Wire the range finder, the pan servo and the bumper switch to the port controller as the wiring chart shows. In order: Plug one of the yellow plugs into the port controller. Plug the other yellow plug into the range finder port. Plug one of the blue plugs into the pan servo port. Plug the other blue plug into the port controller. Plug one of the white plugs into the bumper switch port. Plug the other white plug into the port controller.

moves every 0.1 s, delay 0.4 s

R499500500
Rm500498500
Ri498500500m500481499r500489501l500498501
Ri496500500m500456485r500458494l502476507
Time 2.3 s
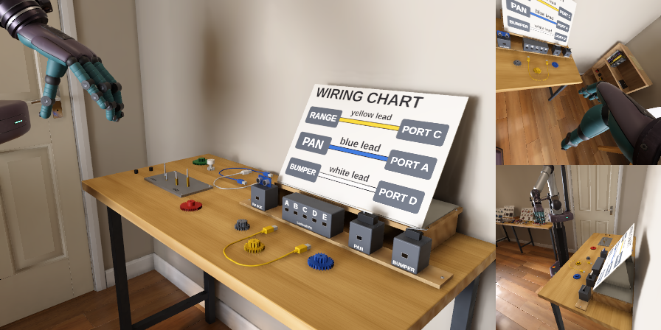C516 R433520415500600500600500492096t515488623i521606624m504606625r487607622l472604602e354415462

Ri495500500m502445462r502437467l506446496
Rm502459456r503449447l507439468
Ri498500500m502482469r502477457l505461455
Rl501489465
Rm500499494r500500496l500500486
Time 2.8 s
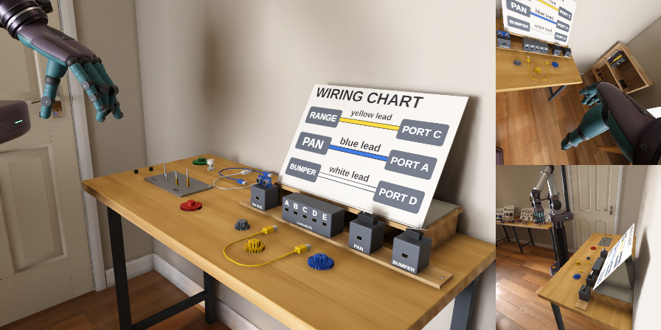C516 R433520415500600500600500492086t515488623i518605624m504572617r487577620l473589608e354415461

Rm500500495r500500498l500502495
Rr500500498l500501497 B503498503
Rr500500498 B509493512
Rr500500498 B519486525
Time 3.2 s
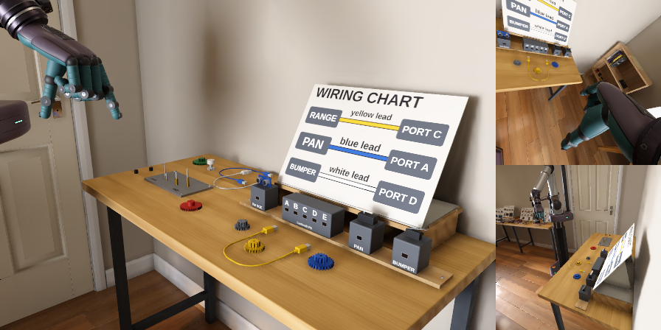C516 R433520415500600500600500492072t515488623i516605624m506543579r490540571l478538564e354415462

Rr500500498l501500499 B530478537
B539472547
B546468556
Rr500501499 B551465563
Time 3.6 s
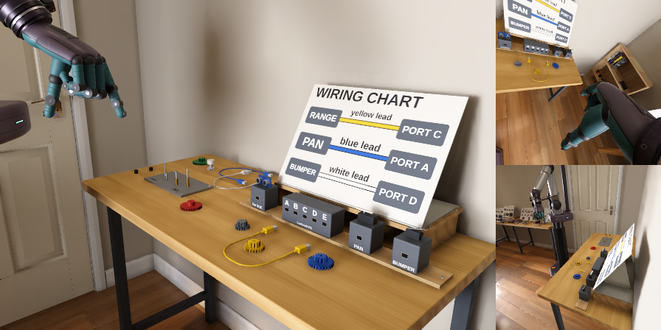C516 R436520416500600500600500494072t515488623i515605624m506544574r490540569l478539561e356415461

B555462568
B557461570
B557462570
B555464567
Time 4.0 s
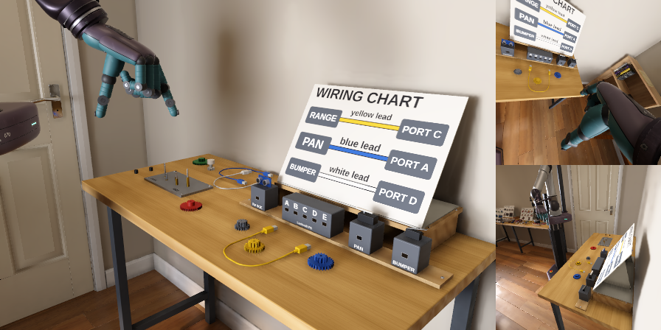C516 R459520419500600500600500508072t515488623i515605624m506543574r490540567l479539560e371415453

R499499501 B550466562
B543470554
B535475545
B527481534
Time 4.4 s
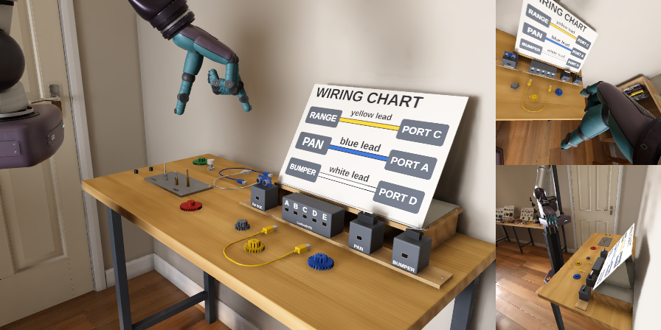C516 R489521429500600500596500528072t515488623i515605624m506543574r490540566l479539560e396415445

B517487522
B507494509
hold
hold
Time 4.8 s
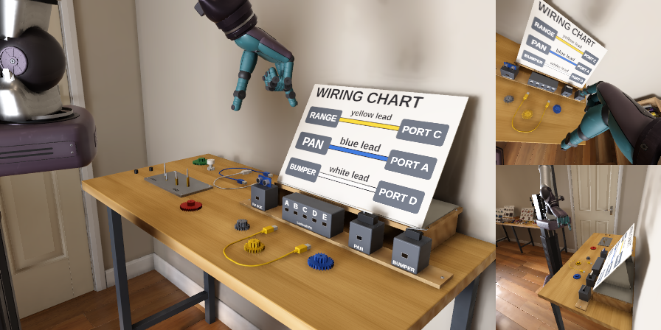C516 R510521441500600500591500542072t515488623i515605624m506543574r490540566l479539560e416415443

hold
hold
hold
hold
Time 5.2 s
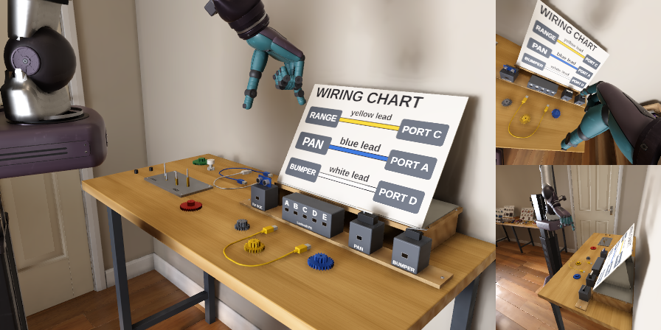C516 R513520443500600500590500544072t515488623i515605624m506543574r490540566l479539560e421415443

hold
R500508500502505499500t500511501i500489501
R501517501504510499500
R503531503506517498500t500514501i500487501
R504540503508522498500t500512500i500487500
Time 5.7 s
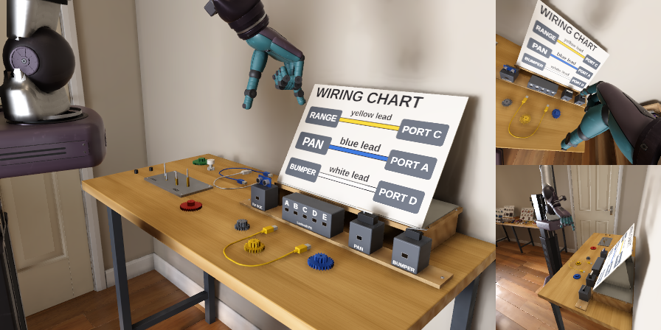C516 R513520444500600500590500544072t515488623i515605624m506543574r490540566l479539560e422415443

R504541503508523498500t500513500i500487500
R502538501507521499500t500513500i500488500
R500533501506519499500t500512500i500488500
R500533502506518499500t500510500i500488500
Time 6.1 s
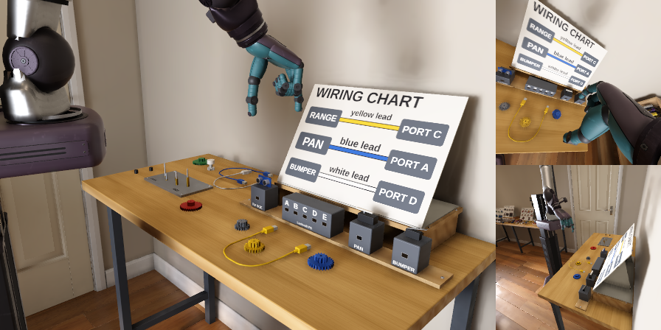C516 R514525444501600503593498536054t515499624i516594625m506543574r490540566l479539560e424416442

R501537503507520498500t500509500i500495500e537515530
R503541503508523498500t500503500i500496500e544521548
R505546502509527497500t500503500i499498500e550530560
R506550502509530497500t500502499i500496499e552541571
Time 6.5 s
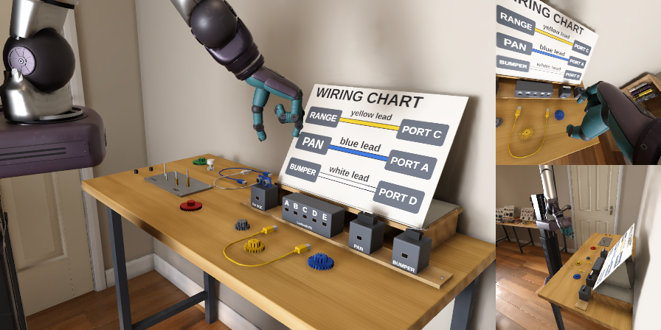C516 R516536445504599510599494516033t515513624i516579625m506543574r490540566l479539560e433418440

R505552501509531497500t501514497i501486497m500500498r500500498l500500498e549553582
R504551502508529497500t500505499i500495499m500501500r500500499l500500499e537569603
R504547502508527496500t501511498i501490498m500500498r500500497l500500498e519588622
R504544504508526496500t499494502i499507502m500500502r500500501l500499501e498607629
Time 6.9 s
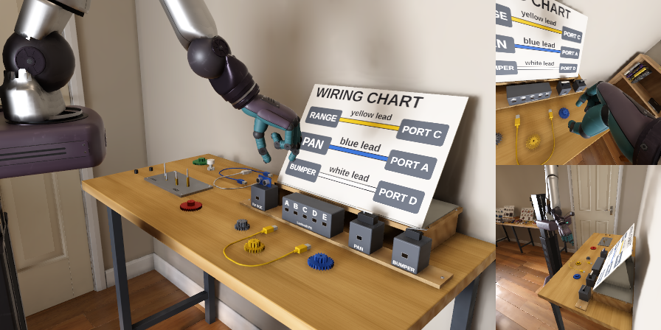C516 R516550447509598519599493490020t515522625i515570625m506543574r490540566l479539560e446424451

R504542505508525496500e479620621
R505542506509525496500m500500502e465623601
R505543505509525496500e459616576
R504542504508525496500e461596550
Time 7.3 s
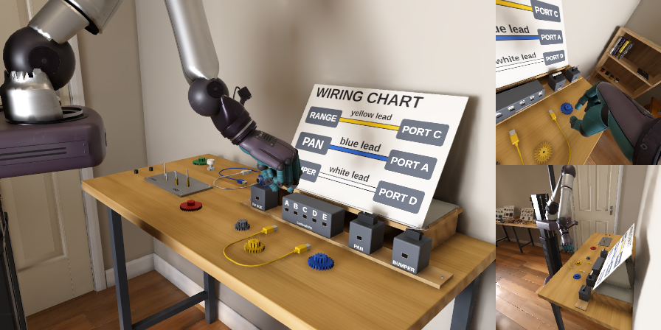C516 R518567448518596524591494458007t516531623i516562624m506544573r490540565l479540558e460443479

R503538503507522497500i500501500e468574530
R502531502506518497500e478550517
R502523501505514498500e487532510
R501515500504509499500e493519505
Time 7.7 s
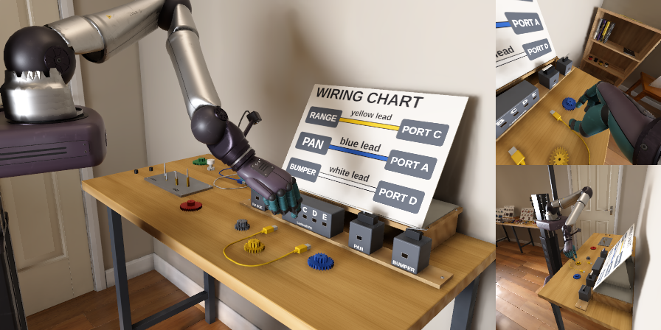C516 R520580450528592526576496435015t515525625i515568626m506544575r490540566l478539559e454479513

R500509500502505500500e497510501
Re499504501
hold
hold
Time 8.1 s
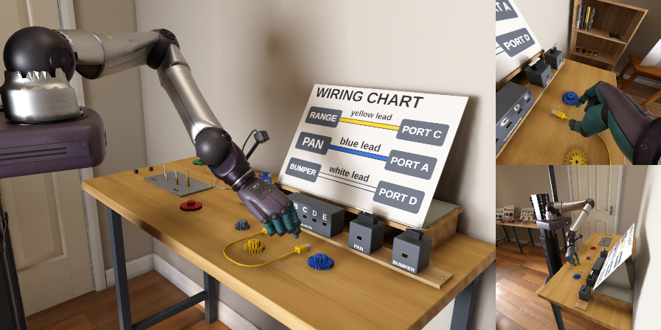C516 R521590451536590526561498421016t515525625i515568626m506544575r490540566l478539560e445499521

hold
hold
hold
R500499498
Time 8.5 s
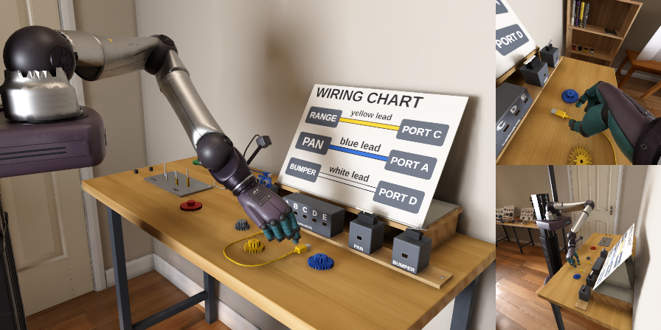C516 R521593452538589526556500417016t515525625i515569626m506544575r490540566l478539560e444501522

hold
R499499497
R499499498
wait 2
R506505503e499505501
R513511508e498513501
R517516511e498520500
R517518511e497523500
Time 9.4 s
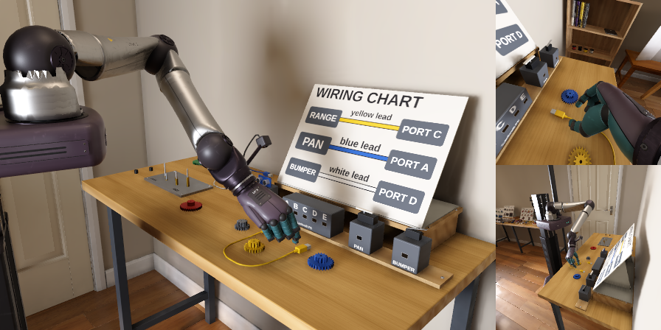C516 R521593451537589526556500417016t515525625i515569626m506544575r490540566l478539560e445501522

R513517508e495523501
R508517504e495524500
R504515502e494522500
R501513500e494520500
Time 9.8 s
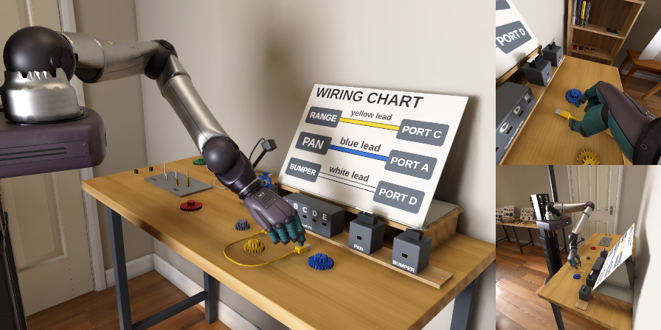C516 R525597454537589526556500417016t515525625i515569626m506544575r490540566l478539560e444504522

R500509500e495514500
Re497508500
R500504499500501500500
R500503499
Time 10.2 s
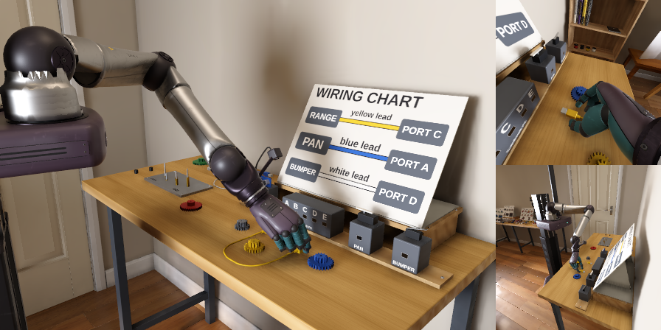C516 R528602455537589525556500417016t515525625i515569626m506544575r490540566l478539560e443511522

hold
hold
Rt499506500i500495500
hold
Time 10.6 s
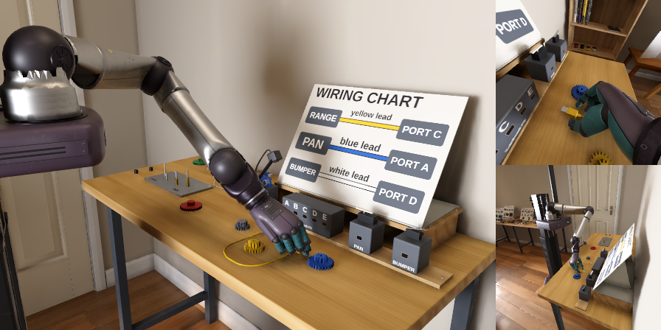C516 R528603455538589526556500417016t516525625i515568626m506544575r490540566l478539560e442514522

Ri500494500
Rt499507499i500494500
Rt499507499i500494500
Rt499508499i501494500
Ri501494500
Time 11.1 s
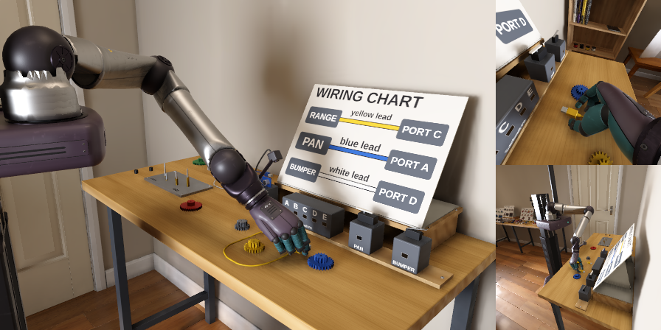C516 R528603456538589526556500417014t516526625i516565626m506543574r490540566l478539560e442514522

Rt499504499i501495499
Rt500515495i502486494m500500497r500500498l500501498
Rt501524491i504477489r500500497l501500497
R500497500500499500500t502527489i505475488m500500497l501501497
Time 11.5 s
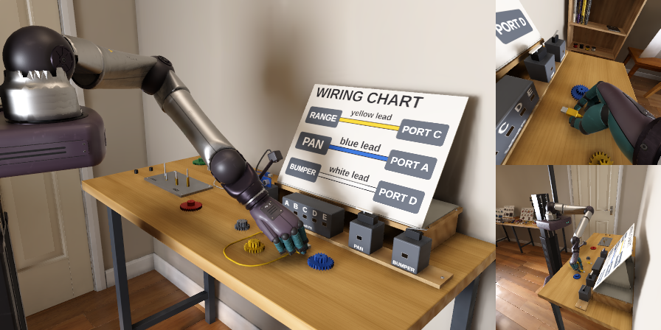C516 R528603455538589525555500417006t517531625i516559626m506543574r490540566l478539560e442514522

R499485502t501527489i505475488m500500497r500500497l501501497e493496503
R497474510500497500500m500500497r500500497e482493508
R492465523500494500500t501519493i504481492m500500497l500500498e469488513
R488467533500492500500t500512497i502488496m500500497r500500497l500500498e465482514
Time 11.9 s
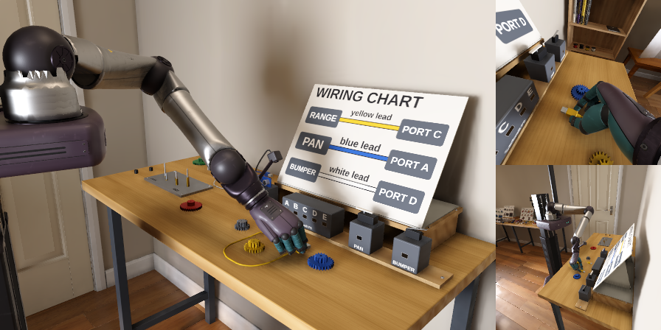C516 R528603456538589525556500417003t517532624i516556625m506544572r490540564l478539558e442514522

R488474537500491500500m500500497l500500498
R491485533500492500500t504511497m500500497r500501497l500501498
R496497527500494500500t506512496m500500497l500501498
R501506520
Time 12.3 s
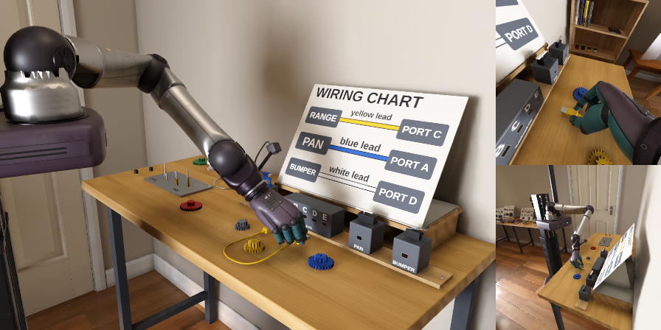C516 R527597458537589526558500418002t516533624i519557626m506544569r490540561l479540555e437512524

R504512513t503513496m500501498r500501499l500501499
R504512508501499500500
hold
Rt500512496r499501499
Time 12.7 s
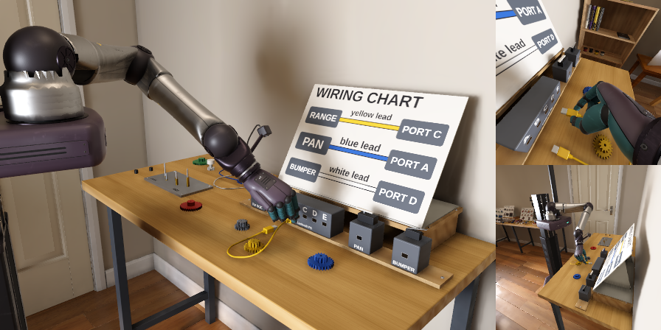C516 R524591470535589529565500424003t516532624i516557626m506544565r490541558l478541552e428508527

hold
hold
hold
R502499500499499499500
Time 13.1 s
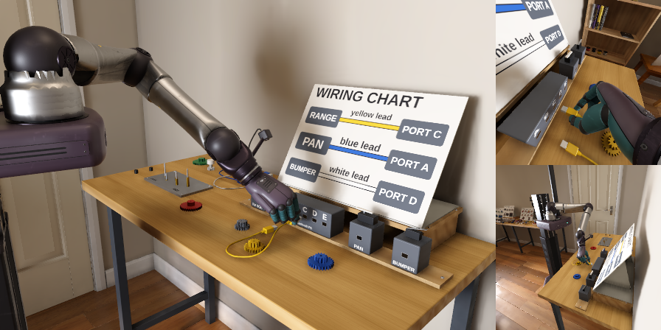C516 R526594473534589530566500425004t518533624i516557626m506545563r490542557l478542551e428509527

R503499501498498499500
R504499503497497498500
R503499503496497498500
R503499503496497498500
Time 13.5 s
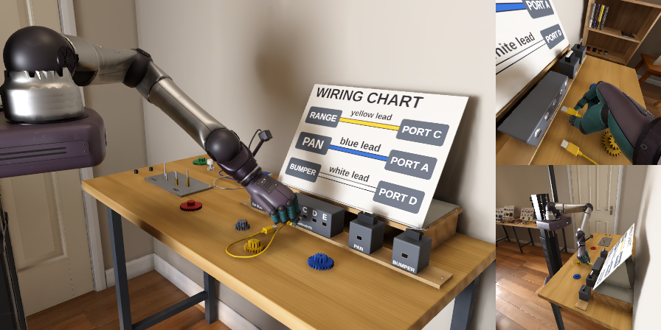C516 R526594474534589530566500425004t517532624i516557626m506545563r490542556l478542551e428510527

R504499503496498498500
R505500504
R505500504
R505500504
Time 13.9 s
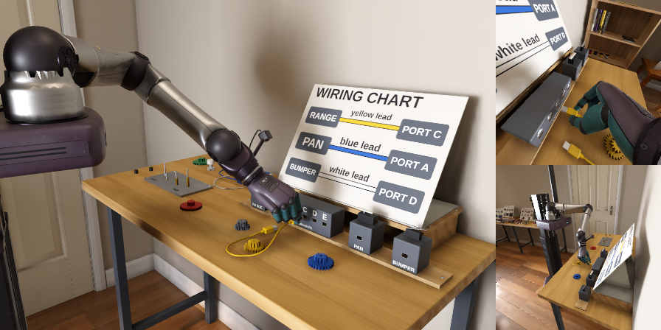C516 R527594475535589528568496427004t517532624i516557626m506545563r490542556l478542551e426511527

R505499504
R504499502
hold
hold
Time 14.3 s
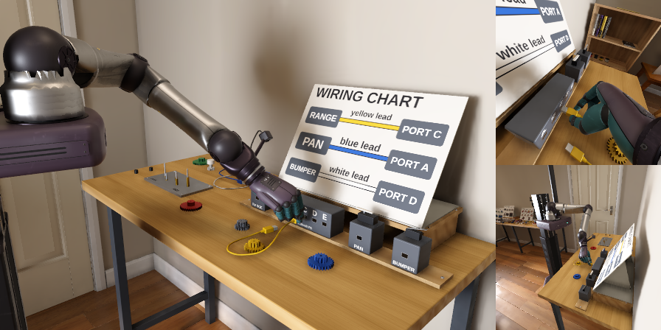C516 R529594476536590526569493428004t517532624i516557626m506545563r490542556l478542551e425513528

Rt501514496i503484494m500500499r500501499
Rt501517495i503482493
Rt501520493i504479491
Rt502522492i505477490
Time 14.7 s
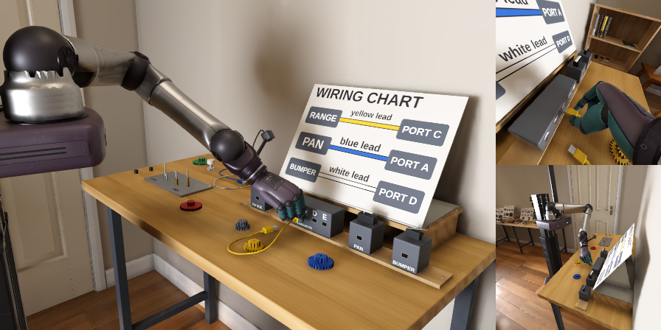C516 R530594477536590526569493428004t517533624i516557626m506545563r490542556l478542551e426511527

Rt502525491i505475488
R500500502t504536482i508464478
R501500504t505541478i509460473
R502500507t506542476i510458472
R503500510
R504501512t505540477i510457471
R505501513
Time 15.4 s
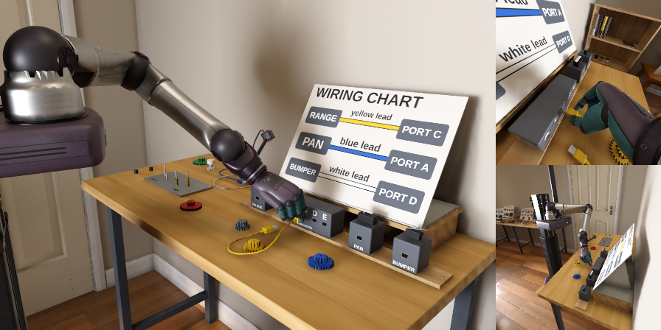C516 R530594477536590526569493428003t516533624i516557626m506545563r490543556l478542551e426511527

R505501515t506538480i511454470
R506501517
R506501516t508535481i512452468
Rt508536479i511452471
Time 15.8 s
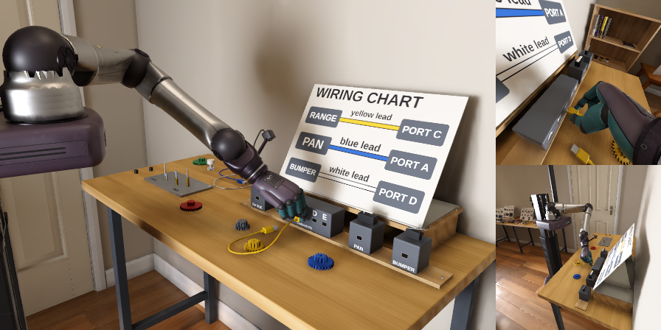C516 R530594478536590525569493428001t516536623i516559626m506545563r490543556l478542551e427510527

R505501510
R504501505
R503500501
R503500497
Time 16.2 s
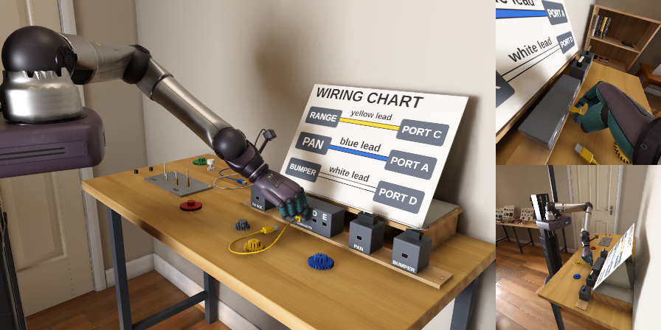C516 R531594480536590524568492427000t512541622i515564627m506545562r490543556l478542551e428507527

R502500496
hold
hold
hold
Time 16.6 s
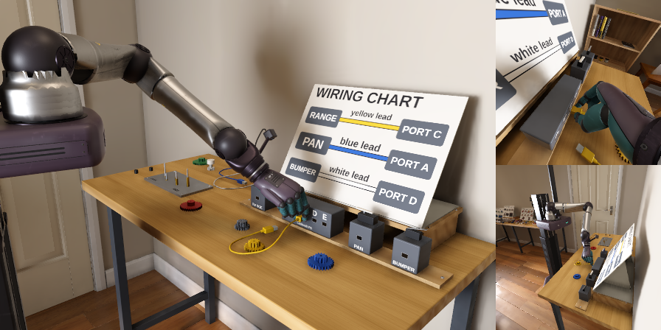C516 R531594480536590525568493427000t510542621i515565627m506545562r490543556l478542551e428507527

hold
Rt504519492i505472490
Rt500501500i500501500
Rt500499500i500503500
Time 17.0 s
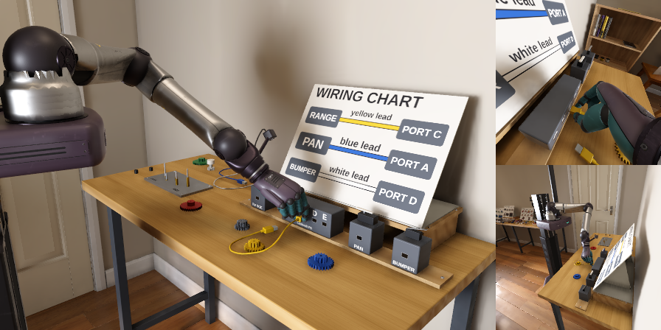C516 R531594480536590526569493428000t512541622i515564627m506545562r490543556l478542551e428509528

Rt500498499i499506500
Rt502495500i500505499m500500502r500499502l500499501
Rt504493501i500501499m500499507r501497503l500500503
R500499498t505492501i500498499m500499505r500498506l500499504
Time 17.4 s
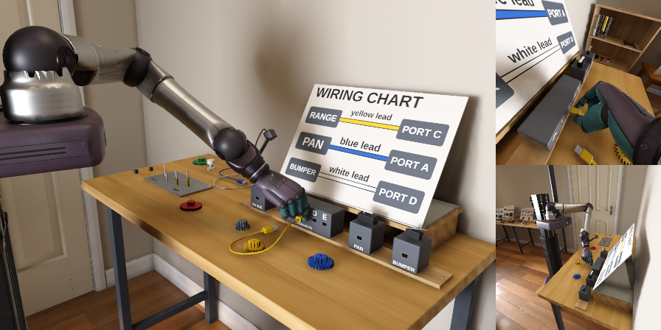C516 R531594480536590526569493428001t511538623i515564627m506545562r490543556l478542551e428509527

Rt503496502i500497500m500499507r500499504l501497504
R498499497501500500500i500497500m500500505l501498505
R496500495502501501500m500500505r500500502
R494501493503502501500r500500502
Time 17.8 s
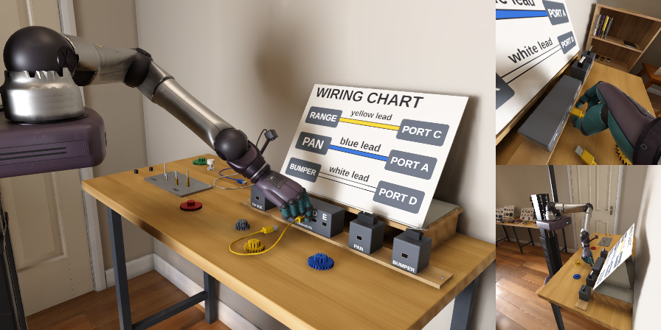C516 R532594480536590526569493428009t513532623i515568626m506544567r490541558l478541553e428509527

R492502492503503502500m500500502r500500502l500500502
R492502491504503502500r500500502
R492501491504503502500r500500502
R494501492503503502500r500500502
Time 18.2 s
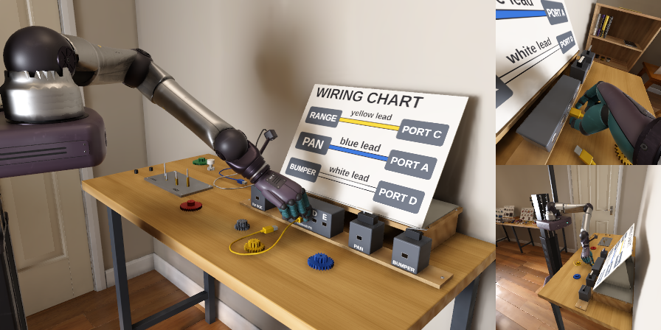C516 R531594479535590527569494428010t515529625i515565626m507543573r490540562l478539558e428510527

hold
hold
hold
hold
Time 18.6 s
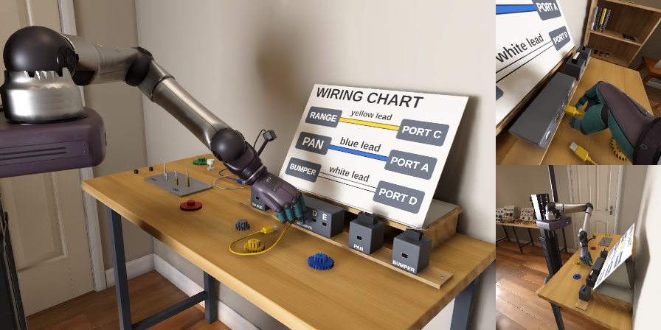C516 R529595477535589529567499425010t515529625i515565626m507543574r490540565l478539560e429509527

Rt500506500i501494500
hold
Rt500506500i501493500
R499499499t500506500i501494500
Rt500506500i501494500
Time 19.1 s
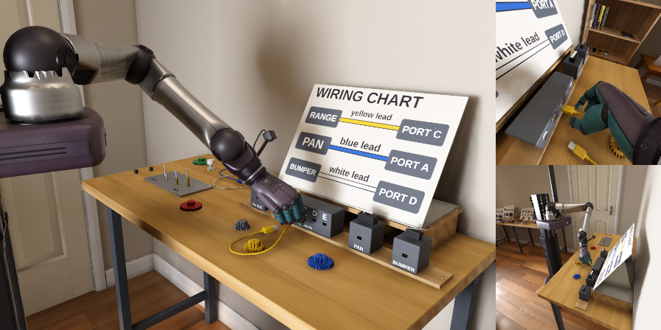C516 R528595476534589529565500424010t515529625i515565626m507543574r490540566l478539560e430507527

Rt500506499i501493499
Rt500507497i501492497l501500499
Rt501513495i502486494m500500497r500500497l501500497
Rt502518493i503482492
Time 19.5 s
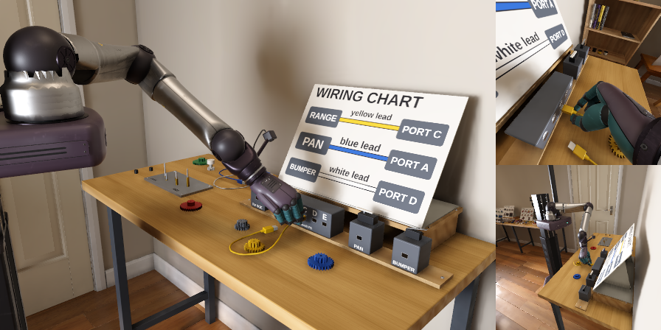C516 R528595476534589529565500424000t515536625i516558626m507543574r490540566l478539560e430507527

R501500501t501519493i503481492m500500497r500500497l501500497
R502500503t501513495i502487495m500500497r500500497l501501497
R503500506t500508497i501491497m500500497
R504500508t501509497i502490497m500500497r500500497l500500498
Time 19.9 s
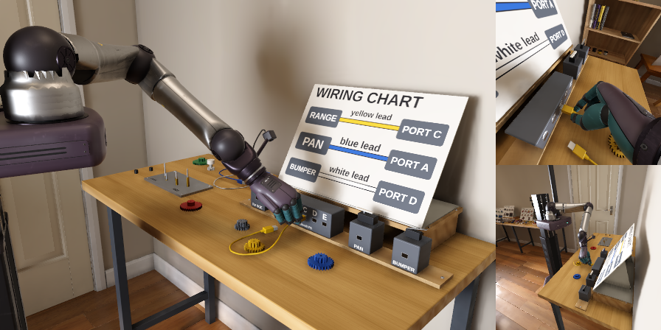C516 R528595476534589529565500424000t515537625i516556626m507543574r490540566l479539559e430507527

R505500510t502511496i502488496m500500497r500500497l500500498
R506501511t502513496i502486495m500500497l500500498
Rt503514495i503484494m500500497r500501498l500501498
Rt503515495i503482493m500500497r500501498
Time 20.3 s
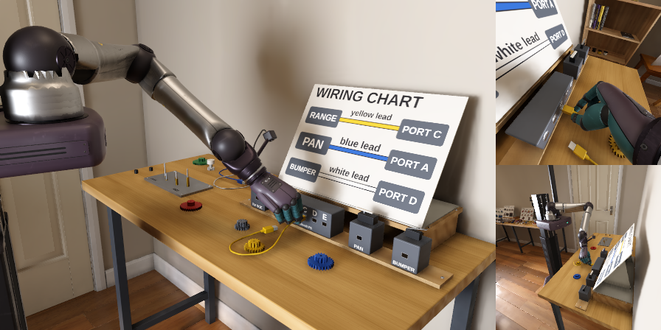C516 R528595476534589529565500424000t515538624i516556626m507543569r490540561l479540555e430507527

R504500507t503517494i503480492m500501498l500501499
R503500504502498499500m500501498r500501499l500501499
R502500501
R501500499r499501499
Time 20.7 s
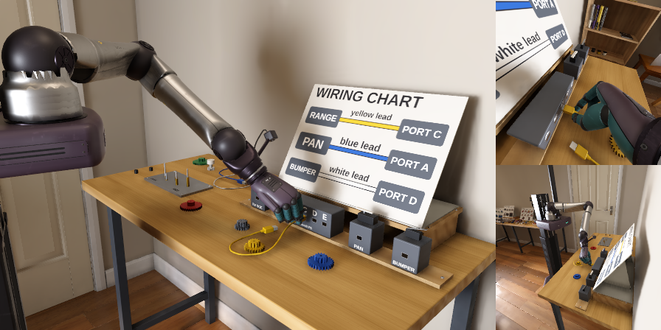C516 R529595477534590528565499424000t513539624i516557626m507544566r490540558l479540553e431505527

hold
R501500500
hold
hold
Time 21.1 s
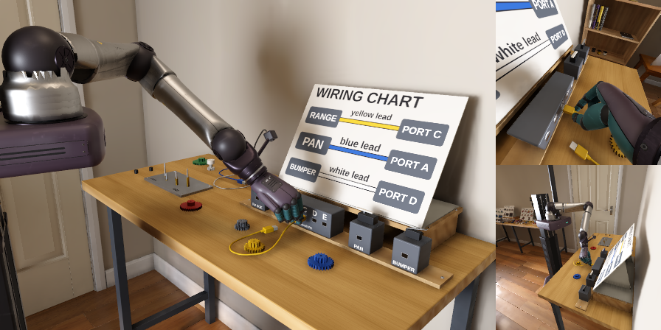C516 R529595477534589529565499424000t514540624i516557626m507545563r490542557l478541551e430506527

Rr500501500
Rt502511496i502487495m500500502r500500501l500500501
Rt501499499i500499498m500500504r500499506l501497503
Rt501491500i499507499m500498508l501498507
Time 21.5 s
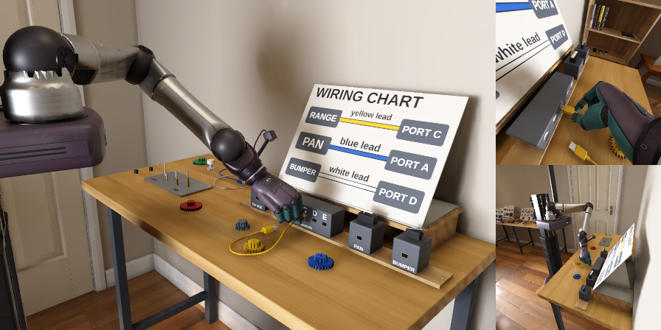C516 R529595476534589529566500424000t514539624i516556626m507545563r490542556l478542551e430508527

Rt501490500i499508499m499499509r500499504
Rt501490500i499508500r500500502l500500504
Rt500496500i499506500m500500502r500500502
Ri500502500m500500501r500500502l500500502
R499499498i500499500r500500502
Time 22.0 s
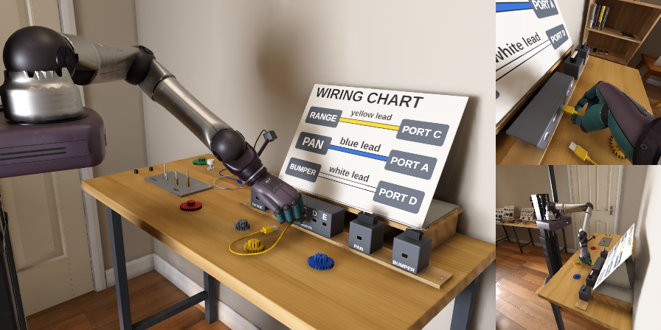C516 R529595477534589530566500425000t514537624i516558625m507544567r490541561l479539555e430508527

R497499497t500501500r500500502
R496499496
R496499496r500499501
hold
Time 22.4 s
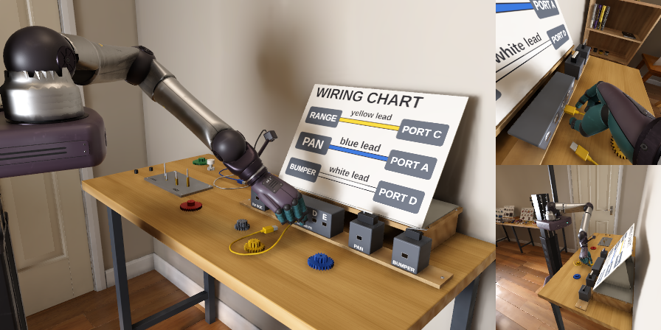C516 R529595477534589530566500425012t515528624i515566625m506543574r490541564l478539559e430508527

hold
hold
hold
Rt500504500i500497500
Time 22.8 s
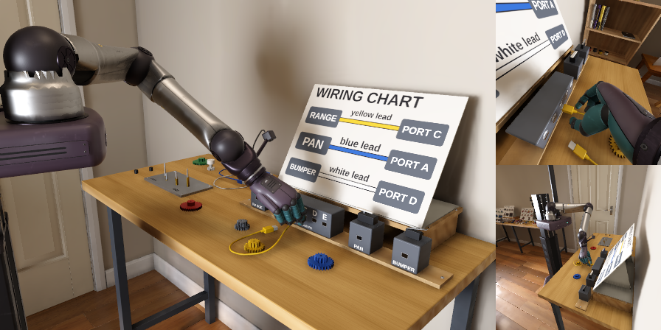C516 R528595476534589530566500425010t515529624i515565625m506543574r490540566l478539560e429508527

hold
Ri500497500
Rt500503500i500496500
Rt500503500
Rt500503500i501496500
Rt500503500i501496500
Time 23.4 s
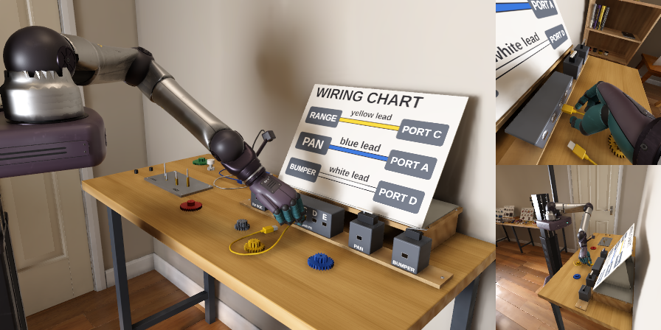C516 R528595476534589530566500425008t515531624i515564625m506543574r490540566l478539560e429509527

Rt500503500i501496500
Rt500503500i500496500
Rt499500500i500499500
Rt501506498i501493498m500500499r500500499l501500499
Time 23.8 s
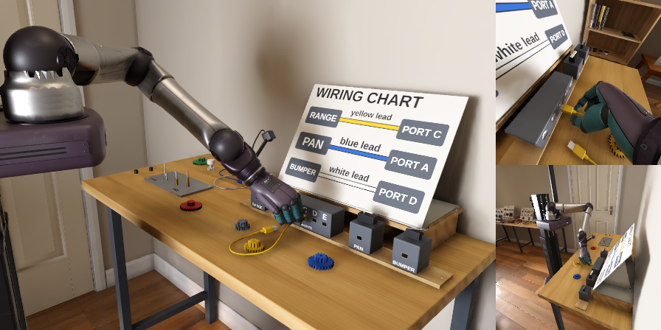C516 R528595476534589530566500425001t515535624i516559625m506543574r490540566l478539560e429509527

Rt501513496i502487495m500500497r500500497l501500497
Rt502516494i503484493
Rt502516494i503483493m500500497r500500497l501500497
R500500501m500500497r500500497l501500497
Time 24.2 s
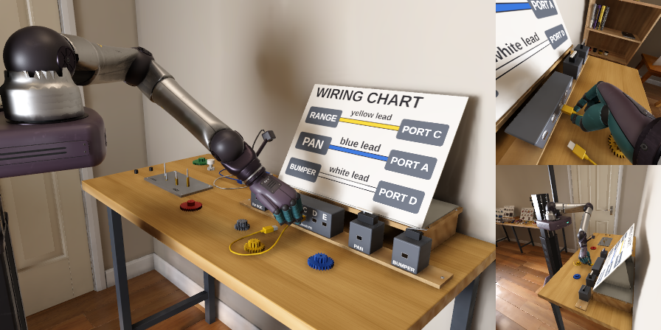C516 R528595476534589530566500425000t515536624i516557626m506543574r490540566l478539560e429509527

R502500503t501516494m500500497
R504500506m500500497r500500497l500500498
R505500509m500500497r500501497l500500498
R506501511
R507501513501500500500m500500497r500501498l500501498
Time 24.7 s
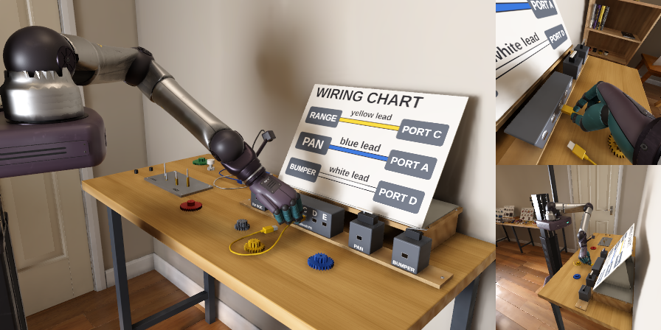C516 R528595476534589530566500425000t516538624i518555625m506544570r490540562l479539556e429509527

R508501514
hold
R506501511m500501498r500501499l500501499
R502501505
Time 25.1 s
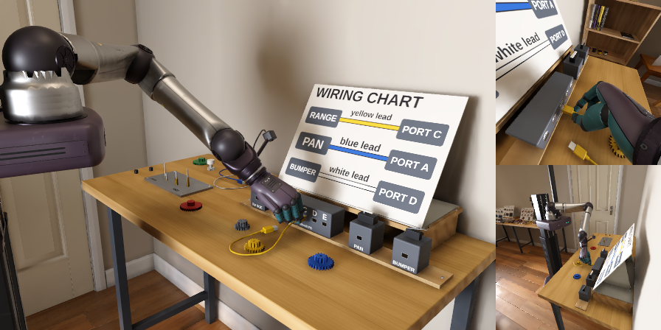C516 R528595476535589529565499424000t514539624i517556625m506544566r490540558l479539553e430507527

R501501501
R499500498r499501499l500501499
R499500497
hold
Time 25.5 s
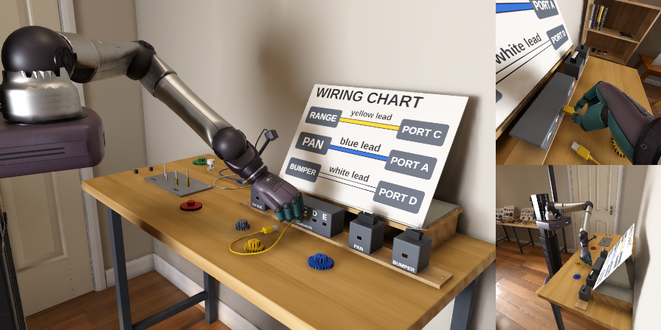C516 R529595477535589528564499423000t513539623i517556625m506544564r490541557l478541552e431505527

hold
hold
Ri502484493r500501500
R500500500t501508497i500490496m500500502r500500502l500499501
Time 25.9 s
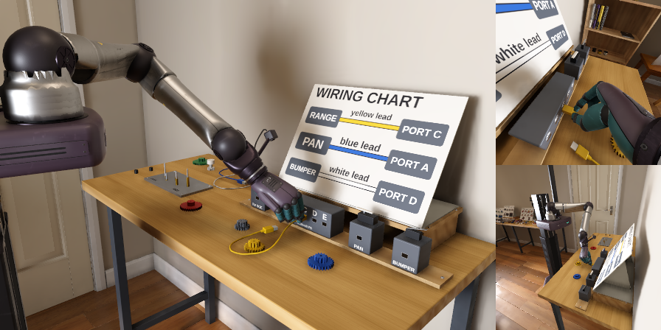C516 R529595477535589529565500424000t515539624i517556625m506545563r490542556l478542551e430507527

Rt500496500i499503499m500500504r500499506l501498505
R501498500t500487501i498512500m500499510l501497506
R501493500t500486500i498514500r500498507l501498506e503489500
R500485499t500489501i498512501
R496479496501501499500t500496500i499504500m500500502
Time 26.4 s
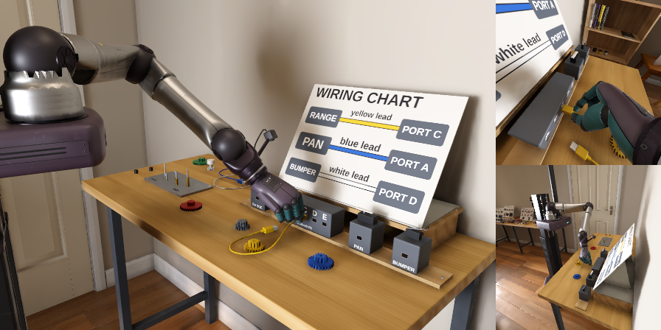C516 R529595477535589530565500424000t515538624i517556625m506545564r490542557l478541551e430507527

R491476492501502498500m500500502r500500502l500500502
R477473490502506497500m500500501
R464473490503509497500
R449483496503511497500e450482508
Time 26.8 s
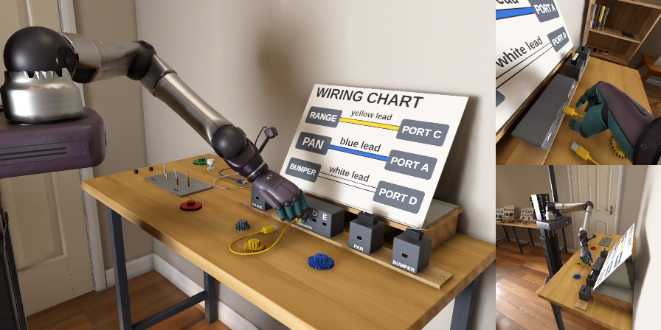C516 R529593477534589530565500424017t515525624i515570625m506544573r490540565l479539558e430505527

R442497502501512498500e443488506
R448514506500511499500e449501504
R460525506500510500500e463508502
R474527503500507500500e477514501
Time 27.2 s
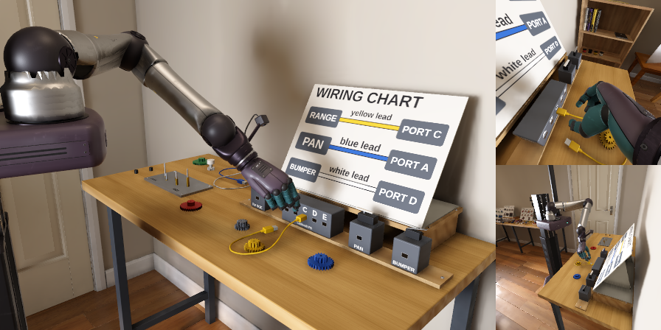C516 R522584475539587529560500420017t515525624i515569625m506544574r490540566l478539560e425499528

R484524502500505500500e487511501
R491514500500503500500e494507500
R495508500e498504501
Re500499500
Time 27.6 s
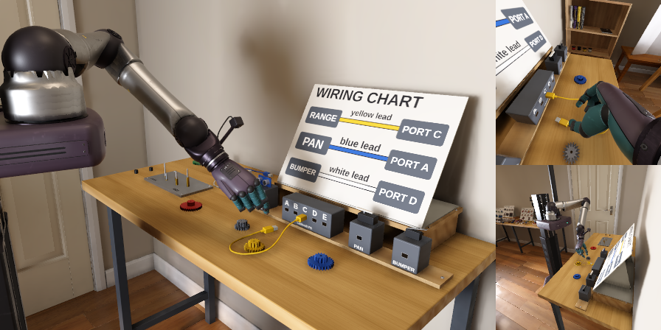C516 R507588477543586525551500414017t515525624i515569625m506544574r490540566l478539560e409497530

hold
hold
hold
hold
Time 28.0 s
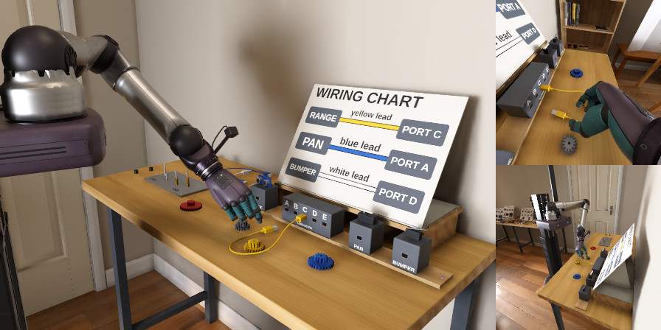C516 R504593477544586524548500412017t515525624i515569625m506544574r490540566l478539560e406501530

R507505503
R514510507
R518515509
R518516509500501500500
R514516506
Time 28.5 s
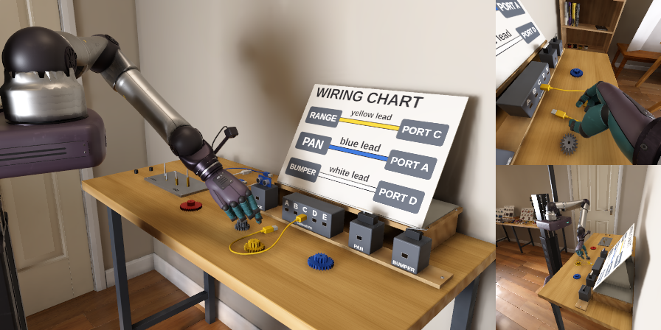C516 R504593477544587523547500412017t515525624i515569625m506544574r490540566l478539560e406501530

R509515504
R504515501
R501513500
R500509499
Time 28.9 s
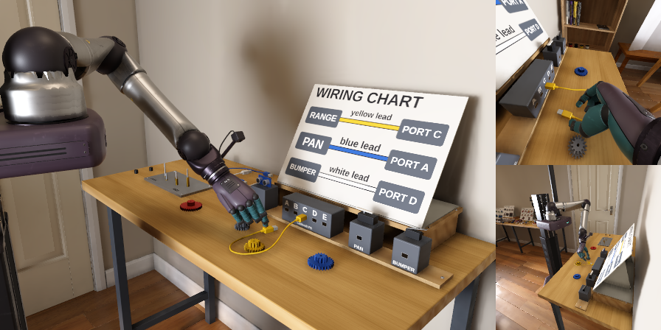C516 R508597480544587523547500412017t515525624i515569625m506544574r490540566l478539560e411502530

hold
R500502499
hold
Rt499503500i500497500l501500499
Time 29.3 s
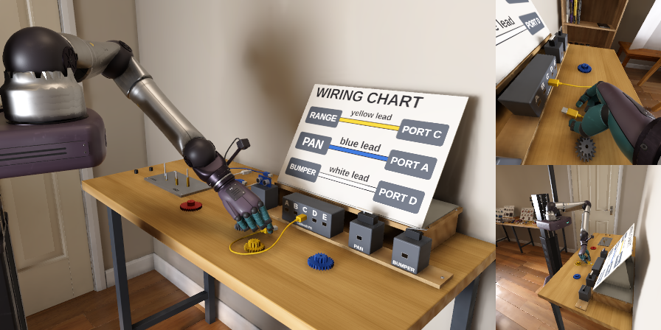C516 R511602481544587523547500412017t515525624i515569625m506544574r490540566l478539560e414505530

Rt500507499i501493499m500500498r500500498l501501498
Rt500515497i502486497m500500497r500500497l501500497
R500502499500500500500t501524493i503478493m500500497
R500495498t501524492i503479492m500500497r500500497l500500497
R499483499i503481492m500500497r500500497l501500497
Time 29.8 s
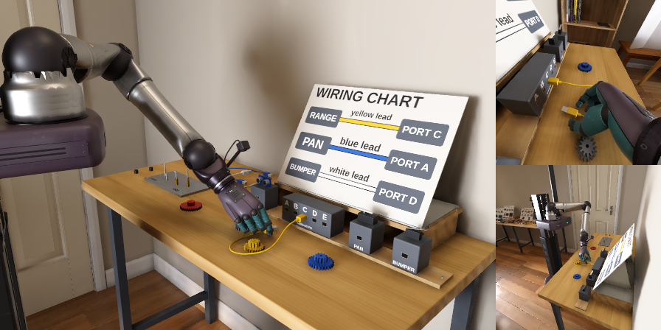C516 R511603481544587523547500412017t516525624i515569625m506544574r490540566l478539560e414506530

R497466500500498500500t501517494i503484494m500500497
R494449502500496500500t500509497i501491497m500500497r500500497l501501498
R489437505500493500500t500506498i501494498m500500497l500500498
R484429509500491500500m500500497r500501497l500500498
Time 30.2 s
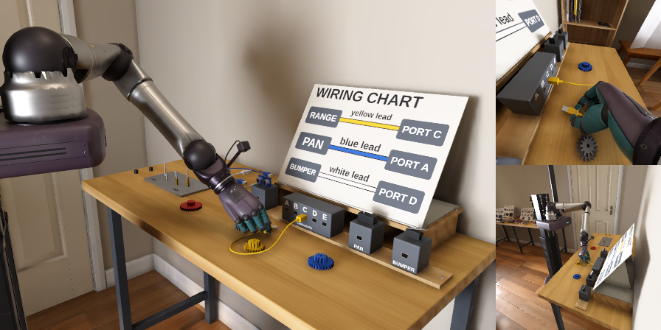C516 R511603481544587523547500412002t517534623i516559623m507544571r490540563l479539557e414506530

R478443519500489500500t500508498i501492498m500500497l500501498
R473472533500488500500t501511497i502489497r500501498
R472503541500489500500t501514495i502487495m500501498r500501498l500501499
R474524543500491500500t502516494i503484494r500501499l500501499
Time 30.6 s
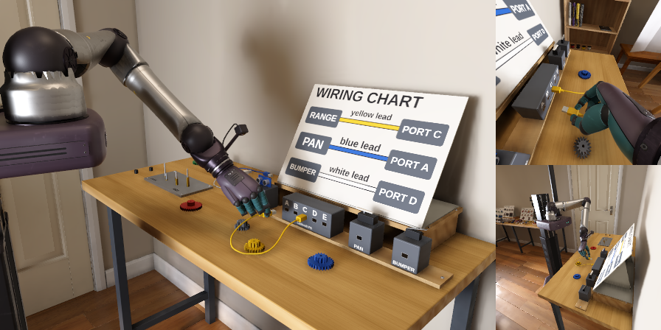C516 R509590482543587525550500413003t516534623i516560624m507544567r490540560l479540553e411494530

R480532537501493500500t501508497i502491497r500501499
R485532529501495500500t500506498i501493498r500501499
R492528522501496500500r499501499
R497524517t501509498i501492498r499502499
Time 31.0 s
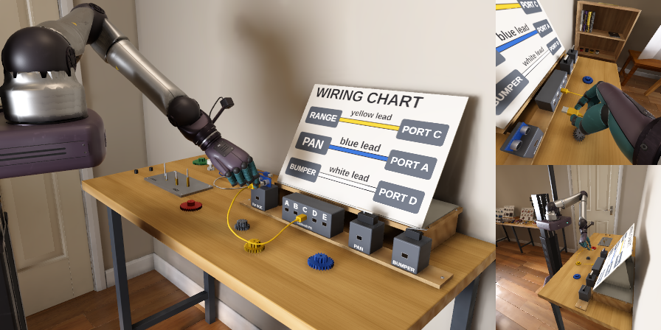C516 R502578491540587530560500420002t516534623i516559624m507544564r490541557l479541552e399482528

R502521512
R504518508
R504513505i501490497
R503508502
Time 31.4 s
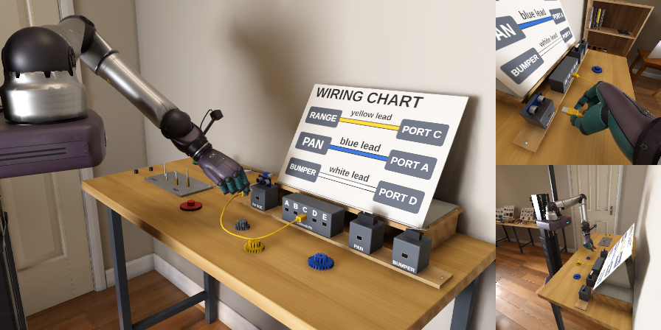C516 R497587502538587533565500424003t516534623i516560624m507545563r490542556l478541551e392490528

hold
hold
hold
hold
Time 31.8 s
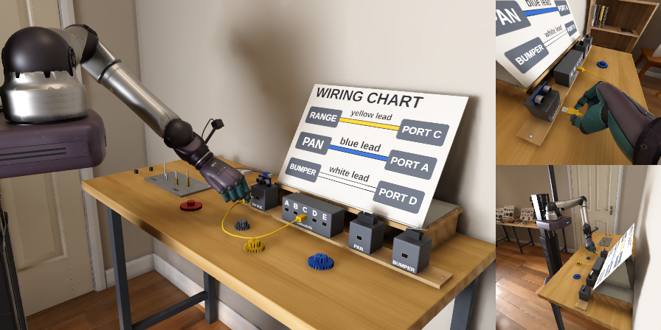C516 R498594506538587533566500425003t516534623i516560625m507545563r490543556l478541551e393495529

R501499501500501500500
R503498503500502499500
R505498504500503499500
R506499505501503498500
R506499504
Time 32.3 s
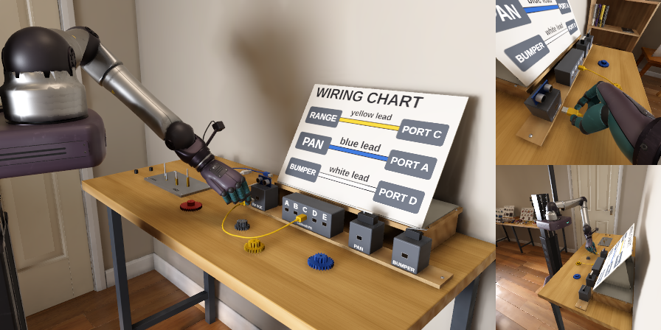C516 R498595506538587533566500425003t516534624i516560625m507545563r490543556l478541551e394496529

R505500504
R505499504
R505499504
hold
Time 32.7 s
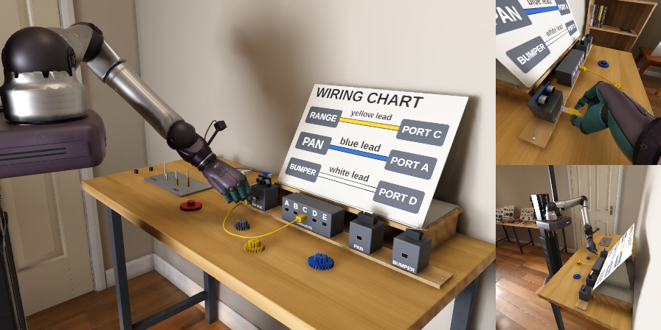C516 R499594508539586532564500423003t516534624i516560625m507545563r490543556l478541551e397493529

hold
hold
R501500502t503515495i503485494
R501500505t504524490i505476489m500500501r500499501l500500501
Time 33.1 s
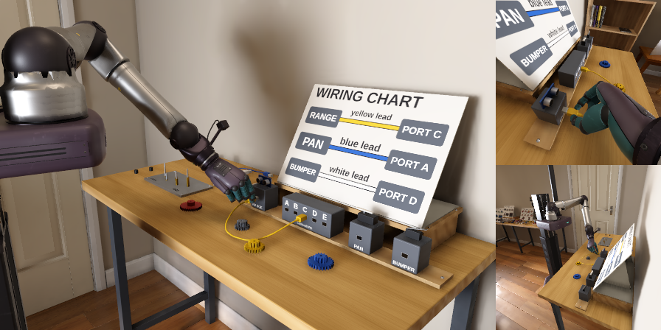C516 R501594509540586533563500423003t516534624i516560625m507545563r490543556l478541551e399492529

R502500507t505533485i506468483
R503500509500500500500t506536481i508465480
R505500511t506539478i508462476m500500499r500501499
R505500511i509462476l500500499
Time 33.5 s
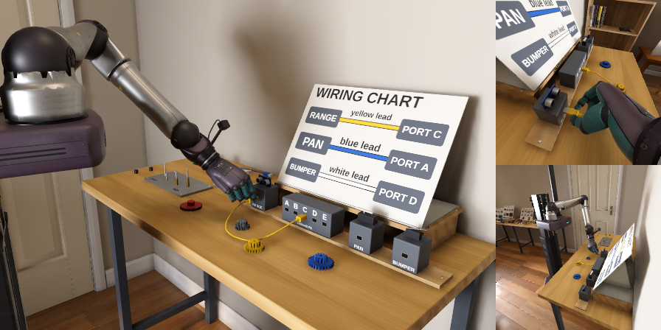C516 R502594509540586532563500423003t516534624i516559625m507545563r490543556l478541551e399492529

R506501513t506537479
R507501515i509460475
R508501516
R508501516t507535479i509459476
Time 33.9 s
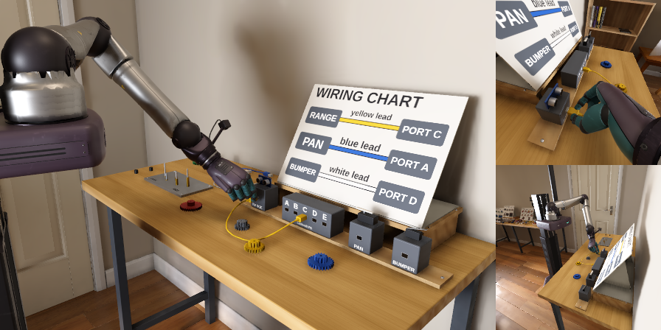C516 R502594511540586532563499422001t516537623i516559624m507545563r490543557l478541552e402490529

R506501514
R505501511
R503501506
R501500500t511531482
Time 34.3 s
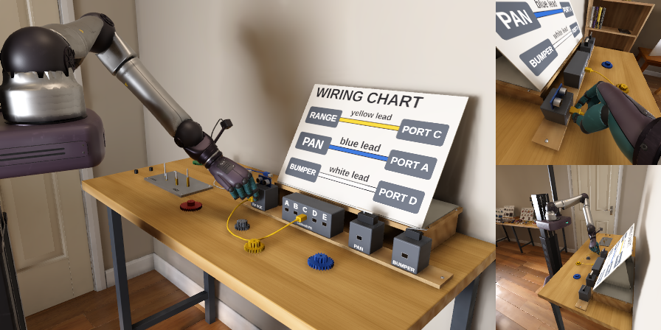C516 R503594513541586531562499422000t513540622i515563625m507545562r490543556l478541551e405487529

R500500496
R499499493
R499499493
R500499494
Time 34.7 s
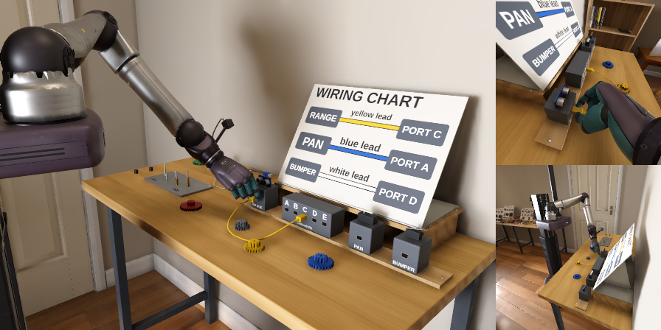C516 R504594514541586531562499422000t509543620i515566625m507545562r490543556l478541551e406486529

Rt508530483i508459478
Rt506525488i506466485m500501500
Rt507529485i507463482
Rt508533481i508460478
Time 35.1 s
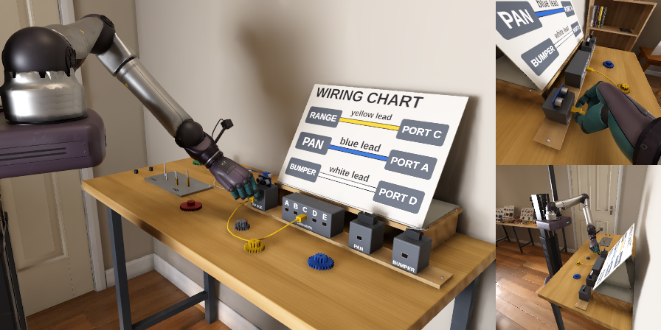C516 R504594513540586532563499422000t511542621i515564625m507545562r490543556l478541551e404489529

Rt504519492i503479492
Rt500501500i500501500m500499500
R500499498t500499500i500503500
R500499499t500497500i500505500
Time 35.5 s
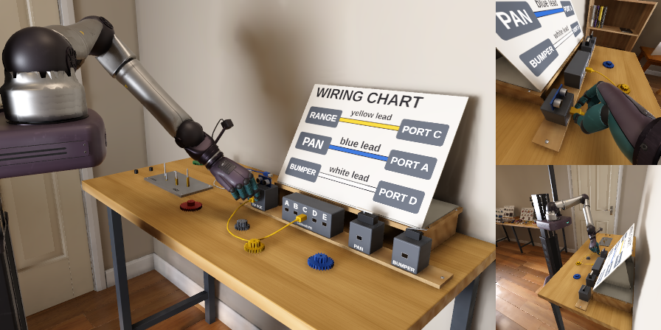C516 R504594512540586532563500423000t511539622i516562625m507545562r490543556l478541551e403489529

R501496499t501490500i500507500m500499503r500499502l500499501
R500490500t503488501m500499506r500496504l501498505
R499483498500499500500i499501500r500499505l501499504
R496479496500498501500m499500506r500499503l501498504
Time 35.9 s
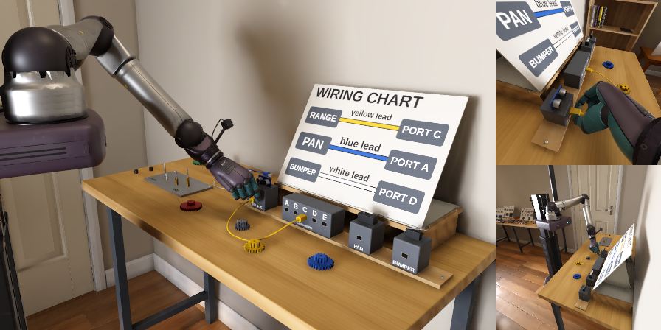C516 R504594512540586532563500423003t511537623i516565626m507545562r490543556l478541551e403489529

R491474493500494501500t501499501m499500506r500501504l501499504
R485469490499489501500l501500504
R479468495499482501500t501500501r500501503e445513495
R475471507500476501500m500500502r500500502l500500502
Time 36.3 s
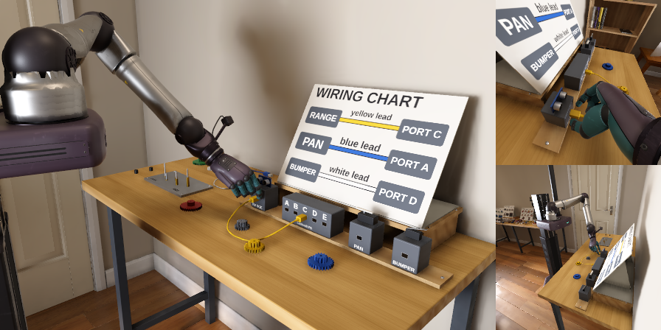C516 R504591512540586532564499423016t514526623i515570626m507543568r490541560l478540555e403487529

R475474520500471501500
R475477529500468500500r500499501
R478479533500467500500r500499501
R481483536500466500500
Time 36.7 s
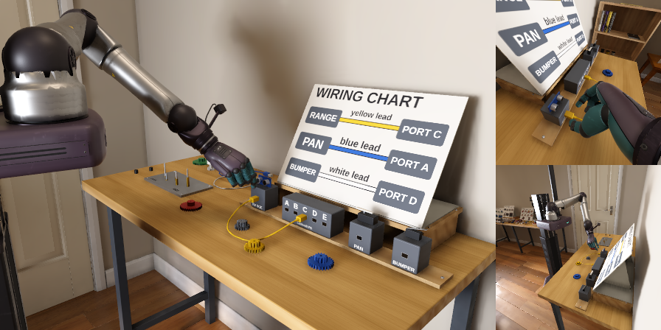C516 R499582510534587536573500432017t515525624i515569626m506543573r490542564l479539559e394485528

R489488539500466500500
R496494542499466500500
R504499545499467499500
R509503547498467499500
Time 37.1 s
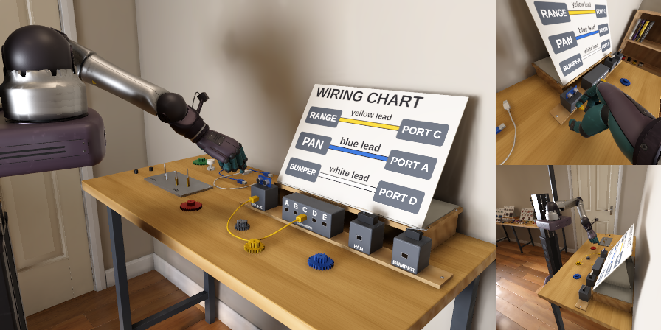C516 R491575520520587545592500460016t515525625i515569626m506543574r490541565l478539560e376497525

R512506548498467499500
R514507549498467500500
R515509550498467500500e545523508
R517512551498467500500
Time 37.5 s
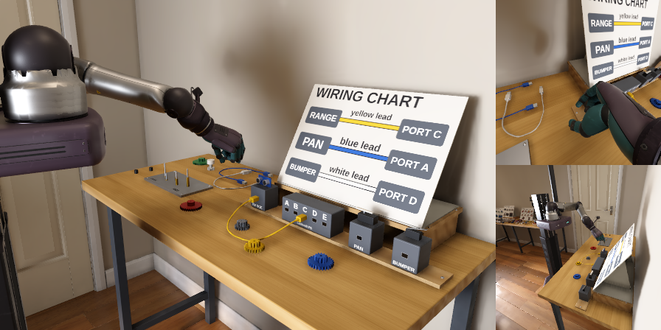C516 R489573534503588548600500496016t515525625i515569626m506543574r490540566l478539560e375508524

R517521549498469499500
R518530546498473499500e550513504
R517535540499478499500e547506503
R515536533499484499500e543502502
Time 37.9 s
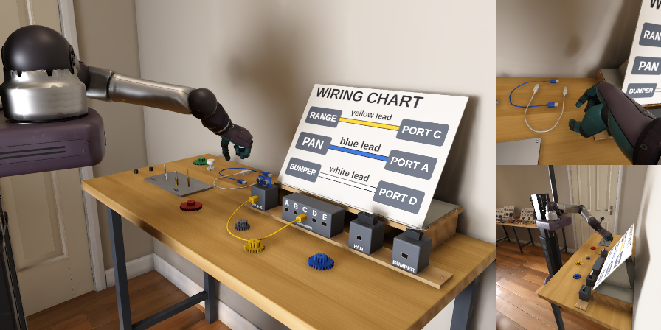C516 R493576550486589543595500531016t515525625i515569626m506543574r490540566l478539560e387516527

R512531525500489499500e534499501
R509523517500492499500e526498500
R506515511e518497500
hold
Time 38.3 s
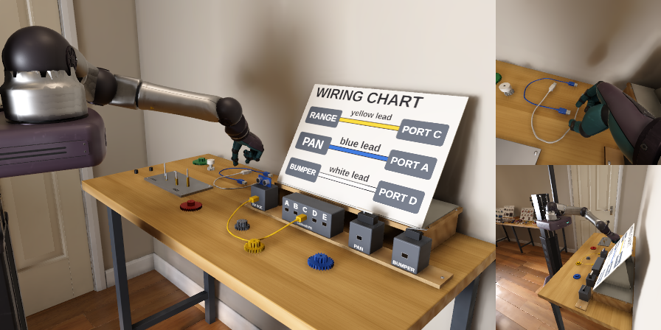C516 R498585564475590535581501558016t515525625i515569626m506543574r490540566l478539560e402521528

hold
hold
hold
hold
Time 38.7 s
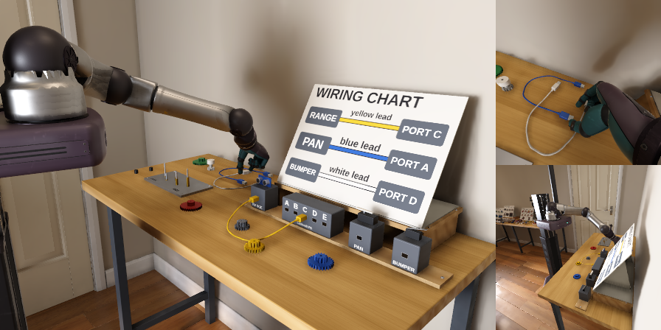C516 R501593570472591532576500565016t515525625i515569626m506543574r490540566l478539560e412521528

hold
R495505504
R490510509
R486515513
R485516513
R488516510
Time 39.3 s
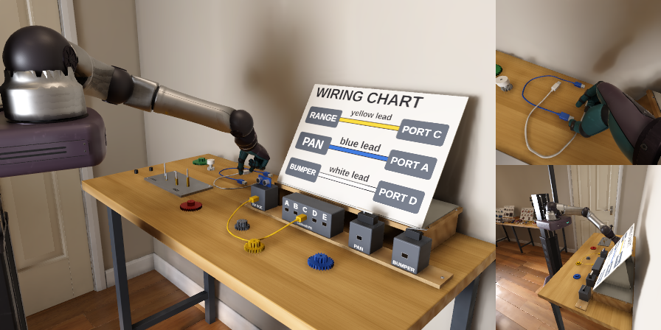C516 R501593570473591532576500565016t515525625i515569626m506543574r490540566l478539560e413521528

R492515506e500502500
R496514502e504500500
R499512501e507496501
R500508500
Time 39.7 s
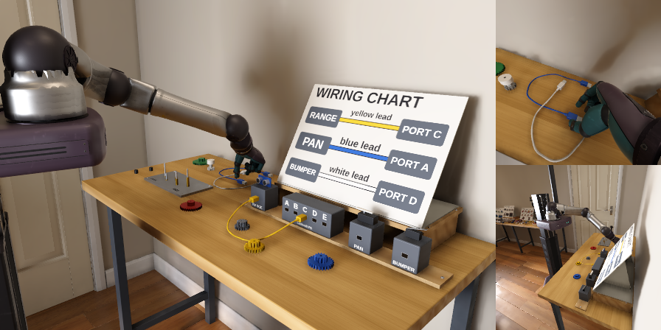C516 R497598574472591532576500565016t515525625i515569626m506543574r490540566l478539560e411522528

R499504499
hold
hold
Rt499505500i500494500
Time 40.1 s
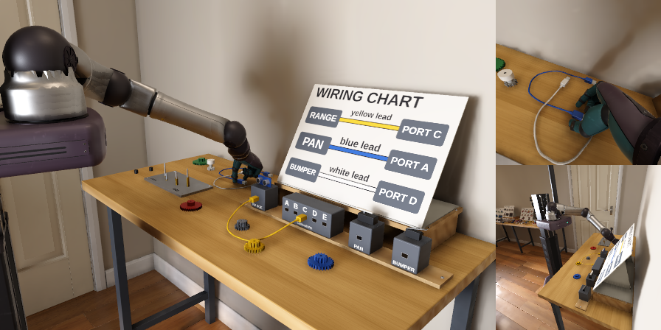C516 R496603576472591532576500565016t515525625i515569626m506543574r490540566l478539560e411522528

hold
R499502499t499506500i500493500
Rt500507500i501493500
Rt499507499i501493499
Rt499508499i501493500
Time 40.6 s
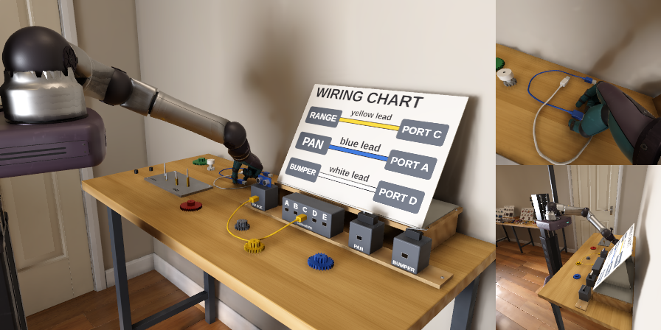C516 R496603576473591532576500565016t515525625i515569626m506543574r490540566l478539560e412521528

Rt499508499i501494500
Rt499503499i500499500
Rt499512496i501490496m500500499r500500499l500500499
Rt500522492i503481491m500500497r500500497l501500497
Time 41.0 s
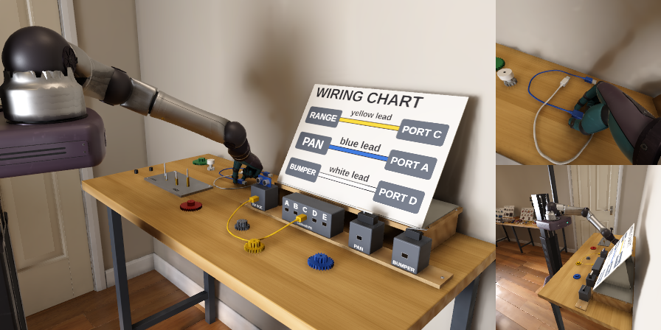C516 R496603576472591532576500565008t516528625i516559626m506543574r490540566l478539560e412521528

R499499499t501529488i505475487
R500488499t501528489m500500497r500500497l501501497
R500474499t501528489i505475488m500500497r500500497l501501497
R501455500t501520493i503481492m500500497e494475505
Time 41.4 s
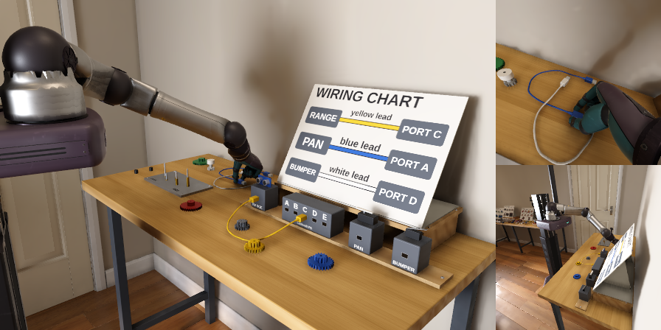C516 R496603576472591532576500565005t517530625i516556626m506543574r490540565l478539560e412521528

R502441500t501513497i502489496m500500497r500500497l500500498e492469505
R503431501500499500500i502488496m500500497l500500498e494464505
R506427501m500500497r500501497l500500498e496460504
R508424503t501513496m500500497l500501498e500459503
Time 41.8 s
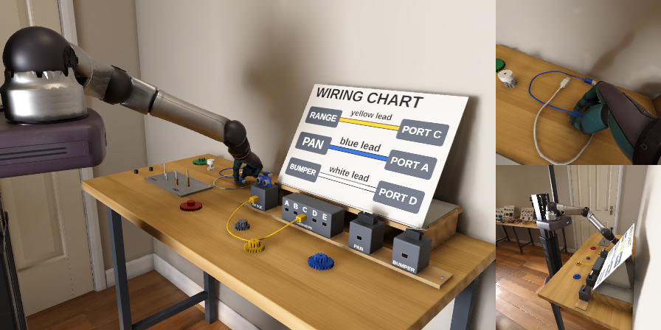C516 R496601576472591532576500565003t516532624i516556625m506543570r490540562l479540556e411520528

R511422503
R512421504i502487495m500500497r500501499l500501499e505459499
R513421503e507461498
R511421503e507464497
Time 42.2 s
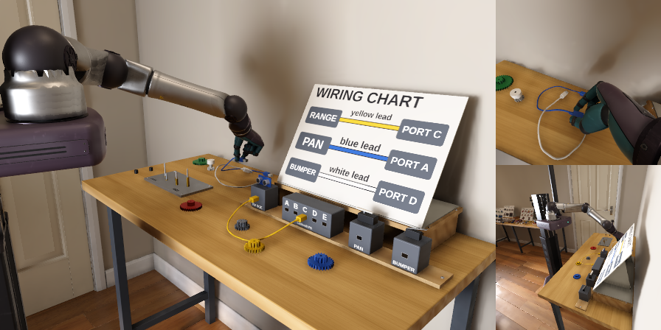C516 R497581577473591532575500566003t516532625i516557626m506544567r490541558l479540553e409509530

R510422503m500501499r499501499l500501499e508465496
R508427502e508467495
R507431501e508469494
R505433501e507469493
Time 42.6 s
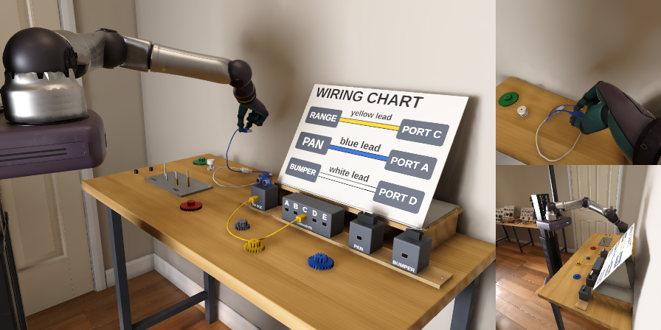C516 R501557578473591532575500566004t516532625i516556626m506544564r490542557l478541552e410496530

R504435500e508471493
R503435499e508472492
R502436499e508474492
R502439499e508475491
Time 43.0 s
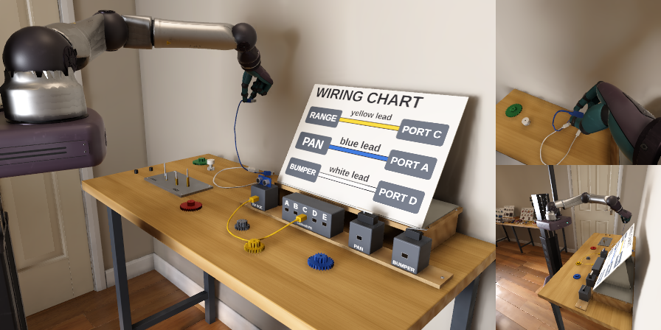C516 R504533579472591532575500566004t515532625i516556626m506545563r490543556l478542551e412485529

R502444499e509477491
R501454498e509483493
R501464498
R500478498t502513496r500501500
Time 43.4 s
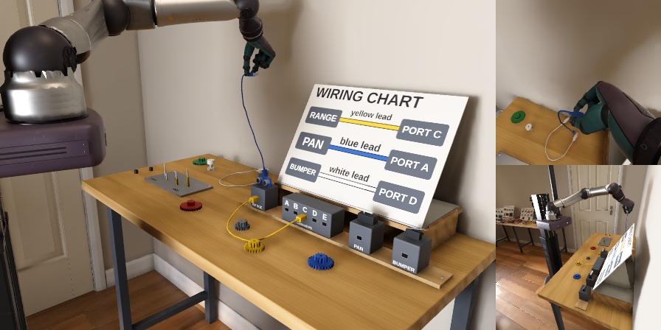C516 R505513580472591532575500566004t515532625i516556626m506545563r490543556l478542551e414476526

hold
hold
hold
hold
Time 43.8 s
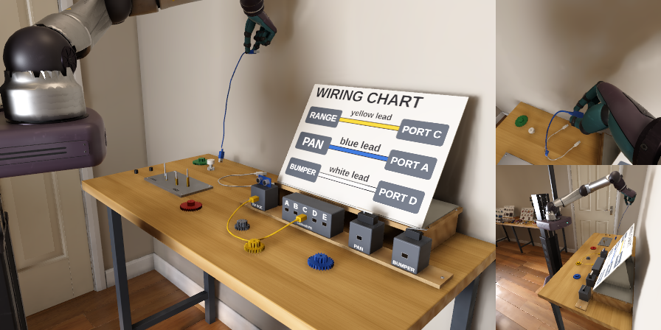C516 R506499580472591532575500566004t515532625i516556626m506545563r490543556l478542551e417469524

hold
hold
hold
hold
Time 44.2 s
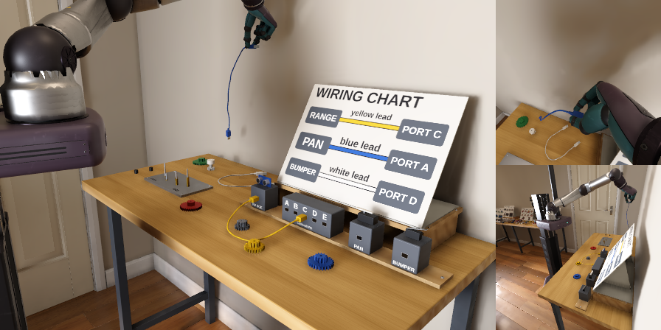C516 R506495580472591532575500566004t516532625i516556626m506545563r490543556l478542551e417468523

hold
R499498498
hold
hold
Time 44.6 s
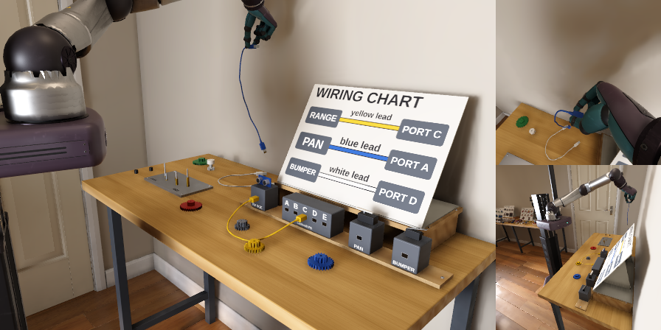C516 R506495580472591532575500566004t516532625i516556626m506545563r490543556l478542551e417468523

hold
hold
hold
hold
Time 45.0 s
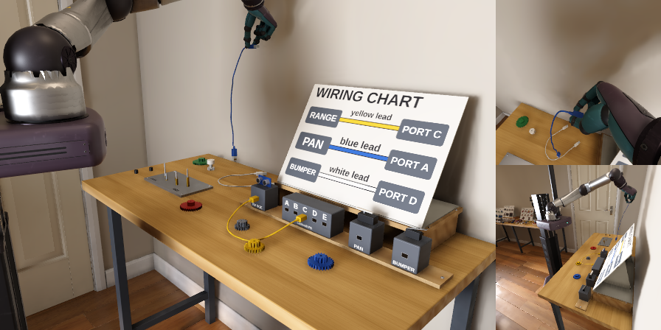C516 R506495580472591532575500566004t516532625i516556626m506545563r490543556l478542551e417468523

hold
hold
hold
hold
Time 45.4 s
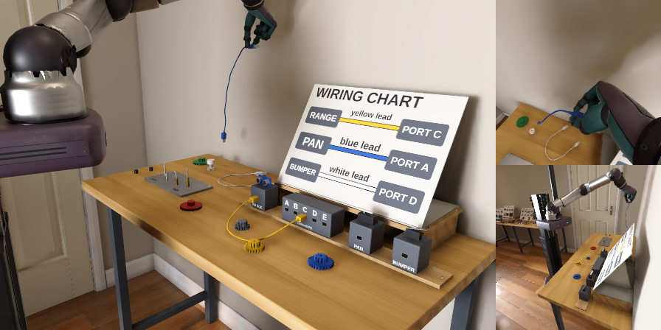C516 R506495580472591532575500566004t516532625i516556626m506545563r490543556l478542551e417468523

hold
hold
hold
hold
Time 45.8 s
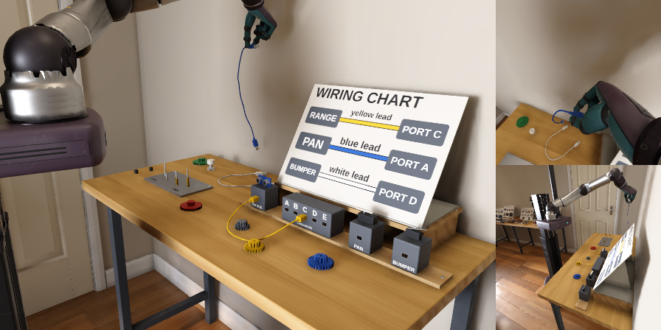C516 R506495580472591532575500566004t516532625i516556626m506545563r490543556l478542551e417468523

hold
hold
hold
hold
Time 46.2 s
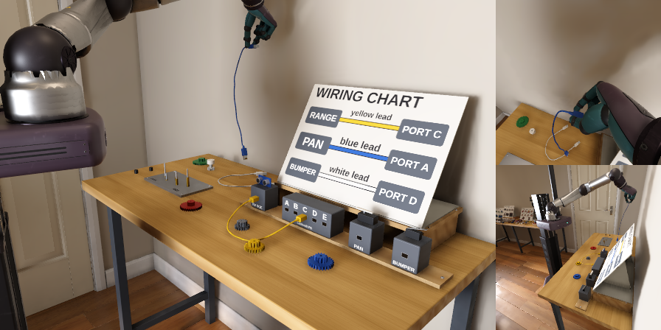C516 R506495580472591532575500566004t516532625i516556626m506545563r490543556l478542551e417468523

hold
hold
hold
hold
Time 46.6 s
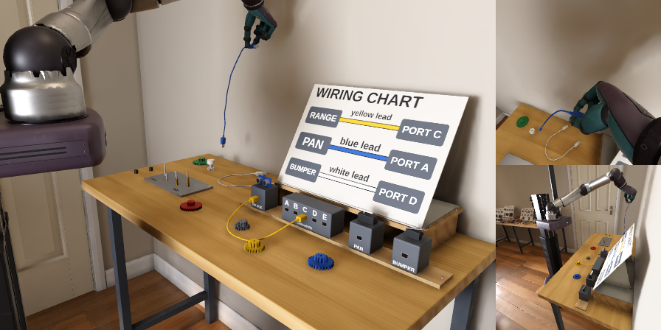C516 R506495580472591532575500566004t516532625i516556626m506545563r490543556l478542551e417468523

hold
hold
hold
hold
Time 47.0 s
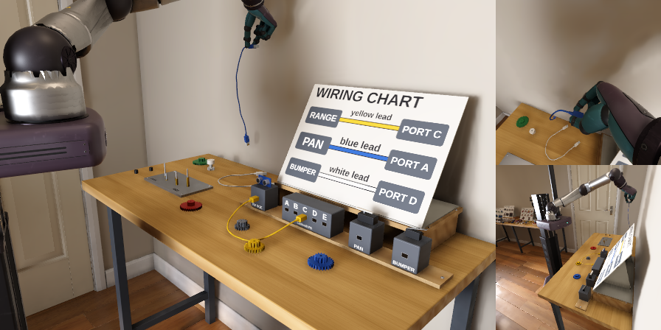C516 R506495580472591532575500566004t516532625i516556626m506545563r490543556l478542551e417468523

Rt503513496
hold
hold
hold
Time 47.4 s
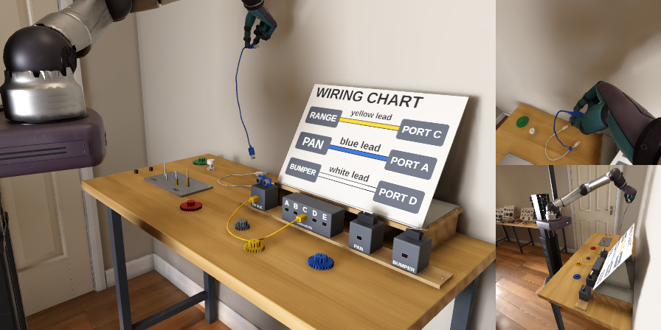C516 R506495580472591532575500566004t516532625i516556626m506545563r490543556l478542551e417468523

hold
Rt500513496
hold
hold
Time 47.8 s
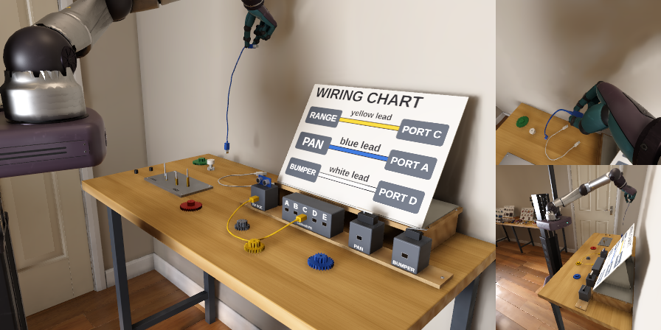C516 R506495580472591532575500566004t518532625i516556626m506545563r490543556l478542551e417468523

hold
hold
hold
hold
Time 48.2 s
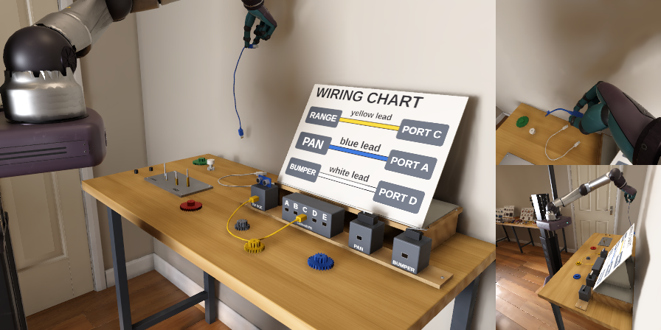C516 R506495580472591532575500566004t518532625i516556626m506545563r490543556l478542551e417468523

hold
hold
Rt499512497i502487495
hold
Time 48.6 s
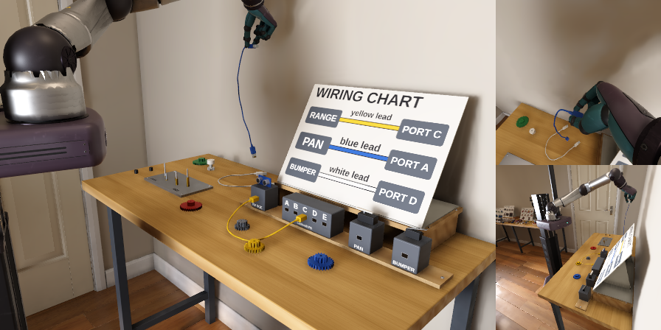C516 R506495580472591532575500566004t518532625i516556626m506545563r490543556l478542551e417468523

hold
hold
hold
hold
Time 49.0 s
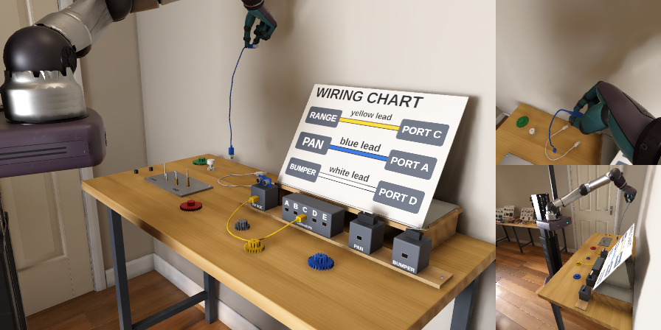C516 R506495580472591532575500566004t517532625i516556626m506545563r490543556l478542551e417468523

hold
hold
Rt501513496
hold
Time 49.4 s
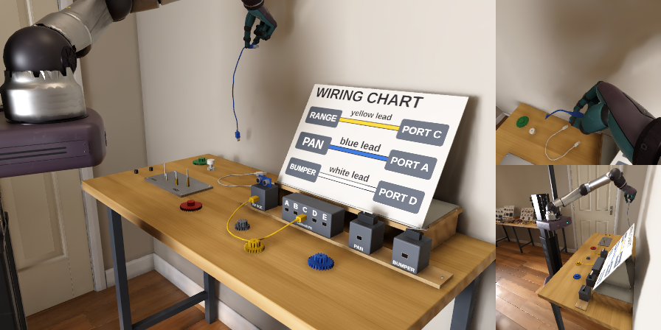C516 R506495580472591532575500566004t516531625i516556625m506545563r490543556l478542551e417468523

hold
hold
hold
hold
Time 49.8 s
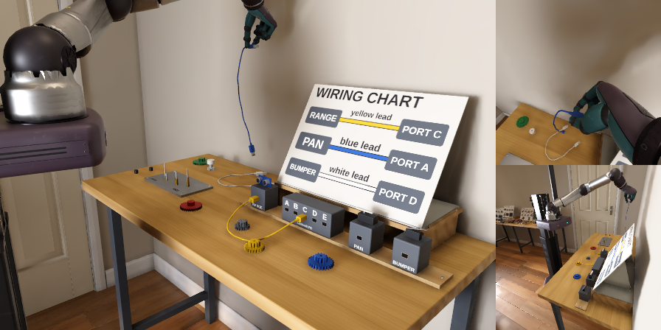C516 R506495580472591532575500566004t516531625i516556625m506545563r490543556l478542551e417468523

hold
hold
R498499493
R496499487501499500500
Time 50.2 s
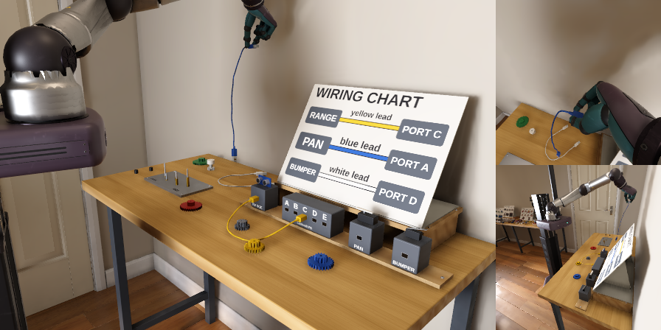C516 R506495580472591532575500566004t516531625i516556625m506545563r490543556l478542551e417468523

R493499478501498500500
R491499471500496500500
R490499465500494501500e493492497
R490499461500493500500e495491496
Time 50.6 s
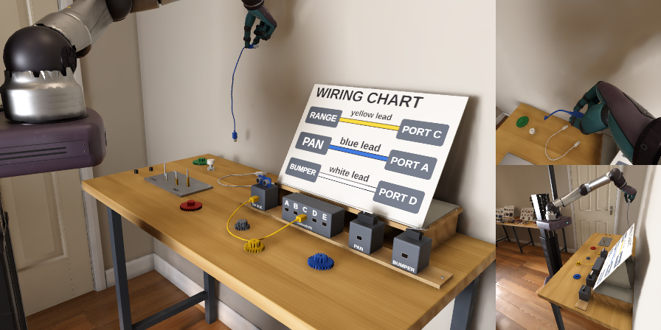C516 R506495579472591532575500566004t516531625i516556625m506545563r490543556l478542551e417468523

R488499457500492500500e495491496
R486499453500491500500t502514496i503486495e495488495
R484498445500490500500e495486493
R482499438500490500500t502517495i503484493e497484492
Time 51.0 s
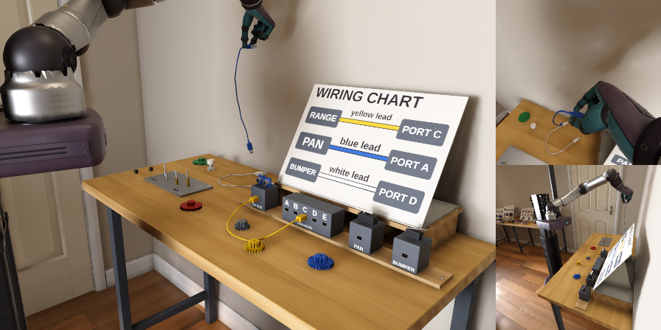C516 R503495572471591531573500568004t516531625i516556625m506545563r490543556l478542551e414465522

R480499430500490501500t502520493i502481491e498482490
R478499426500489501500t502522492i502478490e497470483
R477499423499489501500t503525491i503477489e497456472
R476499423499490500500t503527489i502474486e497447462
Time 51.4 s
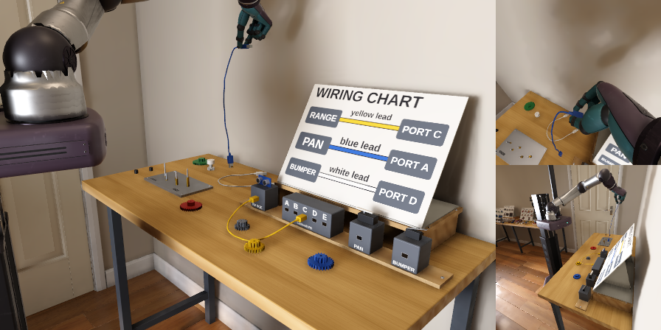C516 R499495558469591529567499575004t517531625i517556626m506545563r490543556l478542551e412462521

R476499425499490500500i503474486e498449459
R477500429500491500500e499454458
R478503435500492501500t504527490e502461461
R480507440499493501500e504470469
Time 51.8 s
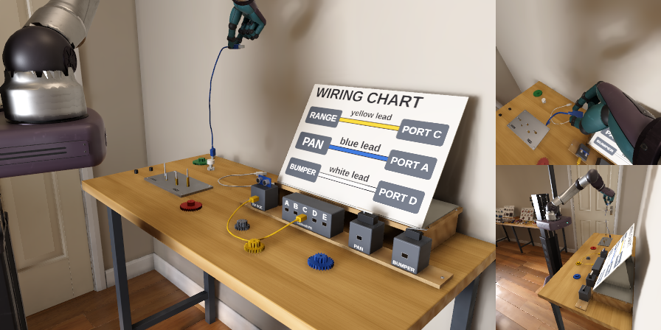C516 R492495536466590525558499581003t516532624i519556625m506545563r490543556l478542551e411454516

R483514447499495500500e506477474
R485520453499496500500e507479474
R487527459e510484478
R488531463e513490485
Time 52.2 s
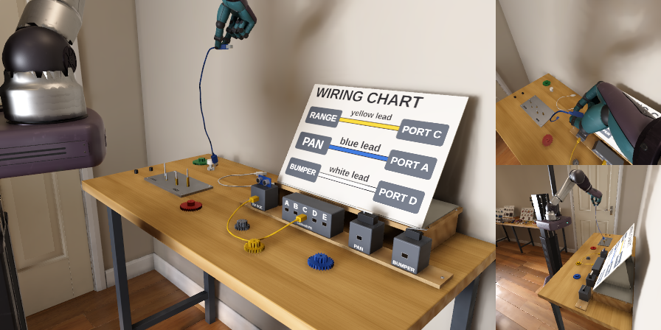C516 R486495516464591522551499586003t517532624i516555625m506545563r490543556l478542551e410438503

R490533469e516498494
R491533474t502525490i505478489e518502500
R494532482t502522492i504480491
R496529487t500515496i502487495r500500499
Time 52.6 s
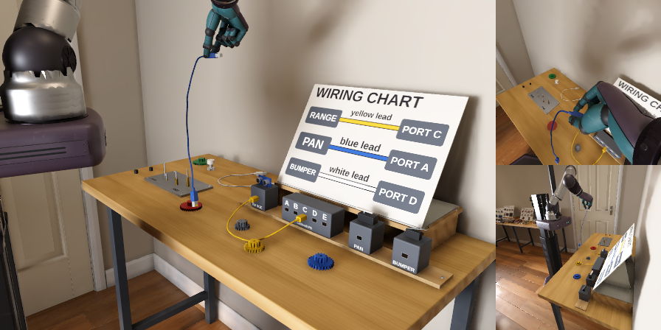C516 R480500498462590520546500589004t517531625i516555625m506545563r490543556l478542551e412431495

R498523493t500513497i502488496
R498516495
R499509497t501513496
R499504498
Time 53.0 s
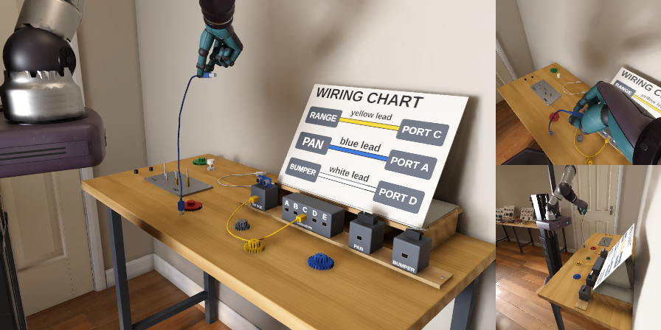C516 R477511490462590520546500589004t517532625i516555625m506545563r490543556l478542551e417431493

hold
hold
hold
hold
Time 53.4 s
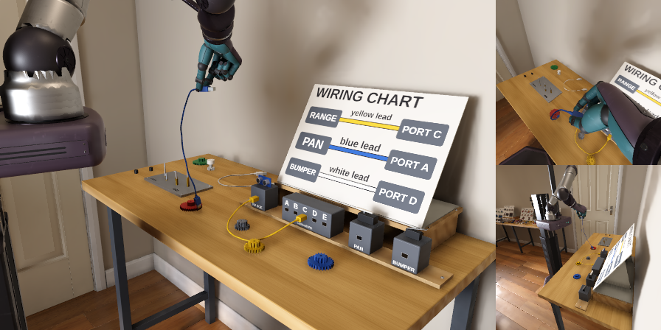C516 R476517488462590519546500589004t517532625i516556626m506545563r490543555l478542551e421432494

hold
hold
hold
hold
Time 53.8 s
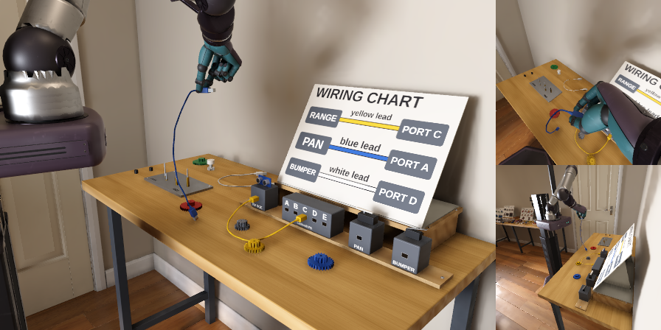C516 R476518488462590519546500589004t517532625i516556626m506545563r490543555l478542550e421432494

hold
hold
R500499497
R504499488
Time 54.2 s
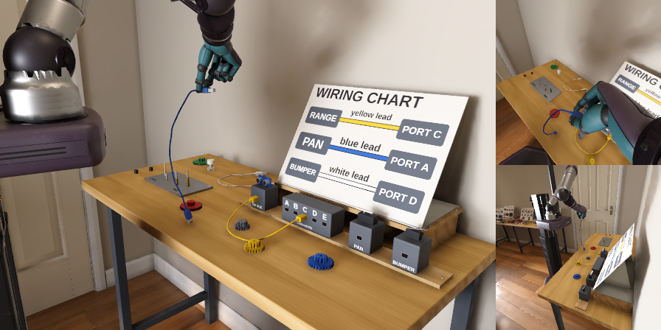C516 R476518488462590519546500589004t517532625i516556626m506545563r490543555l478542550e421432494

R509498475500501500500e519502496
R516498458500502500500e534503491
R522499444500503500500e547505486
R529502435e559505475
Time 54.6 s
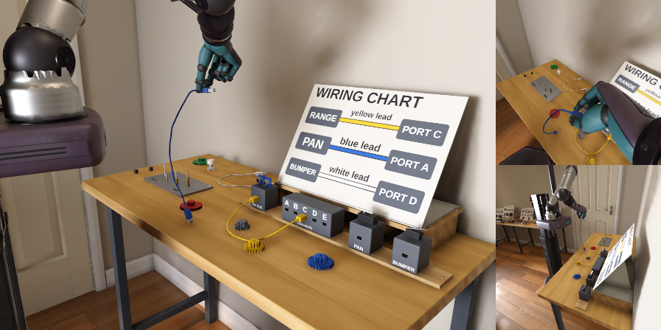C516 R476518488462590519546500589004t517532625i516556626m506545563r490543555l478542550e421432494

R534507430e566506463
R540514429500500500500e570510456
R543521432500498500500t500513496i503485494e570516452
R545530436500496500500t500516495i503482493e569524451
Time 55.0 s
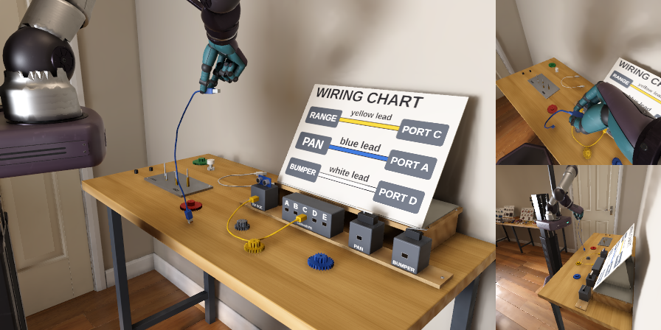C516 R480517478463591520547500588004t517532625i516556626m506545563r490543555l478542550e430433492

R546538442500494499500t501519494i504480491e566530449
R545546449500492499500t501522492i504478489
R544553455500491499500t502524491i505476488
R542560461500489499500t502527489i505474487e555558464
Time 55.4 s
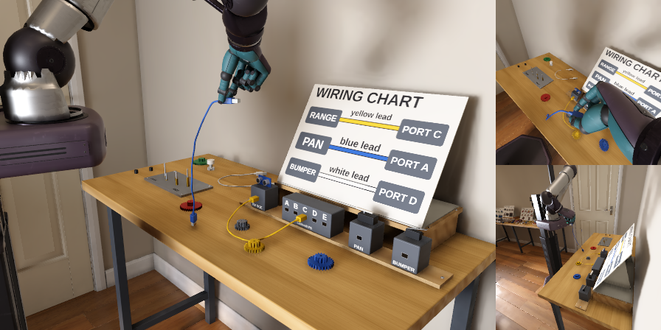C516 R492521457462590520547500588004t517532625i516556626m506545563r490543555l478542550e451435479

R539565466500488499500e550563466
R535569470500487499500e543566468
R532572474500486499500e537568468
R527575477500485499500e531570469
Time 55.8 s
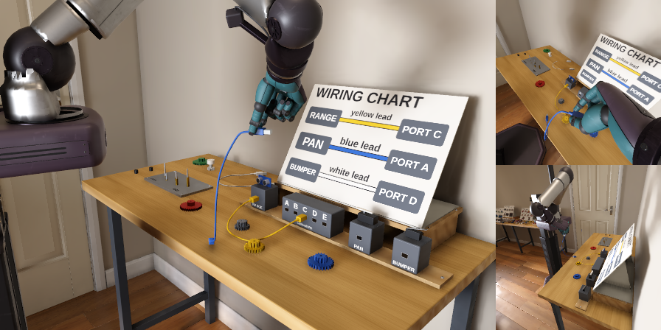C516 R507534439461590517540500592004t516531625i516555625m506545563r490543555l478542550e472447464

R523576480500485499500e525571470
R517575483500486499500e518568472
R512572486499487499500e512563474
R506564490499489499500e507555480
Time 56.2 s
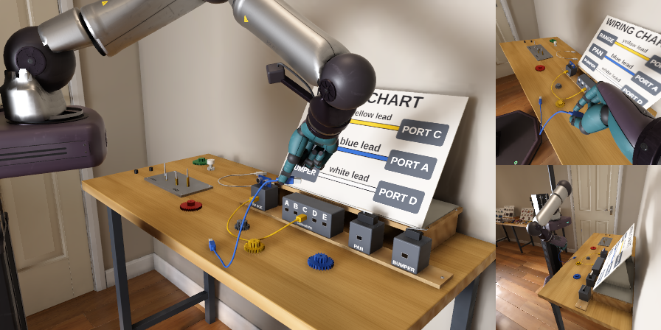C516 R519555429459590512527500596003t516532624i517556625m506545563r490543555l478542550e487467453

R501555492499491499500e504548485
R499544495500494499500
R498534497500496499500
R498526498t502519494i503480491
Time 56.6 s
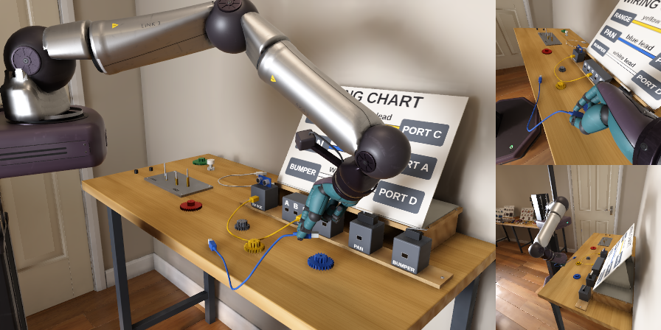C516 R525579422457590506512499599003t516532624i517556625m506545563r490543555l478542550e494489443

R498521499t502511497i502487495
R499518499t501512497
R499515500
R499510500t502513496
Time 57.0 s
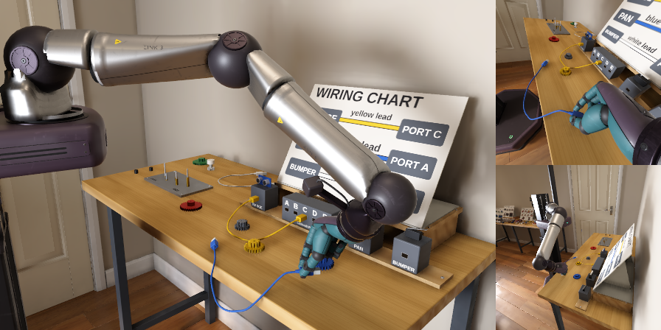C516 R526595420457590502503500600003t516532624i517556625m506545563r490543555l478542550e494502438

hold
hold
R498501500500499500500t501516495i502485494
Rt501519494i502482492
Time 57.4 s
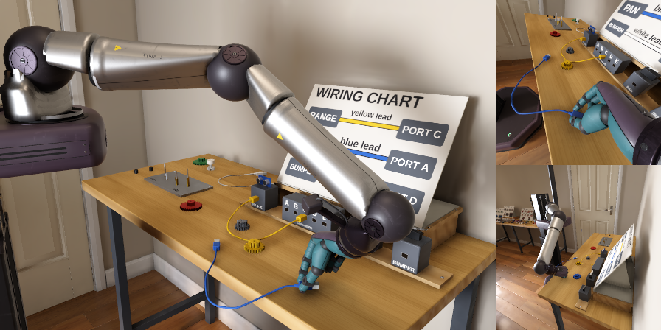C516 R526602419457590501502500600005t516531625i517556625m506545563r490543555l478542550e494507436

Rt502521493i503480491
Rt502524492i505478490
R498494503500502500500t502527490i505474487
R497483506500504500500
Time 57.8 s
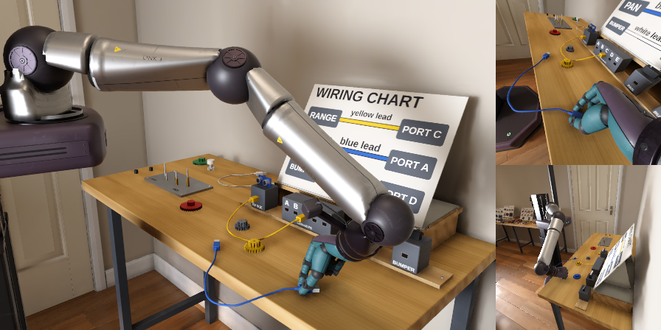C516 R526603419458591501502500600004t517531625i517556625m506545563r490543555l478542550e494508436

R497467512500507500500t502524491i505477489
R497450517500510500500t501516495i503484493e500454526
R498437522500513500500t500512496i502488495e497444530
R499427525500516500500e493438531
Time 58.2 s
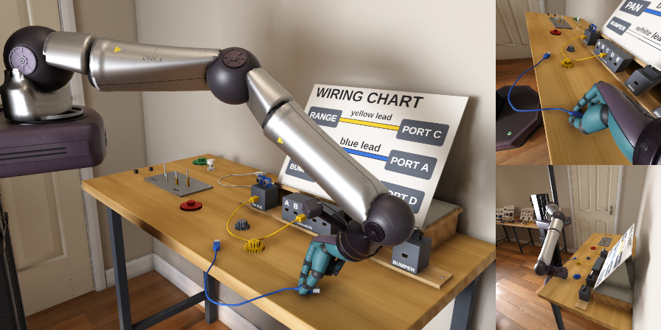C516 R526603419458591501502500600004t517532625i516555625m506545563r490543555l478542550e494508436

R502422527500518500500e488435529
R506420527501520500500e483435525
R513429523501522500500e483446517
R522445514501525500500e487461507
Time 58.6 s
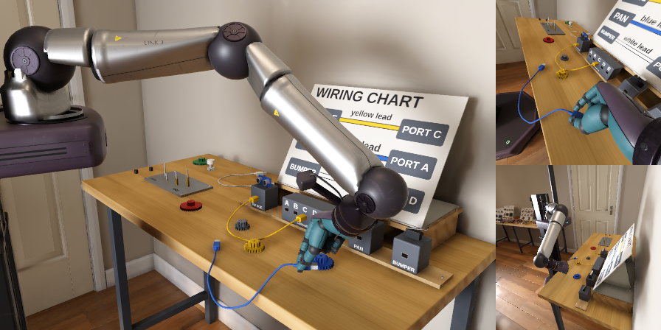C516 R525590424458591505511500599004t517531625i517556625m506545563r490543555l478542550e494495443

R529477499500525501500t501515496i502486495e496487494
R533513483500523501500t501513497i502488496e507515479
R533544471500519500500t501515496i502486495e515540467
R530562466501515500500t502517495i503483493e516554460
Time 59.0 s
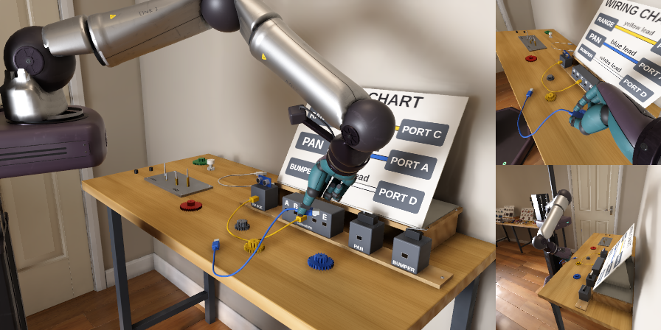C516 R528566433460591513532500595004t517531624i516556625m506545563r490543555l478542550e490475451

R525567466500512499500t502519494i504481492e514559460
R519566469500509499500t502522492i504478490
R514559474500507499500t503524491i502475488
R510551479500505499500t506526490i497474485
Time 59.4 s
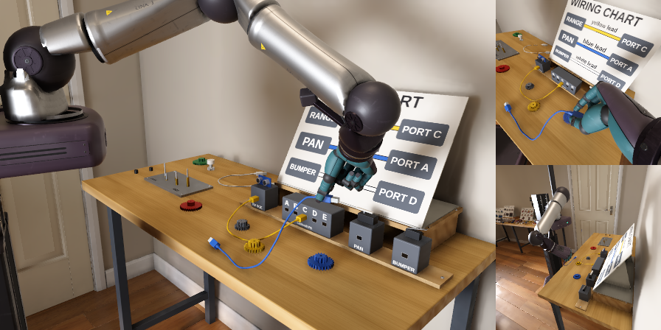C516 R538564430464590523555500584004t517531625i516556625m506545563r490543555l478542550e490475447

R507541485500504499500t509526490i502473486
R504532490i505475487
R502525494t505528489
R501521497t500521493i503482492
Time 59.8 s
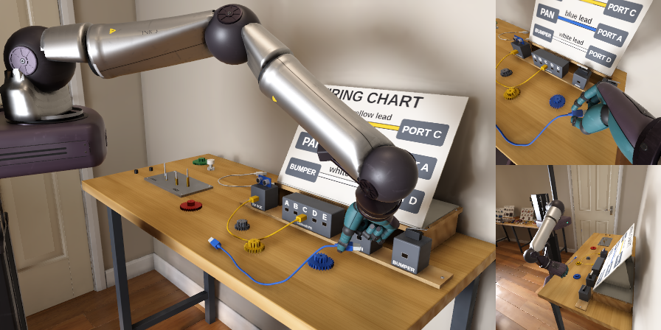C516 R545585420467590527564500577003t513532624i519555626m506545563r490543555l478542550e494493435

R500518498t498513497i502489496
R500516499t498513496
R499512499t500513496i499487495
R499507500i501487495
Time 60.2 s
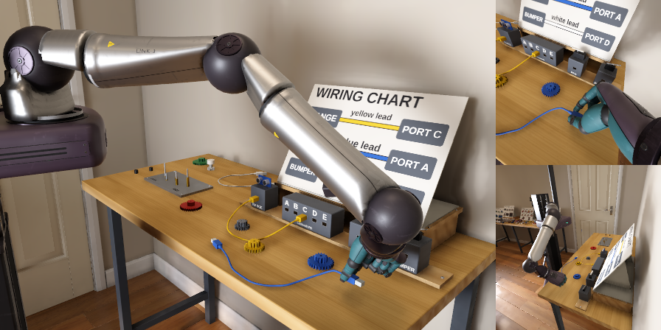C516 R547596416468590529566500575004t520531625i516555625m506545563r490543555l478542550e493503428

hold
hold
Rt501511497i502490496
Rt500504499i500496499
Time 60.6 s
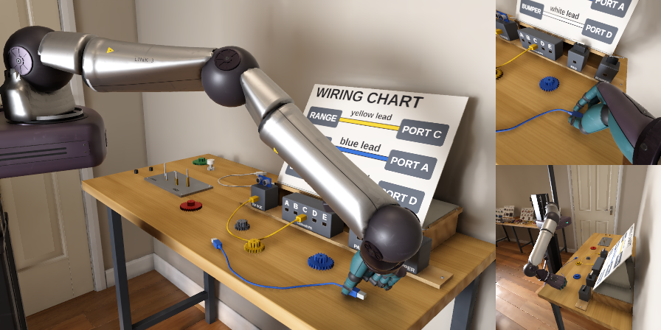C516 R548602416468590529567500575004t517531625i516556625m506545563r490543555l478542550e492508426

Rt500499500i500501500
Rt500497500i500503500
Rt500495500i499505500
Rt499491500i499513500m500499505r500498504l500498504
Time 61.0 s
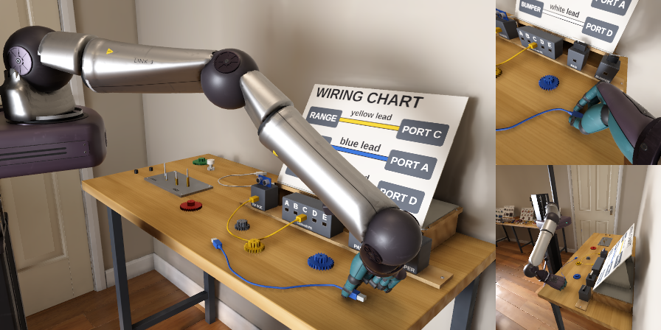C516 R548603416468591528567500575005t518531625i516556625m506545563r490543555l478542550e492509425

Rt497490499i498515499m500499504r500499503l500499503
Ri499514499m500499508r500498507l501498506
Rt496495499i499509499r500499504l501499503
Rt497501500i500502500m500500507r500499507l501499505
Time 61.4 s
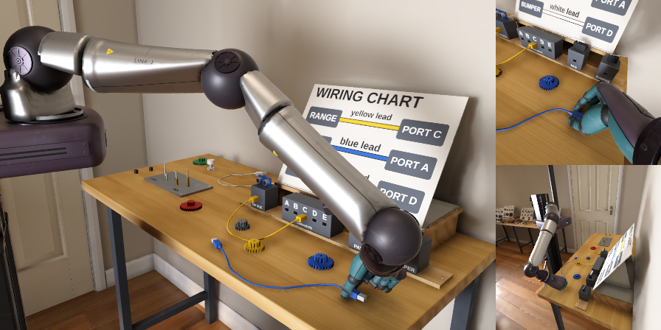C516 R548603416468591528567500575009t518528625i516559625m506545563r490543555l478542551e492509425

Rt498504501i500499501
Rt499504501i501497501r500500503
Rl500500501
Rt499503500i500496501
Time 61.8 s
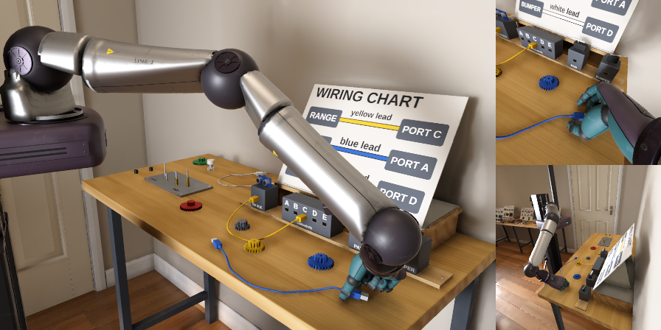C516 R548603416468591528567500575023t516520624i515574624m506543571r490541562l478539556e492509425

R499501501t499506499i500496500
Rt500517496i502486497m500500497r500500498l500500498
Rt501526492i503476492r500500497l501500497
R498500500500501500500t501517495i502484495m500500497e500497496
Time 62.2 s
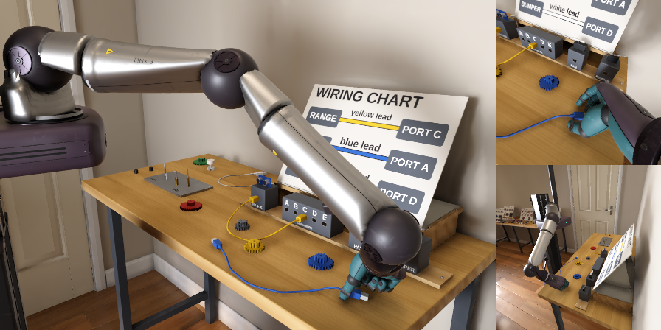C516 R548603416468591528567500575021t516522625i515572625m506543574r490540566l479539559e492509425

R499499500t498488503i498510503m500500502r500500502l500500502e498490487
Rt498485503i498512503r500500502l500500502e496485477
Rt498484503i498512503r500500502e495486473
Rt498487502i498510502l500500501e493487472
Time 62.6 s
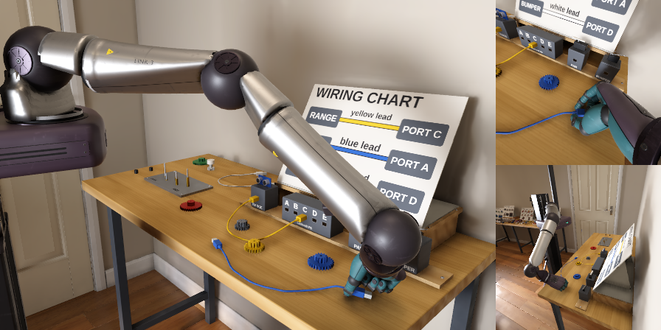C516 R548603416468590528567500575001t516536622i516560623m506543572r490540564l479539557e492509425

Ri499507501e492490472
Rt498493500e491492470
Rt498496500i499505500e489494470
Ri499503500e488497469
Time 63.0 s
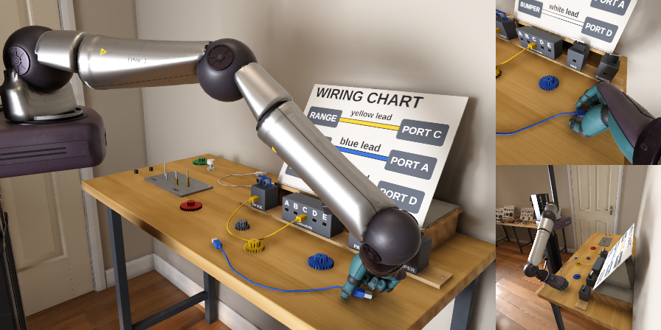C516 R548603416468590529567500574017t516524625i515569626m507543574r490540566l479539559e491505420

Rt498499500i499502499e487499470
Rt498500500e487504471
Rt498501500i499501500
Rt498502500i500498500
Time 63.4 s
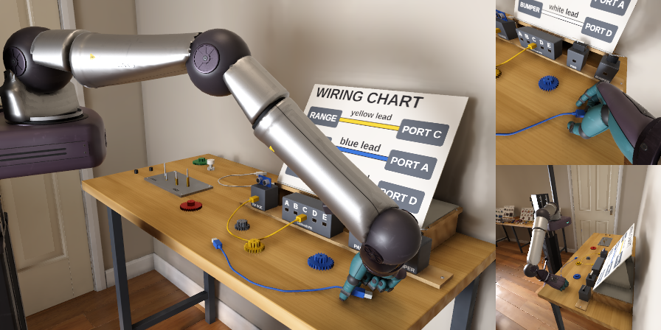C516 R548603416468590529567500574023t515520625i515572626m507543574r490540566l478539560e489502411

Rt497502500i500496500e488508476
Rt497503500
Rt497504500i501496500
Rt497505499e486509476
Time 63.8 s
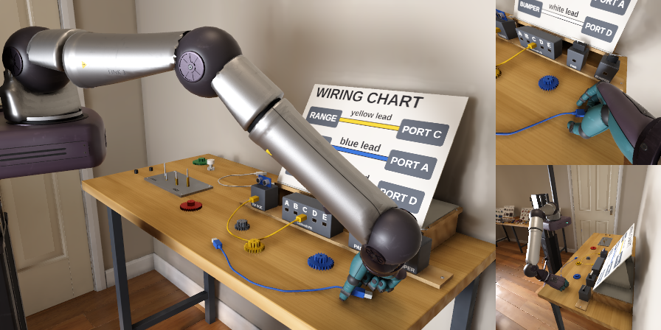C516 R548603416468590528567500574023t516520625i514573625m507543574r490540566l478539560e485501404

Rt497505499
Rt497506499
Ri499500500
Rt496505499e470523451
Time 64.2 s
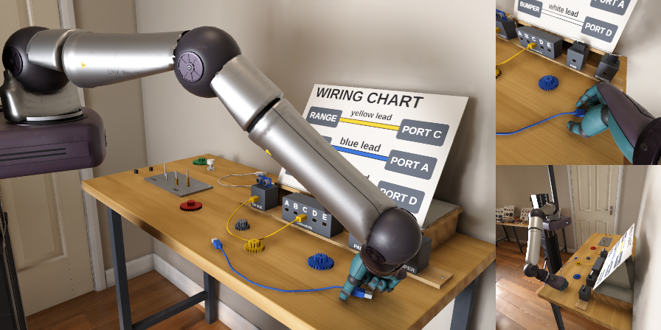C516 R548603416468591528567500574020t516521625i515569626m507543574r490540566l478539560e485501403

Re444559424
Rt497505499e441567425
Rt499504499e445569439
R506497492i500501500e454562454
R508486488t500502500i500502500e462541466
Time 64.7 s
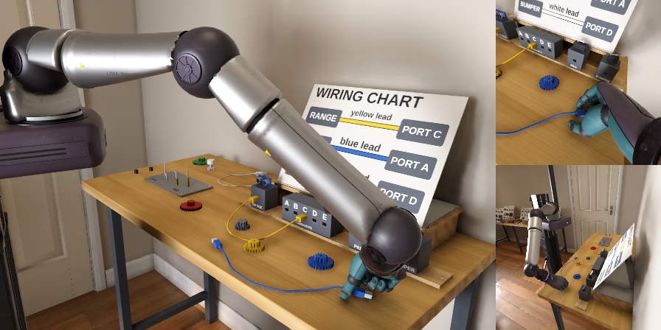C516 R547603416467590528567501574017t514524625i515569626m507543574r490540566l478539560e485501402

R506476489499507496500i500503500
R501472494501512498500t501499500
R496476499503519500500t502497501
R495484499505526500500i500499500
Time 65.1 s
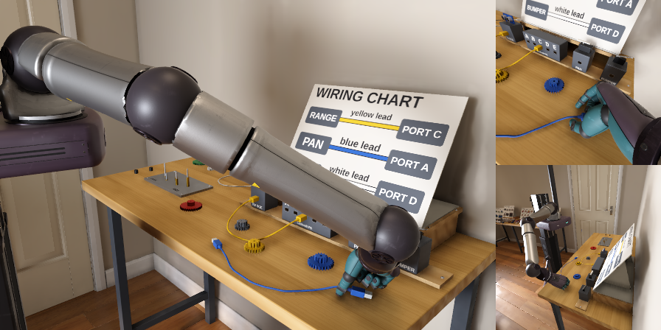C516 R546603418466590528565501576014t514527624i515567625m507543574r490540566l478539560e473514386

R494490500506530501500i500499500
R493494500506532500500
R493495501505533501500
R492496501505534501500
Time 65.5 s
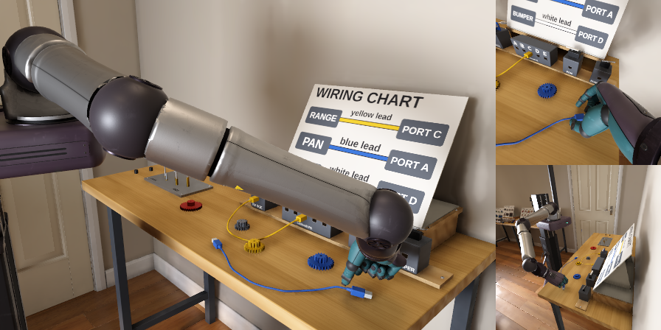C516 R547595416472590533575499566016t514526624i515569625m507543574r490540566l478539560e463516378

R493495501505534501500
R493495501505534500500
R493495502505533500500
R493496502505533500500
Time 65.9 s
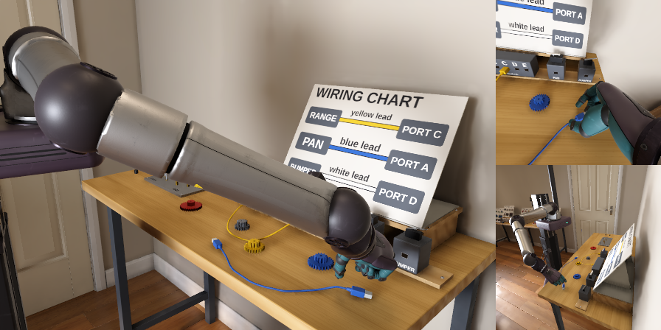C516 R546593416485587546593497536016t515525625i515569625m507543574r490540566l478539560e452512369

R493496502505533500500
R493496502505533500500
R493496502505533500500
R493496503505533501500
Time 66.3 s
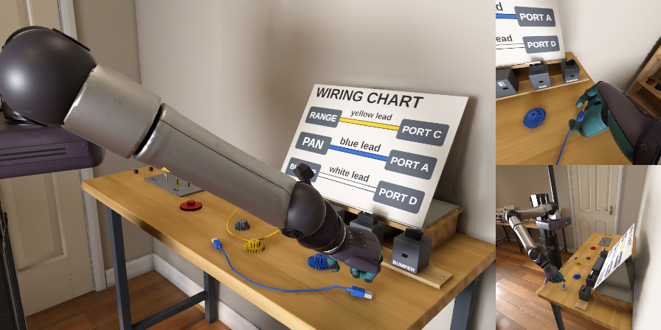C516 R545592417503585553600497500016t515525625i515569625m507543574r490540566l478539560e446503365

R493497503504534501500
R493499503502534501500
R493500503501534501500
R494501504500534501500
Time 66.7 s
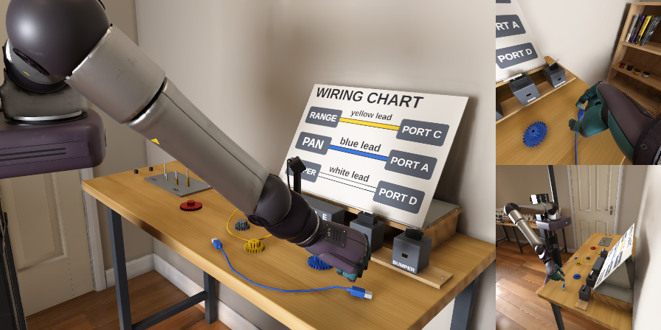C516 R544591418522581554593498464016t515525625i515569625m507543574r490540566l478539560e449491367

R495502504499534501500
R495502506499533501500
R495503506499533501500
R495503506499533501500
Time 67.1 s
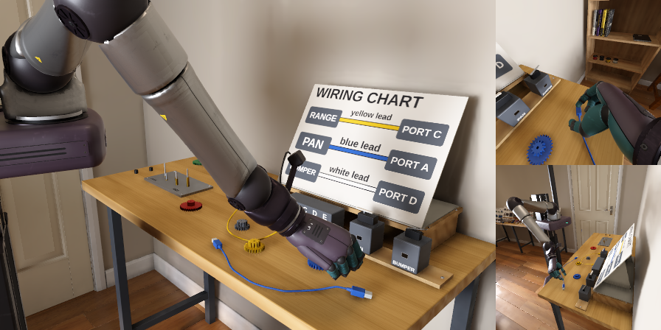C516 R543590418540580545574501433016t515525625i515569625m507543574r490540566l478539560e459482375

R495503507499534501500e526517525
R496502507499534501500e525520525
R496503508500534501500e523523524
R497503508500534501500e522523525
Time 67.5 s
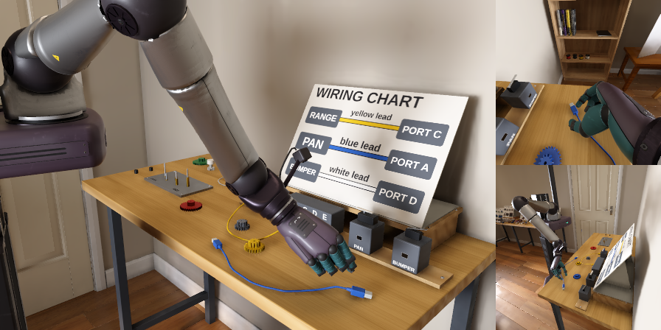C516 R542591419553580528545501411016t515525625i515569625m507543574r490540566l478539560e468481384

R497503508500534502500e520525524
R497502507500533501500
R497502506500532501500
R497503506500530501500
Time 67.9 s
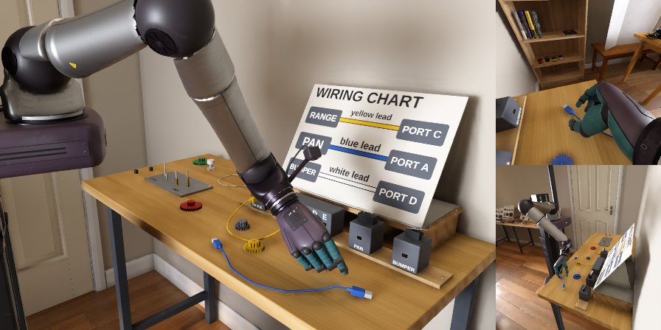C516 R541592420559581506509501400016t515525625i515569625m507543574r490540566l478539560e476487391

R497502505500528501500
R498501505500523501500
R498501503500519501500
R499500502500514501500
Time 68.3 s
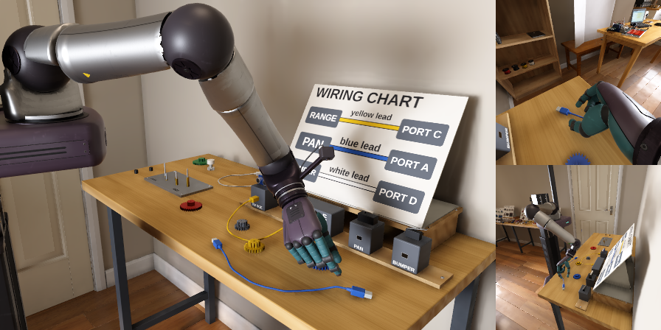C516 R541593421556581485473501404016t515525625i515569625m507543574r490540566l478539560e482494398

R499500502500510500500
R499500501
hold
hold
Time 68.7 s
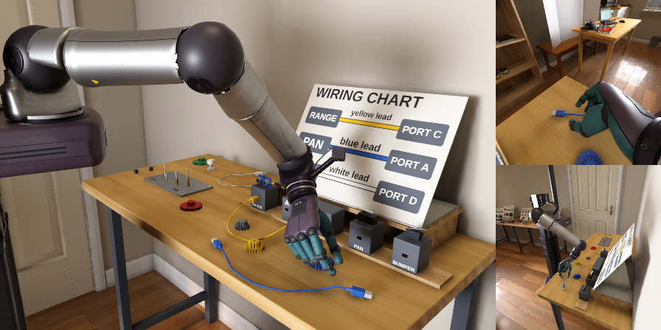C516 R540593421550582472450500413016t515525625i515569625m507543574r490540566l478539560e486500404

hold
R499499500
hold
hold
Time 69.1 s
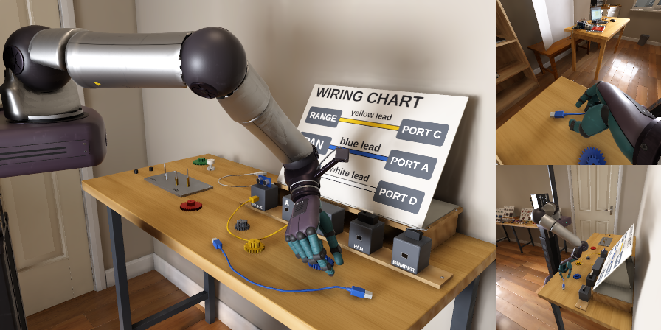C516 R540594422548582468444500417016t515525625i515569625m507543574r490540566l478539560e486501406

R498498501
hold
hold
R499499500
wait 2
R503502496500496502500
R508505493501492504500
R514508488502487506500
R517510486504483507500
R517510485504483507500
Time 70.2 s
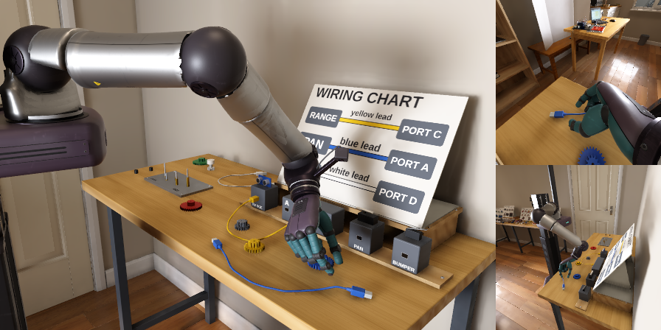C516 R540593422548582468444500417016t515525625i515569625m507543574r490540566l478539560e486501406

R515509486503484507500
R512510490502488505500e496505491
R508513493502492504500e498508496
R503515497501495502500e499512498
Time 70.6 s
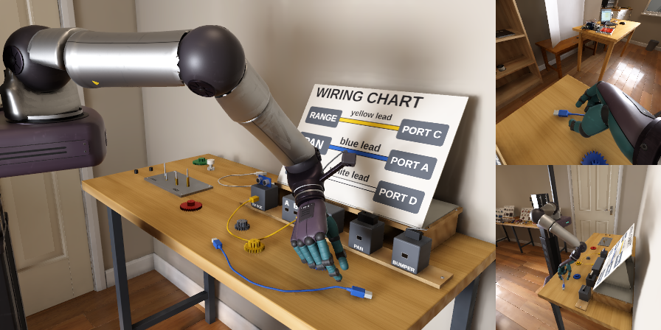C516 R543596419546585475454499411016t515525625i515569625m507543574r490540566l478539560e486501404

R501514499e501510502
hold
hold
hold
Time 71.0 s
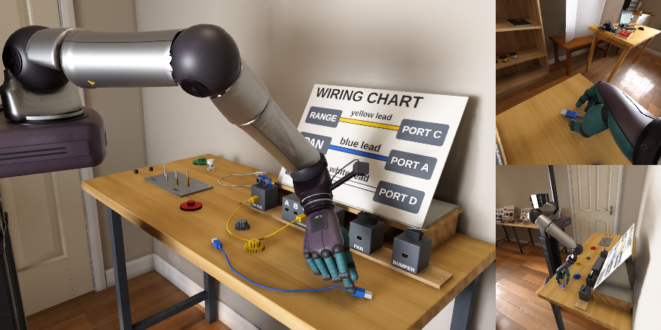C516 R547600416543589485468499405016t515525625i515569625m507543574r490540566l478539560e484501401

R499502500
Rt499499500
hold
Rt499504500i500496500
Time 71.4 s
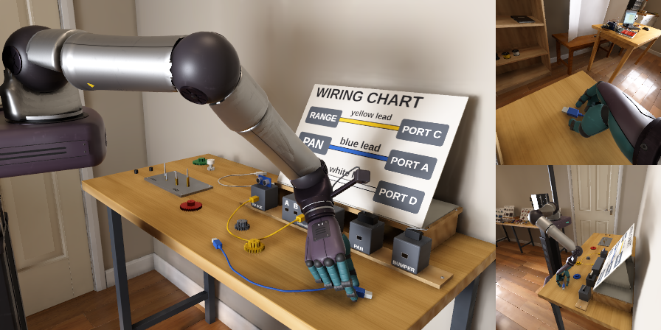C516 R548603416543589486470500405016t516525624i515569625m507543574r490540566l478539560e484503402

hold
Ri500496500
Rt499505500i500496500
Rt499505500i500496500
Rt499506500i500496500
Rt499507499i500496500
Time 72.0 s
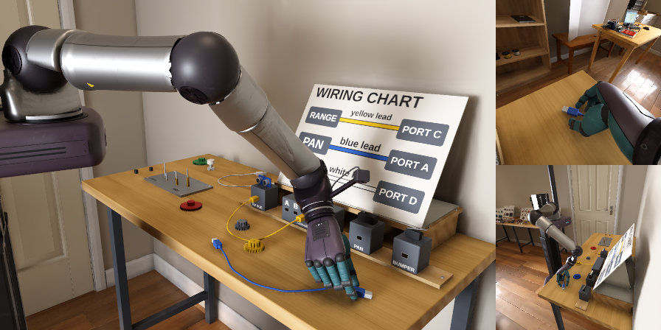C516 R548603416543589486470500405013t516527625i515566625m507543574r490540566l478539560e484503401

Rt498507499i500495500
Rt498507499i500495500
Rt498502499i500498500
Rt499511496i501491496m500500499r500500499l501500499
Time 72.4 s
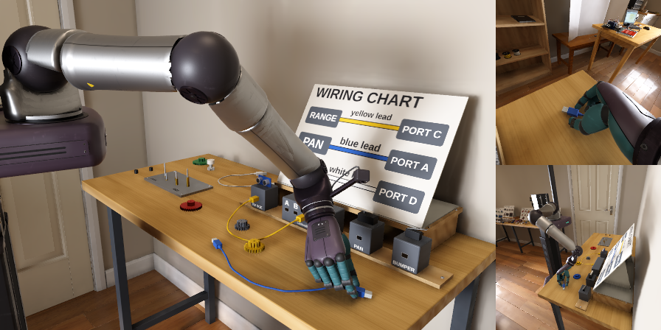C516 R548603416544589487470500405009t516529625i516561625m507543574r490540566l478539560e484503401

Rt500521492i503482492m500500497r500500497l501500497
Rt502528489i505475488
Rt501527489m500500497r500500497l501500497
R499495500m500500497r500500497l501500497
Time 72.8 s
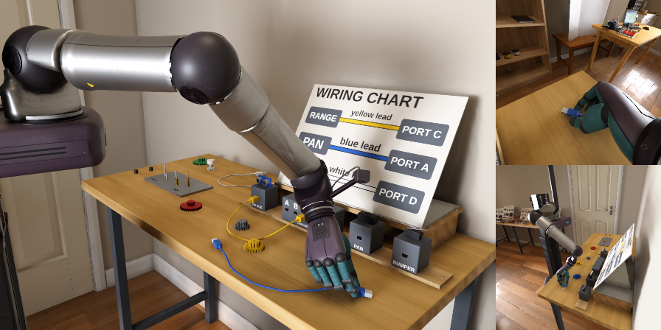C516 R548603416543589486470500405005t517531625i516558626m507543574r490540566l478539560e484503401

R499483501500498500500m500500497
R500473505500493498500m500500497r500500497l500500498
R501469512500484496500t501519494i503483493m500500497r500500497l500500498
R503473519500476494500t500511497i502490496m500500497l500501498
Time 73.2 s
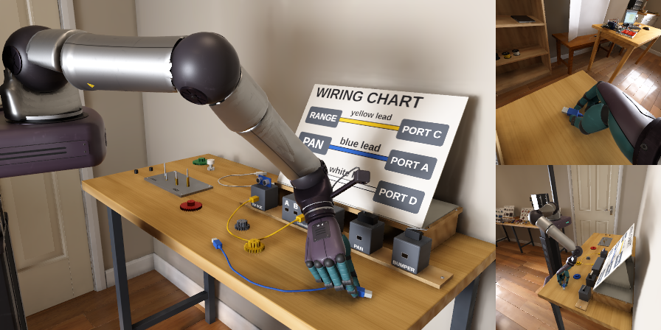C516 R548603416543589486470500405002t517533624i516557625m507544571r490540562l479539556e484503402

R504478523500471494500m500500497r500501498l500501498e492475490
R504482526500468493500m500500497e491478489
R503484527500467493500r500501499l500501499e490480488
R502486527501466493500e489483487
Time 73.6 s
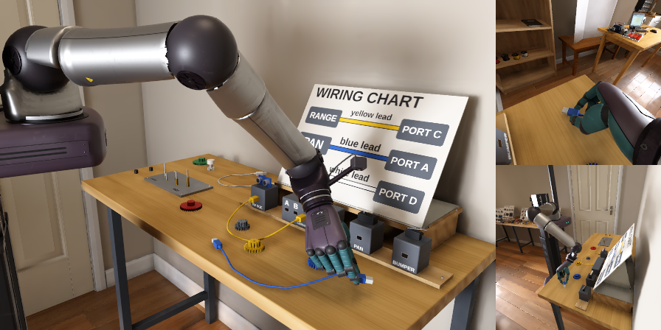C516 R549596418546588491479501402003t516533624i516557625m507544567r490540559l479539553e483498400

R500490529501465495500t501513496i501488496m500501499r499501499l500501499
R497495528501466496500l500501499
R494499528501469498500t502516495i503485495r499501499
R493502525501473499500t502519494i503482493r500502499
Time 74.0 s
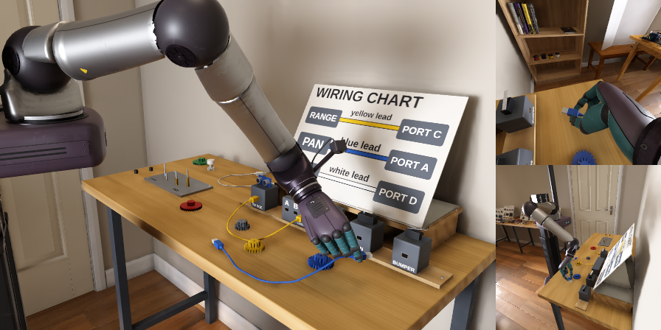C516 R551590426553584508513500401003t516533624i516558625m507544564r490541557l479541552e480490397

R494504522500477500500t502516495i503484494
R497507519500481500500t501511497i502489496m500500499
R501512515500487500500i502489496
R504515513500492500500e504517501
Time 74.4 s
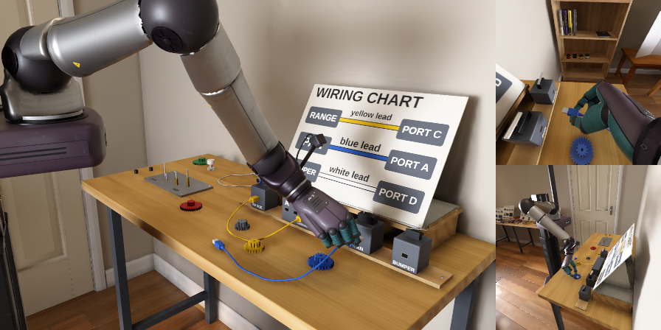C516 R550588436550582527548500412003t516533624i516558625m507545563r490542556l478542551e477485393

R505516510e505519502
R504513507t501512496e504515502
R502507504500499499500e503509502
R500503502
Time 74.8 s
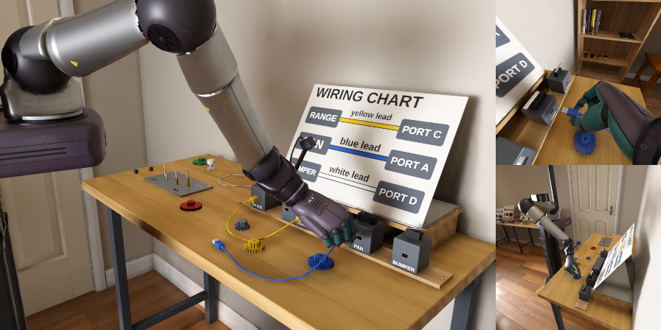C516 R550591442543582536564500423004t517533624i516558625m507545562r490543556l478542550e477485392

hold
hold
hold
R502499502500502500500
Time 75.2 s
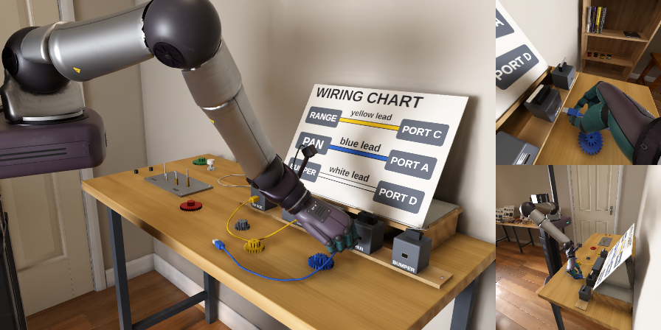C516 R551595445543582538566500425003t517533624i516558625m507545562r490543556l478542551e478490393

R504499504500503500500
R507499507500503500500
R507499507499503500500
R506499506
R505499506
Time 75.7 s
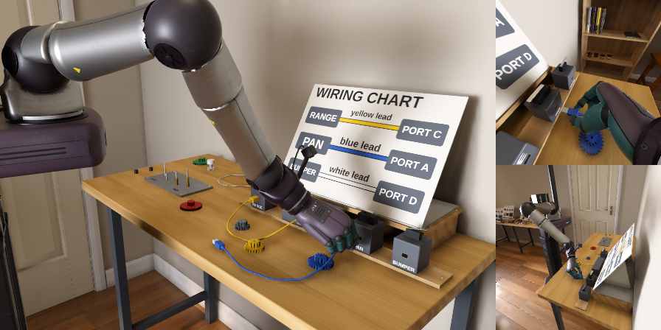C516 R552595445543582537566500425003t517533624i516558625m507545562r490543556l478542550e478491393

R504499504
R504499505
hold
hold
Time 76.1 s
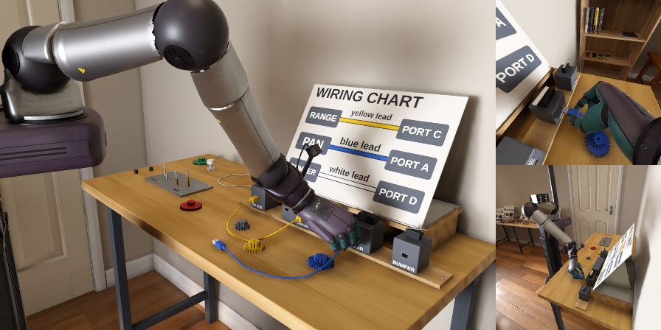C516 R554595447544582535563499423003t517533624i516558625m507545562r490543556l478542550e480491396

Rt502513496i502487495m500500501
Rt503516495i503485494
Rt503518494i503482493
Rt503521493i503480492
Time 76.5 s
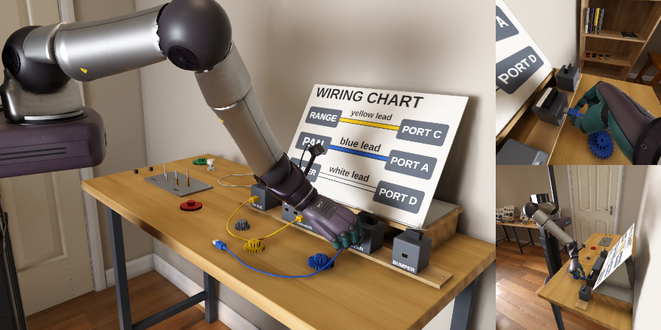C516 R555595448544583535563499422003t516533624i516558625m507545562r490543556l478542550e481491398

Rt503523491i503478490
Rt504526490i505476489
R500499502t505536482i507465480l500500501
R500499505t506540478i507460474
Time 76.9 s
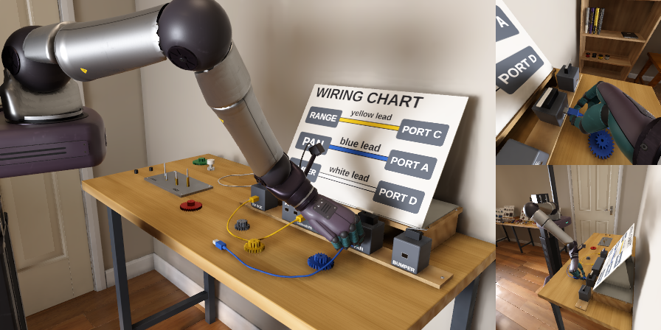C516 R555595448544583535563499422003t517533624i516558625m507545563r490543556l478542550e481491398

R501499507t506542476i509460474
R503499510
R504499513
R504500514t507540478i510458473
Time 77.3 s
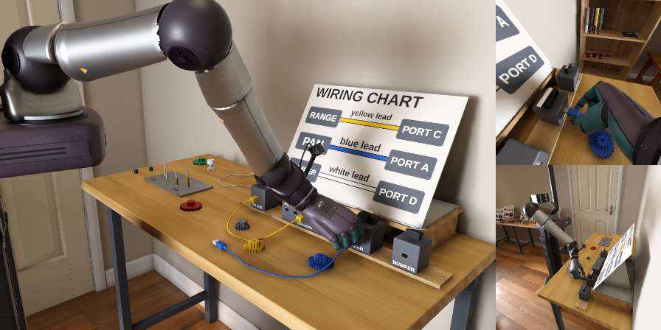C516 R555595448544583535563499422002t517534624i516557625m507545563r490543556l478542551e481491398

R505500516
R506500517501499500500t507537479i510456472
R507501519
R507501520t507537478i510455473
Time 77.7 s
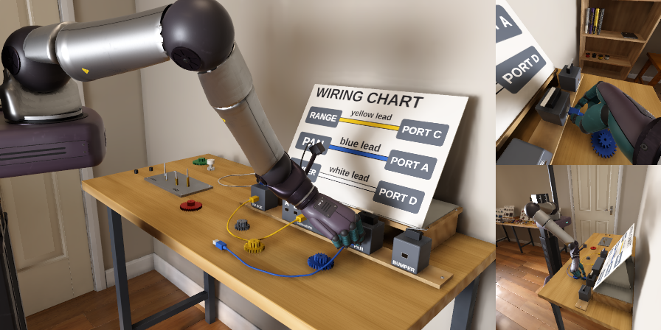C516 R556595449544583534563499422001t516537623i516559625m507545563r490543556l478542551e482492399

R505501518
hold
R504501510t509531481i511450472
R503500503
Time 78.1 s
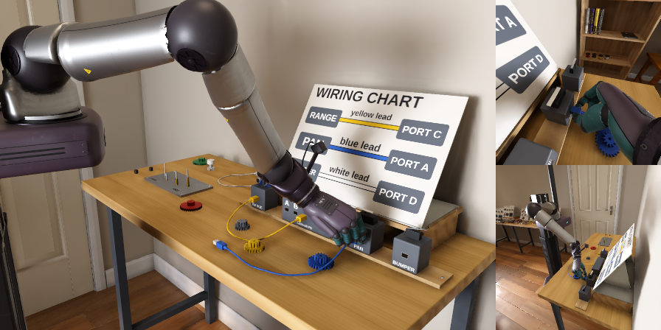C516 R557595452544583534562499422000t513541622i515563626m507545563r490543556l478542551e484492402

R501500497
R500500492
R500500491
R500500492
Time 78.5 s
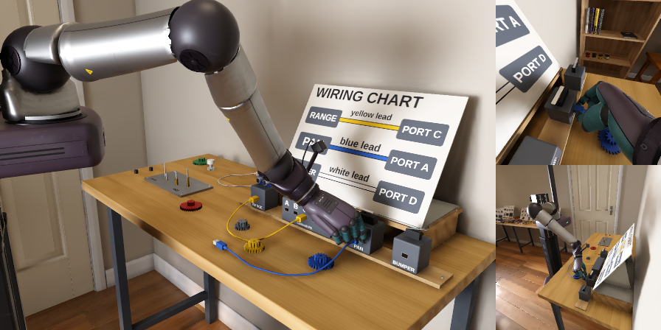C516 R557595453545583534562499421000t510545620i514568626m507545563r490543556l478542551e485492403

hold
hold
Rt508533480i510452472
R500499496
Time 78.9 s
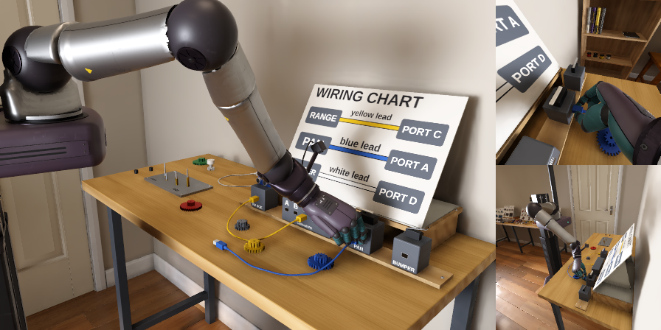C516 R557595452544583535563500422000t511544621i515566626m507545563r490543556l478542551e484492402

Rt506526486i507462482
R501499496t502509496i502486496e498501496
Rt500499500i499502500
R501499497t500499499i499505500
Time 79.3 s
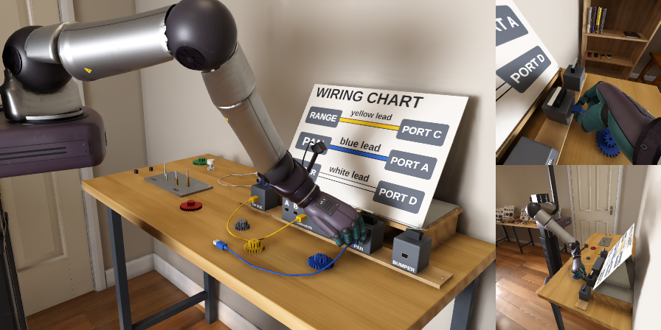C516 R557595452544582536564500423000t512543621i515565626m507545563r490543556l478542551e483491401

R501498498t500497500i499507500
R501493499t502489501i500507499m500498503r500498503l501498502
R500486499t504486502i500501499m500498507r500499503l500499503
R497480498499497501500t505486502m499499509r500498506l501498506
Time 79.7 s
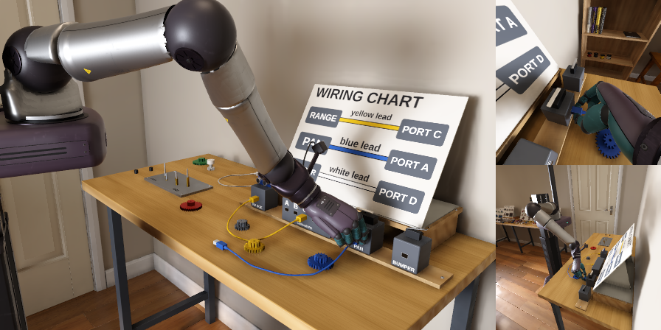C516 R557595451544582536563500423001t511539622i515565626m507545563r490543556l478542551e483492400

R494478495499494502500t502494501r500499503
R490476492497488503500t500500501i500498500m500501504l500500503
R484475489496482504500r500500502l500500502
R473478490496476504500m500500502e474466476
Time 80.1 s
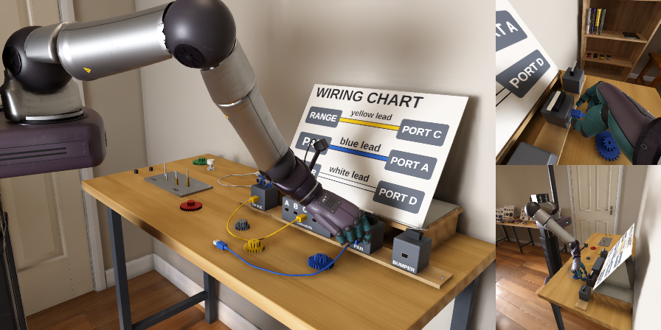C516 R558593451544583535563500422015t514527623i515571625m507543568r490542559l478540554e483491400

R462483494497471503500r500500502
R452490499498468502500r500500502l501500501
R447494503499466501500r500500502
R444497505500465500500
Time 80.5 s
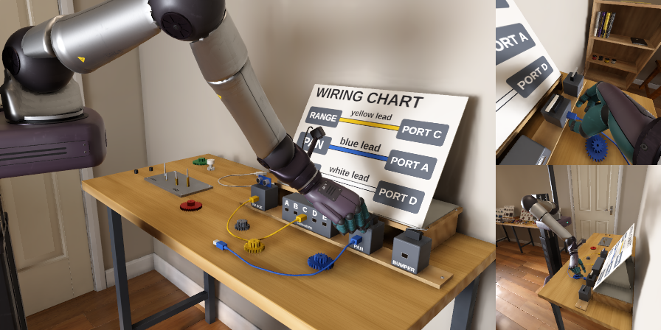C516 R555586449536585538573500432017t515524624i515569625m507543573r490541562l478539558e479481398

R444498506501465500500r500499501
R444499506501465500500r500499501
R444499507501465500500
R444499507501465500500
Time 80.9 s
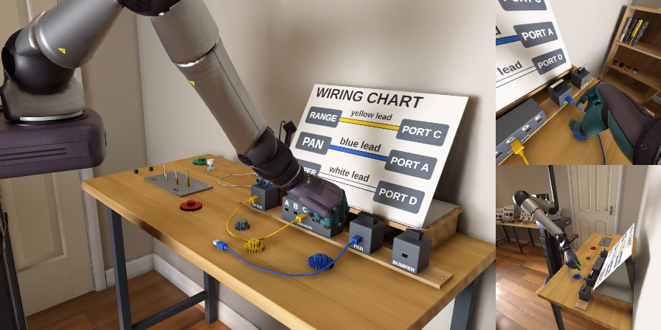C516 R540582449520587545592500460016t515525625i515569625m506543574r490541565l479539559e469474388

R444500508501465500500
R446503507501466500500
R449508507500466500500
R456514507500468500500
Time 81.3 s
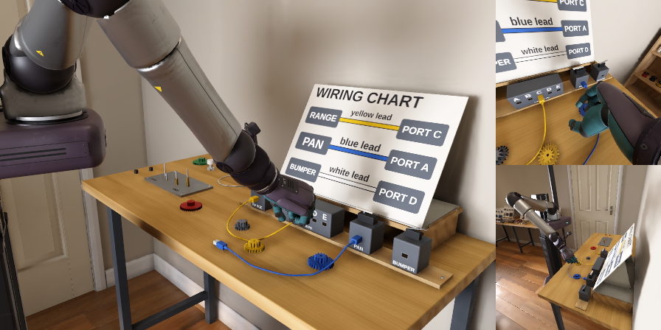C516 R522582451501587550600500497016t515525625i515569625m506543574r490540566l479539559e457475376

R462520506500471500500
R470523505501475500500
R477523504500479500500
R483519503500484500500
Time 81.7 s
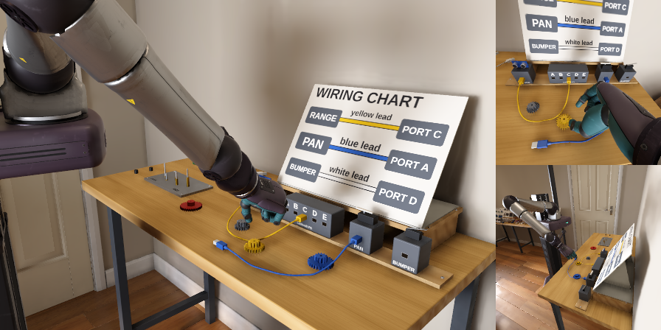C516 R504583453483587547594500534016t515525625i515569625m506543574r490540566l479539559e447480368

R488514503500489500500
R493508502500493500500
hold
hold
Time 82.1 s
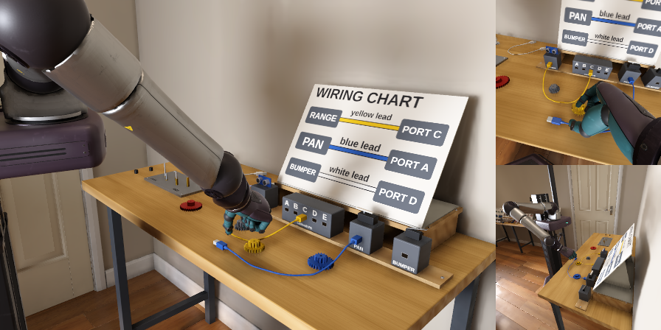C516 R494590454471587541581500558016t515525625i515569625m506543574r490540566l479539559e445489365

hold
hold
hold
hold
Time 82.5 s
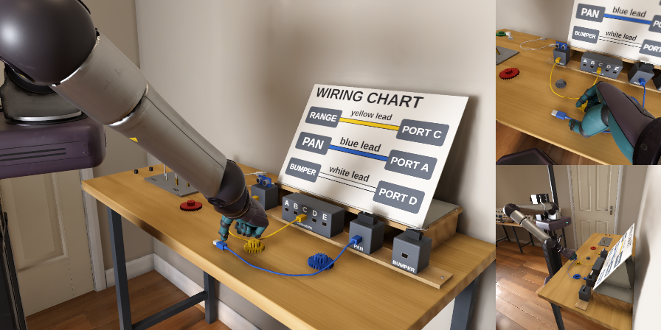C516 R492593455468587538576500565016t515525625i515569625m506543574r490540566l479539559e446492365

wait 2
R494505507
R489511513
R485515517
R486517516
R489516513500499500500
R492516509
R496514505
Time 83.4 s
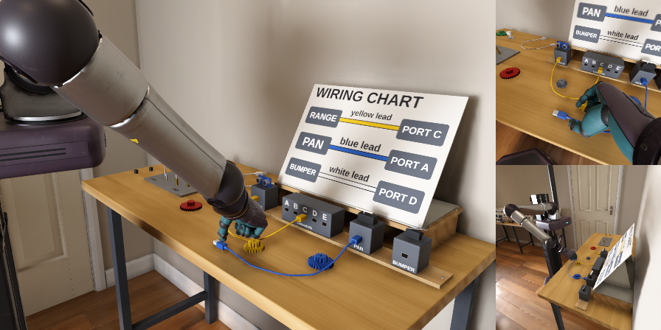C516 R491595456468587538576500565016t515525625i515569625m506543574r490540566l479539559e447493365

R497513502
R499509501
hold
hold
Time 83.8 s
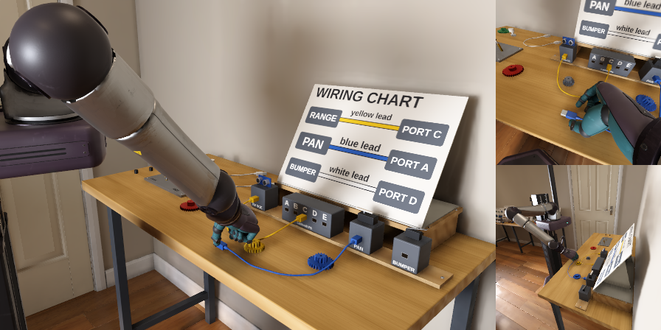C516 R488600461468587538576500565016t515525625i515569625m506543574r490540566l479539559e450497367

Rt499500500
hold
Rt498500500
Rt499505500i500496500
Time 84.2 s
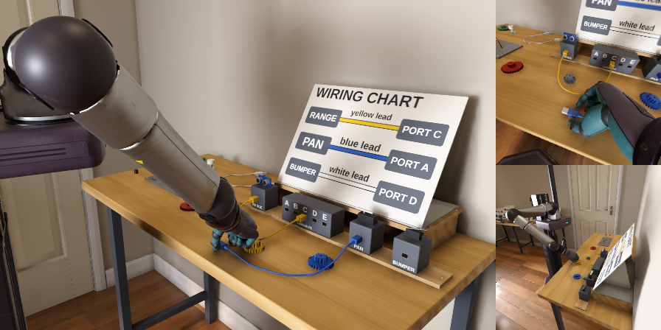C516 R487603461467586538576500565016t516525624i515569625m506543574r490540566l479539559e450500367

hold
Ri500495500
Rt499506500i500495500
Rt498506499i500495500
Rt498506499i500495500
Rt498506500i500494500
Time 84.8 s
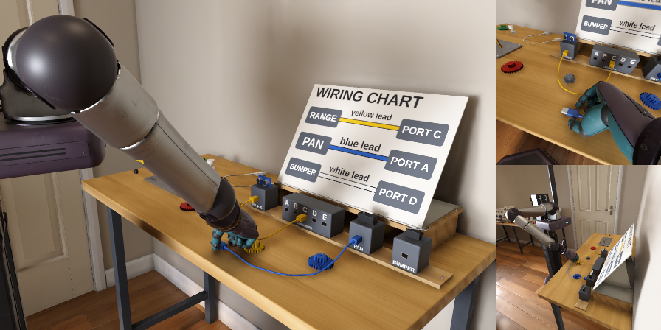C516 R487603461467587538576500565015t516525625i515567625m506543574r490540566l479539559e451500367

Ri501494500
Rt499505500i501492500
Rt499502499i500496499
Rt500511496i502487495m500500499r500500499l500500499
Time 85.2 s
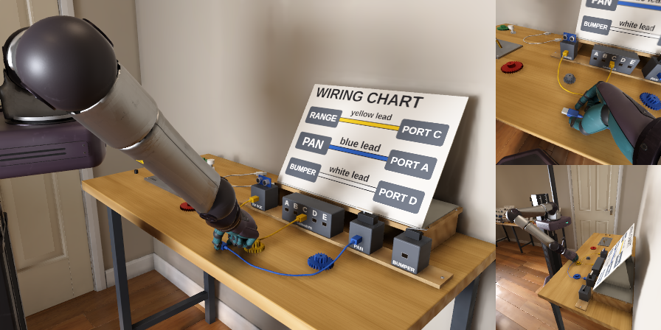C516 R487603461467587538576500565008t516530624i515563626m506543574r490540566l479539559e451500367

Rt501521492i504478491m500500497r500500497l500500497
Rt502529488i505472487
Rm500500497r500500497
R499495501500501500500t502527489m500500497r500500497l501501498
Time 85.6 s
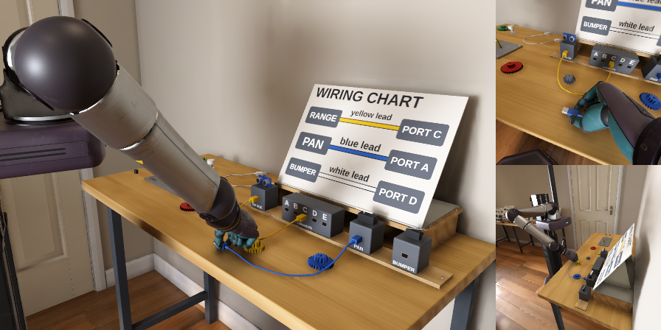C516 R488603461468587538576499565004t516533625i516560627m506543574r490540566l479539559e450500367

R500483501500502500500m500500497l501501498
R502469501500507500500m500500497r500500497l501501498
R506457501500515500500t503521493i503480492m500500497r500500497l500500498
R509452501500523500500t502513496i501488495m500500497l500500498
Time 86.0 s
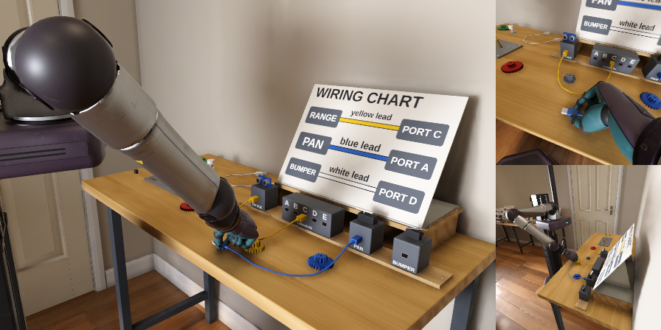C516 R487603461467587538576500565001t516534624i517558626m506543571r490540563l479539557e450500367

R512450502500529500500i500487495m500500497r500501498l500500498
R513451502500532500500m500500497r500501498l500501498
R513451503500534500500m500501498
R513455504500534500500r499501499e502450520
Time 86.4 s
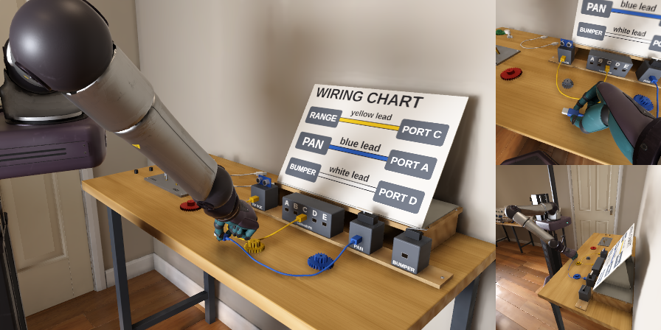C516 R488596461470587540580500560001t515534624i518558626m506543567r490540559l479540554e449493367

R514461506500534500500t502516495i503484494m500501499l500501499
R515474510500534500500t502518494i503481493m500501499r499502499
R516490515500535500500t503521492i504479491
R518507521500535500500t503524491i504476490
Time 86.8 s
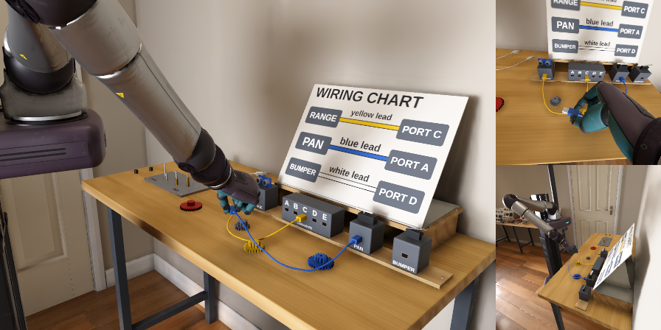C516 R493580462484587548595500531002t516534624i516559626m506544564r491541557l479541552e448475370

R519520526500535500500t504526489i505474488
R519529529499534500500t504527489i503473487e568559544
R519532531499534500500e565566550
R518532530499533500500e556567553
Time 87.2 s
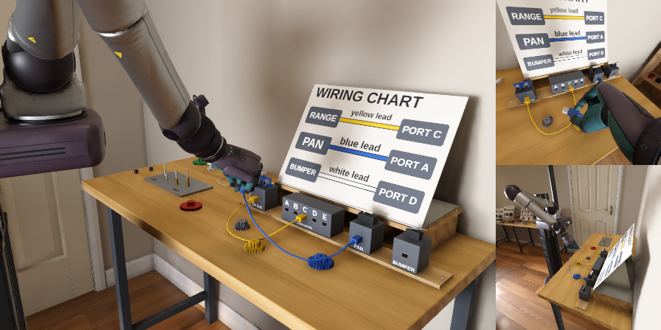C516 R499570465503586550600500494003t516534624i516559626m506545563r490542556l478542551e453465378

R516530528499530500500
R513528525499526500500
R512525522499522500500
R510522518500517500500
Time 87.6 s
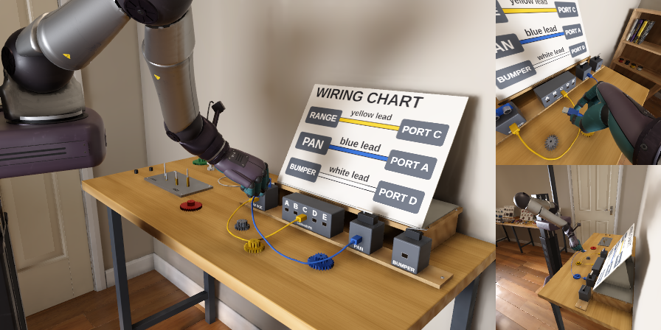C516 R506577473521586546591501458002t516535624i516558626m506545563r490543556l478542551e473479390

R510521515500511500500t502520493i503480492
R508520511500506500500t501512496i502487496
R507518509
R505514506
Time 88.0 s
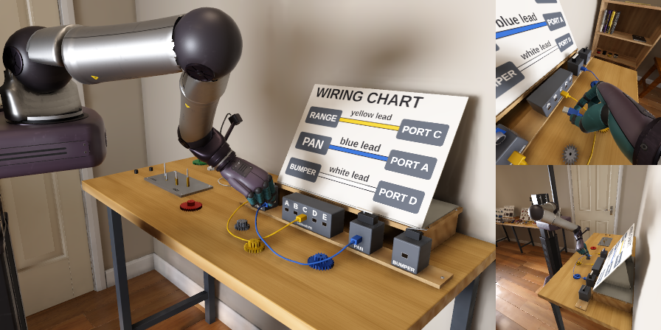C516 R512586481534587537574500432002t517535624i516558626m506545563r490543556l478542551e486497405

hold
hold
hold
R499500500
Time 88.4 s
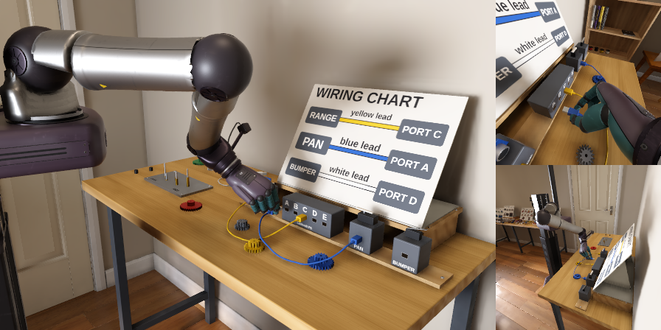C516 R515592485537587533566500425003t517535624i516559626m506545563r490543556l478542551e489504413

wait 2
R502499502499501499500
R504499505e502504507
R506499507498501499500e502506508
R506499507e502504507
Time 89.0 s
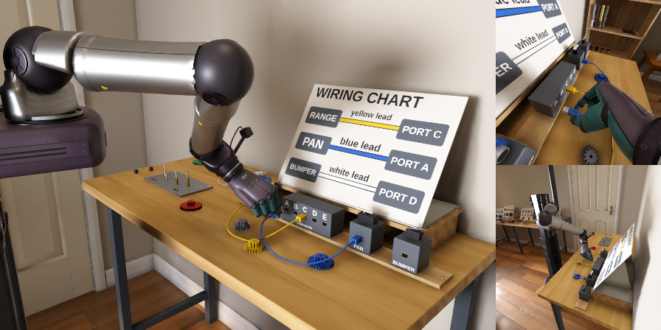C516 R516595486537587533566500425003t517535624i516559626m506545563r490543556l478542551e490505414

R506498505
R505499505
R505499504
R505499504
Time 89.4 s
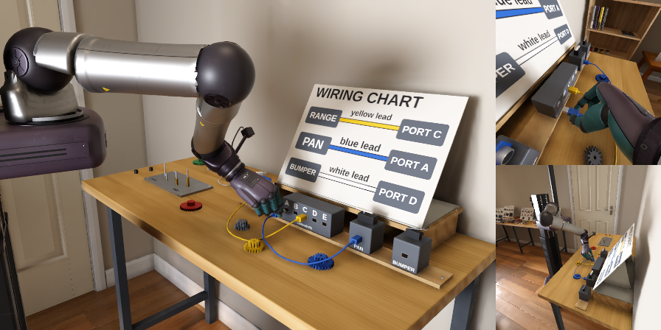C516 R518595487538587532566499425003t517535624i516559626m506545563r490543556l478542551e490506416

R503499503
hold
Rt502515495i503483493
Rt502517494i503480492
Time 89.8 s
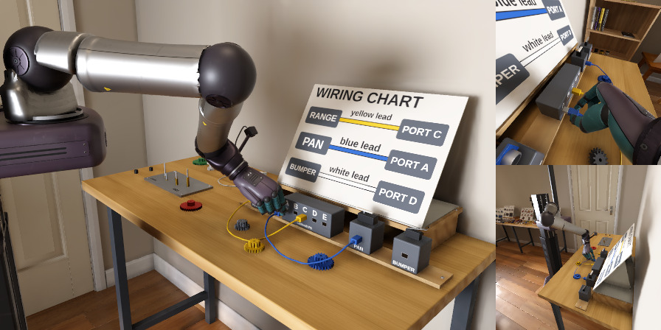C516 R520594489538587531566498424003t517535624i516559626m506545563r490543556l478542551e491507417

Rt502520493i504478491
Rt503523491i505476489
Rt503525490i505473488
Rt503526489i505472487
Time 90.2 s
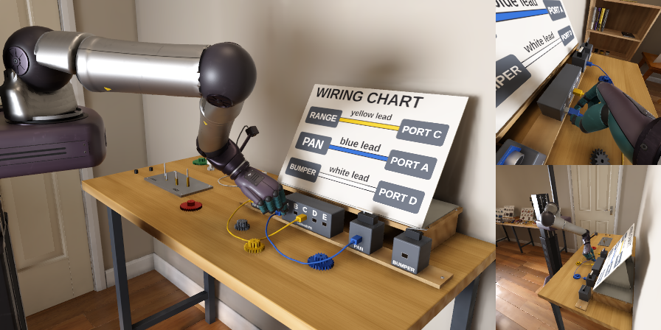C516 R520594489538587531565498424002t516535624i516559626m506545563r490543556l478542551e491507418

R500500502t505537481i508463478
R500500504t506541476i509458473
R501500507t506542476i509457472
R502500509
R504500511t506539477i510456471
R504500513
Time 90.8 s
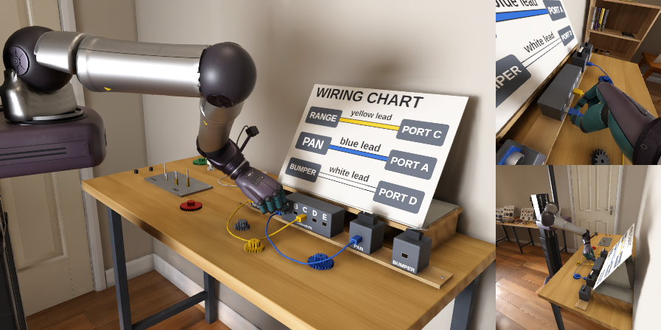C516 R520594489538587531565498424002t516535624i516559626m506545563r490543556l478542551e491507418

R505500514t507537479i511453470
R506500515
R506501516t509533481i512450469
R507501516t508534479i511451471
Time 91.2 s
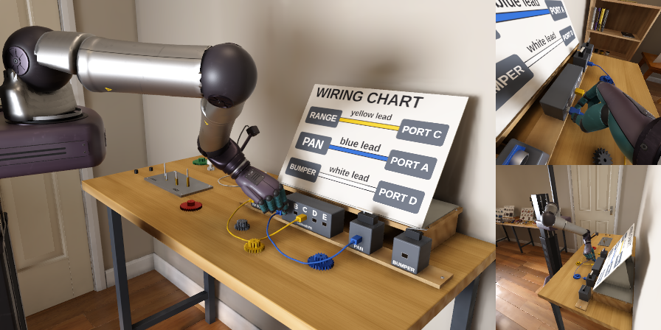C516 R521594490538587531565498424000t515539623i515561626m506545563r490543556l478542551e491507420

R505501515
hold
R504500508
R502500502
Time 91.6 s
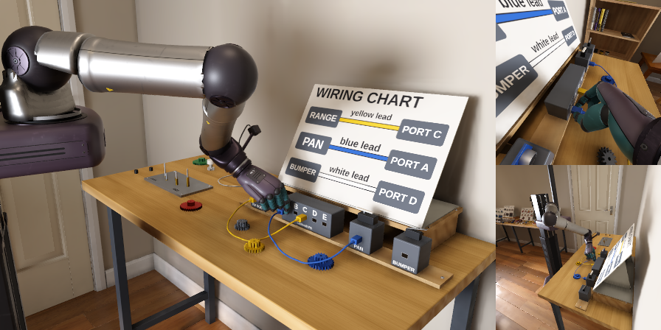C516 R522594493539587530565498424000t512543622i515565626m506545563r490543556l478542551e492507422

R501499496
R500499492
R500499491e497500488
R500499492
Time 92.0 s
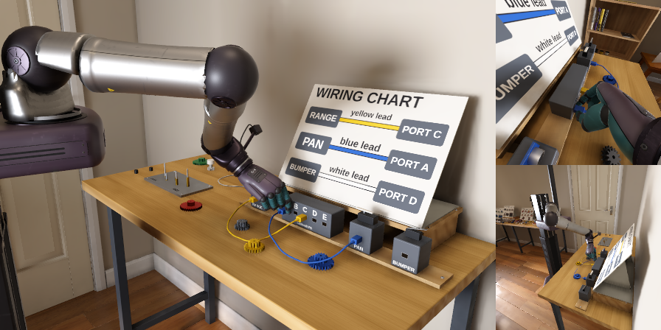C516 R522595494538587530564498423000t509546620i514569627m506545563r490543556l478542551e492508424

hold
hold
Rt509533480i510450472
hold
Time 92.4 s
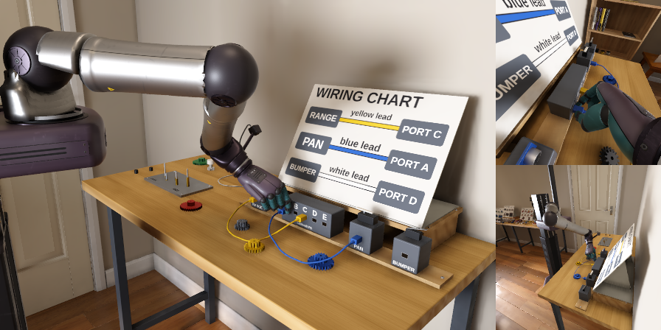C516 R522595494538587531565498424000t510545620i515568626m506545563r490543556l478542551e492507422

Rt507526486i507460482
Rt502510496i501486496
R500499497t500500499i499502500
R500499498t501499499i500505500
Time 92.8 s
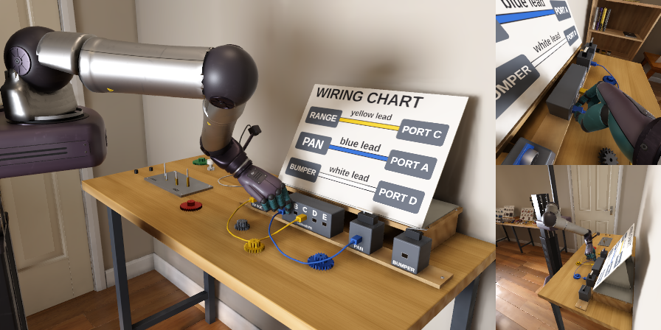C516 R522595493538587532566498425000t511544621i515566626m506545563r490543556l478542551e491508421

R501497499t501497499i500507500
R501492499t502487501i500507499m500499505r500500503l500498504
R500485499t504484502i500501499m500498507r500499504l500499503
R496480497500501500500i500498499m500499508r500498507l501498506
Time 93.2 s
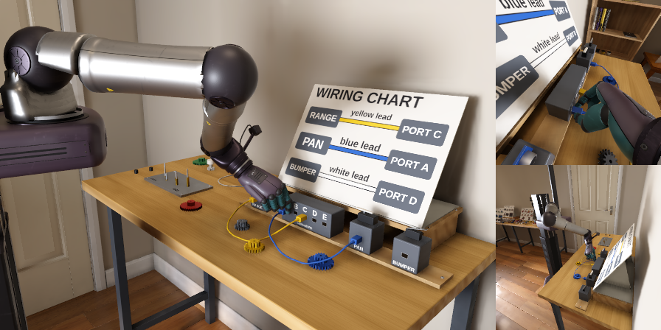C516 R522594492538587532566498425000t510541622i515566626m506545563r490543556l478542551e491507420

R492475495501501499500t502495502i500496500m500500506r500499504l500500503
R481470496502503499500m500500504r500501504l500500503
R471464501504506498500r500500502l500500502e500490498
R459463519504510498500m500500502r500500502
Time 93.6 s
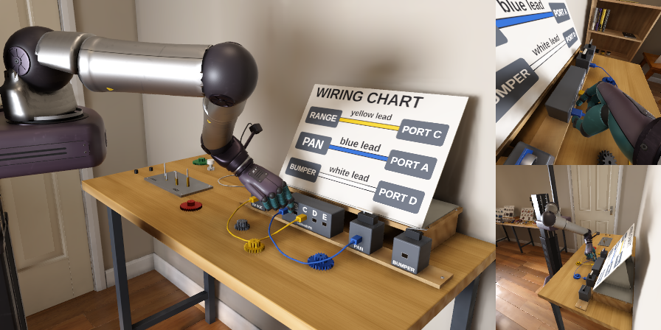C516 R523593492538587531565498424014t513530622i515573626m506544567r490542558l478541553e491506420

R452464537503514497500
R448468555502517496500r500499501l501500501
R449471565502519496500r500499501
R455478573501521497500l501499501
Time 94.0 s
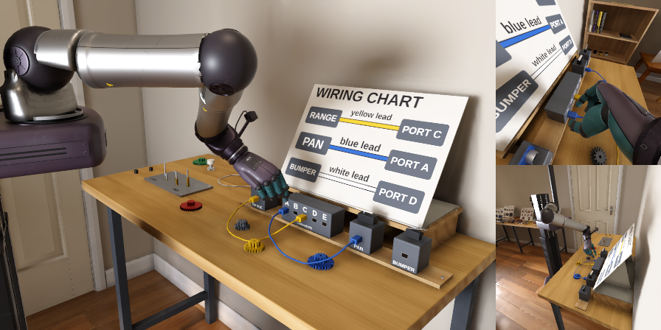C516 R518584491540586532563499423017t515524624i515569626m506543573r490542564l478540557e491501418

R464486578501523498500r500500501
R477495582500524499500
R490502581500524499500
R502507573501522499500
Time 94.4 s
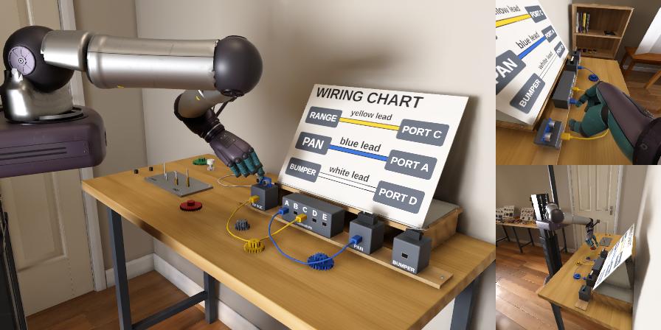C516 R504573505548583527550500413017t515525624i515569626m506543574r490540565l479540559e494505437

R510510562501519500500
R515511547501514500500
R516510534501510500500
R512507520501506500500
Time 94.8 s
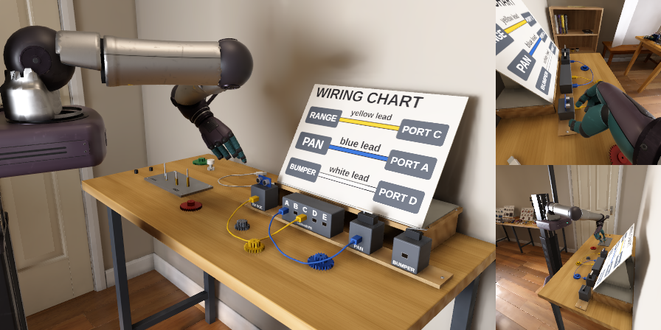C516 R496570530555582514526499403017t515525624i515569626m506543574r490540566l479539559e489505472

hold
Re485457521
Re474428530
hold
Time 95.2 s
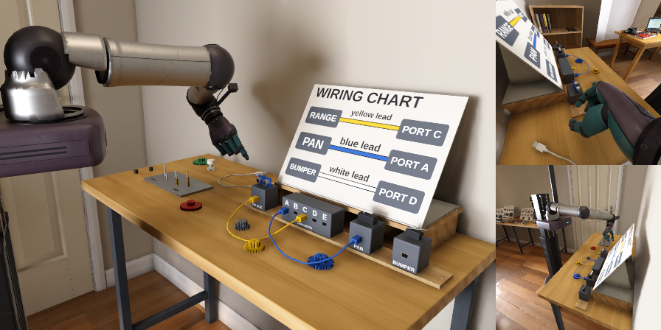C516 R500574547557582504507499400017t515525624i515569626m506543574r490540566l479539560e480508491

hold
hold
hold
hold
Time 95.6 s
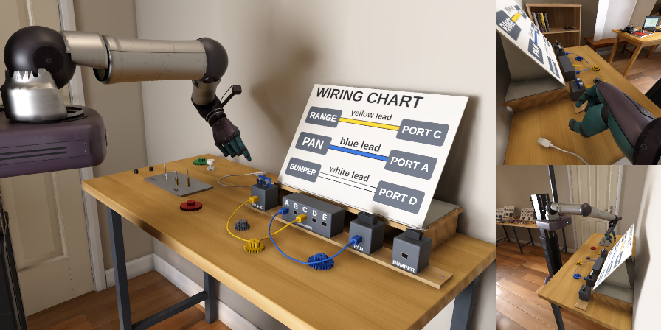C516 R501575550557582503506499400017t515525624i515569626m506543574r490540566l479539560e476500497

hold
hold
hold
R500499498
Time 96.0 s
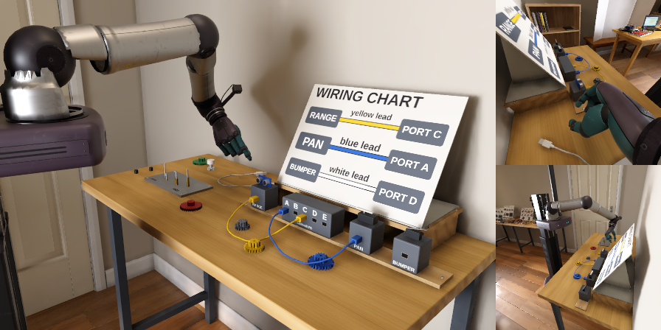C516 R502575550557582503505500400017t515525624i515569626m506543574r490540566l479539560e472490500

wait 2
B502504500
B508515500
B516528499
B521536499
B520534499
B513523499
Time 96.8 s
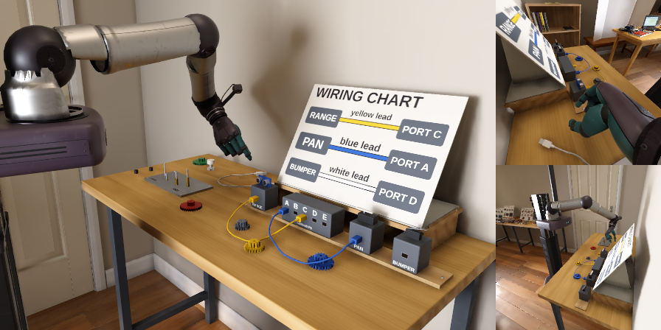C516 R502575550557582503505500400017t515525624i515569626m506543574r490540566l479539560e472490501

hold
hold
hold
hold
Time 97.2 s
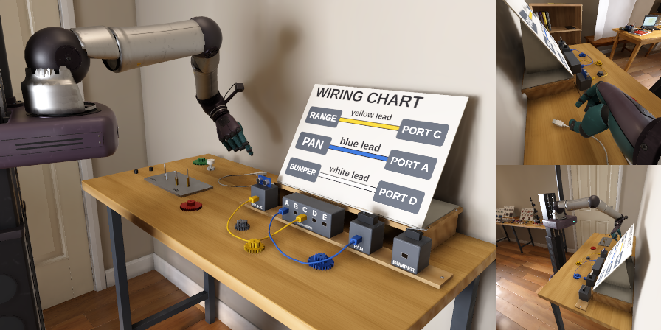C516 R503575567557582502505500400017t515525624i515569626m506543574r490540566l479539560e473491515

hold
hold
hold
hold
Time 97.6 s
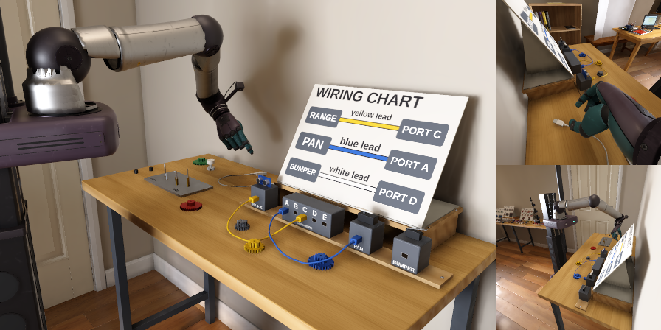C516 R503574566557582503505500400017t515525624i515569626m506543574r490540566l479539560e474490517

R504508499
R510519499
R517533499
R522541498
R524544498
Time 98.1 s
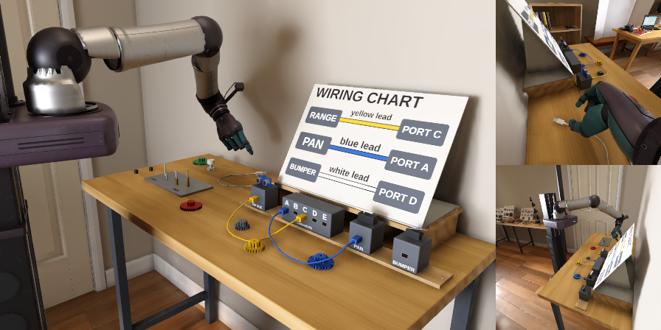C516 R503575567557582503505500400017t515525624i515569626m506543574r490540566l479539560e473490517

R523543498
R519537498
R515531498
R510524499501501499500
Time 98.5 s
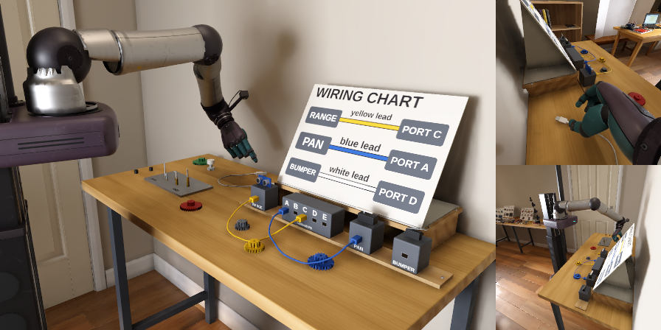C516 R508583567557582502504500400017t515525624i515569626m506543574r490540566l479539560e473497519

R506520499
R502516499
R501513498500500500500
R500508498
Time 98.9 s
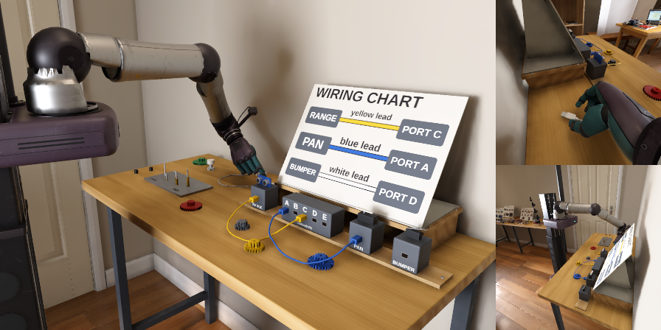C516 R514596567557582502504500400017t515525624i515569626m506543574r490540566l479539560e471507520

hold
hold
R500501499
hold
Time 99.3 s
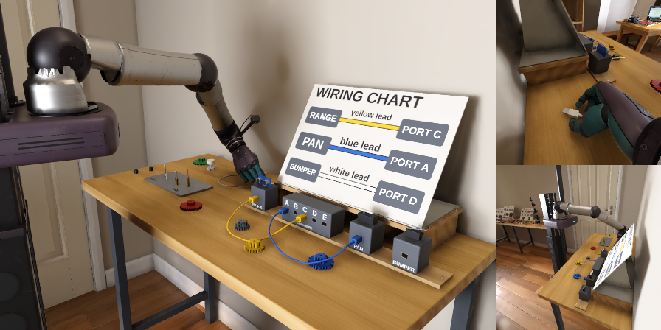C516 R516602567557582502503500400017t515525624i515569626m506543574r490540566l479539560e469513522

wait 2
Rt500505500i500494500
hold
Ri500493500
Rt499504500i500493500
Rt499504500i500492499
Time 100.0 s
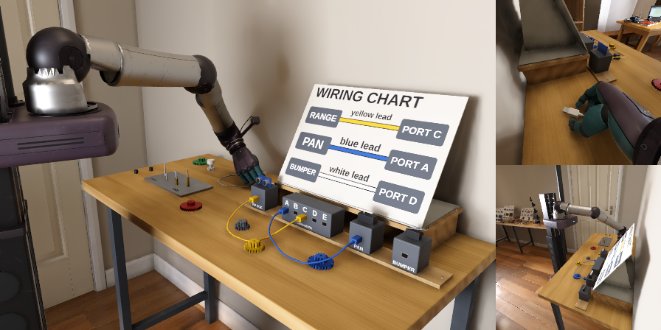C516 R516603567557582502504500400016t515525624i515569626m506543574r490540566l479539560e469514522

Ri501491499
Rt500505500i501492499
Rt500505498i501494498
Rt500515495i502484494m500500497r500500497l500500498
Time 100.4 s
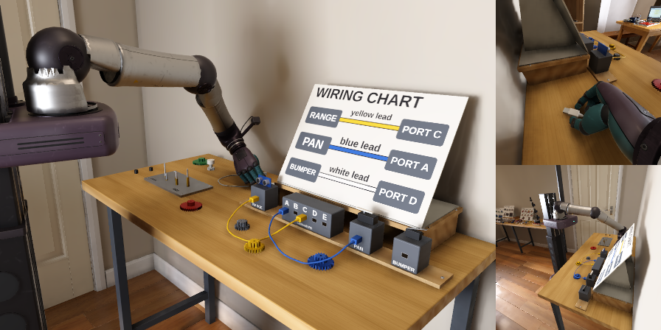C516 R516603566557582502503500400008t515531624i515563626m506543574r490540566l479539560e469514522

Rt502525490i505476488
R499495499t502527489i505475488m500500497r500500497l501500497
R499483498t502527489i505474488m500500497r500500497
R499466499t501524491i504478490m500500497l501501497
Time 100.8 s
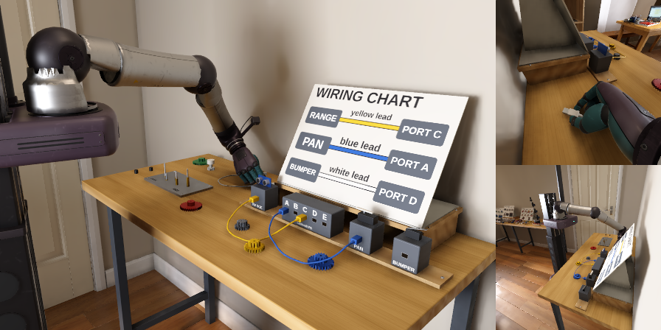C516 R516603567557582502504500400004t516532625i516558626m506543574r490540566l479539559e469514522

R499449499t501516495i503485494m500500497r500500497
R500435500t501512497i502488496m500500497r500500497l500500498
R501426502m500500497l500500498
R502420504t502514496i501486495m500500497r500501497l500500498
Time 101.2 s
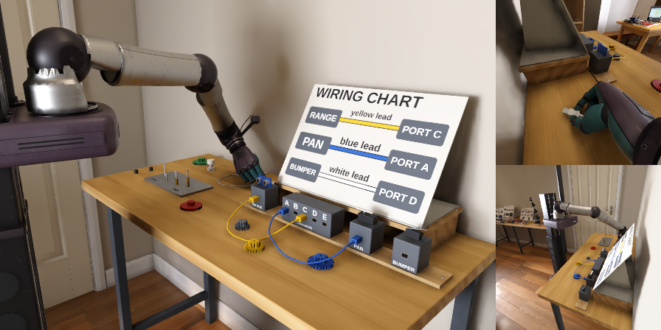C516 R516601567557582502504500400002t516533624i516557625m507544570r490540562l479539556e469513522

R502418506500501500500t503517494i502483493m500500497l500501498
R502417507t503519493i503481492
R502417508t503522492i504478491m500501498r500501499l500501499
R502419508500501500500t503524491i503476489l500501499
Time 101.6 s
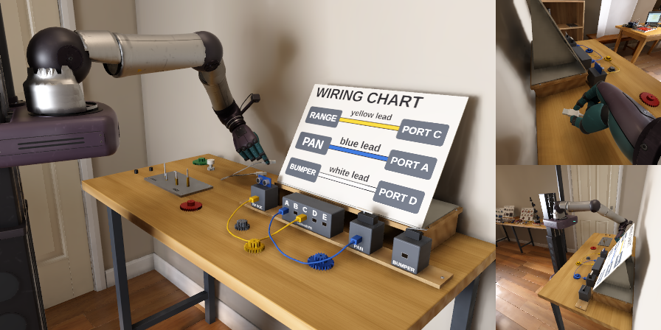C516 R516581567557582502504500400003t515533624i517558626m507544566r490540559l479540553e473499519

R502423507t504526489i504474487r500501499e484459502
R502430506t503519493i504480492l500501499e479460506
R502439505500501499500t502516494i503483493r499501499e479467507
R501449505t502512496i501488495m500500499r499501499e483477506
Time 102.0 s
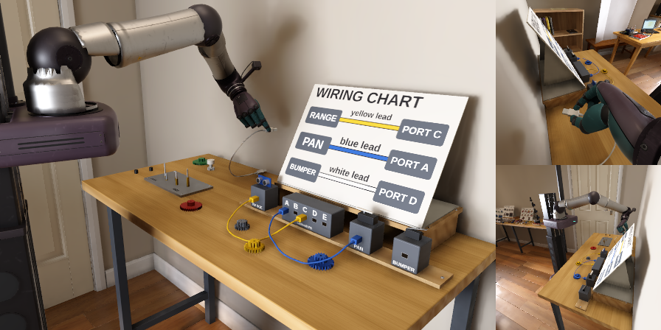C516 R517555570557582502503500400002t515534624i516557626m507544563r490541557l478541552e473484516

R501460503500501500500i498487495
R500472502i501488496
R500483500
hold
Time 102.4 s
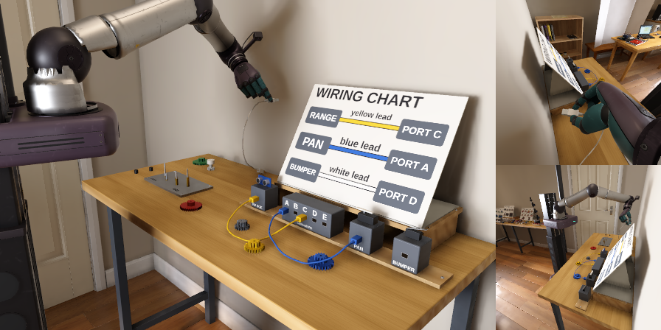C516 R518533572557582501502500400003t515533624i518557626m507545563r490542556l478542551e468471516

hold
hold
hold
hold
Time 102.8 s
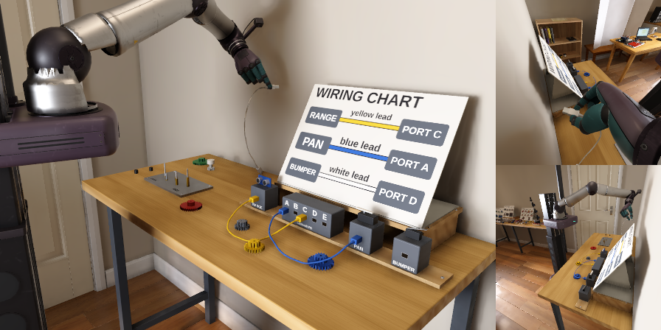C516 R518525573557582501502500400003t516533624i516558626m507545562r490543556l478542551e465467517

hold
hold
R500500497
hold
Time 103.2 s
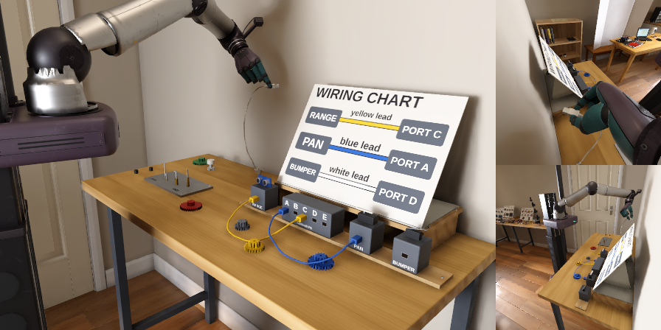C516 R518524574557582501502500400003t516533624i516558626m507545562r490543556l478542551e465467517

hold
hold
hold
R493498488e498486493
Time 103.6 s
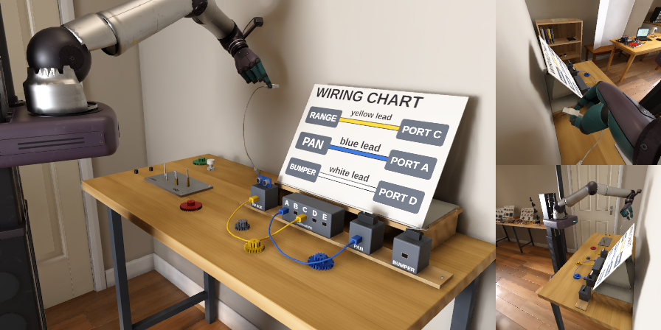C516 R518525573557582501502500400003t516533624i516558626m507545562r490543556l478542551e465467517

R486497475e495470485
R476496457500501500500e493453471
R469496442500502500500t501513496i502485494e494448461
R463497431500503500500t502516495i503482493m500500501
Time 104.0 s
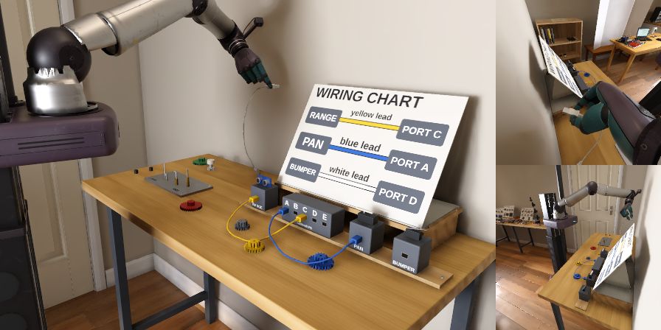C516 R518525573557582501502500400003t516533624i516558626m507545562r490543556l478542551e465467517

R460497424t502518494i504480492
R460497421500504501500t502521492i504478491
R461497418500504501500t502524491i503476489
R464498417500506501500t503526489i501473487
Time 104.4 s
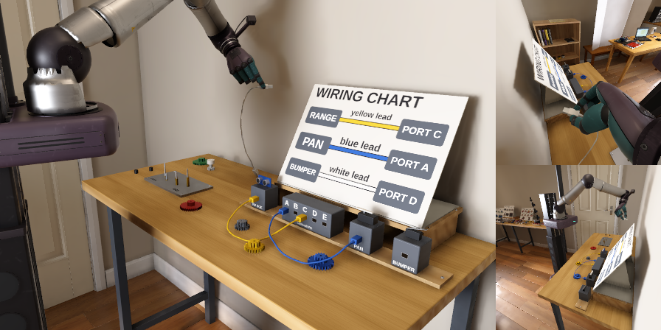C516 R511524561558582501501500400003t516533624i516558626m507545562r490543556l478542551e463454509

R468499416500506501500t504526489i504474487
R472499418499506501500
R476500421499506501500
R480500424499506501500
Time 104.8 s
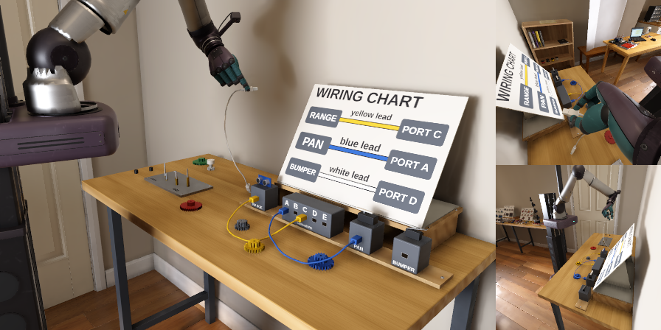C516 R499523537558581499498501400003t515533624i516557626m507545563r490543556l478542551e460438493

R483500427500506501500
R487499427500505500500
R490499427500505500500
R495499427500504500500
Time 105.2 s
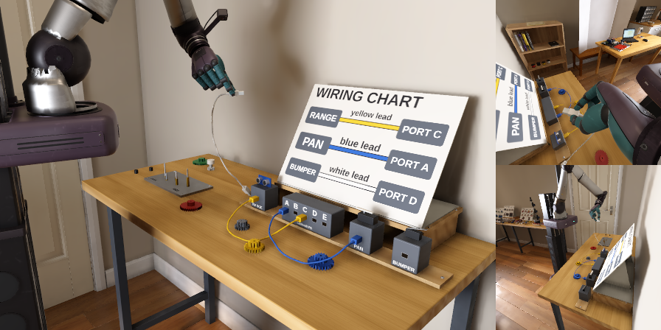C516 R490523511558582495492500400002t516534624i516557626m507545563r490543556l478542551e451427478

R501499427500504501500
R510499429500504501500
R518499430
R526500433500503500500
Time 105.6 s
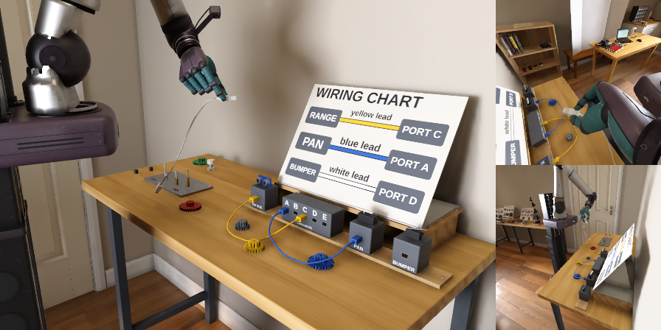C516 R486523491557582493487500401002t516534624i516557626m507545563r490543556l478542551e438419466

R532500435
R539500439
R545499443
R550500446
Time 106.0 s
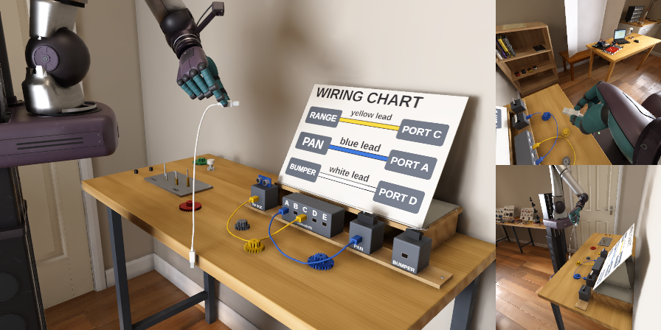C516 R489523466556582491483501401002t516534624i516557626m507545563r490543556l478542551e424415460

R553503448499499500500e533509481
R558506448499497499500
R563511448499496499500
R566519449500493499500
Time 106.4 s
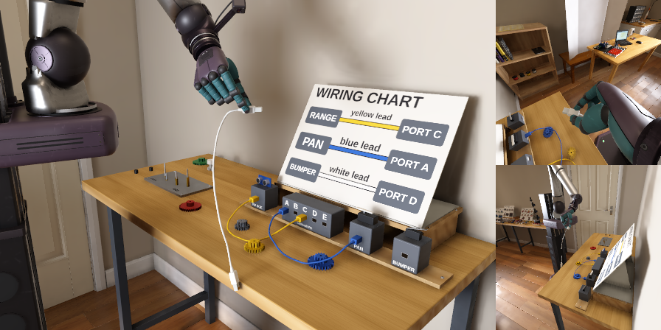C516 R501523447556582490482501402002t516534624i516557626m507545563r490543556l478542551e423415457

R567528451500491499500
R565539455500488499500
R563548461499485499500
R560556470499482499500e557545466
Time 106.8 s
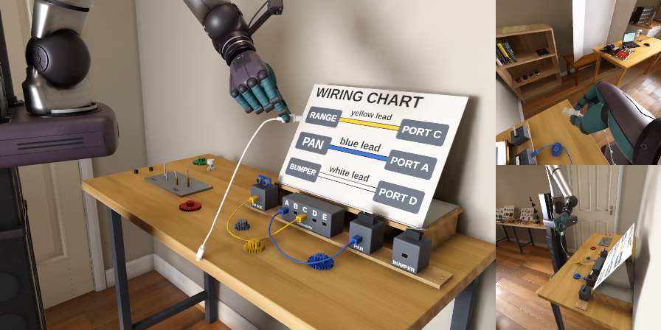C516 R519526430556582491484500401002t516534624i516557626m507545563r490543556l478542551e434418451

R557563479500478499500e554551464
R554568488500475499500e550557462
R550572496500472499500e544563460
R544573504500469499500e537567456
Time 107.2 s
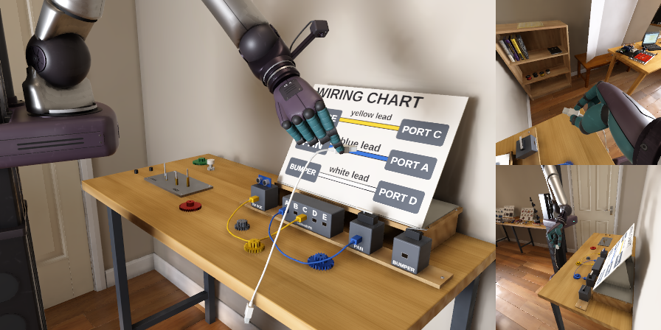C516 R539538417557582499497500400002t516534624i516557626m507545563r490543556l478542551e451427442

R537572512500468499500e528570453
R528567517500469499500e518568452
R519560520500472499500
R511550521501477499500
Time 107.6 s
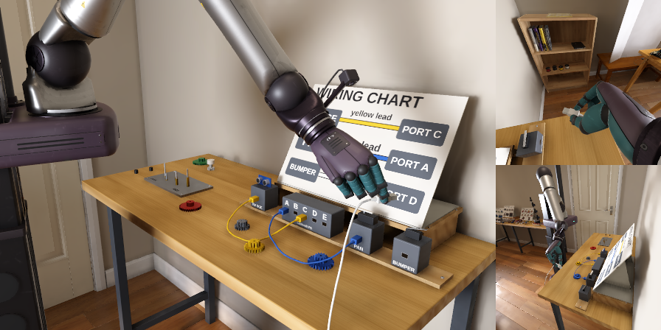C516 R557559413555582514524500403002t516534624i516557626m507545563r490543556l478542551e467443430

R507542520501482499500
R506534517500487499500
R506528514500492499500
R506522511t503518494i504481492m500500499r500501500
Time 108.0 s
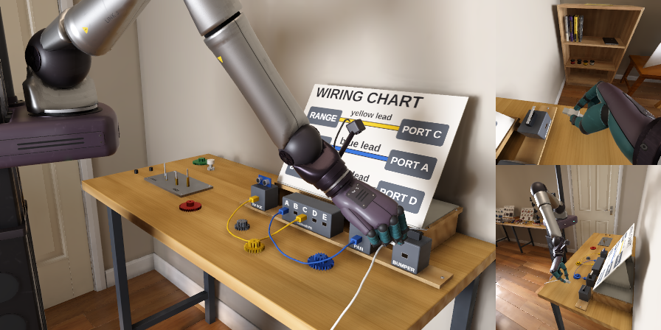C516 R565580417548582531554500416002t516534624i516557626m507545563r490543556l478542551e474464416

R506517509t502511497i502488496
R504511506i501487495
hold
Rt502513496
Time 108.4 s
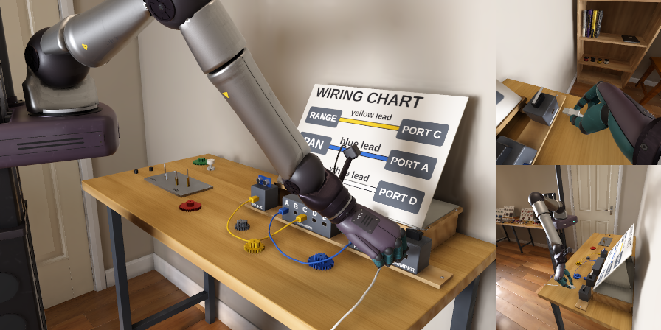C516 R567591422543582537565500424002t516534624i516557626m507545563r490543556l478542551e475477409

hold
hold
hold
R499499501
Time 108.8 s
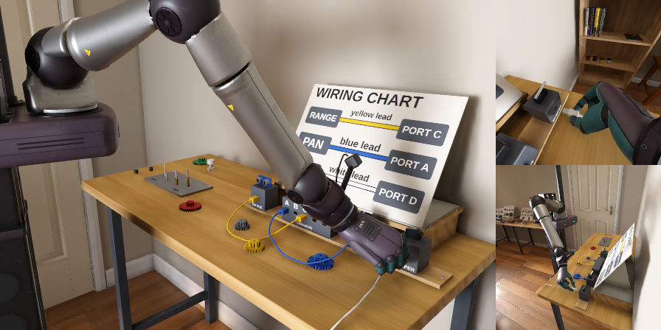C516 R569595424543582538566500425004t516532624i516557626m507545562r490543556l478542551e477482410

R499499502
R499498503
hold
hold
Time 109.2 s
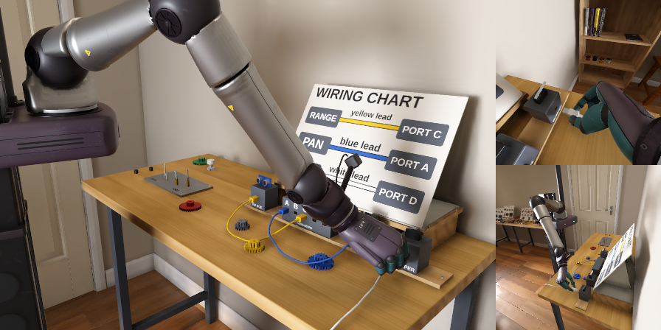C516 R569595424543582538566500425004t517532624i516557626m507545562r490543556l478542551e477483410

hold
hold
hold
R502500502501499501500
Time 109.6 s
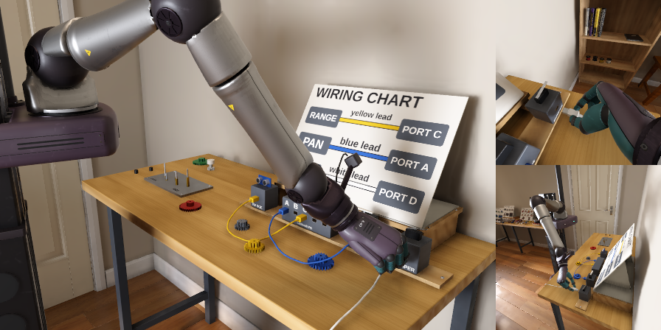C516 R569594425543582538566500425004t517532624i516557626m507545562r490543556l478542551e477482410

R505500504
R507501505501500502500
R507500506501500501500i502488496
R506500506501500501500
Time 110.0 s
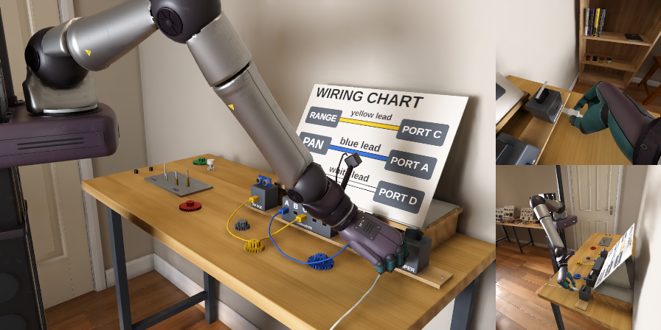C516 R569594425543582538566500425004t517532624i516557626m507545562r490543556l478542551e477482410

R505499505
R504499505
R504499505
hold
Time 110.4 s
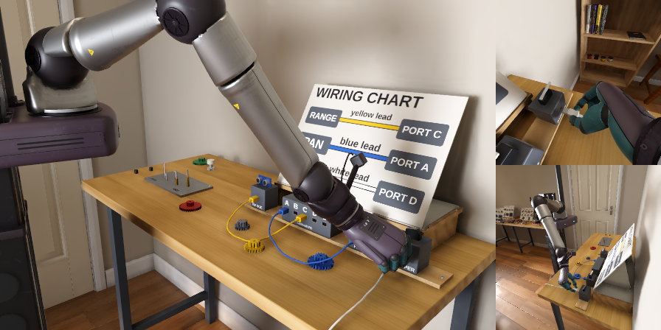C516 R571595426541582539566502425004t517533624i517557626m507545562r490543556l478542551e479482412

hold
Rt503515495i502485494m500500501
R500499502t504518494i502482493
Rt504521493i503480492
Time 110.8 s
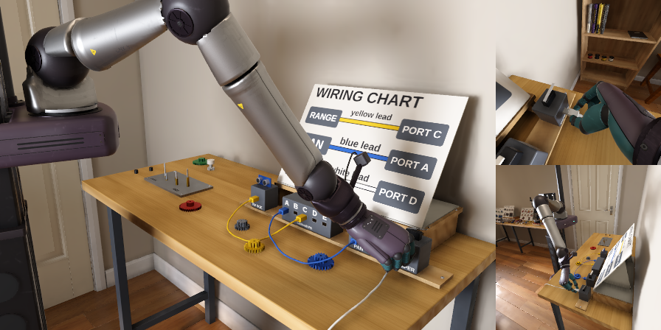C516 R573595428541582540566503425004t516533624i517558626m507545562r490543556l478542551e480483414

Rt504523491i503478490
Rt504525490i503475488
Rt504525490i499472486
hold
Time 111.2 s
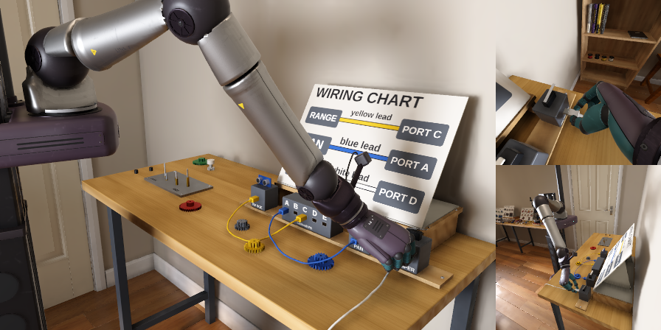C516 R573595428541582540566503425003t516533624i516557626m507545563r490543556l478542551e481483415

Rt506522492i504477490
R498499500t506525490i504475489
R495499497t506526489i505474488
R491499494
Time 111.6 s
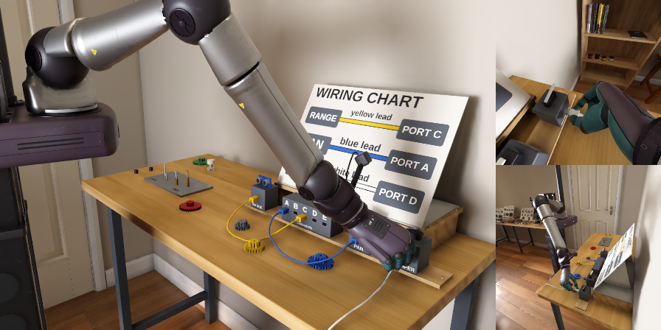C516 R573595428541582540566503425002t515534624i516557626m507545563r490543556l478542551e481483415

R488499491t505522491i504477490
R487499490t503514495i502485494m500501499
R491499493t501511497i502488496
Rt499511497
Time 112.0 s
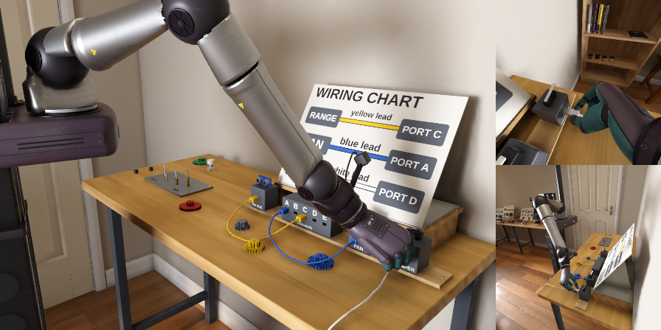C516 R573595428541582540566503425002t516534624i516557626m507545563r490543556l478542551e480483414

hold
Rt499512496
hold
hold
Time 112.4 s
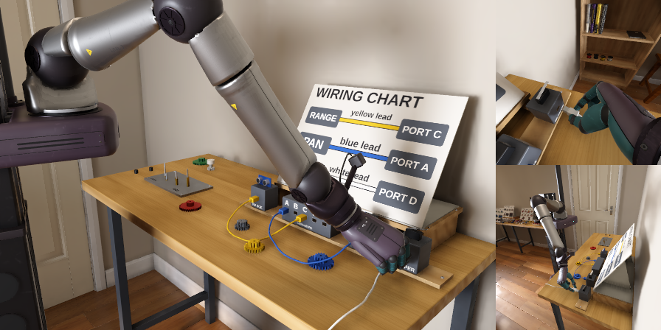C516 R570595425541582540566503425004t519533624i516558626m507546562r490543556l478542551e478482411

hold
hold
hold
R499499501499499499500
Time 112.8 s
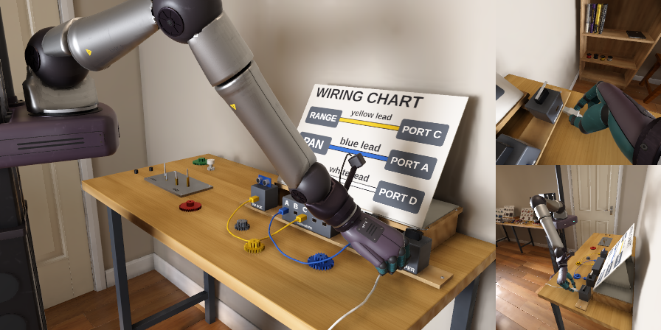C516 R569595425541582540566503425004t518533624i516558626m507546562r490543556l478542551e478482411

R499499501498499499500
R500499502497498499500
R500498503496498498500
R500498503496498498500
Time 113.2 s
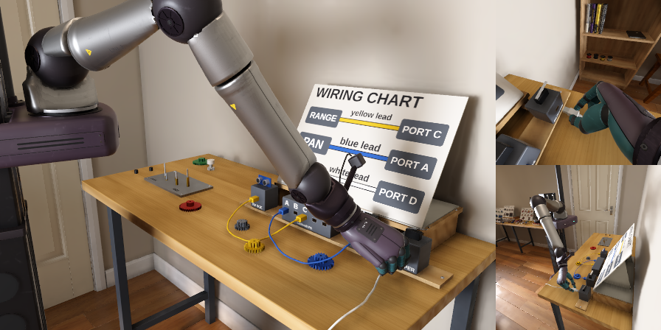C516 R569595425541582540566503425004t518533624i516558626m507546562r490543556l478542551e478482411

R500498503496498498500t498512496i502487495m500499501
R500498502497498498500
R500499502497498498500
R500499502497498498500
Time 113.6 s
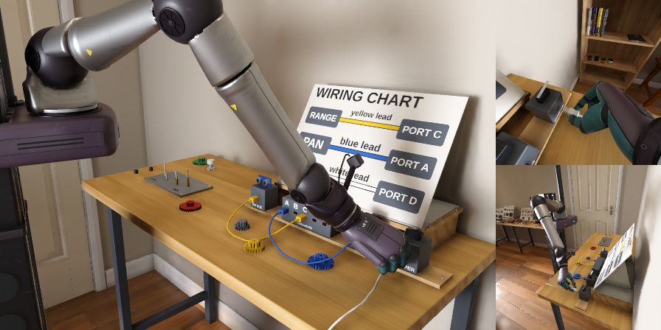C516 R570595425542583538568499427004t518533624i516558626m507546562r490543556l478542551e478482411

R500499502496497498500
R500498503496497498500t502512497
R500498502496497498500
R500498502497498498500
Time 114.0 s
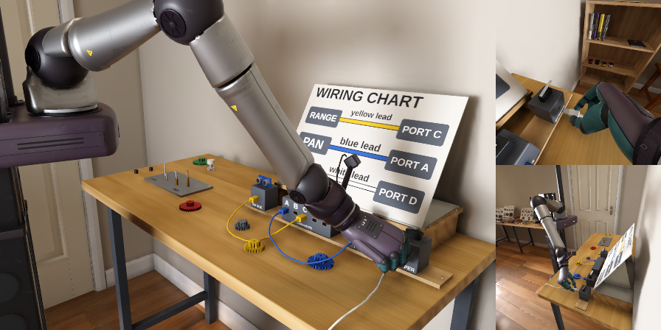C516 R570595426542583536569495428004t515533624i516558626m507545563r490543556l478542551e478483411

R500498502497498498500
R500499502
hold
hold
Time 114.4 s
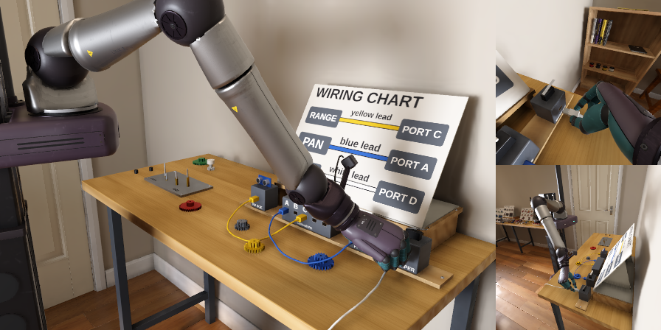C516 R571595426543584533571491431004t516532624i516557625m507545563r490543556l478542551e478483411

hold
hold
hold
R499498500500501501500
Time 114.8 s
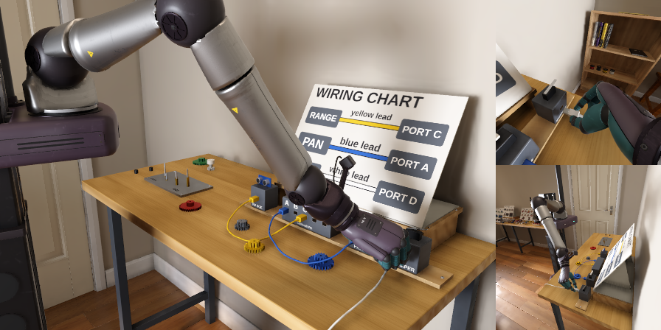C516 R571595427544584532572489432004t516532625i516557625m507545563r490543556l478542551e479484411

R499498501501502501500
R500498501502503502500
R500499501502504502500
R500498501502504502500
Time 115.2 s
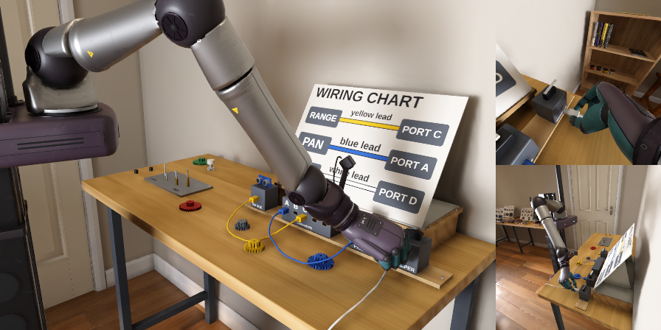C516 R571595427544584532572489432004t516532625i516557625m507545563r490543556l478542551e479484411

R500498501502504502500
R499498501502504502500
R499498501502504502500
R499498501502503502500
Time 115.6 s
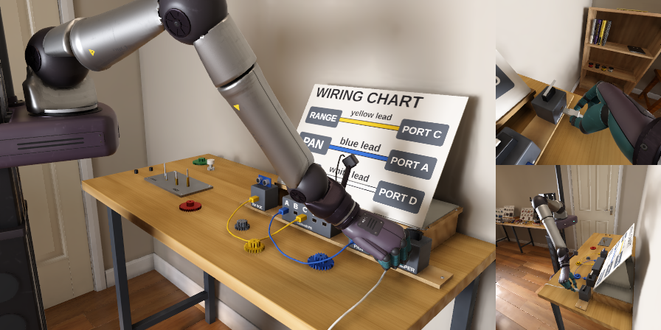C516 R571594427543584532570491429004t516532625i516557625m507545563r490543556l478542551e479483413

R500498501502503502500
R501499502502503502500
R502499503
R503499505t501513496i502488496
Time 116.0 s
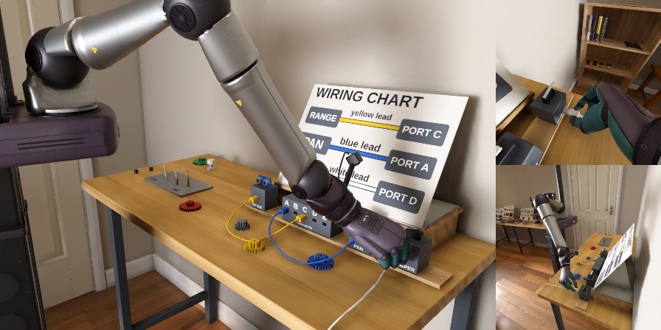C516 R571594427543584532567495426004t516532625i516557625m507545563r490543556l478542551e481481415

R504499505
hold
hold
hold
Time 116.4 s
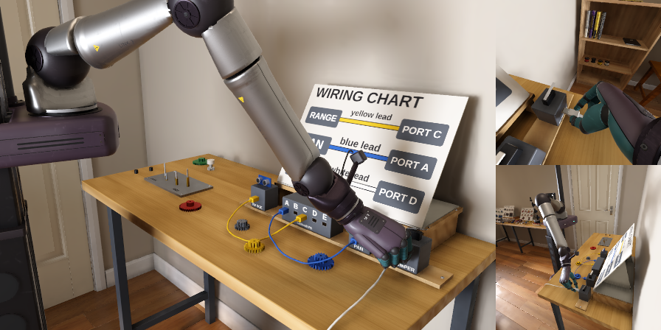C516 R572594428542585533565497424004t516532625i516557625m507545563r490543556l478542551e482480418

Rt502514496i502486495
Rt503517495i503483494
Rt503519493i503481492
Rt504522492i504478491
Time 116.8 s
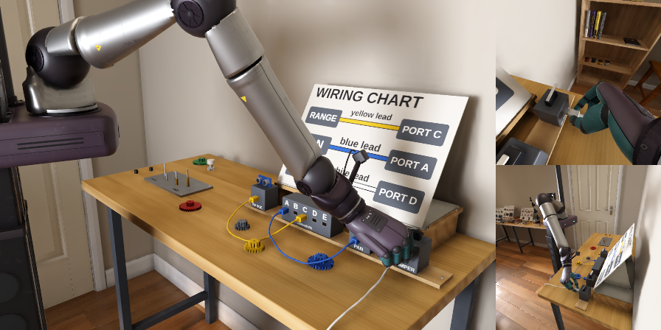C516 R573594428542585533565498424003t515533624i516558626m507545563r490543556l478542551e483480420

Rt504524490i505476489
R499499503t506535482i508465480l501500501
R500499506t506541477i509459474
R501499509t507542476i510458472
R502499512501500500500
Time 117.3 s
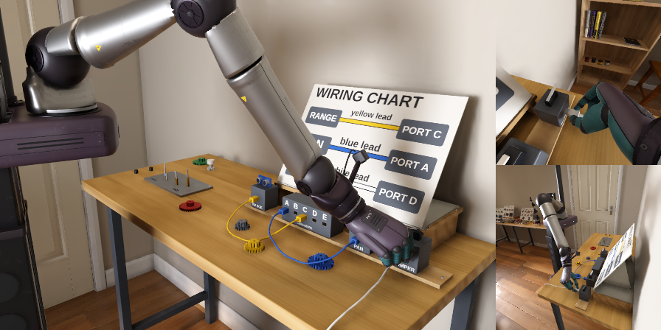C516 R573594428542585533565498424003t515534624i516558626m507545563r490543556l478542551e483480420

R503500514t507540477
R504500516t507538478i510455471
R505500517
R506500520t508536480i511453470
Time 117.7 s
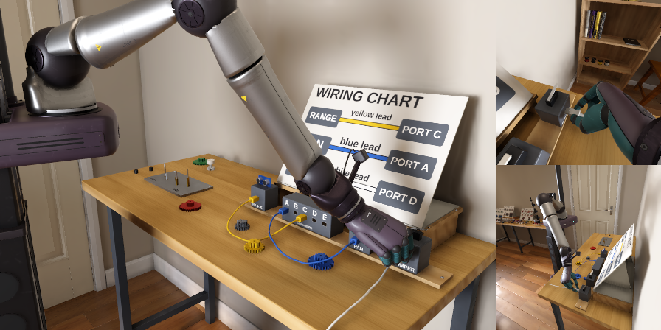C516 R573594429542585533565497424001t515536623i516559626m507545563r490543556l478542551e483480420

R506500521e506504510
R507501522t509535480i511452471e505504509
R507501522
hold
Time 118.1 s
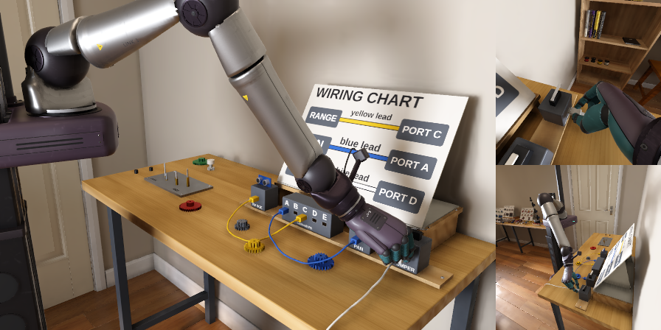C516 R574594431542585533564498423000t513539622i515562626m507545563r490543556l478542551e484480422

R505501513t513529483i512447470
R503500505
R502500499
R501500493
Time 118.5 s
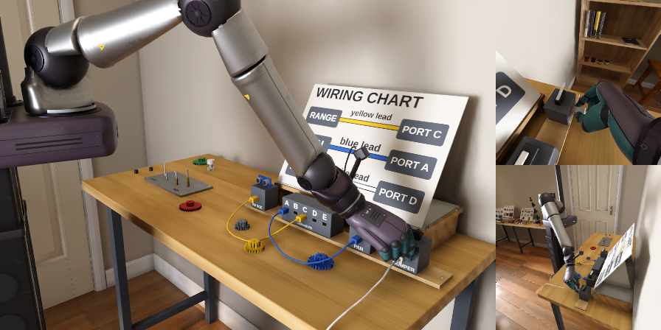C516 R574594433542585532563498423000t507546620i514568627m507545563r490543556l478542551e485480424

R500500491
hold
Rt512530481i511448471
hold
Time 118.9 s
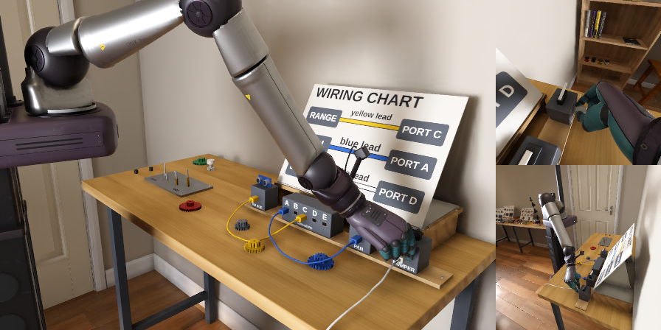C516 R575594433542585532564498423000t507547619i514568627m507545563r490543556l478542551e485480424

Rt511533480i510450472
hold
R500499497
hold
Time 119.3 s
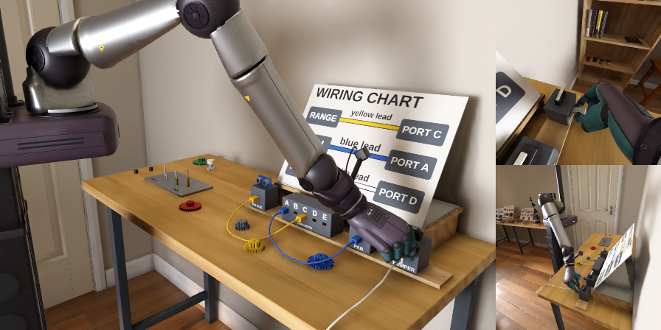C516 R575594432542585534565498424000t509544621i515566627m507545563r490543556l478542551e484480422

hold
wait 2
Rt508528485i507459481
Rt503512495i502483495
Rt500499500i500501500
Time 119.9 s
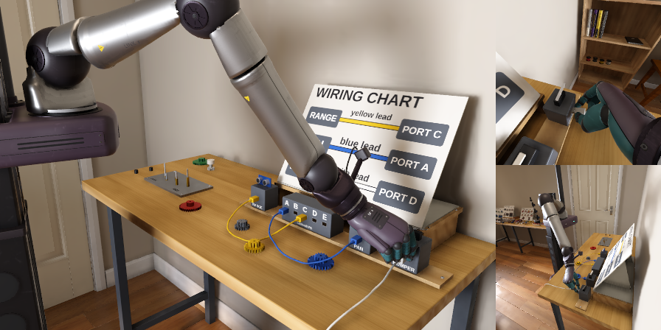C516 R575594432541584534565499424000t509543621i516565627m507545563r490543556l478542551e484480422

Rt500498500i499504500
Rt500497500i499506500
Rt503493501i499504499m500500502r500500503l500500502
Rt506491502i500498499m500499507r500498506l501498505
Rt507491502i500496499m499499509r501496505l500499503
Rt504496501m500498505r500498505l501498505
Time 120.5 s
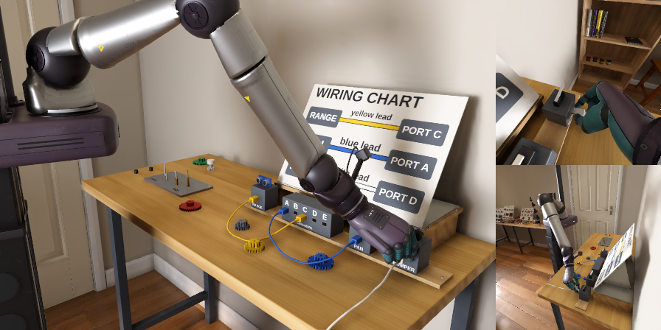C516 R575594432541584534565499424002t508539622i516566627m507545563r490543556l478542551e484480422

R496500498500500499500t501499501m500499503r500500502
R493501495501500499500i500498500m500500502r500501503
R491502491502500499500r500500502l500500502
R490502490503499499500m500501502
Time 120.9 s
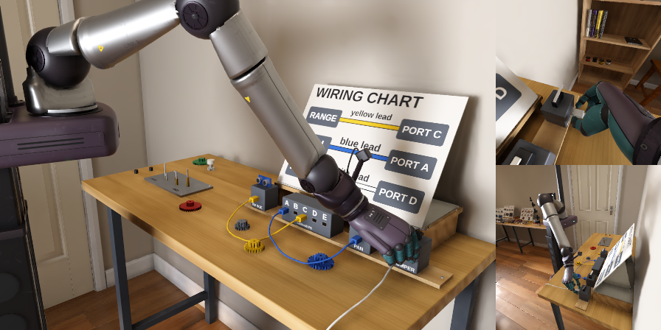C516 R575594431542584534565498424010t514530624i515567626m507544569r490541561l479541555e484481421

R490502491503499498500m500501502r500499501
R490501492503499498500
R492500494
hold
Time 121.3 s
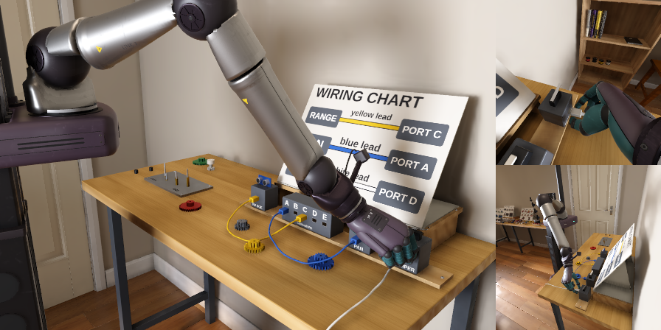C516 R574594430542584534565498424010t515529625i515565626m507543572r490541565l479539558e483481419

hold
hold
R499499500
hold
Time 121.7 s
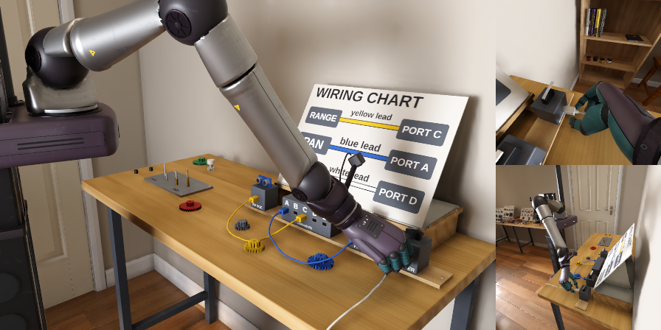C516 R571595427543582537566500424010t515529625i515564626m507544574r490540566l479540559e479483412

hold
hold
R498500500
hold
hold
R499499500
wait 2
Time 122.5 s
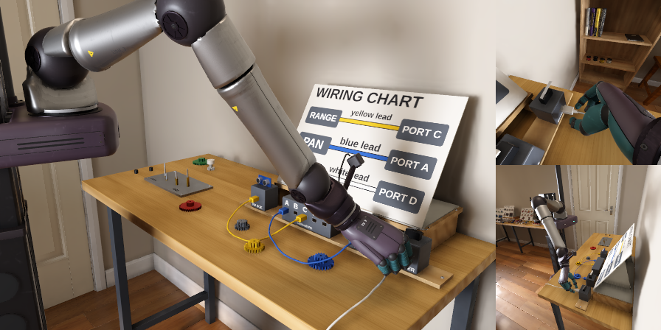C516 R571595427543582537566500425010t515529625i515564626m507544574r490540566l479540559e479483412

Rt500506500i501493500
hold
Rt500506500i501493500
Rt500505500i501493500
Rt500505500i501493500
Rt500505500
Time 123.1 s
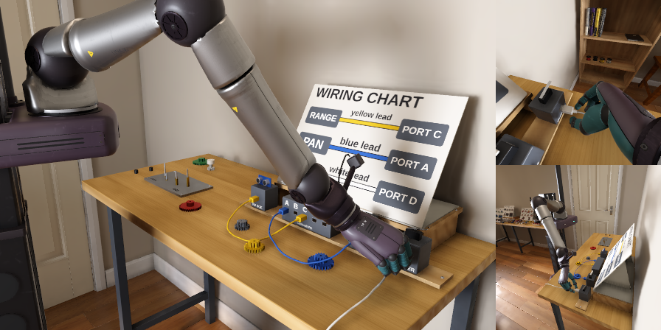C516 R571595427543582538566500425006t515531625i516561626m507544574r490540566l479540559e479483411

Rt500506498i501492497m500500499
Rt501512495i502486494m500500497r500500497l500500498
Rt501510496i502488496
Rt501509497i502490497m500500497r500500497l501500497
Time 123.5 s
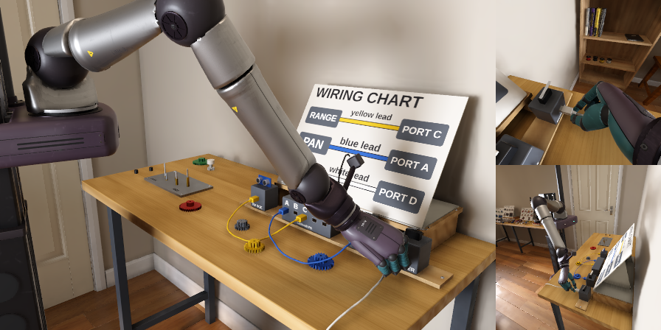C516 R570595426543582537566500424000t515536625i516556627m507544574r490540566l479540559e479483411

R499499502m500500497r500500497
R500499504t501510497i502488496m500500497r500500497l501501498
R502499507t501512496i502486495m500500497r500500497l500500498
R503499510t501514495i502484494m500500497r500500497l500500498
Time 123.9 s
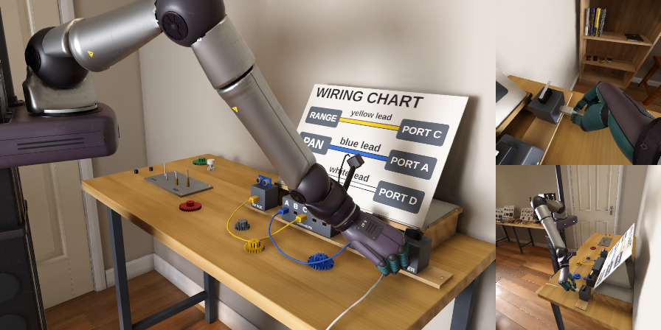C516 R571595426543582537566500424000t515537624i517554626m507544572r490540563l479540558e479483411

R504499512t501515495i502483493m500500497l500500498
R504499514t502517494i503481492m500500497r500501498l500501498
R505499515i504480492m500500497l500501498
R506500516r500501499l500501498
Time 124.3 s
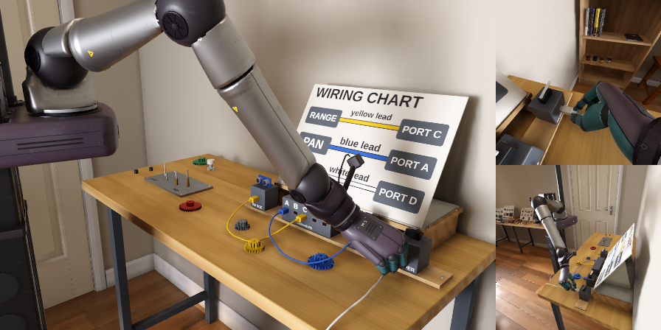C516 R571595426544582537565500424000t515537624i517554626m507544568r490540560l479540555e479483412

R507500518m500501498r499501499
R507500518
R506499518
R506499518t503516494r500501499
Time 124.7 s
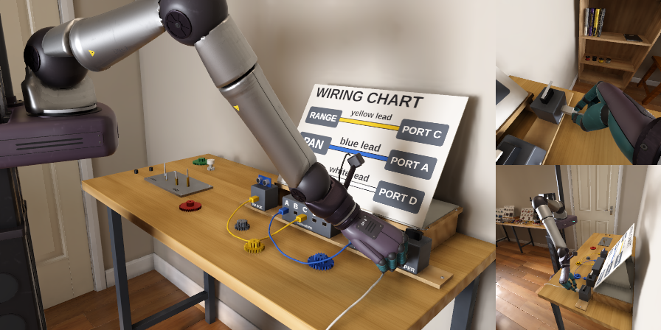C516 R571595427544582536565499424000t514539624i516555626m507544564r490541558l479541552e480483413

R505499515
R504499509
R502499503
R501498498
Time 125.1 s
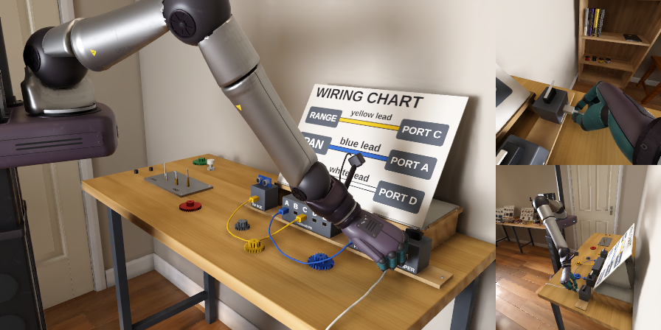C516 R572596429544582536564499423000t514540624i516556627m507545563r490541557l478541551e481483415

R500498496
hold
R500498499
hold
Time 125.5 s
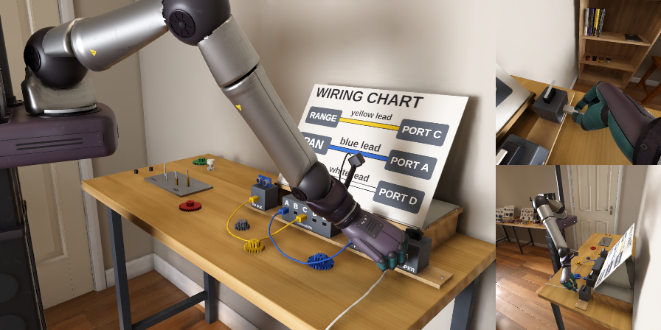C516 R571596428544582536565499424000t514540624i516556627m507545563r490542556l478541551e481483415

hold
Rt502515494i504481492m500500501r500501500
R500498501t501505498i501493497m500499504r500499502l501499503
R500497501t500492500i499508499m500497506r500499506
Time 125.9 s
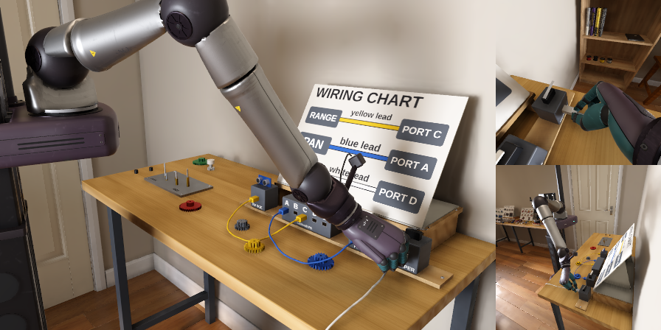C516 R572596428543582537565500424000t515539624i516555626m507545563r490542556l478541551e480483413

R500496502t500487500i499514499m500499509l500499505
R500491501t500486500i499515499r500499503l500499503
R499487500t500492500r500500502
R497481498i499503500m499500502r500500502l500500502
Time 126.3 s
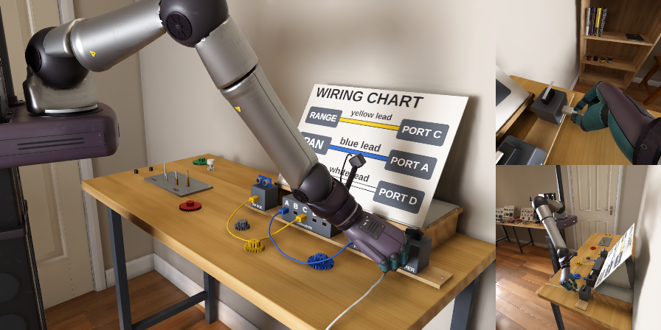C516 R572595428543582537566500424000t515537624i516555626m507544565r490542558l479541553e480484413

R493478495r500500502l500500502
R485474489t500501500m500500501r500500502
R476472480i500499500r500500502l500500502
R463478469499500501500
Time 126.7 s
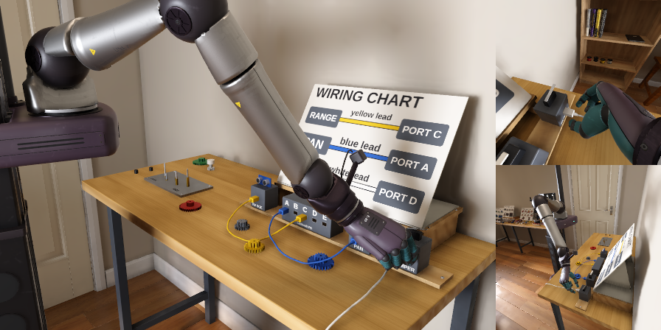C516 R572593428543582538566500425018t515524624i515570625m507544573r490541562l478539556e480482413

R452487459498500502500l501500501
R443495452498500503500
R439499449498500503500e451491457
R437502448498500503500e447495457
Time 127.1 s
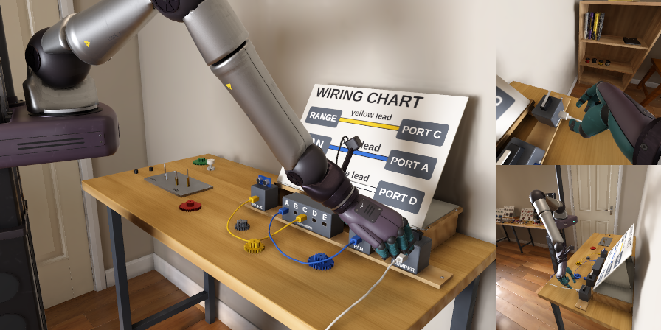C516 R569586425543582537566500424017t515525624i515569625m506543574r490541565l478539558e476475411

R437503448497500503500e445498459
R439506449497499503500
R440510450497499503500
R445514454498500503500
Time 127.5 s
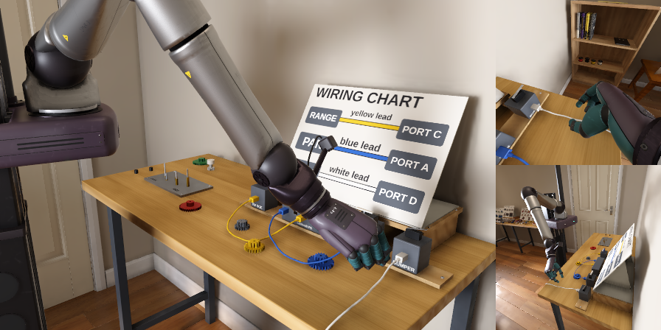C516 R550583409541584535565500424016t515525624i515569625m507543574r490541566l479540559e463469400

R451517459
R459517466499500502500
R466516472499500502500
R475512479
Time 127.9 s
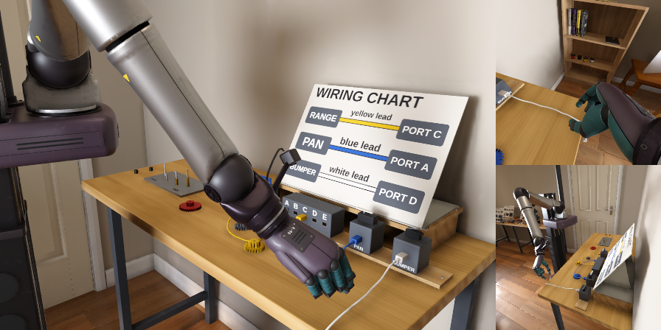C516 R531586393538587533566500425016t515525624i515569625m507543574r490541566l479540559e446469388

R482509485499500501500
R489505491
hold
hold
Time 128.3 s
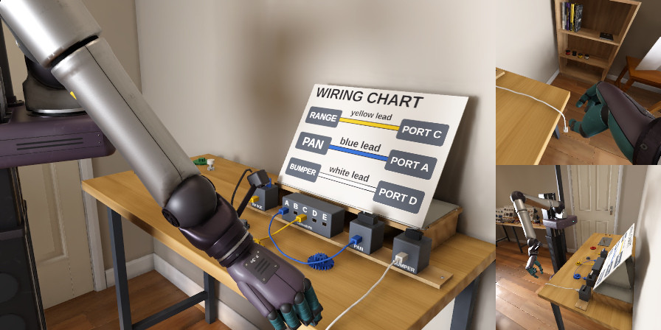C516 R517591382536588532566500425016t515525624i515569625m507543574r490541566l479540559e432473381

hold
hold
hold
hold
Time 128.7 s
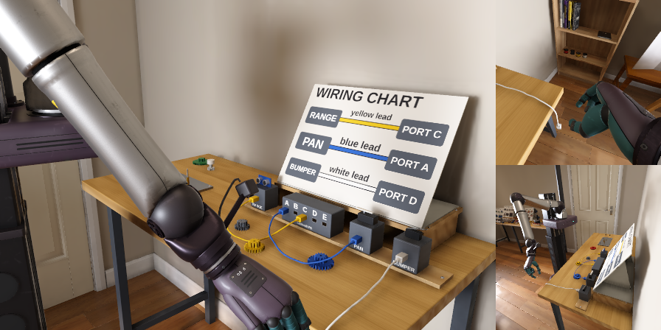C516 R514593378536588531566500424016t515525624i515569625m507543574r490541566l479540559e427476379

R501500502
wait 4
R509499507499500501500
R519499514498500502500
R532499523496500503500
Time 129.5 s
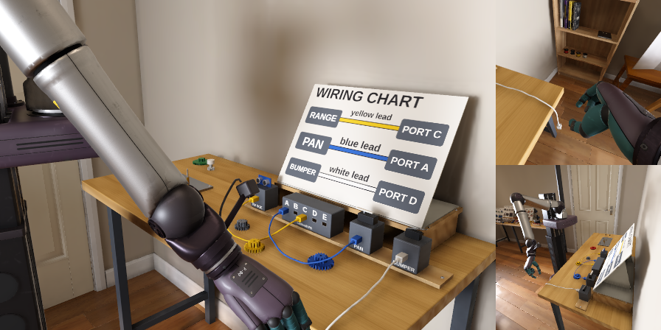C516 R514593379535588531566500425016t515525624i515569625m507543574r490541566l479540559e428476379

R539500529495500504500
R541501530495500505500
R538502527496500504500
R530504521497500503500
R522506516498500502500
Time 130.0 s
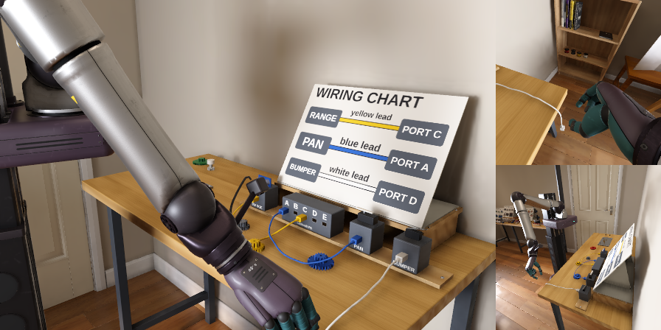C516 R519593382534589530566500425016t515525624i515569625m507543574r490541566l479540559e435474382

R514509512498500502500
R509512509
R506514507
R504515505
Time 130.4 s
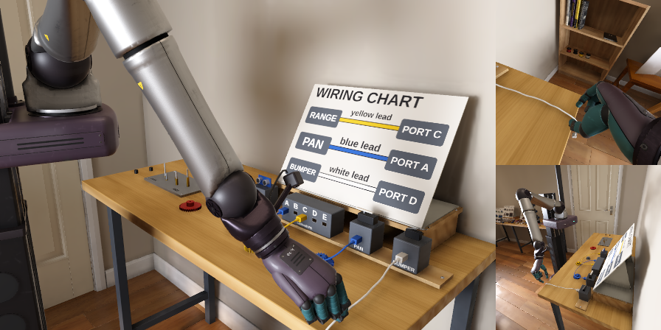C516 R531594390530592526566500425016t515525624i515569625m507543574r490541566l479540559e455470393

R503514504
R503513504
hold
hold
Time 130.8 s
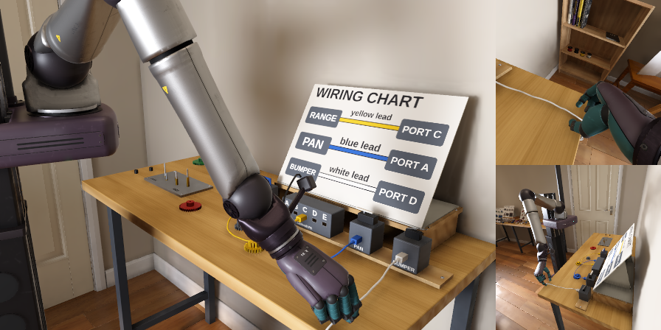C516 R535598393528593525566500425016t515525624i515569625m507543574r490541566l479540559e461472397

hold
hold
Rt500504500i500496500
hold
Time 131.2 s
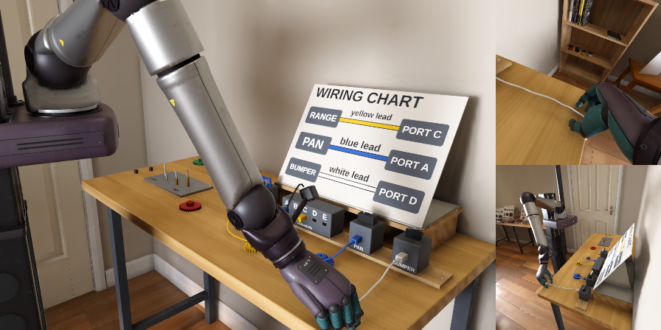C516 R536603394528593525566500425016t515525624i515569625m507543574r490541566l479540559e464477397

Ri500496500
Rt500505500i500496500
Ri501496500
Rt500505500i501496500
Rt499505500i500496500
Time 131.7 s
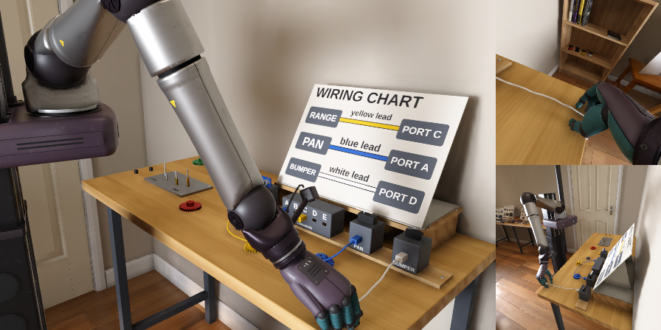C516 R537603394528593525566500425014t515526624i515566625m507543574r490541566l479540559e464477397

Rt499506500i500496501
Rt499506499i500496500
Rt499507499i500495500
Rt499506500i501494500
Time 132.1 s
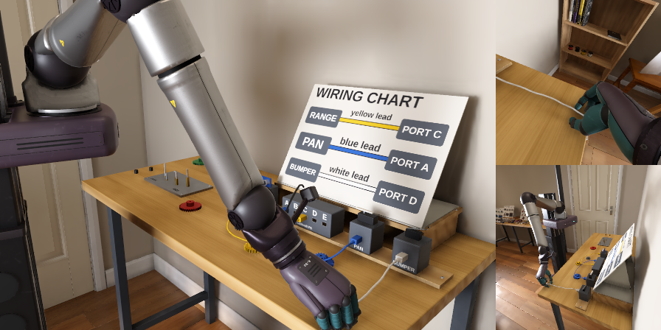C516 R537603394528593525566500425009t516529625i516562625m507543574r490541566l479540559e464477397

Rt499505500i501495500
R499501500t499505500i501495500
Rt499507499i501494498
R499497500t499507499i501494498
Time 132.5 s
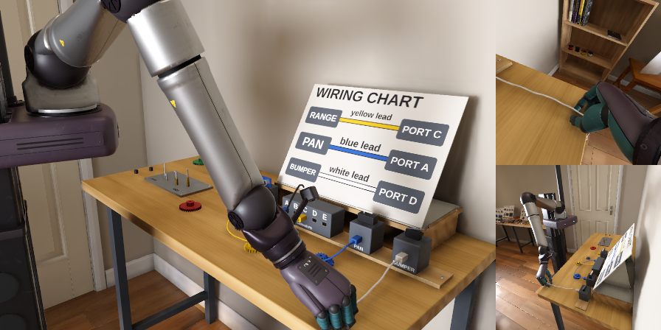C516 R537603394528593525566500425001t516534625i516557626m507544574r490541566l479540559e464477397

R498490500t499508499
R497482499t499506499i500497499
R496475499t500509497i501493497m500500499l500500499
R494473499t501513495i502488495m500500497r500500497l500500497
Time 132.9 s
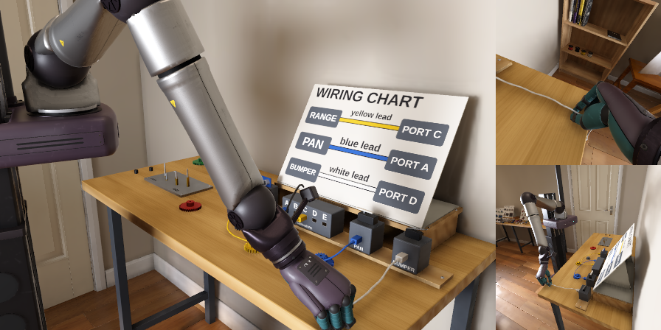C516 R537603394528593525566500425000t516538625i517551625m506544574r490541566l479540559e464477397

R492472498t501515494i503486494
R490473497m500500497r500500497
R488473495m500500497r500500497l501501498
R487476494m500500497l501501498
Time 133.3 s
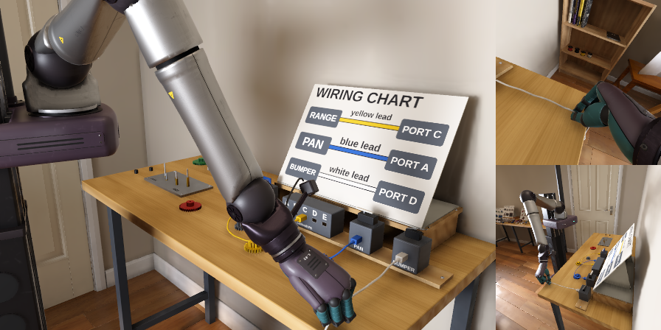C516 R536599394528593524566500425000t515539626i517549625m506544574r490541566l479540559e463473398

R487478493m500500497r500500497l500501498
R489484494i502490496m500500497r500500497l500500498
R492490496m500500497l500500498
Rm500500497r500501497l500501498
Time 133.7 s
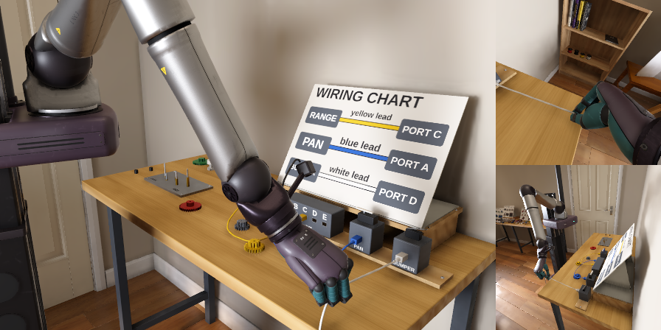C516 R534590394528593524566500425000t516537626i518546624m507544570r490541562l479540556e460465399

Rm500500497l500501498
Rm500501498
Rr499501499
R499499500m500501499
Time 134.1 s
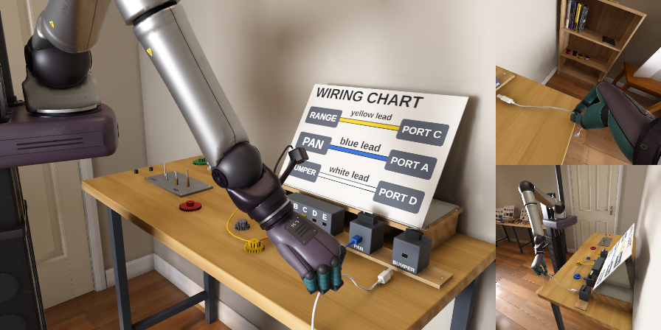C516 R531585392528593524566500424000t516537626i518546624m507544566r490541559l479541553e456460399

Rr499501499
Rr500501499
hold
hold
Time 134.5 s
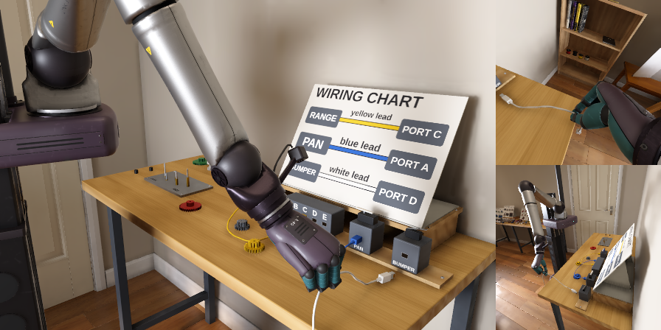C516 R531585392528593524566500425000t516537626i518546624m507544563r490542556l478542551e455460399

hold
R499490501500501500500
R499479501500503500500
R499465502500504500500
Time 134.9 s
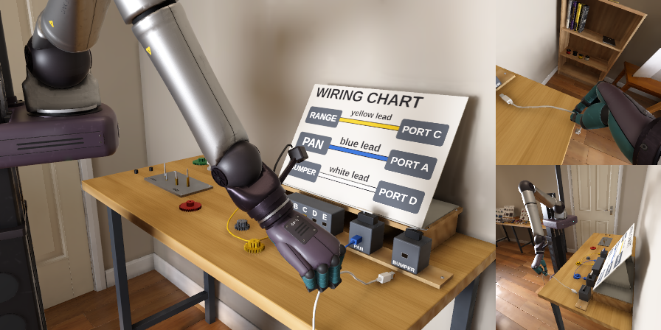C516 R531585392528593524566500425000t516537626i518546624m507545563r490543556l478542551e455460399

R500455503500505500500
R500449504500506500500
R502448505500508500500
R506454513500512500500
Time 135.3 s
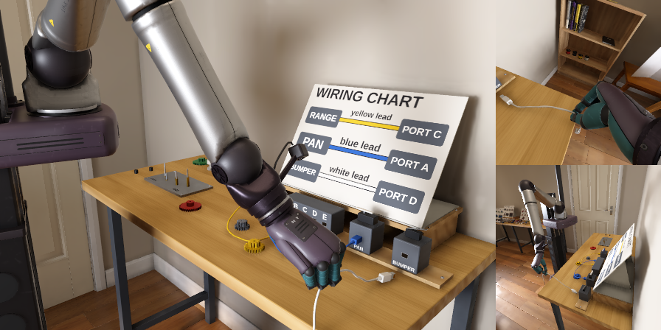C516 R531584392528593524565500424000t516537626i518546624m507545563r490543556l478542551e455458400

R510463521500515500500e518468569
R515474530500518500500e528478581
R517482533500520500500e533488589
R517488533500519500500e531497589
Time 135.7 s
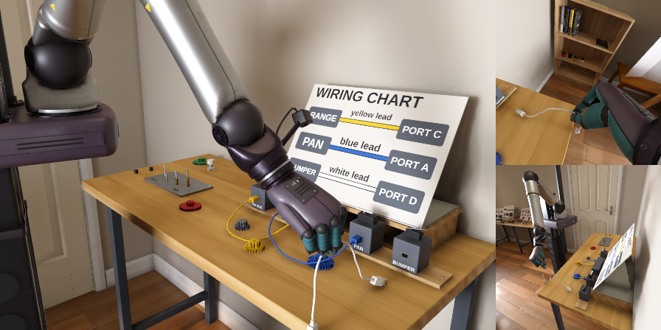C516 R531568393530593522560500420000t516537626i518546624m507545563r490543556l478542551e454445411

R516490530499518500500e527503586
R515492528499516500500
R515492525499514499500e514509564
R514493524499513499500e506505536
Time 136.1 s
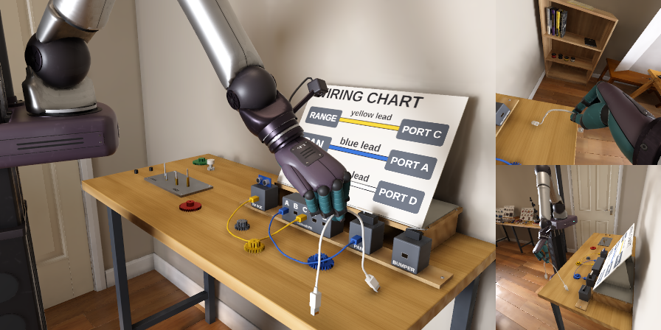C516 R535559400533593517545501411000t516537626i518546624m507545563r490543556l478542551e461437433

R512494523500513499500e500501511
R513494525500515500500e500499500
R514493528501516501500e501501500
R515492529500515501500e503502501
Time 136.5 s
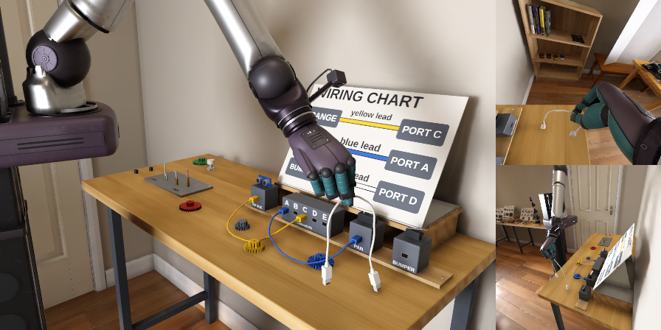C516 R541556409536593510528500404000t516537626i518546624m507545563r490543556l478542551e469438459

R514491527501513501500e503503503
R512490522500510500500e503503503
R512489518500508500500e502503503
R511489516500506500500e502503503
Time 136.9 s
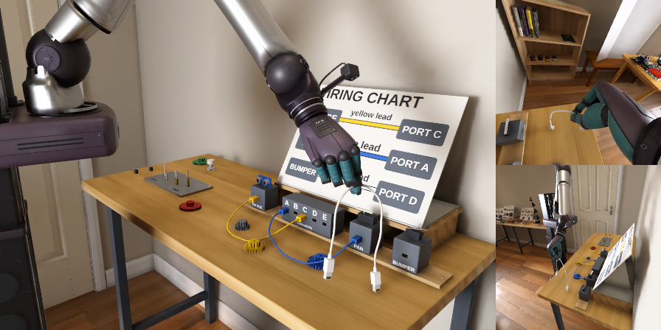C516 R546554416538592504513499401000t516537626i518546624m507545563r490543556l478542551e469438462

R511489515501506500500
R510489514501505500500
R509490512500504500500
R506493508500503500500
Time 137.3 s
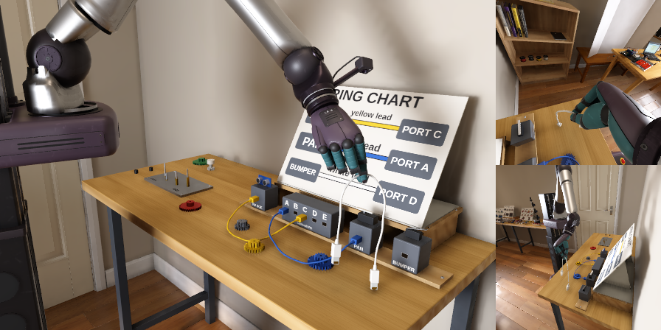C516 R551551424537593500500499400000t516537626i518546624m507545563r490543556l478542551e470439463

hold
R500498501
hold
hold
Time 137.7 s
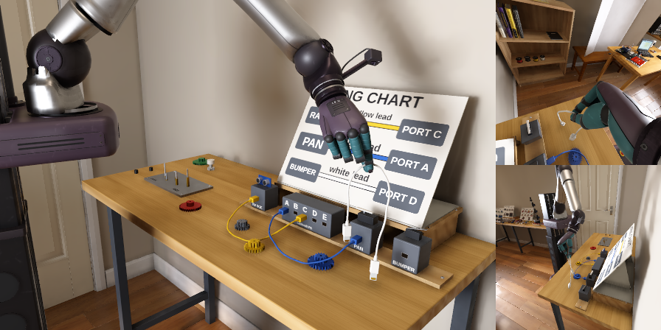C516 R554548428537593498494500400000t516537626i518546624m507545563r490543556l478542551e470440463

hold
hold
R499499499
R499499498
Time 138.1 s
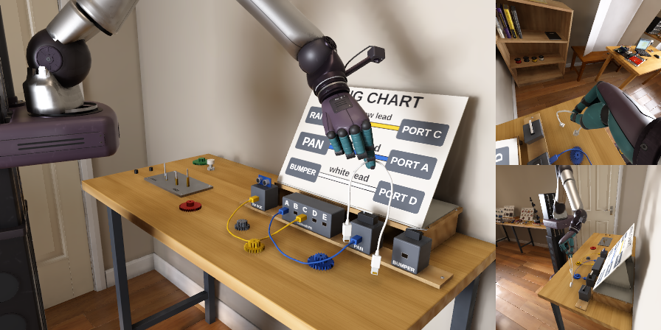C516 R555547429537593497493500400000t516537626i518546624m507545563r490543556l478542551e471440464

hold
hold
hold
hold
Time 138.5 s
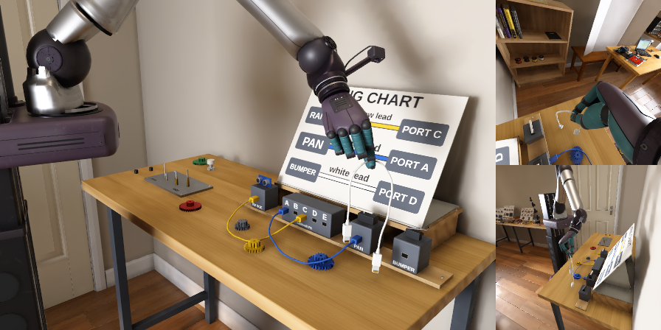C516 R555547429537593497493500400000t516537626i518546624m507545563r490543556l478542551e471440464

hold
hold
hold
hold
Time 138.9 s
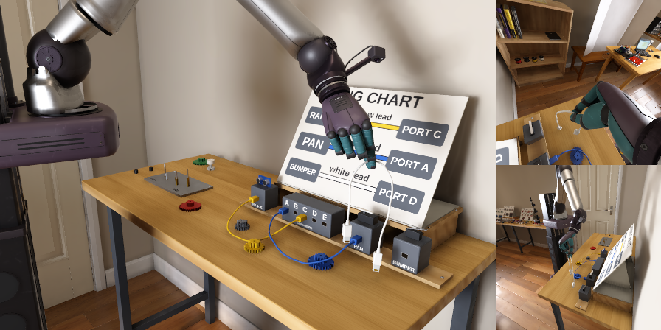C516 R555547429537593497493500400000t516537626i518546624m507545563r490543556l478542551e471440464

hold
hold
R501500500500503500500
R503501501500505500500
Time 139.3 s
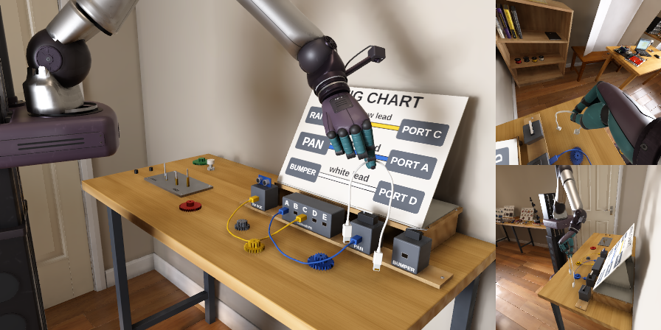C516 R555547429537593497493500400000t516537626i518546624m507545563r490543556l478542551e471440464

R504503502500508500500
R505503503500509500500
R505503503500510499500
R506503503500510499500
R506503503500510500500
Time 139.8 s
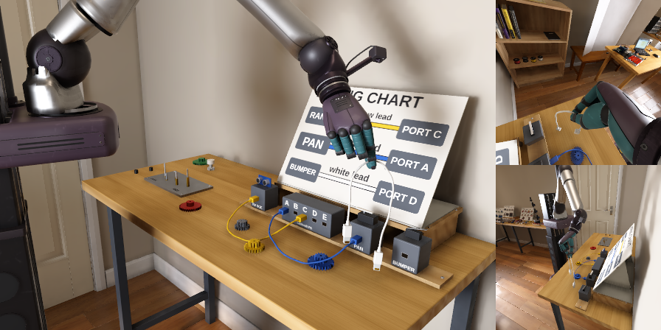C516 R556547429537593496490500400000t516537626i518546624m507545563r490543556l478542551e471441464

R506503503500510500500
R505504502500510500500
R505504502500510500500
R505504502500510500500
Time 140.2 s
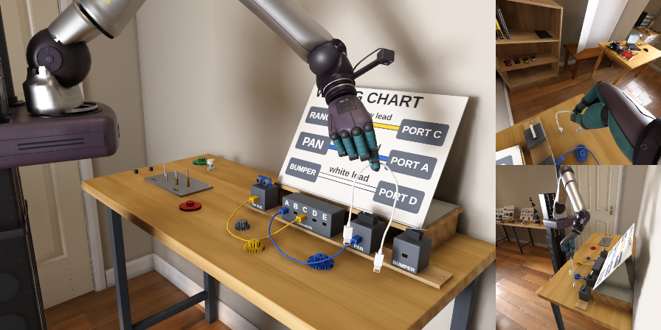C516 R558548429537593493480500402000t516537626i518546624m507545563r490543556l478542551e474444465

R506503503500510500500
R506503503500510500500
R506503503500510500500
R506503502500510500500
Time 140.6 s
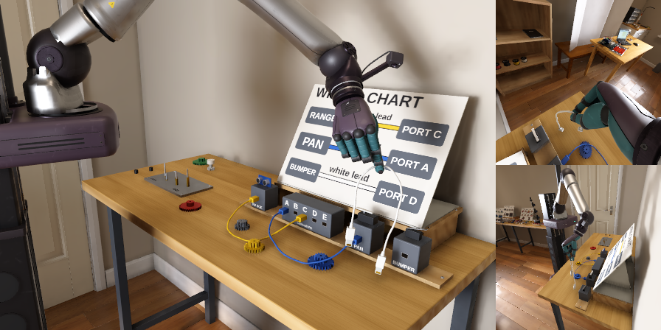C516 R560549430536593488469500405000t516537626i518546624m507545563r490543556l478542551e478448465

R505503501500510499500
R502505498500508499500
R498508494500507500500
R493511489
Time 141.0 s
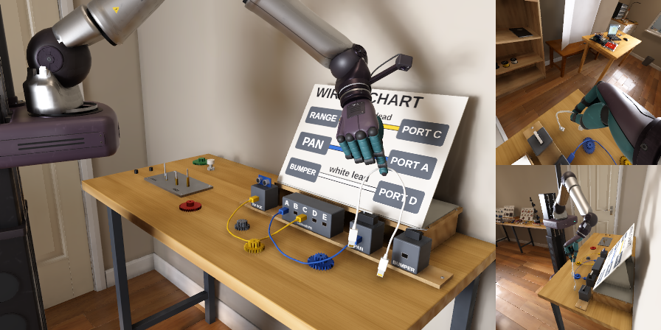C516 R562551431534593485459500409000t516537626i518546624m507545563r490543556l478542551e481453466

R489514485500503500500
R486521483e503504498
R485527483
R485530483
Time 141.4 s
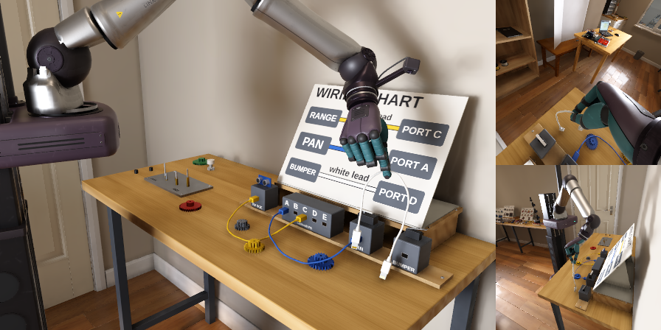C516 R563552431533593481451500413000t516537626i518546624m507545563r490543556l478542551e484457466

R485530482
R483526479
R481523477
R479522475
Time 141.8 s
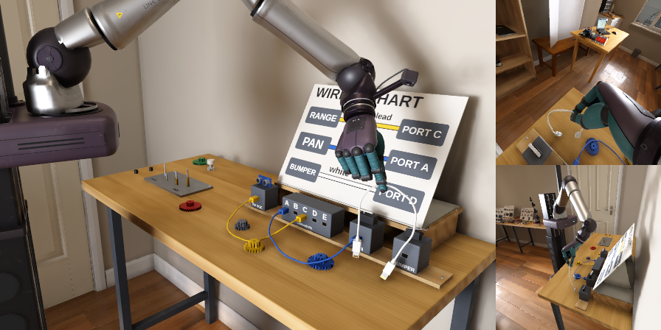C516 R560558426532593480448500414000t516537626i518546624m507545563r490543556l478542551e484459465

R477524472
R475529469
R474532467e506512492
R474535469
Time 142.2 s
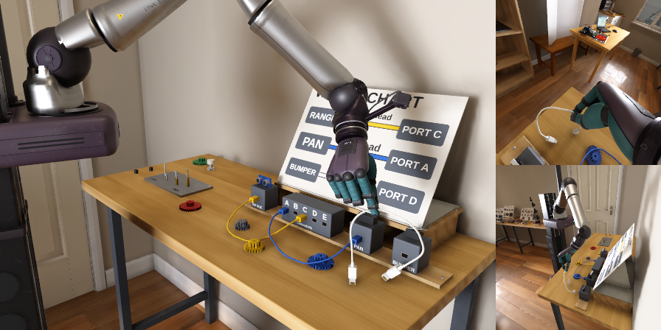C516 R555567420532593480448500414000t516537626i518546624m507545563r490543556l478542551e486461463

R476535472
R479535475
R481535478
R484532481
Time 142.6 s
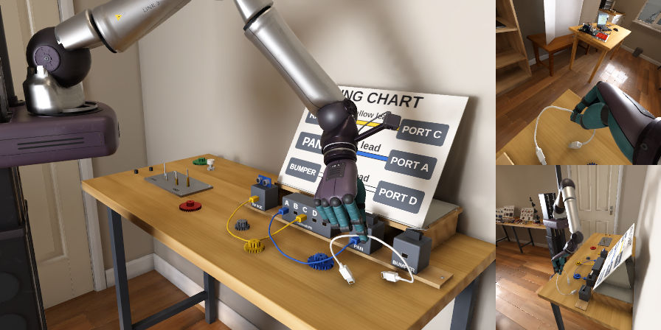C516 R548576410532593481448500414000t516537626i518546624m507545563r490543556l478542551e487463459

R487529486
R490526490
R493524493
R495522495
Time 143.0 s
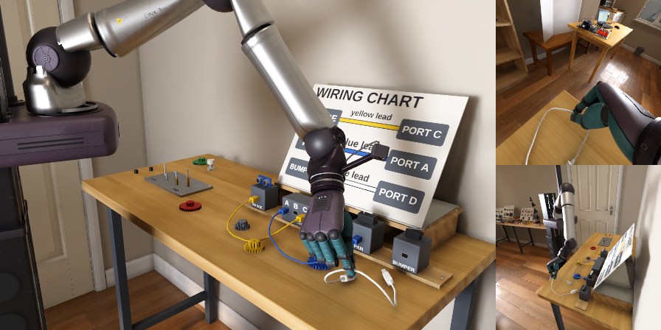C516 R541588402532593481448500414000t516537626i518546624m507545563r490543556l478542551e489469457

R496519496
R497513498
hold
hold
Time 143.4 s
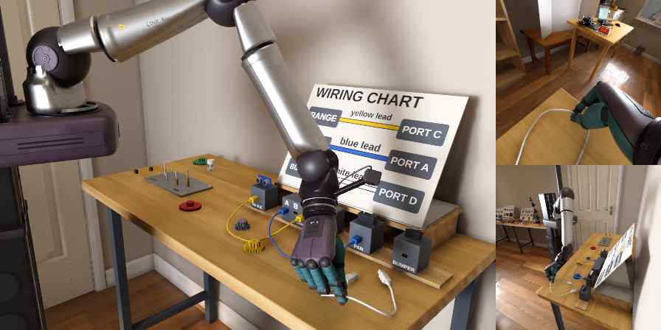C516 R537597398532593481448500414000t516537626i518546624m507545563r490543556l478542551e492475455

hold
hold
hold
hold
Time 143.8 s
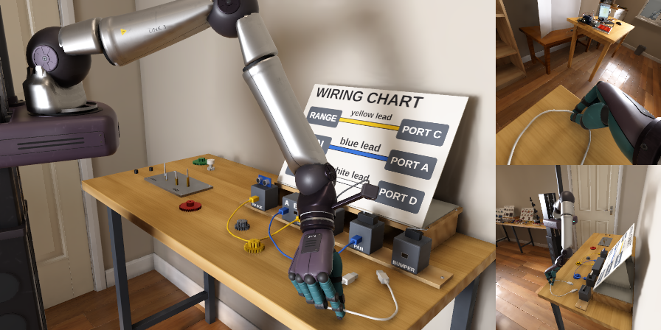C516 R537602397532593481448500414000t516537626i518546624m507545563r490543556l478542551e493480455

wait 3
Rt501512496i501495498m500500502r500500501l500500501
Rt500500498i499508501m500499506r500497503l501498503
Rt499490499i497520502m500499510r500498506l501497505
Rt500487499i497523502r500498509l501498506
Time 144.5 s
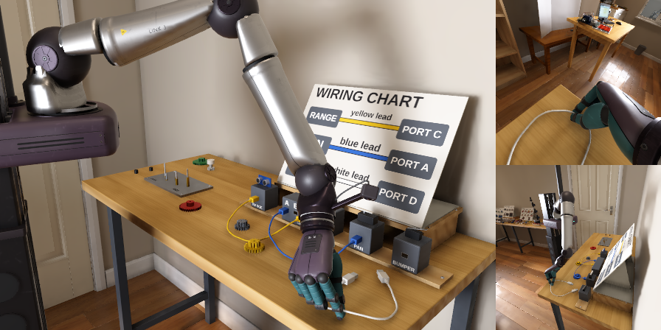C516 R537602397532593481448500414000t516537626i518546624m507545563r490543556l478542551e493480455

Rt500488500i498520500m500500506
Rt500494500i499508499m500500502r500500504l500500503
Rt500499500i500501499m500500501
Rl500500501
hold
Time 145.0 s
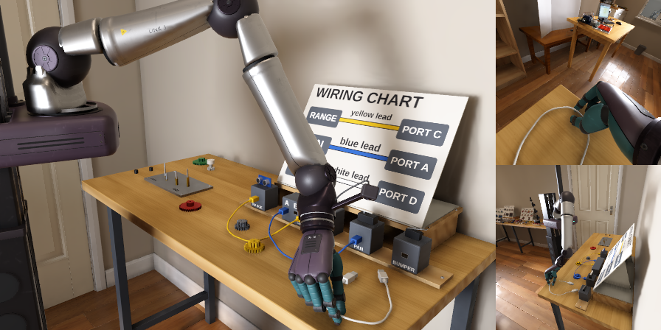C516 R537602397532593481448500414008t515530624i516562626m507544572r490540562l479539556e493480455

R498499500
R498494500e499496504
R498487500
R499481501
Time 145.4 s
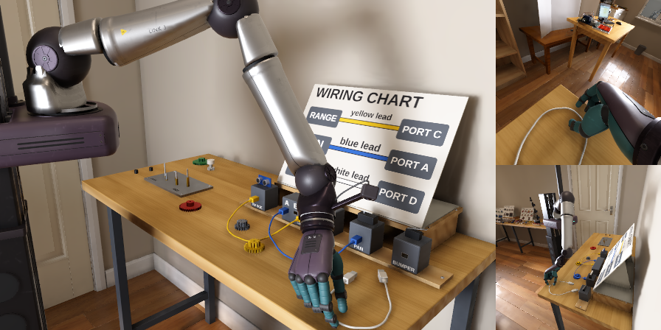C516 R537602397532593481448500414017t515525624i515569625m507544574r490540566l479539559e493480455

R499477501500499500500
R499478503500496500500
R500479505500491499500
R500481508500485499500
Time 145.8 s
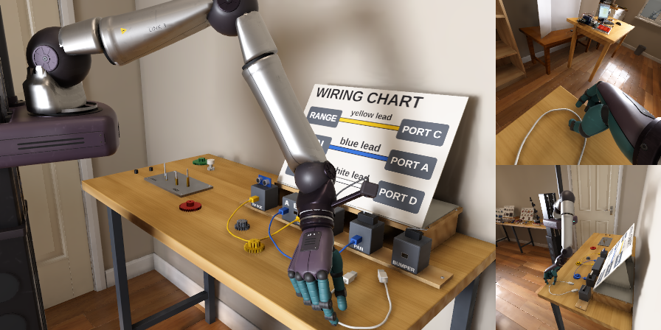C516 R536600397532593481448500414017t515525624i515569625m507544574r490540566l479539559e493479456

R501482511500479498500
R502482513500473497500e492484537
R502482516500470497500e493494553
R502483516500471497500e493505565
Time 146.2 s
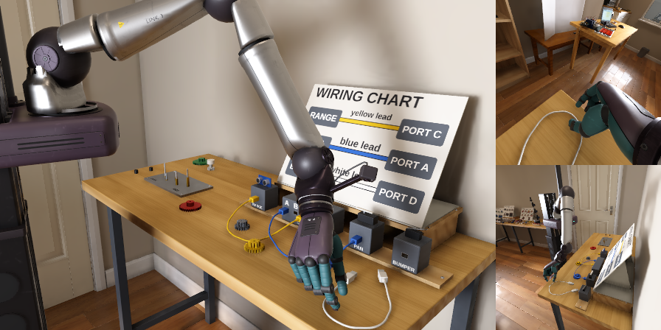C516 R537593398534592482453500412017t515525624i515569625m507544574r490540566l479539559e491473457

R496490513501477499500e495530580
R496491511501481500500e491557592
R499489510501482499500e487574590
R505483513500478497500e482580577
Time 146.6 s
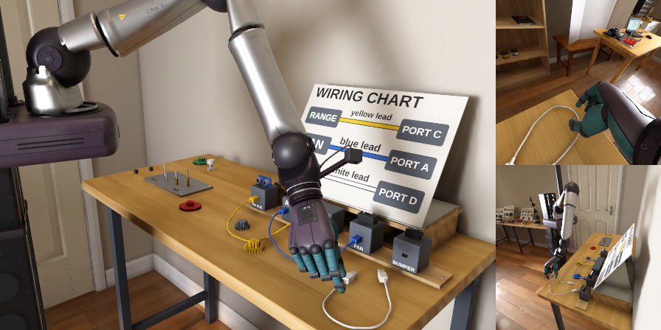C516 R538588402540591493480501402017t515525624i515569625m507544574r490540566l479539559e489467466

R508479515500472496500
R508478517500468496500
R507478518500466496500
R506480517500467496500
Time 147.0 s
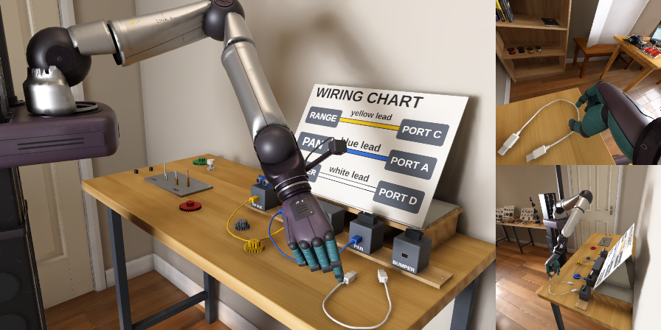C516 R537586406540591503502502400017t515525624i515569625m507544574r490540566l479539559e487481493

R504482515500470496500
R503485512500475497500
R502488510501479497500
R501492507501484498500
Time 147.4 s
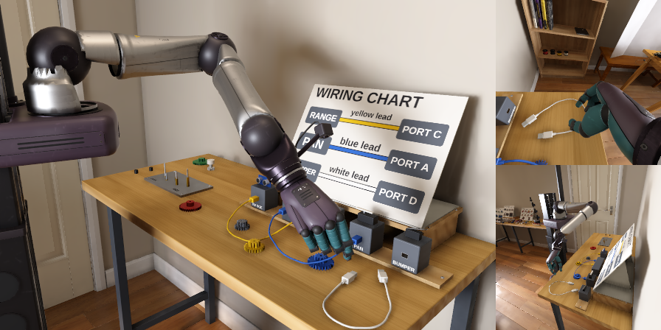C516 R540579412540590517535502406017t515525624i515569625m507544574r490540566l479539559e482501507

R500494505501488498500
R500496503
hold
hold
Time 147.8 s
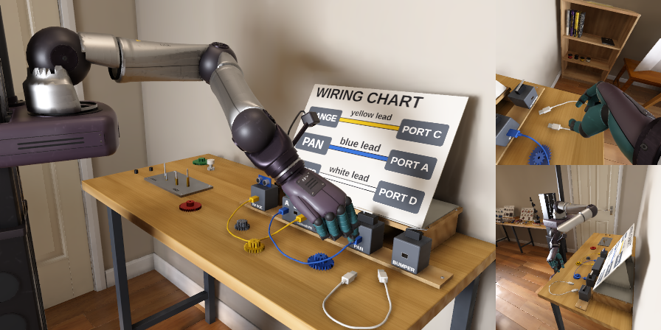C516 R541574417537589527559500419017t515525624i515569625m507544574r490540566l479539559e482506506

hold
hold
hold
hold
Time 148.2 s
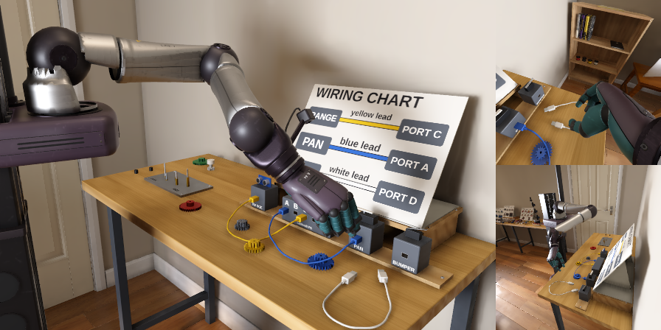C516 R541573418536588531566500425017t515525624i515569625m507544574r490540566l479539559e483507504

R499500499
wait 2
B499498501
B496492504
B492483508
B487472513
B483462517
B479454520
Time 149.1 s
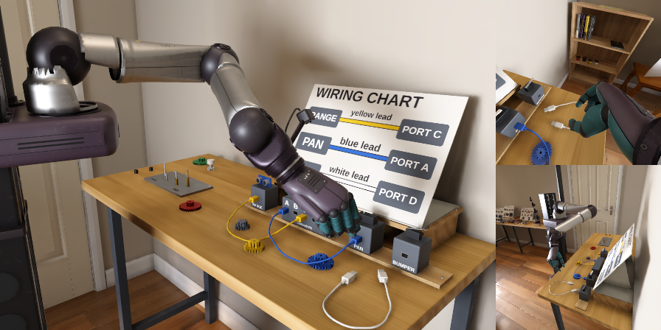C516 R541573418536588531566500425017t515525624i515569625m507544574r490540566l479539559e483507504

B477448523
B474442526
B473438529
B472436530
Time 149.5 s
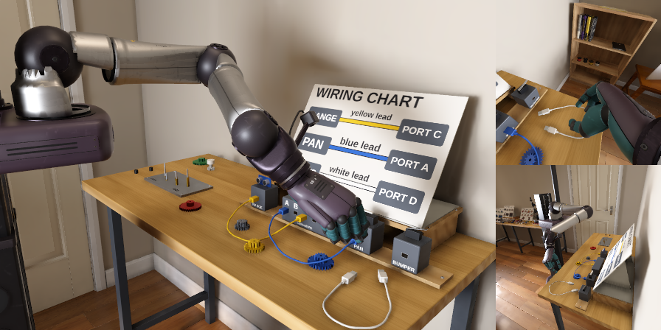C516 R542573412535588532568500427017t515525624i515569625m507544574r490540566l479539559e482507495

B472436530
B472436529
B473439528
B475443526
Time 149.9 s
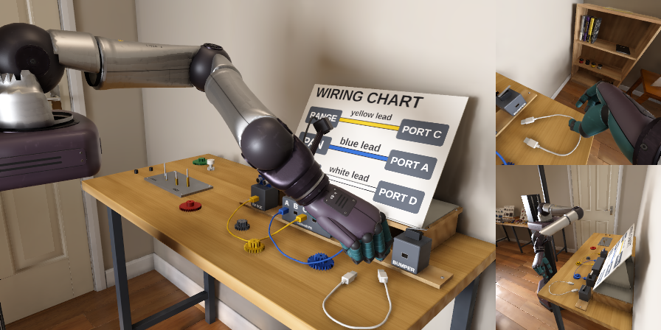C516 R547573395532588535574500433017t515525624i515569625m507544574r490540566l479539559e480507476

B477449523
B480456520
B484465516
B488475512
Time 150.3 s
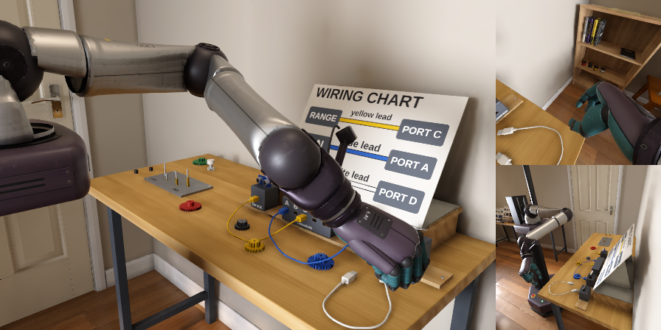C516 R553573380529588537579500439017t515525624i515569625m507544574r490540566l479539559e479507455

B493484508
hold
hold
hold
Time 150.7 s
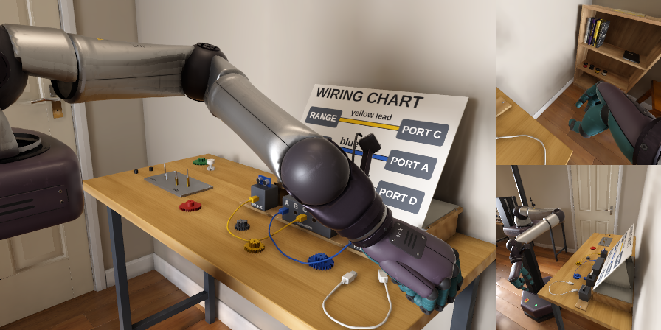C516 R557573370527588539582500443017t515525624i515569625m507544574r490540566l479539559e480507439

hold
hold
hold
hold
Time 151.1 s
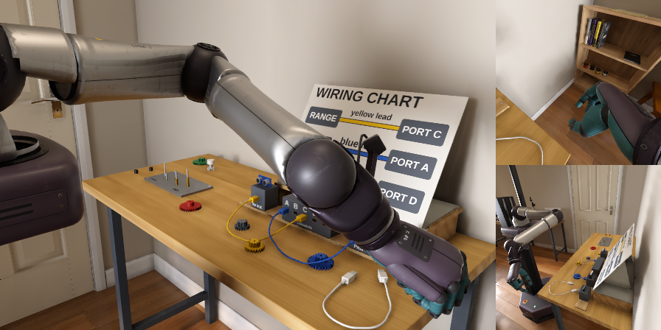C516 R558573369526588539583500444017t515525624i515569625m507544574r490540566l479539559e480507436

R500500501
R501502512501497500500
R503505525502493499500
R505510544504488498500
R508513560505485498500e484508513
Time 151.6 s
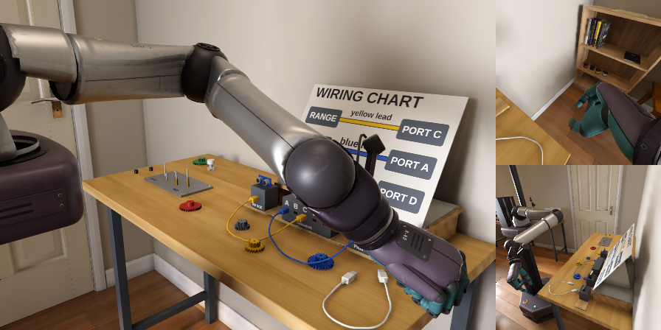C516 R558573368527588539583500444017t515525624i515569625m507544574r490540566l479539559e480507436

R510517572506482498500
R510519578506480498500
R510524575506480498500
R509528568505481498500e490519505
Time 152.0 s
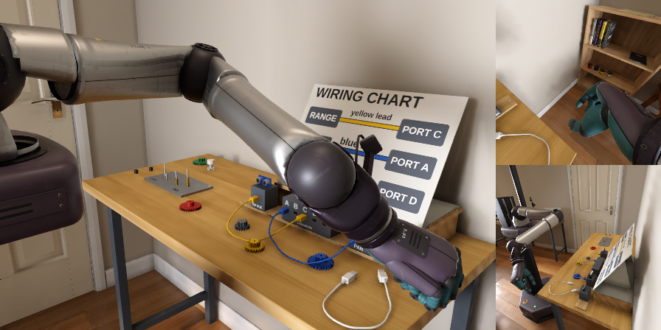C516 R559575375525587542586500449017t515525624i515569625m507544574r490540566l479539559e478507437

R507531554504484498500
R505530542502487499500
R503525530501490499500
R502519520501493500500
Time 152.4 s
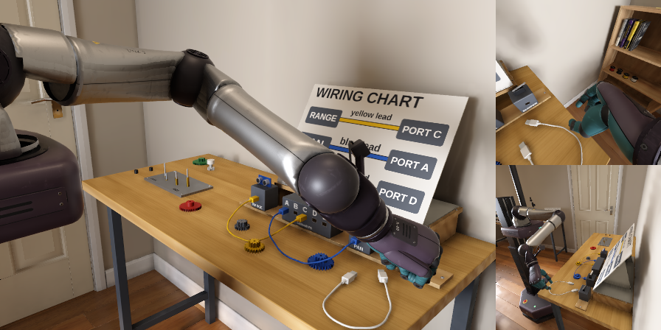C516 R562581398517584552595501468017t515525624i515569625m507544574r490540566l479539559e473510442

R501512511
hold
hold
hold
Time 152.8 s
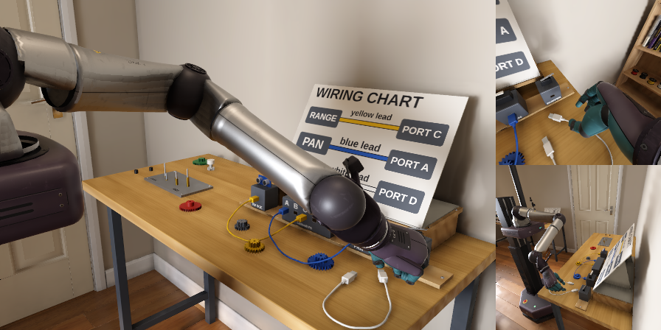C516 R565590414509582556599500483017t515525624i515569625m507544574r490540566l479539559e472516442

hold
R500505507498500500500
R501510515497501500500
R501515521496502500500
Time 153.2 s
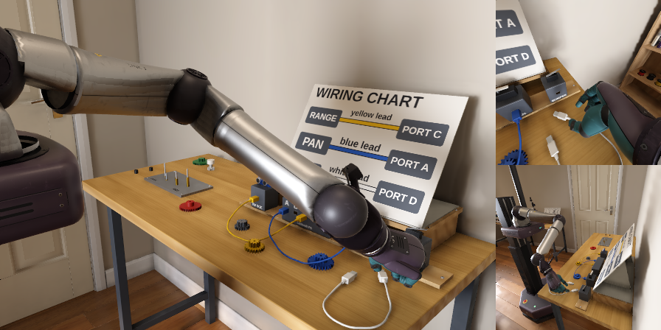C516 R565593417507582557599500487017t515525624i515569625m507544574r490540566l479539559e472518441

R502516521496502500500
R501516515496502500500
R501515510
R500514505
R500513502e498511498
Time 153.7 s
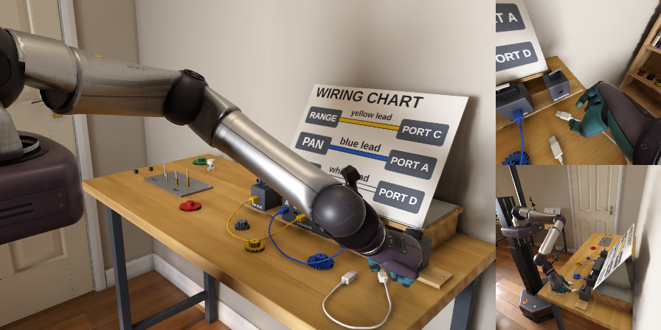C516 R565596421507583555599500486017t515525624i515569625m507544574r490540566l479539559e470519442

hold
hold
hold
Rt499500500
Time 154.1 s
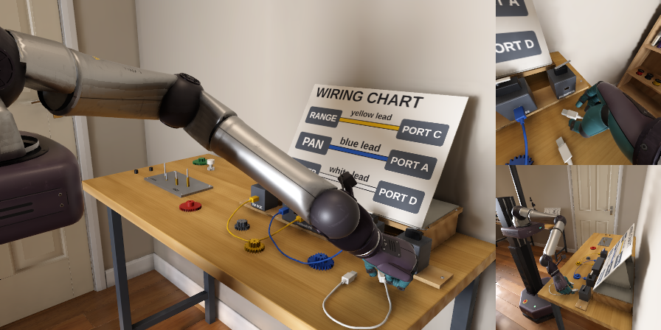C516 R566601425508585552599500485017t515525624i515569625m507544574r490540566l479539559e468520443

hold
Rt498500500
Rt499504500i500496500
R499502499
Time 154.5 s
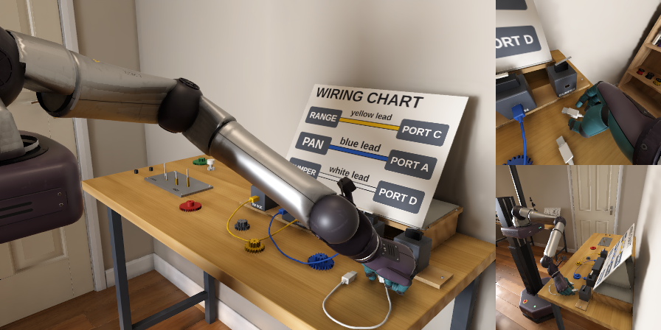C516 R566603425508585552599500485016t516525624i515569625m507544574r490540566l479539559e468522443

Rt499505500i500496500
R500502499t499505500i500496500
Rt499505500i500496500
Rt498506499i500495500
Rt498507499i500495500
Ri500495500
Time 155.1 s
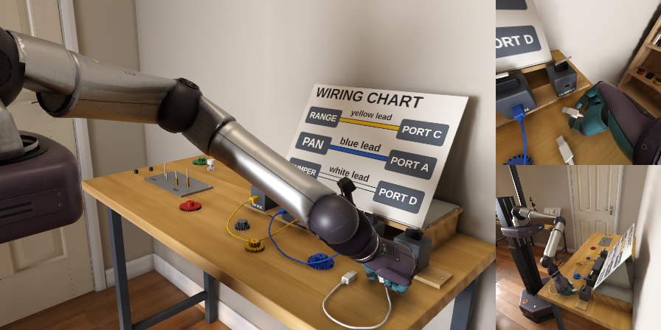C516 R566603425508585552599500485013t517527625i515565625m507544574r490540566l479539559e468522443

Rt499504500i501494500
Rt500503499i501494498
Rt501513495i503485494m500500498r500500498l500501498
Rt501523491i504476489m500500497r500500497l501500497
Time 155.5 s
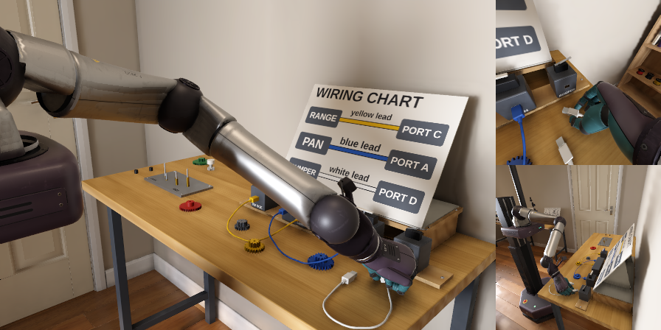C516 R566603425509585552599500484005t516532624i516561626m507544574r490540566l479539559e468522443

Rt501526489i504475488m500500497l501501497
Rm500500497r500500497l501501498
R499494500t501525490m500500497r500500497l500500498
R499482499500502500500m500500497l500500498
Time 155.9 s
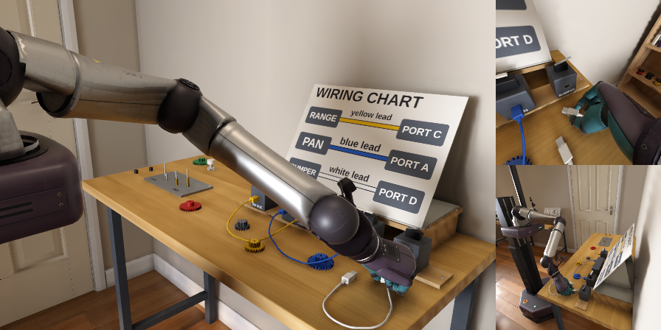C516 R566603425509585552599500484003t517533624i517558625m507544573r490540565l478539558e468522443

R499473499501508499500m500500497r500500497l500500498
R498470497501517499500t503518494i502482493m500500497l500501498
R497476497502525499500t503510497i500489496m500500497r500501497l500501498
R497482496502530499500m500500497l500501498
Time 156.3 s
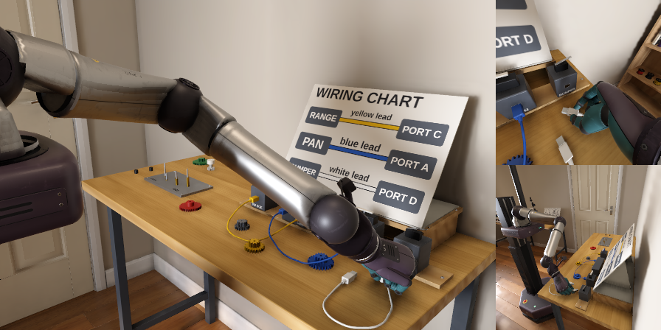C516 R566603425508585552599500484002t516534624i517558625m507544569r490540561l479540555e468522443

R497486496503532499500t503512496i500488495r500501498l500501498
R497488496502532499500t502516495i502485495m500501498
R497489496502529499500t502518493i503483493r500501499e488471510
R498491497501525499500t503521492i504480492e491477506
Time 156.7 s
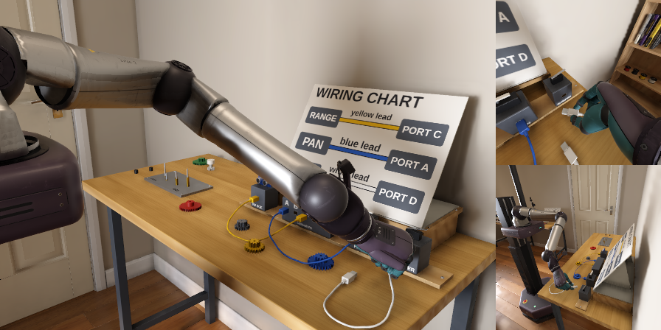C516 R566594425518584551594499467003t515534624i517558625m507544565r490541558l478541552e464515447

R500497500501519499500t503523491i504478490r499502499e495487503
R504504502501514499500t502515495i502484494
R506511504501509499500t502510497i498488496e504504498
R507514505e504511498
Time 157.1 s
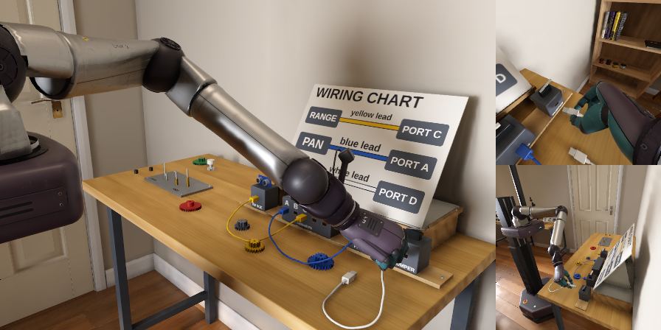C516 R566591423535583544578500437003t516534624i516558625m507545563r490541557l478542551e459504451

R506513504500502500500i500488496e503513498
R503509502
hold
hold
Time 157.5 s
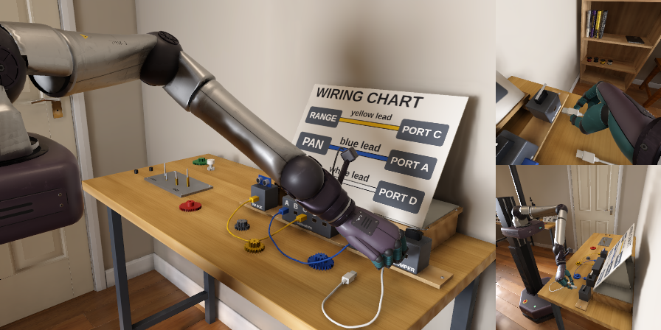C516 R567592424543582539567500426003t516534624i516559626m507545563r490543556l478542551e458501452

R500500499
hold
hold
hold
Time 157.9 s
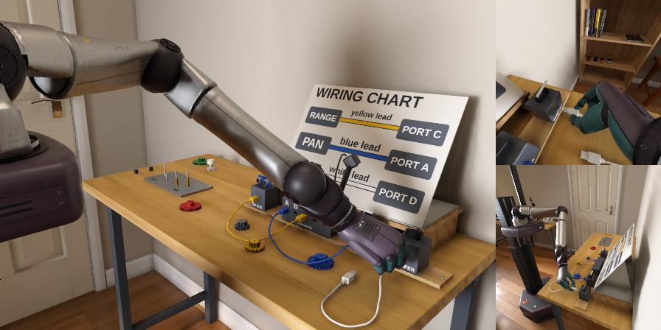C516 R568595425543582538567500425003t517534624i516559626m507545563r490543556l478542551e458505452

R501500500500500499500
R502500501501499498500
R504501503501499496500
R504500503501499496500
R504501504500499496500e491522502
R505500504500499497500e493518501
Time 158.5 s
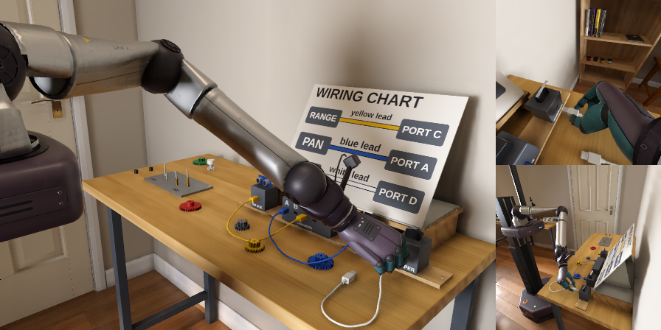C516 R569595425543582538567499425003t517534624i516559626m507545563r490543556l478542551e458505452

R505500504500499498500
R505499504
R505499503
R504500503
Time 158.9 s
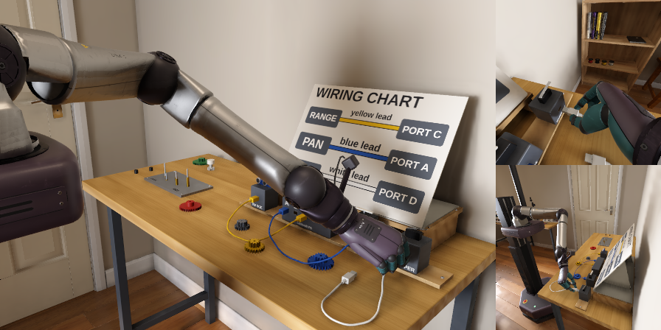C516 R570595426546580539567497426003t517534624i516559626m507545563r490543556l478542551e456510452

R503499502
hold
Rt500512496i502487495
Rt501515495i503484494
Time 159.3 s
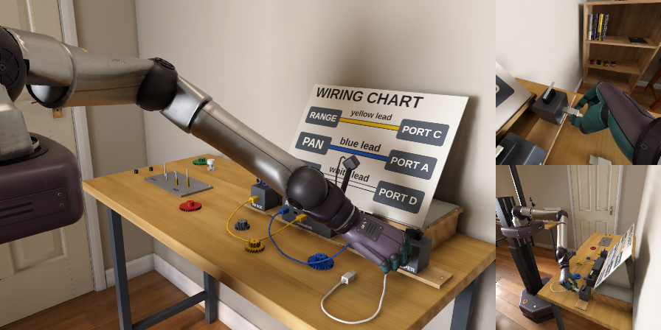C516 R572595428547579539568496427003t517534624i516559626m507545563r490543556l478542551e455513452

Rt501517494i503482493
Rt502520493i504479491
Rt503522492i505477490
Rt503525490i505475488
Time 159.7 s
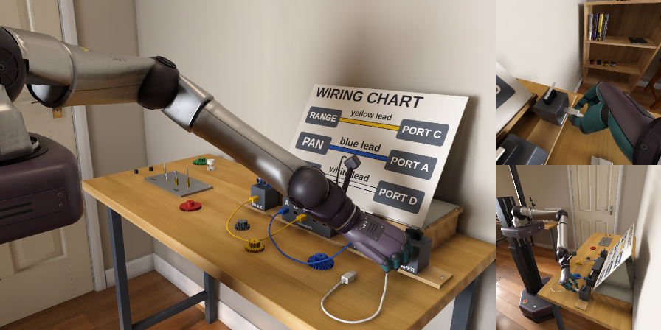C516 R572595428547579539568496427003t516534624i516559625m507545563r490543556l478542551e456513452

hold
Rt504527488i506473486
R501500502t506539478i509462476
R501500505t506540477i509461475
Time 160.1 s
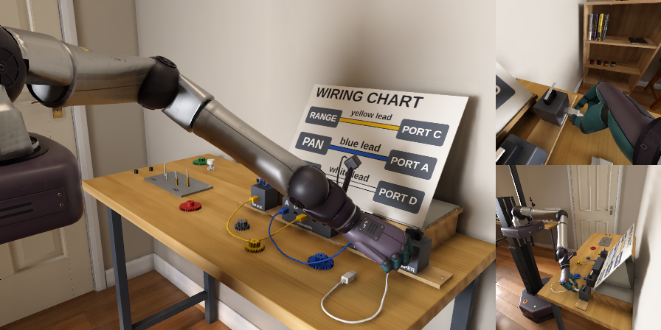C516 R572595428547579539568496427002t516535624i516558625m507545563r490543556l478542551e456513452

R502500508t506540477i509460474
R503500510
R504500512
R505500513t506538479i510457473
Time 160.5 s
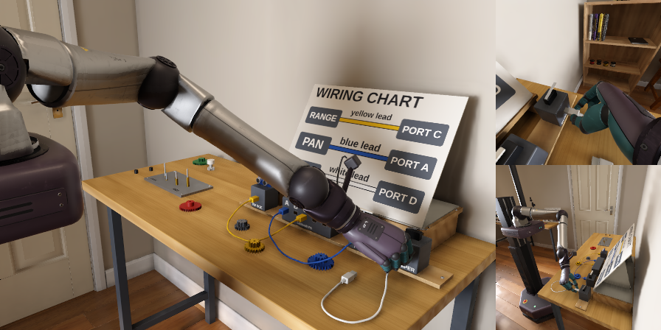C516 R573595428547579539568496427001t516535624i516558625m507545563r490543556l478542551e456513452

R505500515
R506500517
R507501518t507535480i510455471
R506501517
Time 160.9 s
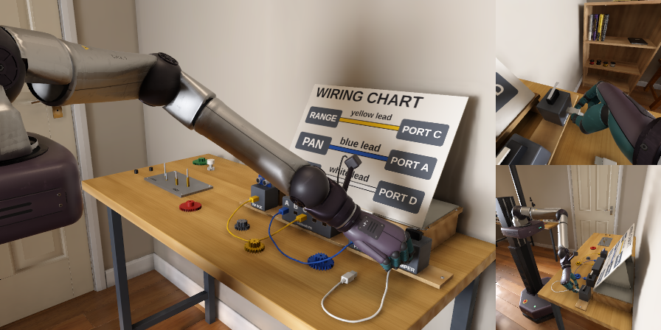C516 R573595430547579538567496426000t516537623i516560625m507545563r490543556l478542551e457511452

R506501517t506535479i510455473
hold
R504501509
R503501503
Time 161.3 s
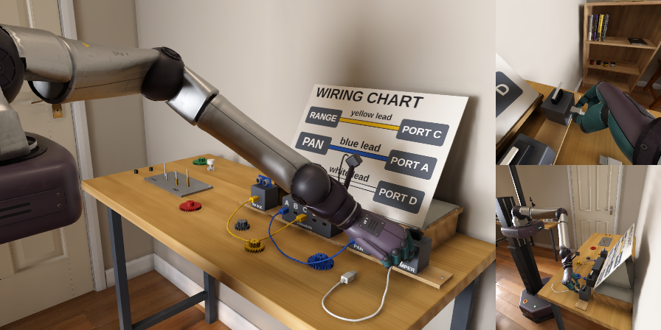C516 R574595432548580538567495426000t514540622i515563626m507545563r490543556l478542551e459509451

R502501497
R501500493
R500500493
hold
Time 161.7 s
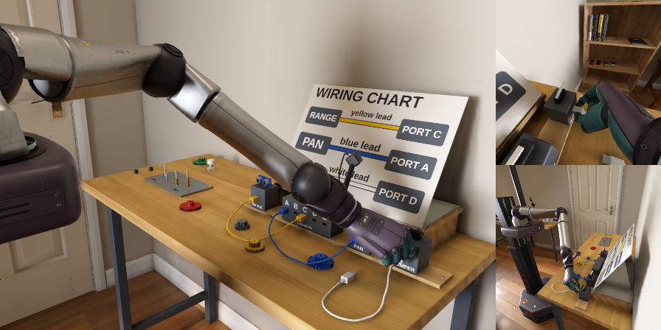C516 R574595433548580538566496425000t510543620i515566626m507545563r490543556l478542551e460507451

hold
hold
Rt506529485i508458479
R502499497t503513495i503481494
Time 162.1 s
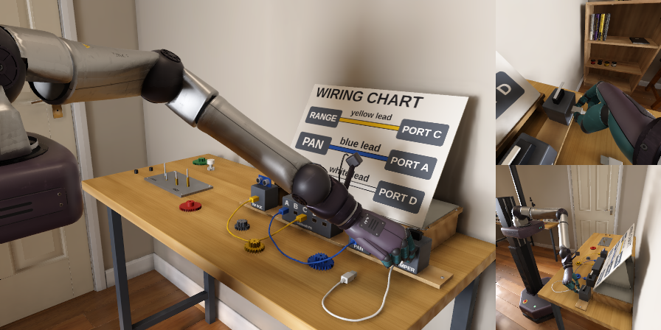C516 R574595432547579539568496426000t512542621i515565626m507545563r490543556l478542551e458510451

Rt500499500i500501500
R502498498t500499499i499504500
R501493498t500498499i499506500
R501487498t502490501i500508500m500499504r500499504l500499503
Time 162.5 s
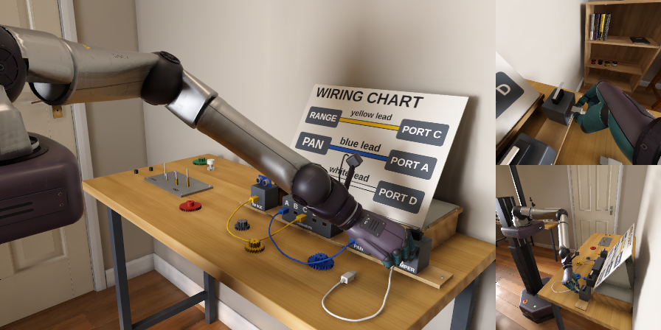C516 R574595432547579539568496427000t512541621i515564626m507545563r490543556l478542551e458510452

R498481496500500501500t504487502i500503500
R494477494500500502500t504488502i500500499m500500506r500498507l501498506
R484473488500500504500t502495501m499500506r500500504
R473471484500500505500t500499501i500498500m499500506r500501503l500500503
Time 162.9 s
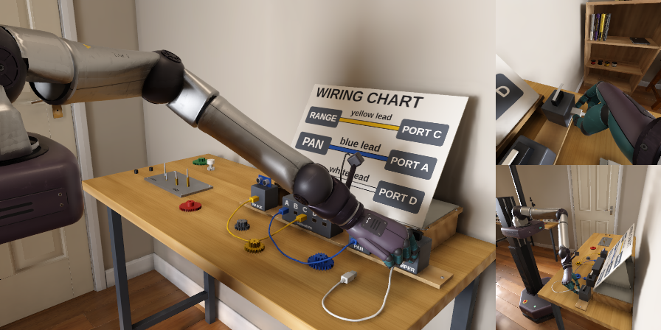C516 R575594431547579539568496427006t511536622i515568626m507545563r490543556l478542551e458510451

R455478481i500499500m500500502r500500502l500500502e471474512
R440488480500501503500m500500502l500500502e453497518
R435502482m500500502e444517520
R439512484r500499501e442533517
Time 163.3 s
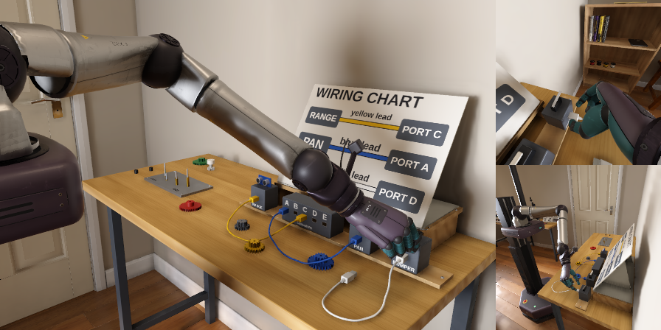C516 R572587429545580539568498427018t515524624i515570625m506544570r490541563l479539557e458502452

R451521487e451543510
R463525489m500500501r500499501e458546505
R475523492e469540501
R483519494r500500501e478531499
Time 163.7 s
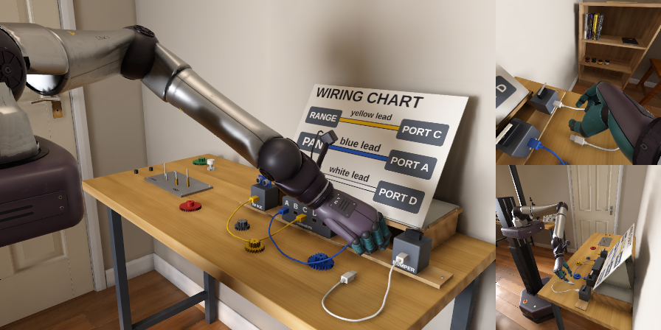C516 R554584424543582539567500426017t515525624i515569625m506544573r490541565l478540559e446499457

R491511496e489519498
Re494510499
hold
hold
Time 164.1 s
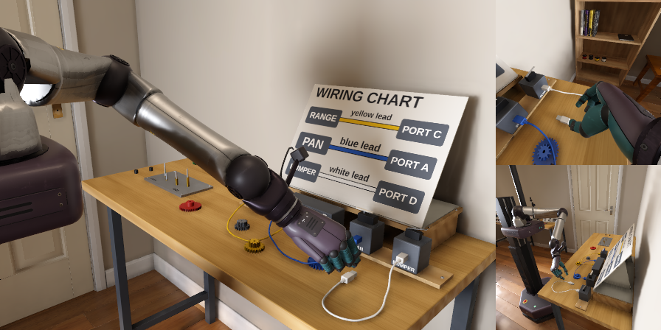C516 R543591421543582539567500426017t515524624i515569625m506543574r490540566l478540559e432512460

hold
R505506504
R511511510
R515516513e512504498
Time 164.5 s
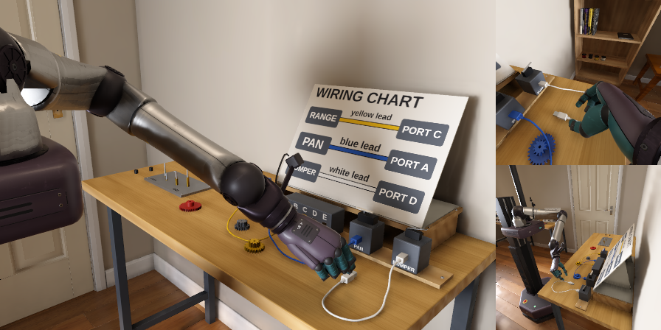C516 R541593420543582539567500426017t515524624i515569625m506543574r490540566l478540559e428517459

R515517513e511508497
R511517510e507513496
R507516506e506513496
R504514502e503511497
R502512500e502510497
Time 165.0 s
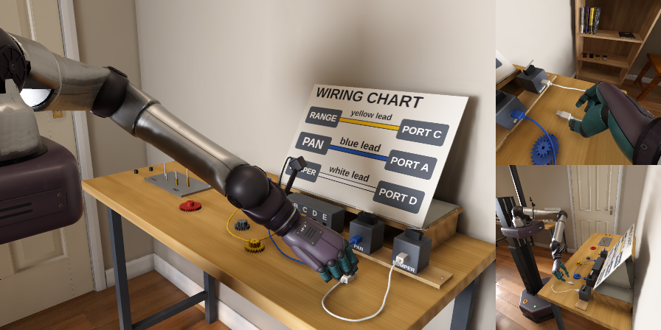C516 R544596423543582539567500426017t515525624i515569625m506543574r490540566l478540559e431518459

R501509499e501507498
Re500504499
hold
R500502500
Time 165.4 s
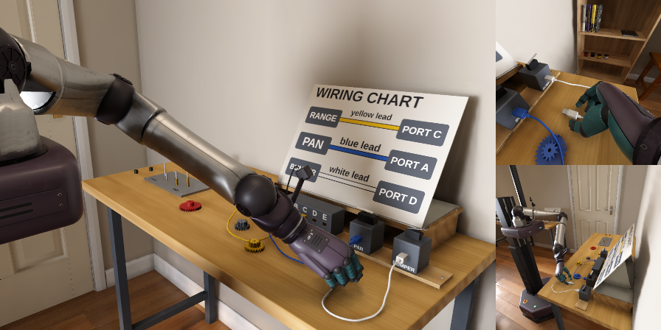C516 R547601426543582539567500426017t515525624i515569625m506543574r490540566l478540559e433521458

hold
hold
Rt499505500i500495500
hold
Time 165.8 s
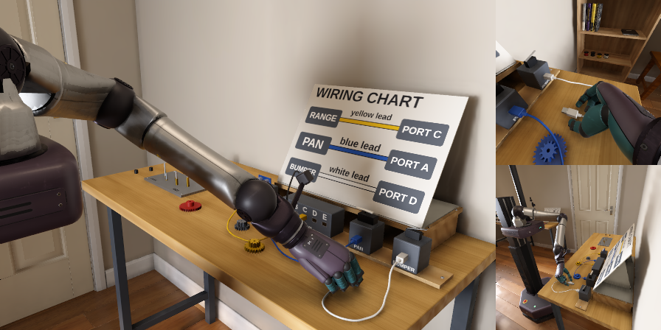C516 R547603426543582539567500426017t516525624i515569625m506543574r490540566l478540559e433523457

Rt499505500i500495500
Rt499506500i500495500
Ri500495500
Rt498506500i500494500
Rt498506500i500493500
Rt499507499i501493499
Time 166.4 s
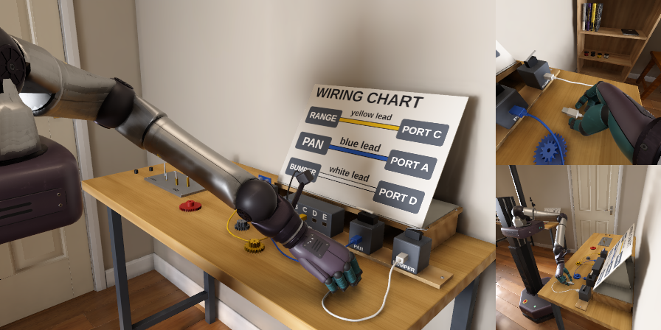C516 R547603426543582539567500426012t516527625i515565626m506544574r490540566l478540559e433523457

Ri501496499
Rt499512496i502488496m500500499r500500499
Rt500521492i503479492m500500497r500500497l501500498
Rt501529488i505472487
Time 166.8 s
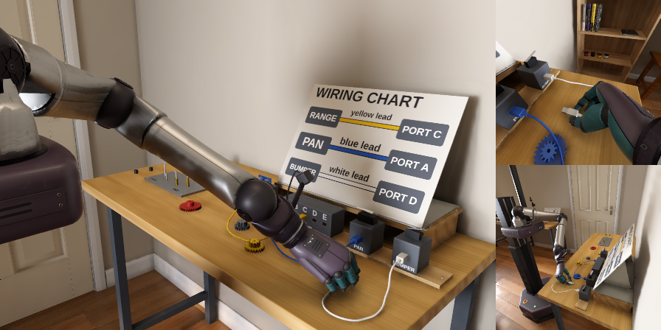C516 R547603426543582539567500426005t517532626i515560626m506544574r490540566l478540559e433523457

R499495500m500500497r500500497l501501497
R498483501m500500497r500500497
R493467507t502527488i505472487m500500497l500500498
R484452515t502520492i504479491m500500497r500500497l500500498
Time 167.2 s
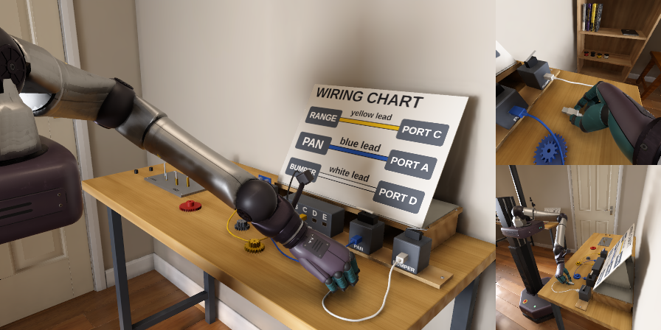C516 R547603426543582539567500426002t516534625i516559626m506544572r490540564l479540558e433523457

R474447527t501513496i502486495m500500497l500500498
R465448540m500500497r500501497l500501498
R460459552t502516495i501483494m500500497r500501497l500501498
R459474562t502519493i503481492m500500497l500501498
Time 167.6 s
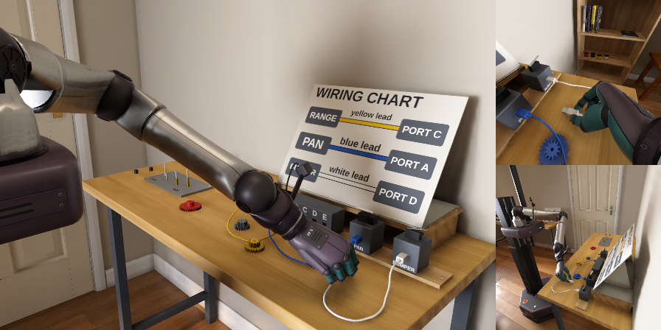C516 R546597427543582539567500426001t516535625i516559626m506544569r490540561l479540555e432519458

R466492565t503522492i504478491r500501498l500501498
R477508563500500500500t503524490i504476489m500501498
R488519554500501500500t502517494i503483494m500501498r500501499
R496524543t501514496i502487496r500501499
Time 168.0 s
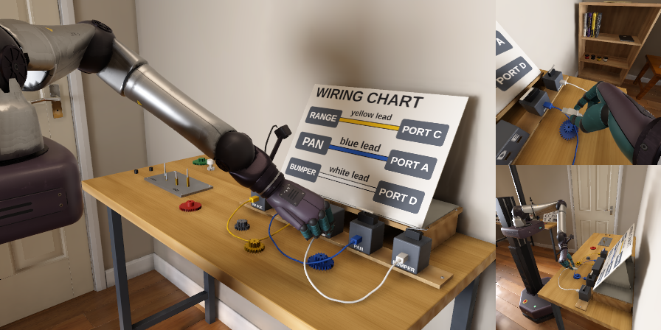C516 R535582440543582539567500426002t516534625i516559626m506544565r490541558l478541553e424496461

R501525531r500502499
R503523521i502486495
R505521514
R506518509
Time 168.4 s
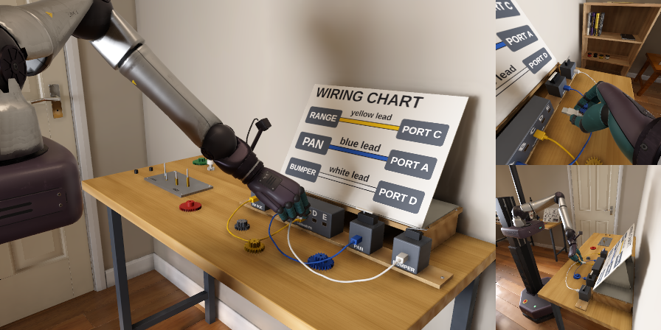C516 R528584460543582538567500425003t516534625i516559626m506545563r490542556l478542551e424480459

R505514505e509512501
Re504509501
hold
hold
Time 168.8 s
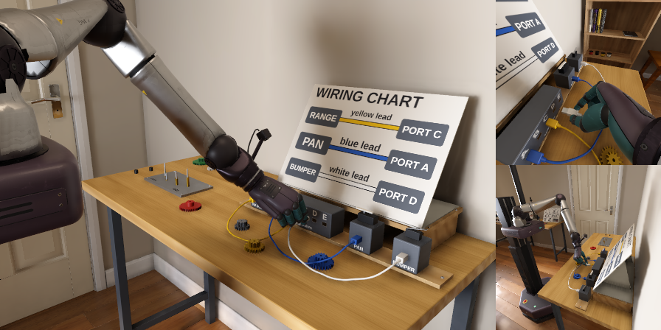C516 R530592467543582538566500425003t516534625i516559626m506545562r490543555l478542551e430483459

hold
hold
hold
R501499499
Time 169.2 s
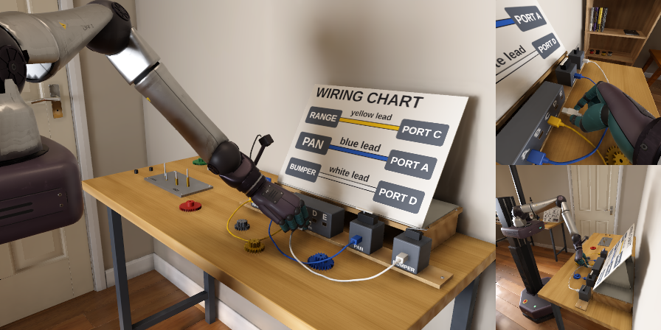C516 R531595468543582538566500425003t516534625i516559626m506545562r490543555l478542551e432487459

hold
hold
hold
Rt502514495
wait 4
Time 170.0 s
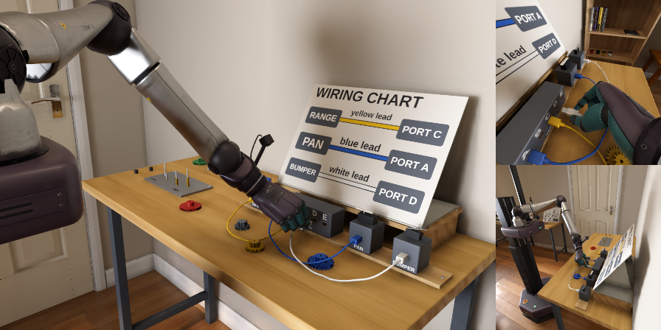C516 R531595468543582538566500425003t516534625i516559626m506545562r490543555l478542551e432487459

hold
R502499500500502500500
R504499502501503499500
R506499504501503499500
R506499505501503499500
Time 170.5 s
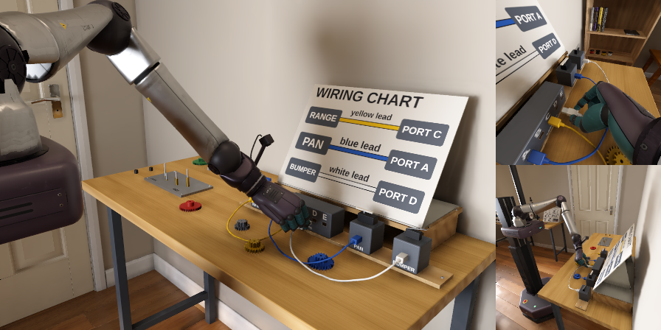C516 R531595468543582538566500425003t516534625i516559626m506545562r490543555l478542551e432487459

R506499505
R506499504
R505500504
R505499503
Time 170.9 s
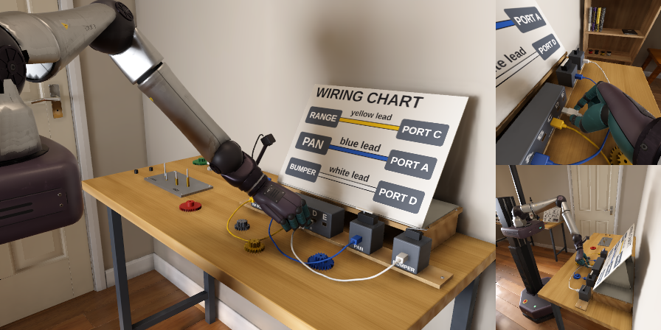C516 R532595469545581538565500424003t516534625i516559626m506545562r490543555l478542551e434487459

hold
hold
Rt503515495i503485494
Rt503518494i503482493
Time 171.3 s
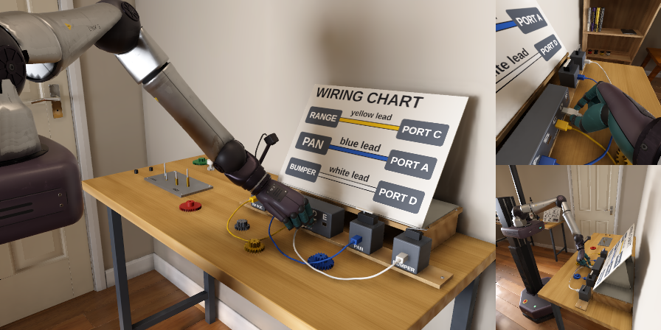C516 R534595471545581537563500423003t516534625i516559626m506545562r490543555l478542551e437486458

Rt504520493i504480492
Rt504523491i504477490
Rt504525490i504475489
Rt504527489i503472486
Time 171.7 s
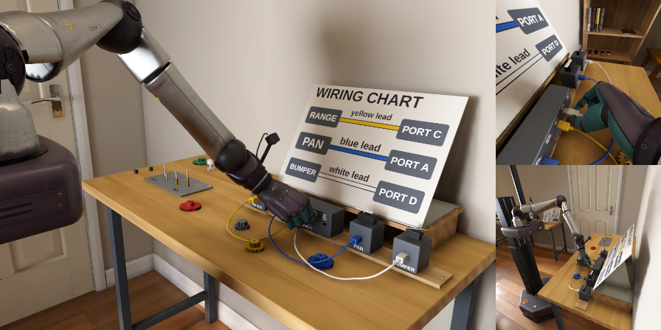C516 R535594471545581537563500423003t516534625i516558626m506545562r490543555l478542551e438486458

Rt504528488i503471485
R501500502t506540478i508460475m500500501
R502500505t507543475i509459473
R503500508i509458472
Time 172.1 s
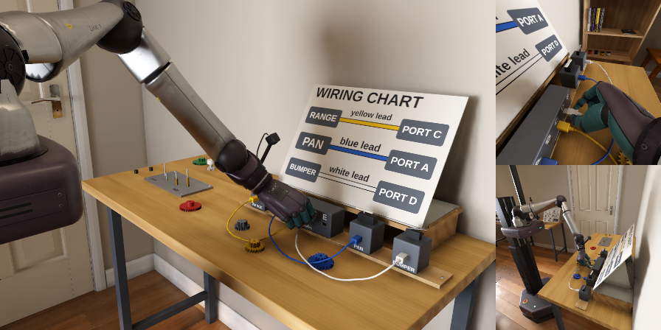C516 R535594471545581537563500423002t516535624i517558626m506545562r490543555l478542551e438486458

R505500510e504505500
R506500512t508540477e505503499
R507500514
R508500516i511455471
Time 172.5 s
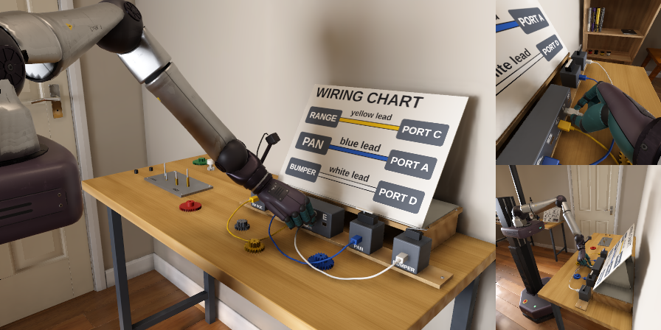C516 R535594472545581537563500423001t516536624i516558626m506545563r490543555l478542551e438486458

R509500518t506539477i510455472
R508500514
hold
R505500506
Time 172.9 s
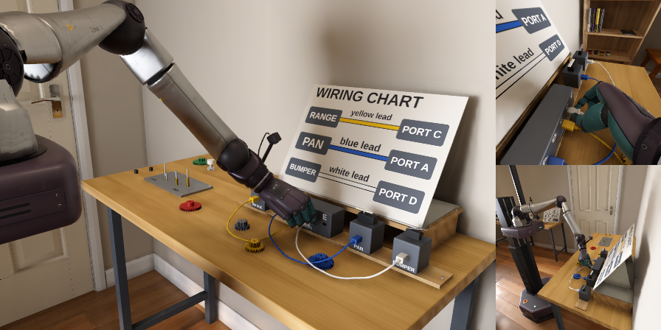C516 R536594474546581536563499422000t515539623i515562626m507545563r490543555l478542551e439487458

R503500501
R502500496
R501499492
R500499492
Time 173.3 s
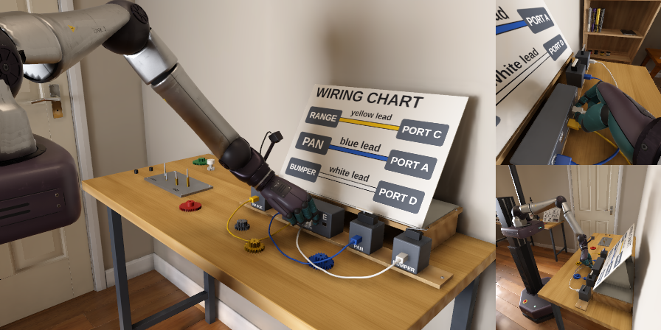C516 R537594476546581536562499422000t510544621i515566626m507545563r490543555l478542551e442487457

R501499493
R501499494
hold
hold
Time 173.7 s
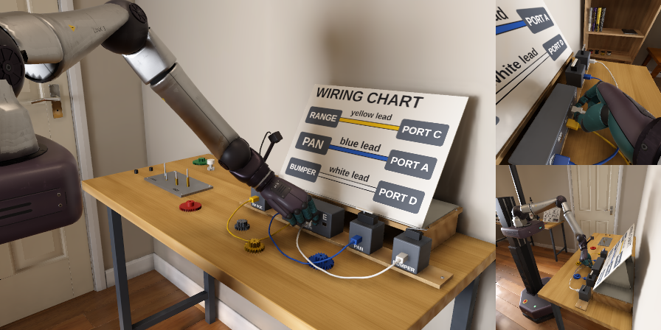C516 R536594476545581537563500422000t511543621i515565626m507545563r490543555l478542551e441487457

R502499495t505524488i506465485
Rt501506498i501491498
R503499495t500499500i500502500
R503498496t501499499i500506500
R503492496t501498499i500507500
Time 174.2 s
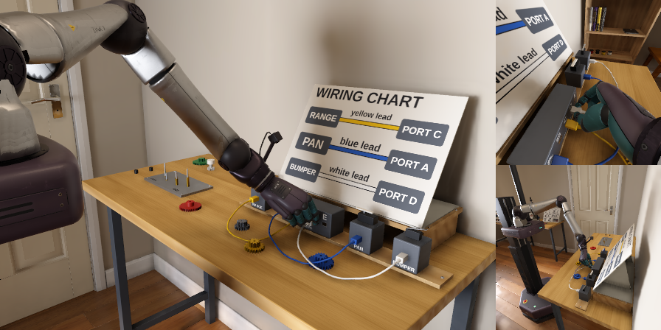C516 R536594475545581537564500423000t512543621i515565626m506545563r490543555l478542551e440487458

R502486497i500504500
R498479495i499500500
R494476493
R488473489t502496501i500497500m500499504r500499502l500499501
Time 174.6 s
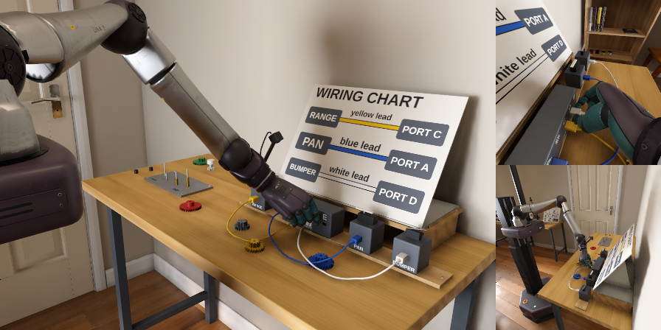C516 R537594474545581537563500423003t511538623i516566626m507545563r490543555l478542551e440487457

R485472486t502494502i500497499m500498507r500498506l501498505e480476498
R487478488t502494502i500497499r500498504l500499503e483481498
Rt502496501i500497499m500500504r500497504l501498505
Rm500501504r500498504l500499504
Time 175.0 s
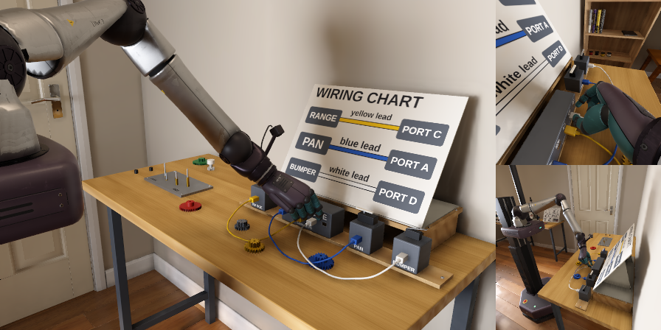C516 R537589473546581537563500423006t512537622i515569626m506545563r490543555l478542551e440482457

Rt501498501
Rl500500502
Rm500500502r500500502
R496495495t500487500i500512500l501500501
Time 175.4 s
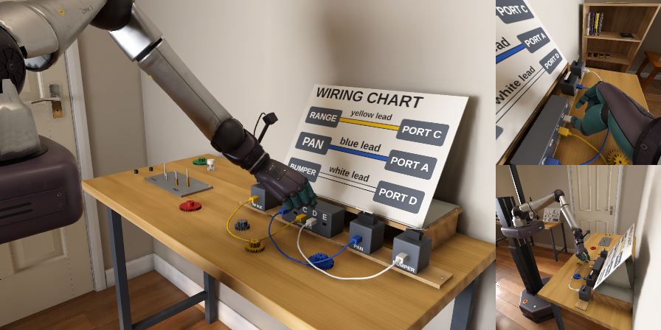C516 R533582470545581537563500423009t514531624i515566625m507543570r490541560l478540555e434475456

R491488491t500475500i500524500
R483478484t500476500i500523500r500501501
R475468477
R470462472
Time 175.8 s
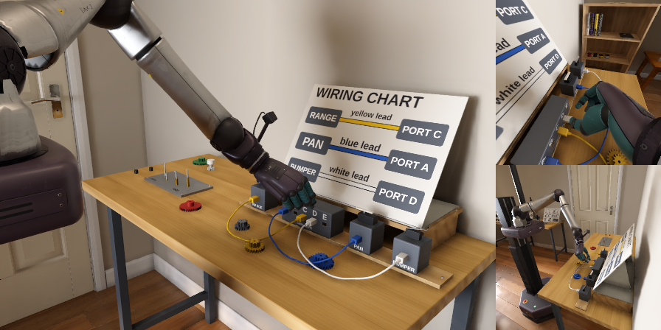C516 R533582470545581537563500423011t515528625i515565625m507544573r490539565l478539559e434475456

R468460471
R471463472i500501500e468465484
R474468476e471471485
R480474480
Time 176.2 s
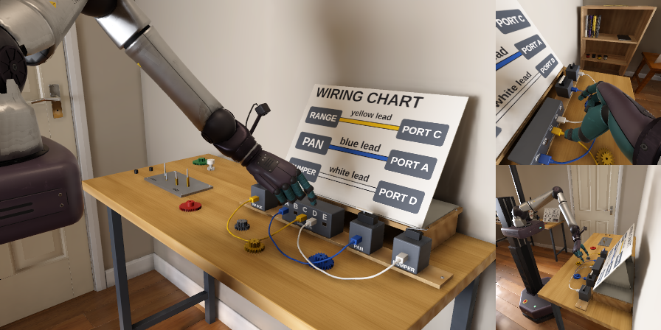C516 R527575465546581537563500423048t515503625i515590625m507544574r490540566l479539559e429470455

R485480485
R490487489
hold
hold
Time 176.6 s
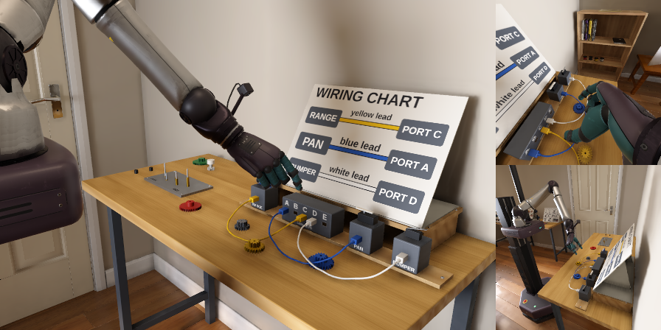C516 R518563457545581537564500423050t515502625i515591625m507544574r490540566l479539559e419458450

hold
hold
hold
hold
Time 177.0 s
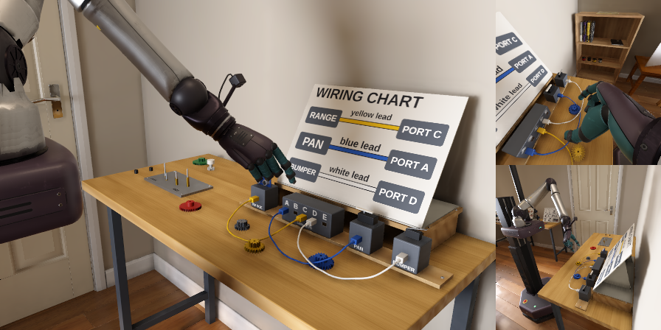C516 R515559454545581537563500423050t515502625i515591625m507544574r490540566l479539559e414453447

hold
hold
hold
hold
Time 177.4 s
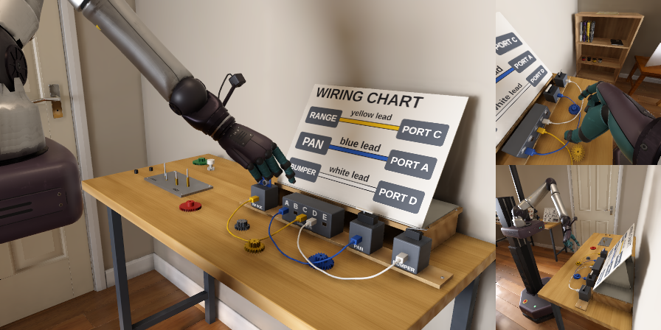C516 R515559454545581537563500423050t515502625i515591625m507544574r490540566l479539559e414453447

hold
hold
hold
hold
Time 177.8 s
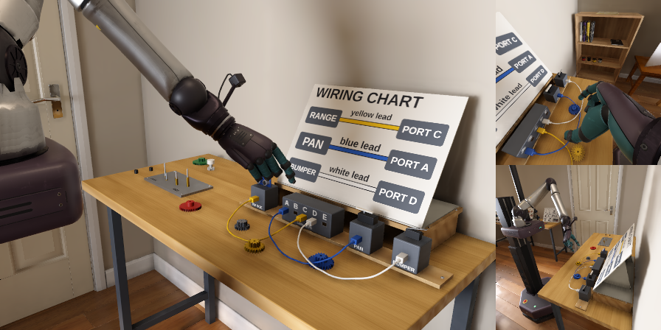C516 R515559454545581537563500423050t515502625i515591625m507544574r490540566l479539559e414453447

done
